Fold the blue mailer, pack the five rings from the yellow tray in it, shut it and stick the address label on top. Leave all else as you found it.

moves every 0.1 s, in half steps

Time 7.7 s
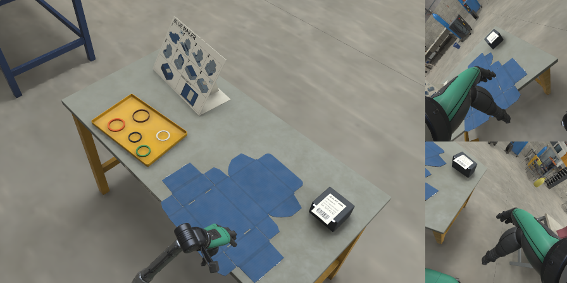C550 R581793329500600499581500559096t515488623i521606624m504606625r487607622l472604602e609766247 L510802389499600499419499441096t515512623i521394624m504394625r487393622l472396602e437813351

hold
Lt500501499i500498499
Lt500508497i500491496m500495498r500498499
Lt499515492i500484491m500490494r500492495l499495497
Lt501520487i500478485m500481487r500485490l499489492
Lt502518486m500481486r500482488l498482484
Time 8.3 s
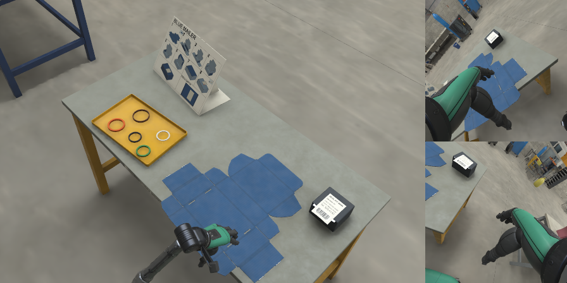C550 R581793329500600500581500559096t515488623i521606624m504606625r487607622l472604602e609766247 L510802389499600499419499441096t515526617i521381618m504384620r487386617l471391599e437813351

Lt499510491i500489489r500488491l499486487
Lt499504495m500493494r500492494
Lr500494495l499496495
Ll499497496
Rt500499499i500502499
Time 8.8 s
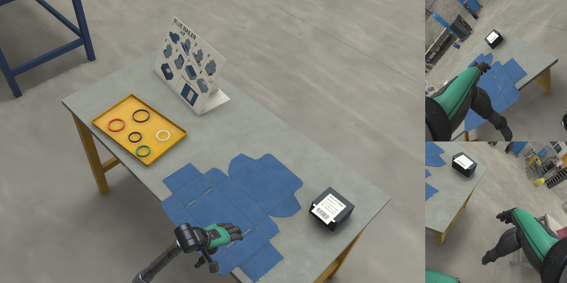C550 R581793329500600500581500559096t515488623i521606624m504606625r487607622l472604602e609766247 L510802389499600499419499441096t515536607i521370607m504370608r487370606l470377586e437813351

Rt500492497i500509496m500505498r500503499
Rt498485492i500517490m500512493r500509495l499505497
Rt499480487i500522484m500520486r500516490l499511492
Rt500483487m500515488r500517488l498518484
Ri500511490m500510491l499514487
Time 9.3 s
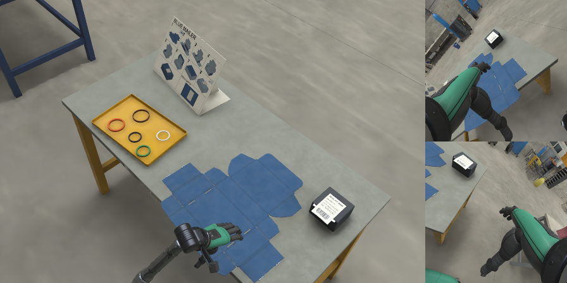C550 R581793329500600500581500559096t514469612i521625612m504624614r487621613l471615595e609766247 L510802389499600499419499441096t515536606i521370607m504370608r487369605l470377586e437813351

Rt501495495i500505494m500507494r500507494
Rt501498497i500502498r500506495l499504495
Rm500503498l499503496
Rr500503497 B500501500
B500505501
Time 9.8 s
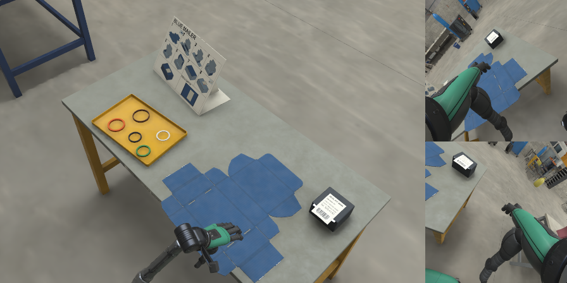C550 R581793329500600500581500559096t516464606i521630607m504630608r487630605l470623586e609766247 L510802389499600499419499441096t515536606i521370607m504370608r487369605l470377586e437813351

B499511501
B498517502
B498522503
B498527504
B498531504
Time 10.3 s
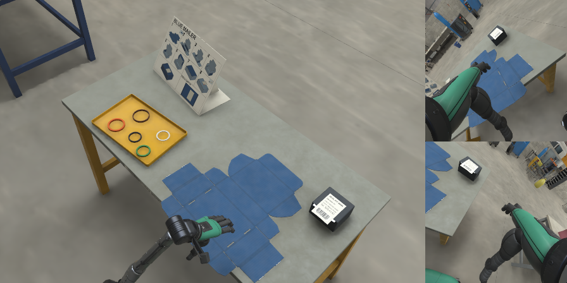C550 R574793337500600500580500559096t516464606i521630607m504630608r487631604l470623586e603766256 L502802397499600499420499440096t515536606i521370607m504370608r487369605l470377586e430813358

B497536504
B497540505
B497544506
B496548506
B495551506
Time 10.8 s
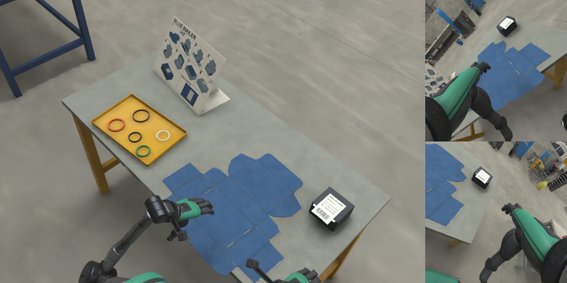C550 R558793356500600500579500561096t516464606i521630607m504630608r487631604l470623586e588766275 L485802414499600499421499439096t515536606i521370607m504370608r487369605l470377586e413813374

L498500500 B496553507
B496555507
B495557507
B495557507
B496558507
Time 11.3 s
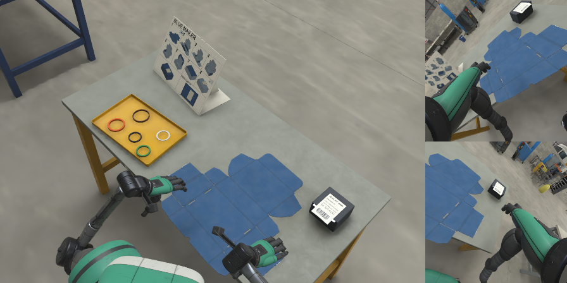C550 R536793380500600499578500563096t516464606i521630607m504630608r487631604l470623586e568766300 L461802436499600499423499437096t515536606i521370607m504370608r487369605l470377586e391813394

B496558507
B495557507
B495555507
B496554507
B496552507
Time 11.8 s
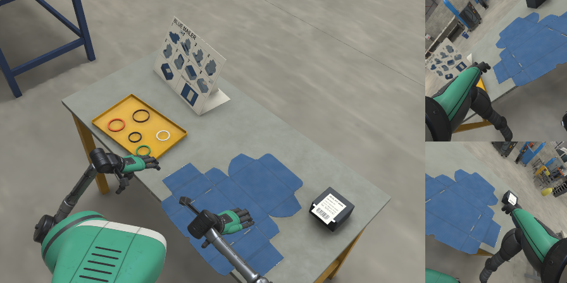C550 R512793404501600500576500565096t516464606i521630607m504630608r487631604l470623586e547766325 L436802458500600499424499435096t515536606i521370607m504370608r487369605l470377586e367813414

B496549506
B496545506
B497541505
B497538505
B497534504
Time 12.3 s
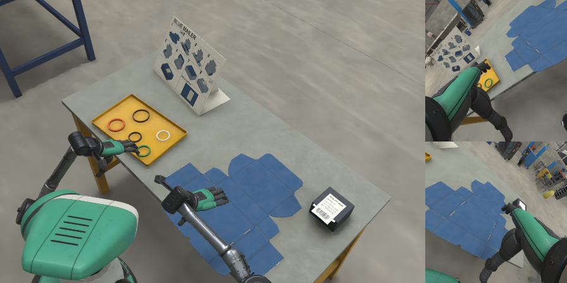C550 R494793423501600499574500567096t516464606i521630607m504630608r487631604l470623586e530766344 L417802475500600499426499433096t515536606i521370607m504370608r487369605l470377586e349813430

B498529504
B498523503
B498518502
B499513502
B500507501
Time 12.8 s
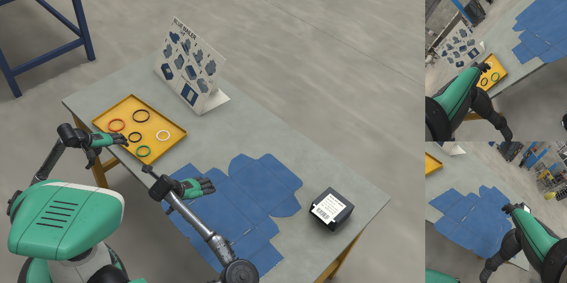C550 R484793432501600499574500568096t516464606i521630607m504630608r487631604l470623586e522766354 L406802483500600499426499432096t515536606i521370607m504370608r487369605l470377586e339813437

hold
hold
hold
hold
hold
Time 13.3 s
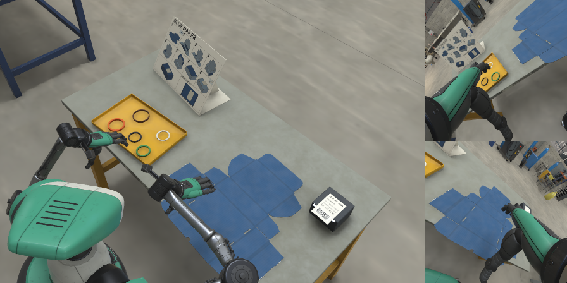C550 R484793432500600500574500568096t516464606i521630607m504630608r487631604l470623586e521766354 L406802484499600499426499432096t515536606i521370607m504370608r487369605l470377586e339813438

hold
R498502498500500502500
R493508497499500506500
R487514499497500513500e500504498
R481518498495502517500e502504498
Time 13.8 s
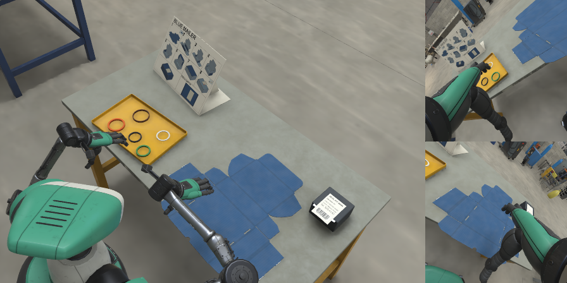C550 R483794432497600499574503568096t516464606i521630607m504630608r487631604l470623586e521767354 L406802484499600499426499432096t515536606i521370607m504370608r487369605l470377586e339813437

R475524497494502522500e502508498
R468530494494502528500e501514496
R461530492493504534500e501516494
R453530489492508540500e500518492
R447530489489510545500e500520492
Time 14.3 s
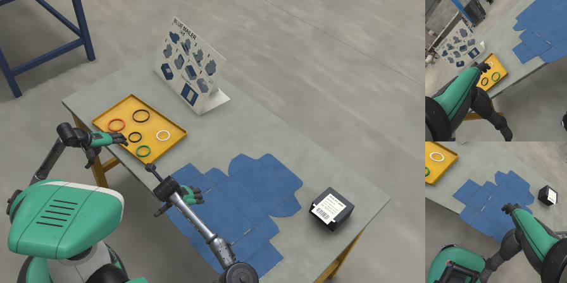C550 R472802430468594493571529564096t516464606i521630607m504630608r487631604l470623586e522770352 L406802484499600499426499432096t515536606i521370607m504370608r487369605l470377586e339813438

R440526488486512552500e500522492
R436522487483514557500e500524490
R432514486480518561500e499526488
R430506486477524566500e499526486
R430496488474530569500e501530484
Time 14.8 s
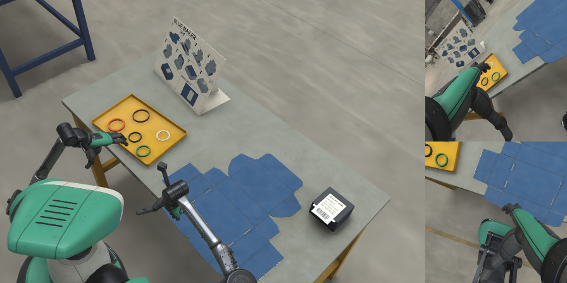C550 R452806426422562489552573545096t516464606i521630607m504630608r487631604l470623586e521777350 L406802484499600499426499432096t515536606i521370607m504370608r487369605l470377586e339813437

R433482494469532574500e499530484
R441470500463536577500e498532482
R451460510458542580500e496532480
R463452520456544581500e497532478
R478442533462542582500e499524478
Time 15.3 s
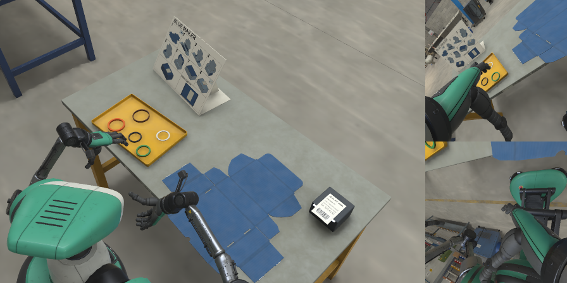C550 R436795429401495513495600503096t516464606i521630607m504630608r487631604l470623586e521785345 L406802484499600499426499432096t515536606i521370607m504370608r487369605l470377586e339813438

R495438546477542574500e503512477
R516440556491546563500e505498476
R532448563499550553500e508492480
R537456570501554543500e508486490
R533464571500554531500e505482505
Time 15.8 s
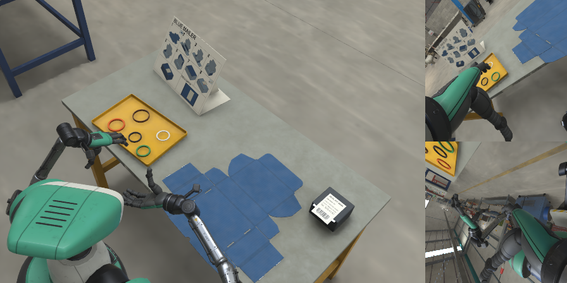C550 R441778446433448553443582508096t516464606i521630607m504630608r487631604l470623586e522784341 L406802484499600499426499432096t515536606i521370607m504370608r487369605l470377586e339814438

R531472569500552518500e503476516
R532486565498552511500e503472522
R537498558493554506500
R545514550488556501500e501468522
R551528540483558495500e499468523
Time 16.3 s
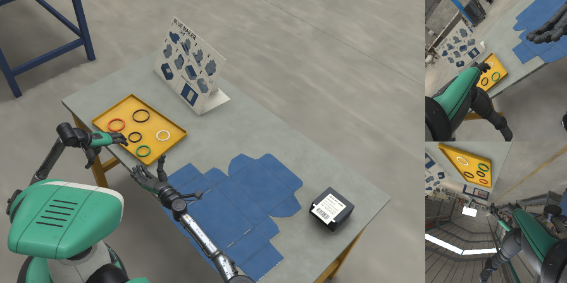C550 R453776464472446579445577533096t516464606i521630607m504630608r487631604l470623586e523778346 L406802484499600499426499432096t515536606i521370607m504370608r487369605l470377586e339813438

R557542529477556488500e499466523
R562552514474554483500e499464523
R564556503470554482500e497466523
R549536502465554497500e487474537
R513498514466554534500
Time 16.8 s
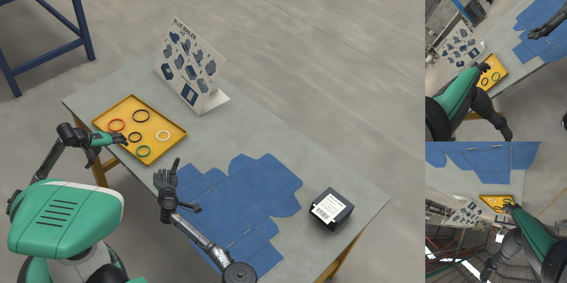C550 R470789469512469594471590533096t516464606i521630607m504630608r487631604l470623586e521770353 L407802484499600499426499432096t515536606i521370607m504370608r487369605l470377586e339813437

R487484517468548560500
R491500506463538557500
R512520489460526541500
R524528479460516533500
R523528475461512531500e504482497
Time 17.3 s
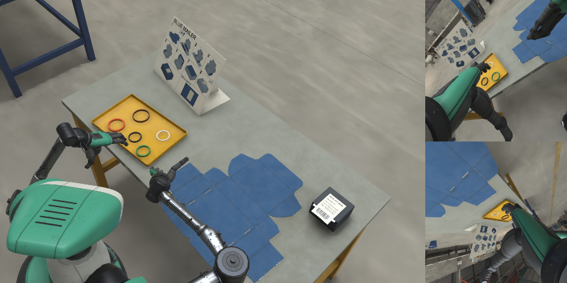C550 R473794468546515587442580517096t516464606i521630607m504630608r487631604l470623586e517768362 L406802484499600499426499432096t515536606i521370607m504370608r487369605l470377586e339813437

R513520473465512528500e504478497
R504516472467510527500e504480497
R500510469467508525500e502482498
R506512460463506518500e502486498
R517514445458502507500
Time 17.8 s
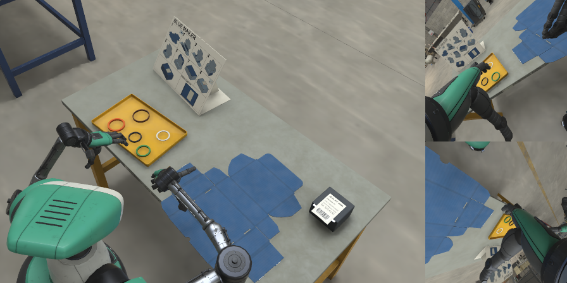C550 R475799459545552572426567498096t516464606i521630607m504630608r487631604l470623586e518763361 L406802484500600499426499432096t515536606i521370607m504370608r487369605l470377586e339813437

R526516437456496495500
R528512439457494489500e500490500
R526508441459492488500e498494502
R521504444463490491500e500494500
R518500451468490492500e500492500
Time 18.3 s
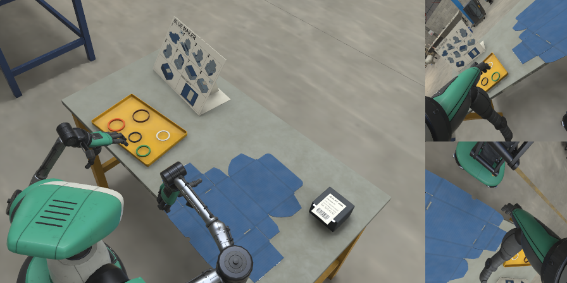C550 R481803442545573552432565468096t516464606i521630607m504630608r487631604l470623586e519760360 L406802484499600499426499432096t515536606i521370607m504370608r487369605l470377586e339813437

R516498458472492494500e498494502
R513496463476494495500
R510496469481494496500
R507498476485494497500
R505498485489496498500
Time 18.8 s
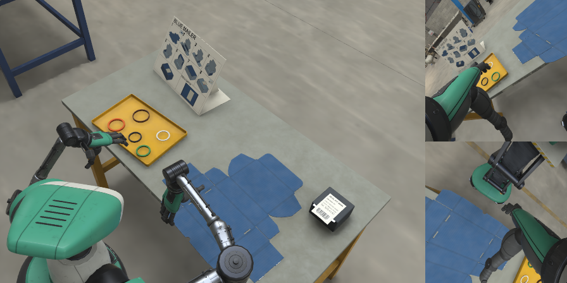C550 R485803432545580540437560450096t516464606i521630607m504630608r487631604l470623586e519759359 L406802484499600499426499432096t515536606i521370607m504370608r487369605l470377586e339813437

R502498491494498499500
hold
hold
R500500500 L500500500
R500508500e501528506 L500508500e502510502
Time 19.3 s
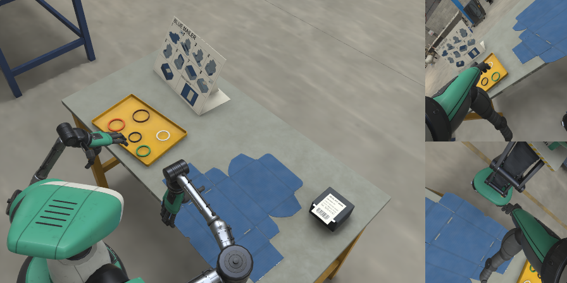C550 R485803431545581538438559448096t516464606i521630607m504630608r487631604l470623586e519758359 L406802484499600499426499432096t515536606i521370607m504370608r487369605l470377586e339813437

R500524500e502562510 L500524500e505526503
R500542500498500500500e505586515 L502540502498500500500e509544504
R502550502e505592515 L503550504498500502500e513552501
R502554502e505588513 L503564505497500505500e509552496
R500546502500500500500e507574513 L505564505497500505500e504546497
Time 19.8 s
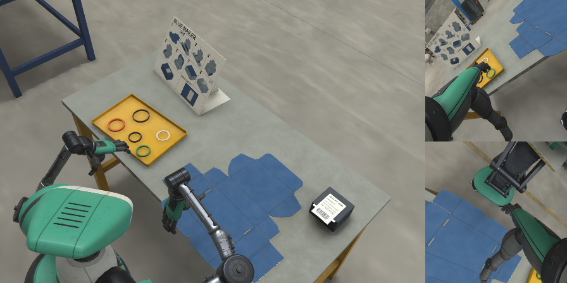C550 R485816431545581537438558448096t516464606i521630607m504630608r487631604l470623586e520780363 L407816485497600497427496432096t515536606i521370607m504370608r487369605l470377586e341824437

R498542500e507568513 L505564503495500505500e502544500
R500538498e507564513 L505560503495500505500e503542504
R500536500e507562515 L505560505495500505500e503542504
R500534500e507560515 L505558505495500505500e503542505
R500534500e508562517 L505560503495500505500e503542504
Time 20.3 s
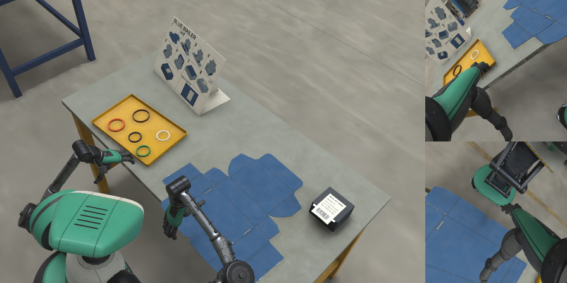C550 R485825431544582537438558447096t516464606i521630607m504630608r487631604l470623586e522797366 L408832486493600493427490433096t515536606i521370607m504370608r487369605l470377586e341836437

R500526498e506560519 L503552504e504542507
R498512498502500498500e504546520 L502530502498500502500e505534513
R498498498e501522512
hold
hold
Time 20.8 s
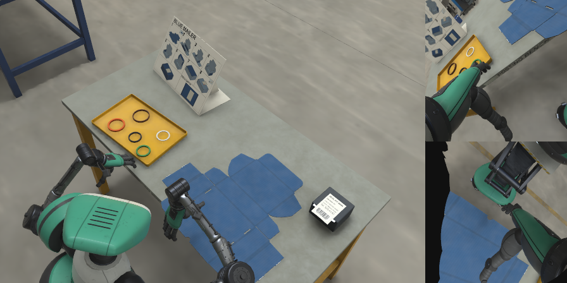C550 R485828431545581538438559448096t516464606i521630607m504630608r487631604l470623586e523807370 L409838486491599492427488433096t515536606i521370607m504370608r487369605l470377586e342843440

hold
hold
Rt500505506i500495505m500495505r500494505l502494506 L529498500500516498500t500495505i500506505m500506505r500506505l502505506e486474519
Rt500511509i500489509m500489509r500489510l502489511 L554494497500532498500t500489509i500511509m500511509r500511509e485458544
Rt500512509i500488510m500488510r500488510l502488511 L566492494500536498500t500492507i500504502m500502501r500506505l501503503e497462556
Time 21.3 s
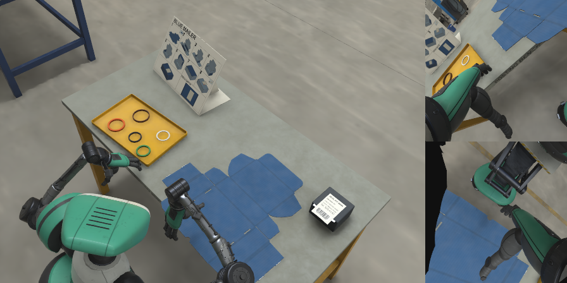C550 R485828431545581538438559448096t515470612i521623613m504623614r487624611l472614595e523806370 L416838485490599493418488444096t515530612i521377613m504377614r487376611l471382591e340838444

Rt500510507i500487510m500488509r500488509l500489509 L569492496501536496500t500501499i500502501m500501501l500502502e510470555
Rt500507504i500487508m500488508r500487508l500495504 L569492498501536494500t500501500i500503503m500504503r500503502l500502502
Ri500491505m500488507r500488507l500496503 L567492496499538494500i500503503m500504504
Rt500503502i500492504m500494503r500494503l500498501 L567490496499538494500t500497502i500504504m500505504
Rt499504503m500496502r500496502 L569490496501536496500t500497501i500502501
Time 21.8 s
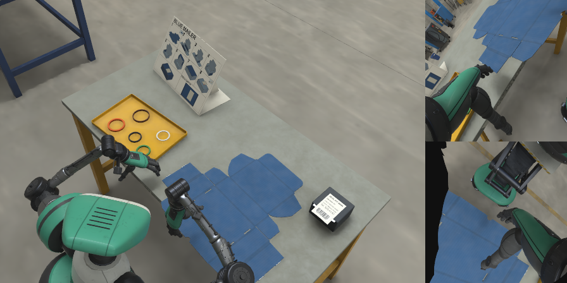C550 R485828431545581538438559448096t516480619i521608623m504608625r487608621l472604602e523807370 L434836485492600495403491476096t515528614i521380616m504380617r487380614l472384593e344827460

Rt500507504 L569492496501536496500t500496502m500501500
Rt500502501i500498501 L567492496501536494500t500489505i500508503m500505501
Rt500513503i500492503m500495501 L567490498501536494500t500499501i500501500m500501500e542468544
Rt500503501i501500500m500499500 L567490498499536494500t500495502i500503501m500502501e561498538
Rt500509503i500497501m500498500 L567490498499536494500t500504499i500496499m500498500
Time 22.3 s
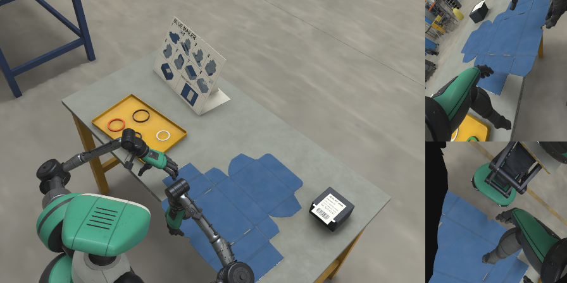C550 R485828431545581538438559448096t515490623i521603625m504604626r487607622l472604602e523807370 L452834484493600498401494509096t515521617i521384617m504383618r487380614l472384593e355817473

R500504500t500497500i500505499m500502500l500499501 L569492498501538494500t500503499
R502516500e507494492 L569492496501538494500
R504528501m500502500l500500501e511486485 L567490496501536496500
R504534501e513484483 L567490496501536496500
R502536500e513484483 L567490496501536496500
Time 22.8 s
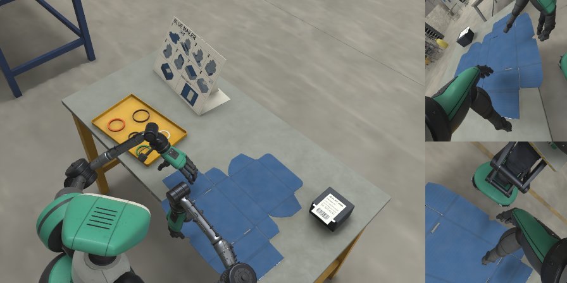C550 R486835431545581538438559448096t515487623i521604625m504606626r487607622l472603603e524804367 L471831483497600499410497543096t515525616i521381617m504382618r487380614l472384593e379822479

R504538499500502502500e511484485 L564496495501536496500
R504536499e510486488 L563508497501534496500
R504536499e506498491 L547548498502520498500
R504532499 L526582499
R502520500 L510562500500500498500
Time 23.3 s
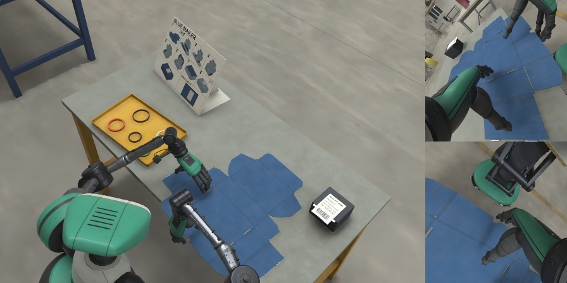C550 R487844431545581537437559449096t515488623i521604625m504606625r487607622l472603603e527803364 L483843483498600500420499560096t515525616i521381617m504381618r487381614l472384593e394825478

L502522500
hold
hold
R500498518500476500500 L500514502502500502500
R499498535500458500500 L501528504503500504500
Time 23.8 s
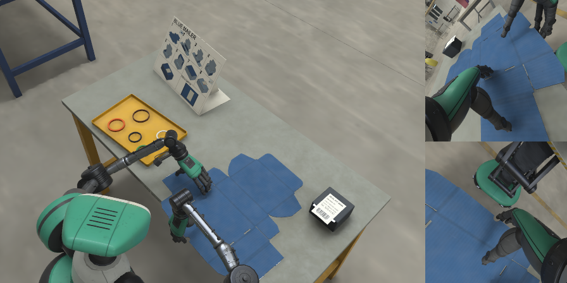C550 R487844434541581542444559442096t515488623i521604625m504606625r487607622l472603603e526803365 L483846483498600501420498560096t515525616i521381617m504381618r487381614l472384593e393827477

R504496530500468500500 L502528502506500507500
R510494516 L502520498508500511500
R510484510 L500520498
R510474508
R513464512i499496502e503466504 L500522500m501502503
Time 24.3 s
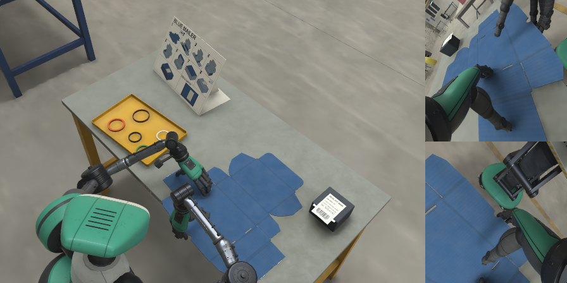C550 R487840437536581546450558436096t515488623i522610623m504607625r487607622l472603603e525801367 L484847483497600503420496560096t515525616i521381617m503379615r487381614l472384594e394827477

R515456515500502500500i499495502e503450504 Li501501500
R524450517496510503500i499494502e498456509 Li501501500m501503504
R531452520493518506500i499492503e496458509 Lm502505505
R536456523493522508500i499490504m500499500e496454509 Li500501500m502506505
R538462527493522508500i499489504e494464509 Lm503507505
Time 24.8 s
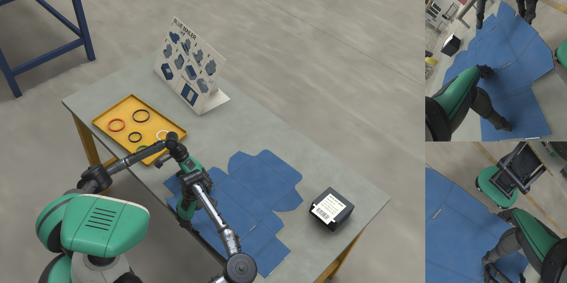C550 R494828441537585537440553440096t515487623i522610622m504607625r487608621l472603603e525789369 L484847483498600503420497559096t515525616i521382616m502377616r487381614l472384594e394827477

R543472530495520505500i499488504m500498500 Lm503508505
R546480533496516503500m500499500 Lm504510505
R546490535498510502500i498490503
R546500535 Lm504511505
R544510536i499498501 Lm504512505
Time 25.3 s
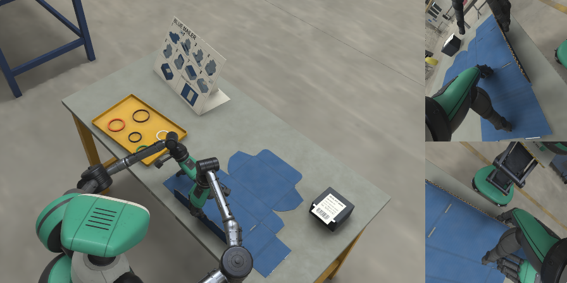C550 R504825449537587531433548444096t515488623i520600626m504606625r487607622l472603603e522786373 L484847483498600503420497559096t515525616i521382616m503377616r487381614l472384594e394827477

R542516534i500499500e490488512 Lm504513505
R539526531i501501500e492484510 Lm504514505
R536534527i501500500e492496510 L496520499
R532542524i502500500 Lm504515506
R525544519i502501500
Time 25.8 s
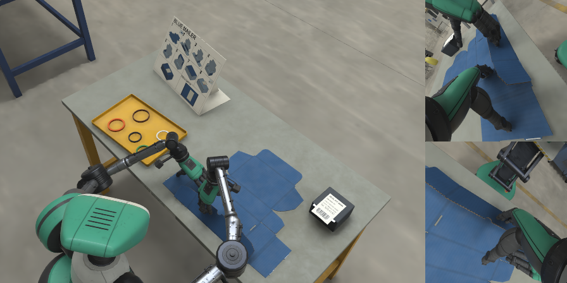C550 R512830455537588531432548444096t515487623i520603625m504608624r487607622l472603603e519785377 L484847483498600503419497559096t515525616i521382616m503378616r487381614l472384594e394827476

R519538512 Lm505516506
R517534511i501501500m500497503
Rm500497504 Lm506516505
R512528508i502502499 Lm506517505
R500508500i502503499m500496504
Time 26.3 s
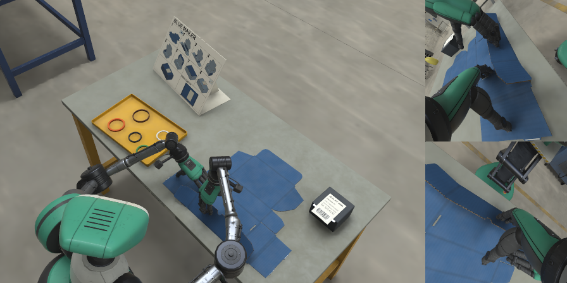C550 R512831455534589530431545443096t515488623i521603625m504607624r487607622l472603603e519786378 L484846483498600503419497559096t515525616i521382616m503379617r487381614l472384594e394827476

R487486488m500497504 Lm505517505
R470474476i500504499m500498503 Lm505517505
R458470466i499502499e519480472
R453480461m500499501 Lm503517505
R456494464m500499500
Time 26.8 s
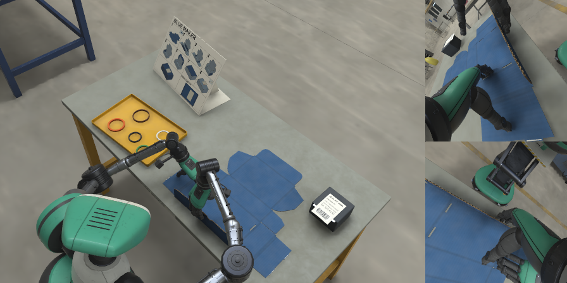C550 R503825447538587532433549444096t515488623i521606624m504605628r487607622l472603603e523783372 L485846483498600503419497559096t515525616i521382616m505380617r487381614l472384594e394827477

R473500479m500500499
R488502492m500501498 Lm502518506
Rm500502498
hold
hold
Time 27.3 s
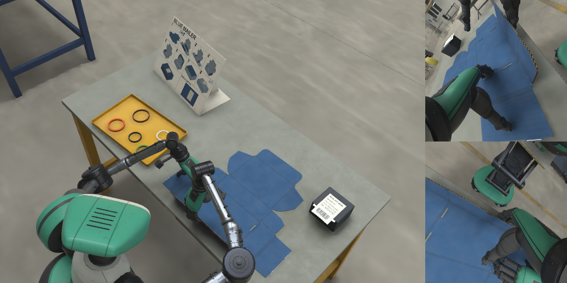C550 R500825445538587532433550445096t515488623i521606624m504606625r487607622l472603603e524784371 L484846483498600503420497559096t515525616i521382616m505380617r487381614l472384594e394827477

hold
R501502504 Lm502519506
hold
hold
hold
R495518495497498505500t500505501i500497501m500495500r500495500l500496502 Lm502519506
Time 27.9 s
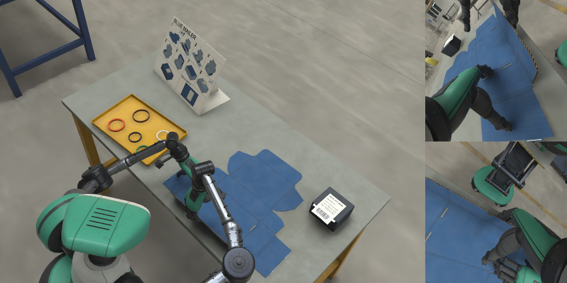C550 R500825445538587531433549445096t515488623i521606624m504607625r487607622l472603603e523784371 L484846483498600503420497559096t515525616i521382616m504380617r487381614l472384594e394827477

R491532486493494508500
R488538482490492510500m500495500r500495500l500496502 Lm502520506
R488538482490492510500t500505501i500497501m500495500r500495500l500495502
R486540482490492510500t500507500i500493500m500495500r500495500l500495502
R488536484490492510500i500493500m500495500r500495500l500495502
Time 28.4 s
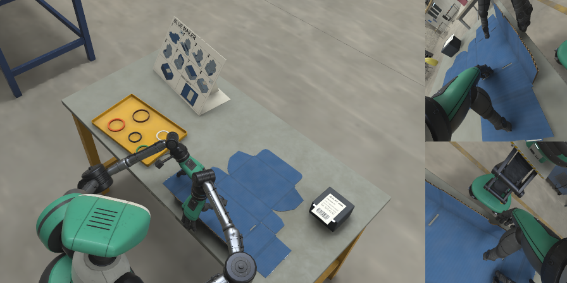C550 R496836439528592526433538436086t515497625i521598626m504598625r488598622l473591609e525790369 L485846483498600503420497560096t515525616i521382616m504380617r487381614l472384594e394827477

R494522491t500504500i500495500m500495500r500495500l499494501
Rt500505500i500495500m500495500r500495500l499496500e502498498 L493520504
Rt500506500i500494500m500495500r500495500l500497500 L497504505502502508500
Rm500495500r500495500l500501499 L501484506498500502500m502520506
Rt500505500i500495500m500495500r500495500l499503498 L501450504498500500500m501511503
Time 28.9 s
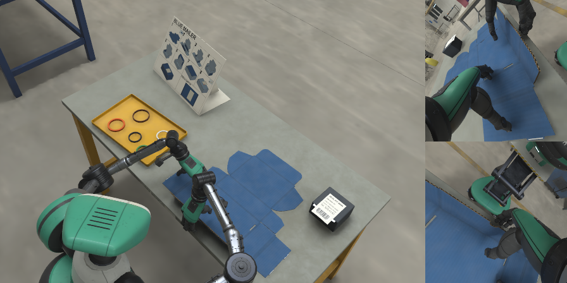C550 R495838439526593525433536435071t515505624i521590625m504591625r488590622l474582611e525791369 L485844484499600501420499560096t515525616i521382616m506398623r487381614l472384594e394827477

Rt500505500i500494500m500495500r500495500l499504498 L498416500m499496499
R500498498t500505500i500494500m500495500r500495500l499508498 L485404497m498485496
R497496496t500505500i500494500m500495500r500495500 L469410496500498502500m498485495
R487498495t500505500i500494500m500495500r500495500 L443430500500488502500m499489496
R475500489498504502500t500505500i500495500m500495500r500495500 L420450500500476500500
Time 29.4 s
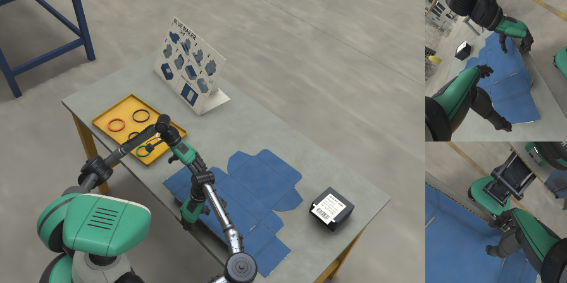C550 R494837438526593525433536435055t515512624i521581625m504583625r488583622l473590609e525791369 L476822484498600502416498555096t515525616i521382616m504382618r487381614l472384594e394819480

R460500486498508502500t500504500i500495500m500495500r500495500 L410462499498470500500
R448500486498512500500t500504500i500495500m500495500r500495500 L407466497498468500500
R444500487498514500500t500504500i500495500m500495500r500495500 L405468497498468500500
R445500489500516502500t500499500i500495500m500495500r500495500e494498509 L405470497498466498500
R447500499500520502500i500495500m500495500r500495500e490496512 L406470499498466498500
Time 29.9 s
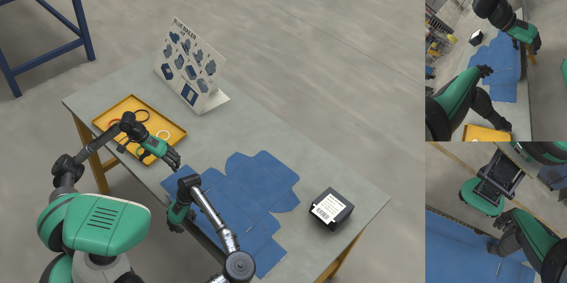C550 R480837435527594520425534444045t516515624i521574625m504575625r488575622l473590609e524792370 L451812483500600501404500527096t515525616i521382616m504381618r487381614l472384594e367816479

R449500509498524502500i500495500m500495500r500495500e486498519 L405468497498468500500
R455500522498530502500i500496500m500495500r500495500 L407468497498468502500e430498468
R464500532498534502500i500496500m500495500r500495500 L414472498498470502500
R469500539499536504500i500496500m500495500r500495500 L445484499498480500500
R474500540499536504500i500496500m500495500r500495500 L480494500
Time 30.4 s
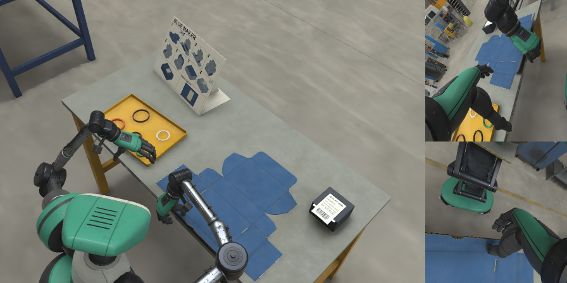C550 R470837442530595510410531468039t516513624i521567625m504568625r488567622l473590609e519791377 L431805483501600500400501503096t515525616i521382616m504381617r487381614l472384594e352818471

R480500539499534506500i500496500m500495500r500495500
R485500536501532506500i500496500m500495500r500495500
R490500522501520504500i500496500m500495500r500495500
Ri500495500m500495500r500495500
Ri500495500m500495500r500495500
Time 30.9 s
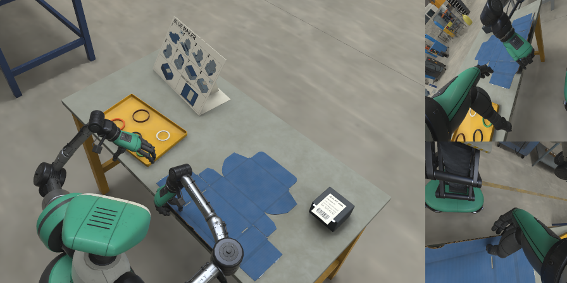C550 R467837448528596504405528485032t515514624i521561625m504560625r488560622l473590609e516792381 L431805483500600500400500503096t515525616i521382616m504381617r487381614l472384594e352817471

Ri500495500m500495500r500495500
Ri500495500m500495500r500495500
Ri500495500m500495500r500495500
R500498498i500495500m499495500r500495500
Ri500495500m499496500
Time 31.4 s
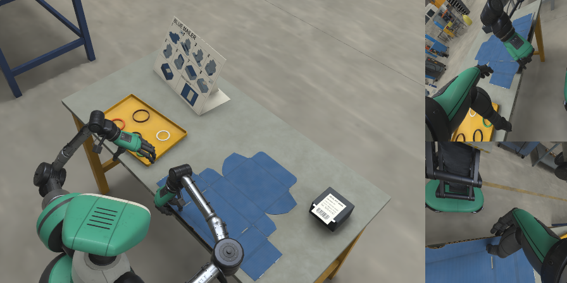C550 R467837447528596504405528485024t516514624i521553626m504553626r488553622l472590609e516792381 L431805483500600500400500503096t515525616i521382616m504381617r487381614l472384594e352817471

Rt500513499i500495498m500498499
Rt501527495i499489495m501495497
Rt503538489i499485492m501492495r500495499l500499500
Rt502528492i499490495m500494497r500495497
Rt503523492i500494497m500493497r501491496
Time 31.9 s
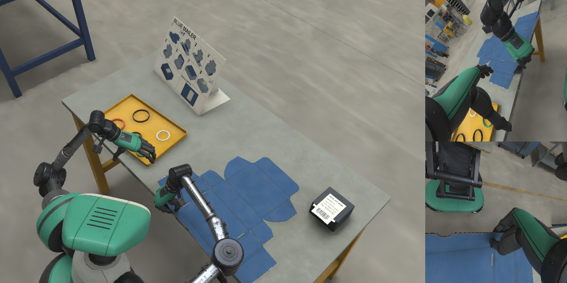C550 R467837447528596504405528485002t515529623i519543621m504549624r487554623l472589609e516792381 L431805483500600500400500503096t515525616i521382616m504381617r487381614l472384594e352817471

Rt504525491i501491496m501492496r502490495l500498501
Rt502518494i500494497m501494497r501494497
Rt500505499i500498499m500499499r500499500l500499500
Rt499499500i499501500m499501500r500501500l500502499
Rt500498500i500501500m499502500r500502500l501502499
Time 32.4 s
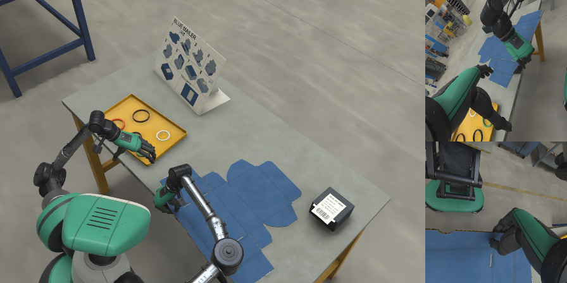C550 R467837447528596504405528485004t514528623i519544622m504550624r487555623l472586610e516792381 L431805483500600500400500503096t515525616i521382616m504381617r487381614l472384594e352817471

Rt500498500i500502500m500503500r500502500l500505498
Rt500498500i500503500m500503500r500503500l500505498
Rt500493500i499511501m500509500r500505500l501505498
Rt500485501i500519502m500515500r500516499l500509497
Ri501523503m500520501r499521500l499512495
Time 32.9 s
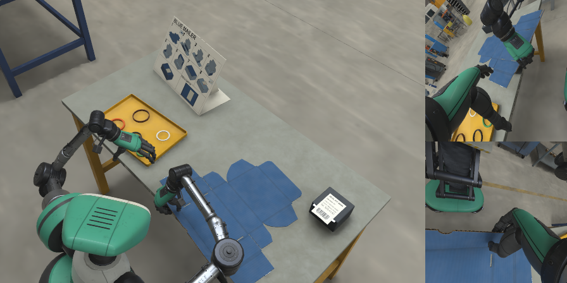C550 R467837447528596504405528485027t514518623i518558623m504562624r487565623l472591608e516792381 L431805483500600500400500503096t515525616i521382616m504381617r487381614l472384594e352817471

Rt501492501i502520502r500516500l500510496
Rt501499501i502512502m500510501r501506499l501503499
Rt501503501i501506501l500501500
R503500495502498500500t500504500l500498501
R514500487503488495500t500504500l500497501
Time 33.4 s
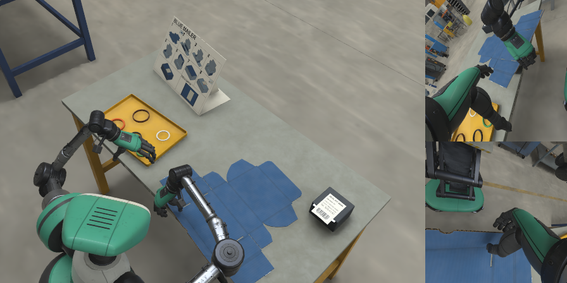C550 R467837447528596505406529484044t515516624i521575626m504575625r488576622l472596607e516792381 L431806483500600500400500503096t515525616i521382616m504381617r487381614l472384594e352817471

R522502477504478489500t500503500l500497501e513488485
R527502474505472487500l500497501e515484483
R527502474506470489500l500497501
R529502473504472489500l500496502
R529502471505472487500l500496501
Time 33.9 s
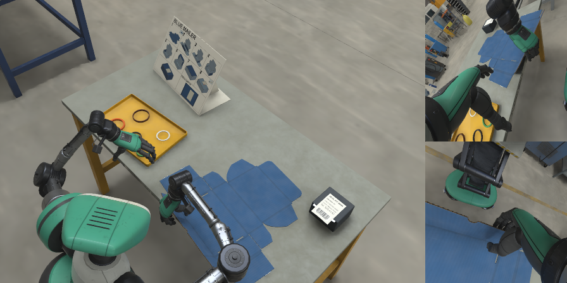C550 R474838441535592517415539464042t515518624i521575626m504575625r488576622l472591608e520790376 L431805483500600500400500503096t515525616i521382616m504381617r487381614l472384594e352817471

R529502471505472487500l500496501
R529502473505472487500l500498500
R527502474503472487500l500496500
R524502477504476489500l500496500
R515500485503486493500l500495500
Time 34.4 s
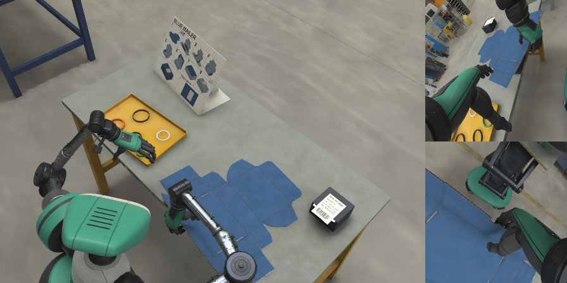C550 R482838434540586532433551446042t515518625i521575626m504575625r488576622l472584609e525789369 L431806483500600500400500503096t515525616i521382616m504381617r487381614l472384594e352817471

Rl500496500
R500500500l500495500
Rl500496500
R498500498500502500500t500503500i500496500m500497500r500496500
R495500495500510500500t500505500i500494500m500495500r500495500l500495500
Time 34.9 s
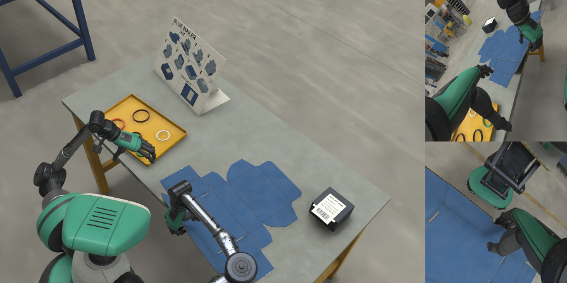C550 R482838434540586532433552447039t515519625i521573626m504574625r488574622l472578609e525789368 L431806483500600500400500503096t515525616i521382616m504381617r487381614l472384594e352817471

R491500496500516500500r500495500l500495500e500492500
R493500497t500505500i500494500m500495500r500495500l500495500
R498498498t500505500i500494500m500495500r500494500l500495500
Ri500494500m500495500l500495500
Rt500505500i500494500m500495500r500494500l500495500
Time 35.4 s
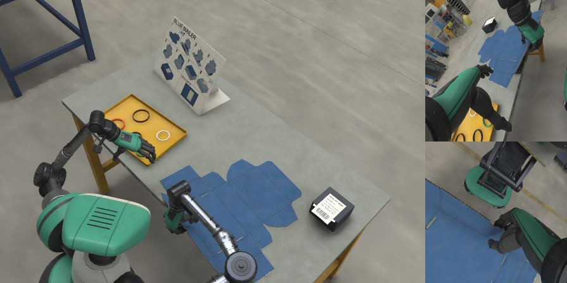C550 R481838433542586529430551451024t516526625i521564626m504566625r488566622l472570609e525788368 L431805483500600500400500503096t515525616i521382616m504381617r487381614l472384594e352817471

Rt499505500i500494500m500495500r500494500l500495500
Rt499505500i500494500m500495500r500494500l500495500
Rt500505500i500494500m500495500r500494500l501495500
Rt500505500i500494500m500495500r500494500l501494500
Rt500505500i500493500m500495500r500494500l500495500
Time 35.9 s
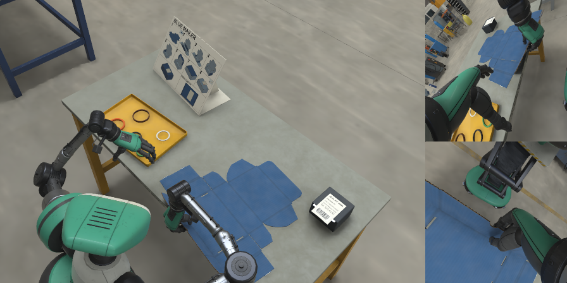C550 R481838433542586529430551451008t515534625i521555626m504559625r488556622l473562609e525788368 L431805483500600500400500503096t515525616i521382616m504381617r487381614l472384594e352817471

Rt500505500m500495500r500494500l500495500
Rt500506500m500495500l500495500
Rt500506500m500495500l500495500
R496498499500502502500t501508497i500492497m500499499r500496499l500493500
R485496495497502505500t502522490i499485494m500496497r500496498l500493500
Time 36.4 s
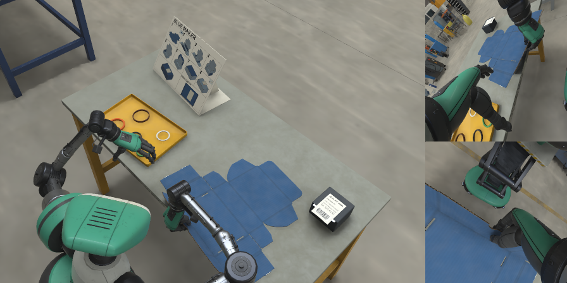C550 R481838433541586529429551451000t515537625i521551626m504553625r488552622l472553609e525788368 L431806483500600500400500503096t515525616i521382616m504381617r487381614l472384594e352817471

R472494494494504509500t504534482i498478490m501493495r501494497
R463494498492510510500t505537480i497478489m501492496r501494497
R455496501492516510500i497477489l502497499
R454496504494518511500r501495498
R457496509495522513500
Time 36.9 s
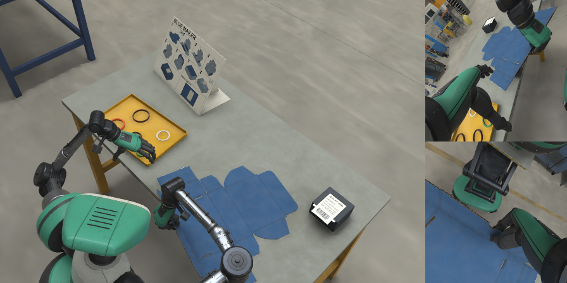C550 R470837433536592518419540457000t516539624i522550626m505551624r488550622l472550610e522789373 L431806483500600500400500503096t515525616i521382616m504381617r487381614l472384594e352817471

R467496525495528513500m500494497l501498499
R476496542496532511500
R484498548497536513500
R488498548499536513500e485502517
R493498544500536510500e488498513
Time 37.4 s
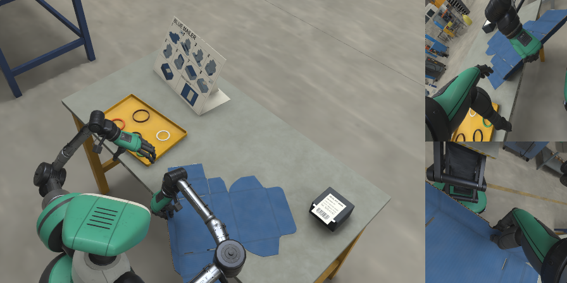C550 R464837443529596504406529483000t516538624i522550626m504551624r488550622l472550609e517791379 L431806483500600500400500503096t515525616i521382616m504381617r487381614l472384594e352817471

R498498541500536510500
R504498540500536510500
R510498537502534508500
R507498523503520504500
L500498500
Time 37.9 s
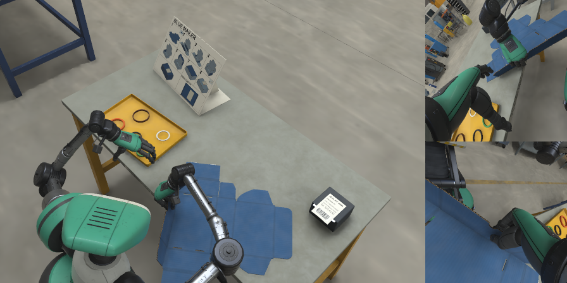C550 R465836452522597497403523508000t516539624i522550626m504551624r488550622l472550609e516792381 L431806483500600500400500503096t515525616i521382616m504381617r487381614l472384594e352817471

hold
hold
R512500516501516504500
R523500534502530508500
R529500539502536510500
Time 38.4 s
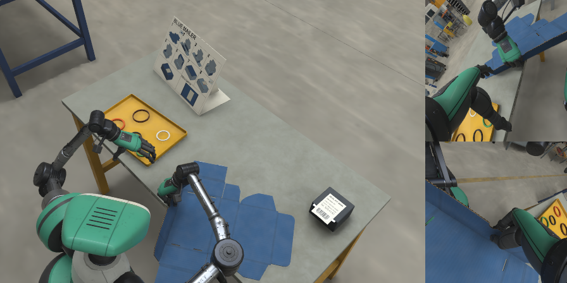C550 R468836456518598495404519522000t516538624i522550626m504551624r488550622l472550609e516793381 L431805483500600500400500503096t515525616i521382616m504381617r487381614l472384594e352817471

R528498535504536507500e507498494
R529498533504538507500e508496490
R533498530506538507500
R536498527506536509500
R538500525506536509500
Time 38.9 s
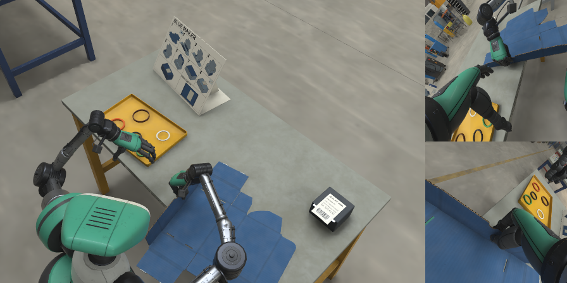C550 R476836465509599494416511553000t516538624i522550626m504551624r488550622l472550609e518794379 L431805483500600500400500503096t515525616i521382616m504381617r487381614l472384594e352817471

R540500524506536507500
R541500520505536505500
R543498518507536505500
R542498516509536506500e519496475
R542500516509536506500
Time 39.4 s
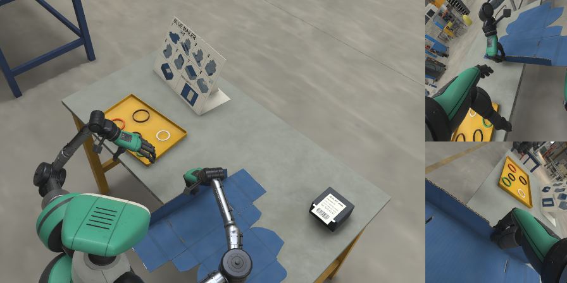C550 R488836470501600498438502579000t516538624i522550626m504551624r488550622l472550609e522794374 L431805483500600500400500503096t515525616i521382616m504381617r487381614l472384594e352817471

R540500514507536505500
R541500512507536505500
R542500507509538502500
R542500504507538503500
R542500504506536501500
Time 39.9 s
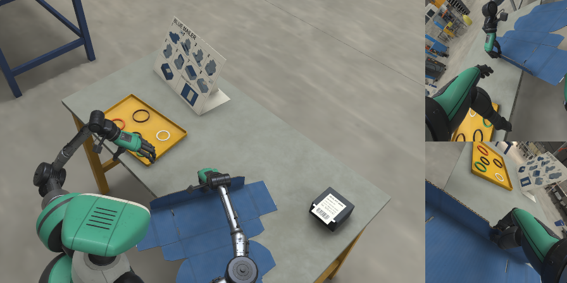C550 R499836473498600504468495595000t516539624i522550626m504551624r488550622l472550609e526793367 L431805483500600500400500503096t515525616i521382616m504381617r487381614l472384594e352817471

R541500502504536499500e510484481
R543500499502536500500m500495498l502497499e509480484
R542500495500536500500
R542500493500538500500 L505502495500498500500
R541500489500538498500 L531510473500484502500
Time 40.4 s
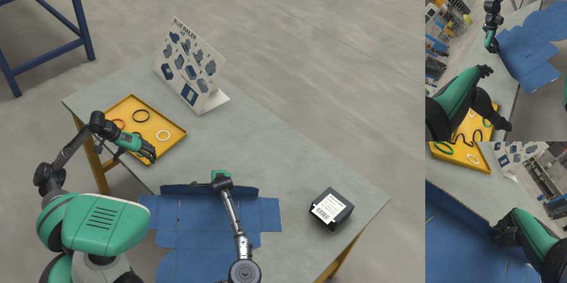C550 R510836472499600506501494600000t516539624i522550626m504551624r488550622l473550609e528790363 L432806482500600500400500501096t515525616i521382616m504381617r487381614l472384594e352817471

R540500485500536498500 L559518451498472502500
R534500485500530500500 L562518446498470502500
R528500486502526500500 L555516452500474502500
R526500486500524498500 L550516457500476500500e508450519
R524500487500526498500e502488491 L552518456498474498500e551500528
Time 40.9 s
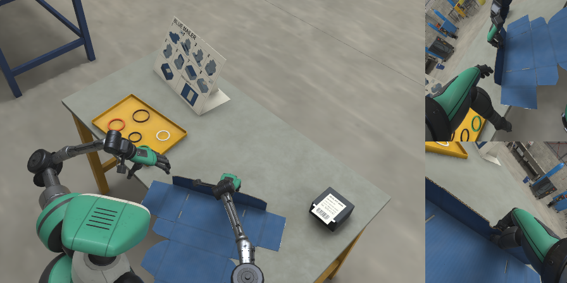C550 R518836469501600505525495597000t516539624i522550626m504551624r488550621l473549609e530788359 L446810470497600499402497478096t515525616i521382616m504381617r487381614l472384594e351803475

R524500487500528500500e503486493 L560520453498472498500e587528535
R523500483500530500500 L565522448498470500500e609532534
R524500477500534500500 L568526443498466502500e625530529
R525500474500536498500 L571532440500464502500e625512521
R523500473500536498500 L573538440500464502500e614486515
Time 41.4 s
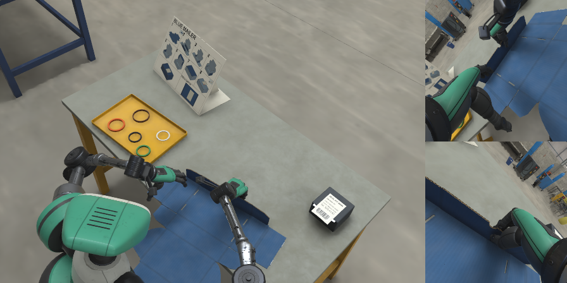C550 R525836463503600505555495584000t516539624i522550626m504551624r488550622l473550609e531785357 L465819454496600497415495447096t515525616i521382616m504381617r487381614l472384594e380810483

R517498472500534498500 L572544442498466502500e604472507
R509498476500528500500 L570548442498470502500e598468500
R505498483500522500500 L559558451500478500500e578480494
R501500485500518498500m501495497l500498499 L542576467e543510491
R498500490500514498500 L523574481e515526493
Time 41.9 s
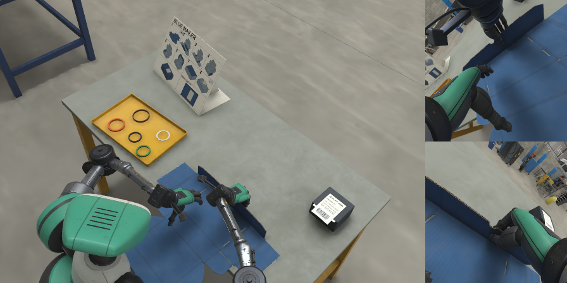C550 R527836457504600504571495570000t516539624i522550626m504551624r488550621l473549609e531784355 L480833442495600496427494432096t515525616i521382616m504381617r487381614l472384594e403805483

L507540492
L500510498
hold
hold
R498500502500496500500 L504510499
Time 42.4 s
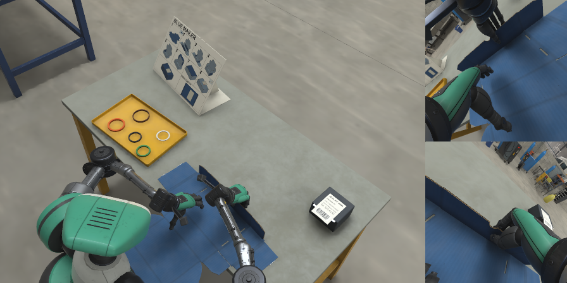C550 R527836457504600504573494568000t516539624i522550626m504551624r488550621l472549609e531784356 L481838441496600496427494432096t515525616i521382616m504381617r487381614l472384594e403808483

R497500507500492500500 L509520496502500498500
R498500509500490500500 L511524496505500495500
R497500507500490500500 L509524496
R497498505500494500500i497476488 L505526497
L502528500496500503500
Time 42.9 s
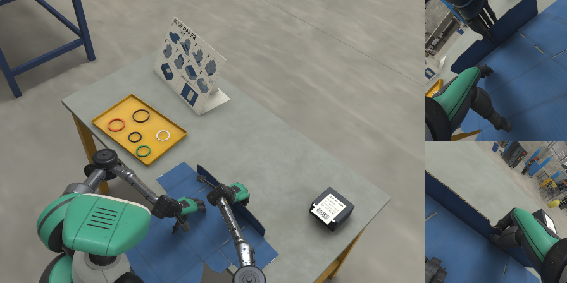C550 R526836459503600504568495573000t516539624i521551626m504551624r488549621l473548609e531785356 L484845440498600498427497432096t515525616i521382616m504381617r487381614l472384594e404811482

L500530500495500505500
L500530500495500505500
L500530500
Lm500500503
Lm500500504
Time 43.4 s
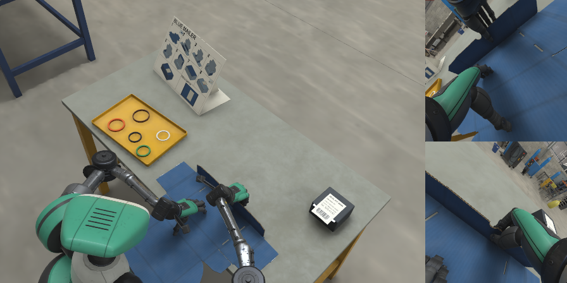C550 R526836459503600504568494574000t516539624i521551626m504551624r488549621l472548609e531785356 L484847440499600499427499432096t515525616i521382616m503381615r487381614l472384594e404812481

hold
Rt502528487i498481492m500496498r500498499 Lt500497501m501496500
Rt500510497i500494498m500499499r500499500 Lt500491503i500503501m501498500
Rt500499500i500501500m500501500r500501500l500501500 Lt500485506i500506503m501500501
R502500502t500499500i499501500 Lt501482507i500508504m501501502
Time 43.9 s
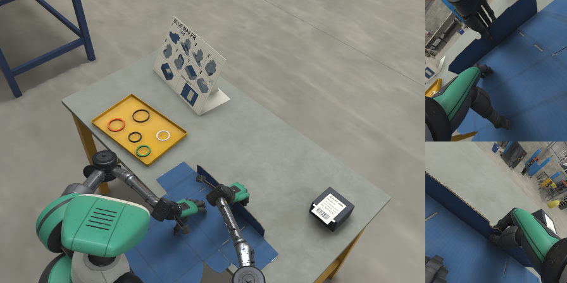C550 R526836459503600505568494573000t516537625i521552626m504552624r488550622l473549609e531785356 L484847440499600499427499432096t515521617i521382616m503380614r487381614l472384594e404812481

Rt500499500i500503501m500502500r500502500l499502500 Lt501479507i500511505m501503503
Rt500499499i499503500m500503500r500503500l500503500 Lt501480506
Rt500495499i500509500m500506500r500508500l499506500 Lt501483505
Rt499490500i500515498m500512501r500513500l499516501 Lt501486504i500509503m501501502
Rt499485501i500521496m500514501r500517500l500520501 Lt501488503i500508503
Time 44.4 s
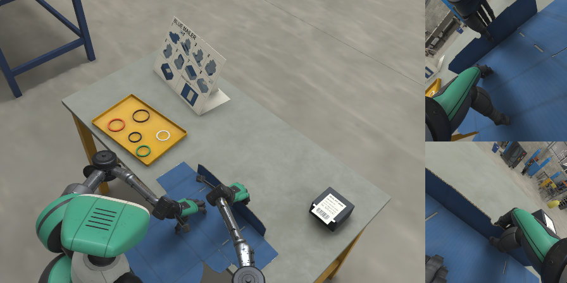C550 R526836458504600504568494573016t516530624i521562626m504561625r488560621l471560609e531785356 L484847440498600497427497432096t515515620i521383617m503381614r487381614l472384594e404812481

Rt499483501i500518498m500514501r500518500l501523500 Lt501491503i500507503
Rt500486500i500514500m500515500l500516500 Lt501492503m501500502
Ri500506501m500511500r499511500l500511500 Lt501493502i500506502
Ri500502501l500505500 Lt500494501i500505502
Rt500499500 Lt500496501
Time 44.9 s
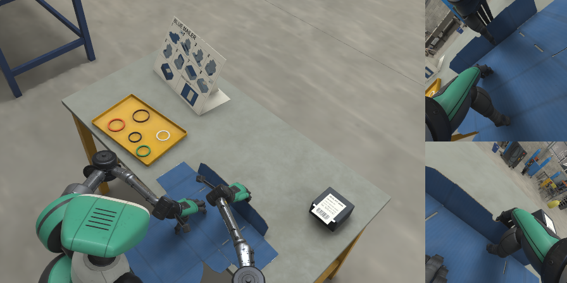C550 R526836458504600504568494573049t515514624i521579625m504578625r487579621l472581610e531785356 L484847440498600498427497432096t515516619i521383617m504381614r487381614l472384594e404812481

Rr500501500 Lt500497501i500504502
hold
R500500502498498500500
R493498506495488503500
R488494509491480506500
R484494510488476509500
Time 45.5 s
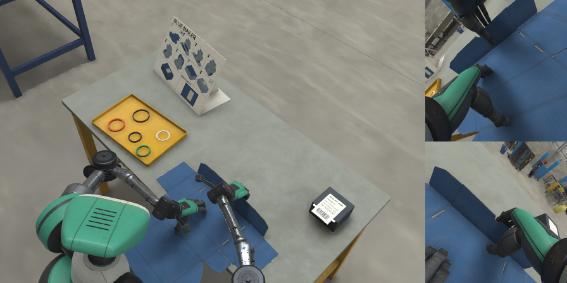C550 R524835459501600500560500580049t515514625i521579625m504579625r487580621l472582609e531784356 L484847440499600498427497432096t515516619i521383617m503381614r487381614l472384594e404812481

R484494510488476509500 Lm501499501
R484492510488476509500
R481492508488476509500 Lt501497501
R482492510488476509500
R479494508488476509500e490492520
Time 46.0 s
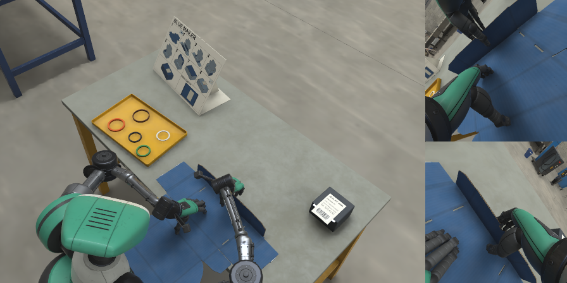C550 R518832460495599488540514591050t515514625i521580625m504579625r487580621l472582609e529784360 L484847440499600498427497432096t515516619i521383617m503381614r487381614l472384594e404812481

R474494495482486510500i501498500
R470494482475496509500
R464504475475498509500i501496500
R462516473479500508500
R468530474i501494500
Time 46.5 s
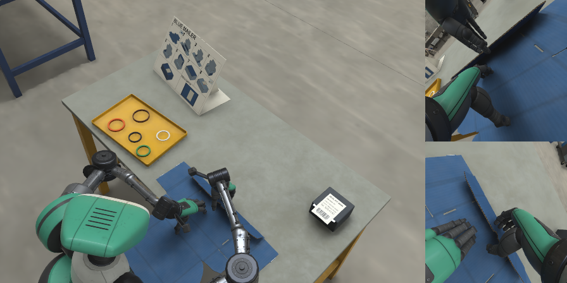C550 R509832454488595470535532588052t515514625i520584625m504579625r487579621l472582609e527782365 L484847441499600498427497432096t515516619i521383617m504381614r487381614l472384594e404812481

R475538477i501493500
R477548480495498503500i502490500
R480556484i502486500
R485558485i503484500
R484560483i503483500
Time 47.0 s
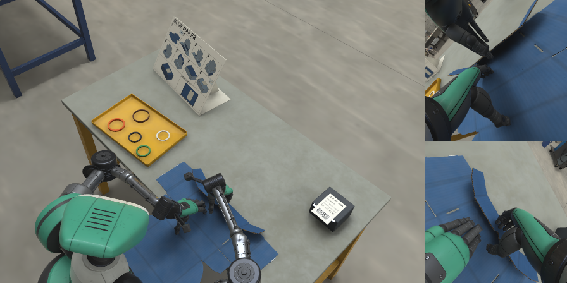C550 R507834453490596476537526589053t515514625i518586625m504578624r487579621l472582609e528783362 L484847440499600498427497432096t515516619i521383617m503381614r487381614l472384594e403812481

R484560483i504482500m500501501
R505504505498500500500t500498500i505483500m500503502r500502500l500502500 L503504505500500500500
Ri505482500m501504502
Rt500499500 L503504504
Ri502490499m500501499
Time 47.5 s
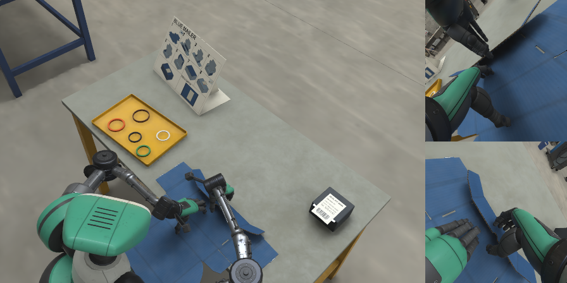C550 R508834454491597478538524589051t515513625i522577625m504581626r487581621l472584609e529784361 L485846441500600498427499432096t515517619i521386618m504380615r487381614l472384594e404812481

Rm500500499
Ri501493499 Lt500498501
Ri501496500 Lt500500501i500499500m500499500r500502502l500503502
R500504500i500497500 L500508502496500503500t500501500i500498499r500504503l500503503
R512484510492498502500i500499500 L496512501497502505500t500503499r500500499l500499499
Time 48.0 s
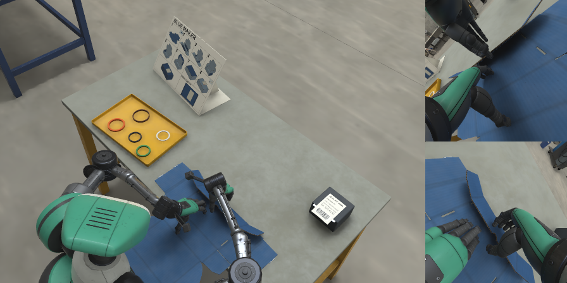C550 R509833454490596476537526589050t515513625i523574625m504581625r487581621l472584609e528783362 L485846441499600497427498432096t515517619i521386618m504380615r487383616l472387596e403812481

R525470519494498501500i500500499 L494516501495504507500t500504498i500497499r500498499
R539480531511498496500i500501500 L493520504496506509500t499505498m500499500
R546500535523500491500i499502500e506504489 L493522504494506509500
R551518538517500492500i499503501e500508502 L496522503t500502499
R547516537i499504500 L498522502t499503498i500499500m499503503
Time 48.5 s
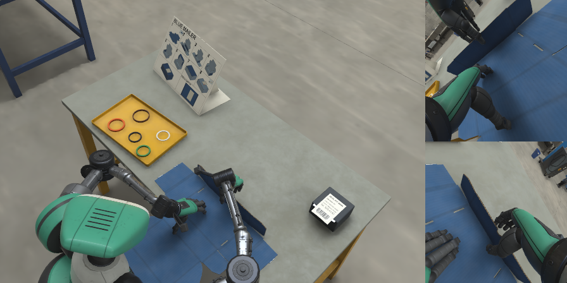C550 R519830463495599484537517592051t515513625i523577626m504581625r487581621l472584609e527783364 L484847441498600497424497435096t515522617i521382616m504376614r487380614l472384593e401812482

R528490525i498504500 Lm500506504
R510464510 Lt500502499m500507505
R502474502i499502500 Lm500507506
R502494502 Lm500508506
hold
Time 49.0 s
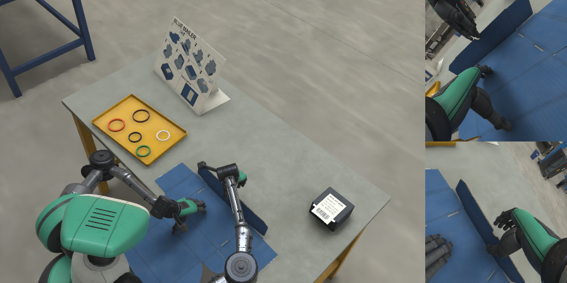C550 R521825465495599485537516592053t515513625i521581625m504581625r487581621l472584609e526782366 L484847441499600498424498435096t515525616i521381617m504378616r487380614l472384593e401812482

Lm499509506
Lm499509506
Lm499510506
R503504504
R505506505 Lm499511506
hold
Lm499512506
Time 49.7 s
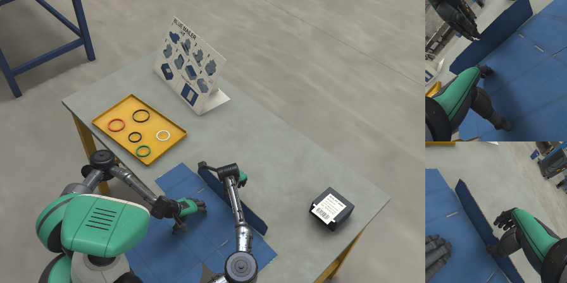C550 R522826465495599485537516592053t515513625i521581625m504581625r487581621l472584609e526782366 L484846441500600499424499435096t515525616i521381617m504379617r487380614l472384593e402812482

Lm499512505
hold
R514492499502508500500t500494500i500506500m500505500r500506500l500505500 Lm499513505
R537472492507520496500t500489500i500511500m500511500r500511500l501507499
R562466483511526494500t500484500i500516500m500516500r500515500l501510497 Lm499513505
R583482474511528492500t500482499i500516500m500518500r500516500l500512495e516488460
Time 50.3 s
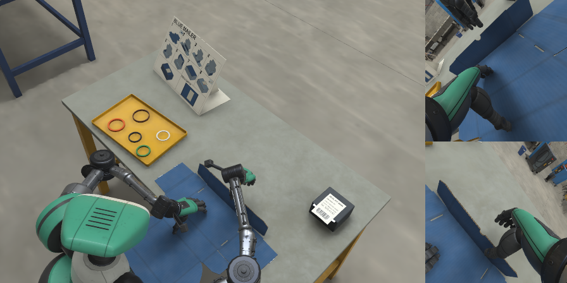C550 R531820462496600491550509586079t515500625i521594626m504594625r487594622l473592608e527780362 L484846441500600499424499435096t515525616i521381617m504379617r487380614l472384593e402812482

R592500472511530492500t500484498i500512499m500515500r500514500l499512495e516494460 Lm499513505
R594502472511530494500i500507499r500510500
R594502472511530494500i500504499l499506497 Lm499514506
R596502472511530492500
R594506472509524492500l500502499
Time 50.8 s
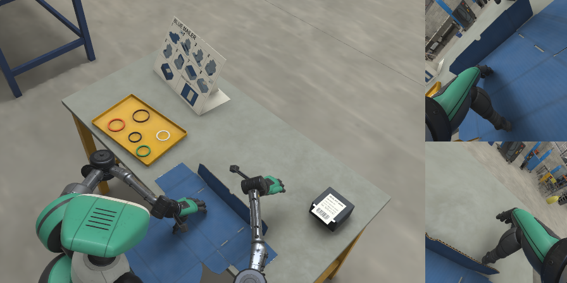C550 R557820455502600502572497569096t515488623i521604625m504606625r487607622l472604602e531781353 L484846441500600499424499435096t515525616i521381617m504379617r487380614l472384593e401812482

R594510472505514495500e508506478
R574530472502506498500e507512476 Lm499515506
R537562474e509524474
R505588476e509530474
R488596480 Lm499516506
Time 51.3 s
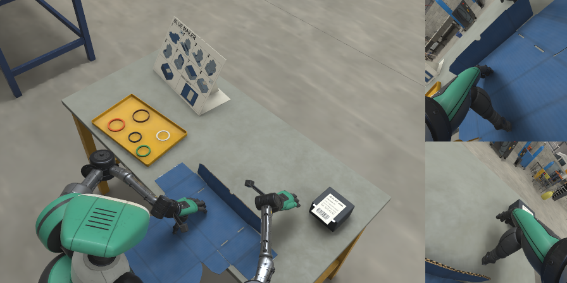C550 R568835447504600503575495566096t515487623i521604625m504606625r487607622l472605602e534786346 L484846441500600499424499435096t515525616i521381617m504380617r487380614l472384593e401812482

R485574487
R491538496
hold
R500502502
Lm500517506
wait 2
Lm500517505
hold
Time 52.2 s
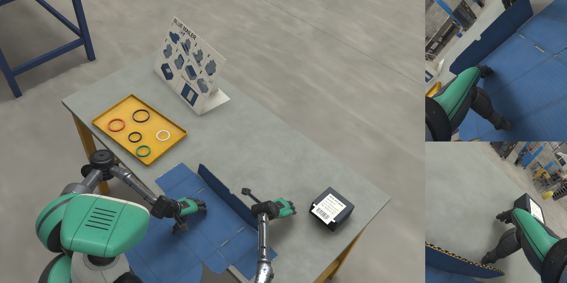C550 R566842446504600503575495566096t515487623i521604625m504606625r487607622l472605602e534789344 L484846441500600499424499435096t515525616i521381617m504380617r487380614l472384593e401811482

R499500494
R489496476 Lm499517506
R478490462
R465488460 Lm499517506
R457488468
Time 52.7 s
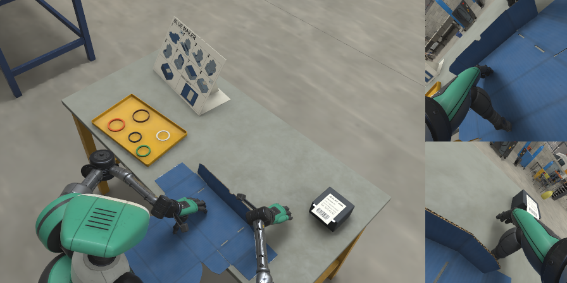C550 R560839438504600504575495566096t515488623i521604625m504606625r487607622l472605602e535789336 L484846441500600499424499435096t515525616i521381617m504380617r487380614l472384593e401811482

R451490482e501488475
R447490493
R444494506
R446494517500500502500t501499500 Lm499518506
R451496529
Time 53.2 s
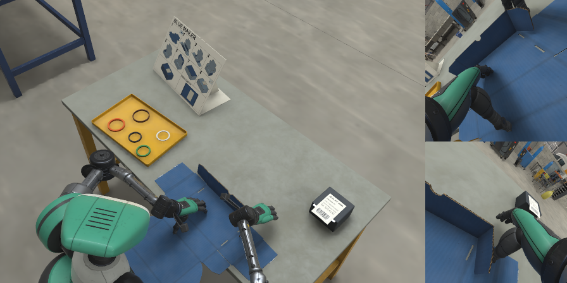C550 R547837437504600504575495566096t514488623i521604625m504606625r487607622l472605602e535787334 L484846441500600499424499435096t515525616i521381617m504380617r487380614l472384593e401812482

R457500538
R465502548e494494550
R477504554e491494555
R490506557e489498555
R500512557
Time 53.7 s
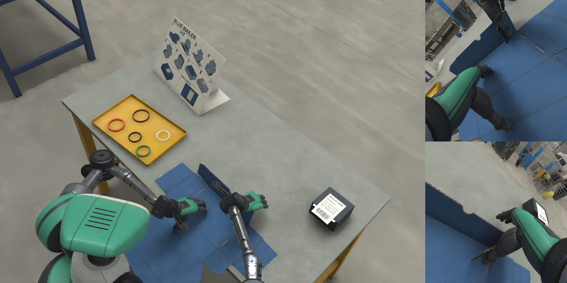C550 R539838451503600504575495566096t515488623i521604625m504606625r487607622l472605602e533786347 L484846441500600499424499435096t515525616i521381617m504380617r487380614l472384593e401811482

R512514555
R518510545t501500500 Lm499519507
R513506524
R502502500
R490494471t501501500
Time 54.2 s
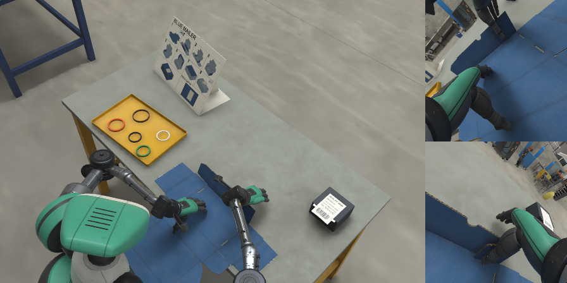C550 R541839457503600504575495566096t516487623i521604625m504606625r487607622l472605602e531788355 L484846441500600499424499435096t515525616i521381617m504381618r487380614l472384593e401811482

R485490450
R494492440
R506494441t500501500e512490442
R521496446t499500501
R525496454496500503500 Lm500519506
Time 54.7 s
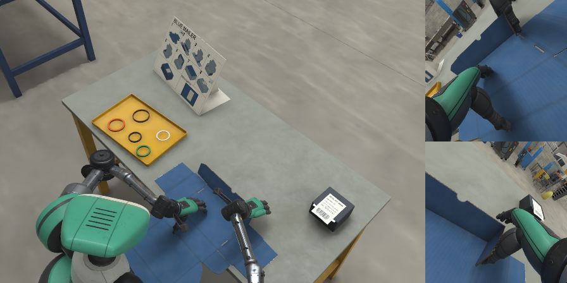C550 R542837442503600504575495566096t515487623i521604625m504606625r487607622l472605602e535786340 L484846441500600499424499435096t515525616i521381617m504381618r487380614l472384593e402812482

R519488465493500506500
R511472475491500508500
R506448489
R504440499
R500466502 Lm499519505
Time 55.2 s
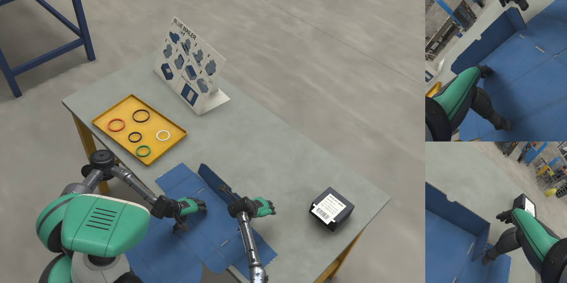C550 R544826437500600500575500566096t515488623i521604625m504606625r487607622l472605602e535783335 L484846441500600499424499435096t515525616i521381617m504381618r487380614l472384593e402812482

hold
hold
hold
R500478498506486499500t500508502i500496501m500496500r500496500l500497502e499490478
R496458491512472498500t500514502i500490501m500490500r500490500l500493504
R490464473514466497500t500515501i500489500m500488500r500488500l500491505
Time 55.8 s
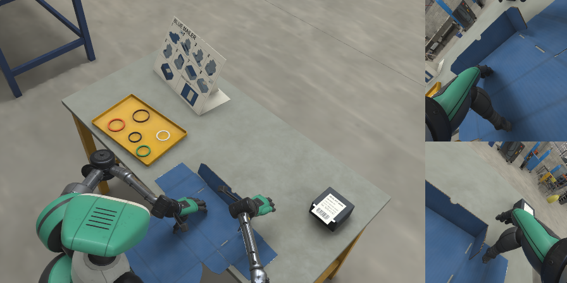C550 R543821436501600504568496573092t515493624i521599626m504602625r487602622l472602604e535781331 L484846442500600499424499435096t515525616i521381617m504381617r487380614l472384593e401811482

R483486457514466499500i500493499m500488500r500488500l500491504
R479496447516466499500t500505500i500493499m500488500r500488500l500490504
R476500446514466499500t500502499i500489500m500488500r500488500l500491502
R477502448514466499500t500500498m500495500r500495500l500491501
R479502447514466499500t500506499i500495500m500495500r500495500 Lm499518506
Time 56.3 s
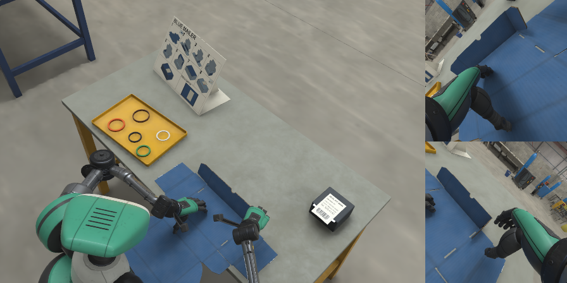C550 R537819423500598518542483589064t515505625i521583626m504584625r487584622l472586609e531786308 L484846441500600499424499435096t515525616i521381617m504381617r487380614l472384593e401812482

R479502447514466499500t500502500m500499500l500497500
R477502448514466499500t501515499i500493499m500494499
R477506448512466499500t500502500i500499500m500498500
R475510450514466499500t500507500i500496500m500498500
R472520455514466499500t499498500i500503500m500501500
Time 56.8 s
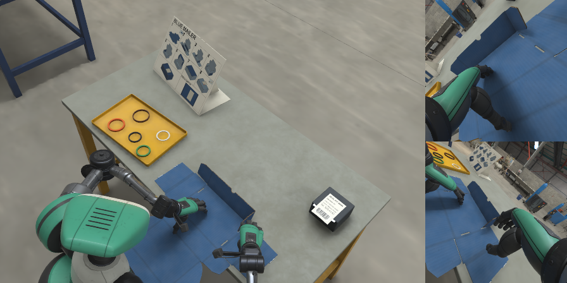C550 R530820409495595531512470595051t515514624i521579625m504580625r487582622l472583609e522790288 L484846441500600499424499435096t515525616i521381617m504381617r487380614l472384593e401812482

R471530459514464499500
R471538467514464499500
R470542476514466499500t500499500
R471544478512466499500
R471544478514466499500
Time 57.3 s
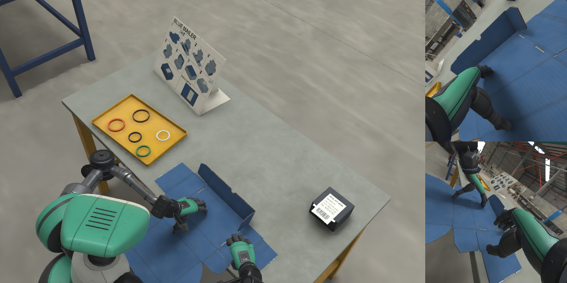C550 R522828401487591540484459590053t515513624i521581625m504581625r487582622l472583609e514791280 L484846441500600499424499435096t515525616i521381617m504381617r487380614l472384593e401812482

R471546479514466499500
R474550481514468499500
R479572486508478500500
R486586493502490500500
R482560510
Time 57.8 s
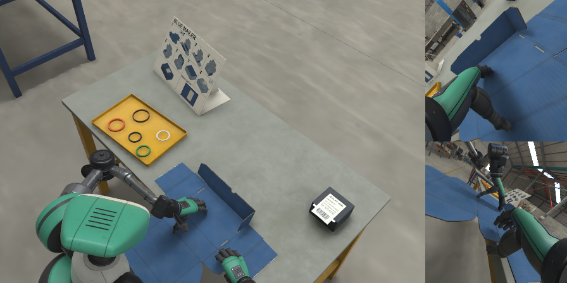C550 R515846396478587545462450578053t515513624i521581625m504581625r487582622l472583609e515793281 L484846441500600499424499435096t515525616i521381617m504381617r487380614l472384593e401812482

R479516525
R481474525m500500501
R486446519
R488438519
R483444524
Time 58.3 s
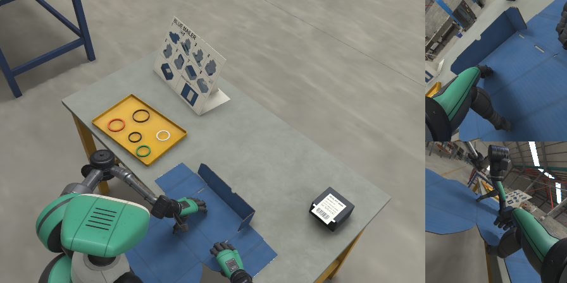C550 R510839401478587544462451578055t515511624i521581625m504581626r487582622l472583609e517793282 L484846441500600499424499435096t515525616i521381617m504381617r487380614l472384593e401812482

R476452532
R472462534t501502500 Lm500519506
R473470536
R474478534t501503500
R482488522
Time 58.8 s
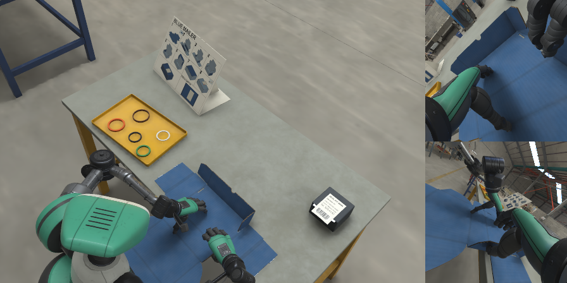C550 R503829409478587544462451578055t515511624i521581625m504581626r487582622l472583609e521793287 L484846441500600499424499435096t515525616i521381617m504381617r487380614l472384593e401812482

hold
Rt500503500
hold
R499502506t500503500
R488500519
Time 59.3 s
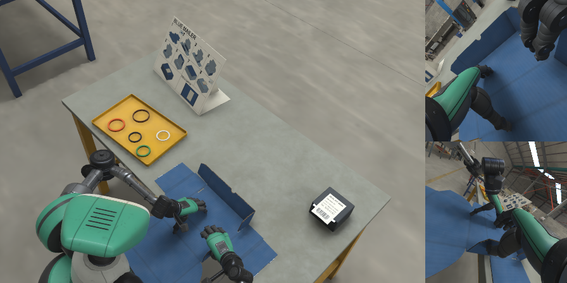C550 R502829410478587544462450578054t515512624i521581625m504581626r487582622l472583609e522793288 L484846441500600499424499435096t515525616i521381617m504381617r487380614l472384593e401812482

R476502532
R469508539
R469516539
R472524534
R476532530
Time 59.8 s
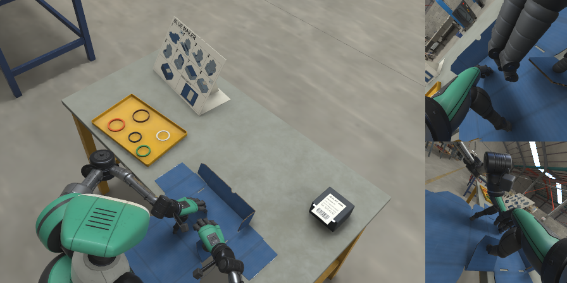C550 R494832419477587544462451578053t515513624i521581625m504581626r487582622l472583609e527795297 L484846441500600499424499435096t515525616i521381617m504381617r487380614l472384593e401812482

R481540525t501502500
R486542519
R492528512
R498510502t500499500
R507488494t501497501
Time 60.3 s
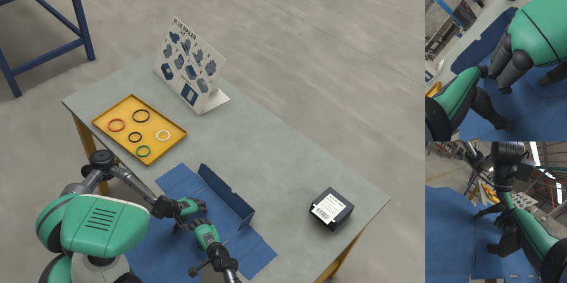C550 R491838422478587544462451578049t515517624i521581625m504581626r487582622l472583609e529796302 L484846441500600499424499435096t515525616i521381617m504380617r487380614l472384593e401812482

R519464484t501495501
R529454471
R533462464t500497500
R537470462t500499500 Lm499519507
R540472459
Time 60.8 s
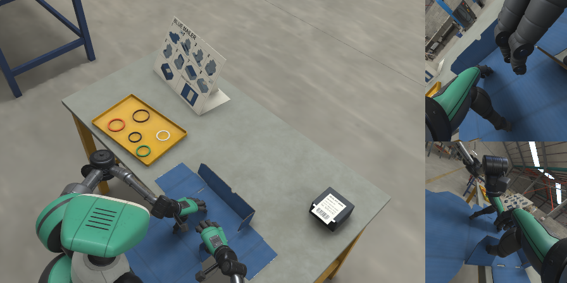C550 R498828414478587544462450578054t515512625i521581625m504581626r487582622l472583609e524794292 L484846441500600499424499435096t515525616i521381617m504381617r487380614l472384593e401812482

R549468449502498502500
R557466441505494503500 Lm499519506
R571478438505492505500
R582496442505492505500
R590510450505494505500
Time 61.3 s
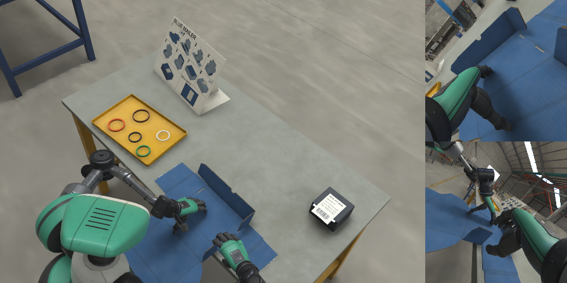C550 R515822398474584547460446574054t515512625i521581625m504581626r487582622l472583609e515791281 L484846441500600499424499435096t515525616i521381617m504381618r487380614l472384593e401812482

R594514462505494503500 L494524499492498510500
R600518479503492504500 L494516499500500502500m499519505
R601522495503492504500 L491506498507500492500
R602524507505494503500e544514556 L493502497510500488500
R598528518505494503500e547514570 L496502499510500488500m500507501
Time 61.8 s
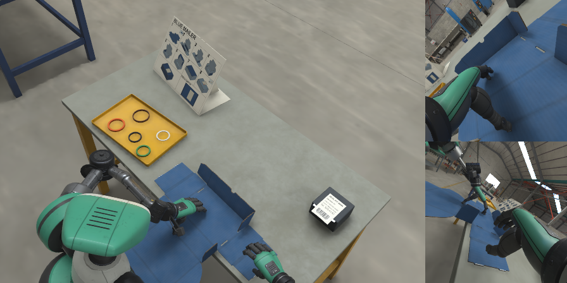C550 R541826393468580550457441568054t515512625i521581625m504581626r487582622l472583609e521794288 L484846441508600506424510435096t515525616i521381617m503396622r487380614l472384593e400812482

R587534535505494503500e551524585 L498500498512500487500
R576548549503494504500e547536596 L498500498511500485500m500495499
R561558557503494504500e537546600 L500502500508500490500m500492499
R546560554504494501500e524552595 Lm500489498
R525542532502496502500e510538559 Lm501490497
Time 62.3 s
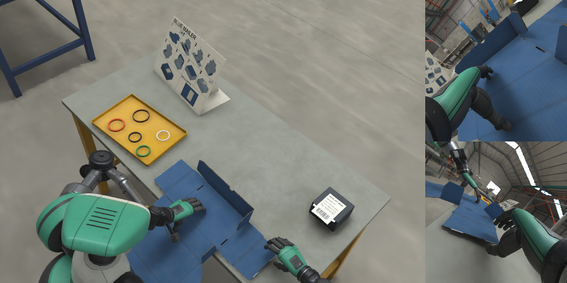C550 R560837405462577552455436562054t515512625i521581625m504581626r487582622l472583609e532803313 L484846441517598514426522437096t515525616i521381617m503391621r487380614l472384593e399813482

R509518512 Lm501491497
Rt499498500 Lt499499500m501493497
Rt498496500 Lm501495498
Rt497495500 Lm500498499
R498506502
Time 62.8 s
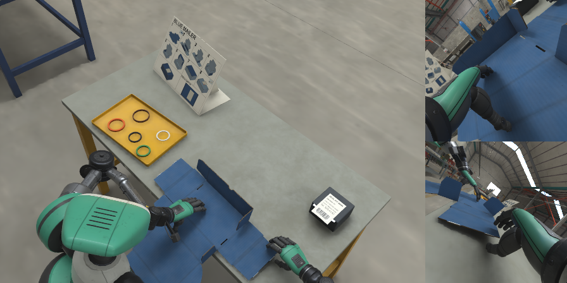C550 R561839406462576552455436562050t517516624i521581625m504581626r487582622l472583609e532805315 L484846441517598514426522437096t515525616i521381617m504380617r487380614l472384593e399813482

Rt497494500 Lm500501500
Rt497494500 L500502502
Rt497493500
Rt496493500
Rt496492500
Rt496492499
R493508508t496491499
R482508520 Lt499500500m499500501
R478508523t497492500e496514501
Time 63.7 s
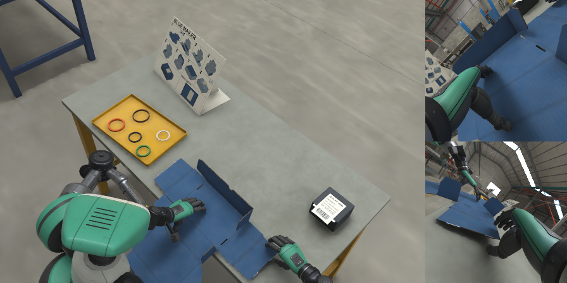C550 R559839408462577552455436562054t513513623i521581625m504581626r487582622l472583609e532805315 L484846442517598514426522437096t515525616i521381617m504381617r487380614l472384593e399813482

R483506518e496518501
R488506513e496514501 L500502502497500505500
R491506508t500495501e498510500 L500504500488500513500
R493504506498500500500t501496501e498508498 L500506500483500518500m500501500
R493502506t502497501e498508498 L500508500482500520500
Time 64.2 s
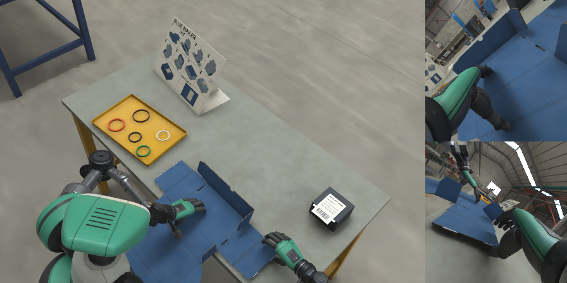C550 R557838410462577551455436562057t512509624i521581625m504581626r487582622l472583609e531808314 L484847441509599507425511435096t514525616i521381617m503380618r487380614l472384593e400813482

R491500506498500498500t503498501e498506498 L502510500482500520500t500501500
R489498506t504499501e498506498 L502516502484500520500t501501500m501502500
R486482511t504501500e499504496 L500520502487500517500
R483454518498500498500t503503500e499502496 Lt501500500
R477438525495500497500t502505500e500500498 Li500501500m502504504
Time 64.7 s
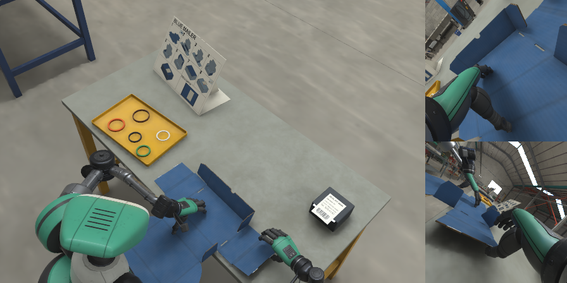C550 R554833412464579550454438563059t515507625i521581625m504581626r487582622l472583609e531809314 L484847441498600498425497434096t515526615i521380616m503378614r487380614l472384593e402812482

R470436533496500499500t501505500e502494502 Lm502505505
R467442536496500499500t501506500 Li500501500
R467450536496500499500t500506500 Lm502505505
R467458538497500496500t500506499 Lm502506506
R463464538498500498500
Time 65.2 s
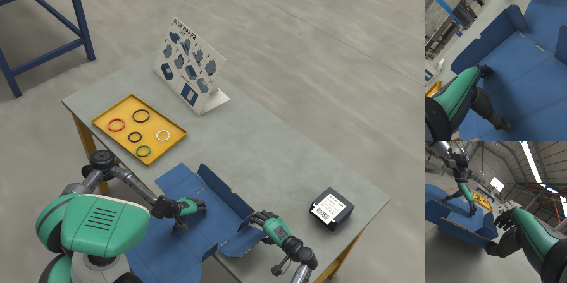C550 R546819419465581547452441566055t516511625i521581625m504581626r487582622l472583609e532806315 L484847441499600499425498434096t515526615i521382616m503379615r487380614l472384593e402812482

R462470541498500498500t500505499 Lm502506506
R460478543495500497500
R458486546t501502500 Lm502507505
R458490546498502498500e504490520
R458498544498500498500
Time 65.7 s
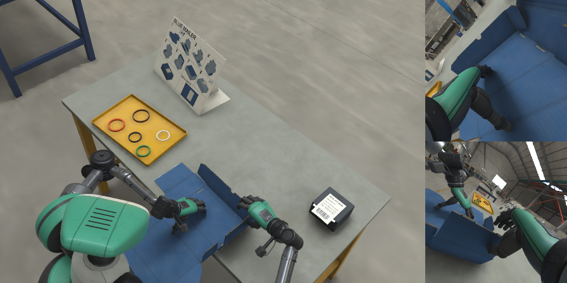C550 R534812430467583544451445567051t515515624i521581625m504581626r487582622l472583609e533804321 L484846441499600499425499434096t515525616i521382616m504379617r487380614l472384593e402812482

R460502543497500496500t501500501 Lm503507505
R471508535 Lm503508505
R487504517
R514502491500500502500t501499500
R549500461503500504500
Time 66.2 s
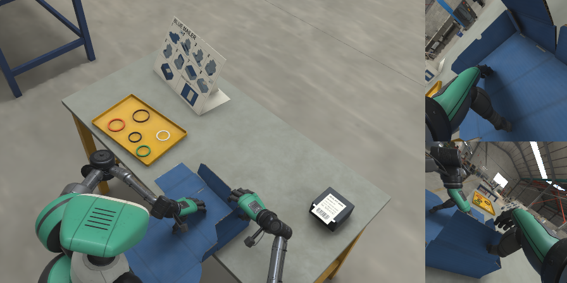C550 R527812436469585543450447568052t515514625i521581625m504581626r487582622l472583609e534804324 L484846441499600499425499434096t515525616i521382616m504380617r487380614l472384593e402812482

R569508440505500505500e496502460
R574522435505500505500e493504458 Lm502509505
R568522437e493502467
R561506438496500499500t499500500e494492473
R553492442491500496500e498484480 L498512498490502510500m502509504
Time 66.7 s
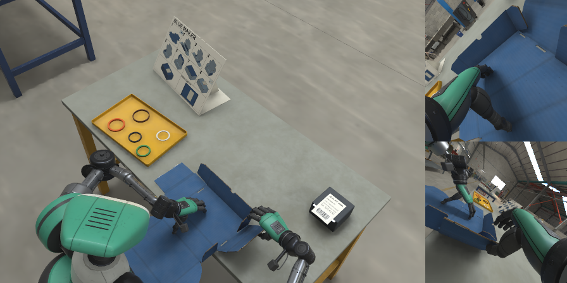C550 R545814419467583545451444567053t516513624i521581625m504581626r487582622l472583609e532804315 L484846441499600499425499434096t515525616i521382616m504380618r487380614l472384593e402812482

R550488447489500494500e499482486 L498486498491502508500
R537490462491500494500e501484494 L500474500
R517492482 L500480500m500503501
L498492498498500502500m499495497
Lm498493496
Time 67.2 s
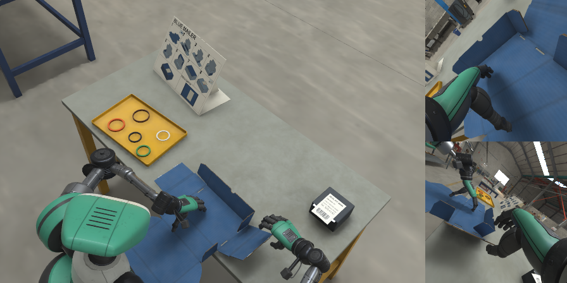C550 R552812411470587540449450570053t515513624i521581625m504581626r487582622l472583609e532801313 L483843441496600496424495435096t515525616i521382616m505387621r487380614l472384593e403810482

hold
R500502500
hold
R497500496 Lm500499500
hold
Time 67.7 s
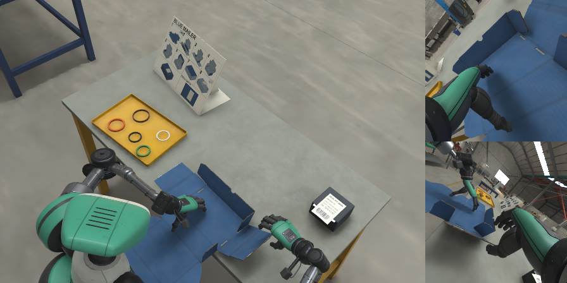C550 R552813411470587540449450570053t515513624i521581625m504581626r487582622l472583609e532801313 L483842441496600496424494435096t515525616i521382616m504381618r487380614l472384593e403810482

hold
hold
R473484510492518500500t500494500i500505500m500505500r500505500l500506500 L487500505t500495503i500505504m500506504r500508504l500505504
R446468517484538501500t500489500i500511500m500511500r500511500l500508499 L478492511t500489507i500510507m500511507r500513507l500510508
R432460518482546502500t500484500i500515501m500516500r500515500l500511497 L481456508502502498500t500488507i500512507m500512507l500511508
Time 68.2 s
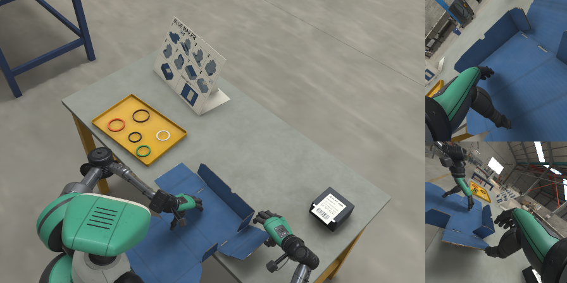C550 R545809413477590538463456582068t515506625i521588625m504588626r487589622l472590609e531799307 L481841443496600496424495435096t515519620i521387621m504388623r487389619l471390598e400809482

R432464518482546502500t500482499i500516500m500518499r500517500l500512495 L493420504i500507504m500506503r500505503l500505504
R432474518482546502500t500482497i500517497m500518498r500518498l499515492 L504406509502500498500t500494502i500504502m500501500r500502501l500503502
R431484521482546502500t500482494i500517494m500518495r500517496l500516491 L513412524504500497500t500489503i500505502m500501500e515458505
R429494523482546502500t500484493i500517492m500515494r500513494l500516489 L527442552504500497500t500499500i500502501m500502501e499468506
R427504523482546502500t498489494m500511494r500509495 L539474578e487486505
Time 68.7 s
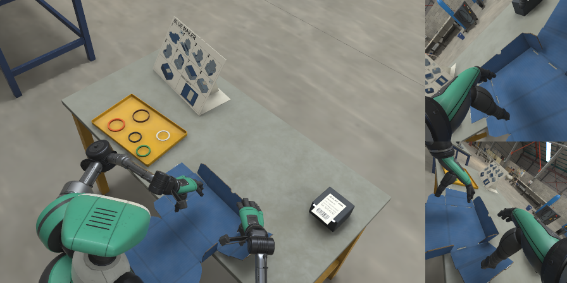C550 R527805418489595529502472596096t515479619i521615619m504615620r487614617l472613596e529792301 L485821451499600499424498435096t515508624i521396625m504393625r487393621l471395602e402800484

R429512523482546502500i500506496r500507495 L546494591502500498500t500505499e484496503
R433518520482546502500 L548500590503500495500
R435524520482546502500t501499499 L548502590505500495500
R437528519484546501500t502499499e520480577 L546502591505500495500
R438536517484546501500 L546502593
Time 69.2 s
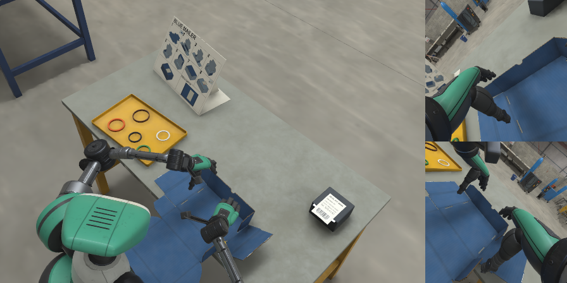C550 R509811423497599515543488590096t515475616i521618617m504619618r487620614l473614595e534788315 L497820475501600501424501435096t515512623i521395624m504394625r487393621l471395602e400800484

R444544514482546502500 L548500592503498495500
R451552512480546502500 L548500590
R457558509482544502500 L548502590504500497500e523492495
R465570507486536501500 L548502590504500497500e529488494
R474580503488524501500 L548502590e537490490
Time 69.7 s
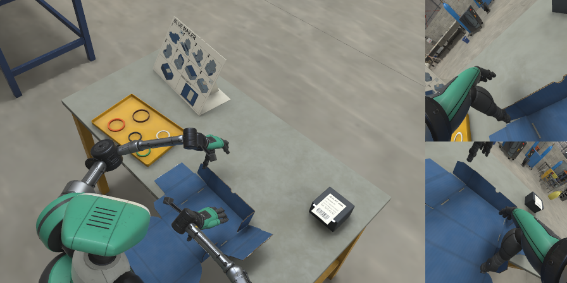C550 R498828425498600501573501568096t515475616i521618617m504619618r487620613l473615594e535788340 L510821500503600502424503435096t515512623i521395624m504394625r487393621l471395602e407798483

R486592501494512499500 L545508589e542494487
R494594499498504500500 L539520580e540498485
R498574498498500502500 L515552544e509518494
R500544500497500505500l499501499 L489580504e475538505
R500530500495500505500 L472596481e455548509
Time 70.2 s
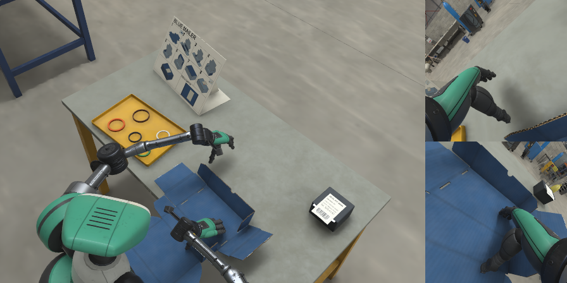C550 R497845425497600498576503565096t515475615i521618617m504619617r487620613l472615595e534796344 L515831512503600502424504435096t515512623i521395624m504394625r487393621l471395602e412801481

R498534498495500505500 L471590478e454542506
R500534500493500508500 L485558485
Rm501498504
hold
Rt500504502i500497501m501501500
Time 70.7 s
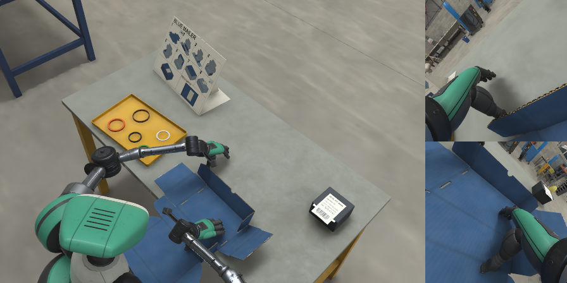C550 R496846425500600500576500565096t515475615i521619616m503621614r487620613l472614595e534797344 L510843508504600503424505435096t515512623i521395624m504394625r487393621l471395602e406807482

Rt500510505i500494503m501500501
Rt500516506i500492503m501499501
Rt500520507i500489505m501497502 L505504505
Rt501520507i500488505 L506504507
R504526497490498510500t501519506i500487505 L506504507
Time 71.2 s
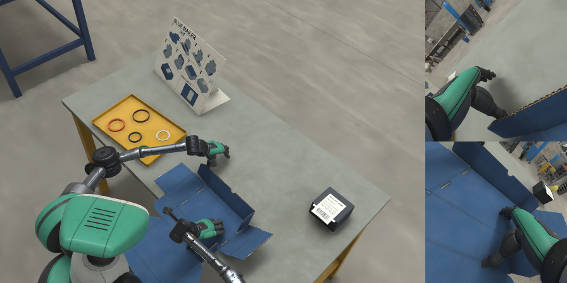C550 R496846425498600500576501565096t515484619i520619616m502621613r487620613l472614595e534797344 L510843509503600503424504435096t515512623i521395624m504394625r487393621l471395602e406807482

Rt501517505m502497503
hold
Rt500514504i500488505
Rt500511503i500489505m501498502 L500500500
Rt500510503i500490505 L483494495
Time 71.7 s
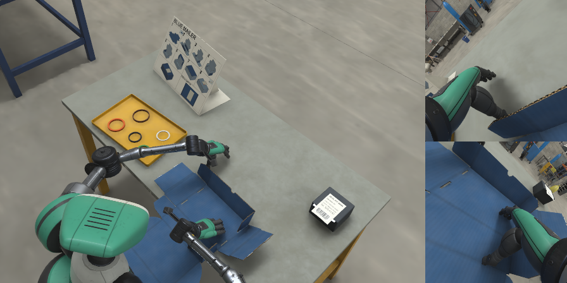C550 R496846425498600500576501565096t515487621i521618616m503620614r487620613l472614595e534797344 L510842508504600503424505435096t515512623i521395624m504394625r487393621l471395602e406807482

Rt500507502i500490504m501499502r500496503l500499501 L465486489
Rt500505502i500492504 L461482480
Rt500502500i500493503m501500501 L465482469
Rt500500499i500494503m501501501 L475482458t500501500
Rt500498499i500495502 L484482454
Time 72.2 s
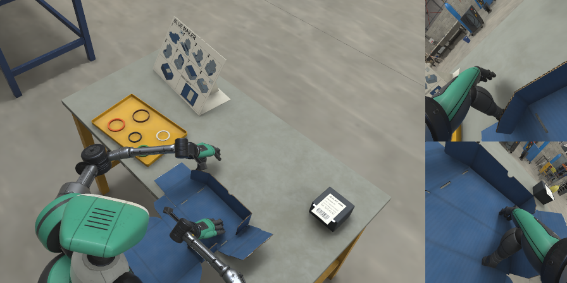C550 R496846425498600500576501565096t515486620i520618617m503620614r487617616l472613596e534797344 L500837500504600503424505435096t515511624i521395624m504394625r487393621l471395602e396806484

Rt500496499i500496502m501502501 L498484449t500503499
Rt500494498i500497501 L509488447
Rt500493498i500498501m501503500 L522492448
Rt500492497i501499501 L531498453e534494497
L540502459t502502500
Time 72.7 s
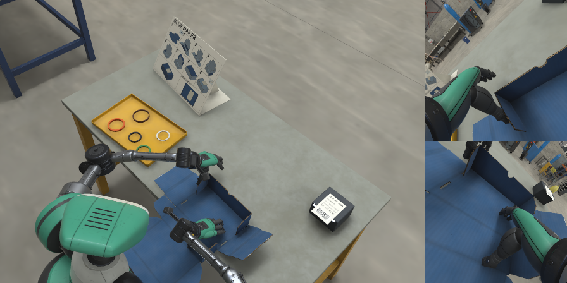C550 R497846426499600500576501565096t515486620i520618617m504622614r487617616l472613596e534797344 L504834486504600503424505435096t514513623i521395624m504394625r487393621l471395602e400805483

Rt500491497 L548508467
L553512479
Rt500491496i501499500 L555516490t502500500
Rm500501500 L556520503
Rt500490496 L551522510
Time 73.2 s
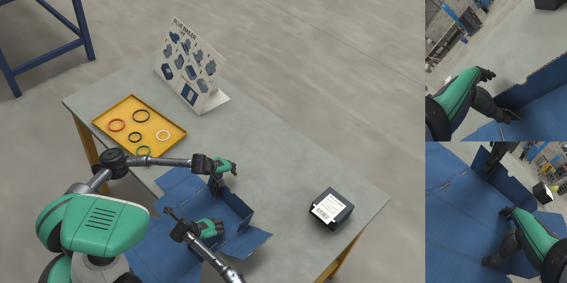C550 R497846426499600499576501565096t515486619i521618616m504623614r488616616l472613596e534797344 L518837483503600503424504435096t515514622i521395624m504394625r487393621l471395602e413806480

Rt500493498i500499501m500499500r500503498l500503497 L533516509t502498501
Rt500498500i500497502m500498501 L509506504
Rt500503501i500494503m500496501 L479492498
Rt500502501r500497502l499499501 L456484495t501497501
Rt500501500m500497501 L445484501t499498501
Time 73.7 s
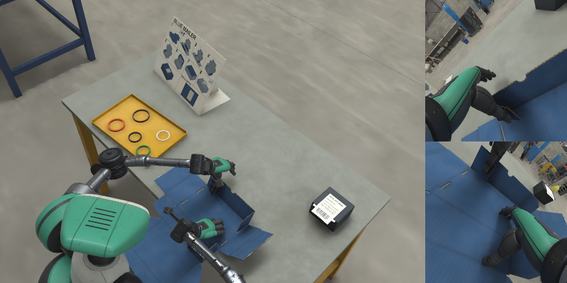C550 R497846426498600500576502565096t515486620i520619616m504623614r487618615l472613596e534797344 L514836482504600503424505435096t517512623i521395624m504394625r487393621l471395602e412807480

Rt500499500i501494503 L444488514e444492518
L448494527e444490516
Rt500500501 L453500528498500502500t499500500
Rt500501500 L443514502491500508500t499501500
L442526465487500515500
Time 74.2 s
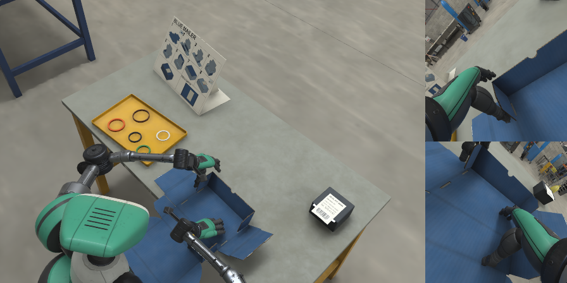C550 R497846426498600500576502565096t515486620i520618616m504623614r487618615l472612597e534797344 L498836484501600500424500435096t515512623i521395624m504394625r487393621l471395602e398806484

Rt500500499 L481526439484500520500
Rt500499500 L526520427482500522500
Rt500498500 L521508434489500515500
Ri501495503 L490496451e508494500
L482496473
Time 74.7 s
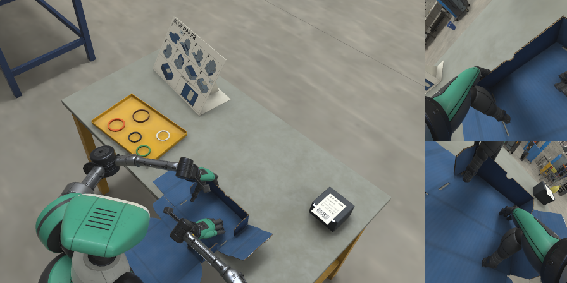C550 R496846426498600500575501566096t513484620i521617617m504621614r488617616l472612597e534797344 L497838469490599491426486434096t515512623i520389622m504394625r487393621l471395602e404806482

L496498489
Rt503498499 L518488506i501507503
Rt503497499i500499501m500500501r500503498l500504497 L533472520i502508503
Rt502496498i500499500 L527448521
Rt502494498i500499500m500500501 L513436512i500499500
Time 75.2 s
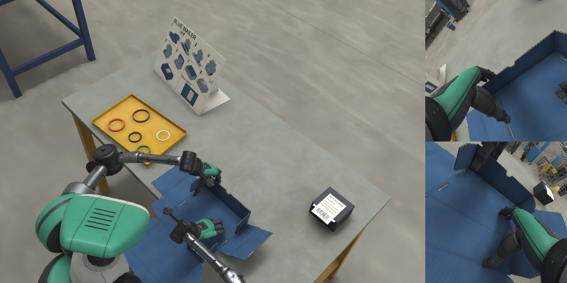C550 R496846425498600500575501566096t513484619i522617617m504622614r488619614l472615594e534797344 L501829471489599490425486435096t515512623i522397625m504394625r487393621l471395602e408803482

L505456505
Rt502494498i499500500
Rt501500500i499498502
Rt501503501i499497502m500498502
Rt501506502i499495502m500497502
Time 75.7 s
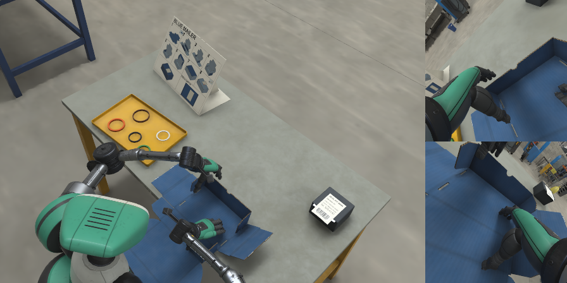C550 R496846425499600500575501566096t514480618i521618616m504622614r488619614l472616593e534797344 L501825471490599491425486435096t515512623i521394624m504394625r487393621l471395602e409801482

Rt501507503i499494503
Rt501507503
Rt501511504i499492504m500496503
Rt502512504m500495503
Rt501511504
Rt501509503m500496502
Rt501508503i499493503
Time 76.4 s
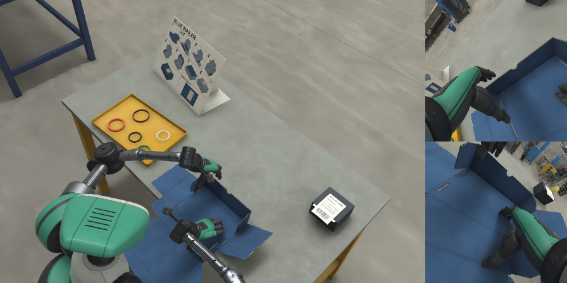C550 R496846425498600500575501566096t514483619i521618617m504622614r488619614l472616593e534797344 L501825471490599491425486435096t515512623i521394624m504394625r487393621l471395602e409801482

Rt501506502 L500492502499508496500t500496501i500504501m500506500r500505500l501503502
Ri500494503 L495470503500520490500t500490501i500510501m500511500r500511500l501508504
Rm500497502 L478464505501530484500t500490501m500512500r500513500l501508504
Rt501505502 L458480507500534482500t500488500i500511500m500512500r500513500
L445496510501532484500t500487500i500512500m500512500r500513500e400508513
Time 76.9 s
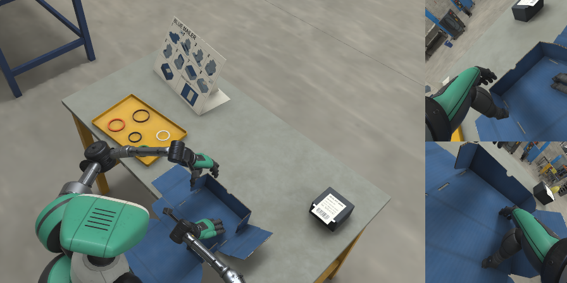C550 R496846425498600500575501566096t514483619i522618617m504622614r488619614l472616593e534797344 L496819472499600493413496451080t515501624i521406625m504407625r487406621l473403606e398802484

L441502510501532484500t500487500i500512500m500512500r500512500l500502501
Rt501504501i499495502 L441504510500532482500t500494500i500502500m500501500r500505500l500506503
L441506510500532482500t501483499i500507500m500504500r500504500l500511503
Rt501503501 L441504510500532482500t500497500i500504500m500503500l500511502
Rt501504502 L441504510501534484500t501487499i500508499m500506499
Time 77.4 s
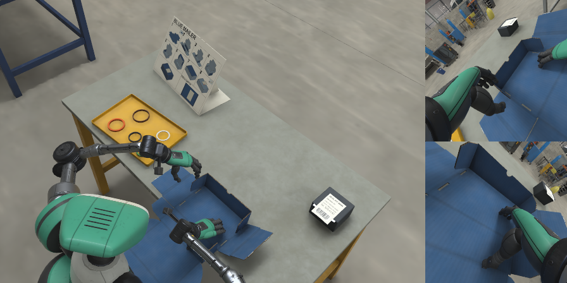C550 R496846425498600500575501566096t514482618i521618616m504622614r488619614l472616593e534797344 L479819473514599493403513479050t515482624i521419625m504417625r487418621l473414609e369802483

Rt501506503i499494503 L441506510499534484500t500505501i500501500m500502500
Rt501507503 L443508510498532482500i500499500
L444512506500532482500
L448522497501532484500
Rt501506502 L457532489499532484500
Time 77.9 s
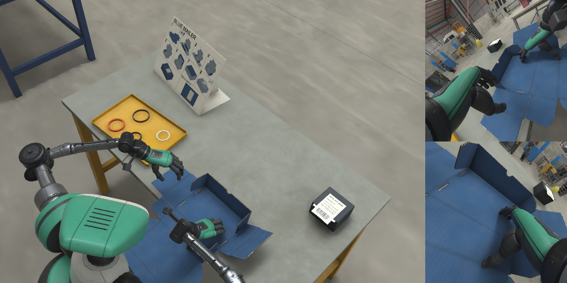C550 R496846425498600500575501566096t514483619i521618617m504622614r488619614l472616593e534797344 L463821473528595488405529510053t515487625i521419625m504419625r487418621l472416609e345792473

L466542483498534482500
Rt501505502 L471548479500534482500
L475550477500532482500
L477548476500532482500
L477550476501532484500
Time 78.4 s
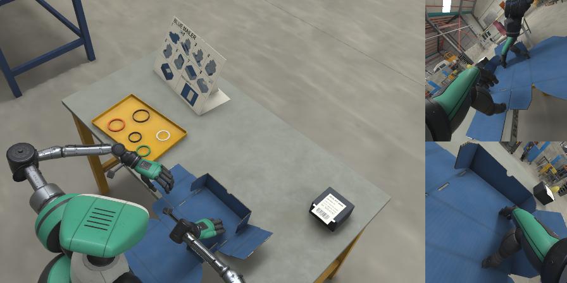C550 R496846425498600500575501566096t514482619i521618617m504622614r488619614l472616593e534797344 L455832466539589479419545538053t515487625i521419625m504419625r487418621l472416609e339786468

L481564479499526488500
L489586486499514494500
Rt501504501i500495502 L501578485
L516542478
L524496479
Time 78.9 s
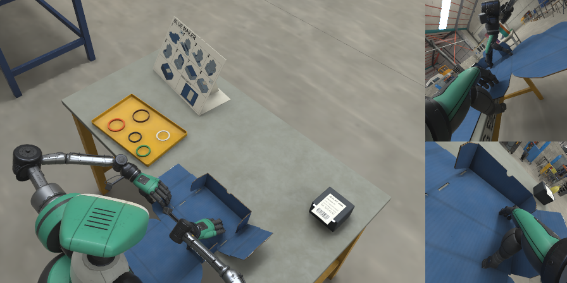C550 R496846425498600500575501566096t514482619i521618616m504622614r488619614l472616593e534797344 L453848460542587473427550547053t515487625i521419625m504419625r487418621l472416609e341791470

Rt501506502i500494503 L521458483
Rt501508503i499493503m500496502 L518440486
Rt501509503 L521442483500500500500t500499499
L528450478
L531458473t500498499
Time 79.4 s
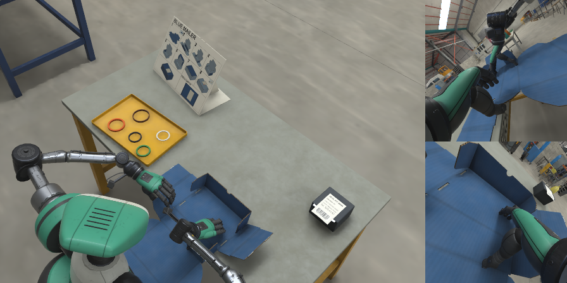C550 R496846425498600500575501566096t514483619i521618616m504622614r488619614l472616593e534797344 L458835455542587474427549547055t515489624i521419625m504419625r487418621l472416609e341790470

Rt501509504i499492504m500496503 L533466471t500498500
Rt501510504 L534476468t500497500
L528484476
Rt501509503
Rt501507502i499493503 L506500501t500497500
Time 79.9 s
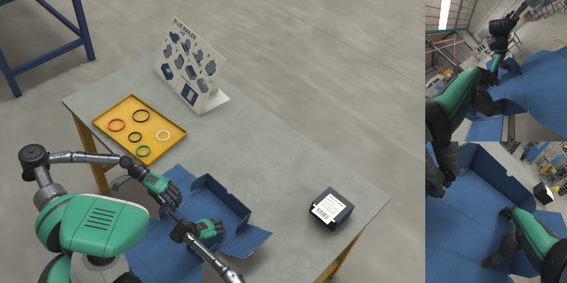C550 R496846425498600500575501566096t514483619i521618617m504622614r488619614l472616593e534797344 L464829448542587474427549547054t515488624i521419625m504419625r487418621l472416609e345794473

Rt501506502i500494503
Rt501505501m500497502 Lt500497500
Rt501504501i500495502 L511502496
Rt501503501 L525502481
L535504470
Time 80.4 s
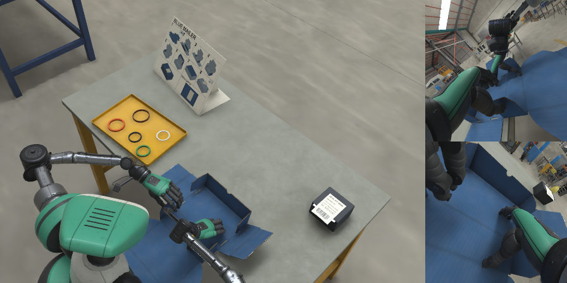C550 R496846425499600500575501566096t514483619i521618616m504622614r488619614l472616593e534797344 L466829446542587474427549547053t515487624i521419625m504419625r487418621l472416609e347795474

Rt501504502 L538512467
Rt501507502i499493503m500496502 L534520468e532526516
Rt501508503 L531528471e532520514
L528536476
Rt501509503 L523542483t501499501
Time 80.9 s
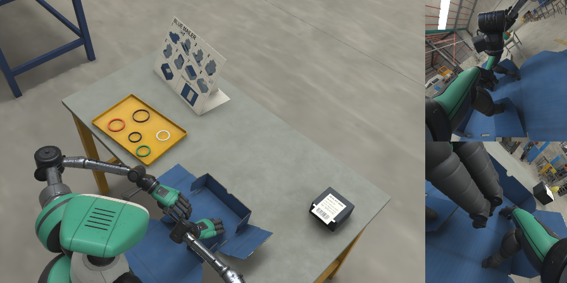C550 R496846425499600500575501566096t514483619i521618616m504622614r488619614l472616593e534797344 L474834437542587474427549547052t515486624i521419625m504419625r487418621l472416609e356803478

Ri499492503 L516538488
L509522496
Ri499492504m500496503 L501498506
Rt501509503i499491504m500495503 L491472516t500501500
Rt501510503 L481456526
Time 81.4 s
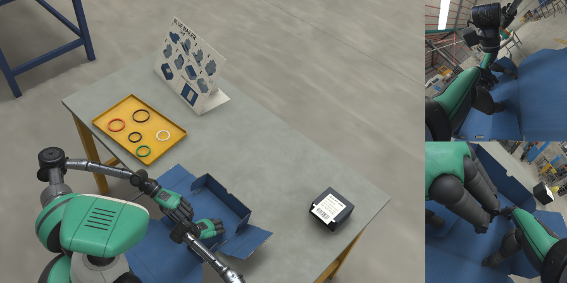C550 R496846425499600500575501566096t514485619i521618616m504622614r488619614l472616593e534797344 L475836437542587474427549547051t515485625i521419625m504419625r487418621l472416609e356804478

R504528497 L473458536t500502499
Rt501509503i499490505r500495503l500495504 L470466541t500502499
Rm500496503 L468474543
Rt501508503 L461474549498502500500
Rt501506502i500492504m500497502 L453468559498504498500
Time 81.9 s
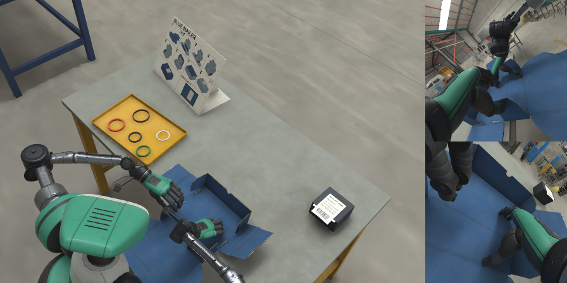C550 R496846425499600500575501566096t514485620i521617617m504621615r488617616l472611597e534797344 L465826447542587474427550547054t515487624i521419625m504419625r487418621l472416609e346794473

Rt501503501i500494502m500498501 L447470570495506497500
Rt501500500i500495502m500499501 L450488584495506495500
Rt501498500i500496502 L456504593495508495500
Rt500497499i500497502m500500501 L466514599495508497500
R503524495493500506500t500496499 L481518602495508497500
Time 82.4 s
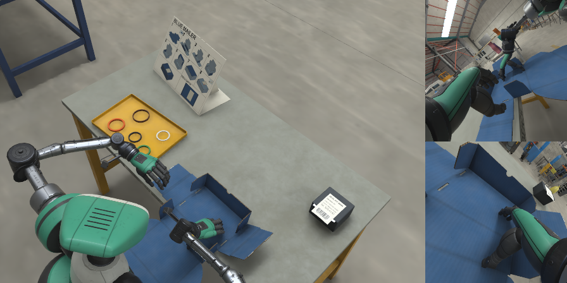C550 R496846425499600500576501566096t515483620i521617617m504621615r488616616l472611597e534797344 L452822469545583468433555549054t515488624i521419625m504419625r487418621l472416609e340787468

R503514493503496495500t500495497i499500500r500503498l500505496 L497520603495508497500
R502506491510494488500t500494497 L511524602495506497500
R501502494511496485500 L523526599497506496500
R501500496513498485500i500501499 L533530591497506496500e584558542
R500502498515500485500 L549540580497506496500e600552540
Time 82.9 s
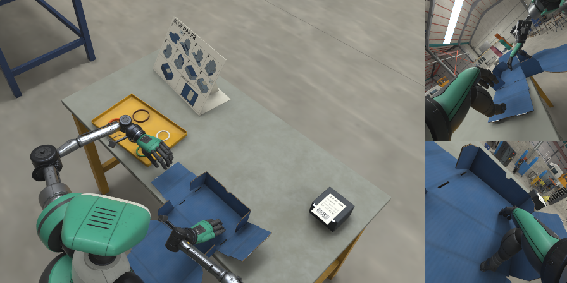C550 R497846425511599511572485567096t516477617i521617617m504621616r488619614l472616593e534798342 L455828495547580462439561551054t515488624i521419625m504419625r487418621l472416609e355801478

R500502498512500487500 L563550565497508496500e608556528
L564560550497508496500e614564517
R502504500502500498500t499501500i500499500 L550556534498504498500e593554505
Rt499502501 L528534515
R500502498i500499501m500499501
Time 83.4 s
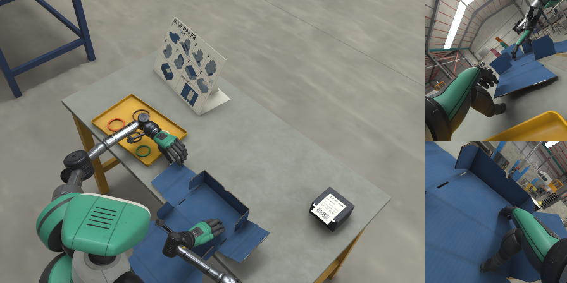C550 R497846425517597516571477566096t516476616i521617617m504621616r488619614l472616593e534798343 L467840507548577457443564552054t515488624i521419625m504419625r487418621l472416609e378814482

Rt499506503i500498502m500498501
Rt500509504i500496502m500497501
Rt500507503
R502504500t500504501i500498500m500499500
Rt500502501 L498502498
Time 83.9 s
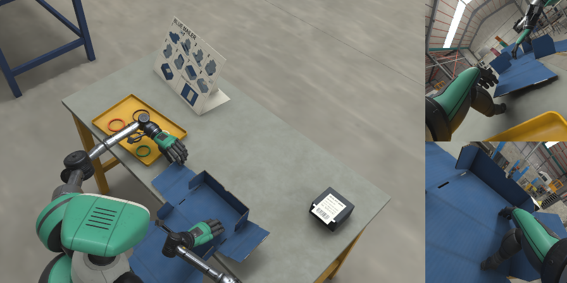C550 R497846425517597516571477566096t516479617i521616617m504620616r488619614l472616593e534798343 L467840507547577458443564552054t515488624i521419625m504419625r487418621l472416609e378814482

L497500496
Rt500503502i500499501
Rt499504502
hold
Rt499502501m500501500
Rt500501500i500501500 L506500489
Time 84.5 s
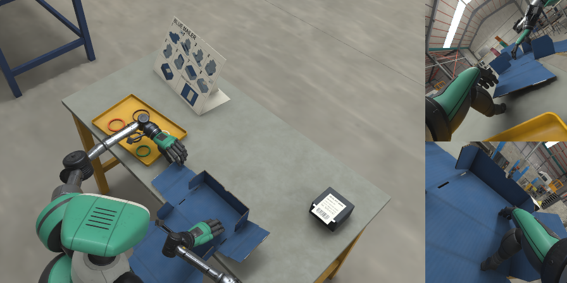C550 R497846425517597516571477566096t515478617i521616618m504620616r488619614l472616593e534798343 L467840506547577458443564552054t515488624i521419625m504419625r487418621l472416609e377814482

Rt499500500 L513500475
Rm500501500 L515500476
Rt500499499i500501499 L511498485
R502504500493500508500 L505496493
R502506498485498515500 L501496496
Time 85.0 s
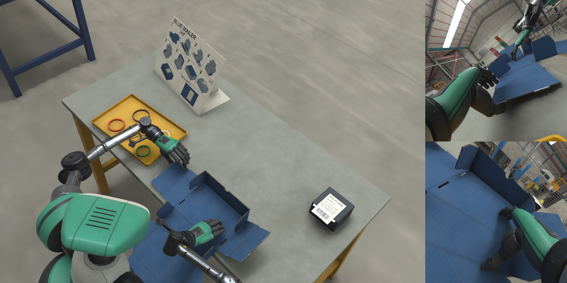C550 R497846425513598513572481567096t516478616i521617617m504621616r488619614l472616593e534798343 L470839502547577458443564552054t515488624i521419625m504419625r487418621l472416609e376814481

R502506498481498518500e503490493 L501496496
R502508498482500520500t499501500i500499500 L503494495500498502500
R502512498482500520500t499502501i500498501m500498500 L503492495502498502500
R502518500482500520500t499503502 L504488491502500502500t500499501
R502522498485500515500t500505503i500496502m500496502 L509472486
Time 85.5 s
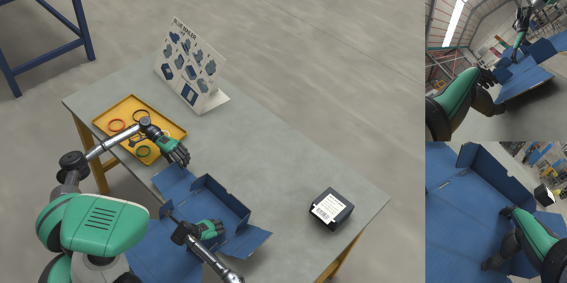C550 R496846425498600500573502568096t515479617i521619616m504624613r488619614l472616593e534796342 L470836500547578459442562552055t515489624i521419625m504419625r487418621l472416609e374813481

Rt500510504i500493503m500495503 L516450480503500504500
R502526498t500515505i500489505m500492504 L523438473503500504500t500497500
Rt501517505 L529436465503500504500e497476507
Rt501517505i500488505m500492504 L531444463503500504500t501496500
L531452463503500504500
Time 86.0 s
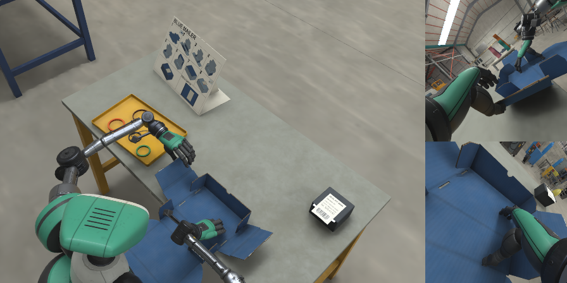C550 R496846425498600500573501568096t515486620i520619616m504623614r488620614l472616593e534796342 L476821491544581461440558555054t514488625i521419625m504419625r487418621l472416609e374808483

Rt501514504i500486506r500494504l500495505 L535460460
L536464460500500502500t502497500
L538472457503500504500
Rt500511503i500488505m500493503 L540478457503500504500t502497499
Rt500509503i500489505m500494503 L540486455503500504500t502497499e517492505
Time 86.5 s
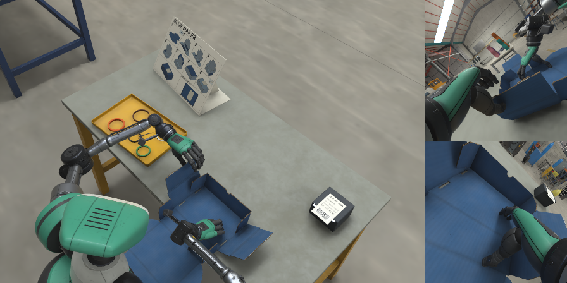C550 R497846425499600500573501568096t515485620i520618617m504623614r488618616l472611598e534796342 L485813480541583463438555556053t515487624i521419625m504419625r487418621l472416609e378807484

Rt500507502i500491504 L542492454503500504500e519492504
Rt500504502i501492504m501496503 L540498455e521496504
Rt500501501i501494503m501497502 L540504455500500502500t502499500
Rt500499500i501495503 L528506470502500502500t502500500
Rt500498499i501496502m500498501
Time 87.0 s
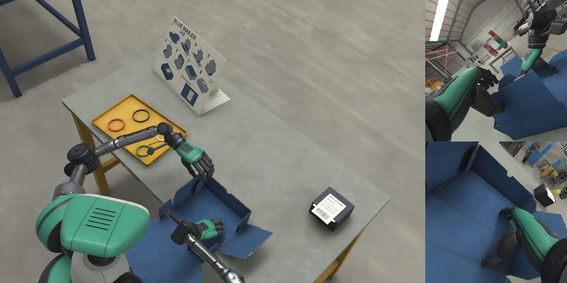C550 R497846425499600500573501568096t515483620i521618617m504622615r488617616l472611598e534797342 L494812469539585466437552558052t515486624i521419625m504419625r487418621l472416609e384806484

Rt500495497i500499500r500502498l500505496 L486500523498498498500t501501501
Rt500494497 L461500557495498497500
L447510577495500495500
L443522579495500495500
Rt500501501i501497502 L444518573498500498500e471494496
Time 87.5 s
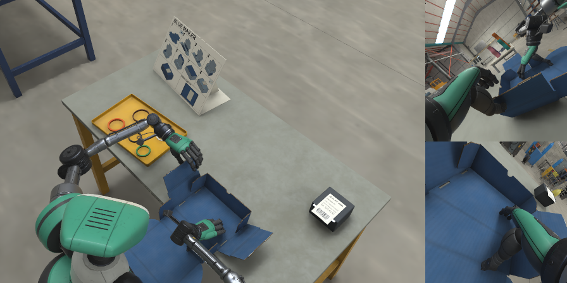C550 R496846425499600500573501568096t515479617i520619616m503624613r488619614l472616594e534797342 L481815484543582463439557555053t516487625i521419625m504419625r487418621l472416609e377807483

Rt500504502i501495503m501496503 L446504564503500505500t499500500e477482499
Rt500507503i501494503m501495503 L449492558506502509500e486480501
Rt500508503i500493503 L454490553508500511500
Rt500508503m500494503 L473492536506500509500
Rt500509503i500492503 L491496516
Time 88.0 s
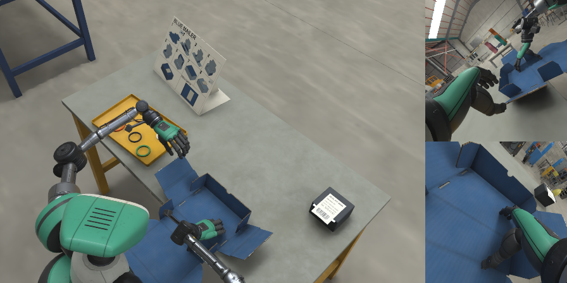C550 R496846425499600500573501568096t515481618i520619616m504624614r488619614l472616594e534797342 L469812497538587467436550558053t516487625i521419625m504419625r487418621l472416609e373803484

Rt501511504i500491504m500493504
Rt501513504i500490504
Rt501514505i500489505
hold
L505502503
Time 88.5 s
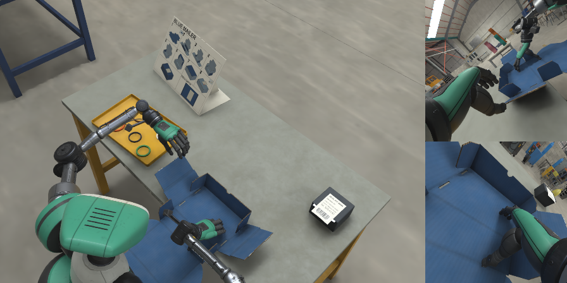C550 R496846425499600500573501568096t515484620i520619616m504623614r488619614l472616594e534797342 L469812497537587467435550558053t516487625i521419625m504419625r487418621l472416609e373803484

Rt500511503i500490504 L505502505
Rt500510502 L505502505
Rt500508502i500491504
Rt500506502i500492504
Rt500508503i500489505m500494503r500494504l500495504
Rt500505502i500492503r499500500l500500499 L509498492503502504500t499504500i500496500m500496500r500496500l500497500
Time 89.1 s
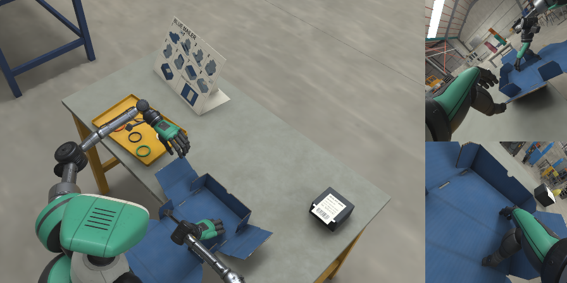C550 R496846425499600500573501568096t515485620i520618616m503623614r488618615l472613596e534797342 L470812497537587467435549558053t516487625i521419625m504419625r487418621l472416609e373803484

Rt500504501i500493503r500501499l500501499 L520480459509508512500
Rt500503501m501495503 L534466427513514522500m500497500l500497500
Rm501495503 L545468413516516525500
L551480412516516525500e561474508
Rt500503501i500494503 L558498416516516525500e573474505
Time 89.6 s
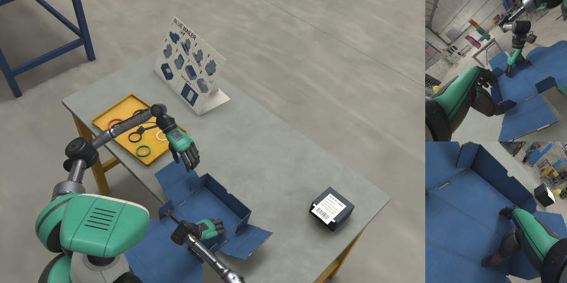C550 R497846425499600500573501568096t515484620i521618616m504623614r488620614l472616593e534796342 L479806477514596476436528572061t515491625i521415625m504415625r487415621l472413609e384798486

Rt500502501m500496503 L563514421516516525500
L566530423516516525500
Rt500503501m500495503 L565540429515514523500
L557556441515514521500
L547572453512512518500e566504482
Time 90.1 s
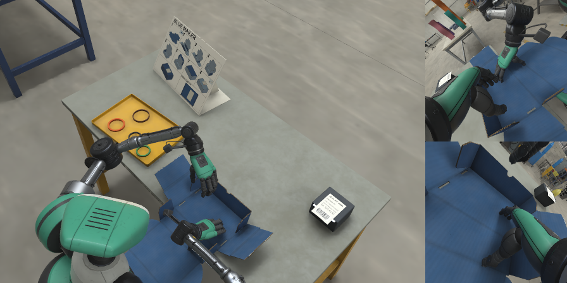C550 R497846425499600500573501568096t515484620i520618616m504623614r488620614l472616593e534797342 L494817458490599490444503583061t515491625i521415625m504415625r487415621l472413609e407796483

L534588468506508511500e536518486
L523596483e511534494
L513600493e495542497
L506596499e489540498
L503572504
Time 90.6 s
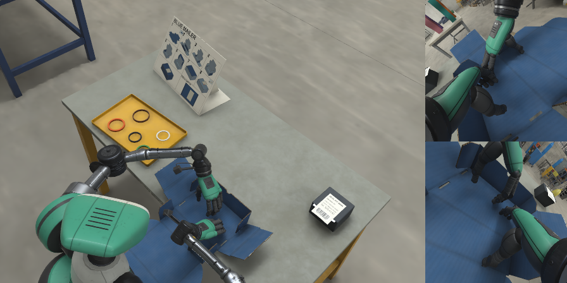C550 R497846425499600500573501568096t515484620i520618616m503623614r488620614l472616593e534797342 L497841454486599492446500584061t515491625i521415625m504415625r487415621l472413609e412804481

L503548504
L503524504
hold
hold
R501500496491498508500t500509503i500489505m500494503r500494504l500495504
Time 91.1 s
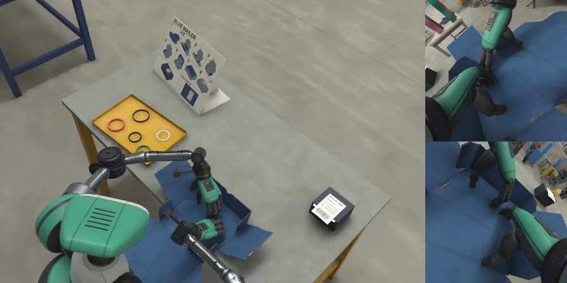C550 R496846425498600500573502568096t515485620i521619616m504623614r488620614l472616593e534797342 L497844454488599491446501584060t515491625i521415625m505416624r487415621l472413609e411806481

R499470496493498506500t501521505i500483507m500491504e502478498 Lm499498502
R500440492495496503500t501530505i500479507m500489504e503464493
R499422488498490500500t501526503i500486504e503462483 Lt499500499
R498438488500480500500t500520501i500486504m500490504r500498501l500498502e502474473
R501458494504470497500t499470494i501490502m500503502r500495503l500495504 Lm498497502
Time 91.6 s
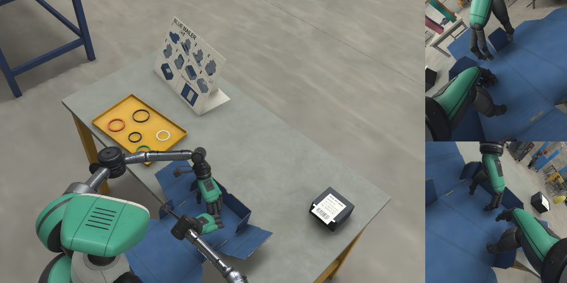C550 R496831422498600498565502576067t516519625i520593625m504609620r488613618l472611598e535790338 L498844454488599491446501584060t515491624i521415625m505416625r487415621l472413609e411806481

R501472496503464495500t499470498i501487501m500499505r500490504l500491506
R501474494503462495500t500478499m500495505r500488503l500490506
R503474493505462495500t500499501i500491500m500489504r500489501l500490506
R504476491505464495500t500509501i500496500m500488502r500489500l500494503 L500510502503498504500t500500501m498496502
R506478489505464497500t500509500i500497499m500488500r500488500
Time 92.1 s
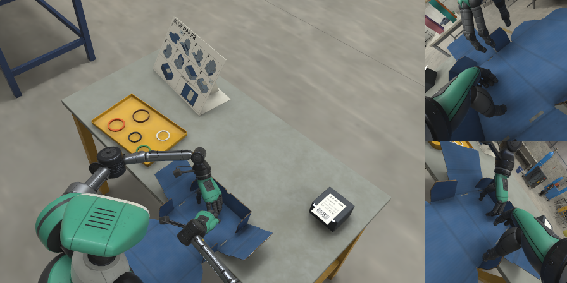C550 R496824420504600503535496594079t515496625i521580626m504600625r488596621l472597606e535788327 L497844454488599491446501584060t515491624i521415625m504416625r487415621l472413609e411806481

R507478486504464497500t500511500i500499500m500488500r500487500l501497501
R510482481503464495500t500510500m500488500r500488500l501493503 Lm498495502
R512486481505464495500t500512500m500488500r500494500l500488503
R514488479505464495500t500511500m500488500r500495500l500489502 Lm497495502
R516490478503464495500t500510500i500493499m500498500r500496500l500491501
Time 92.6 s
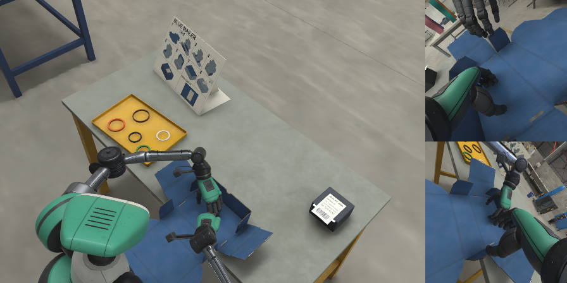C550 R499819415507599509501491600053t515512625i521579626m504581625r488582621l473584609e533789312 L497844454488599491446501584060t515491625i521415625m504416625r487415621l472413609e411806481

R517494476504464497500t501524497i499486498m500495499l500496500
R517496476505462497500t500501500i500501500m500498500 L501512504m498494502
R517496476505462495500
R518498478503464495500
R518504478503464495500
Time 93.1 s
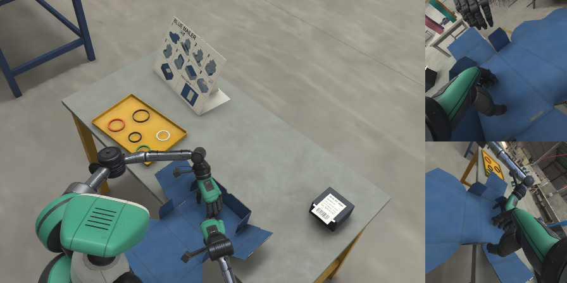C550 R503818408508598516467487593049t515515625i521579626m504579625r488580621l473581609e528790300 L497844454488599491446501584060t515491625i521415625m504416625r487415621l472413609e411806481

R516510480503464495500
R511518485505462495500 Lm498494501
R509524492505462495500
R505530497503464495500 Lm498493501
R502528500503466495500e504502509
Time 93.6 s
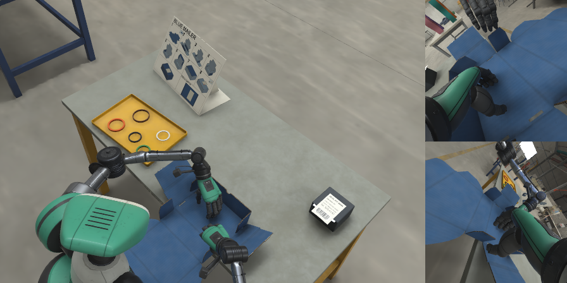C550 R505823405506597523437486576049t515515625i521579626m504579625r488580621l473581609e526792296 L497844454488599491446501584061t515491625i521415625m504416625r487415621l472413609e411806481

R500518500504478497500
R502506502
hold
R502502502498500500500 Lm498493502
hold
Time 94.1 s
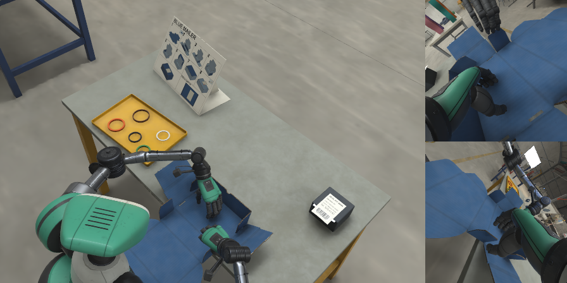C550 R505825406506597524432486572049t515515625i521579626m504579625r488580621l473581609e527792297 L497844454488599491446501584061t515491625i521415625m504415625r487415621l472413609e411806481

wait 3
R504500501
hold
Lm498493503
hold
hold
R500520502 L502514502m498493502
R499540504 L502518502
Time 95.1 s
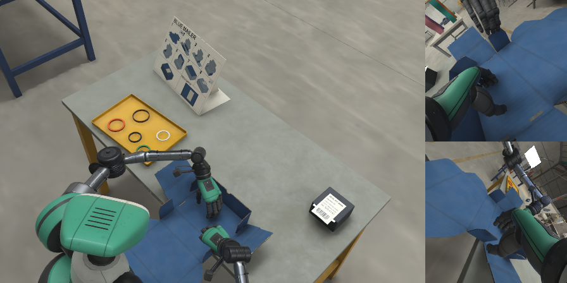C550 R505825406506597524432486572049t515515625i521579626m504579625r488580621l473581609e527793297 L497844454488599491446501584061t515491625i521415625m504416626r487415621l472413609e411806481

R499548504 L500520502
R499544504 L501522504m498492502
R500528502
hold
hold
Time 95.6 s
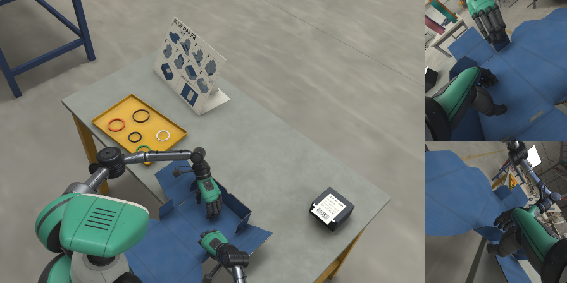C550 R504834406506597524432486572049t515515625i521579626m504579625r488580621l473581609e527795297 L497844454489599491446502584061t515491625i521415625m504416625r487415621l472413609e410806481

Lm497491502
Rt500502500i500497500m500497500r499497500l500498500 Lt500500499
Rt500505500i500495500m500495500r499495500l500496500
Ri500494500m500495500r500495500l500496500
R502502502t500505500i500494500m500495500r500495500l500496500
Rt500504500i500494500m500495500r500495500l500496500
Rt500504500i500494500m500495500r500495500l500496500
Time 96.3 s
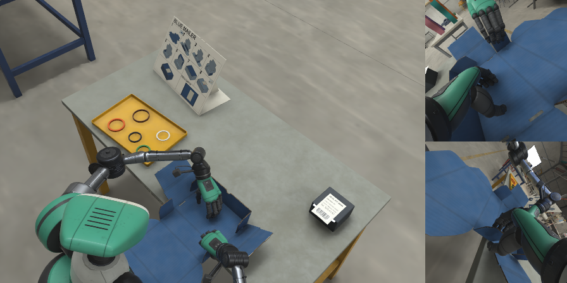C550 R504834406506597524432486572036t515520625i521571626m504572625r487573621l473576609e527795297 L497844454489599491446502584061t515491624i521415625m504415625r487415621l472413609e410806481

Rt500505500i500494500m500495500r500495500l500496500
Rt500505500i500494500m500495500r500495500l500496500
Rt500505500i500494500m500495500r500495500l500495500
Rt500505500i500494500m500495500r500495500l500495500 Lm496491502
Rt500505500i500494500m500495500r500495500l500495500
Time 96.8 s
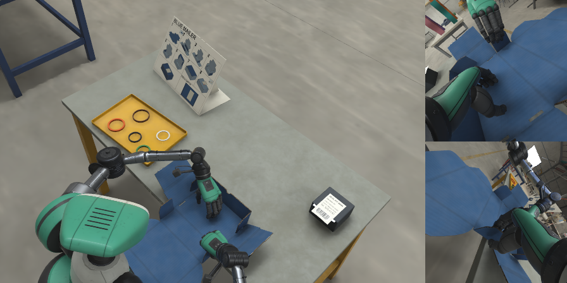C550 R504834406506597524432486572021t515527625i521562626m504564625r487565621l473569609e527795297 L497844454489599491446502584061t515491624i521415625m504415625r487415621l472413609e410806481

Rt500505500i500494500m500495500r500495500l500495500
Rt500505500i500493500m500495500r500495500l500495500
Rt500505500i500493500m500495500r500495500l500495500
Rt499505500i500494500m500495500r500495500l500495500 Lt500500501m497490503
Rt499506500m500494500r500495500l500495500
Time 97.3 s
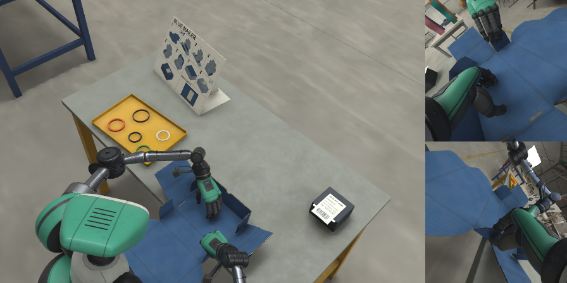C550 R504834406506597524432486572005t515535625i521553626m504557626r487558622l473561609e527795297 L497844454489599491446502584061t515491624i521415625m504415625r487415621l472413609e410806481

Rt500506500m500494500r500495500l500495500
Rt500502499i500496499m500499500r500494500l500493500
Rt502515494i499489496m500498498r500492500l500490500
Rt503528487i498482492m501495496
Rt505537480i497478489m501492495r501494497
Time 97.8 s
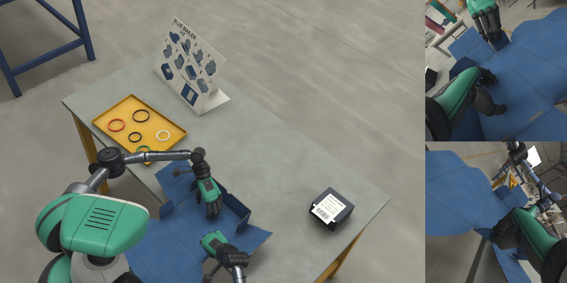C550 R504834406506597524432486572000t515537624i521550626m504552624r487550623l472550610e527795297 L497844454489599491446502584060t515491625i521415625m504415625r487415621l472413609e410806481

Rr502493496 Lt500501499
R503500504i498478489r502492496
R501500504r502493497
hold
hold
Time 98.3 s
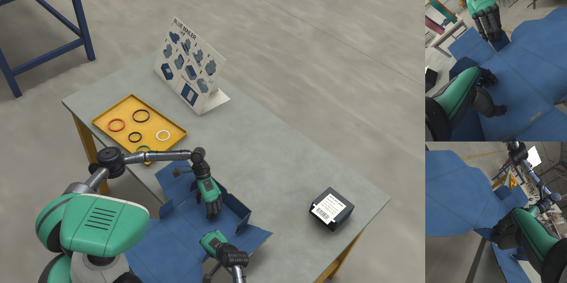C550 R504834406506597524432486572000t515539624i521550626m505551624r487551622l473548609e527795297 L497844454489599491446502584061t515492624i521415625m504415625r487415621l472413609e410806481

R501502504 Lt500500501
hold
R503500505
R513496512493500508500
R521490520487498515500
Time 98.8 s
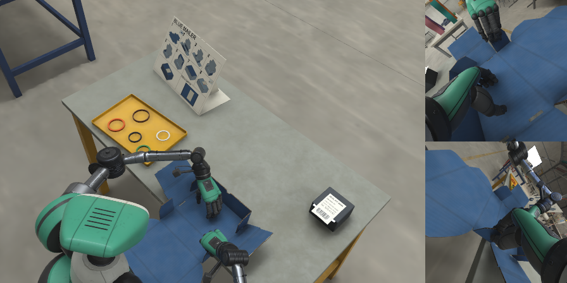C550 R504834407504597522432486572000t515539624i521550626m505551624r488551623l473548609e528795299 L497844454489599491446502584061t515492625i521415625m504415625r487415621l472413609e410806481

R528490525485498517500
R528490527485498515500r501491495 Lt501499499
R528494527485496515500
R527496531487494517500 Lm499490503
R527500533487492517500
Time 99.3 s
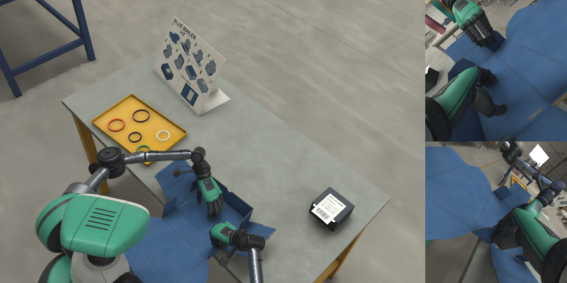C550 R510832412488599507430486570000t515538624i521550625m505552624r486552623l473548609e532797312 L498844455490599491445502583060t515490624i521415625m501415625r487415621l472413609e410806481

R527504533487492517500e512504559
R527510533487492517500e510504559 Lm501490502
R527516533487492517500 Lm502491502
R527524533487490515500m500493496r502493497 Lm503491502
R525532532487490515500
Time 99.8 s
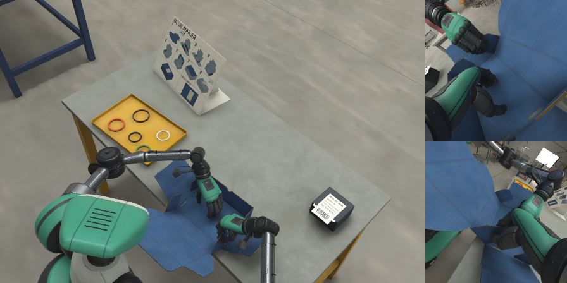C550 R514832417473596493426484566000t519539624i521550626m505551624r487551622l473548609e535799328 L498844455490599491444502583061t515490624i521415625m500414625r487414621l472413609e410806481

R523538530485492515500 Lm504491502
R519544525484494513500 Lm504492502
R512540516491498508500 Lm505492502
R504534507498500502500 Lm505493502
Lt500501501m505494503
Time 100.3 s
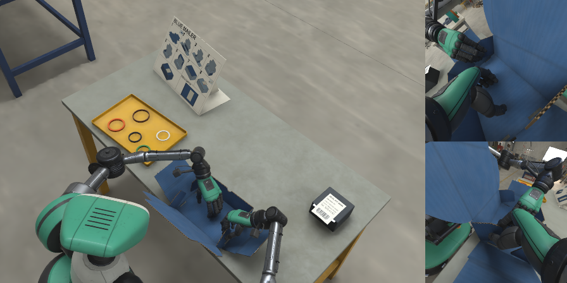C550 R518834422463591480424483562000t522540623i521551626m505552624r487551623l473548609e534801340 L498844455490599491444502583062t515490624i521415625m504413625r487414621l472413609e410806481

R498528500 Lm504495503
R500526502 Lt500496500i500503500m501499501r500503500l500503500
R506524507 Lt500490500i500509500m499507500r500509500l500509500
R511522512 Lt500489500i500511500m499512500r500511500l500511500
R512526516 Lt500490500i500505500r500505500l500505500
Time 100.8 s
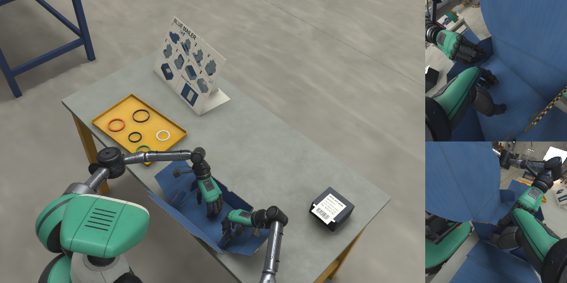C550 R519835423463591480424483562000t522540623i521551626m505552624r487551623l473548609e534801342 L498844454489599491445502583054t515487625i521423625m504414625r487422621l472421609e410806481

R512530518 Lt500496500i500504500m500512501r500504500l500503500
R512532516 Lt500497500
R509532514 Lt500497500m500505500l500502500
R504528509 Lm500504501
R503522505 L495512505m500504501
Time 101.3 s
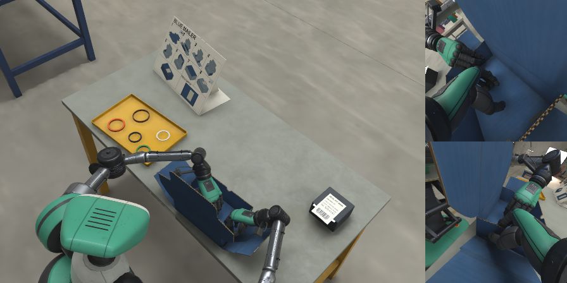C550 R522838426463591481424482562000t522541623i521552626m505552624r487551623l473548609e533802345 L498844454489599491445501584043t515482625i521427625m504421624r487426621l472424609e411806481

L497476505m500504501
L495432505501498504500
R498514502 L496396509499492494500t500494499i500503500
Rt498531483i497474487r500497498 L490398519498484488500t499500500i500501500m500502500e470460514
L479424545497478486500t500501500i500499500
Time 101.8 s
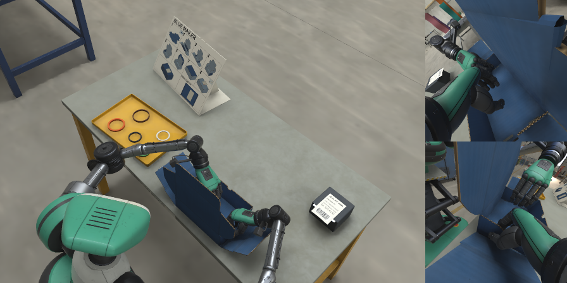C550 R522839426463591481424482563000t522542623i521553626m505551624r488548621l473548609e533802345 L497826457492599490440503580035t515477624i521428625m504425625r487426621l472424609e408799483

L471452576497478484500i500498500
L464486589497478484500i500499500
L467516585497480486500
L479558556498488492500
L493584524499496496500e473526498
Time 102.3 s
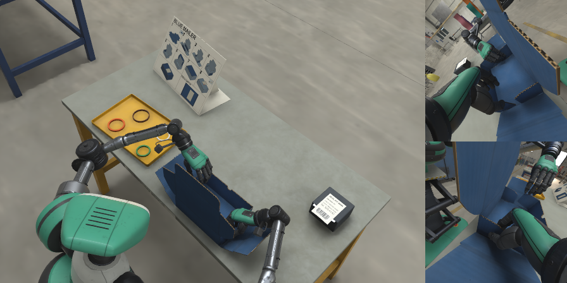C550 R522839426463591481424482563000t522542623i522552626m505551624r487549621l473548609e533802345 L489825476507599488428513568038t515480624i521427625m504426625r487426621l472424609e392802485

L499562504
Ri497473487m500493496r501498500 L500522500
hold
hold
L502502500
hold
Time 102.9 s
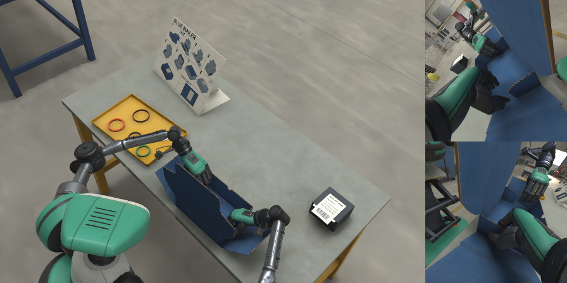C550 R522839426463591481424482563000t522541623i521552626m504551624r488548622l473548609e533802345 L489833476508599488428514568038t515480624i521427625m504426625r487426621l472424609e390804485

L500500498
hold
hold
hold
L501502506500502500500t500495500i500505500m500505500r500505500l500505500
L502500512500504500500
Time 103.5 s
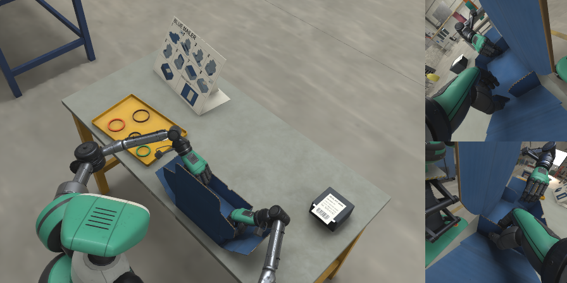C550 R522839426463591481424482563000t522541623i521552626m504551624r488548622l473548609e533802345 L489833476508599488428514568037t515479624i521427625m504427625r487427621l472425609e390804485

L505500515500506500500t500495500i500505500m500505500l500505500
L505500515t500496500i500505500m500505500r500505500l500505500
L504500509500502500500t500496500i500505500m500505500l500505500
Lt500496500i500505500m500505500r500505500l500505500
Lt500496500i500505500m500505500r500505500l501505500
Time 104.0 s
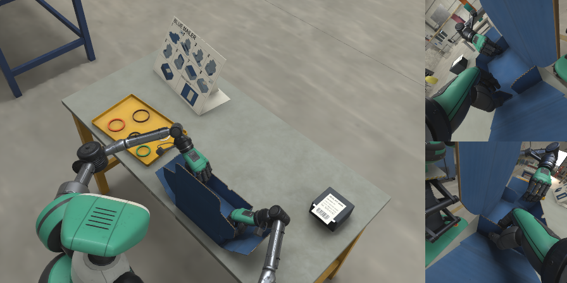C550 R522839426463591481424482563000t522541623i521552626m504551624r488548622l473548609e533802345 L490833479507599488430514570020t515471624i521436625m504436626r487435621l472434609e393804485

L500502500t500496500i500505500m500505500l501505500
R498508498 Lt500496500i500505500m500506500r500505500l500505500
R498506500 Lt499495500i500505500m500506500r500505500l500505500
R496506503500498498500 L495504495504500499500t499495500i500505500m500506500r500505500l500505500
R493508506500496498500 L490508492505500497500t500495500i500506500m500506500r500505500l500505500
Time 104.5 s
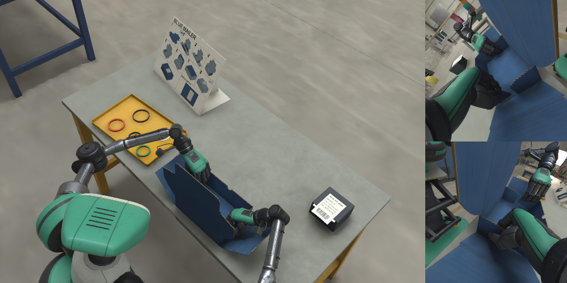C550 R521839427464591480423483562000t522541623i521552626m504551624r488549622l473548609e533802346 L489834479508599490430513571006t515465625i521444626m504445626r487442621l472442609e392804485

R495510503 L490512490505500495500t500495500i500506500m500506500r500505500l500505500
R498512500 L492514491505500493500t500495500i500505500r500505500l500505500
R500512500500500500500 L495512495t500498499i500502499m500501499r500506500l500505500
L498510498t502485494i499508496m500504497r500507500l500505500
Lt504472486i499515492m500508495l501502499
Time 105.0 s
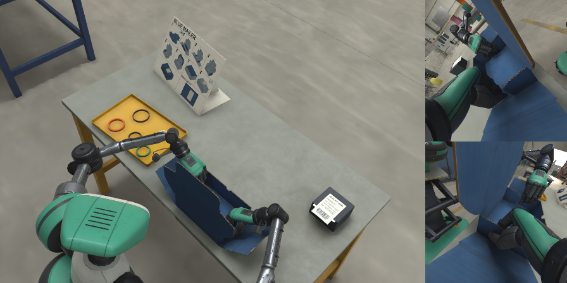C550 R521839427464591480423482561000t522541623i521552626m504551624r488549622l473548609e533802347 L488836477512599493431513571000t515464625i521450625m504449625r487450622l472448610e387805485

L500504502500498500500t505462480i499516491m501509495r501505498l501502499
Li498516491r502507497l501502499
Li496518491m501509496l500502500
Li499520490m500511495r501507496l501502499
Ri497473486r500499500 L498504502l501502499
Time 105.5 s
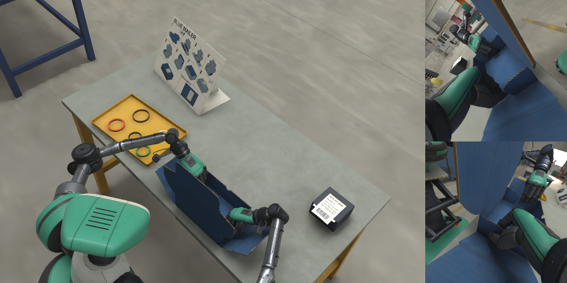C550 R521839427464591480423482561000t522541623i521552626m504551624r488548622l473548609e533802347 L488836477512599493431513571000t515460624i521448625m504449625r487450622l472449609e387805485

L496508501r501508496l501503499
R500512500495500503500 L496510501r502507497l501502500
R500514500486498509500 L494512501
R500514502479496515500 L494512501
R500514502477496517500
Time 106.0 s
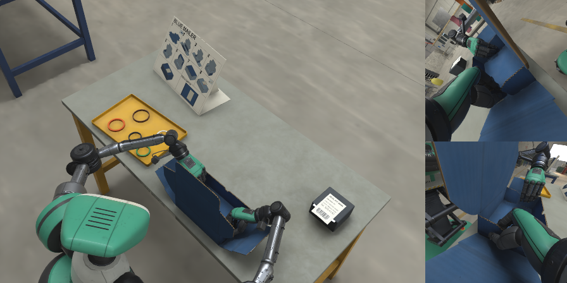C550 R521840427457585470423482561000t522541623i522552626m504550623r487548622l473548609e531803353 L487838476513599493431514571000t515460624i521449625m504449625r487450622l473449610e386805484

R500514502477496517500
R500516502477496517500
R502518502478498513500t498532482i497475488r501494497
hold
R502524498486500509500
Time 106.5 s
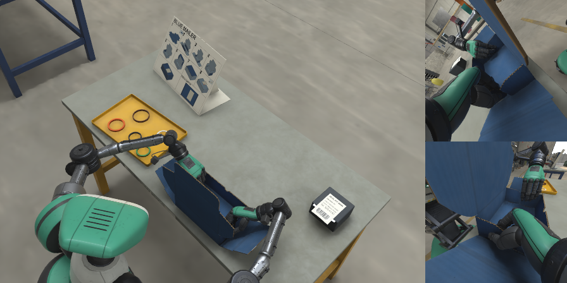C550 R521839427453579462422483561000t522541623i521552626m504550623r487547622l473549609e527803361 L487838476513599494431513571000t515460624i521449625m504449625r487450622l472449610e386806484

hold
Lt505466482m501510495r501507496l500503499
Lt502480492i499511495m501506497r501504498l500502499
Lt500498500i500501500m500501500r500501500l501500500
Lt500501500i500499500m500499500r500499500l500499500
Lt500501500i500498500m500498500r500498500l500498500
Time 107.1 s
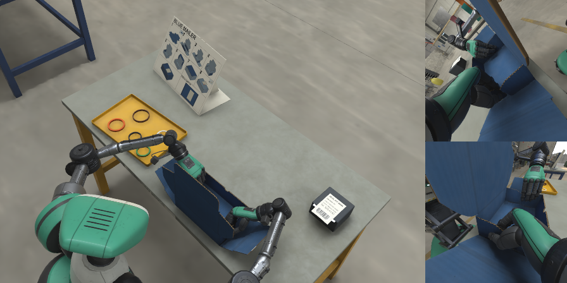C550 R521839427453580462422482560000t522541623i521552626m504550623r487547622l473549609e528803361 L486838476512599493431513571000t514463624i520448626m503448626r487449623l472448610e386806484

Lt500501499i500498499m500498499r500498500l500498500
Lt500501500i500497500m500497500r500497500l500497500
Lt501507500i500491500m500490500r500491499l500490500
Lt501513500i500486500m500487500r501488499l500483500
Li500487500m501487500l500488500
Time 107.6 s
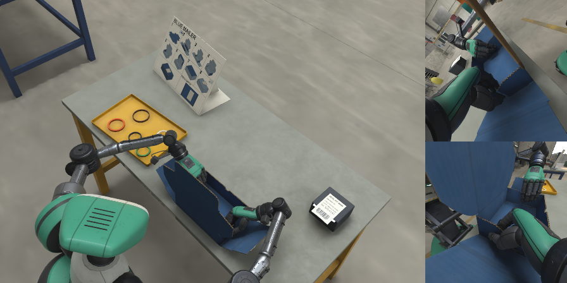C550 R521839428453580462422482560000t522541623i521552626m504549623r487546621l473549609e528803361 L486838476512599493430513571020t515472624i520436625m503437625r488438621l472434610e386806484

Lt500507500i501491500m501491500r500490500l501493499
Ll500496499
hold
hold
hold
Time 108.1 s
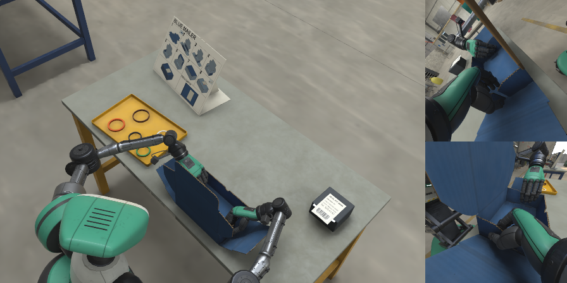C550 R521839428453580462422482560000t522541623i521552626m504549623r487546621l473549609e528803361 L486838476512599493430513571031t515476624i521430625m504430625r487430622l472428609e386806484

L505494503
L505476503
L505450503
L503422504
L494408509496502499500e505466505
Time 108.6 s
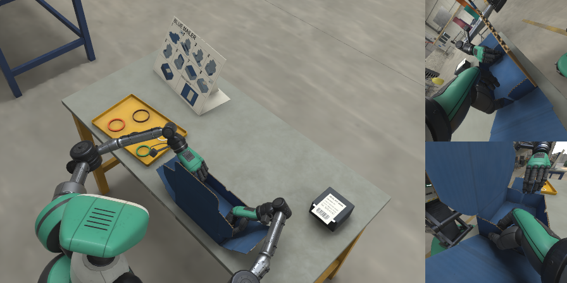C550 R521839428453580462422482560000t522541623i521552626m504549622r487546621l473549609e528803361 L486827476512599493430514571031t515476624i521430625m504430625r487430622l472428609e387802485

L476410523484504493500e489472504
Re492506518 L454428542475504489500
L435454559471504488500
L422474567471504488500
L419488570471504488500
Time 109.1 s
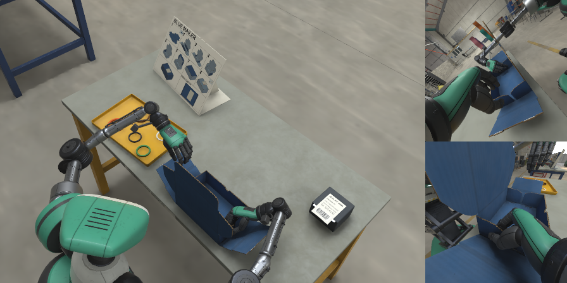C550 R521839428453579462422483560000t522541623i521552626m504549622r488546621l473549609e528802361 L470809488523593470436537567031t515476624i521430625m504430625r487430622l472428609e379800485

L419504572470504486500
L421524572470506486500e470510494
L428546568471506488500
L439566562471504488500
L464584540476504491500
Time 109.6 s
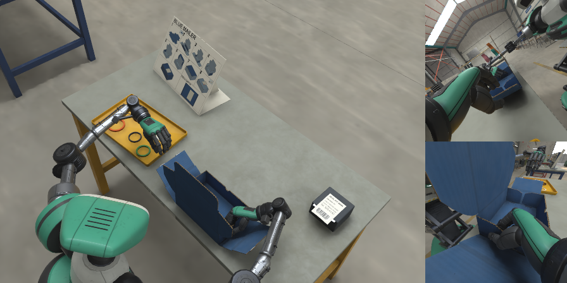C550 R521839428453579462422483560000t522541623i521552626m504549622r488546621l473549609e528803361 L451817504534578447446562556031t515476624i521430625m504430625r487430622l472428609e372804483

L497598507482504494500
L516586488
L514548491
hold
L505504503498500500500
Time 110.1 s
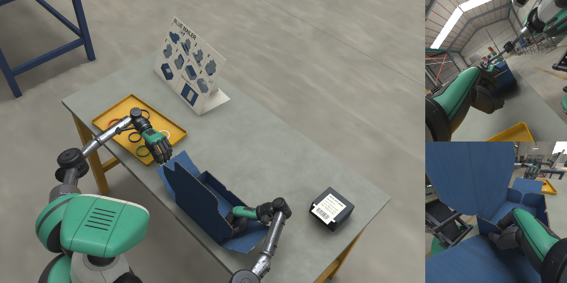C550 R521839428453579462422482560000t522541623i521552626m504549622r488546621l473549609e528803361 L452830502534574442448566554031t515476624i521430625m504430625r487430622l472428609e374810482

hold
hold
L513506501500502502500t500505500i500495500m500495500r500494500l500494500
L522508499500504502500t500509500i500491500m500491500r500490500l500492500
L527508501500504500500l500492500
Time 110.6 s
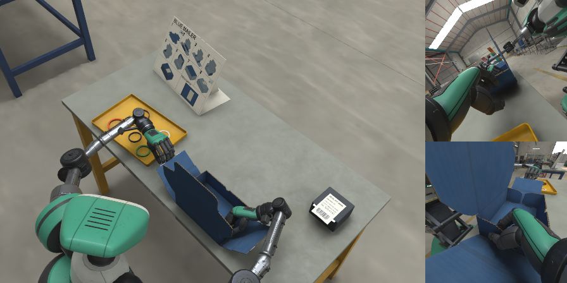C550 R521839428453579462422482560000t522541623i521552626m504549622r488545621l473549609e528803361 L454831501533574441449567554043t515482624i521424625m504424625r487423622l472422609e376811482

L526502499500504500500l500495500
L535480482500502502500
L544458464503500504500e495484503
L548452455505500505500e493480504
L549458453505500505500e498486502
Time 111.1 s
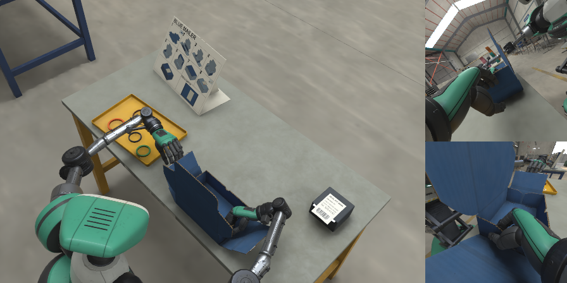C550 R521839428453579462422483560000t522541623i521552626m504549622r488545621l473549609e528802361 L463824495531576442448564557049t515485624i521421625m504421625r487420621l472418609e378809483

L551466452503498504500e505494503
L551472452503498504500e509496502
L551482452503500504500e515496503
L551490452503500504500
L547500460505500505500
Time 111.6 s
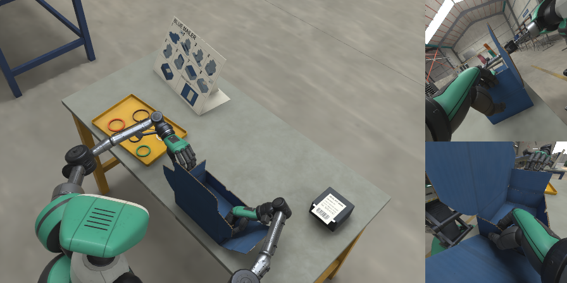C550 R521839428453579462422483560000t522541623i521552626m504549622r488545621l473549609e528802361 L477817480528579446446559559049t515485624i521421625m504422625r487420621l472418609e382808484

L538508467508500507500m500499500
L530514475508500507500m499498501
L526518480506500507500
L523522483506500507500
L521526485508500507500
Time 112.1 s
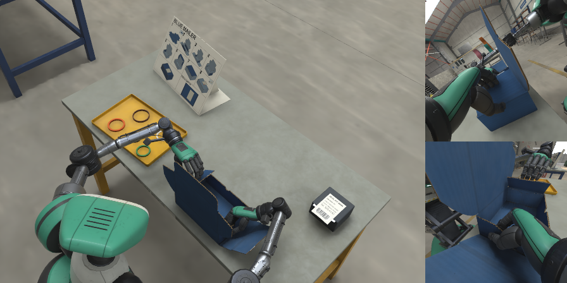C550 R521839428453579462422483560000t522541623i521552626m504549622r488545621l473549609e528802361 L482820474523584450443553563049t515485624i521421625m504421625r487420621l472418609e386808484

L518528488508498509500
L517530492508498509500
L513530495508500507500
L510530498505500505500m500499500
L505522505498500500500
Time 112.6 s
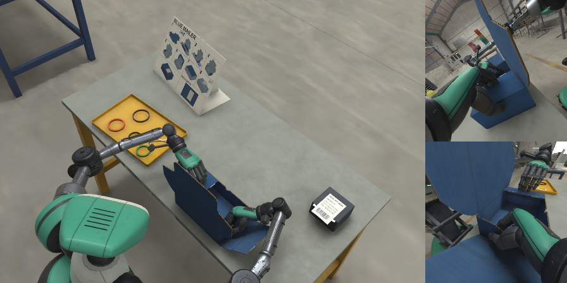C550 R521839428453579462422483560000t522541623i521552626m504549622r488545621l473549609e528802361 L485827471518588456440545566050t515485624i521421625m504419626r487420621l472418609e388809484

L502512512491500494500e496506499
L499508515488500490500m500501500e492506500
L495508517490500492500m500502500
L497506513493500495500m500503500
Lm500504499
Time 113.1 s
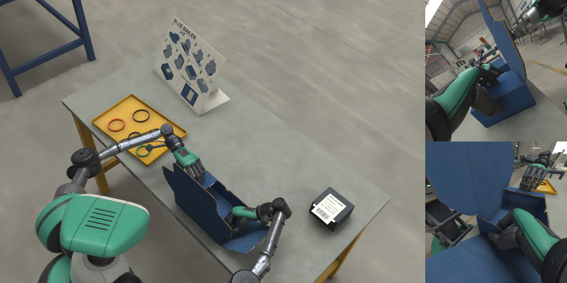C550 R521839428453580462422483560000t522541623i521552626m504549622r488545621l473549609e528803361 L484828473524583449443554562051t515485624i521421625m504418626r487420621l472418609e386811483

Lm500505499
hold
Lm500505500
hold
hold
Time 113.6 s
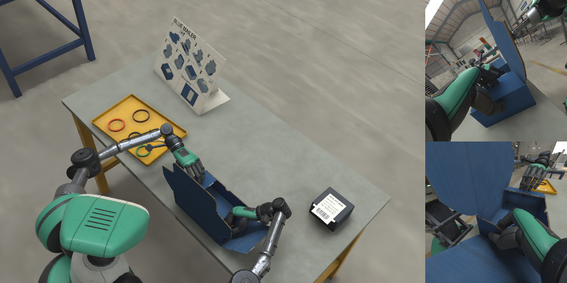C550 R521839428453580462422483560000t522541623i521552626m504549622r488545621l473549609e528803361 L484828473524583449443554562049t515485624i521421625m504421625r487420621l472418609e386811483

Lm500504500
hold
hold
hold
Lm500502499
L503506504500500502500t500498500i500502500m500504499r500502500l500502500
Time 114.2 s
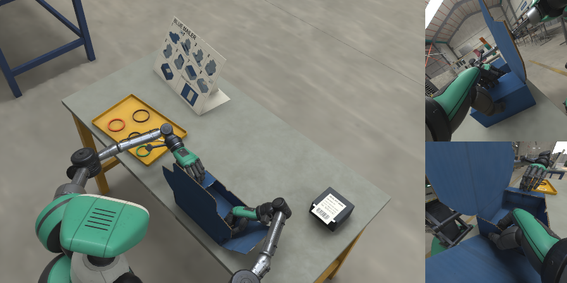C550 R521839428453580462422483560000t522541623i521552626m504549622r488545621l473549609e528803361 L484828473524583449443554562049t515485624i521421625m504422626r487420621l472418609e386811483

L497508505506500509500t500492500i500508500m500509500r500508500l500508500
L491512508512502516500t500488500i500512500m500512500r500512500l500512500
L494512501515504521500t500489500i500512500m500511500r500512500l500512500
L501510494516504527500t500503500i500505500m500501499r500505500l500505500
L501514487519504533500t501496499m501504499r500501500l500504500
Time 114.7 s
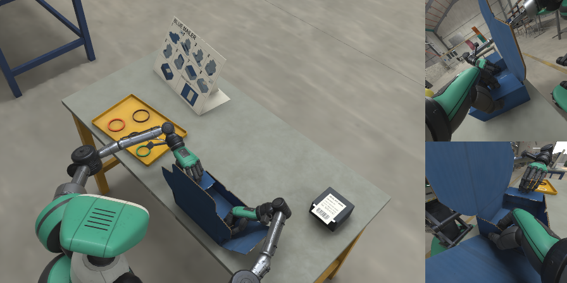C550 R521839428453580462422483560000t522541623i521552626m504549622r488545621l473549609e528803361 L482828474511590458438539568033t514478625i521434625m503428626r487431622l472431609e388807484

L501522485520504535500t501492498i500501499m501504498r501502500
L499532486520502537500t501489498i499503499m500505499r501501500l500501500
L499540486520502537500t501493499i500502499m500504499r501501500l500502500
L499544488516502536500m500503500r500501500
L500536492510502530500i500501500m500503500r500501500l500502500e530488498
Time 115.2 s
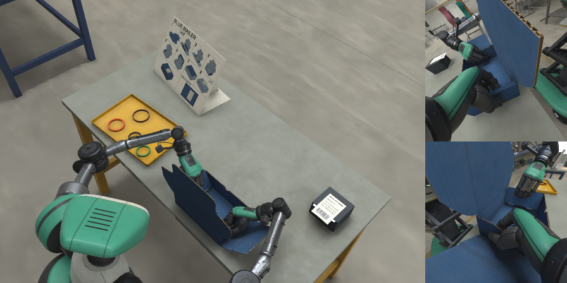C550 R521839428453580462422483560000t522541623i521552626m504549622r488545621l473549609e528803361 L480833471486595474432510573023t515471623i521435624m504431624r488430621l472434609e395803485

L501528496503502522500t500499500i500502500
L502522500497500513500t500498500i500503500m500502500l500501500
L500516502t500496500i500504500m500502500r500501500l500502500
Lt500495499m500503500
Lt500494499i500505499m500503500r500501500l500502500
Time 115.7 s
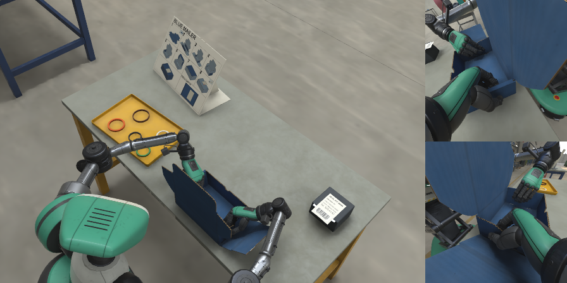C550 R521839428453580462422483560000t522541623i521552626m504549622r488545621l473549609e528802361 L479838470473593475432500573018t515468623i521436625m504434625r488431621l472436609e398803484

Lt501493498i500506498m500504499r500501500l500503500
Lt501492498i499507498r500501500
L500506502502500498500t501491497i499507498m500504499r500501500l500501500
L498508502503500495500t501490497i499507498r500502500l500502500
L499508504504500497500t501488496i500508498
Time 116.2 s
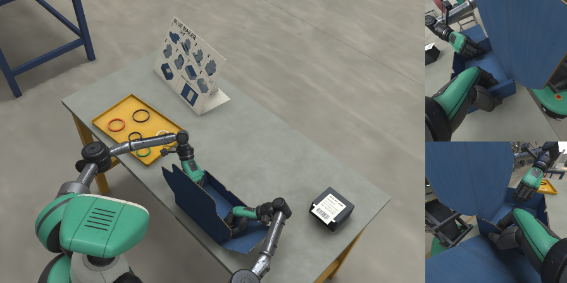C550 R521839428453580462422483560000t522541623i521552626m504549622r488545621l473549609e528802361 L479838469475594476432500573015t515467623i521438625m504436625r488433621l472437610e397803484

Li500509498m500504499
Lt502487496m500505499r500502500l501503499
Lt502486495i500510497
Lt502485495i499511497m501506498r500502499
Lt502483494i499512496r500503499
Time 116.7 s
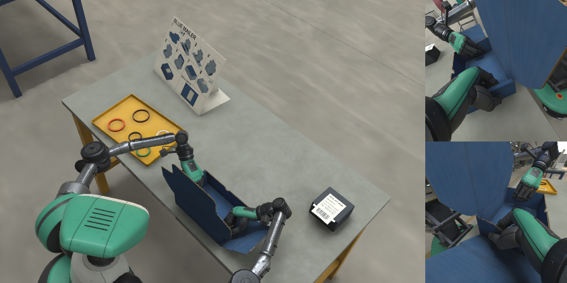C550 R521839428453580462422483560000t522541623i521552626m504549622r488545621l473549609e528802361 L479838470475594477432500573014t515466623i521438625m504437625r488435621l472438609e396803484

hold
Lt502481493i500513496m500506498r500501500
L503510505492500510500
L506514507482500520500t502479492i500514496m500507498r500501500
L506518507479500525500
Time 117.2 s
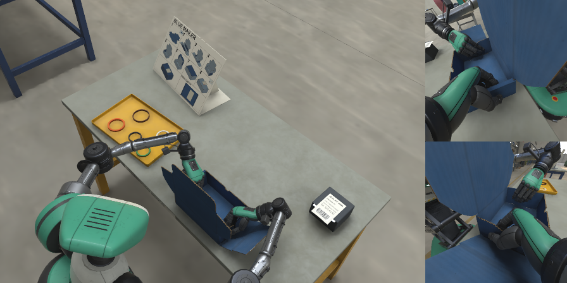C550 R521839428453580462422483560000t522541623i521552626m504549622r488545621l473549609e528802361 L479839470469591471432500574012t516465623i522439625m504438624r488436621l473439609e400803484

L503520505482500522500t502477491i499515495m500507498r500502500
L503522505485500517500t502475490i498515494m500507498
L501524504489500515500t502474489i498516494
L501526504491500514500t502474489r500502499
L503528504491498514500t502473488i499516494m500508498r500503499
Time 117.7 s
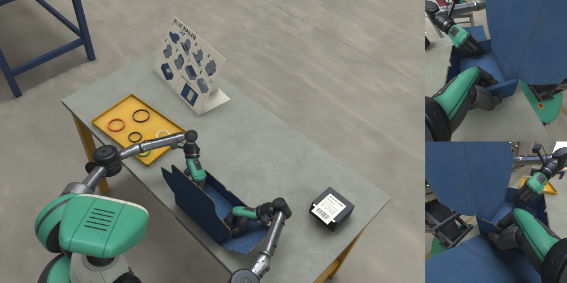C550 R521839428453579462422483560000t522541623i521552626m504549622r488545621l473549609e528802361 L479839470458582460433501574010t516465623i520440625m504439624r488437621l473439609e408805482

L501532504491498514500t503472487i500517493
L501536504t503470486m501508497
L501536504492498512500
Lt503468485i498518493r500503499
hold
hold
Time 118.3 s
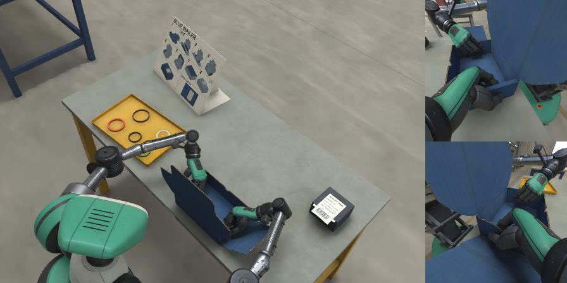C550 R521839428452579462422483561000t522541623i521552626m504549622r488545620l473548609e527802362 L479839470457581460433501574010t517465623i522441625m505440624r487439621l473440609e409805481

L496528503499498504500
L494520501509498496500e470498510
L494512501512498489500e460492513
L498504498513498485500t502471485i498518492m500508498
L500502498509498492500
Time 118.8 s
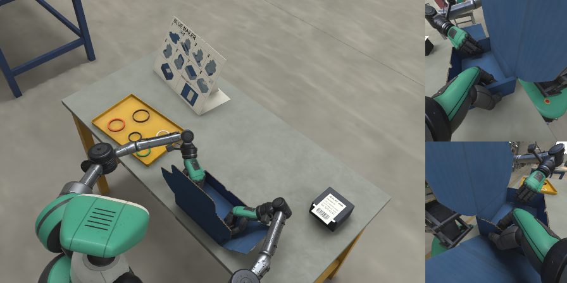C550 R521839428453579462422483560000t522541623i521552626m504549622r488545621l473549609e528803361 L478839470466589469432500574004t517461622i520442625m505442624r487441620l473440609e402803484

Lt502472486
Lt504472486m500509496
hold
L504508501500500500500
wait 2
L505512503492500510500
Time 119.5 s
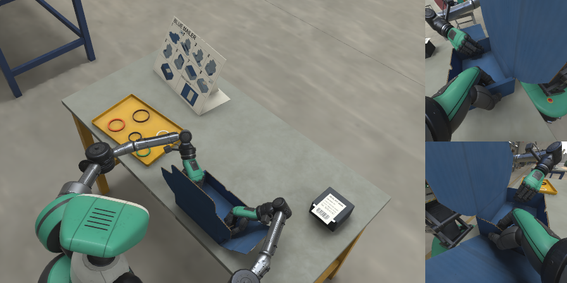C550 R521839428453579462422483560000t522541623i521552626m504549622r488545621l473549609e528802361 L478839470467589470432500574003t515461622i517443624m504442624r487441620l473440609e401803484

L507516505483500518500
L507520505485500517500
L505522503489500515500
L505524503490498512500
L505528503489498515500
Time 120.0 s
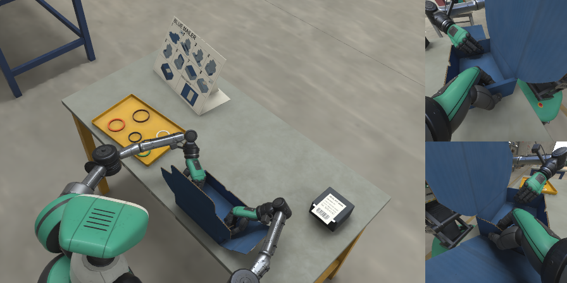C550 R521839428452579462422483560000t522541623i521552626m504549622r488545621l473549609e528802362 L478839470459582462433501574003t516461622i517443624m504443624r488441620l473440609e407804482

L503530504487498515500
L503532505
L503532505489496517500
hold
L503532504
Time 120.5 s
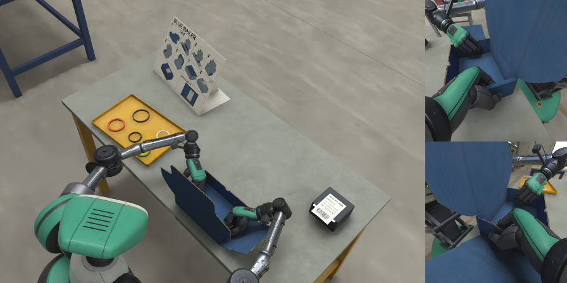C550 R521839428452579462422483561000t522541623i521552626m504549622r488545621l473548609e527802362 L479839470457582462434500575003t517462622i517443624m504443624r488441620l473440609e408804482

hold
hold
Rt499518493i499487495m500498499r500499499 Lt501484494i502510497m500504499
Rt500501500i500501500m500499500r500499500 Lt499500500i500501500m500501500
Rt500499500m500501500r500501500l500501500 Lt500501500i500499500m500499500r500499500l500499500
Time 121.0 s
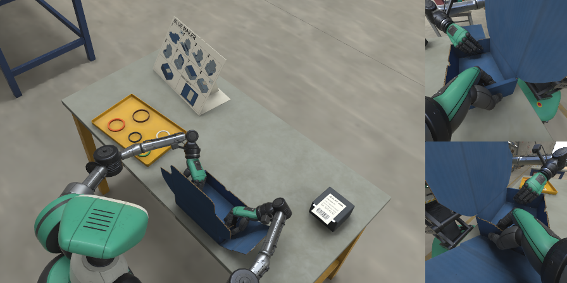C550 R521839428452579461422483561000t522539624i521552626m504549622r488545620l473548609e527803362 L479839470457582462434500575005t517463623i517443625m504443624r488441620l473440609e409804482

Rt500499499i500502500m500502500r500502500l500502500 Lt500501500i499498500m500498500r500498500l500498500
R502524500t499499499i500502500m500503500r500503500l500503500 Lt500500499i499497500m500497500r500497500l500497500
Rt499498499i500503500m500503500r500504500l500504500 Lt500501499i499497500m500496500r500496500l500496500
Rt496491501i500514501m500510502r499514501l500511500 Lt499508500i500491500m500491500r500490501l500491500
Rt495485501i500516500m500514502r499517501l500517500 Lt498513501i502489501m500490501r500489501l500489500
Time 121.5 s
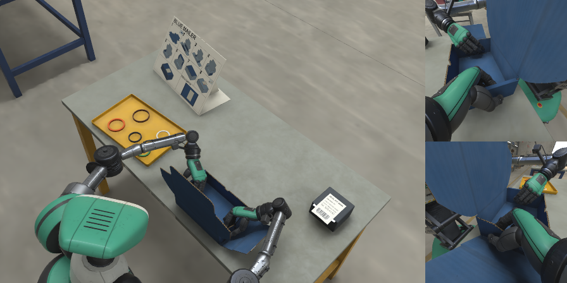C550 R521839428452579461422483561005t521535623i521558626m504554623r487551621l473554609e528803362 L479840470457582461433500574014t517468623i516439625m504438624r487436620l472435609e409805482

Rt495486501i500516499m500515502r500520501l499516500 Lt498512501m500491501r500492501
Rt496492501i500507499m500512502l500510500 Lt499506501i502494500r500497501
Ri500502499m500507501r501508500l500508500 Li503498500
Li503499500
Rt498499500r500502500 Lm500499500
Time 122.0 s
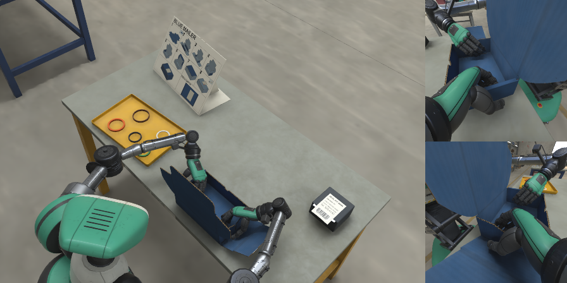C550 R521839428452579461422483561033t516523625i521571625m504571625r488571621l473572610e527803362 L479840470457582461433500574034t515478624i520429625m504429625r487428621l472427609e409805482

hold
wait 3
Rt499499500
R502518498493504506500
R504508497500512500500t499498500
R503496495505518495500
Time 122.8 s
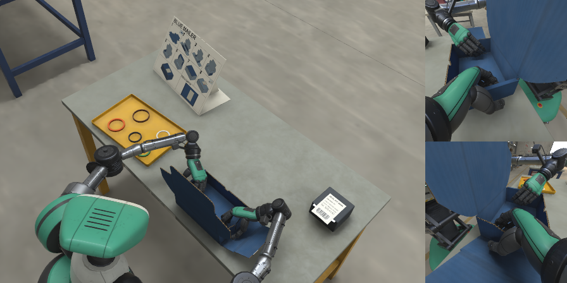C550 R521839428453581464424483563034t515522624i521571625m504571625r487572622l472574609e529803358 L479840470458582461433500574035t515478624i521429625m504429625r487428621l472427609e408805482

R501484496511520492500
R500484498511514492500t500499500
R502494502505506497500t501501500
L496526503487498515500
hold
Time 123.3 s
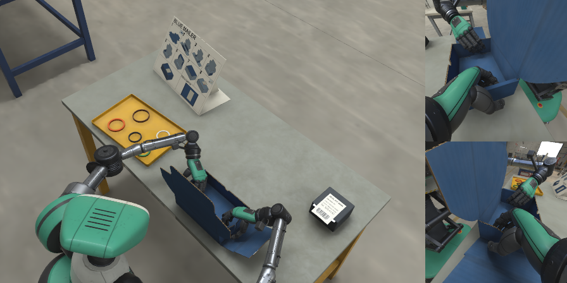C550 R521836427455586475430483569035t515521624i521571625m504571625r487572622l473574609e533802348 L480840470458582461433500574035t515478624i521429625m504429625r487428621l472427609e408805482

hold
L495526503
hold
R501508506
hold
hold
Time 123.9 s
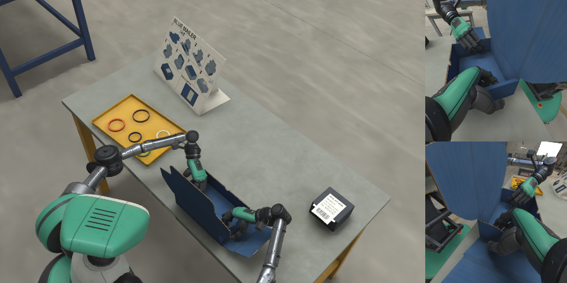C550 R521836427454585475430483569034t515522624i521571625m504571625r487572622l473574609e532802348 L479840470458582461433500574035t515478624i521429625m504429625r487428621l472427609e408805482

R503504505
hold
R503502504t500498500i500502500m500503500r500502500l500503500 Lt500498500i500503500m500502500r500502500l500503500
R503486504t500493500i500508500m500508500r500508500l500508500 L496524503490498512500t500495500i500505500m500505500r500505500l500505500
R503464504 L497520505492496510500i500505500
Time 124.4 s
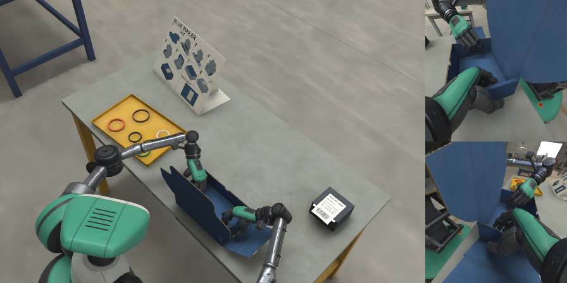C550 R521834427454585475430483569043t515518624i521576625m504576625r487576622l472579610e532801348 L480840470458582462433500574029t515475624i521432626m504431625r487431621l472430609e408805482

R503434504e504468499 L497516505493496508500t500496500i500506500m500505500r500505500l500505500
R506410501500502500500e504458499 L496512503495496505500t500496500i500506500m500505500r500505500l500505500
R528410486511504504500e506466482 Li500506500m500505500r500505500
R553424468522506508500 L496510503493498508500t500496500i500506500m500505500r500505500l500505500
R578450453528510508500 Lt499496500i500506500m500505500r500505500l500504500
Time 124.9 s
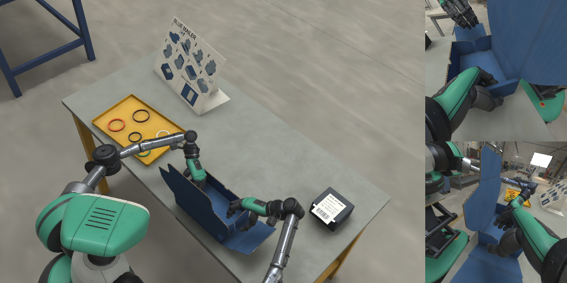C550 R526814424452586483432475569049t515515624i521579625m504579625r487580622l473581609e534794344 L479840471460583462432500573017t516471624i521440626m504438625r487438621l472436609e406804482

R590470444530510508500 Lt499496500i500506500m500505500r500505500l500504500
R592488440531508510500 Lt500496500i500506500m500505500r500505500l500504500
R587502437531508510500e502510463 Lt500496500i500506499m500505500r500505500l500504500
R580524432530508508500e502516459 Lt501500500i500501499m500505500r500505500l500504500
R571544430528508508500e498526462 Lm500505500r500505500l500504500
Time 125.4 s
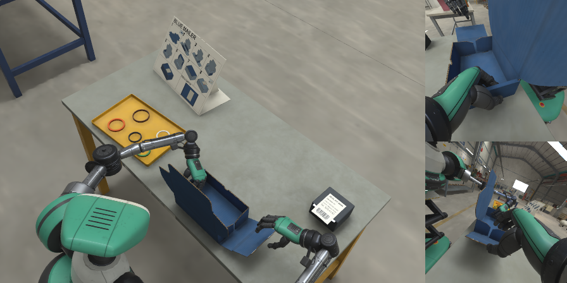C550 R551812406445582516442448563049t515515624i521579625m504579625r487580622l473581609e535796332 L479840471459583462432500573008t515468625i521446626m504445626r487446622l472443609e407804482

R560564434529508510500 Lt501492498i499505498m500501499r500503500l500507500
R545576443528508508500 Lt502476492i499513496m501504497r500503499
R517590474522506506500 Lt504464484i498519493m501506496r501505498
R489592506513504503500 Lt505461481i498520491m501508496l501502500
R483564518 Li497521490m500509496r501506498l502502499
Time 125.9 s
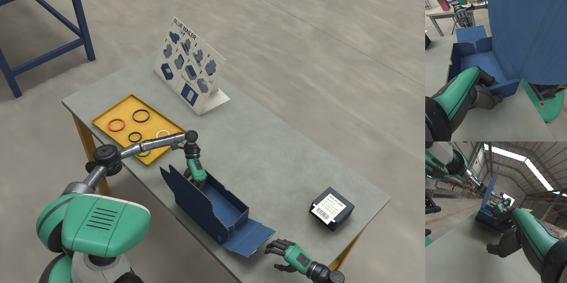C550 R558831398442573535448434554049t515515624i521579625m504579625r487580622l473581609e533808326 L480840471459583462432500573004t516466625i524448626m504447625r487447622l472448609e407805482

R492524510 L496510501l501503499
R499504504500500500500 Ll501503499
Li498522489r501506497l501502499
R498500502
R493500508
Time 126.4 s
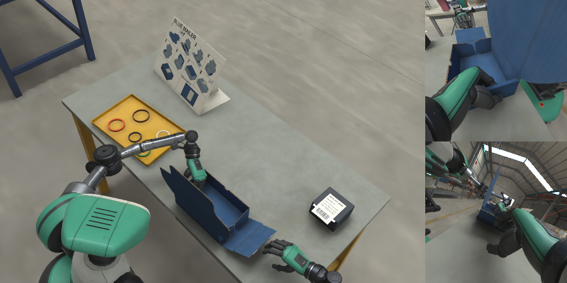C550 R557834400441573535449433554049t515515624i521579625m504579625r487580622l473581609e533809326 L480840471459583462432500574003t515466624i520448626m503447625r487448622l472448609e407805482

R486502513
R483504516
R481500518500502500500e494514493
R474478530498502498500e496512491
R464450542497500496500
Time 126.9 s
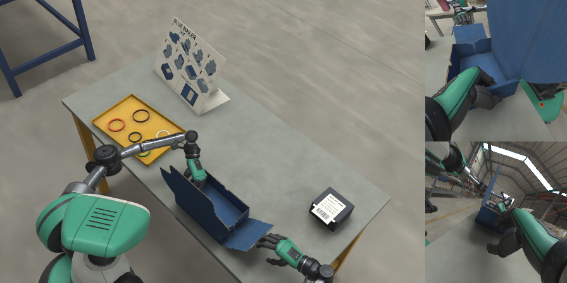C550 R551831406442574535448434555049t515515624i521579625m504579625r487580622l473581609e532811324 L480840471459583462432500573003t515466624i520448626m503447625r487448622l472448609e407804482

R455440550497500495500
R452444553495500497500
R450456555495500497500
R448464556497500496500
R446474556497500496500e503490516
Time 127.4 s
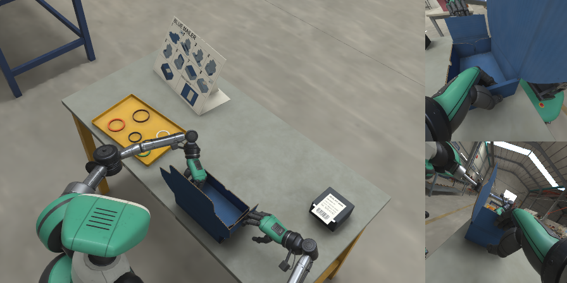C550 R537819420445577531446438557049t515515624i521579625m504579625r487580622l473581609e533809326 L480840471459583462432500573003t515466624i520448626m503447625r487448622l472448609e407805482

R448484556497502496500
R457494550495502495500
R465504540492500493500 Lt504462481m502507496
R472510532492500493500
R477516525494500493500m500502501
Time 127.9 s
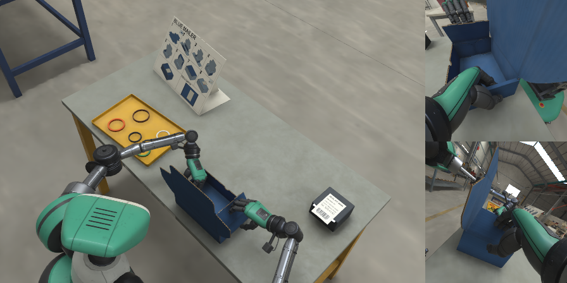C550 R527819430449582527443445561048t515515624i521579625m504578625r488578621l473581609e533808331 L480840471459583462432500573003t515466624i520448626m505447625r487448622l472448609e407805482

R480520523494500493500
R482524520492500493500
R485526517491500494500m500503501
R489528515492500491500
R490528510492500491500e501494506
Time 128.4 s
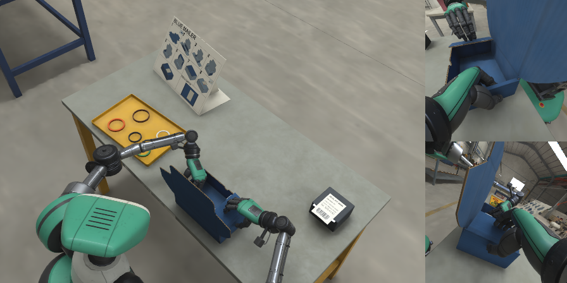C550 R524825434455587522439453564049t515515624i521579625m504579625r487580622l473581609e533808334 L479840471459583462432500573003t515466624i520448626m505447625r487448622l472448609e407805482

R493528508492500493500m499503501
R501520504500500500500
R508512500508500509500
R513506495511500512500 Lt504463481i499523489m500506497
R512506491510500510500m500499500
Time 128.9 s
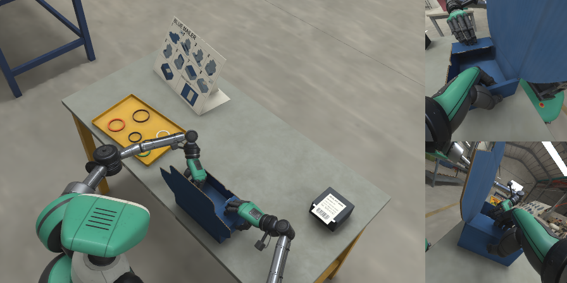C550 R524828434452584525441448562051t515515624i521579625m504583626r487580622l473581609e533810334 L479840471459583462432500573003t515466624i520448626m505447625r487448622l472448609e407804482

R509504494m500497499
R506502499502500502500m500496499
Rm500495499
hold
Rm500495499
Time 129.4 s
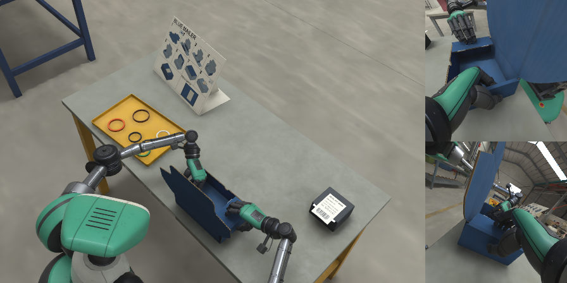C550 R525828433450583527442445561050t515515624i521579625m504581625r487580622l473581609e532811333 L479840471459583462432500573003t515466624i520448626m505447625r487448622l472448609e407804482

hold
R500502502
Rm500497500
Rm500498500l500501500
R504504499493498497500t500506500i500494500m500500501r500494500l500495500
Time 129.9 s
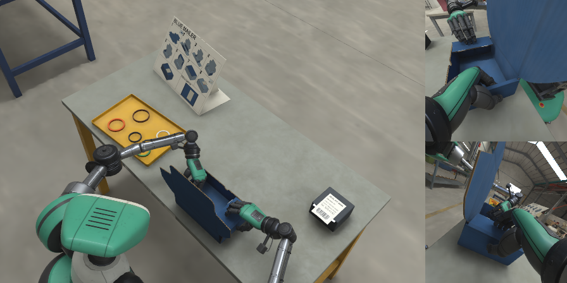C550 R525829433451583526442446561049t515515624i521579625m504579625r487580622l472582610e532811333 L479840471459583462432500573003t515466624i520448626m505447625r487448622l472448609e407804482

R507508494486496491500t500512500i500488500m500501500r500488500l500489500
R501508496479494486500i500488500r500488500
R493510497472496485500t500501500i500499500m500499500r500499500l500497500
R487514499468496482500t501502499i500500499m500498500r501497499
R485520497465496481500r501497499e505468525 Lt504463482i498524488m499506498
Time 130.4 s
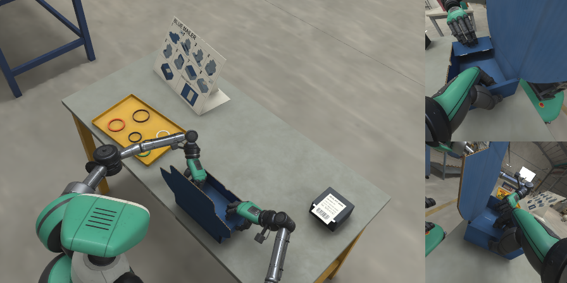C550 R525829432462592507434467568037t515524624i521572625m504580625r487579622l472573610e533806338 L479840471459583462432500573003t515466624i520448626m505447625r487448622l472448609e407804482

R484524499463496479500r501498499
R485530497463496479500m500498500
R487534495464498483500
R489528498469500488500t500502500i500496500m500497500l500498500
R492524500476500495500m500497500
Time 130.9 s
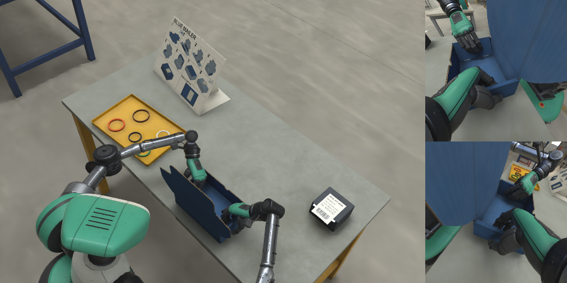C550 R522836430475594478430498572033t516526624i521572625m504577625r488577621l472573610e533801345 L480840471459583462432500573003t515466624i522448626m503447625r487448622l472448609e407804482

R496522499486498501500t500503500i500496500l500497500
R498514498493498504500t500503500i500496500m500497500l500497500
Rt500504499i500495499m500497499l500497500
Rt500505499i500494499m500497499r500499500l500497500
Rt500506498i500494499m500497499
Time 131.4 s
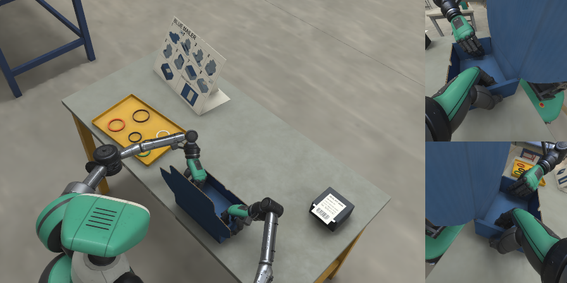C550 R521839430473593473430501571024t516531623i521568625m504572624r488577621l472569610e533801348 L480840471459583462432500573003t515466624i522448626m503447625r487448622l472448609e407804482

Rt500506499i500494499m500497500
Rt500506499i500494499m500497500r500499500l500498500
R502502500t500506499i500493499
R502504498t500508498i500492499m500497500r500499500l500497500
R503506495t501509497i500490498m500496499r500498500
Rt501510497i500489497l501497499
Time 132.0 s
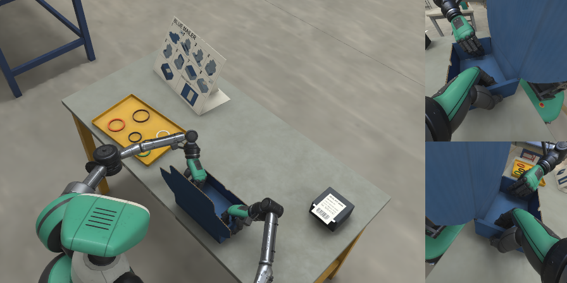C550 R521839429473593473430500571018t516535623i521567625m504569625r488576621l472568610e533801348 L480840471459583462432500573003t515466624i522448626m503447625r487448622l472448609e407804482

Rt501511497i500488497m500495499
R502506498500502500500t501512496r500498500
Rt501513495i499487496l500498500
Rt501514495r500498500l500499500
R502506498498500500500t502516494i499486496m500495499r500498500
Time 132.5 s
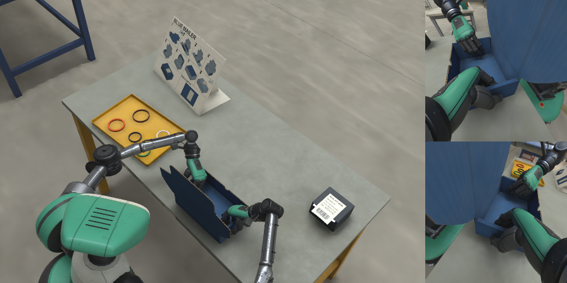C550 R521839429473593474430500572016t516535622i521565625m504568625r488573621l472567609e533801347 L480840471459583462432500573003t515466624i522448626m503447625r487448622l472448609e407804482

R504506499495500503500t502516494r500498500l500498500
R504508499493500506500t502517494i500486496m500495499r500498500
R502508500493500506500t502518493i500485495m500494498r500498500
R502508500493500506500t502519492i499484495r500497500l500498500 Lt503463482i497525487m501505498r501507497l500501500
Rt502520492i499483495m500494498l500497500
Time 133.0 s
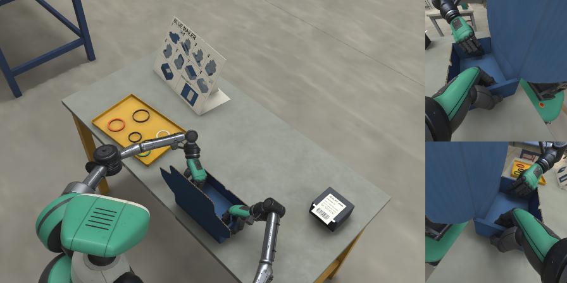C550 R521839429469590470430500572013t516537622i521564625m504566624r488570621l472566609e532802350 L480840471459583462432500573003t515466624i522448626m503447625r487448622l472448609e407804482

Rt502521491r500497500
hold
Rt503523490i499483494m501495499r500497499l500497499 Ll501502499
Rt503524490i499483494m501495499r500497499
Rt503525489i499482494m500494499
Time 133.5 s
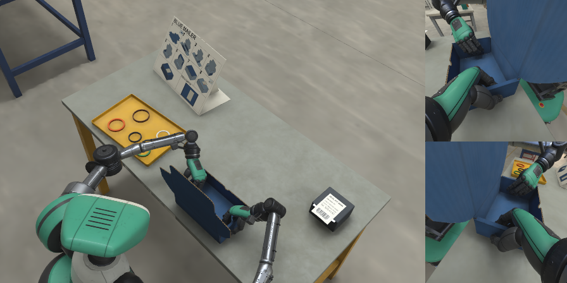C550 R522839429469590469430500572005t517540621i521559624m504562623r488565620l473563609e532802350 L479840471459583462432500573003t515466624i521448626m504447625r487448622l472449609e407804482

Rt502524489i499484494m500495499r500498500l500499500
Rt503525488i499482493m500495499
Rt503526486i499481492m500494498r500498500
Rt503527486m500494498r500498500l500499500
Ri500481492
hold
Rr500498500
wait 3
Rr500498500
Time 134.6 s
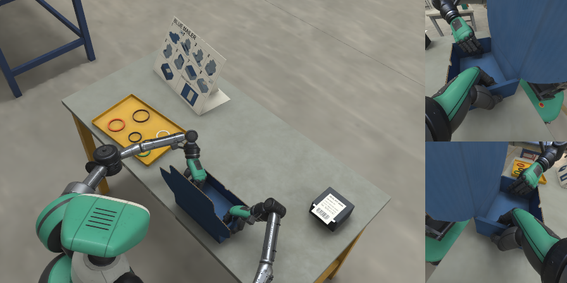C550 R522839429469590469430500572004t516541622i521559625m504560624r488561620l473561609e532802350 L479840471459583462432500573003t515466624i521448626m504447625r487448622l472449609e407804482

R498506502496500503500
R498508502493500506500
R499512504490500510500
R499514504486500513500
R501520504483500516500
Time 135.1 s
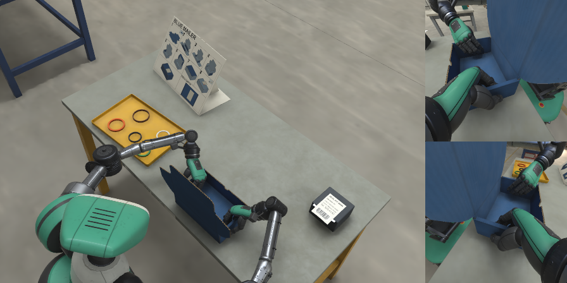C550 R522839429465587465429500571004t516540622i521558625m504559624r488560621l473561609e531802353 L479840471459583462432500573003t515466624i521448626m504447625r487448622l471449609e407804482

R501524504481502518500
R500528502479504519500t503529485r500497499
R502532502478504521500i499483493
R502534502476506521500
R502536500478506521500
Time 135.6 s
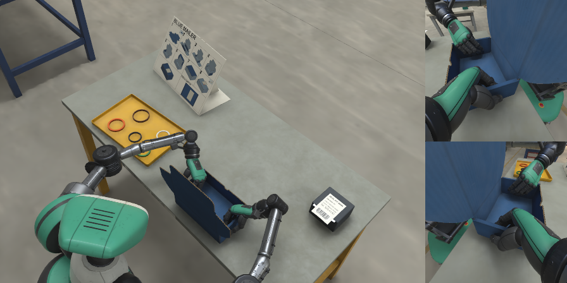C550 R522839429463584461428500569004t516538623i521557625m504558623r488558620l472561609e529802358 L479840471459583461432500573003t514466624i521448626m504447625r487448622l471449609e408804482

Lt504464483i498525486l502501500
R502536500478508521500
Rt503531484
hold
R502534500481508518500
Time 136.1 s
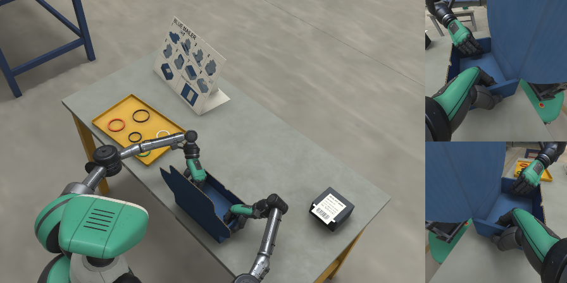C550 R522839429463584461427500569004t517538623i521557625m504558623r488558620l472561609e529802359 L479840471459583461432500573003t514466624i521448626m504447625r487448622l472448609e408805482

R502520502488504511500e496504509 L500506500498500502500
R503504505495502505500e500494502 L502500500500502500500
R501488506497502505500 L502486500
R501474504i499483492r500498500 L502472498
R498476500m500495498 L499476496
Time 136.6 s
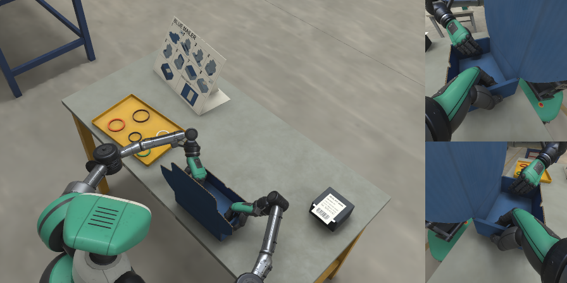C550 R523836430465585461427501568004t516539623i521558625m504559623r488559621l472561609e530800357 L479837471459583462432500574003t515466625i521448626m504448625r487449622l473449609e406804483

R496488499 L499488496
Rt504529484r501496499
hold
B501500500
Li498525486m500503498l499501500 B505504500
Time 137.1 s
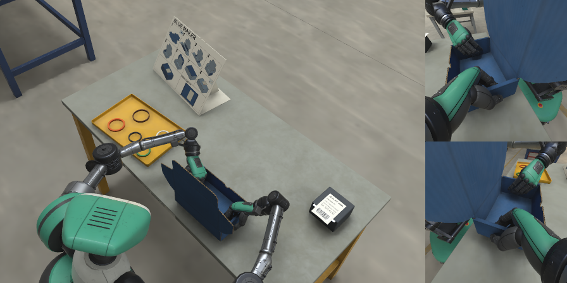C550 R522835430463584460427501569004t517539623i520558625m504558623r488558621l472561609e530800358 L479836471458583462432500574004t515466625i521448625m504448625r487449622l473449609e407803483

R498500502 B511510501
B518516502
B524520503
B527523504
B527523504
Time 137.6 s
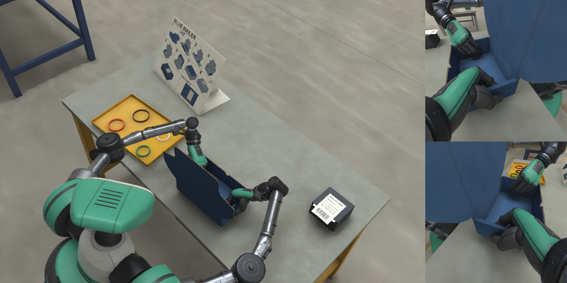C550 R523836447463584459426501568004t517539623i520557625m504558623r488558621l472561609e531800373 L480836487459582461431500573004t515467625i521449625m503448625r487449622l472449609e407803496

B524520503
B519516502
B512510501
hold
hold
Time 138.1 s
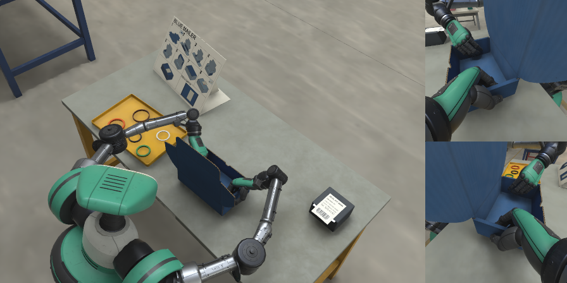C550 R524836456464584459426501567004t517539623i520557625m504558623r488558621l472561609e533800384 L481836496459582461431500572004t515467625i521449625m503448625r487449622l472449609e408803507

hold
hold
Lm501503499l501502500
hold
hold
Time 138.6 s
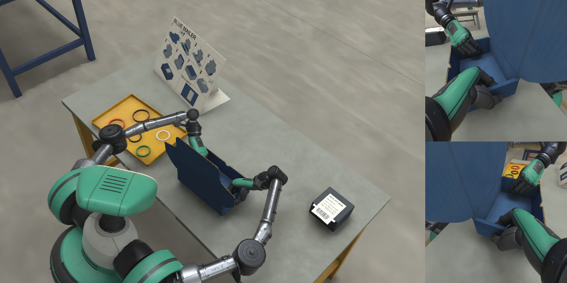C550 R524836456464584459426501567004t517539623i520557625m504558623r488558621l472561609e533800384 L481836496459582461431500573004t515467625i521449625m504447625r487449622l472450610e408803507

R509506484500506500500t504529485r500495498 L519508486502506498500
R520516469500510500500 L534516478502508498500
R517520476 L529518482500506500500
R507514492500504502500 L511514494
R498510500 L502510500
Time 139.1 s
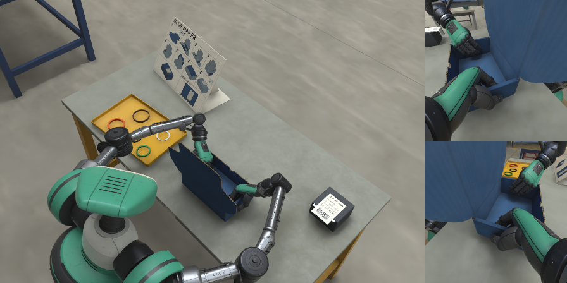C550 R527838452463584462429500570004t517539623i520557625m504558623r488557621l472561609e534802379 L485840493458583463434500575004t515467625i521449625m504448625r487449621l472450610e414804505

hold
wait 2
Rt503523490i500487495m500497498r500497499 Lt502472489i498519491m500502499r501504498l500501499
Rt501508497i500496498m500499499r500499500 Lt500490497i500507497m500501499r500501499l500501500
Rt500499500i500501500m500501500r500501500 Lt500501500i500499500m500499500r500499500l500499500
Rt500499500m500501500r500502500l500502500 Lt500501500i499499500m500498500r500498500
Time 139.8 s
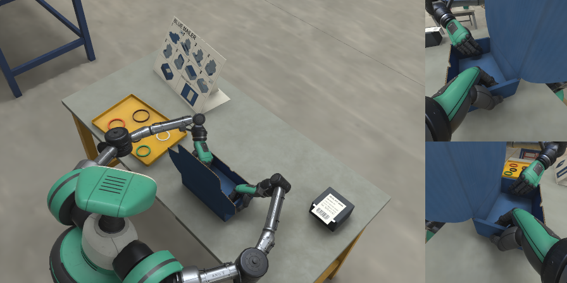C550 R527839452463585462429500570006t517537623i521558625m504558623r487558621l473561609e535802378 L485840493458583463434500575006t515469625i522448625m504448625r487449621l472450610e414805505

Rt500499499i500502500m500502500r500502500l500503500 Lt500501500i499498500m500497501r500498500l500498500
Rt500499499i500503500m500503500r500503500l500504500 Lt500501499i499498499m500497500r500497500l500497500
Rt500494500i500506500m500507501r500506500l500506500 Lt500504499i500492499m500493500r500493500l500492500
Rt499486501i500512501m500513502r500510500l500511500 Lt500508499i500485500m500488500r500490500l500485500
Rt499480502i500516501m500516502r500517501l500513500 Lt500512500i500482501m500484500r500486500l500479500
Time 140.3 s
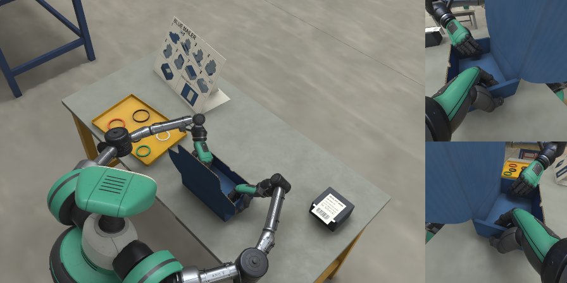C550 R527839452463585462429500571016t516533623i521563625m504564624r487563621l473566609e535802378 L485840493458583463434500575015t515472624i521443625m504442625r487444621l473445610e414805505

Rt499484501i500514500m500514501r500515501l500511500 Lt500514500i500482501m500483500r500484500l499481500
Rm500507500l500507500 Lt500510500i500488500m500487500l499485500
Rt500497500l500505500 Lt500504500m500492500r500488500l500490499
Ri500501500
hold
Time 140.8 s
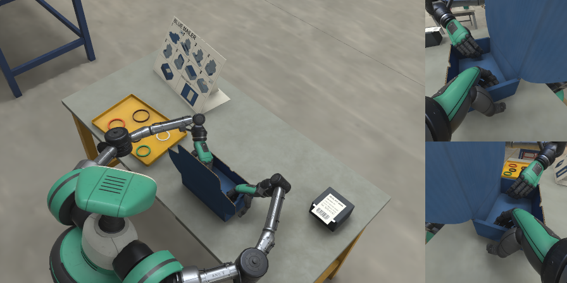C550 R527839452462585462429500571049t515514624i521578625m504579625r487579622l473581609e535802378 L485840493458583463434500575049t515486624i521422625m504422625r487424621l472420609e414805505

hold
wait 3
R502498500 L500492500
R502460500 L500450500
R502418500498502500500 L497402505
R505406495505510493500e512458477 L485386524504494497500e490448510
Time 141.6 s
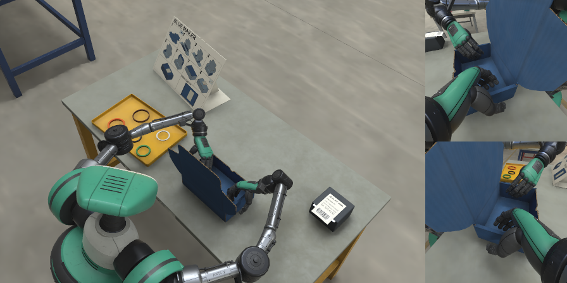C550 R527830452462584462430501571049t515514624i521579625m504579625r487579622l473582609e535799378 L485830494458583463434500575049t515485624i521421625m504421625r487421621l473418609e414801505

R512422487512518487500e516462452 L469400547507488496500e472448514
R523440483517524482500 L454430575513480495500e452462516
R535452480519526482500 L444456595515472495500e438474515
R544462474519526482500 L436472603517470492500e429480513
R547468472518526480500 L431482600519470492500e431486510
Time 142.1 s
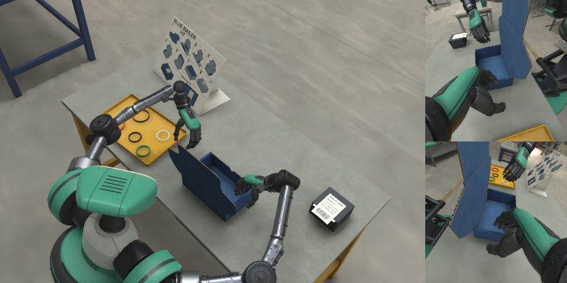C550 R535815448470594482446499584049t515514624i521579625m504579625r487579622l473582609e539791362 L473812515470589466420496560049t515485624i521421625m504421625r487421621l473418609e400791509

R549472471518526480500 L424496596519470492500e422492506
R549476471518526480500 L419508591519472492500
R549476471518526480500 L414518586517472492500
R549474471518526480500 L411522584517470492500
R549476469518526480500 L411524582519470492500
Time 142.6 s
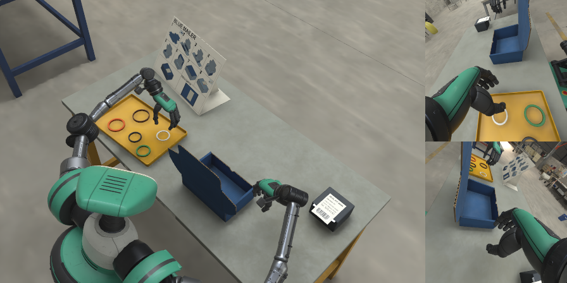C550 R549808441487599504468492594049t515514624i521579625m504579625r487579622l473582609e538790344 L452815540485596475406495535049t515485624i521421625m504421625r487421621l473418609e379791509

R545478472519524482500 L411524582519472492500
R529486482512514489500 L411524582519470492500
L413524582519470492500e439496480
L413526582519470494500
L411524582519470492500
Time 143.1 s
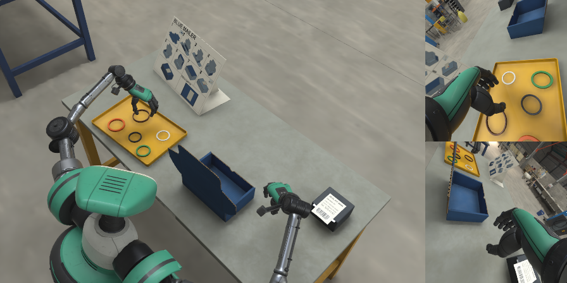C550 R556805438496599514478485596049t515514624i521579625m504579625r487579622l473582609e536789336 L428822563498599490400498506049t515485624i521421625m504421625r487421621l473418609e362792504

L411524582519472492500
L420522576517474492500
L451514547511482496500
hold
L500498500
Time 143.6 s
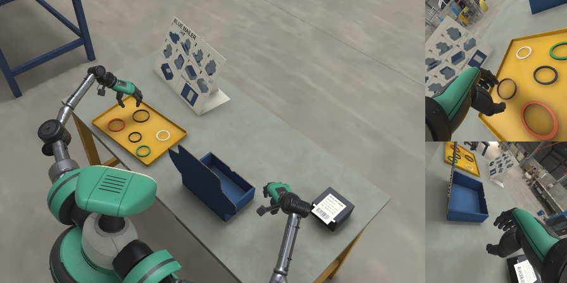C550 R556805438496599514478485596049t515514624i521579625m504579625r487579622l473582609e536790336 L412827578504600501401504488049t515485624i521421625m504421625r487421621l472418609e356792502

hold
hold
hold
R498498498
R497496496 L498498498
R498494498
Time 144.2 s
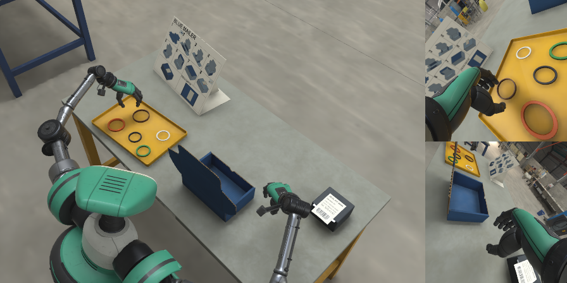C550 R555804437496599514478485596049t515514624i521579625m504579625r487579622l473582609e536789336 L412826578503600501401504488049t515485624i521421625m504421625r487421621l472418609e355792502

hold
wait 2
R500500498 Li500499500
Lt500505501i499493501m500509496r500503499l500501500
L500498500t500514501i497484501m501526482r501518491l502513499
Lt500522500i495481500m501534463r502537470l505533488
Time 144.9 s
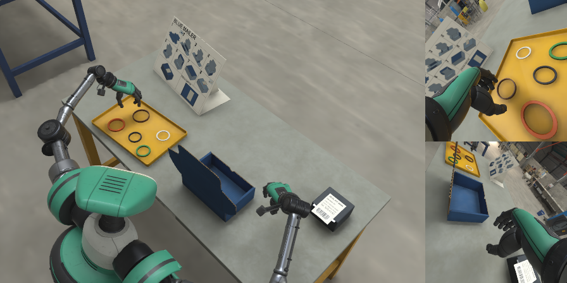C550 R555804437496599514478485596049t515514624i521579625m504579625r487579622l473582609e536789336 L412826578504600501401504488055t515494626i519410627m505439615r488432616l474425609e355792502

R500500500 Lt500521498i495482498m502525457r503535452l506541467
Lt500514497i497488497m501511468r502521459l504529455
Lr501504474l502511466
Lm500500495l500501484
Lm500500498l501500497
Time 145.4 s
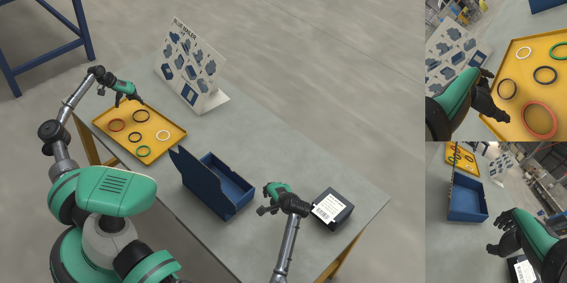C550 R555804437496599514478485596049t515514624i521579625m504579625r487579622l473582609e536789336 L412826578504600501401504488072t515512623i515395624m506457575r490460567l479462563e356792502

Lr500500498l501500498
Lm500500499
Ll500500498
hold
Ll500500499
hold
Ll500499499
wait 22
L500526500t500491502i500508502
L502554502t500486502i500514502
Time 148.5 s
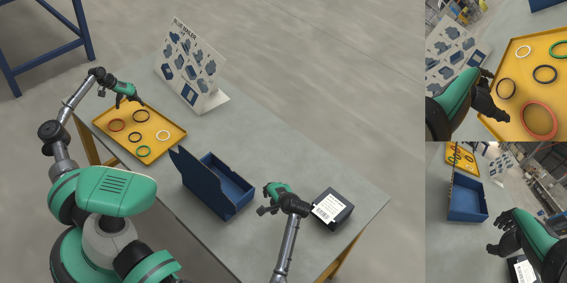C550 R555804437496599514478485596049t515514624i521579625m504579625r487579622l473582609e536789336 L412830578503600501401504488066t515508624i515399625m506457574r490460566l479461560e355793502

L503568504498500500500t500484500i500517498
L501562506t500488495i500512494
L501538504t500489489i500510487
Lt501489484i501511485
Lt501491487i501510489
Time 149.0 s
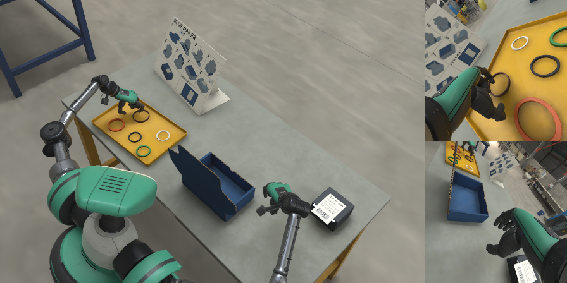C550 R555804437496599514478485596049t515514624i521579625m504579625r487579622l473582609e536789336 L412841579503600500401503488033t516487612i516422611m506457574r490460566l479461560e356795502

Lt501489491i501510494
Lt501489497i501509499
Lt501490499i501506500
Lt501491500i501505500
Lt500499500i500502499
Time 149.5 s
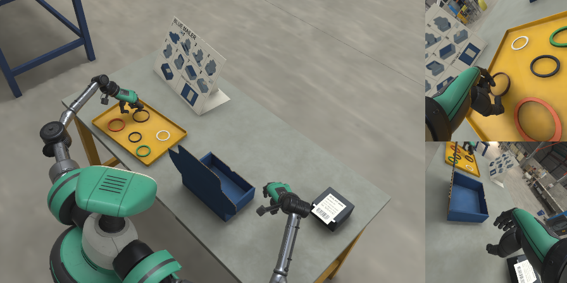C550 R555804437496599514478485596049t515514624i521579625m504579625r487579622l473582609e536789336 L412840579503600500401503488013t517472607i517432608m506457574r490460566l479461560e356795502

Lt500499498i501508496m500500498r500499498l500500498
Lt500502500i500503500m501500500r500499500l501500500
Lt500498500m500500501
L498512498t500496499i500503500m500500501l501500500
L498528498t500500501i500499500r500500501
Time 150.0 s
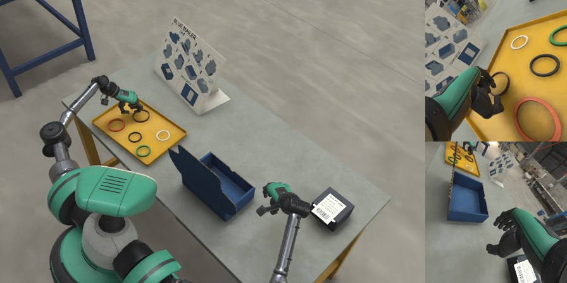C550 R555804437496599514478485596049t515514624i521579625m504579625r487579622l473582609e536789336 L412842579503600500401503488009t517471606i518437607m506457574r490459566l479461559e356795502

L498534500t501500500i500499500
L500528500t501500501
L500520500t500499500
L500514498l500500501
L500508498
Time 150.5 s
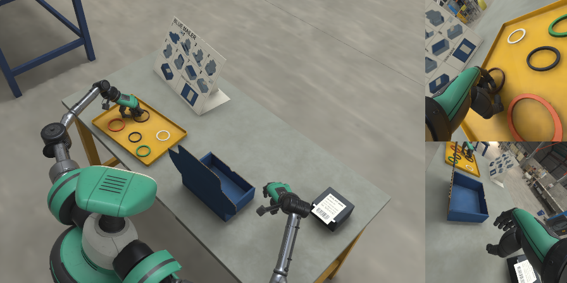C550 R555804437496599514478485596049t515514624i521579625m504579625r487579622l473582609e536789336 L412849579503600500401503488010t517471606i518435607m506457574r490459566l479461560e356797502

hold
hold
L500502500
L500506500
hold
hold
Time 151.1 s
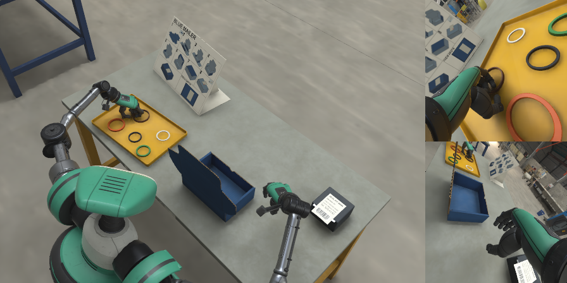C550 R555804437496599514478485596049t515514624i521579625m504579625r487579622l473582609e536789336 L412849579503600500401503488009t517470606i518435607m506457574r490459567l479461560e356797502

hold
L500502500t500496501i500504501
hold
L500500500i500505500
Lt501498500i501505500
Li501505500
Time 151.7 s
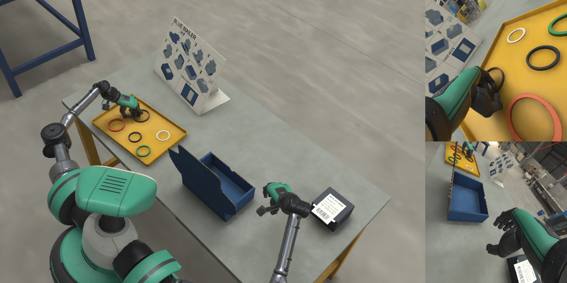C550 R555804437496599514478485596049t515514624i521579625m504579625r487579622l473582609e536789336 L412849579503600500401503488002t517466606i518441608m506457574r490459567l479461560e356797502

Lt500498500i500505500
L500500500t500498500i500505500
L500498500t500497500i501505500
L500494500t500497500i501504500
L500490500t500497500
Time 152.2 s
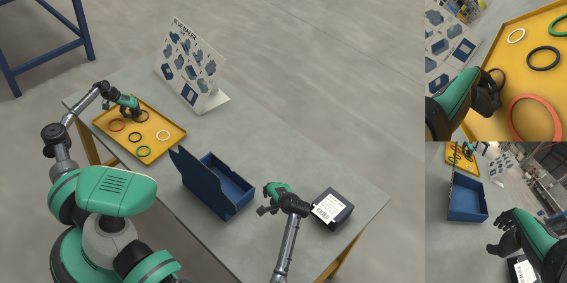C550 R555804437496599514478485596049t515514624i521579625m504579625r487579622l473582609e536789336 L412848579503600500401503488000t518463606i519447608m506457574r490459567l479461560e356797502

L500484500t500501499i500501499
L500478500t500498498i500503498m500500499r500500498l500500499
L500466500t501496497i501506496m500500497r500500497l500500497
L500460500t501494497
L498472498t501494498i501506497m500500497r500500497l501500497
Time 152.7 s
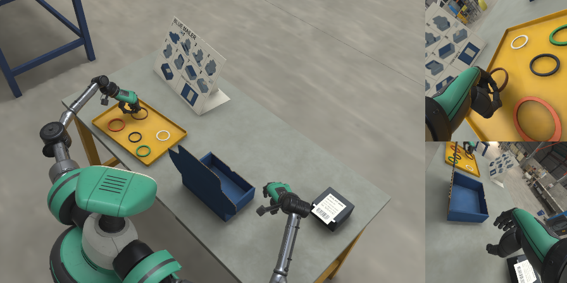C550 R555804437496599514478485596049t515514624i521579625m504579625r487579622l473582609e536789336 L412841579503600500401503488000t518463605i520449607m506457571r490459564l479461557e356796502

Lt501493497m500500497r500500497l501499497
L500498500m500500497
Li501506496m500500497r500500497l500500498
L504492497m500500497r500500497l500500498
L514458487500506500500
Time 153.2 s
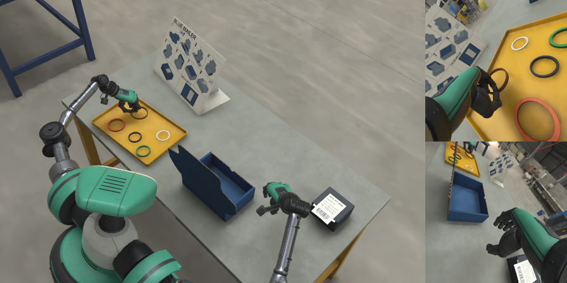C550 R555804437496599514478485596049t515514624i521579625m504579625r487579622l473582609e536789336 L412840579503600500401503488000t518462606i519449608m506457567r490460560l479460554e356795502

L530426469500516498500m500500497r500499497l500499498e500478502
L556440443497528496500e505484505
L576470425497540495500
L586488414497546495500m500499498r499499499l500499499
L588490414495546495500
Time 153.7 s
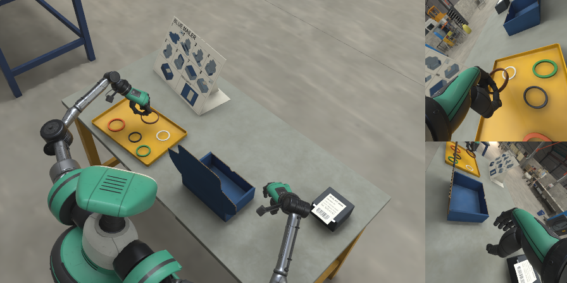C550 R555804437496599514478485596049t515514624i521579625m504579625r487579622l473582609e536790336 L431828561507600497402507520000t518462606i519449608m507456564r490458557l478459552e357793503

L586490412495546495500
L588488412496546493500m500499499r500499499
L588488414496546493500
L588488414494546493500e555504519
L588490414494546493500
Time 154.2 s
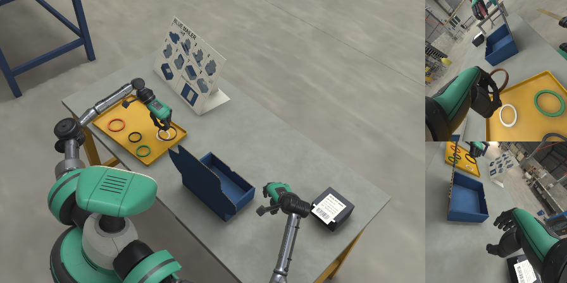C550 R555804437496599514478486596049t515514624i521579625m504579625r487579622l473582609e536790336 L454825537510599490420514559000t518462606i519449608m507455562r490457556l478458551e368795507

L586488414496546493500
L586488414497546495500
L588488414497544495500
L588488414495542495500e588500502
L586490412497536495500e585496498
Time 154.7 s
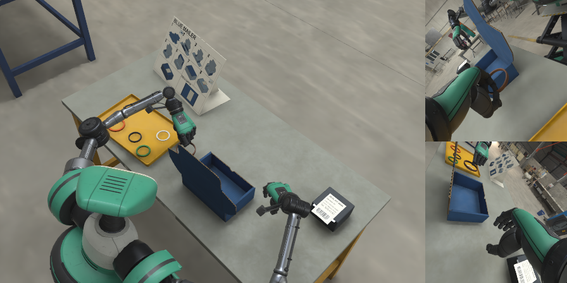C550 R555804437496599514478485596049t515514624i521579625m504579625r487579622l473582609e536790336 L478822514509598482452520585000t518462606i519449608m507455562r490457556l478458551e390797510

L583492411499520496500e571500495
L581498407500506498500e558502494
L578498406
L578498404
L578500404
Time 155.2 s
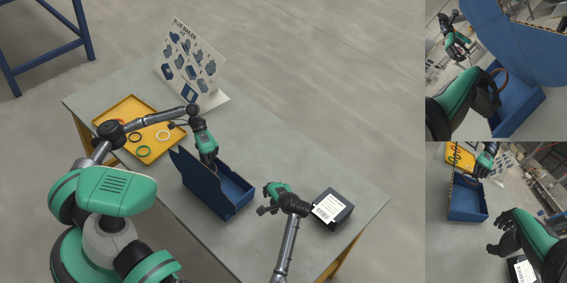C550 R555804437496599514478485596049t515514624i521579625m504579625r487579622l473582609e536790336 L500821488509598482457520588000t518462605i519449608m507455562r490457556l478458551e408798507

L576506406e561500481
L568532416e553508481
L555560431e543522481
L533592460e519540486
L512606487e500548492
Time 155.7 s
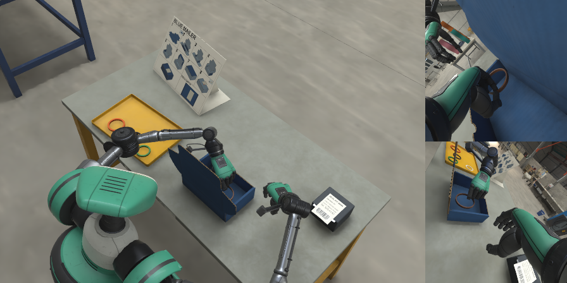C550 R555804437496599514478485596049t515514624i521579625m504579625r487579622l473582609e536790336 L515836471509598482457520588000t518462605i519449608m507455562r490457556l478458551e421802502

L500586500e493540495
L498550502e495522497
L498520502
hold
hold
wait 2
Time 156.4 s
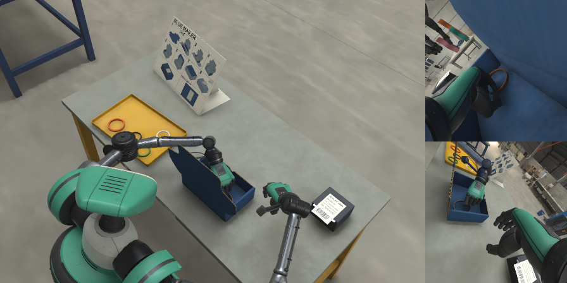C550 R555804437496599514478485596049t515514624i521579625m504579625r487579622l473582609e536790336 L514846471509598482457520588000t518462605i519449608m507455562r490457556l478458551e420808501

Lt501496498i501505497
Lt500498499i500502499
Lt500501500i500499500
hold
Lt500502500i500498500
Lt500503500i500498499
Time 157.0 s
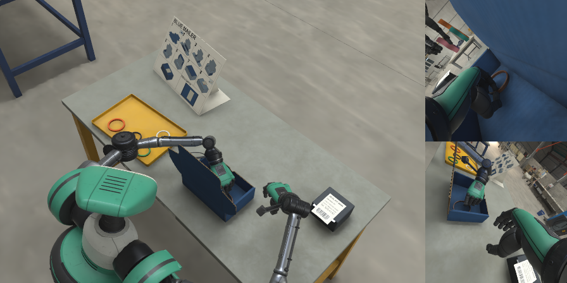C550 R555804437496599514478485596049t515514624i521579625m504579625r487579622l473582609e536790336 L514846471509598482457520588000t517464605i519447608m507455562r490457556l478458551e420808502

Lt500506500i499493499m500501502r500501501l500501501
Lt500509502i498489500m500501506r500501504l500502504
Lt500506502l500501503
Lt500502501m500500506r500501507l501502504
L500498500i500498500m500500506l501501504
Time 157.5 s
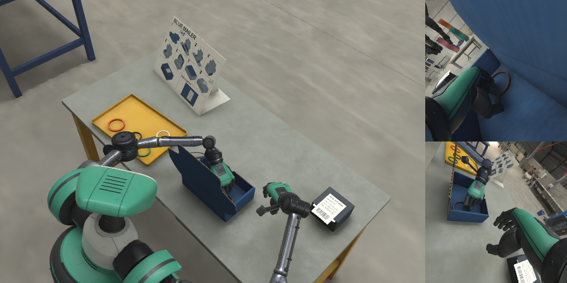C550 R555804437496599514478485596049t515514624i521579625m504579625r487579622l473582609e536790336 L514846471509598482457520588010t517471607i518436608m507456569r490459562l478461555e420808502

L500488498t500499499r500501505l501501504
L500470498m500500504r500500502
L498432500r500500502l500500502
L497398507
L489396533e500452508
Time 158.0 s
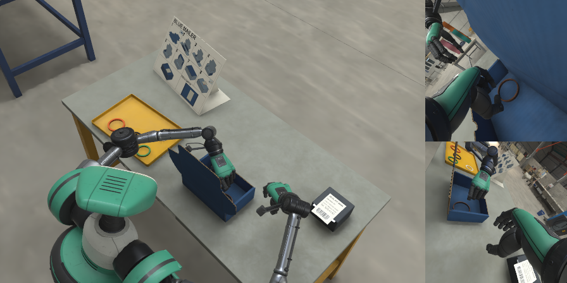C550 R555804437496599514478485596049t515514624i521579625m504579625r487579622l473582609e536790336 L514830472510598482457520588010t517471606i518435608m507456574r490459566l479461560e420803502

L476418562e490456510
L466454591e482474512
L459482609e480488510
L457498615500492502500e476492511
L456496613503482504500e470488512
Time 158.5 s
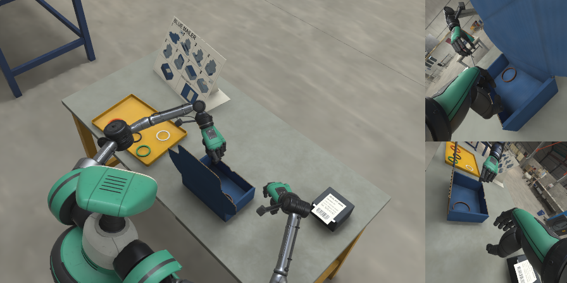C550 R555804438496599514478485596049t515514624i521579625m504579625r487579622l473582609e536790336 L504821499510598482453520586010t517471606i518435608m507456574r490459566l479461560e415796505

L445498606503480505500e460490515
L433500598503480504500e448496515
L418504585503478504500e426500518
L403504572503478504500
L394506559503480505500
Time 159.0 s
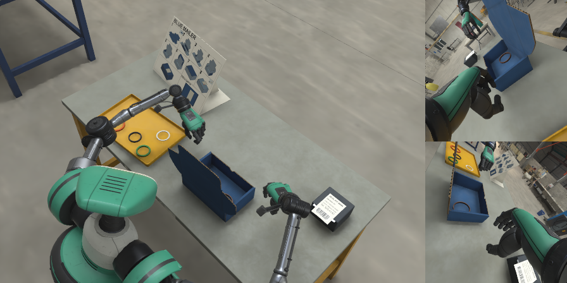C550 R555804437496599514478485596049t515514624i521579625m504579625r487579622l473582609e536790336 L483822523510599487436517575010t517471606i518435608m507456574r490459566l479461560e397795510

L391506554503480505500
L390506552503480504500
L391506554503480504500e410494490
L391506554503480504500e417488487
L391506554501480504500e422492480
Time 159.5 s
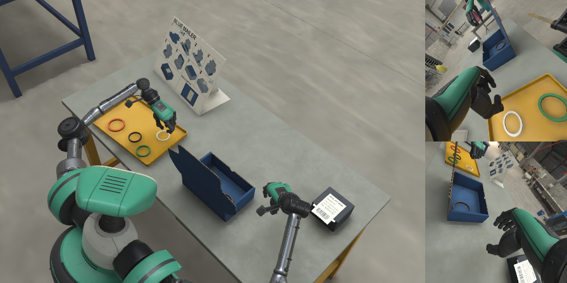C550 R555804437496599514478485596049t515514624i521579625m504579625r487579622l473582609e536790336 L453824537509599491422512562010t517471606i518435608m507456574r490459566l479461560e372795508

L393506553501480504500e435492481
L393506553503478505500e438490478
L391506554503478505500e444490477
L391506554503480504500
L391506554503480504500
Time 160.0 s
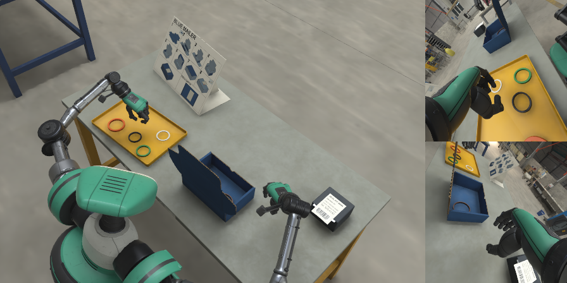C550 R555804437496599514478485596049t515514624i521579625m504579625r487579622l473582609e536790336 L423825552507600495411509545010t517471606i518435608m507456574r490459566l479461560e355793502

L393506553503480504500
L393506553503480504500
L393506553503480505500
L391506554503478505500
L396514550503480504500
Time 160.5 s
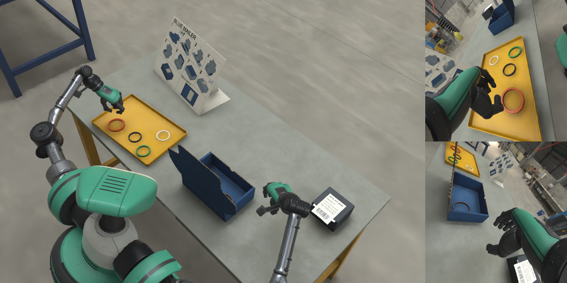C550 R555804437496599514478485596049t515514624i521579625m504579625r487579622l473582609e536790336 L394827567505600498404505527010t517471606i518435608m507456574r490459566l479461560e350791498

L424550538501486504500
L458578523501492504500
L482560510
L495522503
hold
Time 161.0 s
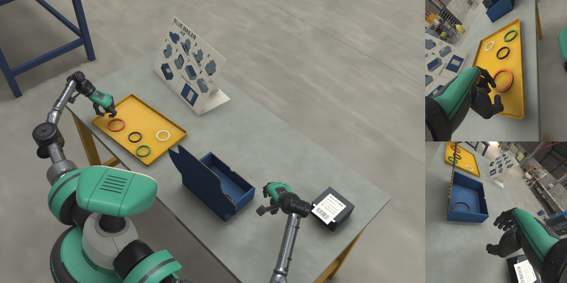C550 R555804437496599514478485596049t515514624i521579625m504579625r487579622l473582609e536790336 L385839571503600499403503522010t517471606i518435608m507456574r490459566l479461560e350793499

hold
hold
hold
L509510484
L516522470
L509526476
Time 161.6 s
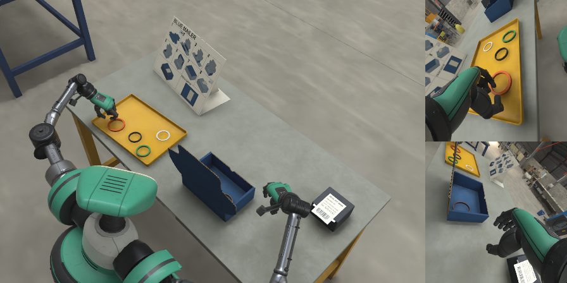C550 R555804437496599514478485596049t515514624i521579625m504579625r487579622l473582609e536790336 L387842568503600499403503522010t517471606i518435608m507456574r490459566l479461560e347792496

L502524491
L500524500
L500524500
L500518498
L500512500
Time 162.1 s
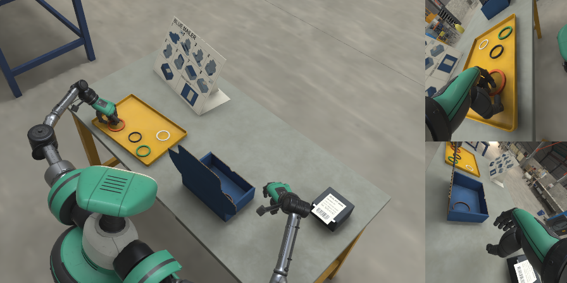C550 R555804437496599514478485596049t515514624i521579625m504579625r487579622l473582609e536790336 L387848567503600499403503522010t517471606i518435608m507456574r490459566l479461560e346793496

L500506500
hold
hold
L500502500
L500506500
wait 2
L500504500t500496501i500505501
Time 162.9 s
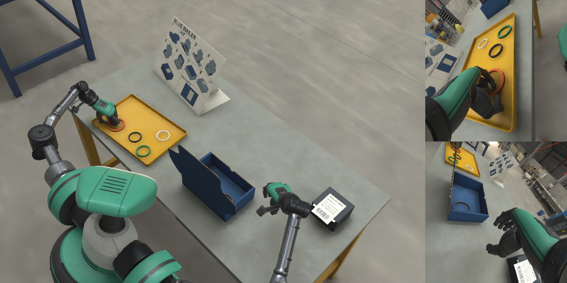C550 R555804437496599514478485596049t515514624i521579625m504579625r487579622l473582609e536790336 L387849567503600499403503522010t517470606i518435607m507456574r490459566l479461560e346793496

L500502500
hold
L500502500t500497500i500505500
Li500505500
Li500505500
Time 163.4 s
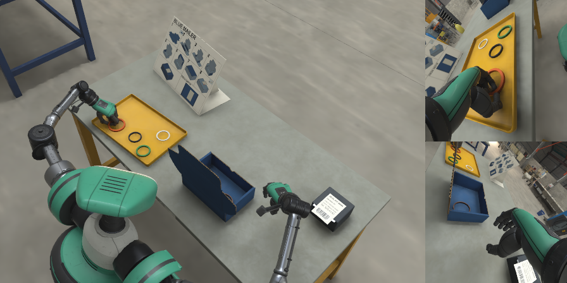C550 R555804437496599514478485596049t515514624i521579625m504579625r487579622l473582609e536790336 L387849567503600499403503522000t517465606i519444608m507456574r490459566l479461560e346793496

L500500500t500498500i500505500
Lt500497500i500505500
L498496500t500501500i500501500
L498490498t501498498i501502498m500500499r500500498l500500499
L500484500t501495496i501505496m500500497r500500497l501500497
L500478500t501494496
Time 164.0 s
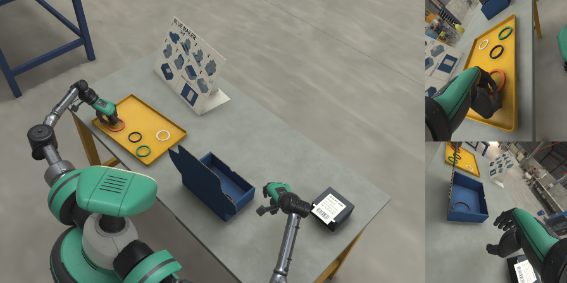C550 R555804437496599514478485596049t515514624i521579625m504579625r487579622l473582609e536790336 L387847567503600499403503522000t518464606i519446607m507456573r490459565l478461559e346793496

L500468500t501493497i501506497m500500497r500500497l501499497
L500460500m500500497r500500497l501499497
L500470498m500500497
Li501506497m500500497r500500497l500500498
Lm500500497l500500498
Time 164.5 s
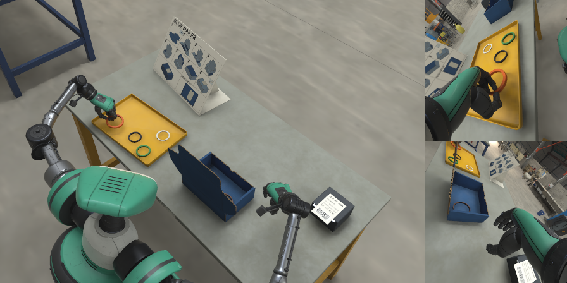C550 R555804437496599514478485596049t515514624i521579625m504579625r487579622l473582609e536790336 L387840567503600499403503522000t518464606i519446608m507456568r490459561l479460554e346792495

hold
L502492500m500500497r500499497l500499498
L516458490500504500500
L537428480500512500500m500500497
L566442464500522500500
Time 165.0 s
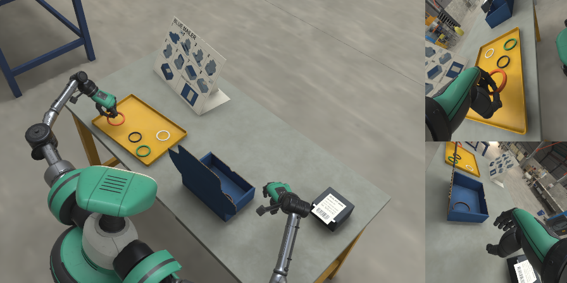C550 R555804438496599514478485596049t515514624i521579625m504579625r487579622l473582609e536790336 L390834565503600499403503524000t517464606i519446608m507456565r490459557l479459552e346791496

L594472450500530500500m500499498r499499499l500499499
L607488445500532502500
L608490442500534502500e529504521
L607490443500534500500e537504523
L607488443500534500500e544504523
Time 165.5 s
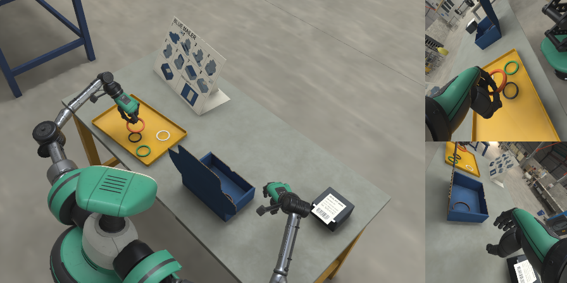C550 R555804437496599514478485596049t515514624i521579625m504579625r487579622l473582609e536789336 L418827550501600500415501553000t517464606i519447608m507455563r490458556l478458551e352792500

L607490443500534500500e555510527
L608490442500534500500e563510528
L607490443500532500500
L605488443500532500500
L607488443500534500500
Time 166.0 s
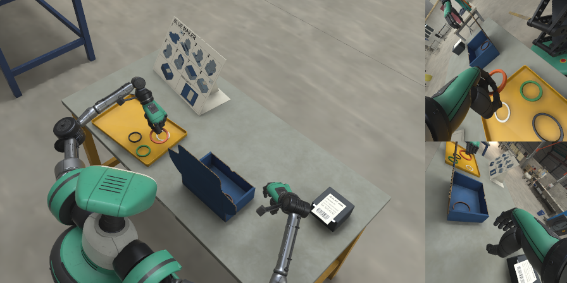C550 R555804437496599514478485596049t515514624i521579625m504579625r487579622l473582609e536789336 L447824535500600499436501577000t517464606i519447608m507455562r490458556l478458551e371794507

L607490443502534500500
L607490443502530500500e596496510
L607488443500526500500e599490504
L604488441500516500500e593492497
L601490438e582494491
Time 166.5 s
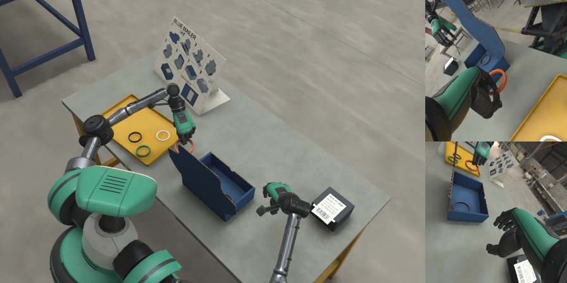C550 R555804437496599514478486596049t515514624i521579625m504579625r487579622l473582609e536790336 L476822520499600500458500591000t517464606i519447608m507455562r490458556l478458551e397794510

L591492426e561498489
L577496410e547502490
L561502399e531506493
L545508394e521508494
L532538408e511522496
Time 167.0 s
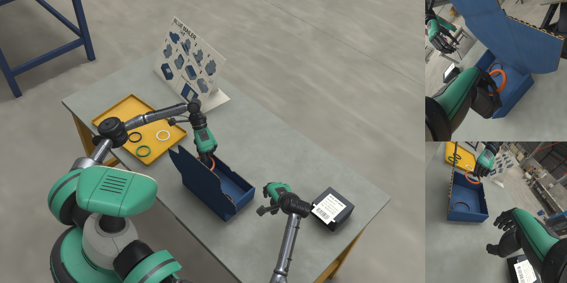C550 R555804437496599514478486596049t515514624i521579625m504579625r487579622l473582609e536790336 L496822495499600501458499591000t517464606i519447608m507455562r490458556l478458551e410794507

L524570428e505534497
L512604461e497546496
L503610487e491546496
L498584500
L498548500
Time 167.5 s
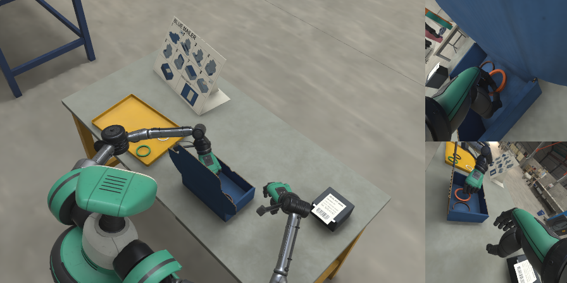C550 R555804437496599514478485596049t515514624i521579625m504579625r487579622l473582609e536789336 L499845485500600500458500591000t518464606i519447608m507455562r490458556l478458551e410804506

L498518500
hold
hold
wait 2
Lt500496498i501505497r500499499
Lt500499499i500502499r500499500
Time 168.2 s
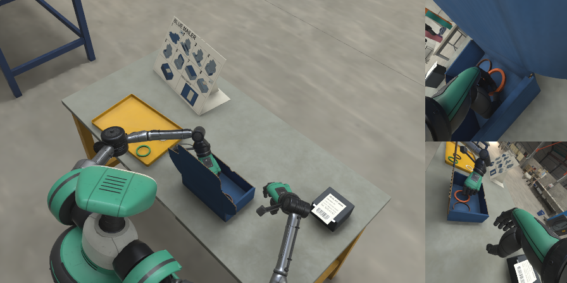C550 R555804437496599514478485596049t515514624i521579625m504579625r487579622l473582609e536789336 L499848485500600500458500591000t518464606i519447608m507455562r490458556l478458551e409805506

Lt500501500i500499500r500501500
Lt500501500i500498500r500501500
Lt500502500i500498500
Lt500503500i499498500
Lt500506500i499493500m500501502r500500502l500501501
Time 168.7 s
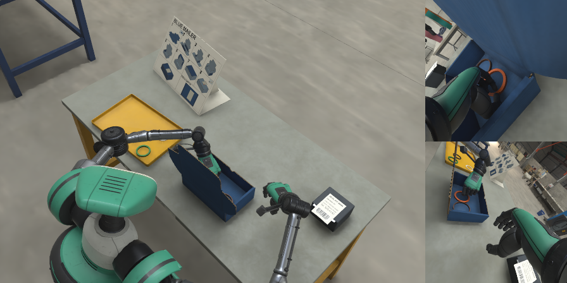C550 R555804437496599514478485596049t515514624i521579625m504579625r487579622l473582609e536789336 L499848485500600500458500591003t517467606i519444608m507455563r490458556l478458551e409805506

Lt500506501i499491500m500501506r500501504
Lt500502501l501502505
Lm499500506r500501506l501501504
L500498500t500499500m499500506l501502504
L500488500r500500504l500501504
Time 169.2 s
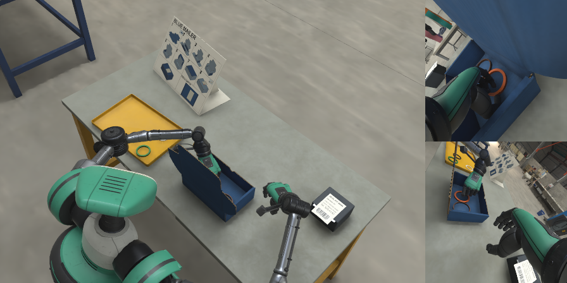C550 R555804437496599514478485596049t515514624i521579625m504579625r487579622l473582609e536789336 L499847485500600500458500591010t517470607i518435608m506456572r490460563l479461556e409805506

L500470500m500500502r500500502l500500504
L500432500m500500502r500500502
L499398504
L498392527r500500501e513450503
L498410558500498500500e515452501
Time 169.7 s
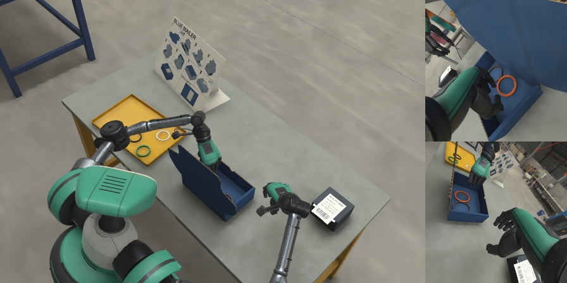C550 R555804437496599514478485596049t515514624i521579625m504579625r487579622l473582609e536789336 L499826490500600500457500590010t517471606i518435608m506456574r490460566l478461560e411798506

L497446591500490500500e508468500
L490478610500480500500e496482503
L465496607498476500500e469496509
L436502593500476500500e440502515
L409506570500474500500e404508518
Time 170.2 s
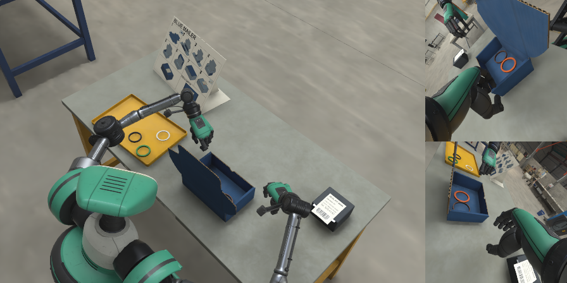C550 R555804437496599514478485596049t515514624i521579625m504579625r487579622l473582609e536789336 L489822516501600499441501581010t517471606i518435608m506456574r490460566l478461560e405793508

L391508545500474498500e381510515
L382512533500476498500e368510503
L382508531500476500500
L382512531498476500500
L384510531498476500500
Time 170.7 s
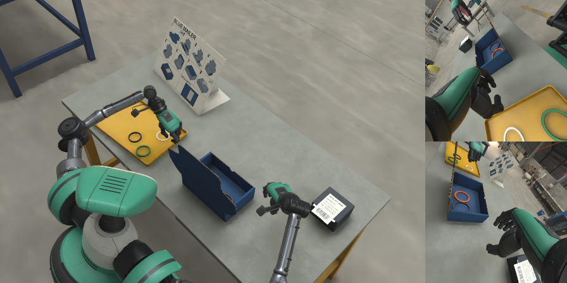C550 R555804437496599514478485596049t515514624i521579625m504579625r487579622l473582609e536790336 L461824524502600500425502566010t517471606i518435608m506456574r490460566l478461560e372795508

L382510531498476500500
L382510531498476500500
L382512531498476500500
L390520529498476500500
L419552521498480500500
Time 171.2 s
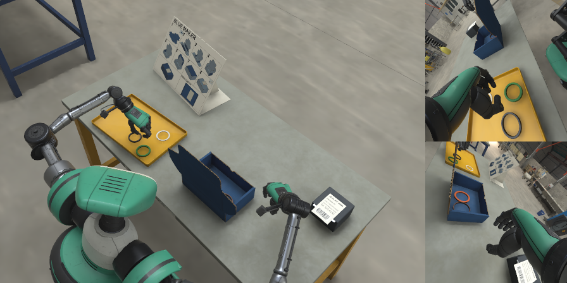C550 R555804437496599514478485596049t515514624i521579625m504579625r487579622l473582609e536790336 L427829533503600499411503546010t517471606i518435608m506456574r490460566l478461560e345790495

L451580512498486500500
L481560506
L494520501500498500500
L500500500
hold
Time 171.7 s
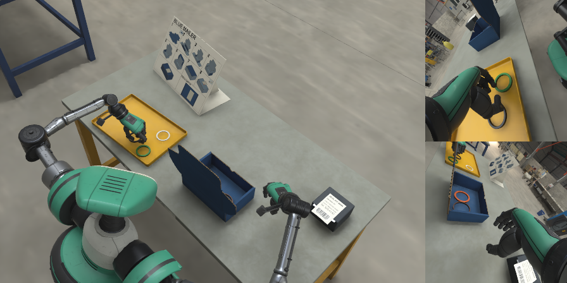C550 R555804437496599514478485596049t515514624i521579625m504579625r487579622l473582609e536790336 L423839534503600499409503542010t517471606i518435608m506456574r490460566l478461560e341789491

L500500498
L497510484
L494520473
L495524478
L496524493
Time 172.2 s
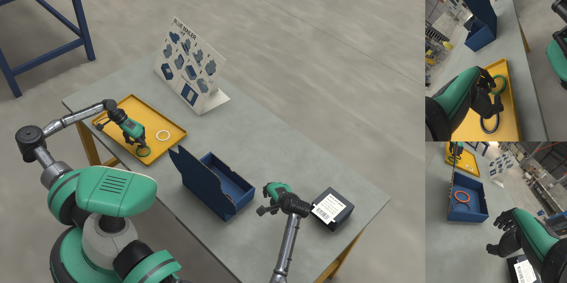C550 R555804437496599514478485596049t515514624i521579625m504579625r487579622l473582609e536790336 L422843530503600499409503542010t517471606i518435608m506456574r490460566l478461560e339788490

L498524500
L500524502
L500518500
L500512500
L500506500
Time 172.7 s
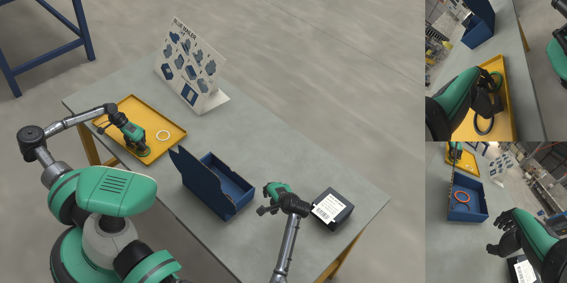C550 R555804437496599514478485596049t515514624i521579625m504579625r487579622l473582609e536790336 L422848531503600499409503542010t517471606i518435608m506456574r490460566l478461560e339788490

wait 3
L500502500
L500506500
hold
hold
L500502500t500498500i500503500
L500500500t500495500i500505500
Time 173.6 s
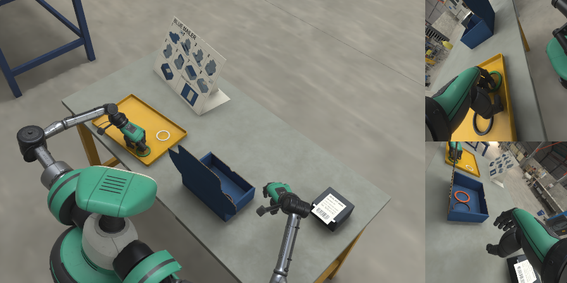C550 R555804437496599514478485596049t515514624i521579625m504579625r487579622l473582609e536790336 L422849531503600499409503542009t517470606i518435608m506456574r490460566l478461560e339788490

hold
Li500505500
Li500505500
L500498498
Lt500499500i500505500
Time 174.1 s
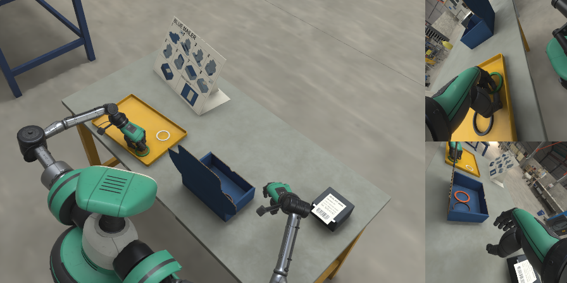C550 R555804437496599514478485596049t515514624i521579625m504579625r487579622l473582609e536790336 L422849531503600499409503542001t517465606i518443608m506456574r490460566l478461560e339788490

L498498500t500498500i500505500
L498494500t500497501
L500488500t500497501i500504500
L500484500t501499499i501502498
L500478500t501497497i501505496m500500497r500500498l501500498
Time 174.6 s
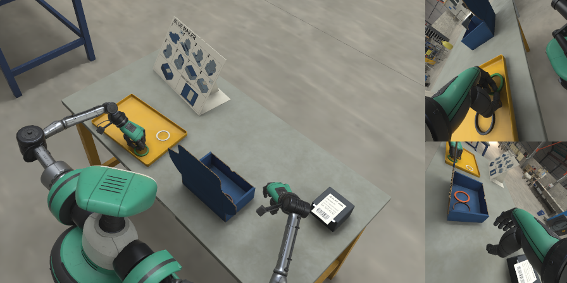C550 R555804437496599514478485596049t515514624i521579625m504579625r487579622l473582609e536790336 L422847531503600499409503542000t517463607i519446609m506456574r490460566l478461560e339788490

L500466500t501495496i501507495r500500497
L500460500i501506497m500500497l501500497
L500474500t500493497i501506497m500500497r500500497
L500490498m500500497r500500497l501500498
Lt501493497i501507497m500500497l500500498
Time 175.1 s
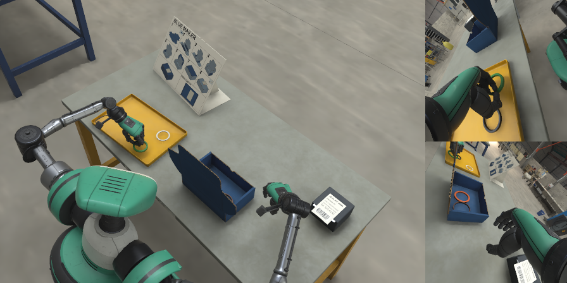C550 R555804437496599514478485596049t515514624i521579625m504579625r487579622l473582609e536790336 L422840531503600499409503542000t517464606i519447608m506456569r490460562l479461556e338787489

Lm500500497r500500497l500500498
L504492499
L520458498500504498500t501493496m500500497r500499497l500499498
L542428493497508496500
L575440486495514497500m500500497r500499498l500499498
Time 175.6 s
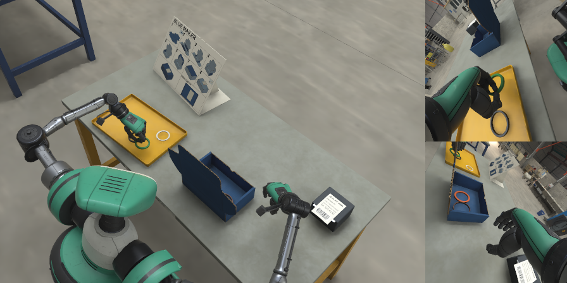C550 R555804437496599514478485596049t515514624i521579625m504579625r487579622l473582609e536790336 L427832530504600498410505544000t517464606i519447608m506456565r490459558l478460553e341788492

L607468482495518495500
L620482479494520493500e588526557
L620484479494520493500m500499499r500499499l500499499
L618482479496520493500
L618484479496518493500
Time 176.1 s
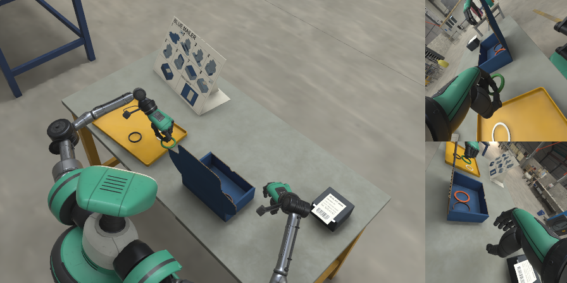C550 R555804437496599514478485596049t515514624i521579625m504579625r487579622l473582609e536790336 L458826524509599491420512559000t517464606i519447609m506455563r490458557l478459552e365795506

L620482479496518493500i501507495r499499499
L620484477496520493500
L619486471496520493500
L615486462496518491500e612496497
L600492442496516493500e588494490
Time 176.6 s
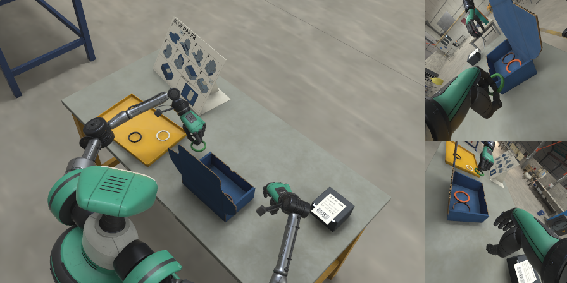C550 R555804437496599514478486596049t515514624i521579625m504579625r487579622l473582609e536790336 L490822517512598485434520572000t517464606i519447608m506455563r490458556l478458551e398797509

L586494421499512494500e565500488
L572498403499506496500e541506489
L562500395e533506491
L559502392500500498500e533504491
L557506392e536506488
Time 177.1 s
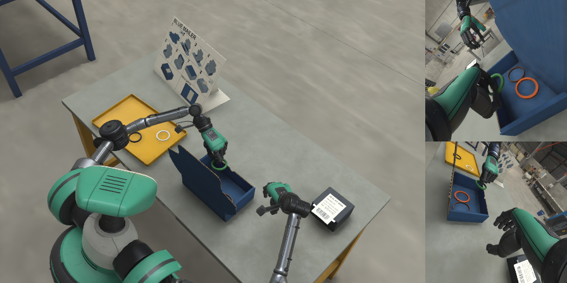C550 R555804437496599514478485596049t515514624i521579625m504579625r487579622l473582609e536790336 L510821491513598483439522576000t517464606i519447608m506455563r490458556l478458551e411797506

L551528403e536514486
L542556420e528524486
L525590452e512540489
L509606484e498548492
L500586500
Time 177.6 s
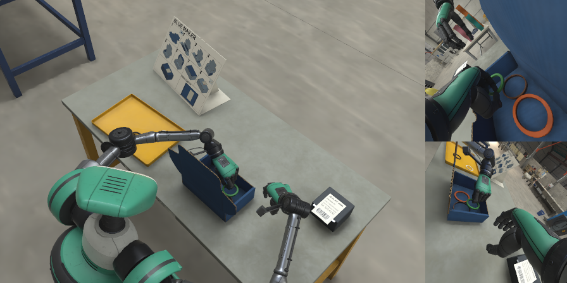C550 R555804437496599514478485596049t515514624i521579625m504579625r487579622l473582609e536790336 L519839474514598483438522576000t517464606i519447608m506455563r490458556l478458551e418805503

L498550502
L498520500
hold
hold
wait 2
Lt501494497i501505497
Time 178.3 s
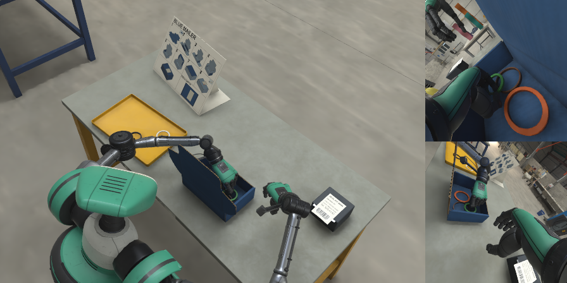C550 R555804437496599514478485596049t515514624i521579625m504579625r487579622l473582609e536790336 L519845474514597483438522576000t517464606i519447608m506455563r490458556l478458551e417808503

Lt500498499i500502499
Lt500501500i500499500
Lt500502500
Lt500502500i500498500
Lt500503501i499497500
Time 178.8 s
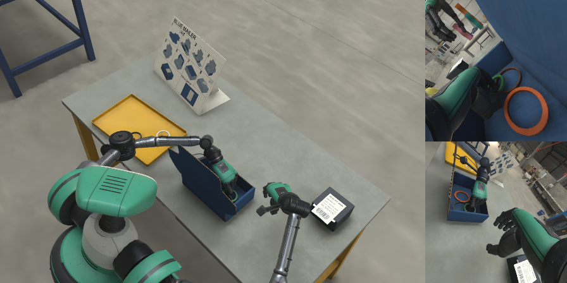C550 R555804437496599514478485596049t515514624i521579625m504579625r487579622l473582609e536790336 L519845474514597483438522576000t517465606i519446609m506455563r490458556l478458551e417808503

Lt500506501i499493500m500500502r500501501l500501501
Lt500507500i499490499m500501506r501503503l500500503
Lt500504500m500502507r500502506l501502505
Lt501500499m500501507r500501505l501501503
Li500499500m500500506l501503504
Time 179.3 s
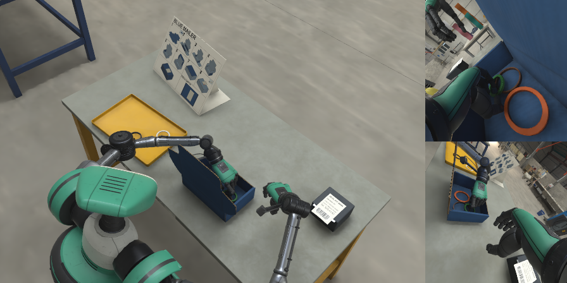C550 R555804437496599514478485596049t515514624i521579625m504579625r487579622l473582609e536790336 L519845474514597483438522576011t517472607i518436608m506457569r490460560l478460555e417808503

L500488500r500500502l501501503
L500470500r500500502
L498430500m500500501r500500502
L495398505r500500502l500500501e502454508
L476398530r500500502l500500501e486452513
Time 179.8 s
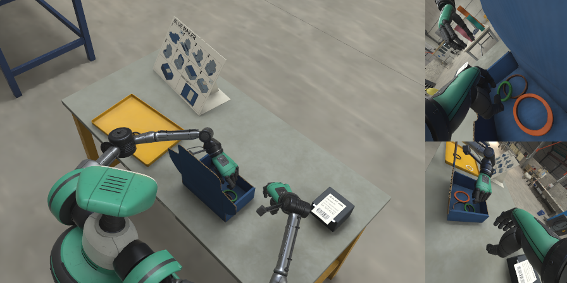C550 R555804437496599514478485596049t515514624i521579625m504579625r487579622l473582609e536790336 L519832475514597483438522575009t518470606i518435608m506457574r490460564l479461559e417802504

L455424558e467466517
L438458583e451484519
L430484594502498502500e444494518
L426496597503498504500e448496515
L424500596503498505500e451494512
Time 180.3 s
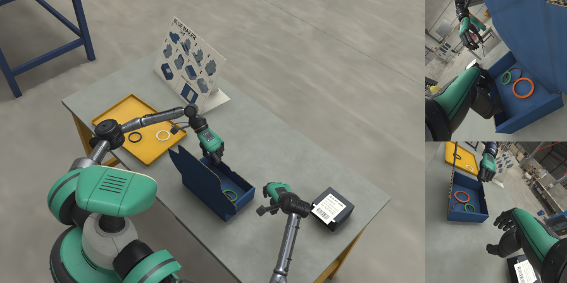C550 R555804437496599514478485596049t515514624i521579625m504579625r487579622l473582609e536790336 L505821493514598484438521575009t518470606i518435608m506457574r490460565l479461559e404798508

L419500591505498505500e445494510
L411502584505498505500e440496506
L403506575505498505500e433496504
L398508568505498505500e429496501
L395510563503498505500e430496498
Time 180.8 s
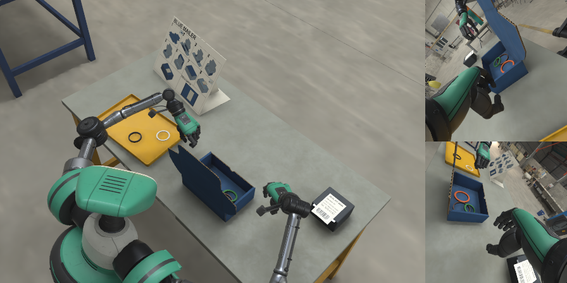C550 R555804437496599514478485596049t515514624i521579625m504579625r487579622l473582609e536789336 L478822518511599489435515574009t518470606i518435608m506457574r490460565l479461559e387796510

L395510563503496505500
L395510563505496505500
L397508563505498505500
L397508563503498505500
L397510563503498505500
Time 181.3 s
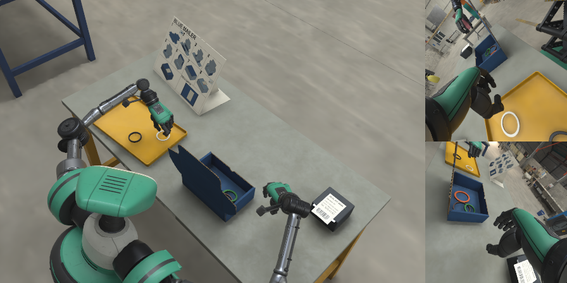C550 R555804437496599514478485596049t515514624i521579625m504579625r487579622l473582609e536790336 L452824534508599492433511573009t518470606i518435608m506457574r490460565l479461559e370796507

L395510563505498505500
L395510565505496505500e469488490
L395510563505496505500e476488493
L400516560505498505500e487494497
L427552544503498505500e491506496
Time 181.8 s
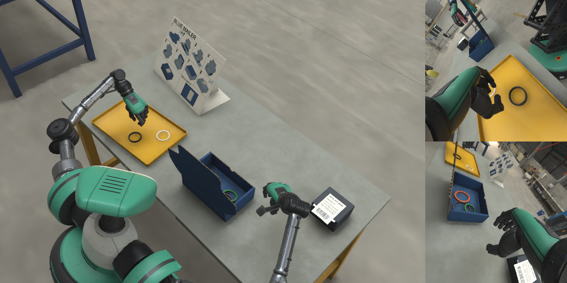C550 R555804437496599514478485596049t515514624i521579625m504579625r487579622l473582609e536790336 L421828552504600497430505571009t518470606i518435608m506457574r490460565l479461559e362794505

L459580527
L482560512
L495522503
hold
hold
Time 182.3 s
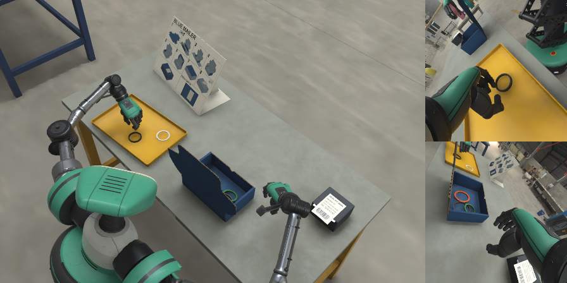C550 R555804437496599514478485596049t515514624i521579625m504579625r487579622l473582609e536790336 L415839556503600497430504571009t518470606i518435608m506457574r490460565l479461559e362796504

L489510486
L479520476
L482524481
L494524493
L500524498
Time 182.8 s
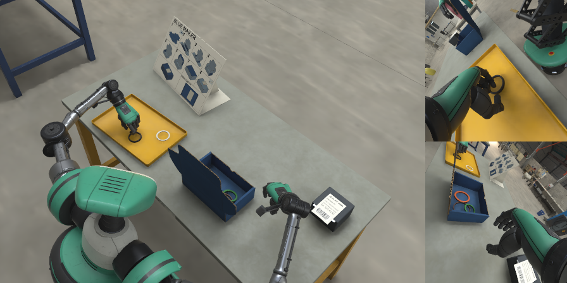C550 R555804437496599514478485596049t515514624i521579625m504579625r487579622l473582609e536789336 L412844552502600498430503571009t518470606i518435608m506457574r490460565l479461559e356796502

L500522500
L498518500
L500512500
L500506500
hold
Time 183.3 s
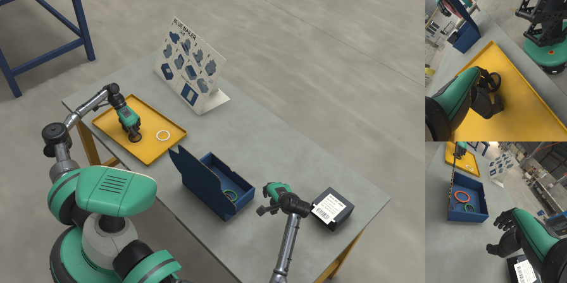C550 R555804437496599514478485596049t515514624i521579625m504579625r487579622l473582609e536790336 L412848552502600497430504571009t518470606i518435608m506457574r490460565l479461559e357797502

hold
hold
L500502500
L500506500
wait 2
L500502500t499496501i500505501
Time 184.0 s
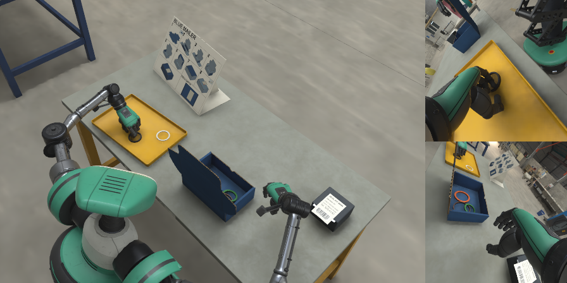C550 R555804437496599514478485596049t515514624i521579625m504579625r487579622l473582609e536789336 L412849552503600498430504571009t518470606i518435607m506457574r490460565l479461559e357797502

L500500500
hold
L500500500t500498500i500505500
Li501505500
Lt501498500i501505500
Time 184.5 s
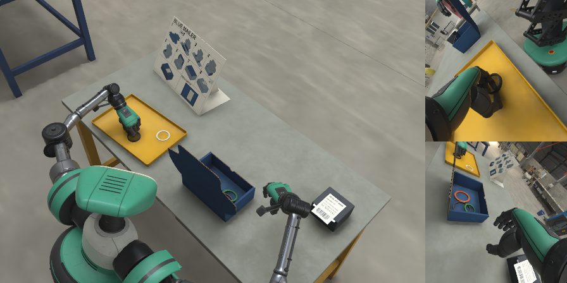C550 R555804437496599514478485596049t515514624i521579625m504579625r487579622l473582609e536790336 L412849552502600497430504571001t517466606i519443608m506457574r490460565l479461559e357797502

L500498498t501497500i501505500
Lt500497500i500505500
L498494500t500497500
L498490500t500501499i500501499
L500484500t501498497i501503497m500500499r500499499l500500499
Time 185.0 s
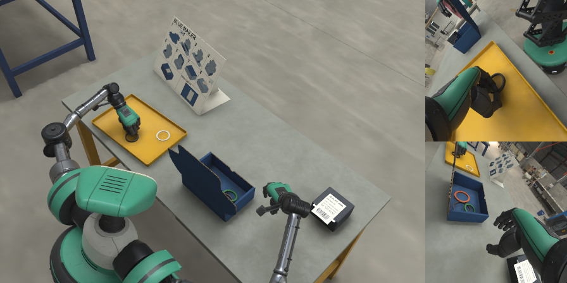C550 R555804437496599514478485596049t515514624i521579625m504579625r487579622l473582609e536790336 L412847552502600497430504571000t517464606i519447608m506457574r490460565l479461559e356797502

L500478500t501495496i501505496m500500497r500500497l501500497
L500466500t501494497i501506497
L500460500t501494498i501506497m500500497r500500497
L500472498m500500497r500500497l501499497
Lt501495498i501504498m500500497
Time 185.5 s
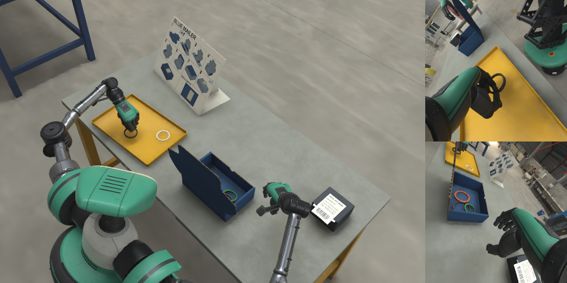C550 R555804437496599514478485596049t515514624i521579625m504579625r487579622l473582609e536789336 L412840552503600498430503571000t518464606i519448608m507457570r490460562l479461556e356795502

L500498500t500497499i500502499m500500497r500500497
Lm500500497r500499498l500499498
L502492500
L516458490500502500500m500499498r500499499
L539428480500506500500
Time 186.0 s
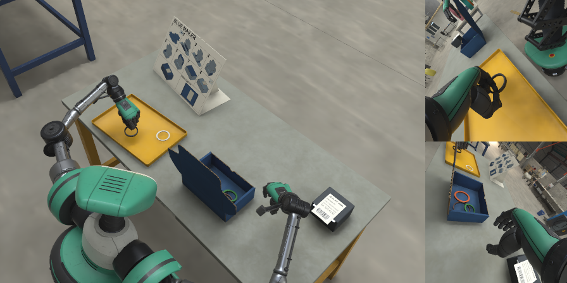C550 R555804437496599514478485596049t515514624i521579625m504579625r487579622l473582609e536790336 L415834551503600497430504572000t517463606i519448608m507456566r490459559l479459553e357795502

L570440463500510500500
L596470449500514500500e534498515
L607486445500516500500t501497499i501503498r499499500e543500518
L607486445498516500500r499499499e551500518
L607486443498514498500i501504498m500500499l500500499e559506518
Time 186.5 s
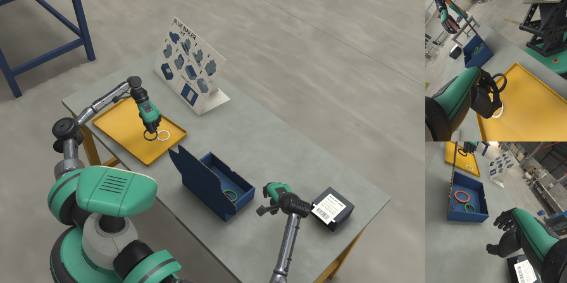C550 R555804437496599514478486596049t515514624i521579625m504579625r487579622l473582609e536790336 L441827538502600497441503580000t517463606i520448608m507455565r490458558l479459553e367794506

L608486442500514498500t501496499r500499499e567506517
L607488443500516498500r500499499l500499499e575504515
L607486445500516498500m500500499e580502512
L609486444500514498500e585500507
L609486444500514498500e592496501
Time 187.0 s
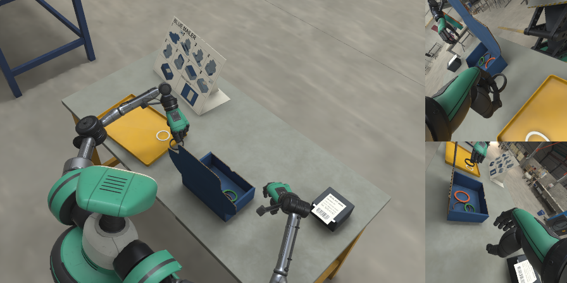C550 R555804437496599514478486596049t515514624i521579625m504579625r487579622l473582609e536790336 L467824524502600496451504587000t517463606i519448608m507455564r490457557l478458552e388795510

L604486441500512498500e591494495
L601488436500510498500t501495498i500505497r500500499e586494490
L595490425t502494497i501506496m500500499l500500499e573494487
L586496414t501493497i501507496r500499499e560498485
L576498406t502493496e550500485
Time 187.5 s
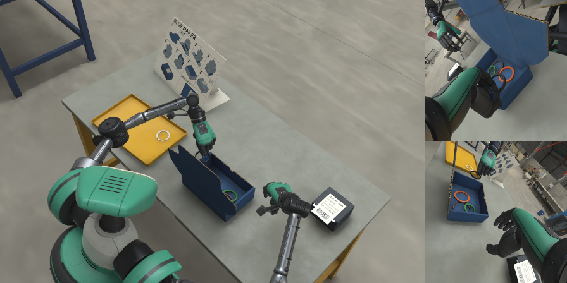C550 R555804437496599514478485596049t515514624i521579625m504579625r487579622l473582609e536789336 L496821502502600495458505591000t517463606i519448608m507455563r490457556l478458551e410794507

L568506404
L559530412
L548558427
L527590455
L509604484e497542496
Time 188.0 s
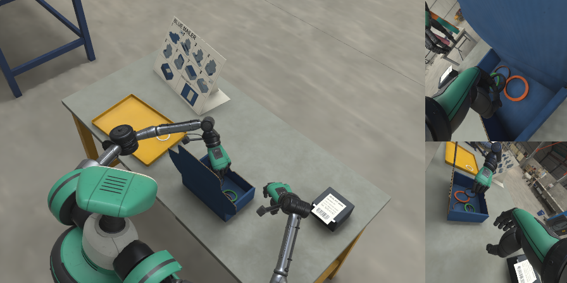C550 R555804437496599514478485596049t515514624i521579625m504579625r487579622l473582609e536790336 L509836484502600496458505591000t517463606i519448608m507455563r490457556l478458551e420800503

L500584500
L498548502
L498520500t501494497i501506496
L498506500500500500500t501496498i501504498
Lt501497498i501503498m500500501r500501501l501500501
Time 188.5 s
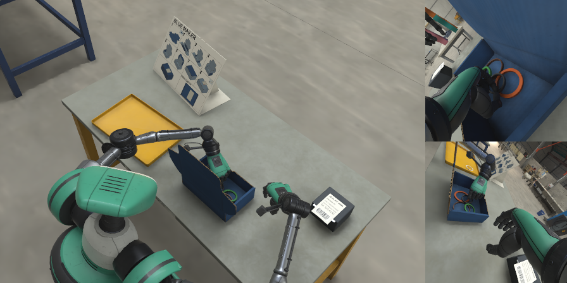C550 R555804437496599514478485596049t515514624i521579625m504579625r487579622l473582609e536790336 L509846484502600495458505590000t517463606i519448608m507455563r490457556l478458551e418805503

L500498500m500500502l501501502
Lt501497499l500501501
Lt500499500i500501500m500500499r500499500l500500499
Lt500501500i500499500r500499499
Ll500499499
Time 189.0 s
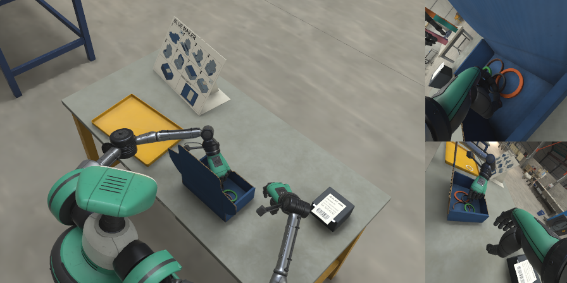C550 R555804437496599514478485596049t515514624i521579625m504579625r487579622l473582609e536790336 L509845484502600495458505590000t518464607i519447608m507455563r490457557l478459551e419805503

Lt500502500i500498500
Lt500503500i499497500
Lt500506500i499493500m500500502r500501501l500501501
Lt500508500i498489499m500501506r500502503
Lt500504500m500500507r500501503l501502505
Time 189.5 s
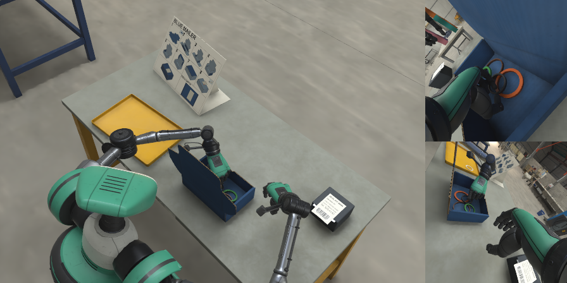C550 R555804437496599514478485596049t515514624i521579625m504579625r487579622l473582609e536790336 L509845484502600495458505590009t518471606i518438608m507456566r490458558l478459552e419805503

Lt500501500i499495500m500500506r500502506l501501504
L500498500m499500506r500501505l501501506
L500488500r500500504
L500470498r500500502l500501504
L498434498r500500502l500500502
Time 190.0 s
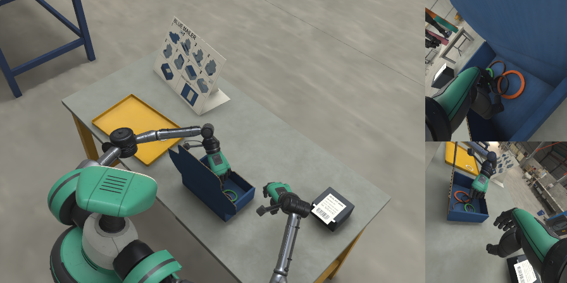C550 R555804437496599514478485596049t515514624i521579625m504579625r487579622l473582609e536790336 L509841484502600495458505591010t518471606i517435608m506457573r490459564l478461559e419804503

L495404505m500500501e505456505
L488400531e503450505
L480418559r500500501e497460505
L471452586500494500500e485474507
L464484602500486502500
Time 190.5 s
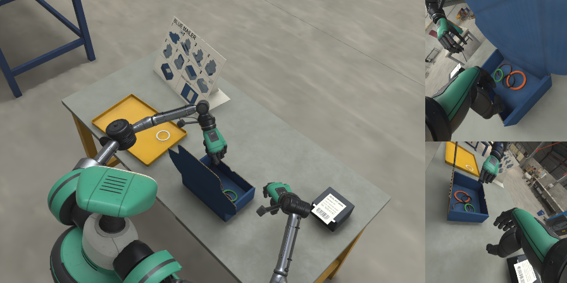C550 R555804437496599514478485596049t515514624i521579625m504579625r487579622l473582609e536790336 L504821499503600496455505589010t518471606i517435608m506457574r490459566l478461560e418794505

L453498606500484502500
L444502602500484502500
L434504594502484500500
L424508584502484500500e436498517
L414510577500484502500
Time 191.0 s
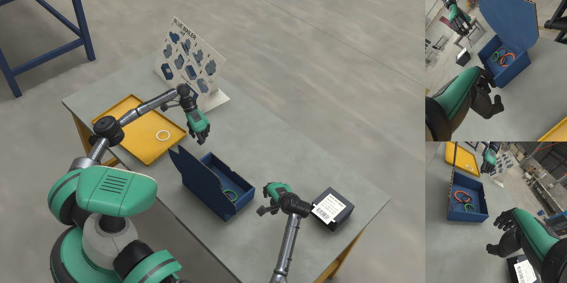C550 R555804437496599514478485596049t515514624i521579625m504579625r487579622l473582609e536790336 L486823524503600496442505581010t518471606i517435608m506457574r490459566l478461560e405793508

L412510576500484502500
L411510574500484500500
L411512574500484500500
L411512574502484502500e451496502
L411512574502484502500e460494502
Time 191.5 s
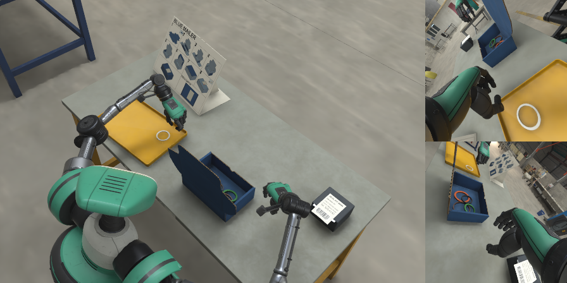C550 R555804437496599514478485596049t515514624i521579625m504579625r487579622l473582609e536790336 L462826545503600497430504571010t518471606i517435608m506457574r490459566l478461560e389794510

L411510574500484502500e469494500
L417522571500484502500e478498501
L441552551500488502500
L467578527500492502500
L486558511
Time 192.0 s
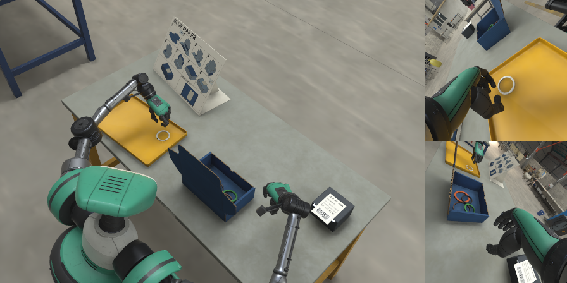C550 R555804437496599514478485596049t515514624i521579625m504579625r487579622l473582609e536790336 L447837558502600497423504563010t518471606i517435608m506457574r490459566l478461560e383796510

L495520503502498500500
L500500500
hold
L499500496
L491510486
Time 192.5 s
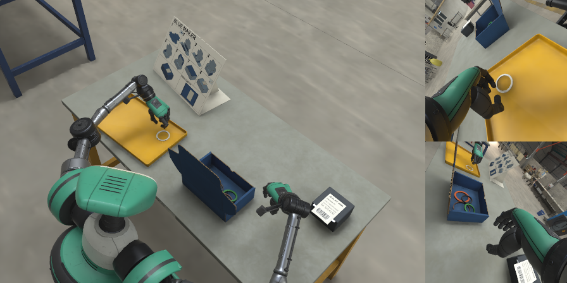C550 R555804437496599514478485596049t515514624i521579625m504579625r487579622l473582609e536790336 L446840558503600498422503563010t518471606i517435608m506457574r490459566l478461560e382798509

L481520477
L484524481
L494524491
L500524498
L500524500
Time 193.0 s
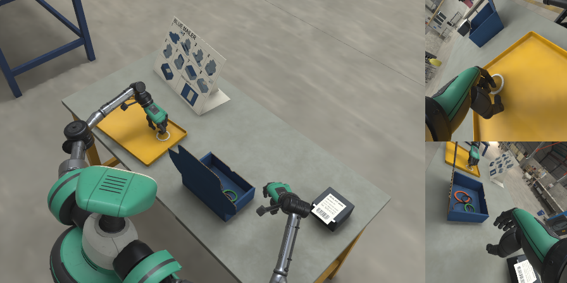C550 R555804437496599514478485596049t515514624i521579625m504579625r487579622l473582609e536790336 L443846555502600498422503563010t518471606i517435608m506457574r490459566l478461560e376800508

L500518500
L500512500
L500506500
hold
hold
L500502500
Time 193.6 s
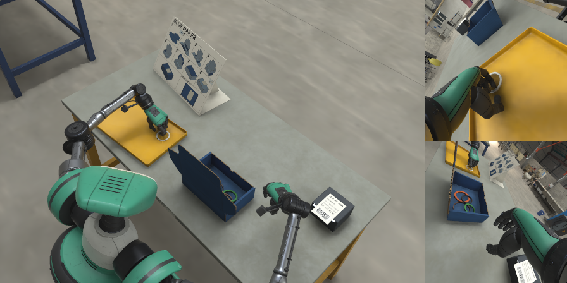C550 R555804437496599514478485596049t515514624i521579625m504579625r487579622l473582609e536790336 L443849555503600498422503563010t518471606i517435608m506457574r490459566l478461560e376801508

L500504500
L500504500
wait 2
Lt500495500i501505500
L498502500
hold
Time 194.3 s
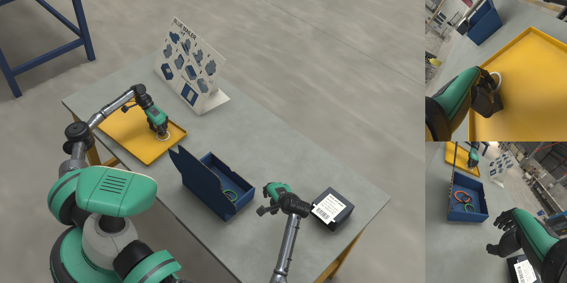C550 R555804437496599514478485596049t515514624i521579625m504579625r487579622l473582609e536790336 L443849555503600498422503563005t518468606i518439608m506457574r490459566l478461560e376801508

L500500500i500505500
Li500505500
Lt500499500
Lt500498500i501505500
Lt500497500i501505500
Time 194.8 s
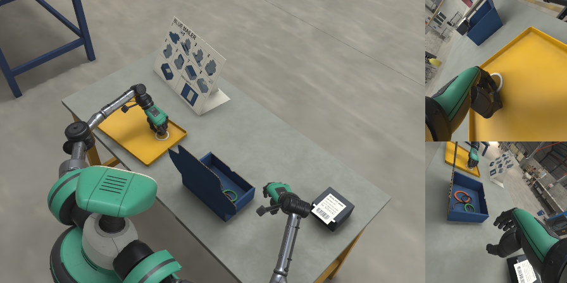C550 R555804437496599514478485596049t515514624i521579625m504579625r487579622l473582609e536790336 L443849555503600498422503563000t518465606i519444608m506457574r490459566l478461560e376801508

Lt500497500
Lt500497500i500503500
L498500500t500500499i500501499
L498498500t500497497i500504497m500500498r500500498l501500498
L500496500t501494496i501506495m500500497r500500497
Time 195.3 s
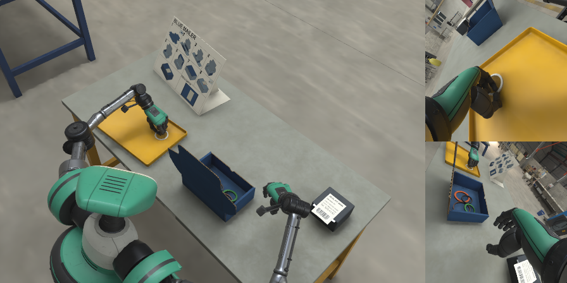C550 R555804437496599514478485596049t515514624i521579625m504579625r487579622l473582609e536790336 L443849555502600498422503563000t517463605i519447607m506457573r490459565l479461559e376801508

L500490500i501506496m500500497l501500497
L500484498m500500497r500500497
L500476498m500500497r500500497l501500498
L500466500m500500497l500500498
L500458500i501507497m500500497r500500497l500500498
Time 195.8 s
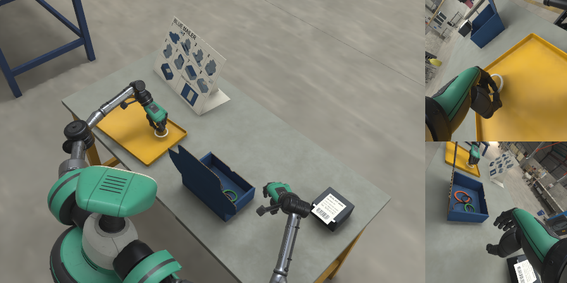C550 R555804437496599514478485596049t515514624i521579625m504579625r487579622l473582609e536790336 L443842555503600498422503563000t518463605i519447607m506456568r490460561l479461555e376800508

L500470500
Lm500500497r500500497l500499498
hold
Lm500500497r499499498l500499498
L502494498
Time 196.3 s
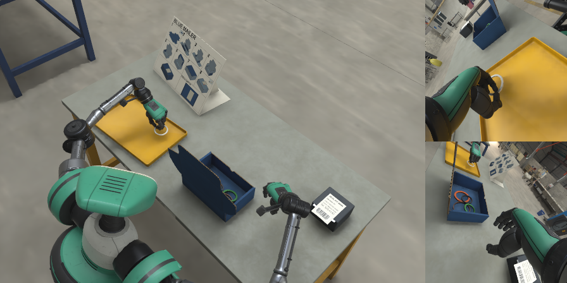C550 R555804437496599514478485596049t515514624i521579625m504579625r487579622l473582609e536790336 L443840555503600498422503563000t518464606i519448608m506456565r490459558l479460553e376799508

L514458489500506500500e509482502
L532426475500512500500m500499499r500499499l500499499e522472506
L562436454502518502500e536480507
L587466437502522502500e548492506
L598482430500524502500i502506495m500499499r500499499
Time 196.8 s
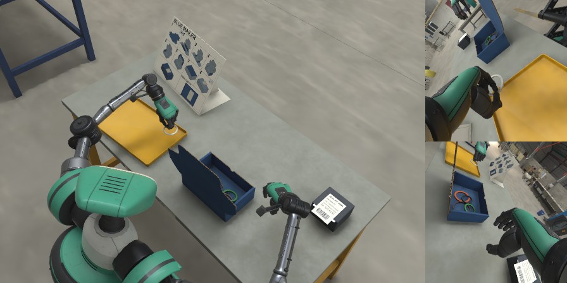C550 R555804437496599514478485596049t515514624i521579625m504579625r487579622l473582609e536789336 L458827544502600499432502574000t518464606i519448608m506455563r490458557l478458551e383795510

L598482430500524502500
L597480428500524500500
L597480428502524500500
L595482427502524500500e584486491
L593482425502524500500e580482483
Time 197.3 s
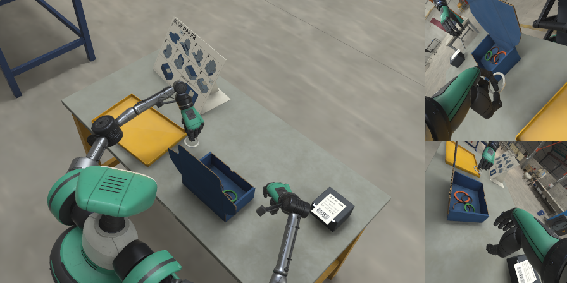C550 R555804437496599514478486596049t515514624i521579625m504579625r487579622l473582609e536789336 L485823525500600500451501587000t518464606i522448608m506455562r490457556l478458551e404793509

L580486414502518500500e562490485
L563490401500512500500e536500488
L541496391500506500500e512508498
L525504386e496514503
L516524390e486524503
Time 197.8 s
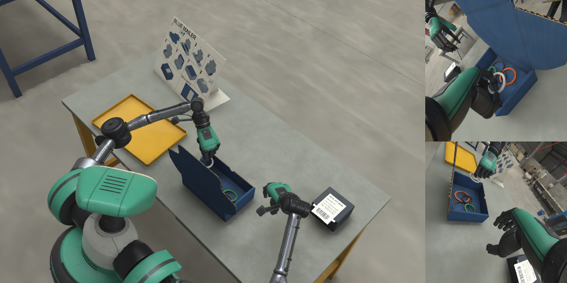C550 R555804437496599514478485596049t515514624i521579625m504579625r487579622l473582609e536790336 L498822497500600501458499591000t518464606i522448608m506455562r490457556l478458551e413793506

L511548406e490530502
L506580441e490538500
L501602477e487546499
L500582498e489536498
L498550500
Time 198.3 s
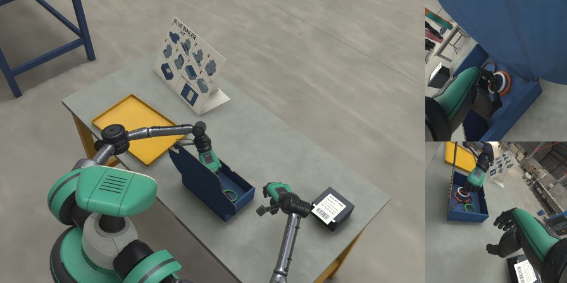C550 R555804438496599514478485596049t515514624i521579625m504579625r487579622l473582609e536790336 L500842486500600500458500591000t518464606i522448608m506455562r490457556l478458551e411802506

L498520500
hold
hold
Lt502494497i499507495
hold
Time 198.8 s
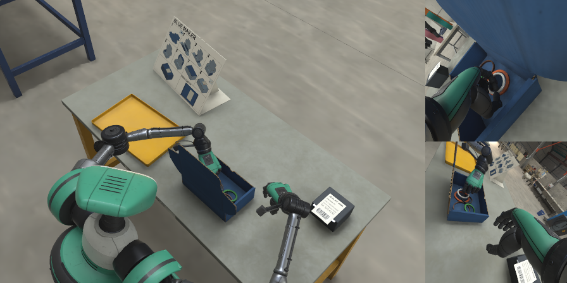C550 R555804437496599514478485596049t515514624i521579625m504579625r487579622l473582609e536790336 L499844486500600500458500591000t518464606i521448608m506455562r490457556l478458551e410804506

L500498500
hold
L500498500t501496499i500504498
Lt500498500i500502499m500500501
Lm500501502r500500501l500500501
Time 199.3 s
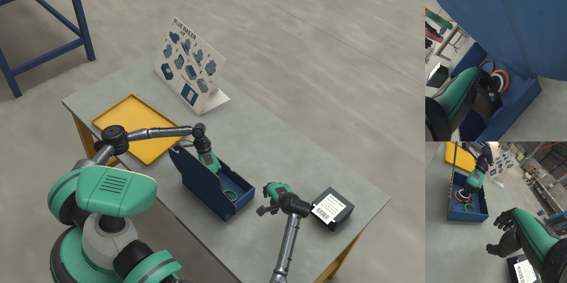C550 R555804437496599514478485596049t515514624i521579625m504579625r487579622l473582609e536790336 L500844486500600500458500591000t519464606i519448608m506455563r490457556l478458551e410804506

L500498500t500497499m500501503r500500502
Li500503498
Lt500498499i500502499m500500501r500500501
Lt500501500i500501500m500499498r500500499l500500499
Li500499500
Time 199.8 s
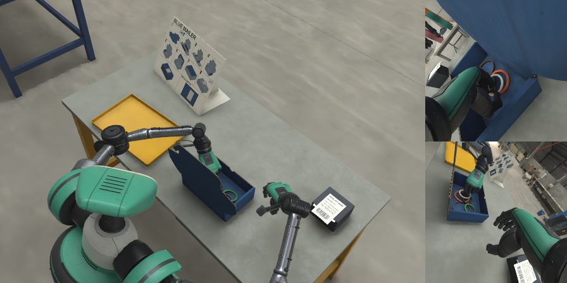C550 R555804437496599514478485596049t515514624i521579625m504579625r487579622l473582609e536790336 L500843486500600500458500591000t519464607i519448608m506455564r490458557l478458552e410804506

Lt500502500i500498500
Lt500503500i500496500m500500501
Lt500508500i499489500m500500502r500501504l500500501
Lt499507501m500502507l501503503
Lt499503500i499492500m500502508l501502506
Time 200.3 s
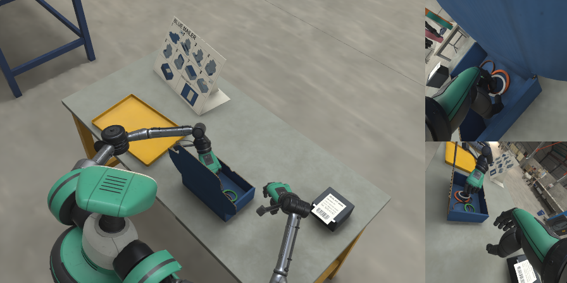C550 R555804437496599514478485596049t515514624i521579625m504579625r487579622l473582609e536790336 L500843486500600500458500591010t518471607i518438608m506456567r490459560l478460553e410804506

Li499497500m500501508r500502504l501501504
Ll501500503
L500492500r500502503l500500502
L498482500m500500501r500500502
L500456500l500500502
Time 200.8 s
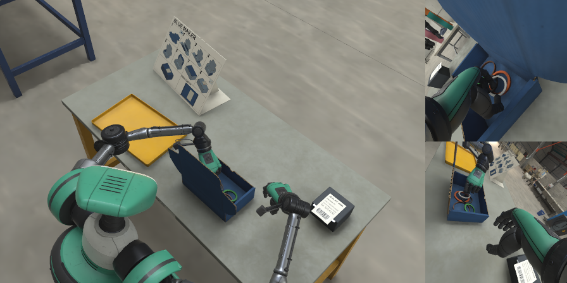C550 R555804437496599514478485596049t515514624i521579625m504579625r487579622l473582609e536790336 L499841486500600500458500591009t518470606i518436608m506457574r490461564l478461558e410803506

L500422500r500499501
L496400503r500499501e509456502
L491396508e507452503
L483404524r500500501e500456502
L472414543
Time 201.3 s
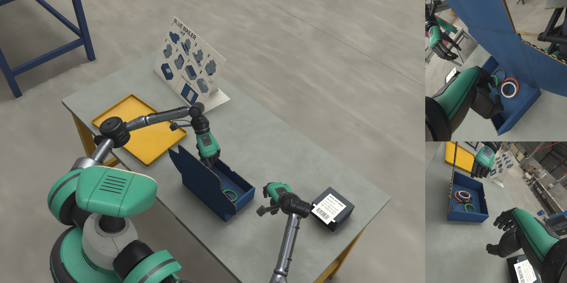C550 R555804437496599514478485596049t515514624i521579625m504579625r487579622l473582609e536790336 L497815490500600500458500591009t518470606i518436608m506457574r490460566l479461559e412793507

L466426552498488500500
L467444548498466498500
L470454543497450496500
L472458541497446496500
L472458541497446496500e436484507
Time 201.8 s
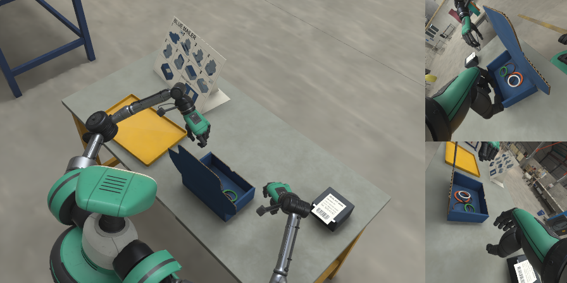C550 R555804437496599514478485596049t515514624i521579625m504579625r487579622l473582609e536790336 L489801503503600499428503569009t518470606i518436608m506457574r490460566l479461559e400788509

L472458541497446496500e440482505
L472458543497446496500e443484502
L472458543495446497500e449486499
L478466531497458496500
L488482513500480498500
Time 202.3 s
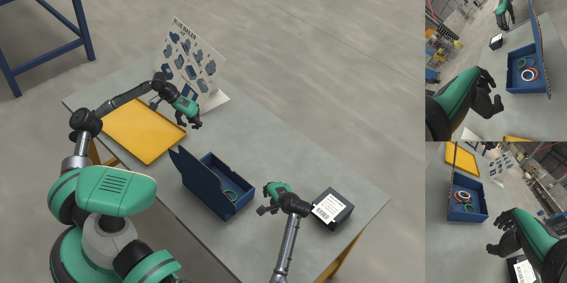C550 R555804437496599514478485596049t515514624i521579625m504579625r487579622l473582609e536789336 L482791513507600498405507531009t518470606i518436608m506457574r490460566l479461559e386784510

hold
hold
hold
hold
hold
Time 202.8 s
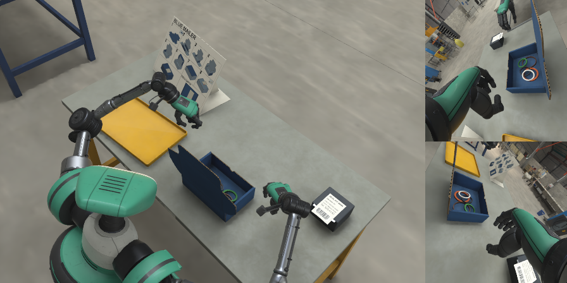C550 R555804437496599514478485596049t515514624i521579625m504579625r487579622l473582609e536789336 L482791513506600498405507531009t518470606i518436608m506457574r490460566l479461559e385784510

hold
L498500500
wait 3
Lt500502501i500497501m500500501
Lt500513511i499486505m499497511r499500506l500501502
Lt500536515i499461508m498473535r498490529l501502514
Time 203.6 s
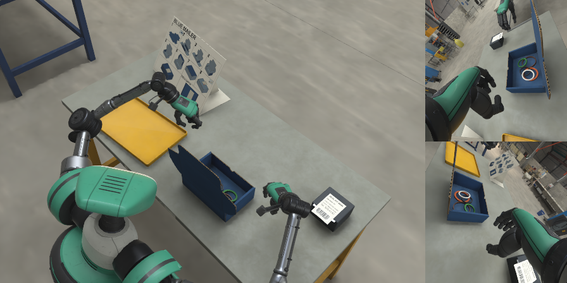C550 R555804437496599514478485596049t515514624i521579625m504579625r487579622l473582609e536789336 L482791513506600498405507531014t518473609i517432610m506457576r490460567l479461560e385784510

Lt498556504i502446501m497435539r496456547l497480540
Lt497552491i504455496m499420523r497422537l492438539
Lt495533485i505471490m500440502r499419510l489416511
Lt499513490i503487494l493435490
Lt500504496m500489495l499470483
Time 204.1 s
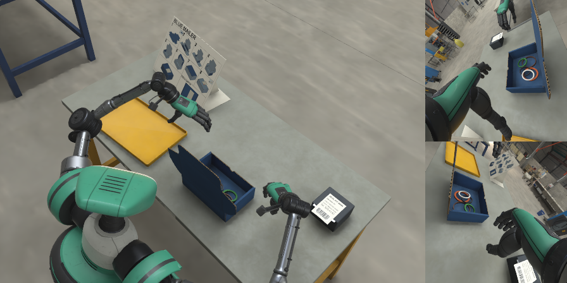C550 R555804437496599514478485596049t515514624i521579625m504579625r487579622l473582609e536789336 L482791513506600498405507531096t514535608i521372608m504376611r487376608l469385594e385784510

Lt501501498i500498499m500494497r500494496l501492492
R486486501498512498500t500502500r500497500l500496500 L492494489500488500500t500494506i500505505m500503505r500505505l503506506
R460462504494534499500t500511499i500495500m500498500 L480482472498466502500t500488509i500511509m500511509r500510509l502511510
R442444506492550500500t500503500i500498500r500498500 L469474460498450502500i500512510m500512510r500511509l501512510
R436438505492556502500t500508499i500496500m500498500r500498500 L466472454499444504500t501490506i500514509m500513509r500512509l500511508
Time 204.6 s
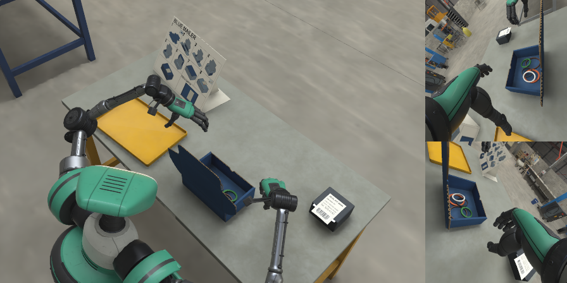C550 R548798438499599511499489599041t515521624i521576625m504577625r487577622l473578609e535786334 L479788508505600499401505509096t515527614i521379615m504380617r487379613l472388597e379782509

R436442505492556502500t501519496i500489499m501493499r500499500 L466476454499444504500i500513509m500512508r500512508l500510507
R438446505492554502500t500498500i500499500m500499500e501454526 L468482454499444504500i500513507m500513506r500512507l501510506
R434452498492554502500 L468486454499444504500t500497502i500512505m500513503r500513504l501508504
R429462484492556502500m500502501 L467490452499444504500t499496503i500513503m500513501r500513502l501506503
R431484472492550502500 L467502452499448504500t500493504m500511500r500511500l500502501e501474494
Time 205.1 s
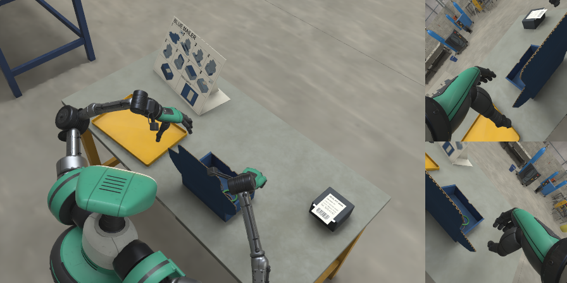C550 R532785438501600504544496590038t515522624i521573625m504575625r487576622l473578609e535776340 L470784497502600500407502462096t516520619i521397624m504397625r487396622l473402605e375777507

R436508467492542502500i500501500 L470516455499456504500t500492504i500509500m500512500r500512500
R453516471494528501500 L479518468498468502500t500489504i500511500m500512500r500511500
R479510486 L490510484t500488502i500512500m500512500r500512500l500503502
Lt500489501i500513500m500512500r500512500l500508503
Lt500490500i500512500m500511500r500512500l500513503
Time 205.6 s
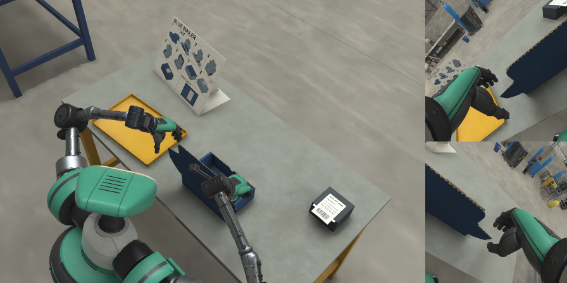C550 R521786431501600500566500575041t515519624i521575625m504575625r487576622l473578609e535773341 L465787488500600500422500437072t515503624i521416625m504417625r487416622l472406607e375774507

Lt500489500i500505500m500505500r500505500l500516502
R498500500500500500500 Lt500487500i500505500m500504500r500504500l500507501
Lt500488500l500505500
Lt500488500l500503500
Lt500496500i500503500m500502500
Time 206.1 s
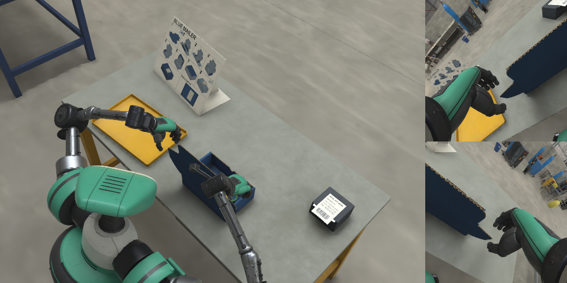C550 R521787432501600500566500575041t515519624i521575625m504575625r487576622l473578609e535773341 L465787488500600500422500438047t515487624i521424625m504425625r488424622l472421609e375774507

R502510500 L500510500t501485498i500509499m500504499
R502532502 L502534502t500498500i500500501m500499500
R504552501 L505552503t500499500i500498500m500499500
R505558503 L507556503500498500500t499504501
R505546503 L504546501
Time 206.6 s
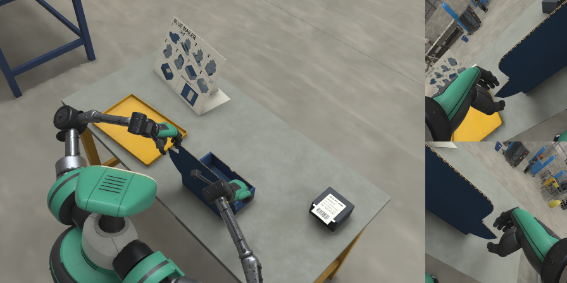C550 R521796432500600500566500575041t515519624i521575625m504575625r487576622l473578609e535777339 L466796489500600500422500437041t515481624i521426625m504425625r488424622l472422609e373778507

R502524500 L502524500500500500500
hold
hold
hold
Rt500505500i500496500m500495500r500495500l500494500 Lt500494500i500504500m500504500r500505500l500505500
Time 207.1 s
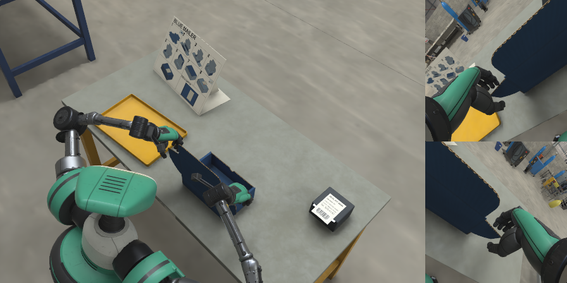C550 R522799432500600500566500575041t515519624i521575625m504575625r487576622l473578609e535778338 L466799489500600500422500437041t515482625i521425625m504425625r488424622l472422609e373779507

hold
Ri500496500m500495500r500494500l500494500 Lt500494500i500505500m500504500r500505500
Rt500504500i500496500m500495500r500494500l500494500 Lt500495500i500504500m500504500r500505500l500505500
Rt500503500i500496500m500495500r500494500l500495500 Lt500495500i500504500m500504500r500505500l500505500
Rt500503500i500496500m500495500r500494500l500495500 Lt500495500i500504500m500504500r500505500l500505500
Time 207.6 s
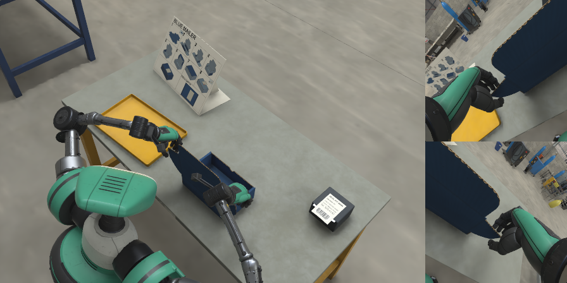C550 R522799432500600500566500575028t515525624i521569625m504567626r487567622l472569609e535778338 L466799489500600500422500437027t515474625i521432625m504431625r488432622l472430609e373779507

Rt500504500i500496500m500495500r500494500l500495500 Lt500495500i500504500m500504500r500505500l500505500
Ri500496500m500495500r500494500l500495500 Lt500496500i500504500m500504500r500505500l500505500
Rt500504500i500496500m500495500r500494500l500496500 Lt500496500i500505500m500504500r500505500l500506500
Rt500504500i500496500m500494500r500494500l500496500 Lt500495500i500505500m500504500r500505500l501506500
Rt500504500i500496500m500494500r500494500l500496500 Lt500495500i500505500m500504500r500505500l501506500
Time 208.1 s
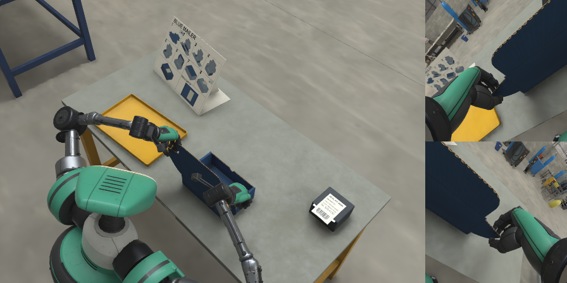C550 R522799432500600500566500575015t515530624i521562625m504559626r487557622l472561609e535778338 L466799489500600500422500437013t515466625i521439625m504438625r488440622l472439609e373779507

Rt500504500i500496500m500494500r500494500l500496500 Lt500495500i500505500m500504500r500505500l500506500
Rt500504500i500496500m500494499r500495500l500496500 Lt500495500i500505500m500504500r500506500l500505500
Rt500504500i500496500m500495499l500496500 Lt500495500i500505500m500504500r500506500l500505500
Rt500504500i500496500m500496500l500496500 Lt500495500i500506500m500504500r500505500
Rt500505500i500495500l500496500 Lt500496500i500503500m500504500
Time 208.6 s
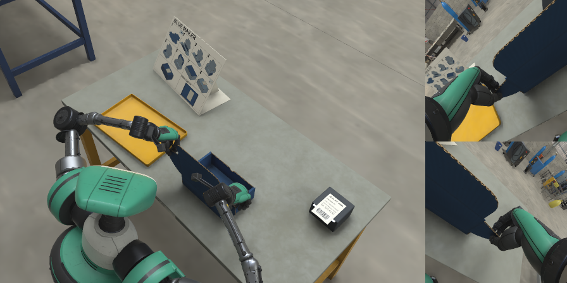C550 R522799432500600500566500575003t516536624i521556625m504551626r487551622l472555609e535778338 L466799489500600500422500437001t515460625i521444626m504444625r487448622l472446609e373779507

Rt499505500i500495500m499500500 Lt500499499i500500499m500505500
Rt499500500i500495500 Lm500505500
Rt500506498i500498499m500497499r500496500l500496500 Lt500491497i499507498m500501499r500503500l500503500
Rt502520492i499491496m501492497 Lt502476491i499514496m500503498
Rt504533484i499485492m501489495 Lt504464482i498520492m500506495
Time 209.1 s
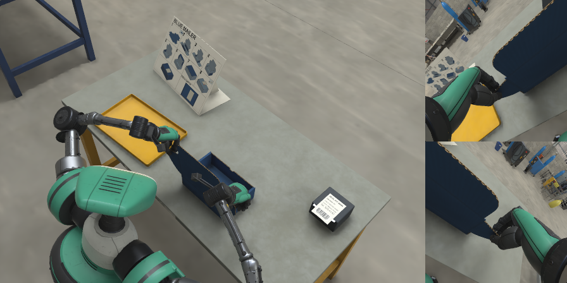C550 R522799432500600500566500575000t515538624i521553625m504551626r487549622l472551609e535778338 L466799489500600500422500437000t515459625i521445626m504446625r487451622l472449610e373779507

Rt505536481i499483491m501488493 Lt505462479i498523490m500509495
Ri499482491m502487493l500499500 Lt504464480i497524489
Lm501510495
hold
R503498505504488497500 L503500505503512495500i498524488
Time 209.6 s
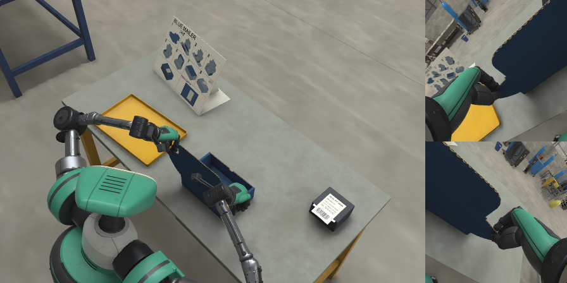C550 R522799432501600500566500575000t515540624i520552625m501551625r487547622l472549609e535778338 L466799489500600500422500437000t515457624i520445626m504446625r487452622l472450609e373779507

R509498512511468494500 L510498510508532490500
R512498518516456490500 L515498511509544486500
R512498520518452490500 L519498510508548482500
R508498521519452492500 L522498508508548480500
R505498523520452496500e490514470 L524498505506548478500
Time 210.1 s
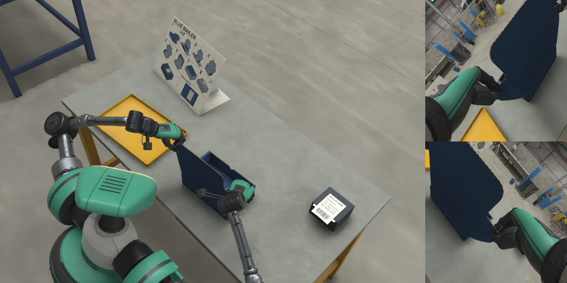C550 R525799437506599516529483594000t515540624i520553625m502550625r487547622l472549609e533784329 L471799493516599505405517474000t514457624i522446626m504445625r487452622l472450609e363784505

R503500524520452498500e490512473 L525498501504550479500e469510490
R501500524522452497500t504533482i500480490 L525500501502548479500
R497502525522450499500 L524500499499548478500t507466481m500514493
R497502525521450504500 L522502499497548478500t509466481i498520490m500516492
R497504523522452506500 L522502499495548478500m501518491
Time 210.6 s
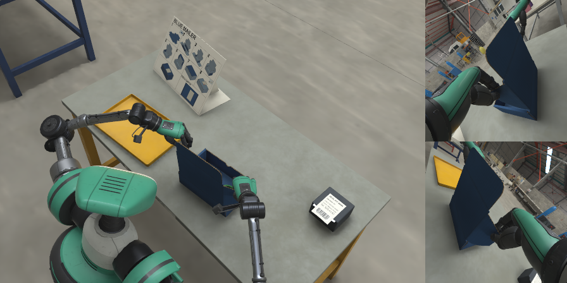C550 R526799444495594535486465593000t516541623i520554625m502549625r487547622l472549609e532788326 L478799493535594494408535518000t510457624i521449625m502441627r487452622l472450609e359788503

R493504524522452506500 L524502497494546479500
R491506524520450508500t502532483i500478489 L525502493492546481500t513466481m502519490
R488508523519450510500 L523504491490548482500
R486508521519450512500t502531484m504487493 L522504489488548482500
R484510520517450515500e516528556 L521504485486548482500t518465481i500515493m505520489
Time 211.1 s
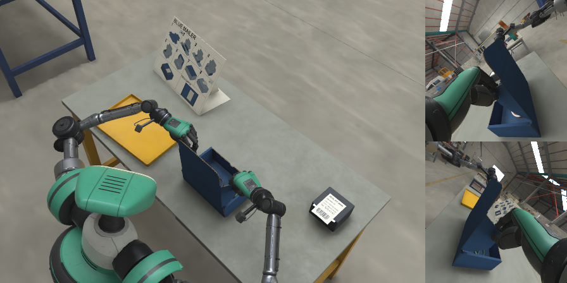C550 R523798450472585544452448570000t514542623i520555625m501552626r487547622l472549609e535794334 L483799490542586470431552551000t506458623i520451624m500440628r487452622l472450609e368793507

R494514522510460518500m504485491 L523508493483540489500
R511520524500472520500 L528514508480526500500t520464481
R519524525492480522500t504530485m504482489 L530518518479518506500
R524528526490484522500 L529522521479516508500
R523530524490484522500e502528567 L529526521479516508500t520465481i501519491m505520488
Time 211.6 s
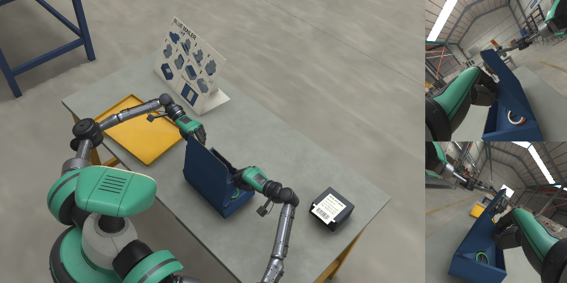C550 R526801456451580535447441561000t515542623i520556626m504553627r487547622l472549609e538798351 L489802493533580450441559556000t507457623i518447625m500440628r487452622l472450609e385798510

R521532524490484522500e496534570 L529530521480516510500e569530498
R519534523492488520500t501529485i500474488m501483490e492536561 L525532519479510508500t519467482i501522490e560538494
R519534521492496520500e491534545 L521532520479502508500i499523489m497520488e543538489
R517532515494504520500t499529485i500476489m501484490e488536531 L514534519479496508500e529536490
R519534512494506520500e488538523 L510536520479494506500e522538489
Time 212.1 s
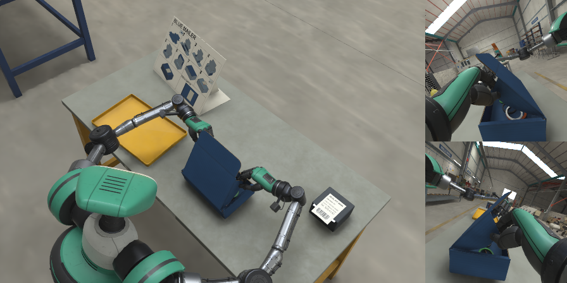C550 R532809461435572524455438564000t519542623i520557626m504552627r487547622l472549609e537807365 L495809499522572434438562548000t513457624i521445626m507442627r487452622l472450609e399806508

R520538510496508521500e488538519 L510540520479494506500e518540488
R520542510496508521500t496529486e489536515 L510544518479494506500e516542487
R520540508498508521500e488534513 L508542517478492505500e511544485
R517538505500508520500t493528485e486538511 L503542516478492503500t513467483i498527488
R513530501503506516500t491528485m501483489l501499500e487532507 L502534512482494500500
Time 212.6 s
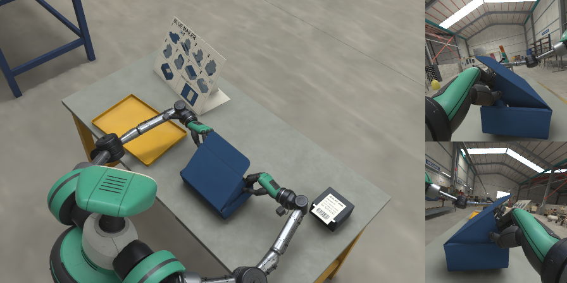C550 R536818463424561523470435570000t523542623i520561626m504552627r487548622l472549609e533815371 L497818503521561424432565533001t518457624i521439627m506442627r487452622l472450609e404814505

Rt490528485r501495497 Lt510469483
R504508497
R502504498t488528485
L498506498497496496500t509470484
R502502498504504501500t485522488i500474490m500485490r501498499 Lt505481492i499520494m499512494
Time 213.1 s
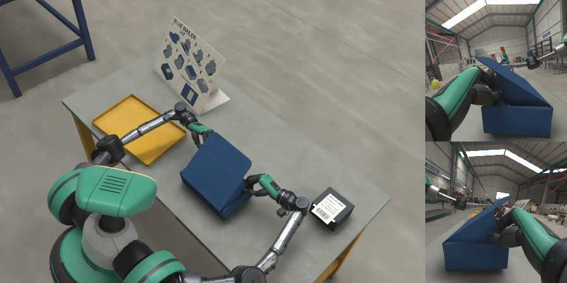C550 R537819463423560523471435570000t523542623i520561626m505552628r488546621l473548609e533816372 L497819503521560423432566532002t518456624i520438627m506442627r487452622l472450609e404815504

R502500500502502500500t486517492i500478492m500487491r500499500 Lt501497499i500504499m500502499
R500498500502500500500t487513494i501481494m500488492r501500500 Lt500501500i501500500m500499500r500499500l500499500
Rt488510496i501483495m500489493r500501501 Lt500502500i500501499m500499499r500498500l500498500
Rt489509497i501484496m497491495r500499500 L501498504t500503500i500502499m500499499r500497500l500497500
R502500500504504499500t489508497i500486496m500491495r499500500 L510484516t500503500i499502499m500498499r500496500l500496500
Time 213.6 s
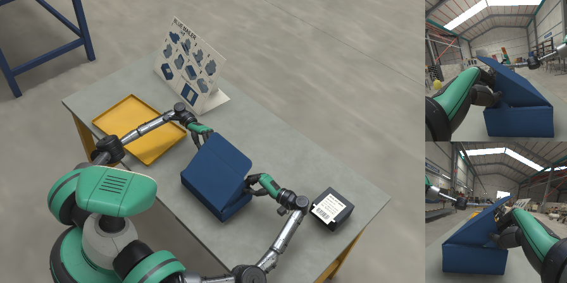C550 R536819463423560522470436571001t522540624i521561627m503552627r488546621l473548609e533815372 L498819504523559423432567531008t518459624i520433628m506439627r487449622l472447609e404816504

Rt490508497m501492495r500499499 L512472528t499510500i500499498m500494499r500489500l500490500
R500504500t490508497i500488496 L500472539t498516500i500494498m499491499r500484501l500485500
Rt490507498 L480480551t497521499i501489497m499488499r500481500l499482500
Rm500493496 L456492562t498516500i501488497m498489499r500489499l500488500
Rr500501500 L450488555502494502500t499508500i501495499m498494499r500491499l500489500
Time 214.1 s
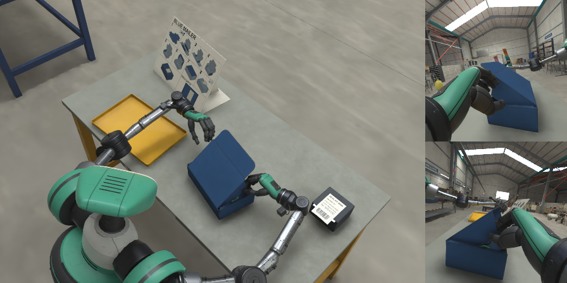C550 R537819463423560523471436571000t521540624i521557626m504551626r488545621l473548609e533815372 L493814518524559423432567530042t515481624i521422624m505425626r487430621l472428609e410810505

R498504500502500500500i499491497 L466468532509478502500i500500501r500494500
R498502498 L484448510513464503500i500503502
Rt491507497m500496498 L487438499515456505500i500503501e384492514
Rr500501501 L491434494517450505500e385478508
L494432489517448505500e396470501
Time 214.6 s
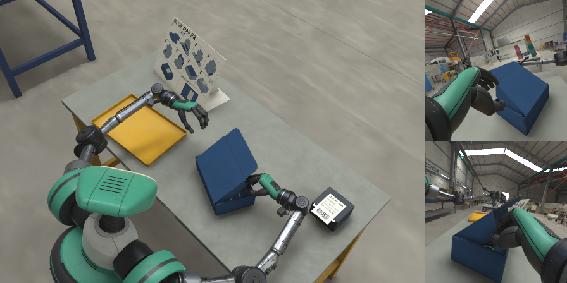C550 R537819463423560523471436571000t520540624i520556626m503549625r488547621l473548609e533816372 L489800521546570445421561511042t515482624i521425625m504424625r487424622l472422610e386807508

L496432482517450503500e409462495
L504440469517450503500
L511446455517448505500
L517460445515452505500
L519466443515456503500
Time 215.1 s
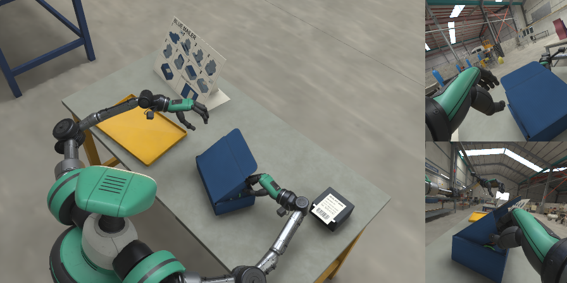C550 R537819463423560523471436571000t520540624i520556626m503549625r488547622l473548609e533815372 L492786512559578481420557483042t515482624i521425625m504424625r487424622l472422610e368796507

L523474442515456503500
L526478441517456503500e526472509
L533484442517454503500e556476515
L539492443517450505500
L543498442517448505500
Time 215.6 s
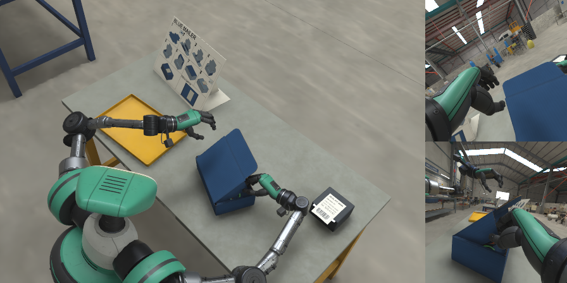C550 R537819463423560523471436571000t519540624i520556626m503549625r488547622l473548609e533816372 L501782498556580519430559459042t515482624i521425625m504424625r487424622l472422610e378789509

L545504442519448504500
L548508439517456503500
L555510431511470502500e634474476
L552528436505484503500e604484472
Rm501497499 L539558453e565510480
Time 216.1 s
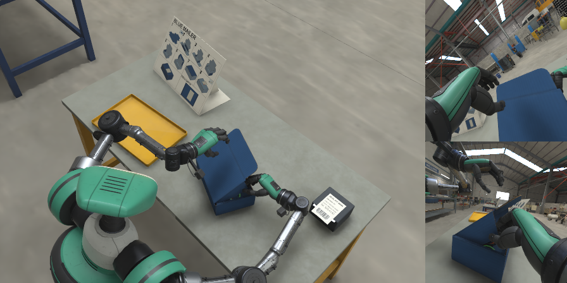C550 R537819463423560523471436571000t519540624i520556626m503549625r488547622l473548609e533816372 L513787482546578542442563447042t515482624i521425625m504424625r487424622l472422610e412783506

L523562475e532522489
L508536490
L502510498500500500500
hold
hold
hold
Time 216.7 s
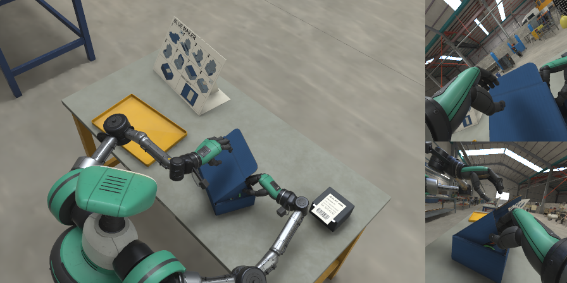C550 R537819463423560523471436571000t519540624i520556626m504549626r488547622l473548609e533815372 L515794480546578542442562447042t515482624i521425625m504424625r487424622l472422610e417786505

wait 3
R498500500502496500500 L502500500500502500500
R496500501502490500500 L504500499498504502500
R494502501502482500500 L504502501498506502500
R494502501500478500500 L504502501498506502500
R493502504500478500500 L504504499498506502500
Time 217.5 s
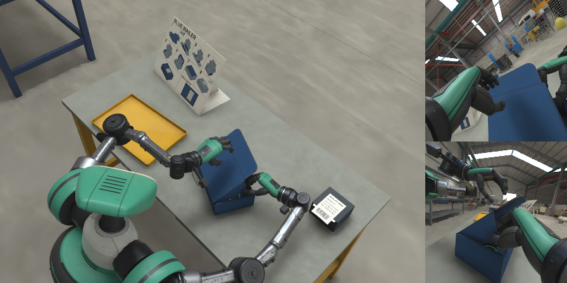C550 R536819463421560514463435567000t519540624i520556626m504549625r488547622l473548609e531813380 L516794480546579540439561449042t515482624i521425625m504424625r487424622l472422610e416787505

R492502502500476500500 L504502497498506500500
R492502502502478500500 L504502497498506500500
R492500502502482500500 L504502499498506502500
R494500501500486500500m500500499 L504502499498506502500
R496500499500490500500 L504502499500506500500
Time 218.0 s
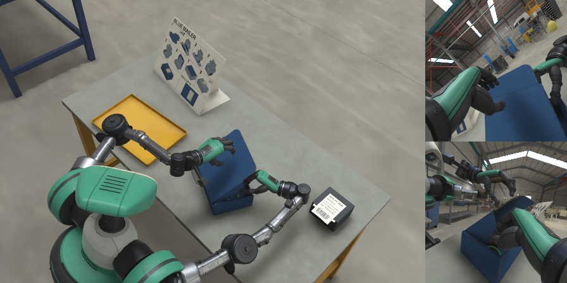C550 R534820463420560500452435559000t519540624i520556626m504548625r488547622l473548609e526804396 L518795480547581536436559451042t515482624i521425625m504424625r487424622l472422610e415788505

hold
hold
hold
hold
L507498505500512500500t500502500i500498500m500498500r500498500l500498500
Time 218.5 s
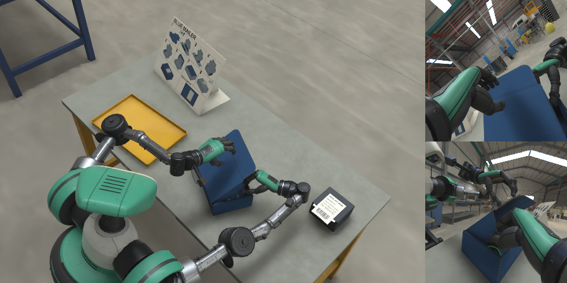C550 R534820463420560499451435558000t519540624i520557626m504548624r488547622l473548609e524802399 L518795480548580535435560453042t515482624i521425625m504424625r487424622l472422610e414788506

L515500511498524502500t500508500i500492500m500493500r500492500l500492500
L518500517498528502500t500513500i500487500m500487500r500487500l501490500
L520498516500530500500t500517500i500483500m500484500r500484500l501488498
L519500514500530498500t500518500i500485500m500482500r500484499l501488496
L517500515500528500500t500517499i500483499m500482500r500483500l500488495e471500508
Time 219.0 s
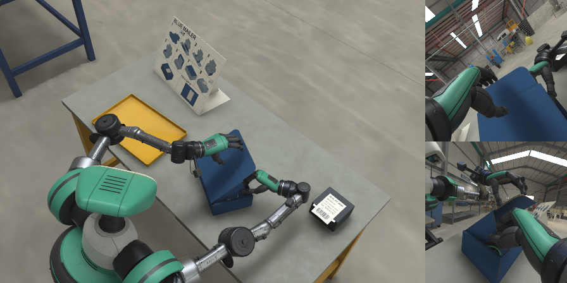C550 R534820463420560499451435558000t518540624i520557626m504548624r488547622l473548609e524802399 L523795483554581522425559470077t515499624i521407626m504407625r487407622l473408608e407790508

L517504511497518505500t500513499i500487499m500487500r500489500l499488495
L516510507494506511500r500493500
Rm500500501 L515516503495500515500r500496500l499495497
L513514503497500515500l500498499
L507508503498500509500
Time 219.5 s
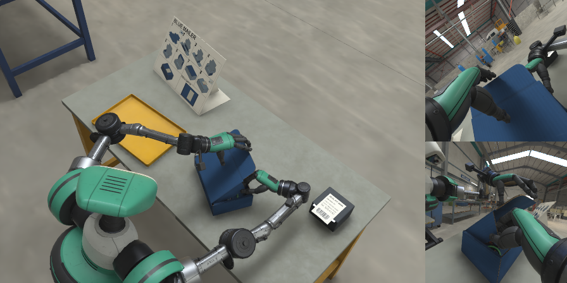C550 R534820463420560499451435558000t518540624i520557626m504549625r488547622l473548609e525803398 L527799485547587515417549474096t515512623i521396625m504394625r487393622l472398603e409788508

Rt493506498m500498499
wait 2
Rt497503499i500496499m500499500
Rt500500499i500499500m500501500
Rt500499500i500501500r500501500l500501500
Rt499498500i500502500m500503500r500502500l500502500
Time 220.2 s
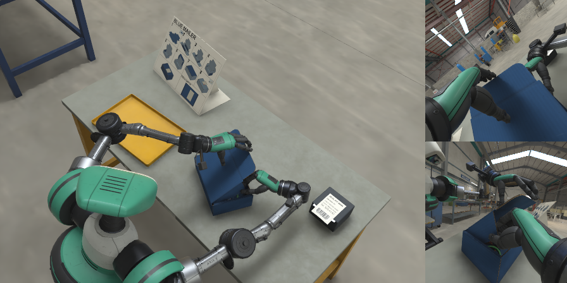C550 R534820463420560499451435558000t520539624i520557626m504548625r488547622l473548609e525803398 L527799485546588515417548474096t515512623i521396625m504394625r487393622l472396602e409788507

Rt499498500i500503499m500503500r500503500l500503500
Rt498497500i500503500m500504500r500504500l500504500
Rt497490500i500508499m500512500r500514501l499511500
Rt495483500i500512500m500514500r500517500l500516501
Rt495481500i500508500m500513500r500515500l499514500 Li500498499
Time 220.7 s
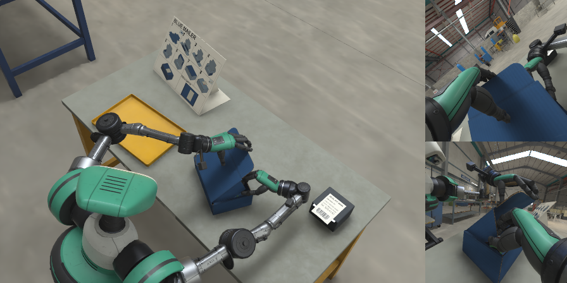C550 R534820463420560499451435558019t518529624i520566625m504560625r488560622l473559609e525803398 L527799485546587515417548474096t515512623i521396625m504394625r487393622l472396602e409788507

Rt495485499m500510500r500509499 Li500497499
Rt499498500r500505500l500507500
Rt500505500
R506494499500506500500t501507501l500504500
R518486496500520500500 Li500501500
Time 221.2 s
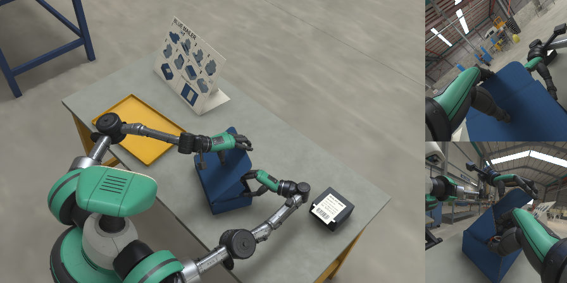C550 R534820463420560499451435558034t514521624i520570626m504570625r488569622l473571610e526804396 L527799485546587515417548474096t515512623i521393624m504394625r487393622l472396602e409788507

R528480488500528500500
R531480471500532500500t500501500i501500500
R529484455500534500500e530534381
R529492435500526500500e522524383
R526496419502516500500e513516397
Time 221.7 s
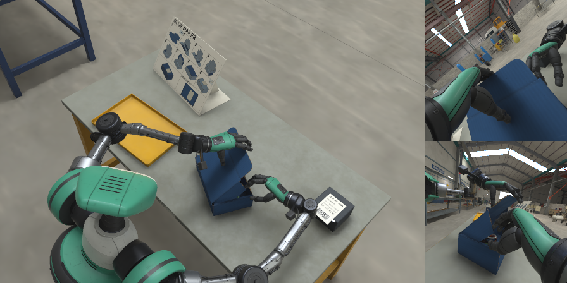C550 R542815454423560520468436570031t515524625i521570626m504570625r488570622l472572609e534813368 L527799485546587515417548474096t515512623i521394624m504394625r487393622l472396602e409788507

R490502431505512493500e502518393
R443504453506512480500
R411508466507512474500
R402512470510512471500
R401512474512510471500e479482398
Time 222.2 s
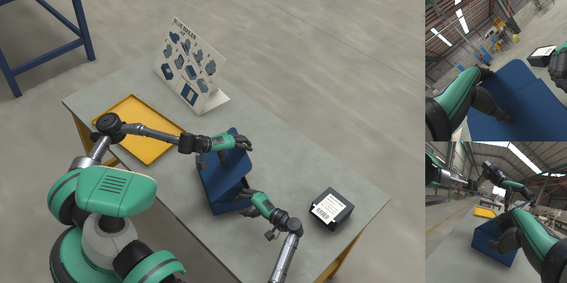C550 R530817442436570531466437570031t515524625i521570626m504570625r488570622l472572609e532816338 L527799485546588515417548474096t515512623i521394624m504394625r487393622l472396602e409788507

R398514481513512473500e477470409
R397514487515514472500e474466417
R396514493517518472500e475458428
R399520505515522474500
R404526518514526477500
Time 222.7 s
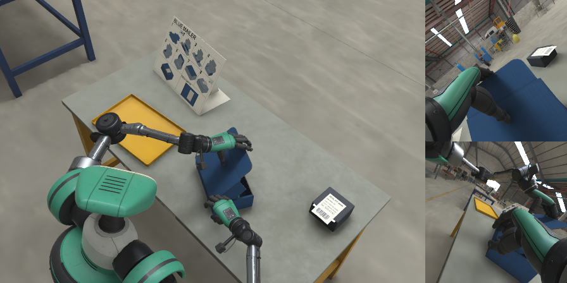C550 R501823439464579549460439568031t515524625i521570626m504570625r488570622l472572609e526806318 L527799485546588515417548474096t515512623i521394624m504394625r487393622l472396602e409788507

R420528535511524483500
R441526551507518492500
R457526560502514498500
R467526556502514500500
R474524550502518500500e503564554
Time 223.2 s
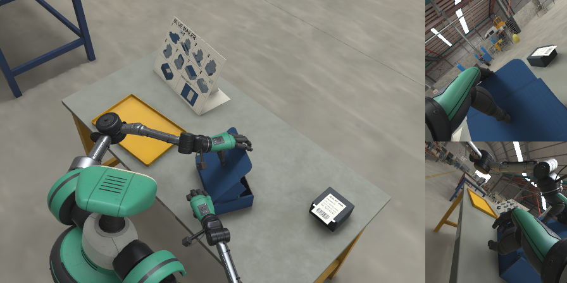C550 R486830452479579558467439572031t515524625i521570626m504570625r488570622l472572609e529812327 L527799485546588515416548474096t515513623i521394624m504394625r487393622l472396602e409788507

R479522547502520500500e484588552
R479524556500524500500e462618563
R474532573500532498500e434638583
R482530571500530498500e433614578
R507516543502518500500e466550542
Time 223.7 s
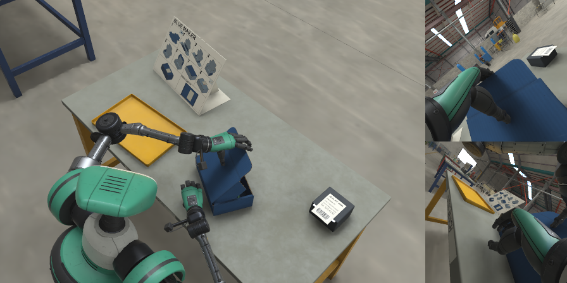C550 R480837467491579561483439577031t515524625i521570626m504570625r488570622l472572609e518840344 L527799485546588515417548474096t515513623i521394624m504394625r487393622l472396602e409788507

R522506518
hold
R505500503
Lt500499500
hold
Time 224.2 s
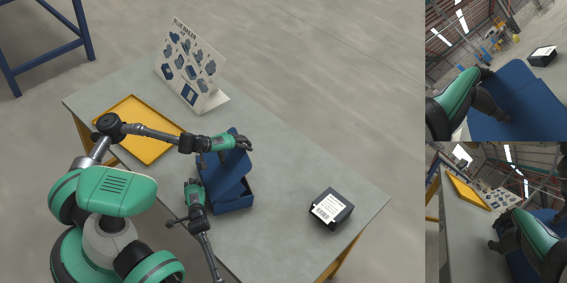C550 R483838470493578562485438577031t515524625i521570626m504570625r488570622l472572609e518841346 L527799485546588515417548474096t515512623i521394624m504394625r487393622l472396602e409788507

R506500501 L497498496500500498500
R516500501 L492496493503502493500
R519498502 L492498491502502498500
R511498502 L497510495496500511500
L502516498493500524500
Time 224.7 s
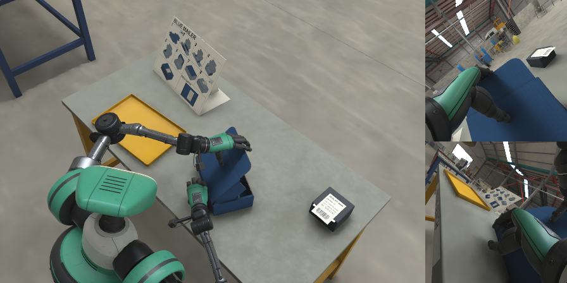C550 R486838470493578562485438577031t515524625i521570626m504570625r488570622l474571609e519840345 L526799484546588514416548474096t515512623i521391623m504394625r487393622l472395602e409788508

L502518500491500533500
R502500500l498501500 L504522501488500539500i500506502
L511530504485500546500t500501500i500508503e552470477
Rl496501500 L513536503486500548500i500510504
Rl495501500 L506536501488500541500i500512504r500501500l500503502
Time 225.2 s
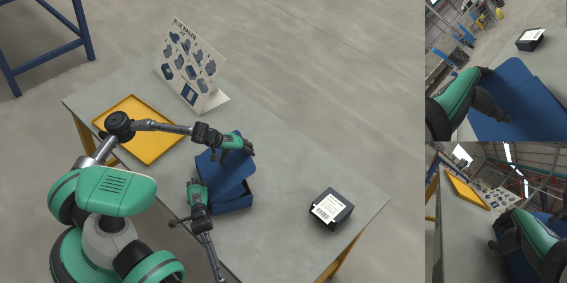C550 R485838470494578562485438577031t515524625i521570626m504570625r488570622l477571609e519839345 L528804484512599504405513471096t515513623i521387621m504394625r487392622l472393601e420781502

Rl494502501 L500538500491500535500i499514505l500504502
L493540497492500528500i499517506l500504503
Rl491502501 L487542497493500524500i499518506l500505503
Rl490502500 L485540495494500520500i500519506l499503502
L483534495495500515500l499500500
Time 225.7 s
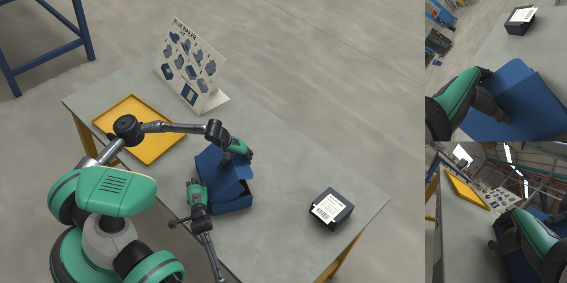C550 R485838470494578562484438577031t515524625i521570626m504570625r488570622l476572609e519840345 L526811484490599497405490471096t515515622i521396625m504394625r487393622l472397603e428781498

L480532494496500511500t501496501l500498499
Rl493502500 L480532494498500509500t501494502
Rl493501500 L480530494499500506500t501493502i500505501
L485526495t501493502i500503500
L491516498t501494502i500501500
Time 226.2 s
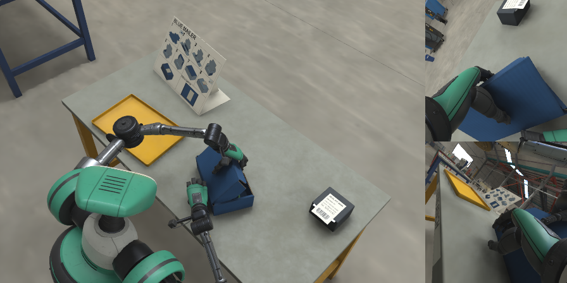C550 R485838470494578562484438577031t515524625i521570626m504570625r488570622l471573609e519839345 L521818482481598494406481471096t515514622i521405627m504394625r487393622l472395602e427784499

Rl495500501 Lt500494502
Rl496500501
Rl496499501 Li500501500
Li499500500
Rl497498500 Lt500494502
Li500501500
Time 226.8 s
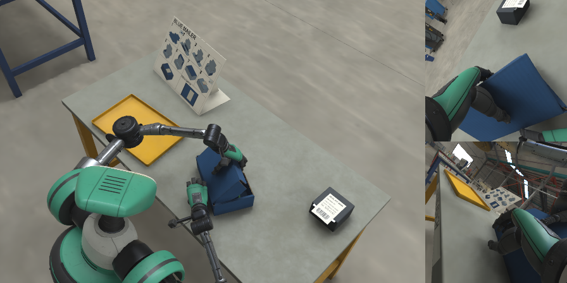C550 R485838470494578562484438577031t515524625i521570626m504570625r488570622l470573610e519839345 L521819482481598494406480471096t515513623i520402626m504394625r487393622l472395602e427784500

Rl498497499 Lt500494501i500501500
L500504502t500497501i500502501m500503500r500503500l500502501
Rl498497499 L501494504t500499500i500498500m500508500r500508500l500506503
L501482506501502496500t499500500m500512500r500511500l500508504
Rl498499500 L500474508501502494500t499500500i500498499m500512500r500511500l500505503
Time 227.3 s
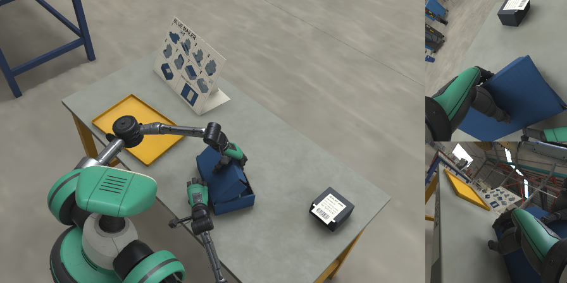C550 R486838470494578562485438577031t515524625i521570626m504570625r488570622l470570609e519839345 L521816483483598495406482472096t515513623i521400626m504404625r487402622l472402605e426784500

L500472508501500494500t500493502i500496499m500501500r500503500
Rl499499500 L502474508501500496500t500479504i500504501m500499500
Rl499500500 L501476506503500495500t501464504i500513503m500502501e494484501
Rl501501500 L501484504t501456501i499522504m500508500
Rl503503500 L500494502500500500500i499520503
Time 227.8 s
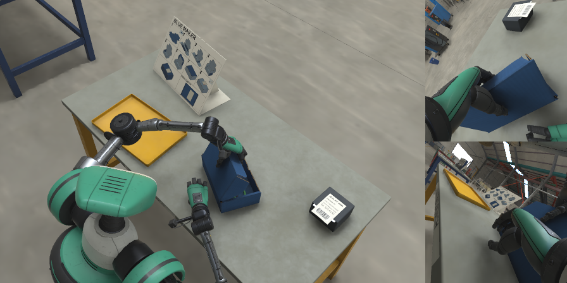C550 R486838470494578562485438577031t515524625i521570626m504570625r488570622l469570609e519839345 L521810484486599496405485471071t514495626i521408628m504410626r487404622l472403606e425780500

L509512502496500509500t502465497i499518501m500507499r500502500l500502501
Rl503502500 L518526506495500515500t503471496i500516500r500503500l500503501
L522532506494500518500t504475495i500515498m500505499r500504500l500504502
L520530506494500520500t503479493i500514496m500507499r500507500l500506502
L515530505494500520500t503475491i500520493m501523498r500511500l500510502
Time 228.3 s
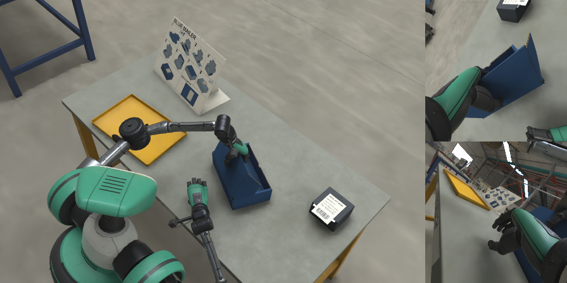C550 R486838470494578562485438577031t515524625i521570626m504570625r488570622l473573609e519839345 L524814485469595491409468473033t516471623i520429626m504419624r487410622l472409608e434780494

L513534503496500519500t501486496i500511496m500519499r500515500l500514501
L511532504497500513500t500491498i500502499m500512500r500517500l500516500
R505504503498500500500 Lt500495499i500494501m500500501r500516500l500515500
Lt500496500i500493502m500497501
Lt500496500m500497501l501501500
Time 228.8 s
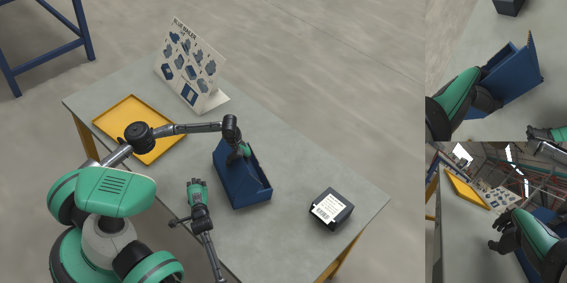C550 R486838470494579561485439577031t515524625i521570626m504570625r488570622l473573609e519839345 L525816485463592489411462474029t515476624i520431625m504433625r487432622l472429609e440780489

Lt500497500i500496501l501501500
Lt500497499
Lt500498499i500498500m500499500l501500500
R502500502e488514501 Lt500498500
Re468534503 Lt500498500i500499500m500499500
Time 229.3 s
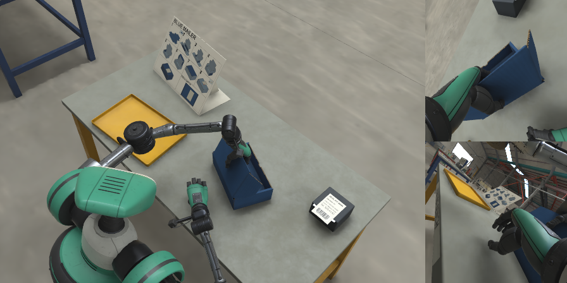C550 R486838470494579561485439577031t515524625i521570626m504570625r488570622l473573609e519840345 L526816485464593490411463474034t515478624i521427625m504431625r487433622l472427609e439780490

Re452548504
Re442552508 Lt500498500i500499500l500499500
Re437552511
Re431548514
R511498492t500505500i500495500m500497501r500496500l500496500e442536504 L500516502
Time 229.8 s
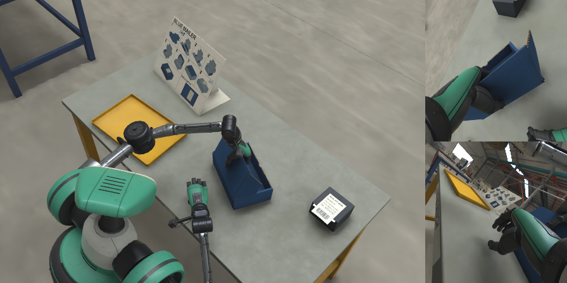C550 R486838470494579561485438577031t515524625i521570626m504570625r488570622l473573609e503854348 L526816485464593490411463474035t515479625i521426625m504431625r487433622l472425609e439780490

R537488462t500506500i500493500m500496501r500495500l500495500e485502466 L500512502
R561478432m500495500r500495500e524470428 L500506500
R571472420t500505500i500493500m500494500r500495500l500495500e536450411 L500502500
R571470420t500504500i500493500m500494500r500495500l499496500e534442407 L500498500
R570466424t500505500i500493500m500495500r500495500l500496500e527436413
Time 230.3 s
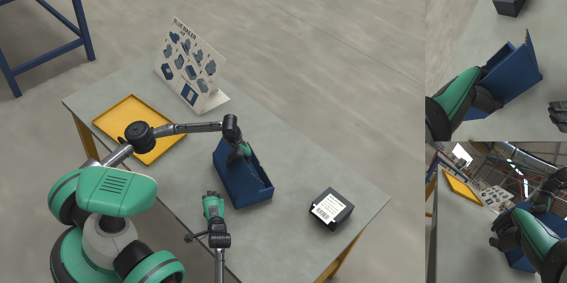C550 R502831451494579561485438577013t515532625i521559626m504562626r488562622l473565609e506846330 L526815485463592489412462474034t515477624i521426625m504431625r487433622l472425609e439780489

R572464426500496502500t500505500i500493500m500494500r500495500l500495500e517440423
R575462429503488505500t500505500i500493500m500494500r500495500l500495500e498466449
R578460433508480507500t500505500m500494500r500495500l500495500e490494480 L498500498
R582458434512476508500t500505500i499496499m500494500r500495500l500495500 L493500495498496500500
R581456440512474510500t500505500m500495499r500495500l500495500 L488502490498492500500
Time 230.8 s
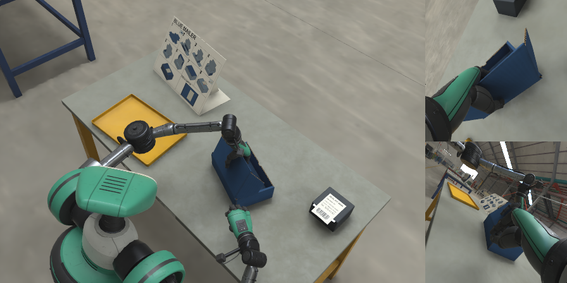C550 R520822434483575564478434572000t515538625i521551626m504554626r488555622l473559609e506840319 L525815485463592489412461473034t515477624i520426625m504431625r487433622l472425609e439780490

R583446458512472510500t500502499i500498499m500499499r500496500l500494500 L480500484500488502500
R582436483514472507500t501513495i500493497m500496498 L471500479500486502500
R575430517514472507500t503525489i499486494m500494497 L466502474498482500500
R559438537510476508500t505535480i498480490m501490495 L461502471498478500500e470498523
R530464528505486505500i497480490 L461502469498476500500e472496520
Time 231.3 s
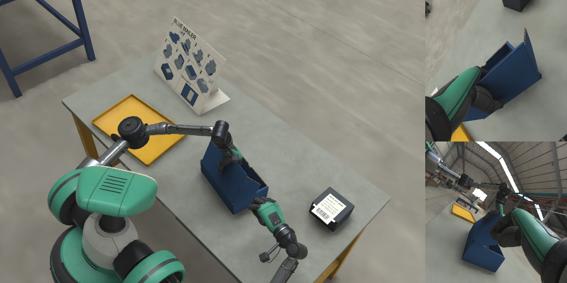C550 R541804433460564565467423555000t514547622i522551625m504550624r488551622l473553609e521835336 L517815478466592483418462458034t515477624i520426625m504431625r487433622l472425609e433780495

R508488509t506530482 L461500469498478502500e477498515
L460500467498478502500e477502515
Rt506528484 L462500467498478500500e482498512
L468502474498482500500
L473500479498486502500
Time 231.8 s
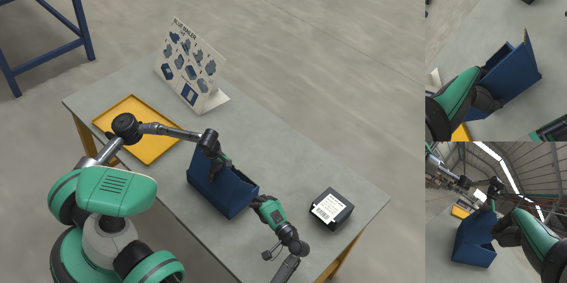C550 R541803434460564565467423555000t514548622i522551626m505550624r488551622l473553609e522834338 L507815470470592476427462443034t515477624i520426625m504431625r487433622l472425609e426779499

L481500486498488502500
Rt506528483 L488500490
L495502495498498500500
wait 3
Li501500500
Lt500501500i500499500m500499500r500499500l500499500
Lt500502500i500498500m500498500r500498500l500498500
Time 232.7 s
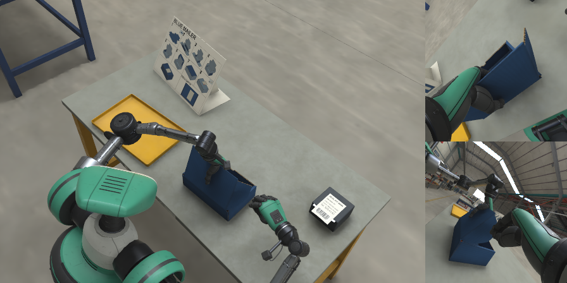C550 R541804434460564565467423555000t514548622i522551626m505550624r488551622l473553609e522834338 L505815468470592474430461440034t515477624i521425625m504431625r487433622l472425609e425779500

Lt500503500i500497500m500497500r500497500l500497500
Lt500503500i500497500m500497500r500497500l500497500
Lt500509500i500493500m500492500r500491500l501496500
Lt500516500i500487500m500487500r500487500l499487500
Lt500522499i500480499m500483500r500485501l501482497
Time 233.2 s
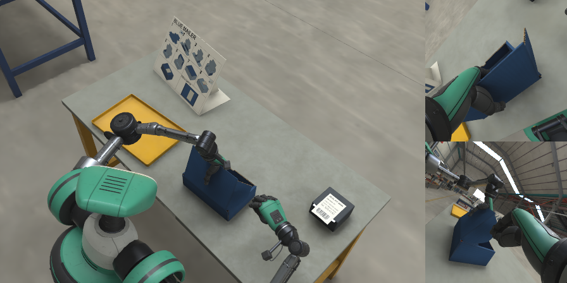C550 R541804434460564565467423555000t514548622i522551626m505550624r488551622l473553609e522834338 L505815468470592474430461440052t515486625i521416625m504422625r487423622l472417610e425779500

Lt500526497i500477498m500482500r500483500l499480493
Lt501525496i500485499m500482500r500480499l501487493
Lt500525493i500488497m500483500r500481499l502487492
Lt501517494i500495498r500487499l502489492
Lt500509496r500493500l500493496
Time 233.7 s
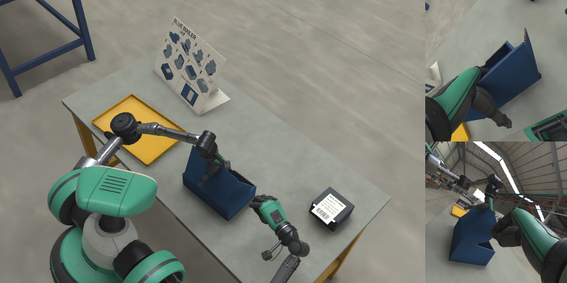C550 R541804434460564565467423555000t514548622i522551626m505550624r488551622l473553609e522834338 L505815468470592474430461440096t516523618i521391622m504395625r487396622l474395601e425779500

Lt500495502i500502501m500502500r500501500l498501501
Lt499479507i500507502m500505500r500505500l498506504
L500496500504498497500t499470509i500512504m500508501
L505488503515496485500i500511504
L508478507523494475500t500487502i500511503
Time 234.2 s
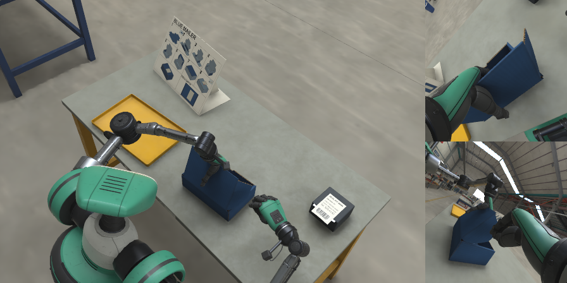C550 R541804434460564565467423555000t514548622i522551626m505550624r488551622l473553609e522834338 L505815468473593476430464438090t515503625i521397624m504400626r488399622l472399604e424779500

L508474509526494470500t501500500i500503501m500501500
L508474509528494470500t500500501i500506501m500506499r500505500l500504502
L510476508528494470500t500501500i500502500m500505499r500509500l501507503
L510478508528496470500t500502500i500501500e488480501
L510480508528496470500t500502500m500499500
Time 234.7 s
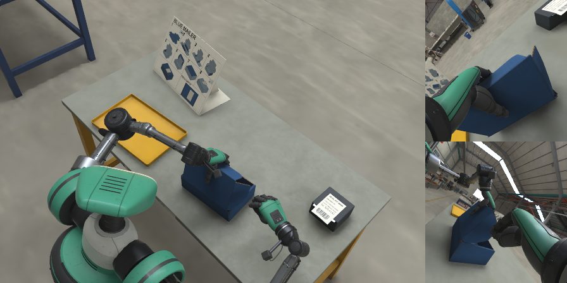C550 R541804434460564565467423555000t514548622i522551626m505550624r488551622l473553609e522834338 L510808472503600504429505430082t515502625i521404626m504407625r488407622l473405607e420774501

L510476510523494475500i500499500m500499500
L513460512510496490500t501500500i500499500
L515448513498500502500m500499500
L513444514495500505500t500499500
L508446511495500505500i500499500
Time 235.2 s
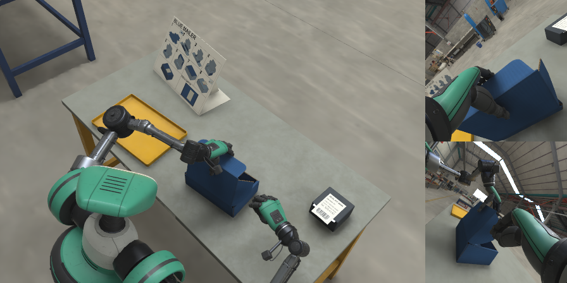C550 R541804434460564565467423555000t514548622i522551626m505550624r488551622l473553609e522834338 L513797476511599512432517429087t515505625i521401626m504405625r488408622l473406607e421770500

L503440504t500504499i500496499m500492500r500489500l499492497e504472489
L496432503t500507498i500493498m500488500l499490495e498468488
L486424511e492470491
L481432516r500493500l500495497e485472495
L488458513l500499499e489484498
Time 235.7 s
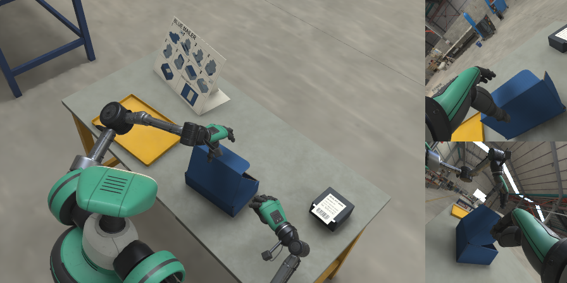C550 R541804434460564565467423555000t514548622i522551626m505550624r488551622l473553609e522834338 L512781478510599511431515429096t515511623i521395624m504394626r488397622l472397603e419763497

Lr500497500
Ll500499500
Ll500499500
hold
L498498500t500495501i500499500m500501500r500501500
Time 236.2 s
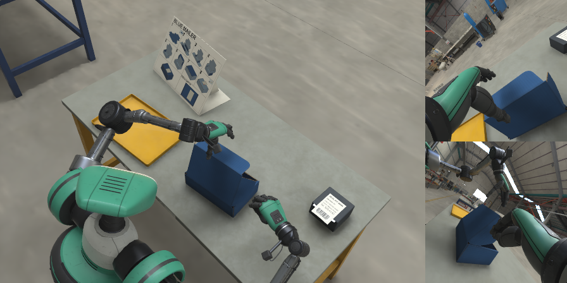C550 R541804434460564565467423555000t514548622i522551626m505550624r488551622l473553609e522834338 L511778479510599511431515429096t515512623i521394624m504394625r487393622l472395602e419762497

R501498512500496500500 L480498510502512491500t500490501i500503501m500505500r500505500l500504502
R502498528500492500500 L456500526504530481500
R500498541500490498500 L440504537503542475500t500493501m500505500r500504500
R501498543500492498500 L437504540502544473500t500493501i500504501m500505500r500504500l500499500
R502500540500492500500 L438502537502544473500t500494500i500506500m500505500r500504500l500498499
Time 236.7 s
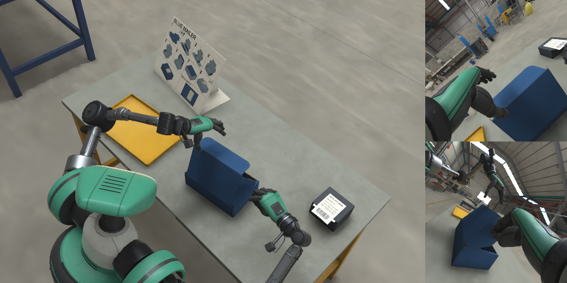C550 R541803441456565563463424553000t514548622i522551626m505550624r488551622l473553609e525832347 L501778486529595508419529450087t515501625i521398625m504400625r488399622l472399604e397773507

R503500536500490500500 L440502535502546473500i500506500m500505500r500504500e363556510
R501498526 L440504535504546472500t500497500i500504500m500505500r500504500l501500500
R501498512500498500500 L440504537502544473500t500494500i500505500m500505500r500504500
L442510537502544473500t500493500i500505500m500505500r500505500l500501500
L444520536502544473500t500495500m500505500r500505500l500501501
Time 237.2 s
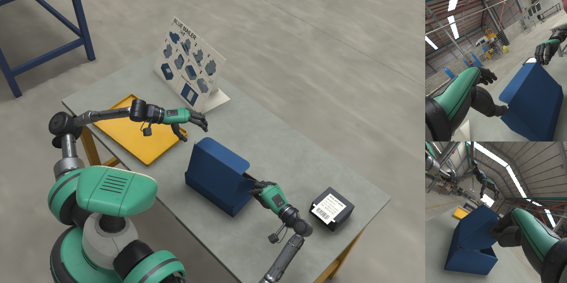C550 R542803447453564560461424551000t514548622i522551626m505550624r488551622l473553609e527831354 L486780495553585494415552487070t515492625i521407625m504408625r488406622l472398603e364787505

R500500498 L452532533502542473500t500496500i500505500m500505500r500505500
L463540528503540475500t500496500i500505500m500505500r500505500l500499500
L472548524503538477500i500505500m500505500r500505500
L478554521503540475500i500505500m500505500r500505500l500501500
L481562516501538475500t500497500i500505500m500505500r500505500l500503502e504532499
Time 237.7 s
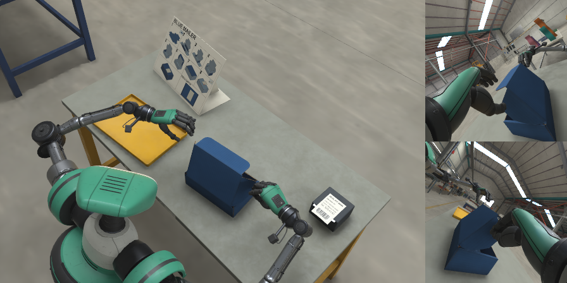C550 R541803446453564560461423551000t514548622i522551626m505550624r488551622l473553609e527831354 L477791500565572475431570519057t515487624i521414625m504415625r488413622l472398604e351792499

L488566511500530482500i500505500m500505500r500505500l500501500
R498500500 L497572505501522485500i500505500m500505500r500505500l500498499e515542505
R484500512 L514546489500514492500t500498500i500505500m500505500r500505500l500498499e522544508
R469498527 L532518475t500497500i500505500m500505500r500505500l500498499e529540510
R466500532 L537502472i500505500m500505500r500505500e531534510
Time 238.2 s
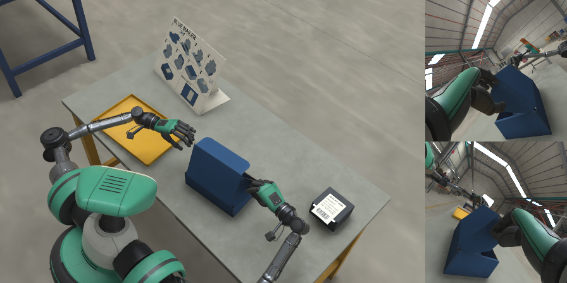C550 R538803449453565560461424551000t514548622i522551626m505550624r488551622l473553609e526832354 L479804499567564464443577530046t515484624i521422625m504423625r488421622l472398603e356803501

R470502531 L536500476t500497500i500505500m500505500r500505500e530532508
R479502525 L529500482t499497500i500505500m500505500r500501500e526526507
R484504522 L524504487i500505500m500504501r500499500e519522504
R493514526498496502500 L524516499498502502500t500497500i501502501m500503501e529530504
R503524534496492503500t505528484i497481491m500495497r499502501 L527530513496506503500t500497500i501500502m500502502e542540504
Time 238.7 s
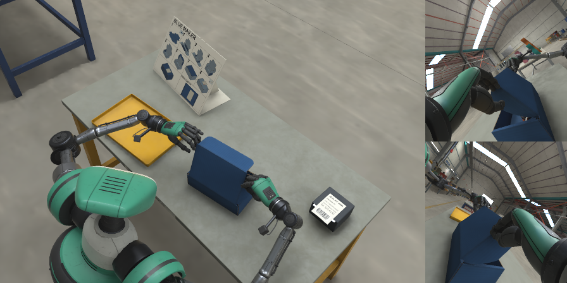C550 R535803455453564561462423551000t514547622i522551625m505547623r488548620l473553609e526832358 L485803496568564464444577530029t515480624i521437624m504435624r488423622l472397603e362810502

R508536537495490503500t505527484 L530542518497508505500t500496500i500499502m500502501l500499499e548544504
R512540536495490503500t505526485i497481491 L531542520497508507500t500496500i500500502m501504501l500497498
R516536527496492503500t505524486i497483491 L525534519497508505500t500496500i500503501m500505500l500496498
R513534522497492505500i497483491 L518532517495508505500t500496500i500503501m500505500
R510538518495492505500t506528483i497480490m501493497 L515534515495506505500t500496500i500504500m500505500
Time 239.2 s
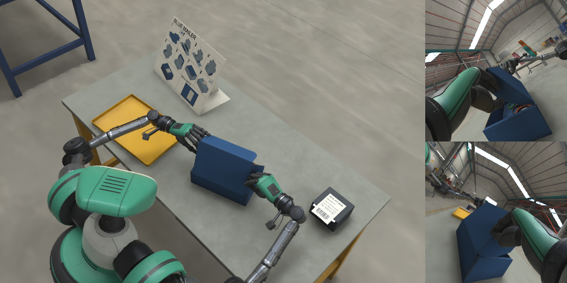C550 R539812462447563556461423550000t514548622i521551625m504548624r487550621l473553609e526831367 L491812502564563456444577530018t515474625i521441625m504441625r488424622l472392600e373818503

R510538516495492503500 L513536516497506505500t500496500i500505500m500505500
R511540514495492503500m501493496 L511538512497508505500t500496500i500506500m500505500
R509538512495492505500 L510538510495508505500t500496500i500505500m500505500l500502501
R506538511495494505500 L508538509495508505500t500496500i500504500m500504500
R506534507495494503500 L506536507497508505500t500497500m500503500
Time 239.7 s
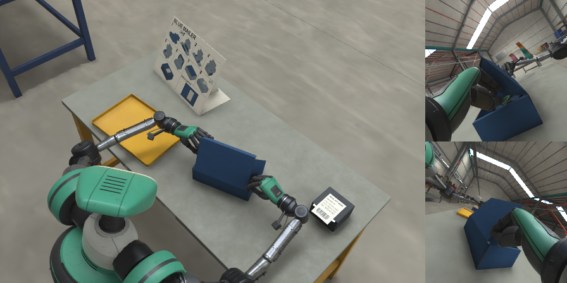C550 R541820464441563550461423550000t514548621i521551626m504549624r487550622l473553609e526829373 L493820505560563451444577530007t515469625i521448626m504447625r488424622l472392600e380823502

R503522504 L503522504t500496500
R502508500500498500500 Lt500496500
R507494492 L489492504t500496500
R517484482500502498500 L478484513500498500500t500496500
R528472466501504496500 L461474520502496500500t500496500
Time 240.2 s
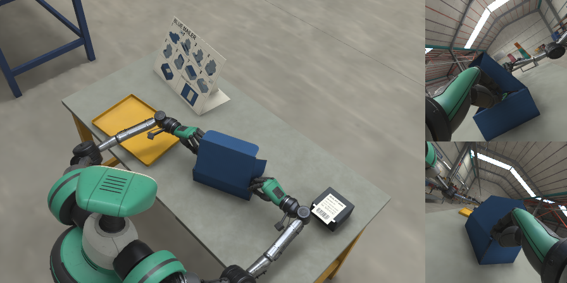C550 R544823463440563549461423551000t513549621i521551626m504549624r487550622l473553609e526828374 L491823507558563449443577530000t516463625i521449626m504450625r488423622l472396602e379823502

R534468456503506495500 L452468524504494499500t499496500e461490498
R524476466 L465476518504496497500t500495500
L487492507t500495499i500503499m500501500r500501500l500501501
Lt502485494i499509496m500503498r500502500l500502501
R500500502 Lt503476488i499515493m501506496r500503499
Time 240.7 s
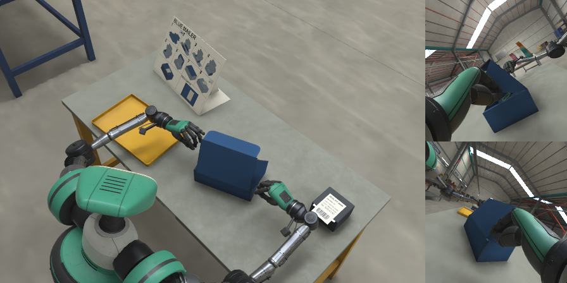C550 R549818457442564551460424551000t513549621i521551626m504549624r487550622l473553609e528827370 L485818511560564452443577530000t515458625i521449626m504451625r488424622l472397603e374821502

Lt504472485i498517492m501507496r500504499l500499500
R500498498t506527484 L498498498t505468481i497520489m501508495r500505499l499498499
R517492492505498495500t505518490i498488494m501499498r500506501l498505502 L483492506508496498500t503479488i495514493m500501498r500501500l499500500
R539482484512494487500t502491501i500511501m499515502r500517502l496518503 L460482515518488496500t501509501i498491501m499485502r500491501l500505503
R541466489516492480500t501462504i502533501m499533503r499533501l500528502 L457466509523484495500t502531504i501467502m499466502r500484501l500509504
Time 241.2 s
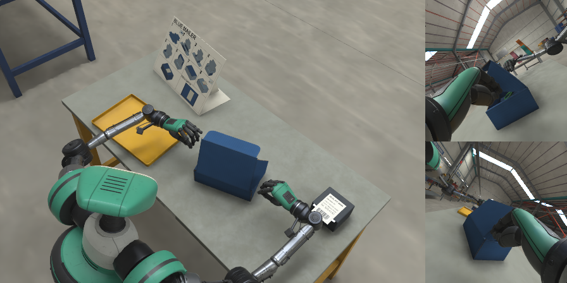C550 R553816456444564553456423547000t513549621i520554626m504552624r487556623l471559611e530823372 L481816512563566458443575533000t513452621i522448625m504448624r488426621l472400605e369819501

R530452506516490478500t501456504i501533500m499537502r500534499l501528499 L470454494525484495500t501540504i501465501m499463502r500485501l500508504
R515448523516490478500t501463502i500525500m501526500l502519497 L490446480525486495500t501537502i499474500m501474500r500489500
R503446536516492478500i499513498m501513498l502511497 L506446470525486495500i498485498m501488499
R496448542516492478500m501504499l501508497 L515446466525484495500m501496499e478460501
R494446540516492480500 L517444466525484493500e482460502
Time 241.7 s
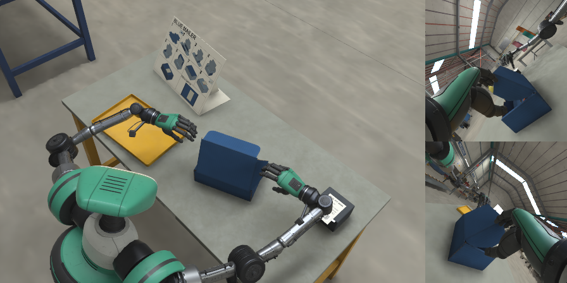C550 R557804461452566558440427532068t515505625i521588626m504589626r487590622l473587610e532806384 L479805509570569482441570541067t515494625i521413626m504411626r488410622l472408608e358809500

R488448541516492480500 L519448465525484493500
R484454542516492478500l499503499 L525456464525484495500
R471468539516492478500 L538470466525484495500
R454488532516492480500 L548490467525486493500
R461502520512494487500 L540500475517490494500
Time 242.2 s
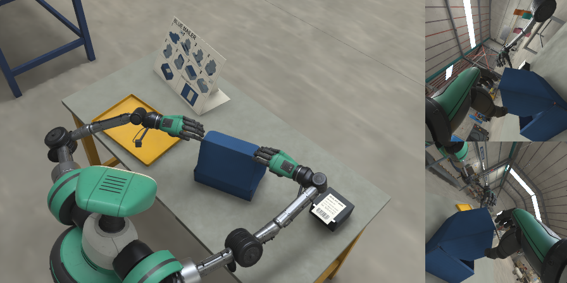C550 R550793473460565565423438515071t515503625i521590625m504590625r487590622l473590609e529799391 L488794500574566512438561549071t515496624i521410625m504410625r488409622l472408608e360804503

R483502508505498495500e502518491 L518500490507496496500
R496498501
hold
hold
R489506506502500500500 L514506497
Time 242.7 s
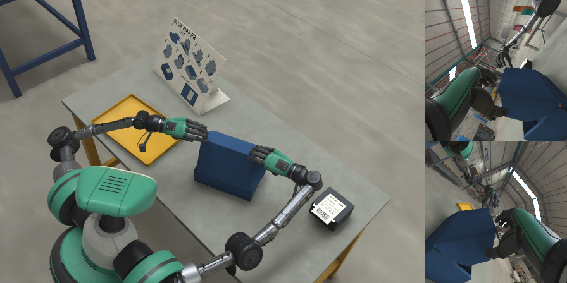C550 R548794474461564566422439513071t515504625i521590625m504590625r487590622l473590609e530801390 L490794499575564515438561549071t515496624i521410625m504410625r488409622l472408608e361804503

R475514516 L533514493502500500500
R472514520 L539514490
R473508518 L533508491
R476504513 L525502491
R479502508502500500500t500501500 L519502492t500499500
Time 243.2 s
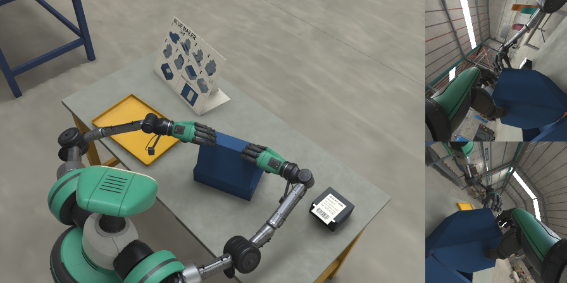C550 R542796478462564566421440513074t514501624i521590625m504590625r487590622l473590609e529807390 L499796497575564516438560550073t514498624i521410625m504410625r488409622l472408608e370808506

R485502507t501504500 L513502493
Lt501497501
Rt503507501 Lt501496501
Rt503507501 Lt502495501
R496502501t503508501 Lt502494501
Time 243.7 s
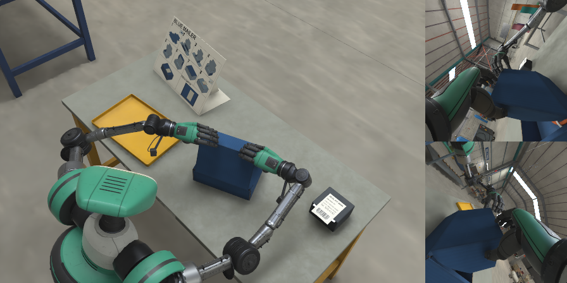C550 R540796479462564567421440513075t513500624i521590625m504590625r487590622l473590609e528809390 L500796497575565516437560550074t514499624i521410625m504410625r488409622l472408608e372808506

R493500497504500499500t504509501 L501498494504500497500t503494501
R491498494508498498500t504509501 L499496488509500494500t503493501
R486494491512498498500t504509501 L498494482511500494500
R483494489512500498500 L500494480511500494500t502493500e494492499
R486496493508500498500 L503496485t501493500
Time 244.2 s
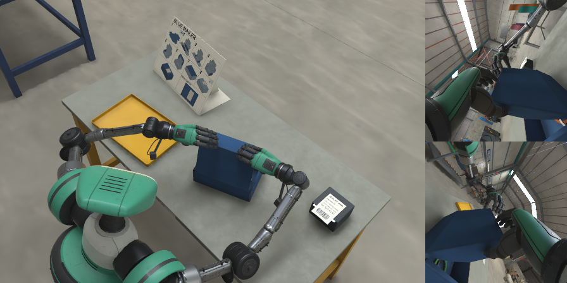C550 R538796477464560571419442508071t517504625i521590625m504590625r487590622l473590609e528813387 L500796494577560521439558554073t516498625i521410625m504410625r488409622l472408608e370807506

R489498498t500507500 L504498491
R492500502 Lt500493500
hold
Rt499506500 Lt500493500
R498498500t499505500
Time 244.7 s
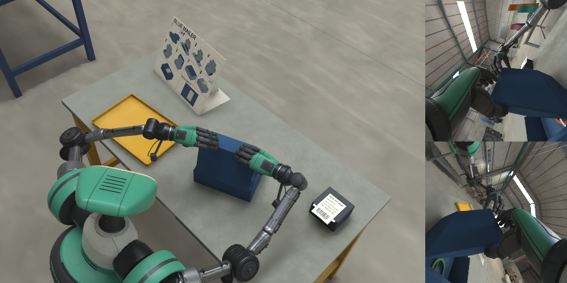C550 R537795477464560572419442508070t517505624i521590625m504590625r487590622l473590609e528815386 L501796493577560522439558554072t516497624i521410625m504410625r488409622l472408608e371807506

hold
R499502506493500504500t499505500 L504502507495504503500
R501508512483504508500 L506508519483506508500
R501512514476508511500 L507512525474508512500t499494501
R501516512472510514500t500504501 L508514527472510512500
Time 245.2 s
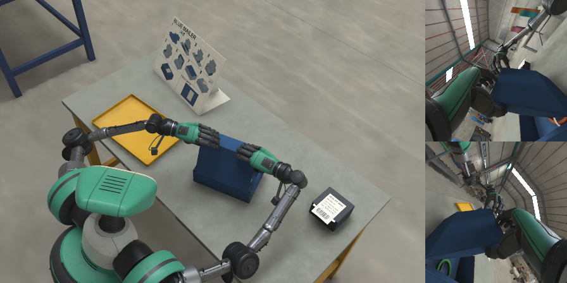C550 R537797479463566565424438519071t514505624i521590625m503591625r487590622l473591609e528813388 L502798497573567510438561549069t515494624i521410625m504410625r488409622l472408608e373808506

R499518504472512514500 L505514522472512512500t500496501
R495518495472514514500 L503516516474514514500
R491518486476516513500m501498500 L502516510476518513500t501497500
R487518478478520513500t502503500e508534451 L503516504478520513500
R483518469480522512500t502502500i500498500m501499500r500497500l500499500 L504516497480522512500t502498500
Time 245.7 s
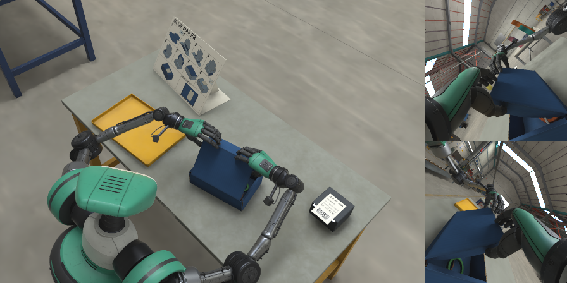C550 R535802476463575555436437544071t514505625i521590625m504592625r487590622l473590609e529817382 L502803499564575483437563545069t514494625i521410625m504410625r488409622l472408608e381813506

R482516463484522513500t502506500i500495500m500498500r500495500l500496500 L502514491484522512500t502499500
R482514463486520513500t501511500i500493500m500496500 L502512489486522511500
R482514465488520511500t501510500 L503512487488520511500
R484512471491516508500t501507500m500495500r500497500l499501499 L504510489489518508500t502499500
R487510478493512508500t501503500i500499500r500497500l499501499 L504508489491514506500
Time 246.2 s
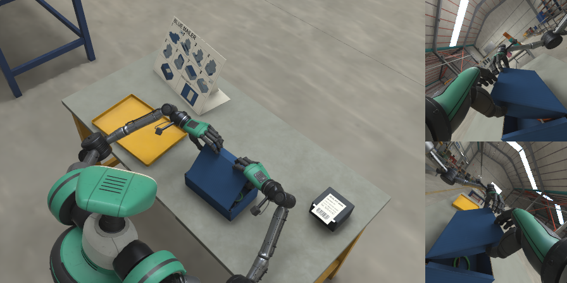C550 R531806467465577553452437560066t514507625i521585625m503592625r487585622l474583611e529826366 L502806496552578464440563549071t515496624i521410625m504410625r488409622l472408608e390815506

R493506487495508505500t501501500m501496500l499501498 L503506493495508505500
Lt501498500
Rt501501500i499501500l499502498
Rm501498500
Rt501501500i499502500
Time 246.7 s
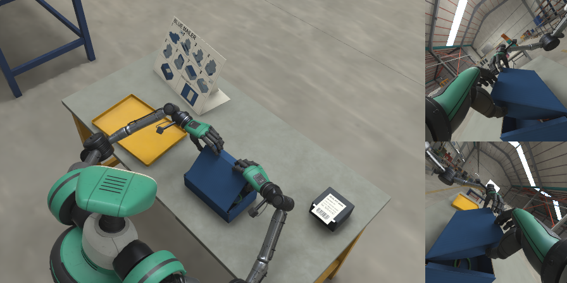C550 R531806465465577553454437563068t514505624i521585625m504591625r487583622l473584609e529827363 L502807495550578462440562550071t515496624i521410625m504410625r488409622l472408608e392815506

hold
hold
Rm500498500
hold
R500502500493498504500t501501500m500499500 L500500500497498505500t501502501i500496500m500496500r500496500l500497499
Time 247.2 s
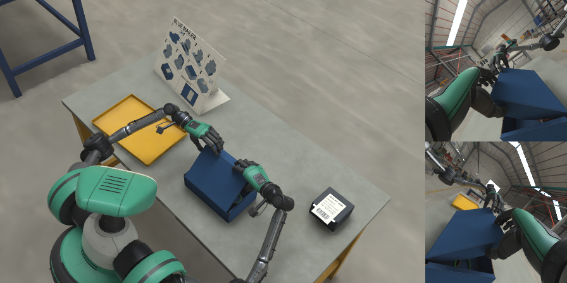C550 R531806465465578552454437563070t514504624i521586625m504591625r487583622l473584609e529827363 L502807495549578462440562550071t515496624i521410625m504410625r488409622l472408608e392815506

R506506501477494509500t500501500m501500500 L498504502490496520500t500506501i500494500m500494500r500494500l500495498e504480507
R513508503465492509500t500499500m500501500r500501500l500501500 L499508504491496535500t501506500
R518508508462494502500t500499500i500501500m500501500r500502500l500502500 L506510511500498539500t501504500
R517510513464496493500t501499500i500501500m500501500r500503500l500503500 L512510516507502535500t500501500
R518516517467496491500t500498500i500502500m500501500r500504500l500503500 L516514517509504531500
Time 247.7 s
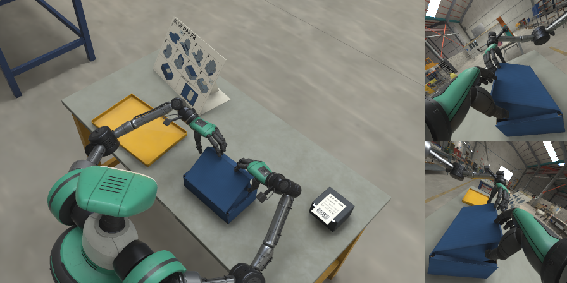C550 R534809466461589525452458577075t514502624i521589625m503594625r487585622l473587609e532817372 L503810498524589461423542548084t515504625i521404625m504404625r488403622l472403606e398807508

R520526516473496489500t501495500i499509500m501506500r500510500l500508498 L518522519510504527500
R518536517482498492500i499509500m501505500r500511500l500510497 L518536519508504519500t500499500
R516544517489498496500i499509500m500503500 L516544517502502512500
R513546514492500500500l500503499 L513546514499500506500
R508540511496500501500t501501501m500499500l500501500 L510538510
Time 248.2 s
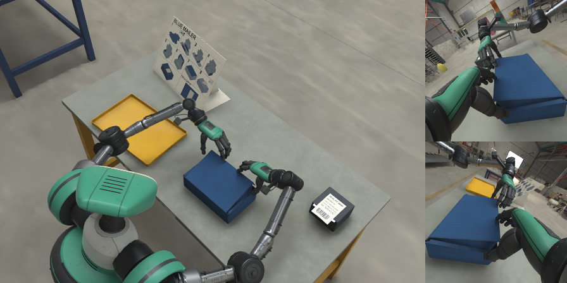C550 R539820470464592511449470581088t514497624i521600625m504599625r487596622l473597606e531812381 L507820502511592463419530551083t515502625i521404625m504404625r488403622l472403606e408805506

R503522505i499500500m500498500 L505520503500500500500
R498494498i499499500m500498500 L498494498
R490460490503500495500i499498500m500498500 L490460490504500497500
R482436483507500492500i500497500e511486475 L482436481507500492500e473476510
R474426473510500490500i500497500 L472424473510500490500
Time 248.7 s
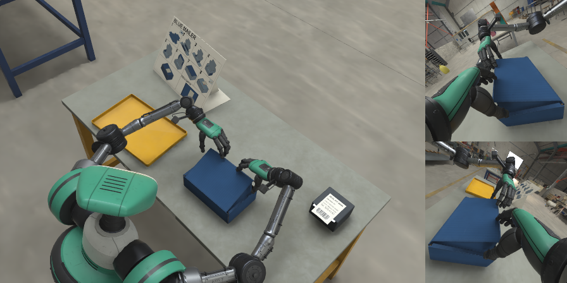C550 R537812468467593514448469579084t515498625i520598625m503597625r487596622l473596607e532812379 L505813500514593466420531552083t515502625i521404625m504404625r488403622l472403606e406804507

R466426466514500487500 L466426466514500487500
R464434465515500485500 L464434463515500485500
R466444466516500487500m501499500 L464446465513500485500
R471460471512500489500 L469460470512500487500
R479474478509500492500 L479474480509500492500
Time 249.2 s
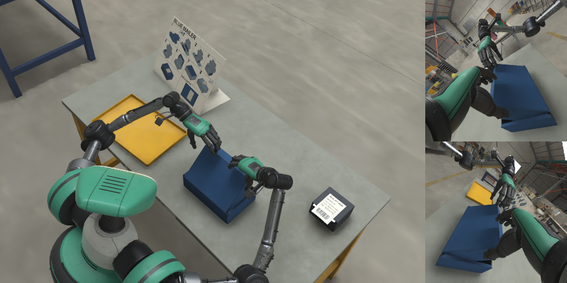C550 R528798460479594527444466576083t515498625i520596625m504596625r487596622l473596607e535811369 L496798491527594479424534556083t515502625i521404625m504404625r488403622l472403606e395800509

L490490490
R500496498
R500500502
hold
R495496485502500502500t500502500i501495500m500496500r500496500l500496502 L504494499500494502500t500497500i500504500m500504500r500504500l501504502
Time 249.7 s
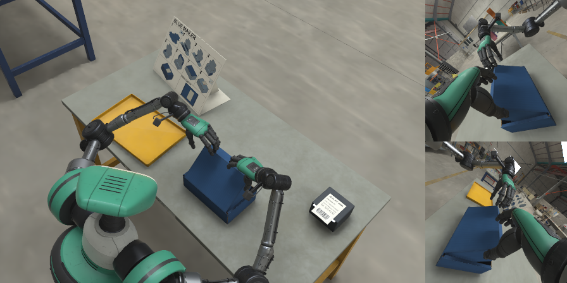C550 R528797459479594528444466575083t515498625i520596625m504596625r487596622l473596607e535812367 L496797491527594480424534556083t515502625i521404625m504404625r488403622l472403606e394800509

R488490451507500503500t500508499i501490500m500490500r500490500l500491503 L512484498500476508500i500505500m500505500
R480492423509500506500t500510499i500488500m499488500r500488500l500488502 L521478494499460515500t500497500i500505500m500505500r500504500
R470502414512500508500t500510500i500488500m499488500r500488500l499488501e491528408 L525474493499454516500t500497500r500503500l500502501e509458502
R463520422511500506500t500511500i500488500m500488500r500488500l499492499 L525474495499454516500t500497500
R454542438509498506500t500512500i500488500m500488500r500488500l499491499 L523476495499454516500t500495500i500504500m500502500
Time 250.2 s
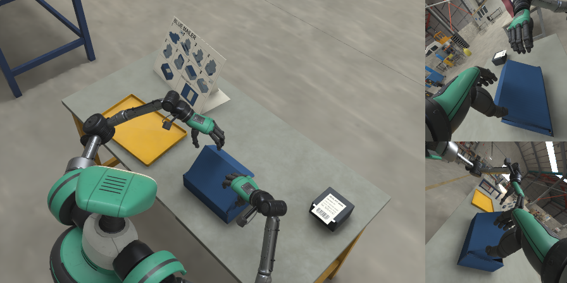C550 R520799440476590537446456572052t515512625i521578625m504579625r487579622l472579609e533818348 L501792490519597488405522523073t516497625i521410625m504410625r488409622l473408608e396792510

R449558453510498508500t500510500i500489500m500489500r500489500l500496500 L523478495498452519500t499501500i500501500m500501500
R449564460512498508500t500510500i500495500m500495500r500495500l500495500 L525480495498452519500t500498500i500502500m500501500
R448566466512498508500t500501500i500499500m500499500r500496500l500497500 L529482492499454516500t500501500i500498500m500499500
R446568477510500508500t501512498i500493499m500496499 L530488488499454516500
R445570491509500506500t500502500i500498500m500498500r500499500 L530494488500454518500
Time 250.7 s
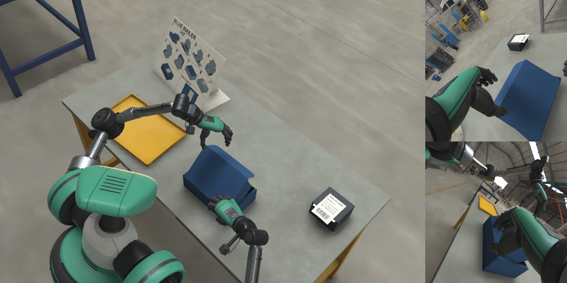C550 R506816432470584546449445566029t516525624i521568625m504570625r487570622l472573609e521829327 L508787488507599492402505480071t515496625i521410625m504410625r488409622l473408608e407781507

R445568512511498506500t500509498i500496499m500497499 L530502486500454518500e550458477
R445564528509498506500t499498501i500502501m500501501 L527506484499452516500
R445562538507500505500m500501500 L525510482499452516500
R447558542505500503500 L525514482500454518500
R448556544i500501500 L526516480500456518500
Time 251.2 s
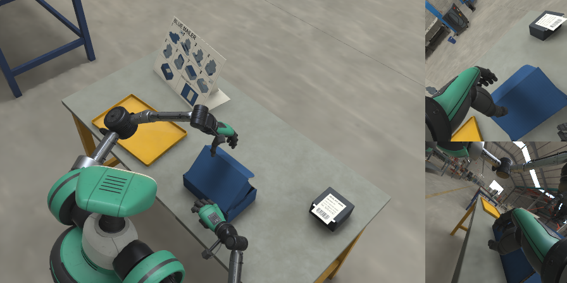C550 R491833441466579551451438562030t515524625i521569626m504570625r487570622l472573609e511840326 L515790484493599491421489440071t515496625i521410625m504410625r488409622l473408608e422772500

R460548543 L526528480499464515500
R489526535 L525560481502480508500
R511508524 L519570486500494502500e512524499
L511544492
R503498504
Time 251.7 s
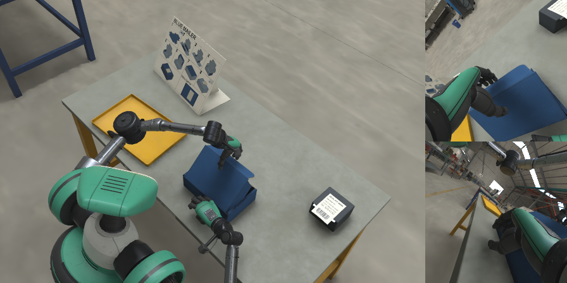C550 R489838448466579551451439562030t515524625i521570626m504570625r487570622l472573609e510845333 L520802480489599489430485430071t515496625i521410625m504410625r488409622l473408608e430774496

hold
hold
hold
hold
R502500500
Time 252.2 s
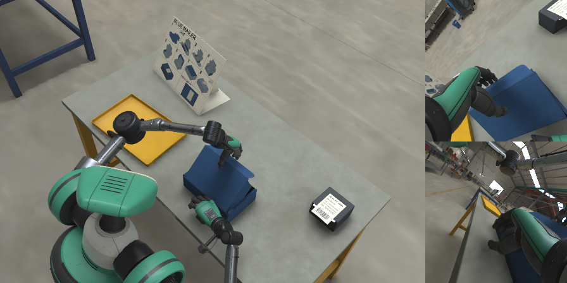C550 R489838448466579551451439562030t515524625i521570626m504570625r487570622l472573609e511845333 L520802480489599489430485430071t515496625i521410625m504410625r488409622l473408608e430774496

hold
hold
hold
R504500501 L499514496
R508500500 L500528492
R506500501 L498534492495500505500
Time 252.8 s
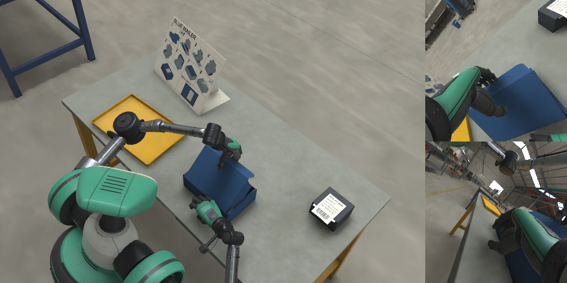C550 R490838448466579551451439562030t515524625i521570626m504570625r487570622l472573609e511844333 L520805479490599489430485430071t515496625i521410625m504410625r488409622l473408608e430775496

L497532495490500510500
L497530495488500513500
L495532497490500510500m500501500
R500498500 L500534500486500513500
L505532505483500516500i500501500
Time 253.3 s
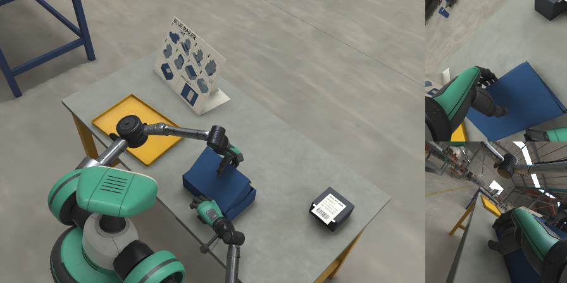C550 R491838448466579551451439562030t515524625i521570626m504570625r487570622l473572609e511844333 L519813478479596479432471433072t515496625i521409625m504409625r488409622l473408608e432780496

L508528509483500518500
L506522507487500515500
L502512502m500501500
Li501501500
Rl500499500
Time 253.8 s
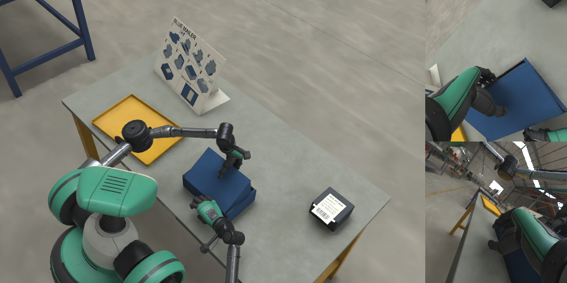C550 R491838448466579551451439562030t515524625i521570626m504570625r487570622l473572609e511844333 L520818479470591470436458436072t515496625i521410625m504410625r488409622l473408608e436782493

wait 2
Rl499500500
hold
Li500501500
hold
Li499501501
Rl499500501
hold
L500504498498500500500i500501500
L501510496496502503500m500501501
Rl499500500 L498516500502502500500
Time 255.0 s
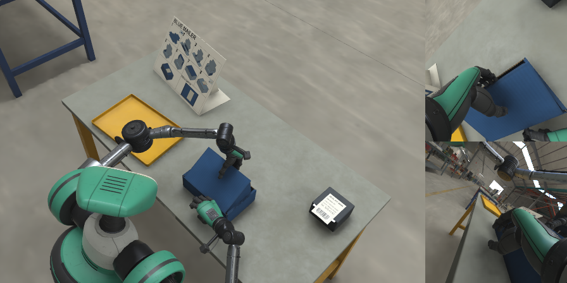C550 R491838448466579551451439562030t515524625i521570626m504570625r487570622l472572610e511844333 L520819479470590470436457437071t515496625i521410626m504410625r488409622l473408608e436783493

L492518510509500492500e477502517
Rl499500499 L489514515513500485500m500501500
L492510510515500483500t499493500i500502500m500502499r500505500l500504501
L499512504515500485500t498492500r500506500l500505501
L503510504517500484500
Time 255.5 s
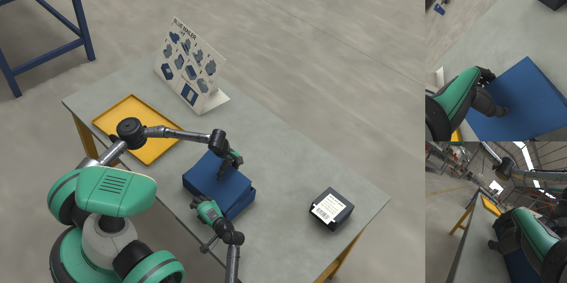C550 R491838448466579551451439562030t515524625i521570626m504570625r487570622l472572609e510844333 L519822481479596479432471433071t517497625i521411626m504411626r488411622l473410609e430783497

L503510504519500482500t497493500i500503500m500502500r500503500l500503500
L501508504520498479500t498493500m500503500r500501500
Rl501500500 L500510502520500479500t500492500i500503500m500501500r500496500l500494499
L500510502520500479500t500492500r500496500
L498510500517500482500t500493500i500503500m500503500r500501500l500499500
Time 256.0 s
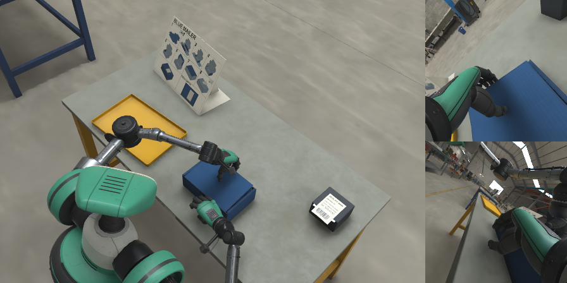C550 R491838448466579551451439562030t515524625i521570626m504570625r487570622l473572609e511844333 L520824482498600498429497430065t515494624i521414626m504413625r488412622l472408608e425785501

L498510500514500487500t500495500i500502500r500500499l500509501e487498507
L500508500510500490500t500503500i500497500m500498500r500499500l500501500
L500504500509500492500t500506500i500494500m500495500r500496500l500495498
L500506500505500495500t500507500
Lt500507500r500499500
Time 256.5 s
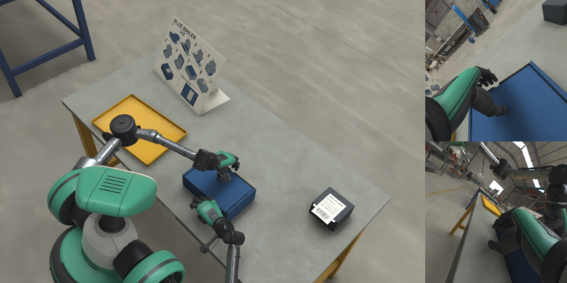C550 R491838448466579551451439562030t515524625i521570626m504570625r487570622l473572609e511844333 L520825483507600507429510430067t515493625i521411626m504411625r488410622l473409608e423784502

Lt500507500
hold
Lt500507499
R508494480 L498498498t500497500i500504500m500506500r500505500l500510501
R521486443 L498484498t500491500i500510500m500511500r500511500l500515501
R541478422 L496462501502506498500i500510500m500512500r500512500l500515501
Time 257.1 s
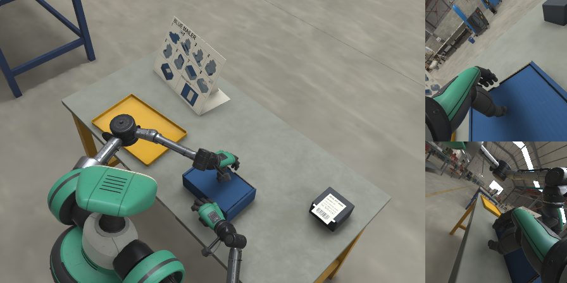C550 R493837443466579551451438562030t515524625i521570626m504570625r487570622l473572609e510842328 L520824483507600506429509430063t515492625i521414626m504415625r488414622l473417609e423784502

R562474424 L489440504502518498500t500490500i500510500m500512500r500512500l500511500
R574472433 L476446513501534496500t500491500i500511500m500511500r500511500l500505500
R579474436 L464470522499546494500t500491500i500507500m500505500r500505500l500503500e421502531
R581474440 L454492526499552494500t500497500i500506500m500504500r500505500
R584470442e512478487 L451496529499554494500t500496500i500504500r500502500
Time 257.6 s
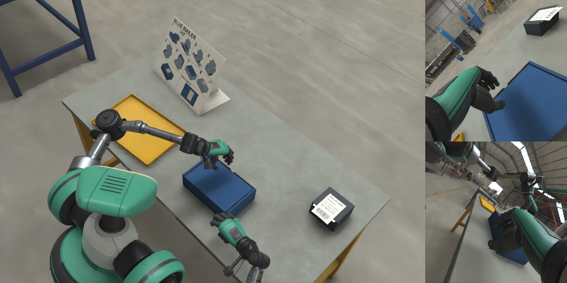C550 R512830424466579552451438561030t515524625i521570626m504570625r487570622l473572609e508836317 L513814486512599504411513457035t515478625i521428626m504429625r488428622l473427609e407783508

R582466452494506499500e518468488 L451498529499554494500t500493498i500506499m500503499
R578464471487518497500e526458488 L452498526499554494500t500497500i500502500m500501500
R574462493480526494500 L452496526501554494500
R570460510478528494500 L451498531499554494500i500498500
R567458525478528494500 L454498532499556494500t500501500
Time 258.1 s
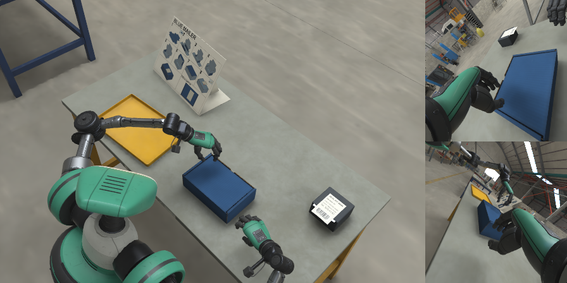C550 R533820419477585546460448576030t515524625i521570626m504570625r487570622l473572609e516824315 L500814493518598496402518506030t515476625i521431626m504431625r488430622l473428609e387789510

R564458533478530492500 L453498530499556494500
R563456538478530492500 L453498528499554494500
R564456540480530494500 L453498528499554494500
R564458540480530494500 L455498530499554494500
R562458542480530492500 L455498530499556494500e508506500
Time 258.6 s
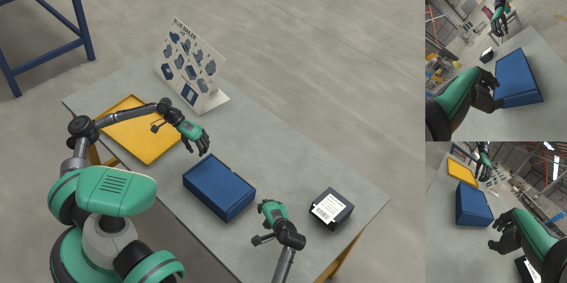C550 R549810427491594534479465591030t515524625i521570626m504570625r487570622l473572609e529810324 L489813500520597488416523548030t515476625i521430625m504431625r488430622l473428609e381795510

R548466533484524493500 L464498522499544496500
R522482516 L482498510498522500500
L496500499498506502500
R498500500500500498500
hold
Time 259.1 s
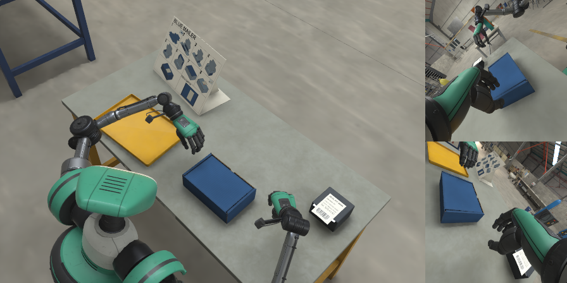C550 R558805431498597526491474596030t515524625i521570626m504570625r487570622l473572609e533809333 L483813503519597482431526568031t515476625i521430625m504431625r488430622l473428609e383795510

hold
hold
hold
R498498498
hold
R500498500
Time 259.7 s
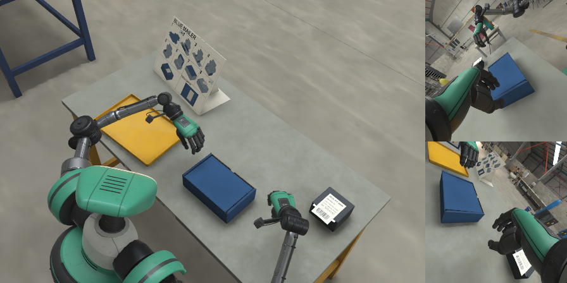C550 R557805432498597525490474596030t515524625i521570626m504570625r487570622l473572609e533809333 L483813503518597482431526567031t515476625i521430625m504431625r488430622l473428609e383795510

hold
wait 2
Rt500496501i500505501m500502501r500499499
Rt500485502i501516502m500511502r501487493l501494499
Rt500473500i502529500m501524502r502474476l504478490
Rt500469498i502529498m502530500r503471456l506468472
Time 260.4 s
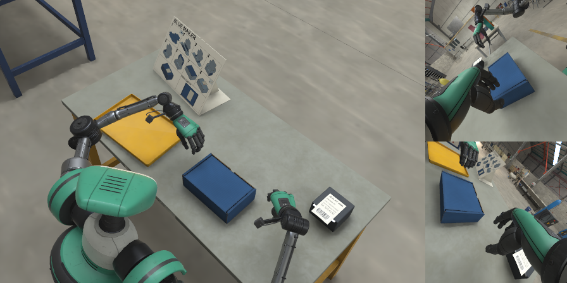C550 R557805432498597525490474596068t515506626i522591627m504586628r488550607l475558604e533809333 L483813503518597482431526567031t515476625i521430625m504431625r488430622l473428609e383795510

Rt501477496i502518497m502526498r502482457l505474457
Ri501509498r501496469l502488464
Rt500496499r500501487l501498481
hold
R504498499502502500500t500506501i500495501m500497500r500500498l500501496
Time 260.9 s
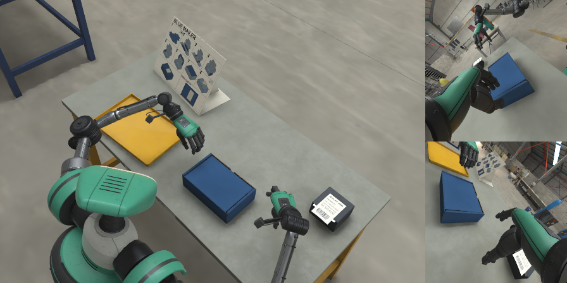C550 R558805432498597526491474596096t515488623i524605624m506606625r490540568l479538563e533809333 L483813503518597482431526567031t515476625i521430625m504431625r488430622l473428609e383795510

R532498497506510499500t500512501i500489501m500491500
R563496497509520496500t500515501i500487501m500488500
R569496496515530493500t500513500i500489500m500488500
R561498497519538492500t500512500i500489500m500488500
R556498496521542492500t500514500i500490500m501488500
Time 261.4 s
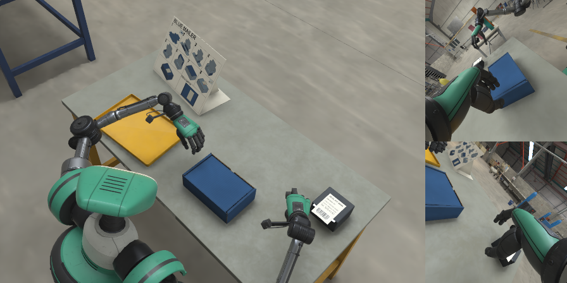C550 R573804431510593537513462592065t515508624i524587626m506589625r490540566l478539560e531809329 L483813503518597482431526567031t515476625i521430625m504431625r488430622l473428609e383795510

R554496497523542491500t500515500i500489500m501488500
R554498497522542489500t500513500i500489500m500488500
R556498496520542490500i500489500m500488500
R555498499521542492500t500502500i500494500m500495500
R553500499521542492500t500501500i500495500m500495500
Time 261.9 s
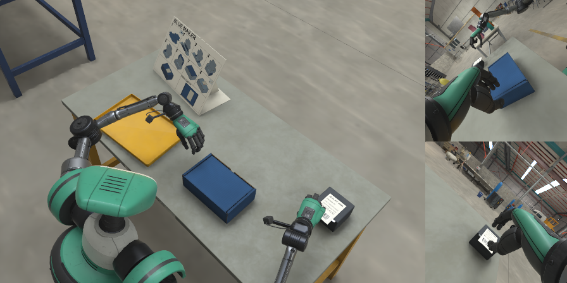C550 R589803431533583546542444572036t515522624i524572626m506574625r490540566l478539560e528809322 L483813503518597482431526567031t515476625i521430625m504431625r488430622l473428609e383795510

R549512502520542490500t500503499i500497499
R546528507520540490500t501513497i499492498m500493498r500500498l501500498
R535554513517530492500t500502500i500498500m500499500r500501500l501500500
R526572515511520494500t500497501i500502501
R514552509505512497500m500502501r500500501l500500501
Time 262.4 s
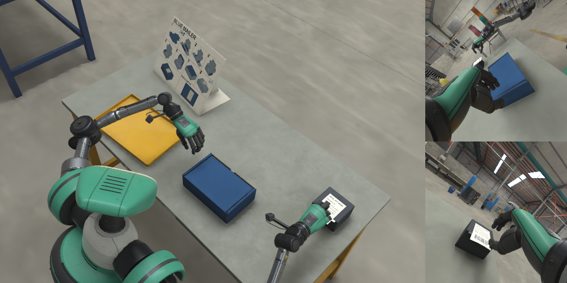C550 R600815434550574546554432550029t515525624i523569626m506570625r490541566l479539560e526821327 L483813503518597482431526567031t515476625i521430625m504431625r488430622l473428609e383795510

R505518503i500502500
L498498500
hold
R500504500
R501526506503500495500
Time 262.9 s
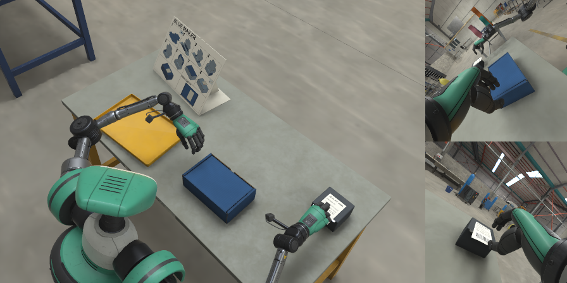C550 R600816434551573546554431548032t515523625i523570625m506571625r490540566l479539560e525824328 L483813504518597482431526567031t515476625i521430625m504431625r488430622l473428609e383795510

R506548509508500490500
R513556516512502487500
R521548520512502487500
R529530529
R533506532
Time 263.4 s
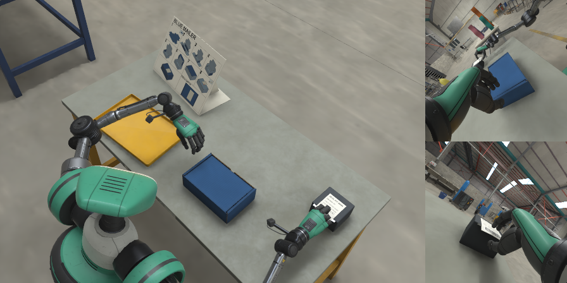C550 R606827440557565551549424542032t515523625i523570625m506571625r490540566l479539560e520835335 L483813504518597482431526567031t515476625i521430625m504431625r488430622l473428609e383795510

R521490522
R508484507
R500486500
hold
hold
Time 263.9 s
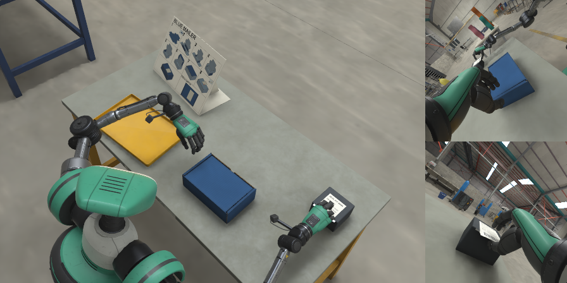C550 R608825442557565550549424542032t515523625i523570625m506571625r490540566l479539560e523834339 L483813503518597482431526567031t515476625i521430625m504431625r488430622l473428609e383795510

hold
R500500498t500506500i500495500m500495500
hold
R498498498t500506500i500495500m500495500
R498498498t500505500i500495500m500495500
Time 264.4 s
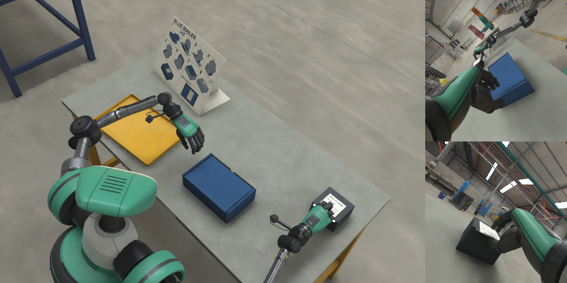C550 R608825442557565550549424542021t515529625i523565625m506566625r490540566l479539560e522834339 L483813504518597482431526567031t515476625i521430625m504431625r488430622l473428609e383795510

R498500498t500504500i500495500m500495500
R500500498t500504500i500495500m500495500
Rt500505500i500495500m500495500
R500496500t500505500i500495500m500495500
R503490504498500502500t499500500i500495500m500495500
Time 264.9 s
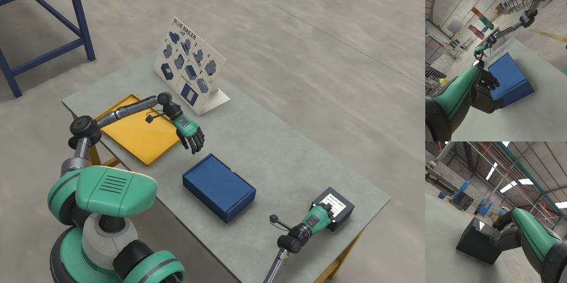C550 R608825441557565550549424542010t515533625i524558626m506559625r490540566l479539560e522834338 L483813503518597482431526567031t515476625i521430625m504431625r488430622l473428609e383795510

R510480508495500505500i500494500m500495500e521470504
R517472515491500508500t500500499i500494500m500495500
R525466519490500510500m500495500
R530460526490500510500t501507498i500499499m500499499r500500499l500500499
R535450529492500510500t501511497i499498498m500499498r500500497l500500497
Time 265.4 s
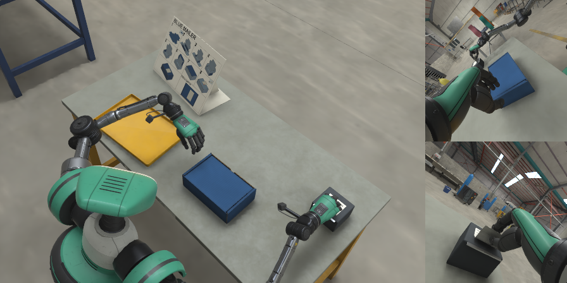C550 R613816446552573545555432548001t515535624i523551625m506552625r490540566l479539559e530824344 L483813504518597482431526567031t515476625i521430625m504431625r488430622l473428609e383795510

R535446531492500510500
R536446533490500510500t500505499i500500499r500500497
R536446533490500510500t500504499i500498499m500499499r500500497l501500498
R536448533492500510500t500505499m499498499l501501498
R533446530492500510500t500506498i499497499m499497499r500500497l501501498
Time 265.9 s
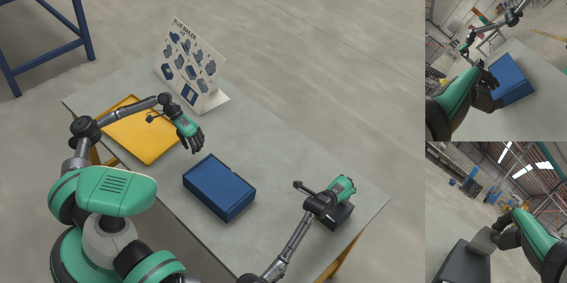C550 R623803455544581538561442554000t516539623i524551624m506552624r490540561l479540556e536811361 L483813504518597482431526567031t515476625i521430625m504431625r488430622l473428609e383795510

R526448525492500510500t501507498i499496499l500500498
R513466514495500505500t501508497i499495498m500496498r500501497l500500498
R503486504i499495498l500500498
Rt501509497l500501498
Rr499501498l500501498
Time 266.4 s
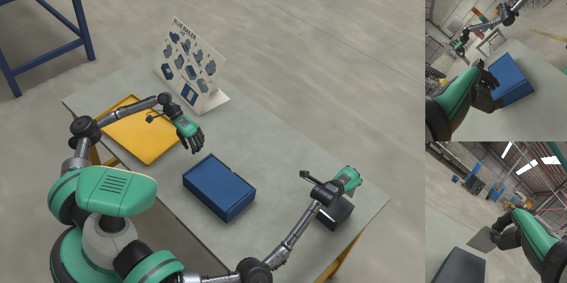C550 R626797457541584536563445555000t516540623i523551624m506552624r490541558l479541553e536802371 L483813503518597482431526567031t515476625i521430625m504431625r488430622l473428609e383795510

R500500500
Rl500501499
R474498501500490500500r500501499l500501499
R429498503500472500500
R398496503502458500500
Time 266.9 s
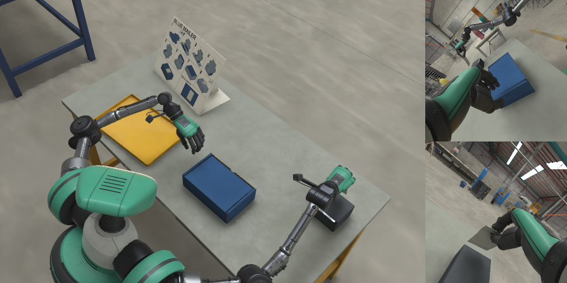C550 R619797458538584539557445561000t516540623i523551624m506552624r490542556l478542551e537806366 L483813504518597482431526567031t515476625i521430625m504431625r488430622l473428609e383795510

R386496503502452500500
R384496504500452502500e497520447
R385496506500452502500e497514458
R385496506502452502500
R385496506502450502500
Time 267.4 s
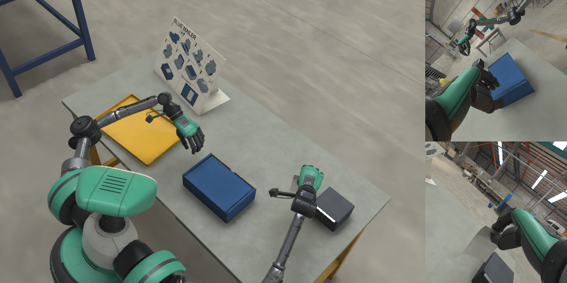C550 R587796460519583553527444578000t516540623i523551624m506552624r490542556l478542551e536812353 L483813504518597482431526567031t515476625i521430625m504431625r488430622l473428609e383795510

R385494508500450502500
R385496508500452500500
R385496508502452500500
R385496508500450502500
R385494508500450502500
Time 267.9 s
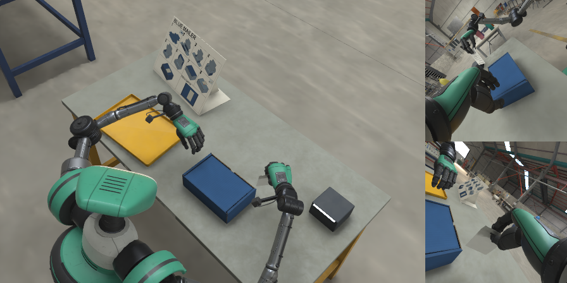C550 R556795462495583556490444582000t516540623i523551624m506552624r490542556l478542551e534816352 L483813504518597482431526567031t515476625i521430625m504431625r488430622l473428609e383795510

R385496508502452502500
R386496512502452502500
R387498516500452500500
R390502529500452500500e496504558
R396506548502452500500e492500577
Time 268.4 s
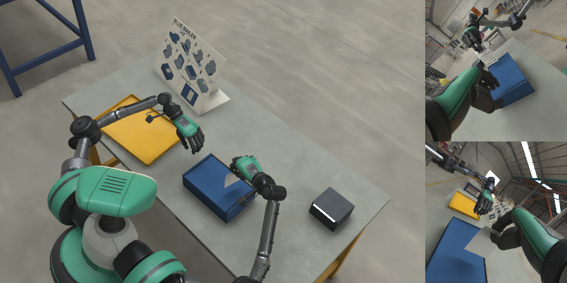C550 R525795466472582550456443570000t516540623i523551624m506552624r490542556l478542551e533819363 L483813503518597482431526567031t515476625i521430625m504431625r488430622l473428609e383795510

R405512565502462502500
R412516576500480502500
R433514561
R467506529
hold
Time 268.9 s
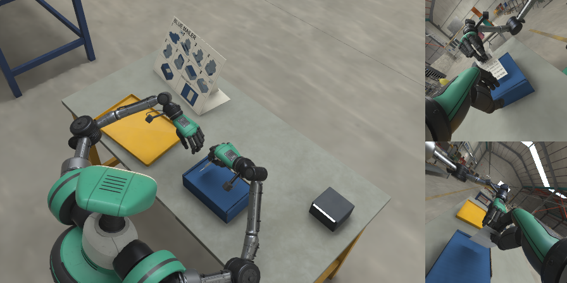C550 R506799481464582544445443561000t516540623i523551624m506552624r490542556l478542551e529820379 L483813504518597482431526567031t515476625i521430625m504431625r488430622l473428609e383795510

hold
hold
hold
R512516489498494500500
R524534479496488503500
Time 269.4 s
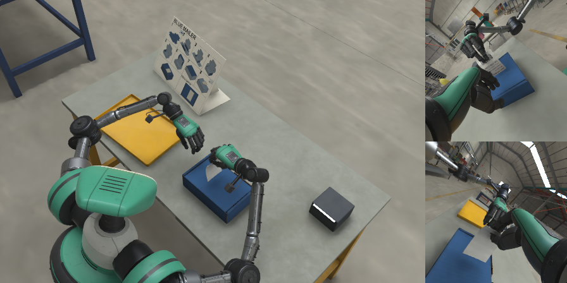C550 R507801479462582543444443560000t516540623i523551624m506552624r490542556l478542551e529821378 L483813504518597482431526567031t515476625i521430625m504431625r488430622l473428609e383795510

R526540478
R521536481
R517532482500498502500
R516528480502498502500 L503500493500500502500
R520528477503500504500 L524506468507502513500
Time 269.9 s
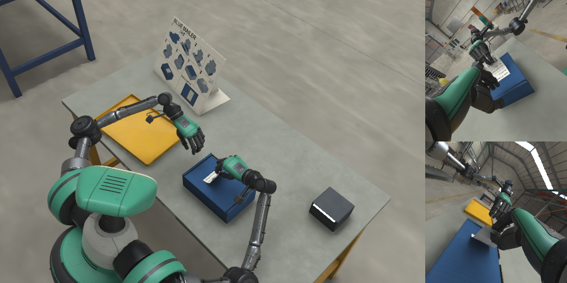C550 R513810474459581542443441558000t516540623i523551624m506552624r490542556l478542551e528826373 L484813503517597482430524568031t515476625i521430625m504431625r488430622l473428609e383795510

R522528477503500504500 L546512439514504526500
R522532477503500504500 L560514424517504531500
R518534480503500504500e497514474 L558518425516502529500e590474491
R515534485503500504500 L548532435513502524500e573482489
R512532487503500504500 L536544449510500516500e555496488
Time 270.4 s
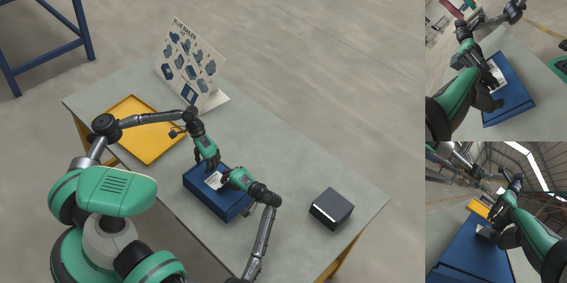C550 R518818469457579544445438556000t516540623i523551624m506552624r490542556l478542551e527830366 L496818486492600495430498571031t515476624i521430625m504431625r488430622l473428609e404790509

R510526490503500504500 L521542471504500507500e529508494
R507522492502500502500 L506528491500500502500
R503512495 L500518498
L498512500
Rt502509497i498494498m500497499r500501500 L498508500
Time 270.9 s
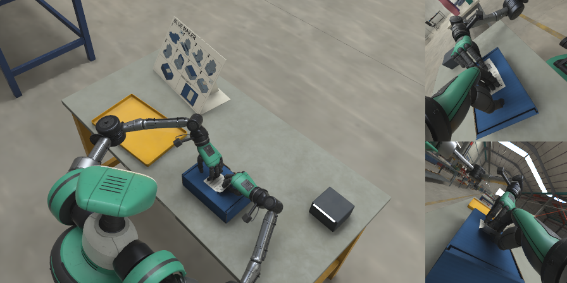C550 R519823468456577546446436555000t515540623i523551624m506552624r490542556l478542551e525833364 L499826482489599496430495571030t515476624i521430625m504431625r488430622l473428609e408792508

hold
Lm500499501
hold
Rt502507498i499496498 Lm500498501
Rt501502499i500499499m500499499
Rt500499500i500501500m500501500 L498506500
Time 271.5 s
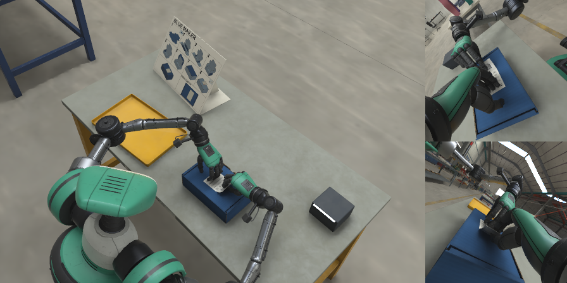C550 R519823468456577546446436555000t516539623i523551624m507552624r490543556l478542551e525833364 L499826482489599496430495571030t515476624i521430625m504431624r488430622l473428609e407792508

Ri500501500m500502500 Lm500498502
R502498498t500498500i500502500m500502500
R509496492t500497500i500503500m500503500 Lm500497502
R517492482502500502500t500493500i500508500m500508500r500499501l500499501
R525488474t500486500i500514501m500514501r500500503 L498508502
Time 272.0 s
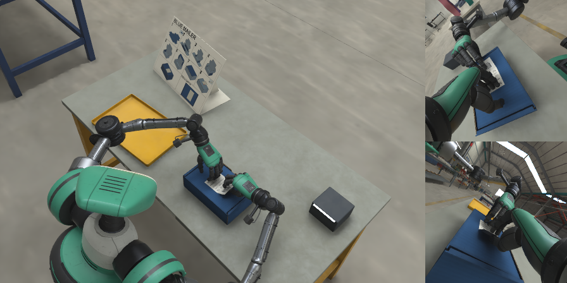C550 R520823466455577546446436555005t515535624i523555624m507556624r490543556l478542551e525833363 L499826482490599496430496571032t515476624i521430625m504428625r488430622l473428609e407792508

R532486467500500500500t500482500i501515501m500514501r500499504l501498505 Lm499500501
R533486454t500483500m500510501r500498507l501499503 Lm499501501
R532486446t499486500l501499506 Lm499502501
R521490463i500502500r500499504 Lm500503501
R511494485r500500502l500499504
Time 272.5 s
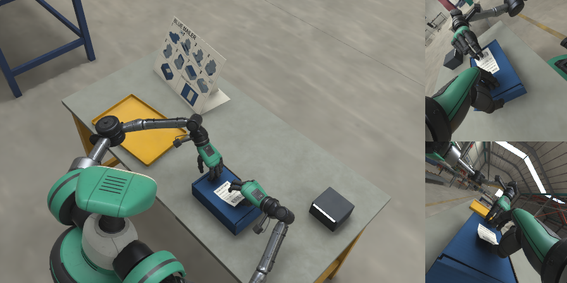C550 R527819456455576546446436554039t515515624i524570625m507570625r490540564l479540558e527832357 L499826482490599496430496571031t515476624i521430625m503429626r488430622l473428609e407793508

Rt500497500r500500502l500500502 Lm501503501
Rt500501500
R500500500t500508500l500500501 Lm500503500
Rt500509500
hold
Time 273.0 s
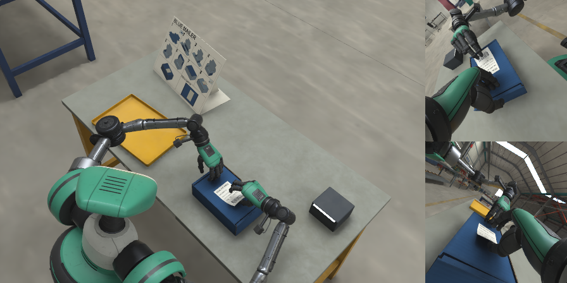C550 R528819455455577546446436555035t515520624i524570625m507570625r490540566l478539560e527831357 L499826482490599496430496571031t515476624i521430625m504430626r488430622l473428609e408793508

R498502502 L496508503
hold
hold
hold
L496492503t500506500i500494500m501496500r500494500l500495500
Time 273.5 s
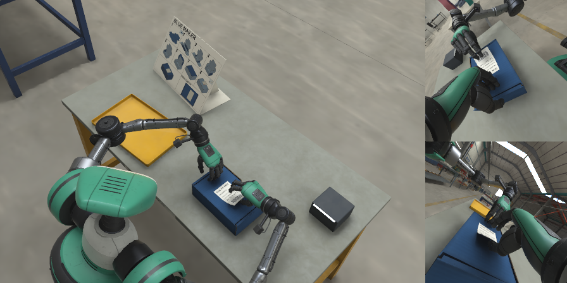C550 R528820455455577546446436555033t515522624i524570625m507570625r490540566l478539560e527831357 L499826482490599496430496571031t515476624i521430625m504430625r488430622l473428609e407793508

L498480502500500502500t500511500i500489500m501489500r500489500l500489500
L512480491500502498500t500516500i500485500m501483500r500487500l500487500
L525492481501504496500t500512500m500487500r500489500
L532500477501504494500
L534502477498502492500l500498500
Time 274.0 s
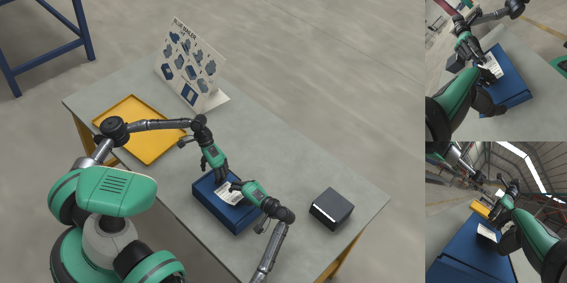C550 R528820456455577546446436555033t515522624i524570625m507570625r490540566l478539560e527831357 L504823479493600496431497573063t515492625i521415625m504414626r488414622l473414609e412792507

L532502477498502492500l500498500
L528502480501504494500e521496492
L518508488
L505516495500500498500
L500518498
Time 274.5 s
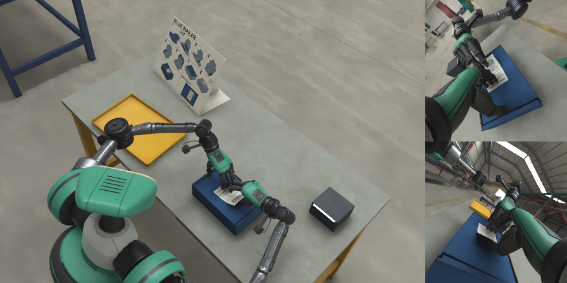C550 R528820456455577546446436555033t515522624i524570625m507570625r490540566l478539560e527831357 L509825475496600496433500574063t515493624i521415625m504414626r488414622l472412609e416793505

L500514500
L498514500
L498516502m499500500
L498518502
hold
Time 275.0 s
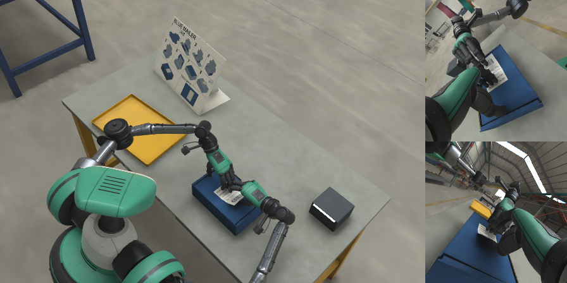C550 R528819455455577546446436555033t515522624i524570625m507570625r490540566l478539560e527831357 L510826475497600496432501574063t515493624i521415625m504414625r488414622l472412609e416793505

Lt500499500
hold
Lm499500501
R505502497
R511504492
R514506489
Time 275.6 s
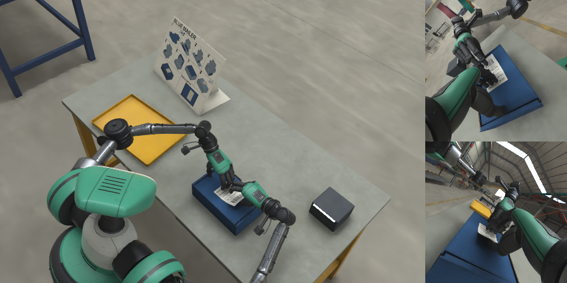C550 R529820454455577546446436555033t515522624i524570625m507570625r490540566l478539560e527831356 L509826475497600496433501574064t515493624i521414625m504414625r488414622l472412609e416793505

R516506487 Lt501498500i501499500
R519504482 Lm500499501
R520502479 Lm500499502
R522502479
R520502479 Lt501498501
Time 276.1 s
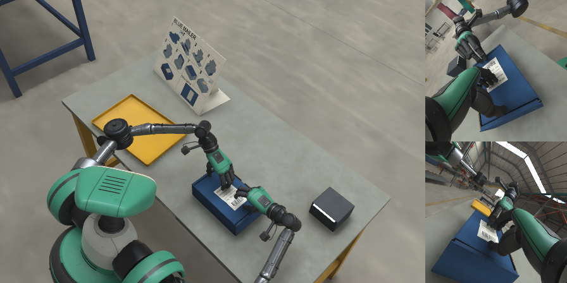C550 R533821449455577546446436555033t515522624i524570625m507570625r490540566l478539560e527831353 L510826475497600496433501574064t515493624i522414625m504414625r488414622l472412609e415794505

R514500487 Li499500500m499499502
R505500497
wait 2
Lt501498500
R502500502 Lm499499501
R504500501
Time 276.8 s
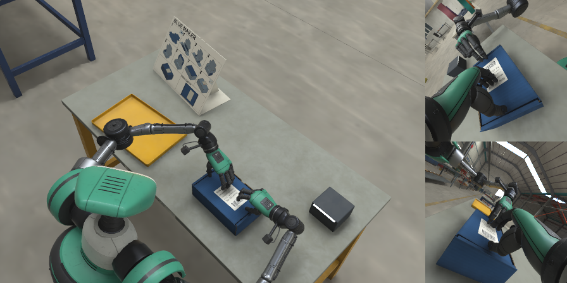C550 R535821447455577546446436555033t515522624i524570625m507570625r490540566l478539560e527830352 L510826475498600496433501574064t515493625i521414625m504414626r488414622l472412609e415794505

hold
hold
hold
R514500481510504510500e493508477 L502508502505500515500
R527498462521508520500e484520461 L504502501510500527500m499498500
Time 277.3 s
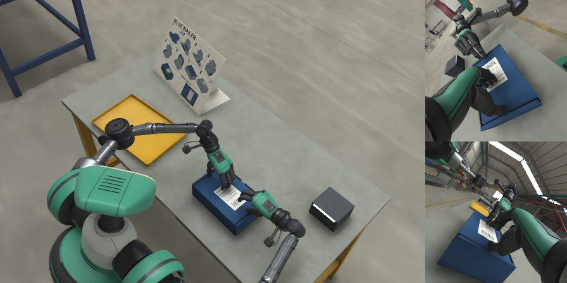C550 R536820446454574549448433553033t515522624i524570625m507570625r490540566l478539560e527831351 L509826475494600497433499574063t515491625i521414625m504413625r488414622l473412609e417793505

R522506469515506515500 L506500501508498521500t500500499
R508514490506502507500 L505504503
R498514502t500500501 Lt499501500m500498501
R496514503t500497501 L500504502
R498512502t500495502 L512504489
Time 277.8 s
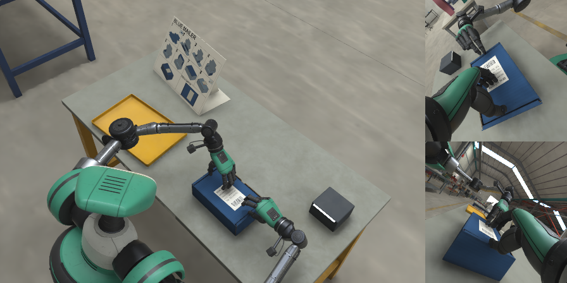C550 R539822442450567555455426550026t515529623i524570625m507570625r490540566l478539560e524834347 L510825475486599500433491573063t515492624i521414625m504414625r488414622l473412609e422790503

Rt500493502 L525506474
Rt500491502 L535506464
Rt500489502 L538504457
R498510502500500500500t500488502 L540504455m500495501e541490473
Rt500487502 L536504458e537490474
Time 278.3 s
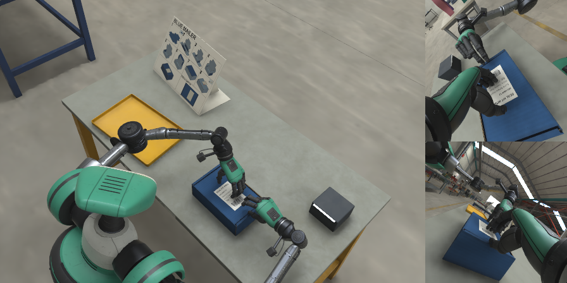C550 R539822442450567555455426550026t515529624i524570625m507570625r490540566l478539560e524834347 L519825466486599500433490573062t515492625i521414625m504417625r488414622l473412609e430789497

Rt500486502 L523504463m500494501e525494482
Rt500485502 L505504466
Rt500483502 L488504470m500494501
Rt500482501 L473504477
Rt500481501 L463504498m501495501
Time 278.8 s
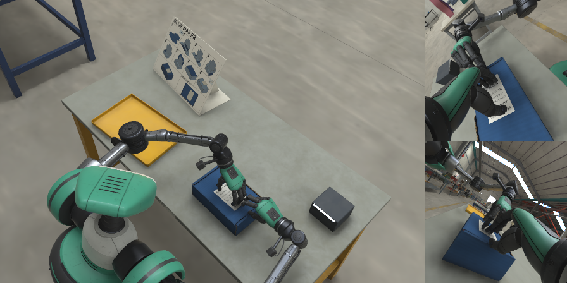C550 R539821442451567556455426549027t515528624i524570625m507570625r490540566l478539560e524834347 L518825457487599501432490573064t515492625i521414625m503411625r488414622l473412609e431788497

Rt500481501 L459506521
Rt501480502 L457508540m502502501
Rt501479502 L455508548m501505501
Rt501479502 L455508548m500507500e456500524
Rt501478502 L458508546m500509500
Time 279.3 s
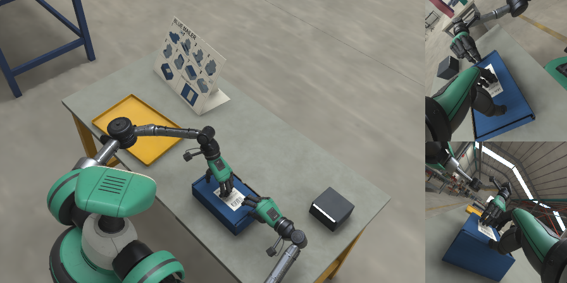C550 R538821442451567556455426549028t515527624i524570625m507570625r490540566l478539560e524834347 L508825466487599500433491573067t515492625i521414625m505407626r488414622l473412609e420790503

L468508542m500509500
Rt501477501 L476506534m500507500
R500514502t501476501 L486506519m499506500
hold
Rt501476501
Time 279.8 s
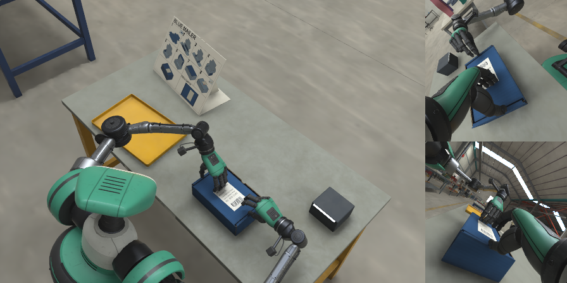C550 R538821442451567556455426549029t515526624i524570625m507570625r490540566l478539560e524834347 L502825472486599500433491573062t515492625i521414625m504416625r488414622l473412609e414791506

Rt501475501
R500512502t501472500i500503500m500503500 L501500504t500503500i500498500m499498500r500497500l500499500
R500490502t502465498i500509500m500509500 L501478504t500509500i500492500m499491500r500491500l500494498
R504466499496502499500t502457496i500514500m500514500 L499452504500498500500t500514500i500487500m500483500r500487500l500489496
R513444485487514495500t502459494i500512500m500513500 L486434513499488494500m500485500r500489500l500490496
R521432471478526490500t502472493 L469428527497474486500e438474517
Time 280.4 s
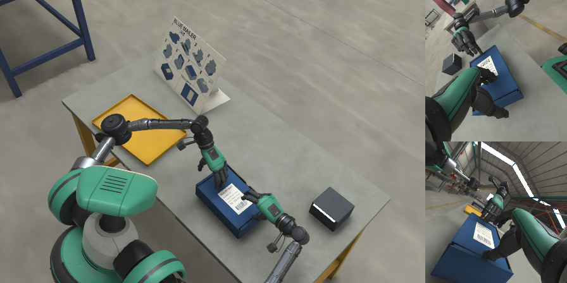C550 R539816442452568555455427552068t517498624i524581625m507581625r490540566l478539560e527831346 L502819474487599500432491572084t515503625i521403625m503405626r488404622l472404607e412788506

R517432456473530487500t499501499e517438435 L450432533496468480500m500498500e406480522
R512442442472530485500t497520504 L434444534494468479500
R508458429472532485500t497523505 L423460534494468481500
R502474422471532488500t498519503 L419474531494468481500
R497480419471532488500 L416478530494468481500
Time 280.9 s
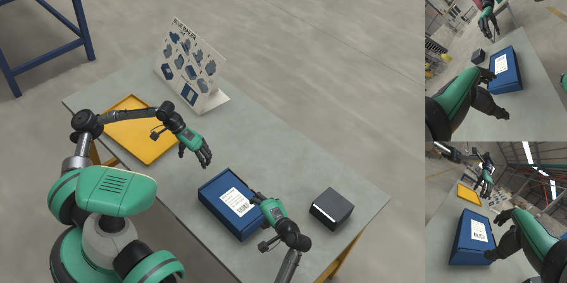C550 R544801425478587544469451581068t515503624i524585625m507586625r490540566l478539560e527814324 L484803483508600494412510546091t515506625i521400625m504400625r488400622l472400605e383786510

R495480419473532487500 L414478530494468481500
R494482422471530488500t500502500 L414478528494468481500
R495484429473526487500 L420480527494470483500
R501490455482518494500 L451490519496482491500
R502498481
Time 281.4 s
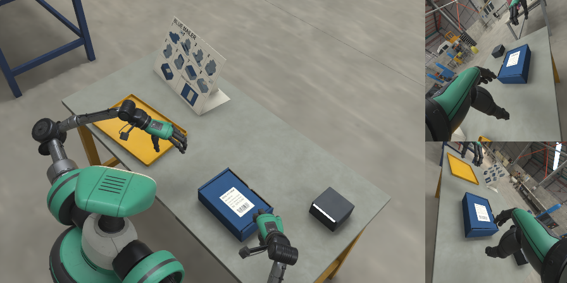C550 R543797406497596527488473596063t515508625i524585625m507586625r490540566l478539560e520807310 L464797490526596495406527521091t515506625i521400625m504400625r488400622l472400605e352788500

R504502497498500500500 L502500502
hold
hold
hold
hold
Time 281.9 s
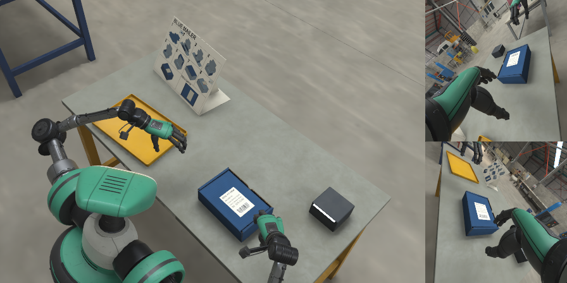C550 R543797405497597526488474596062t515508625i524585625m507586625r490540566l478539560e520807310 L465797490525597494406526521091t515506625i521400625m504400625r488400622l472400605e352788500

hold
hold
hold
hold
hold
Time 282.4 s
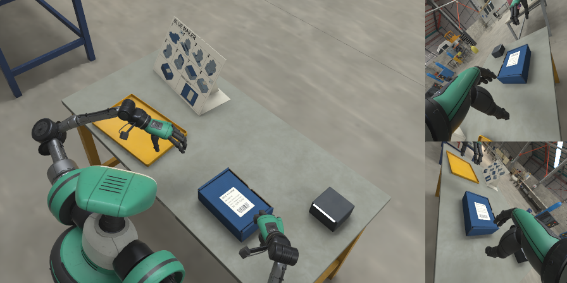C550 R543798405497597526488474596062t515508625i524585625m507586625r490540566l478539560e520807310 L465797490525597494406526521091t515506625i521400625m504400625r488400622l472400605e352788500

hold
hold
hold
hold
hold
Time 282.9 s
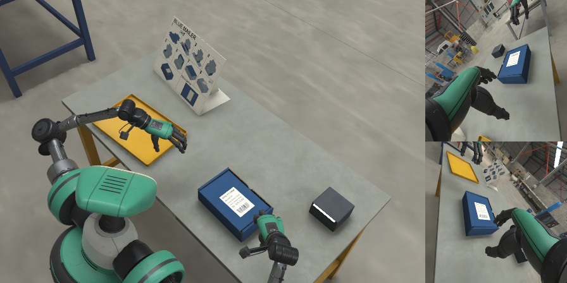C550 R543798405497597526488474596062t515508625i524585625m507586625r490540566l478539560e520807310 L465797490525597494406526521091t515506625i521400625m504400625r488400622l472400605e352788500

done
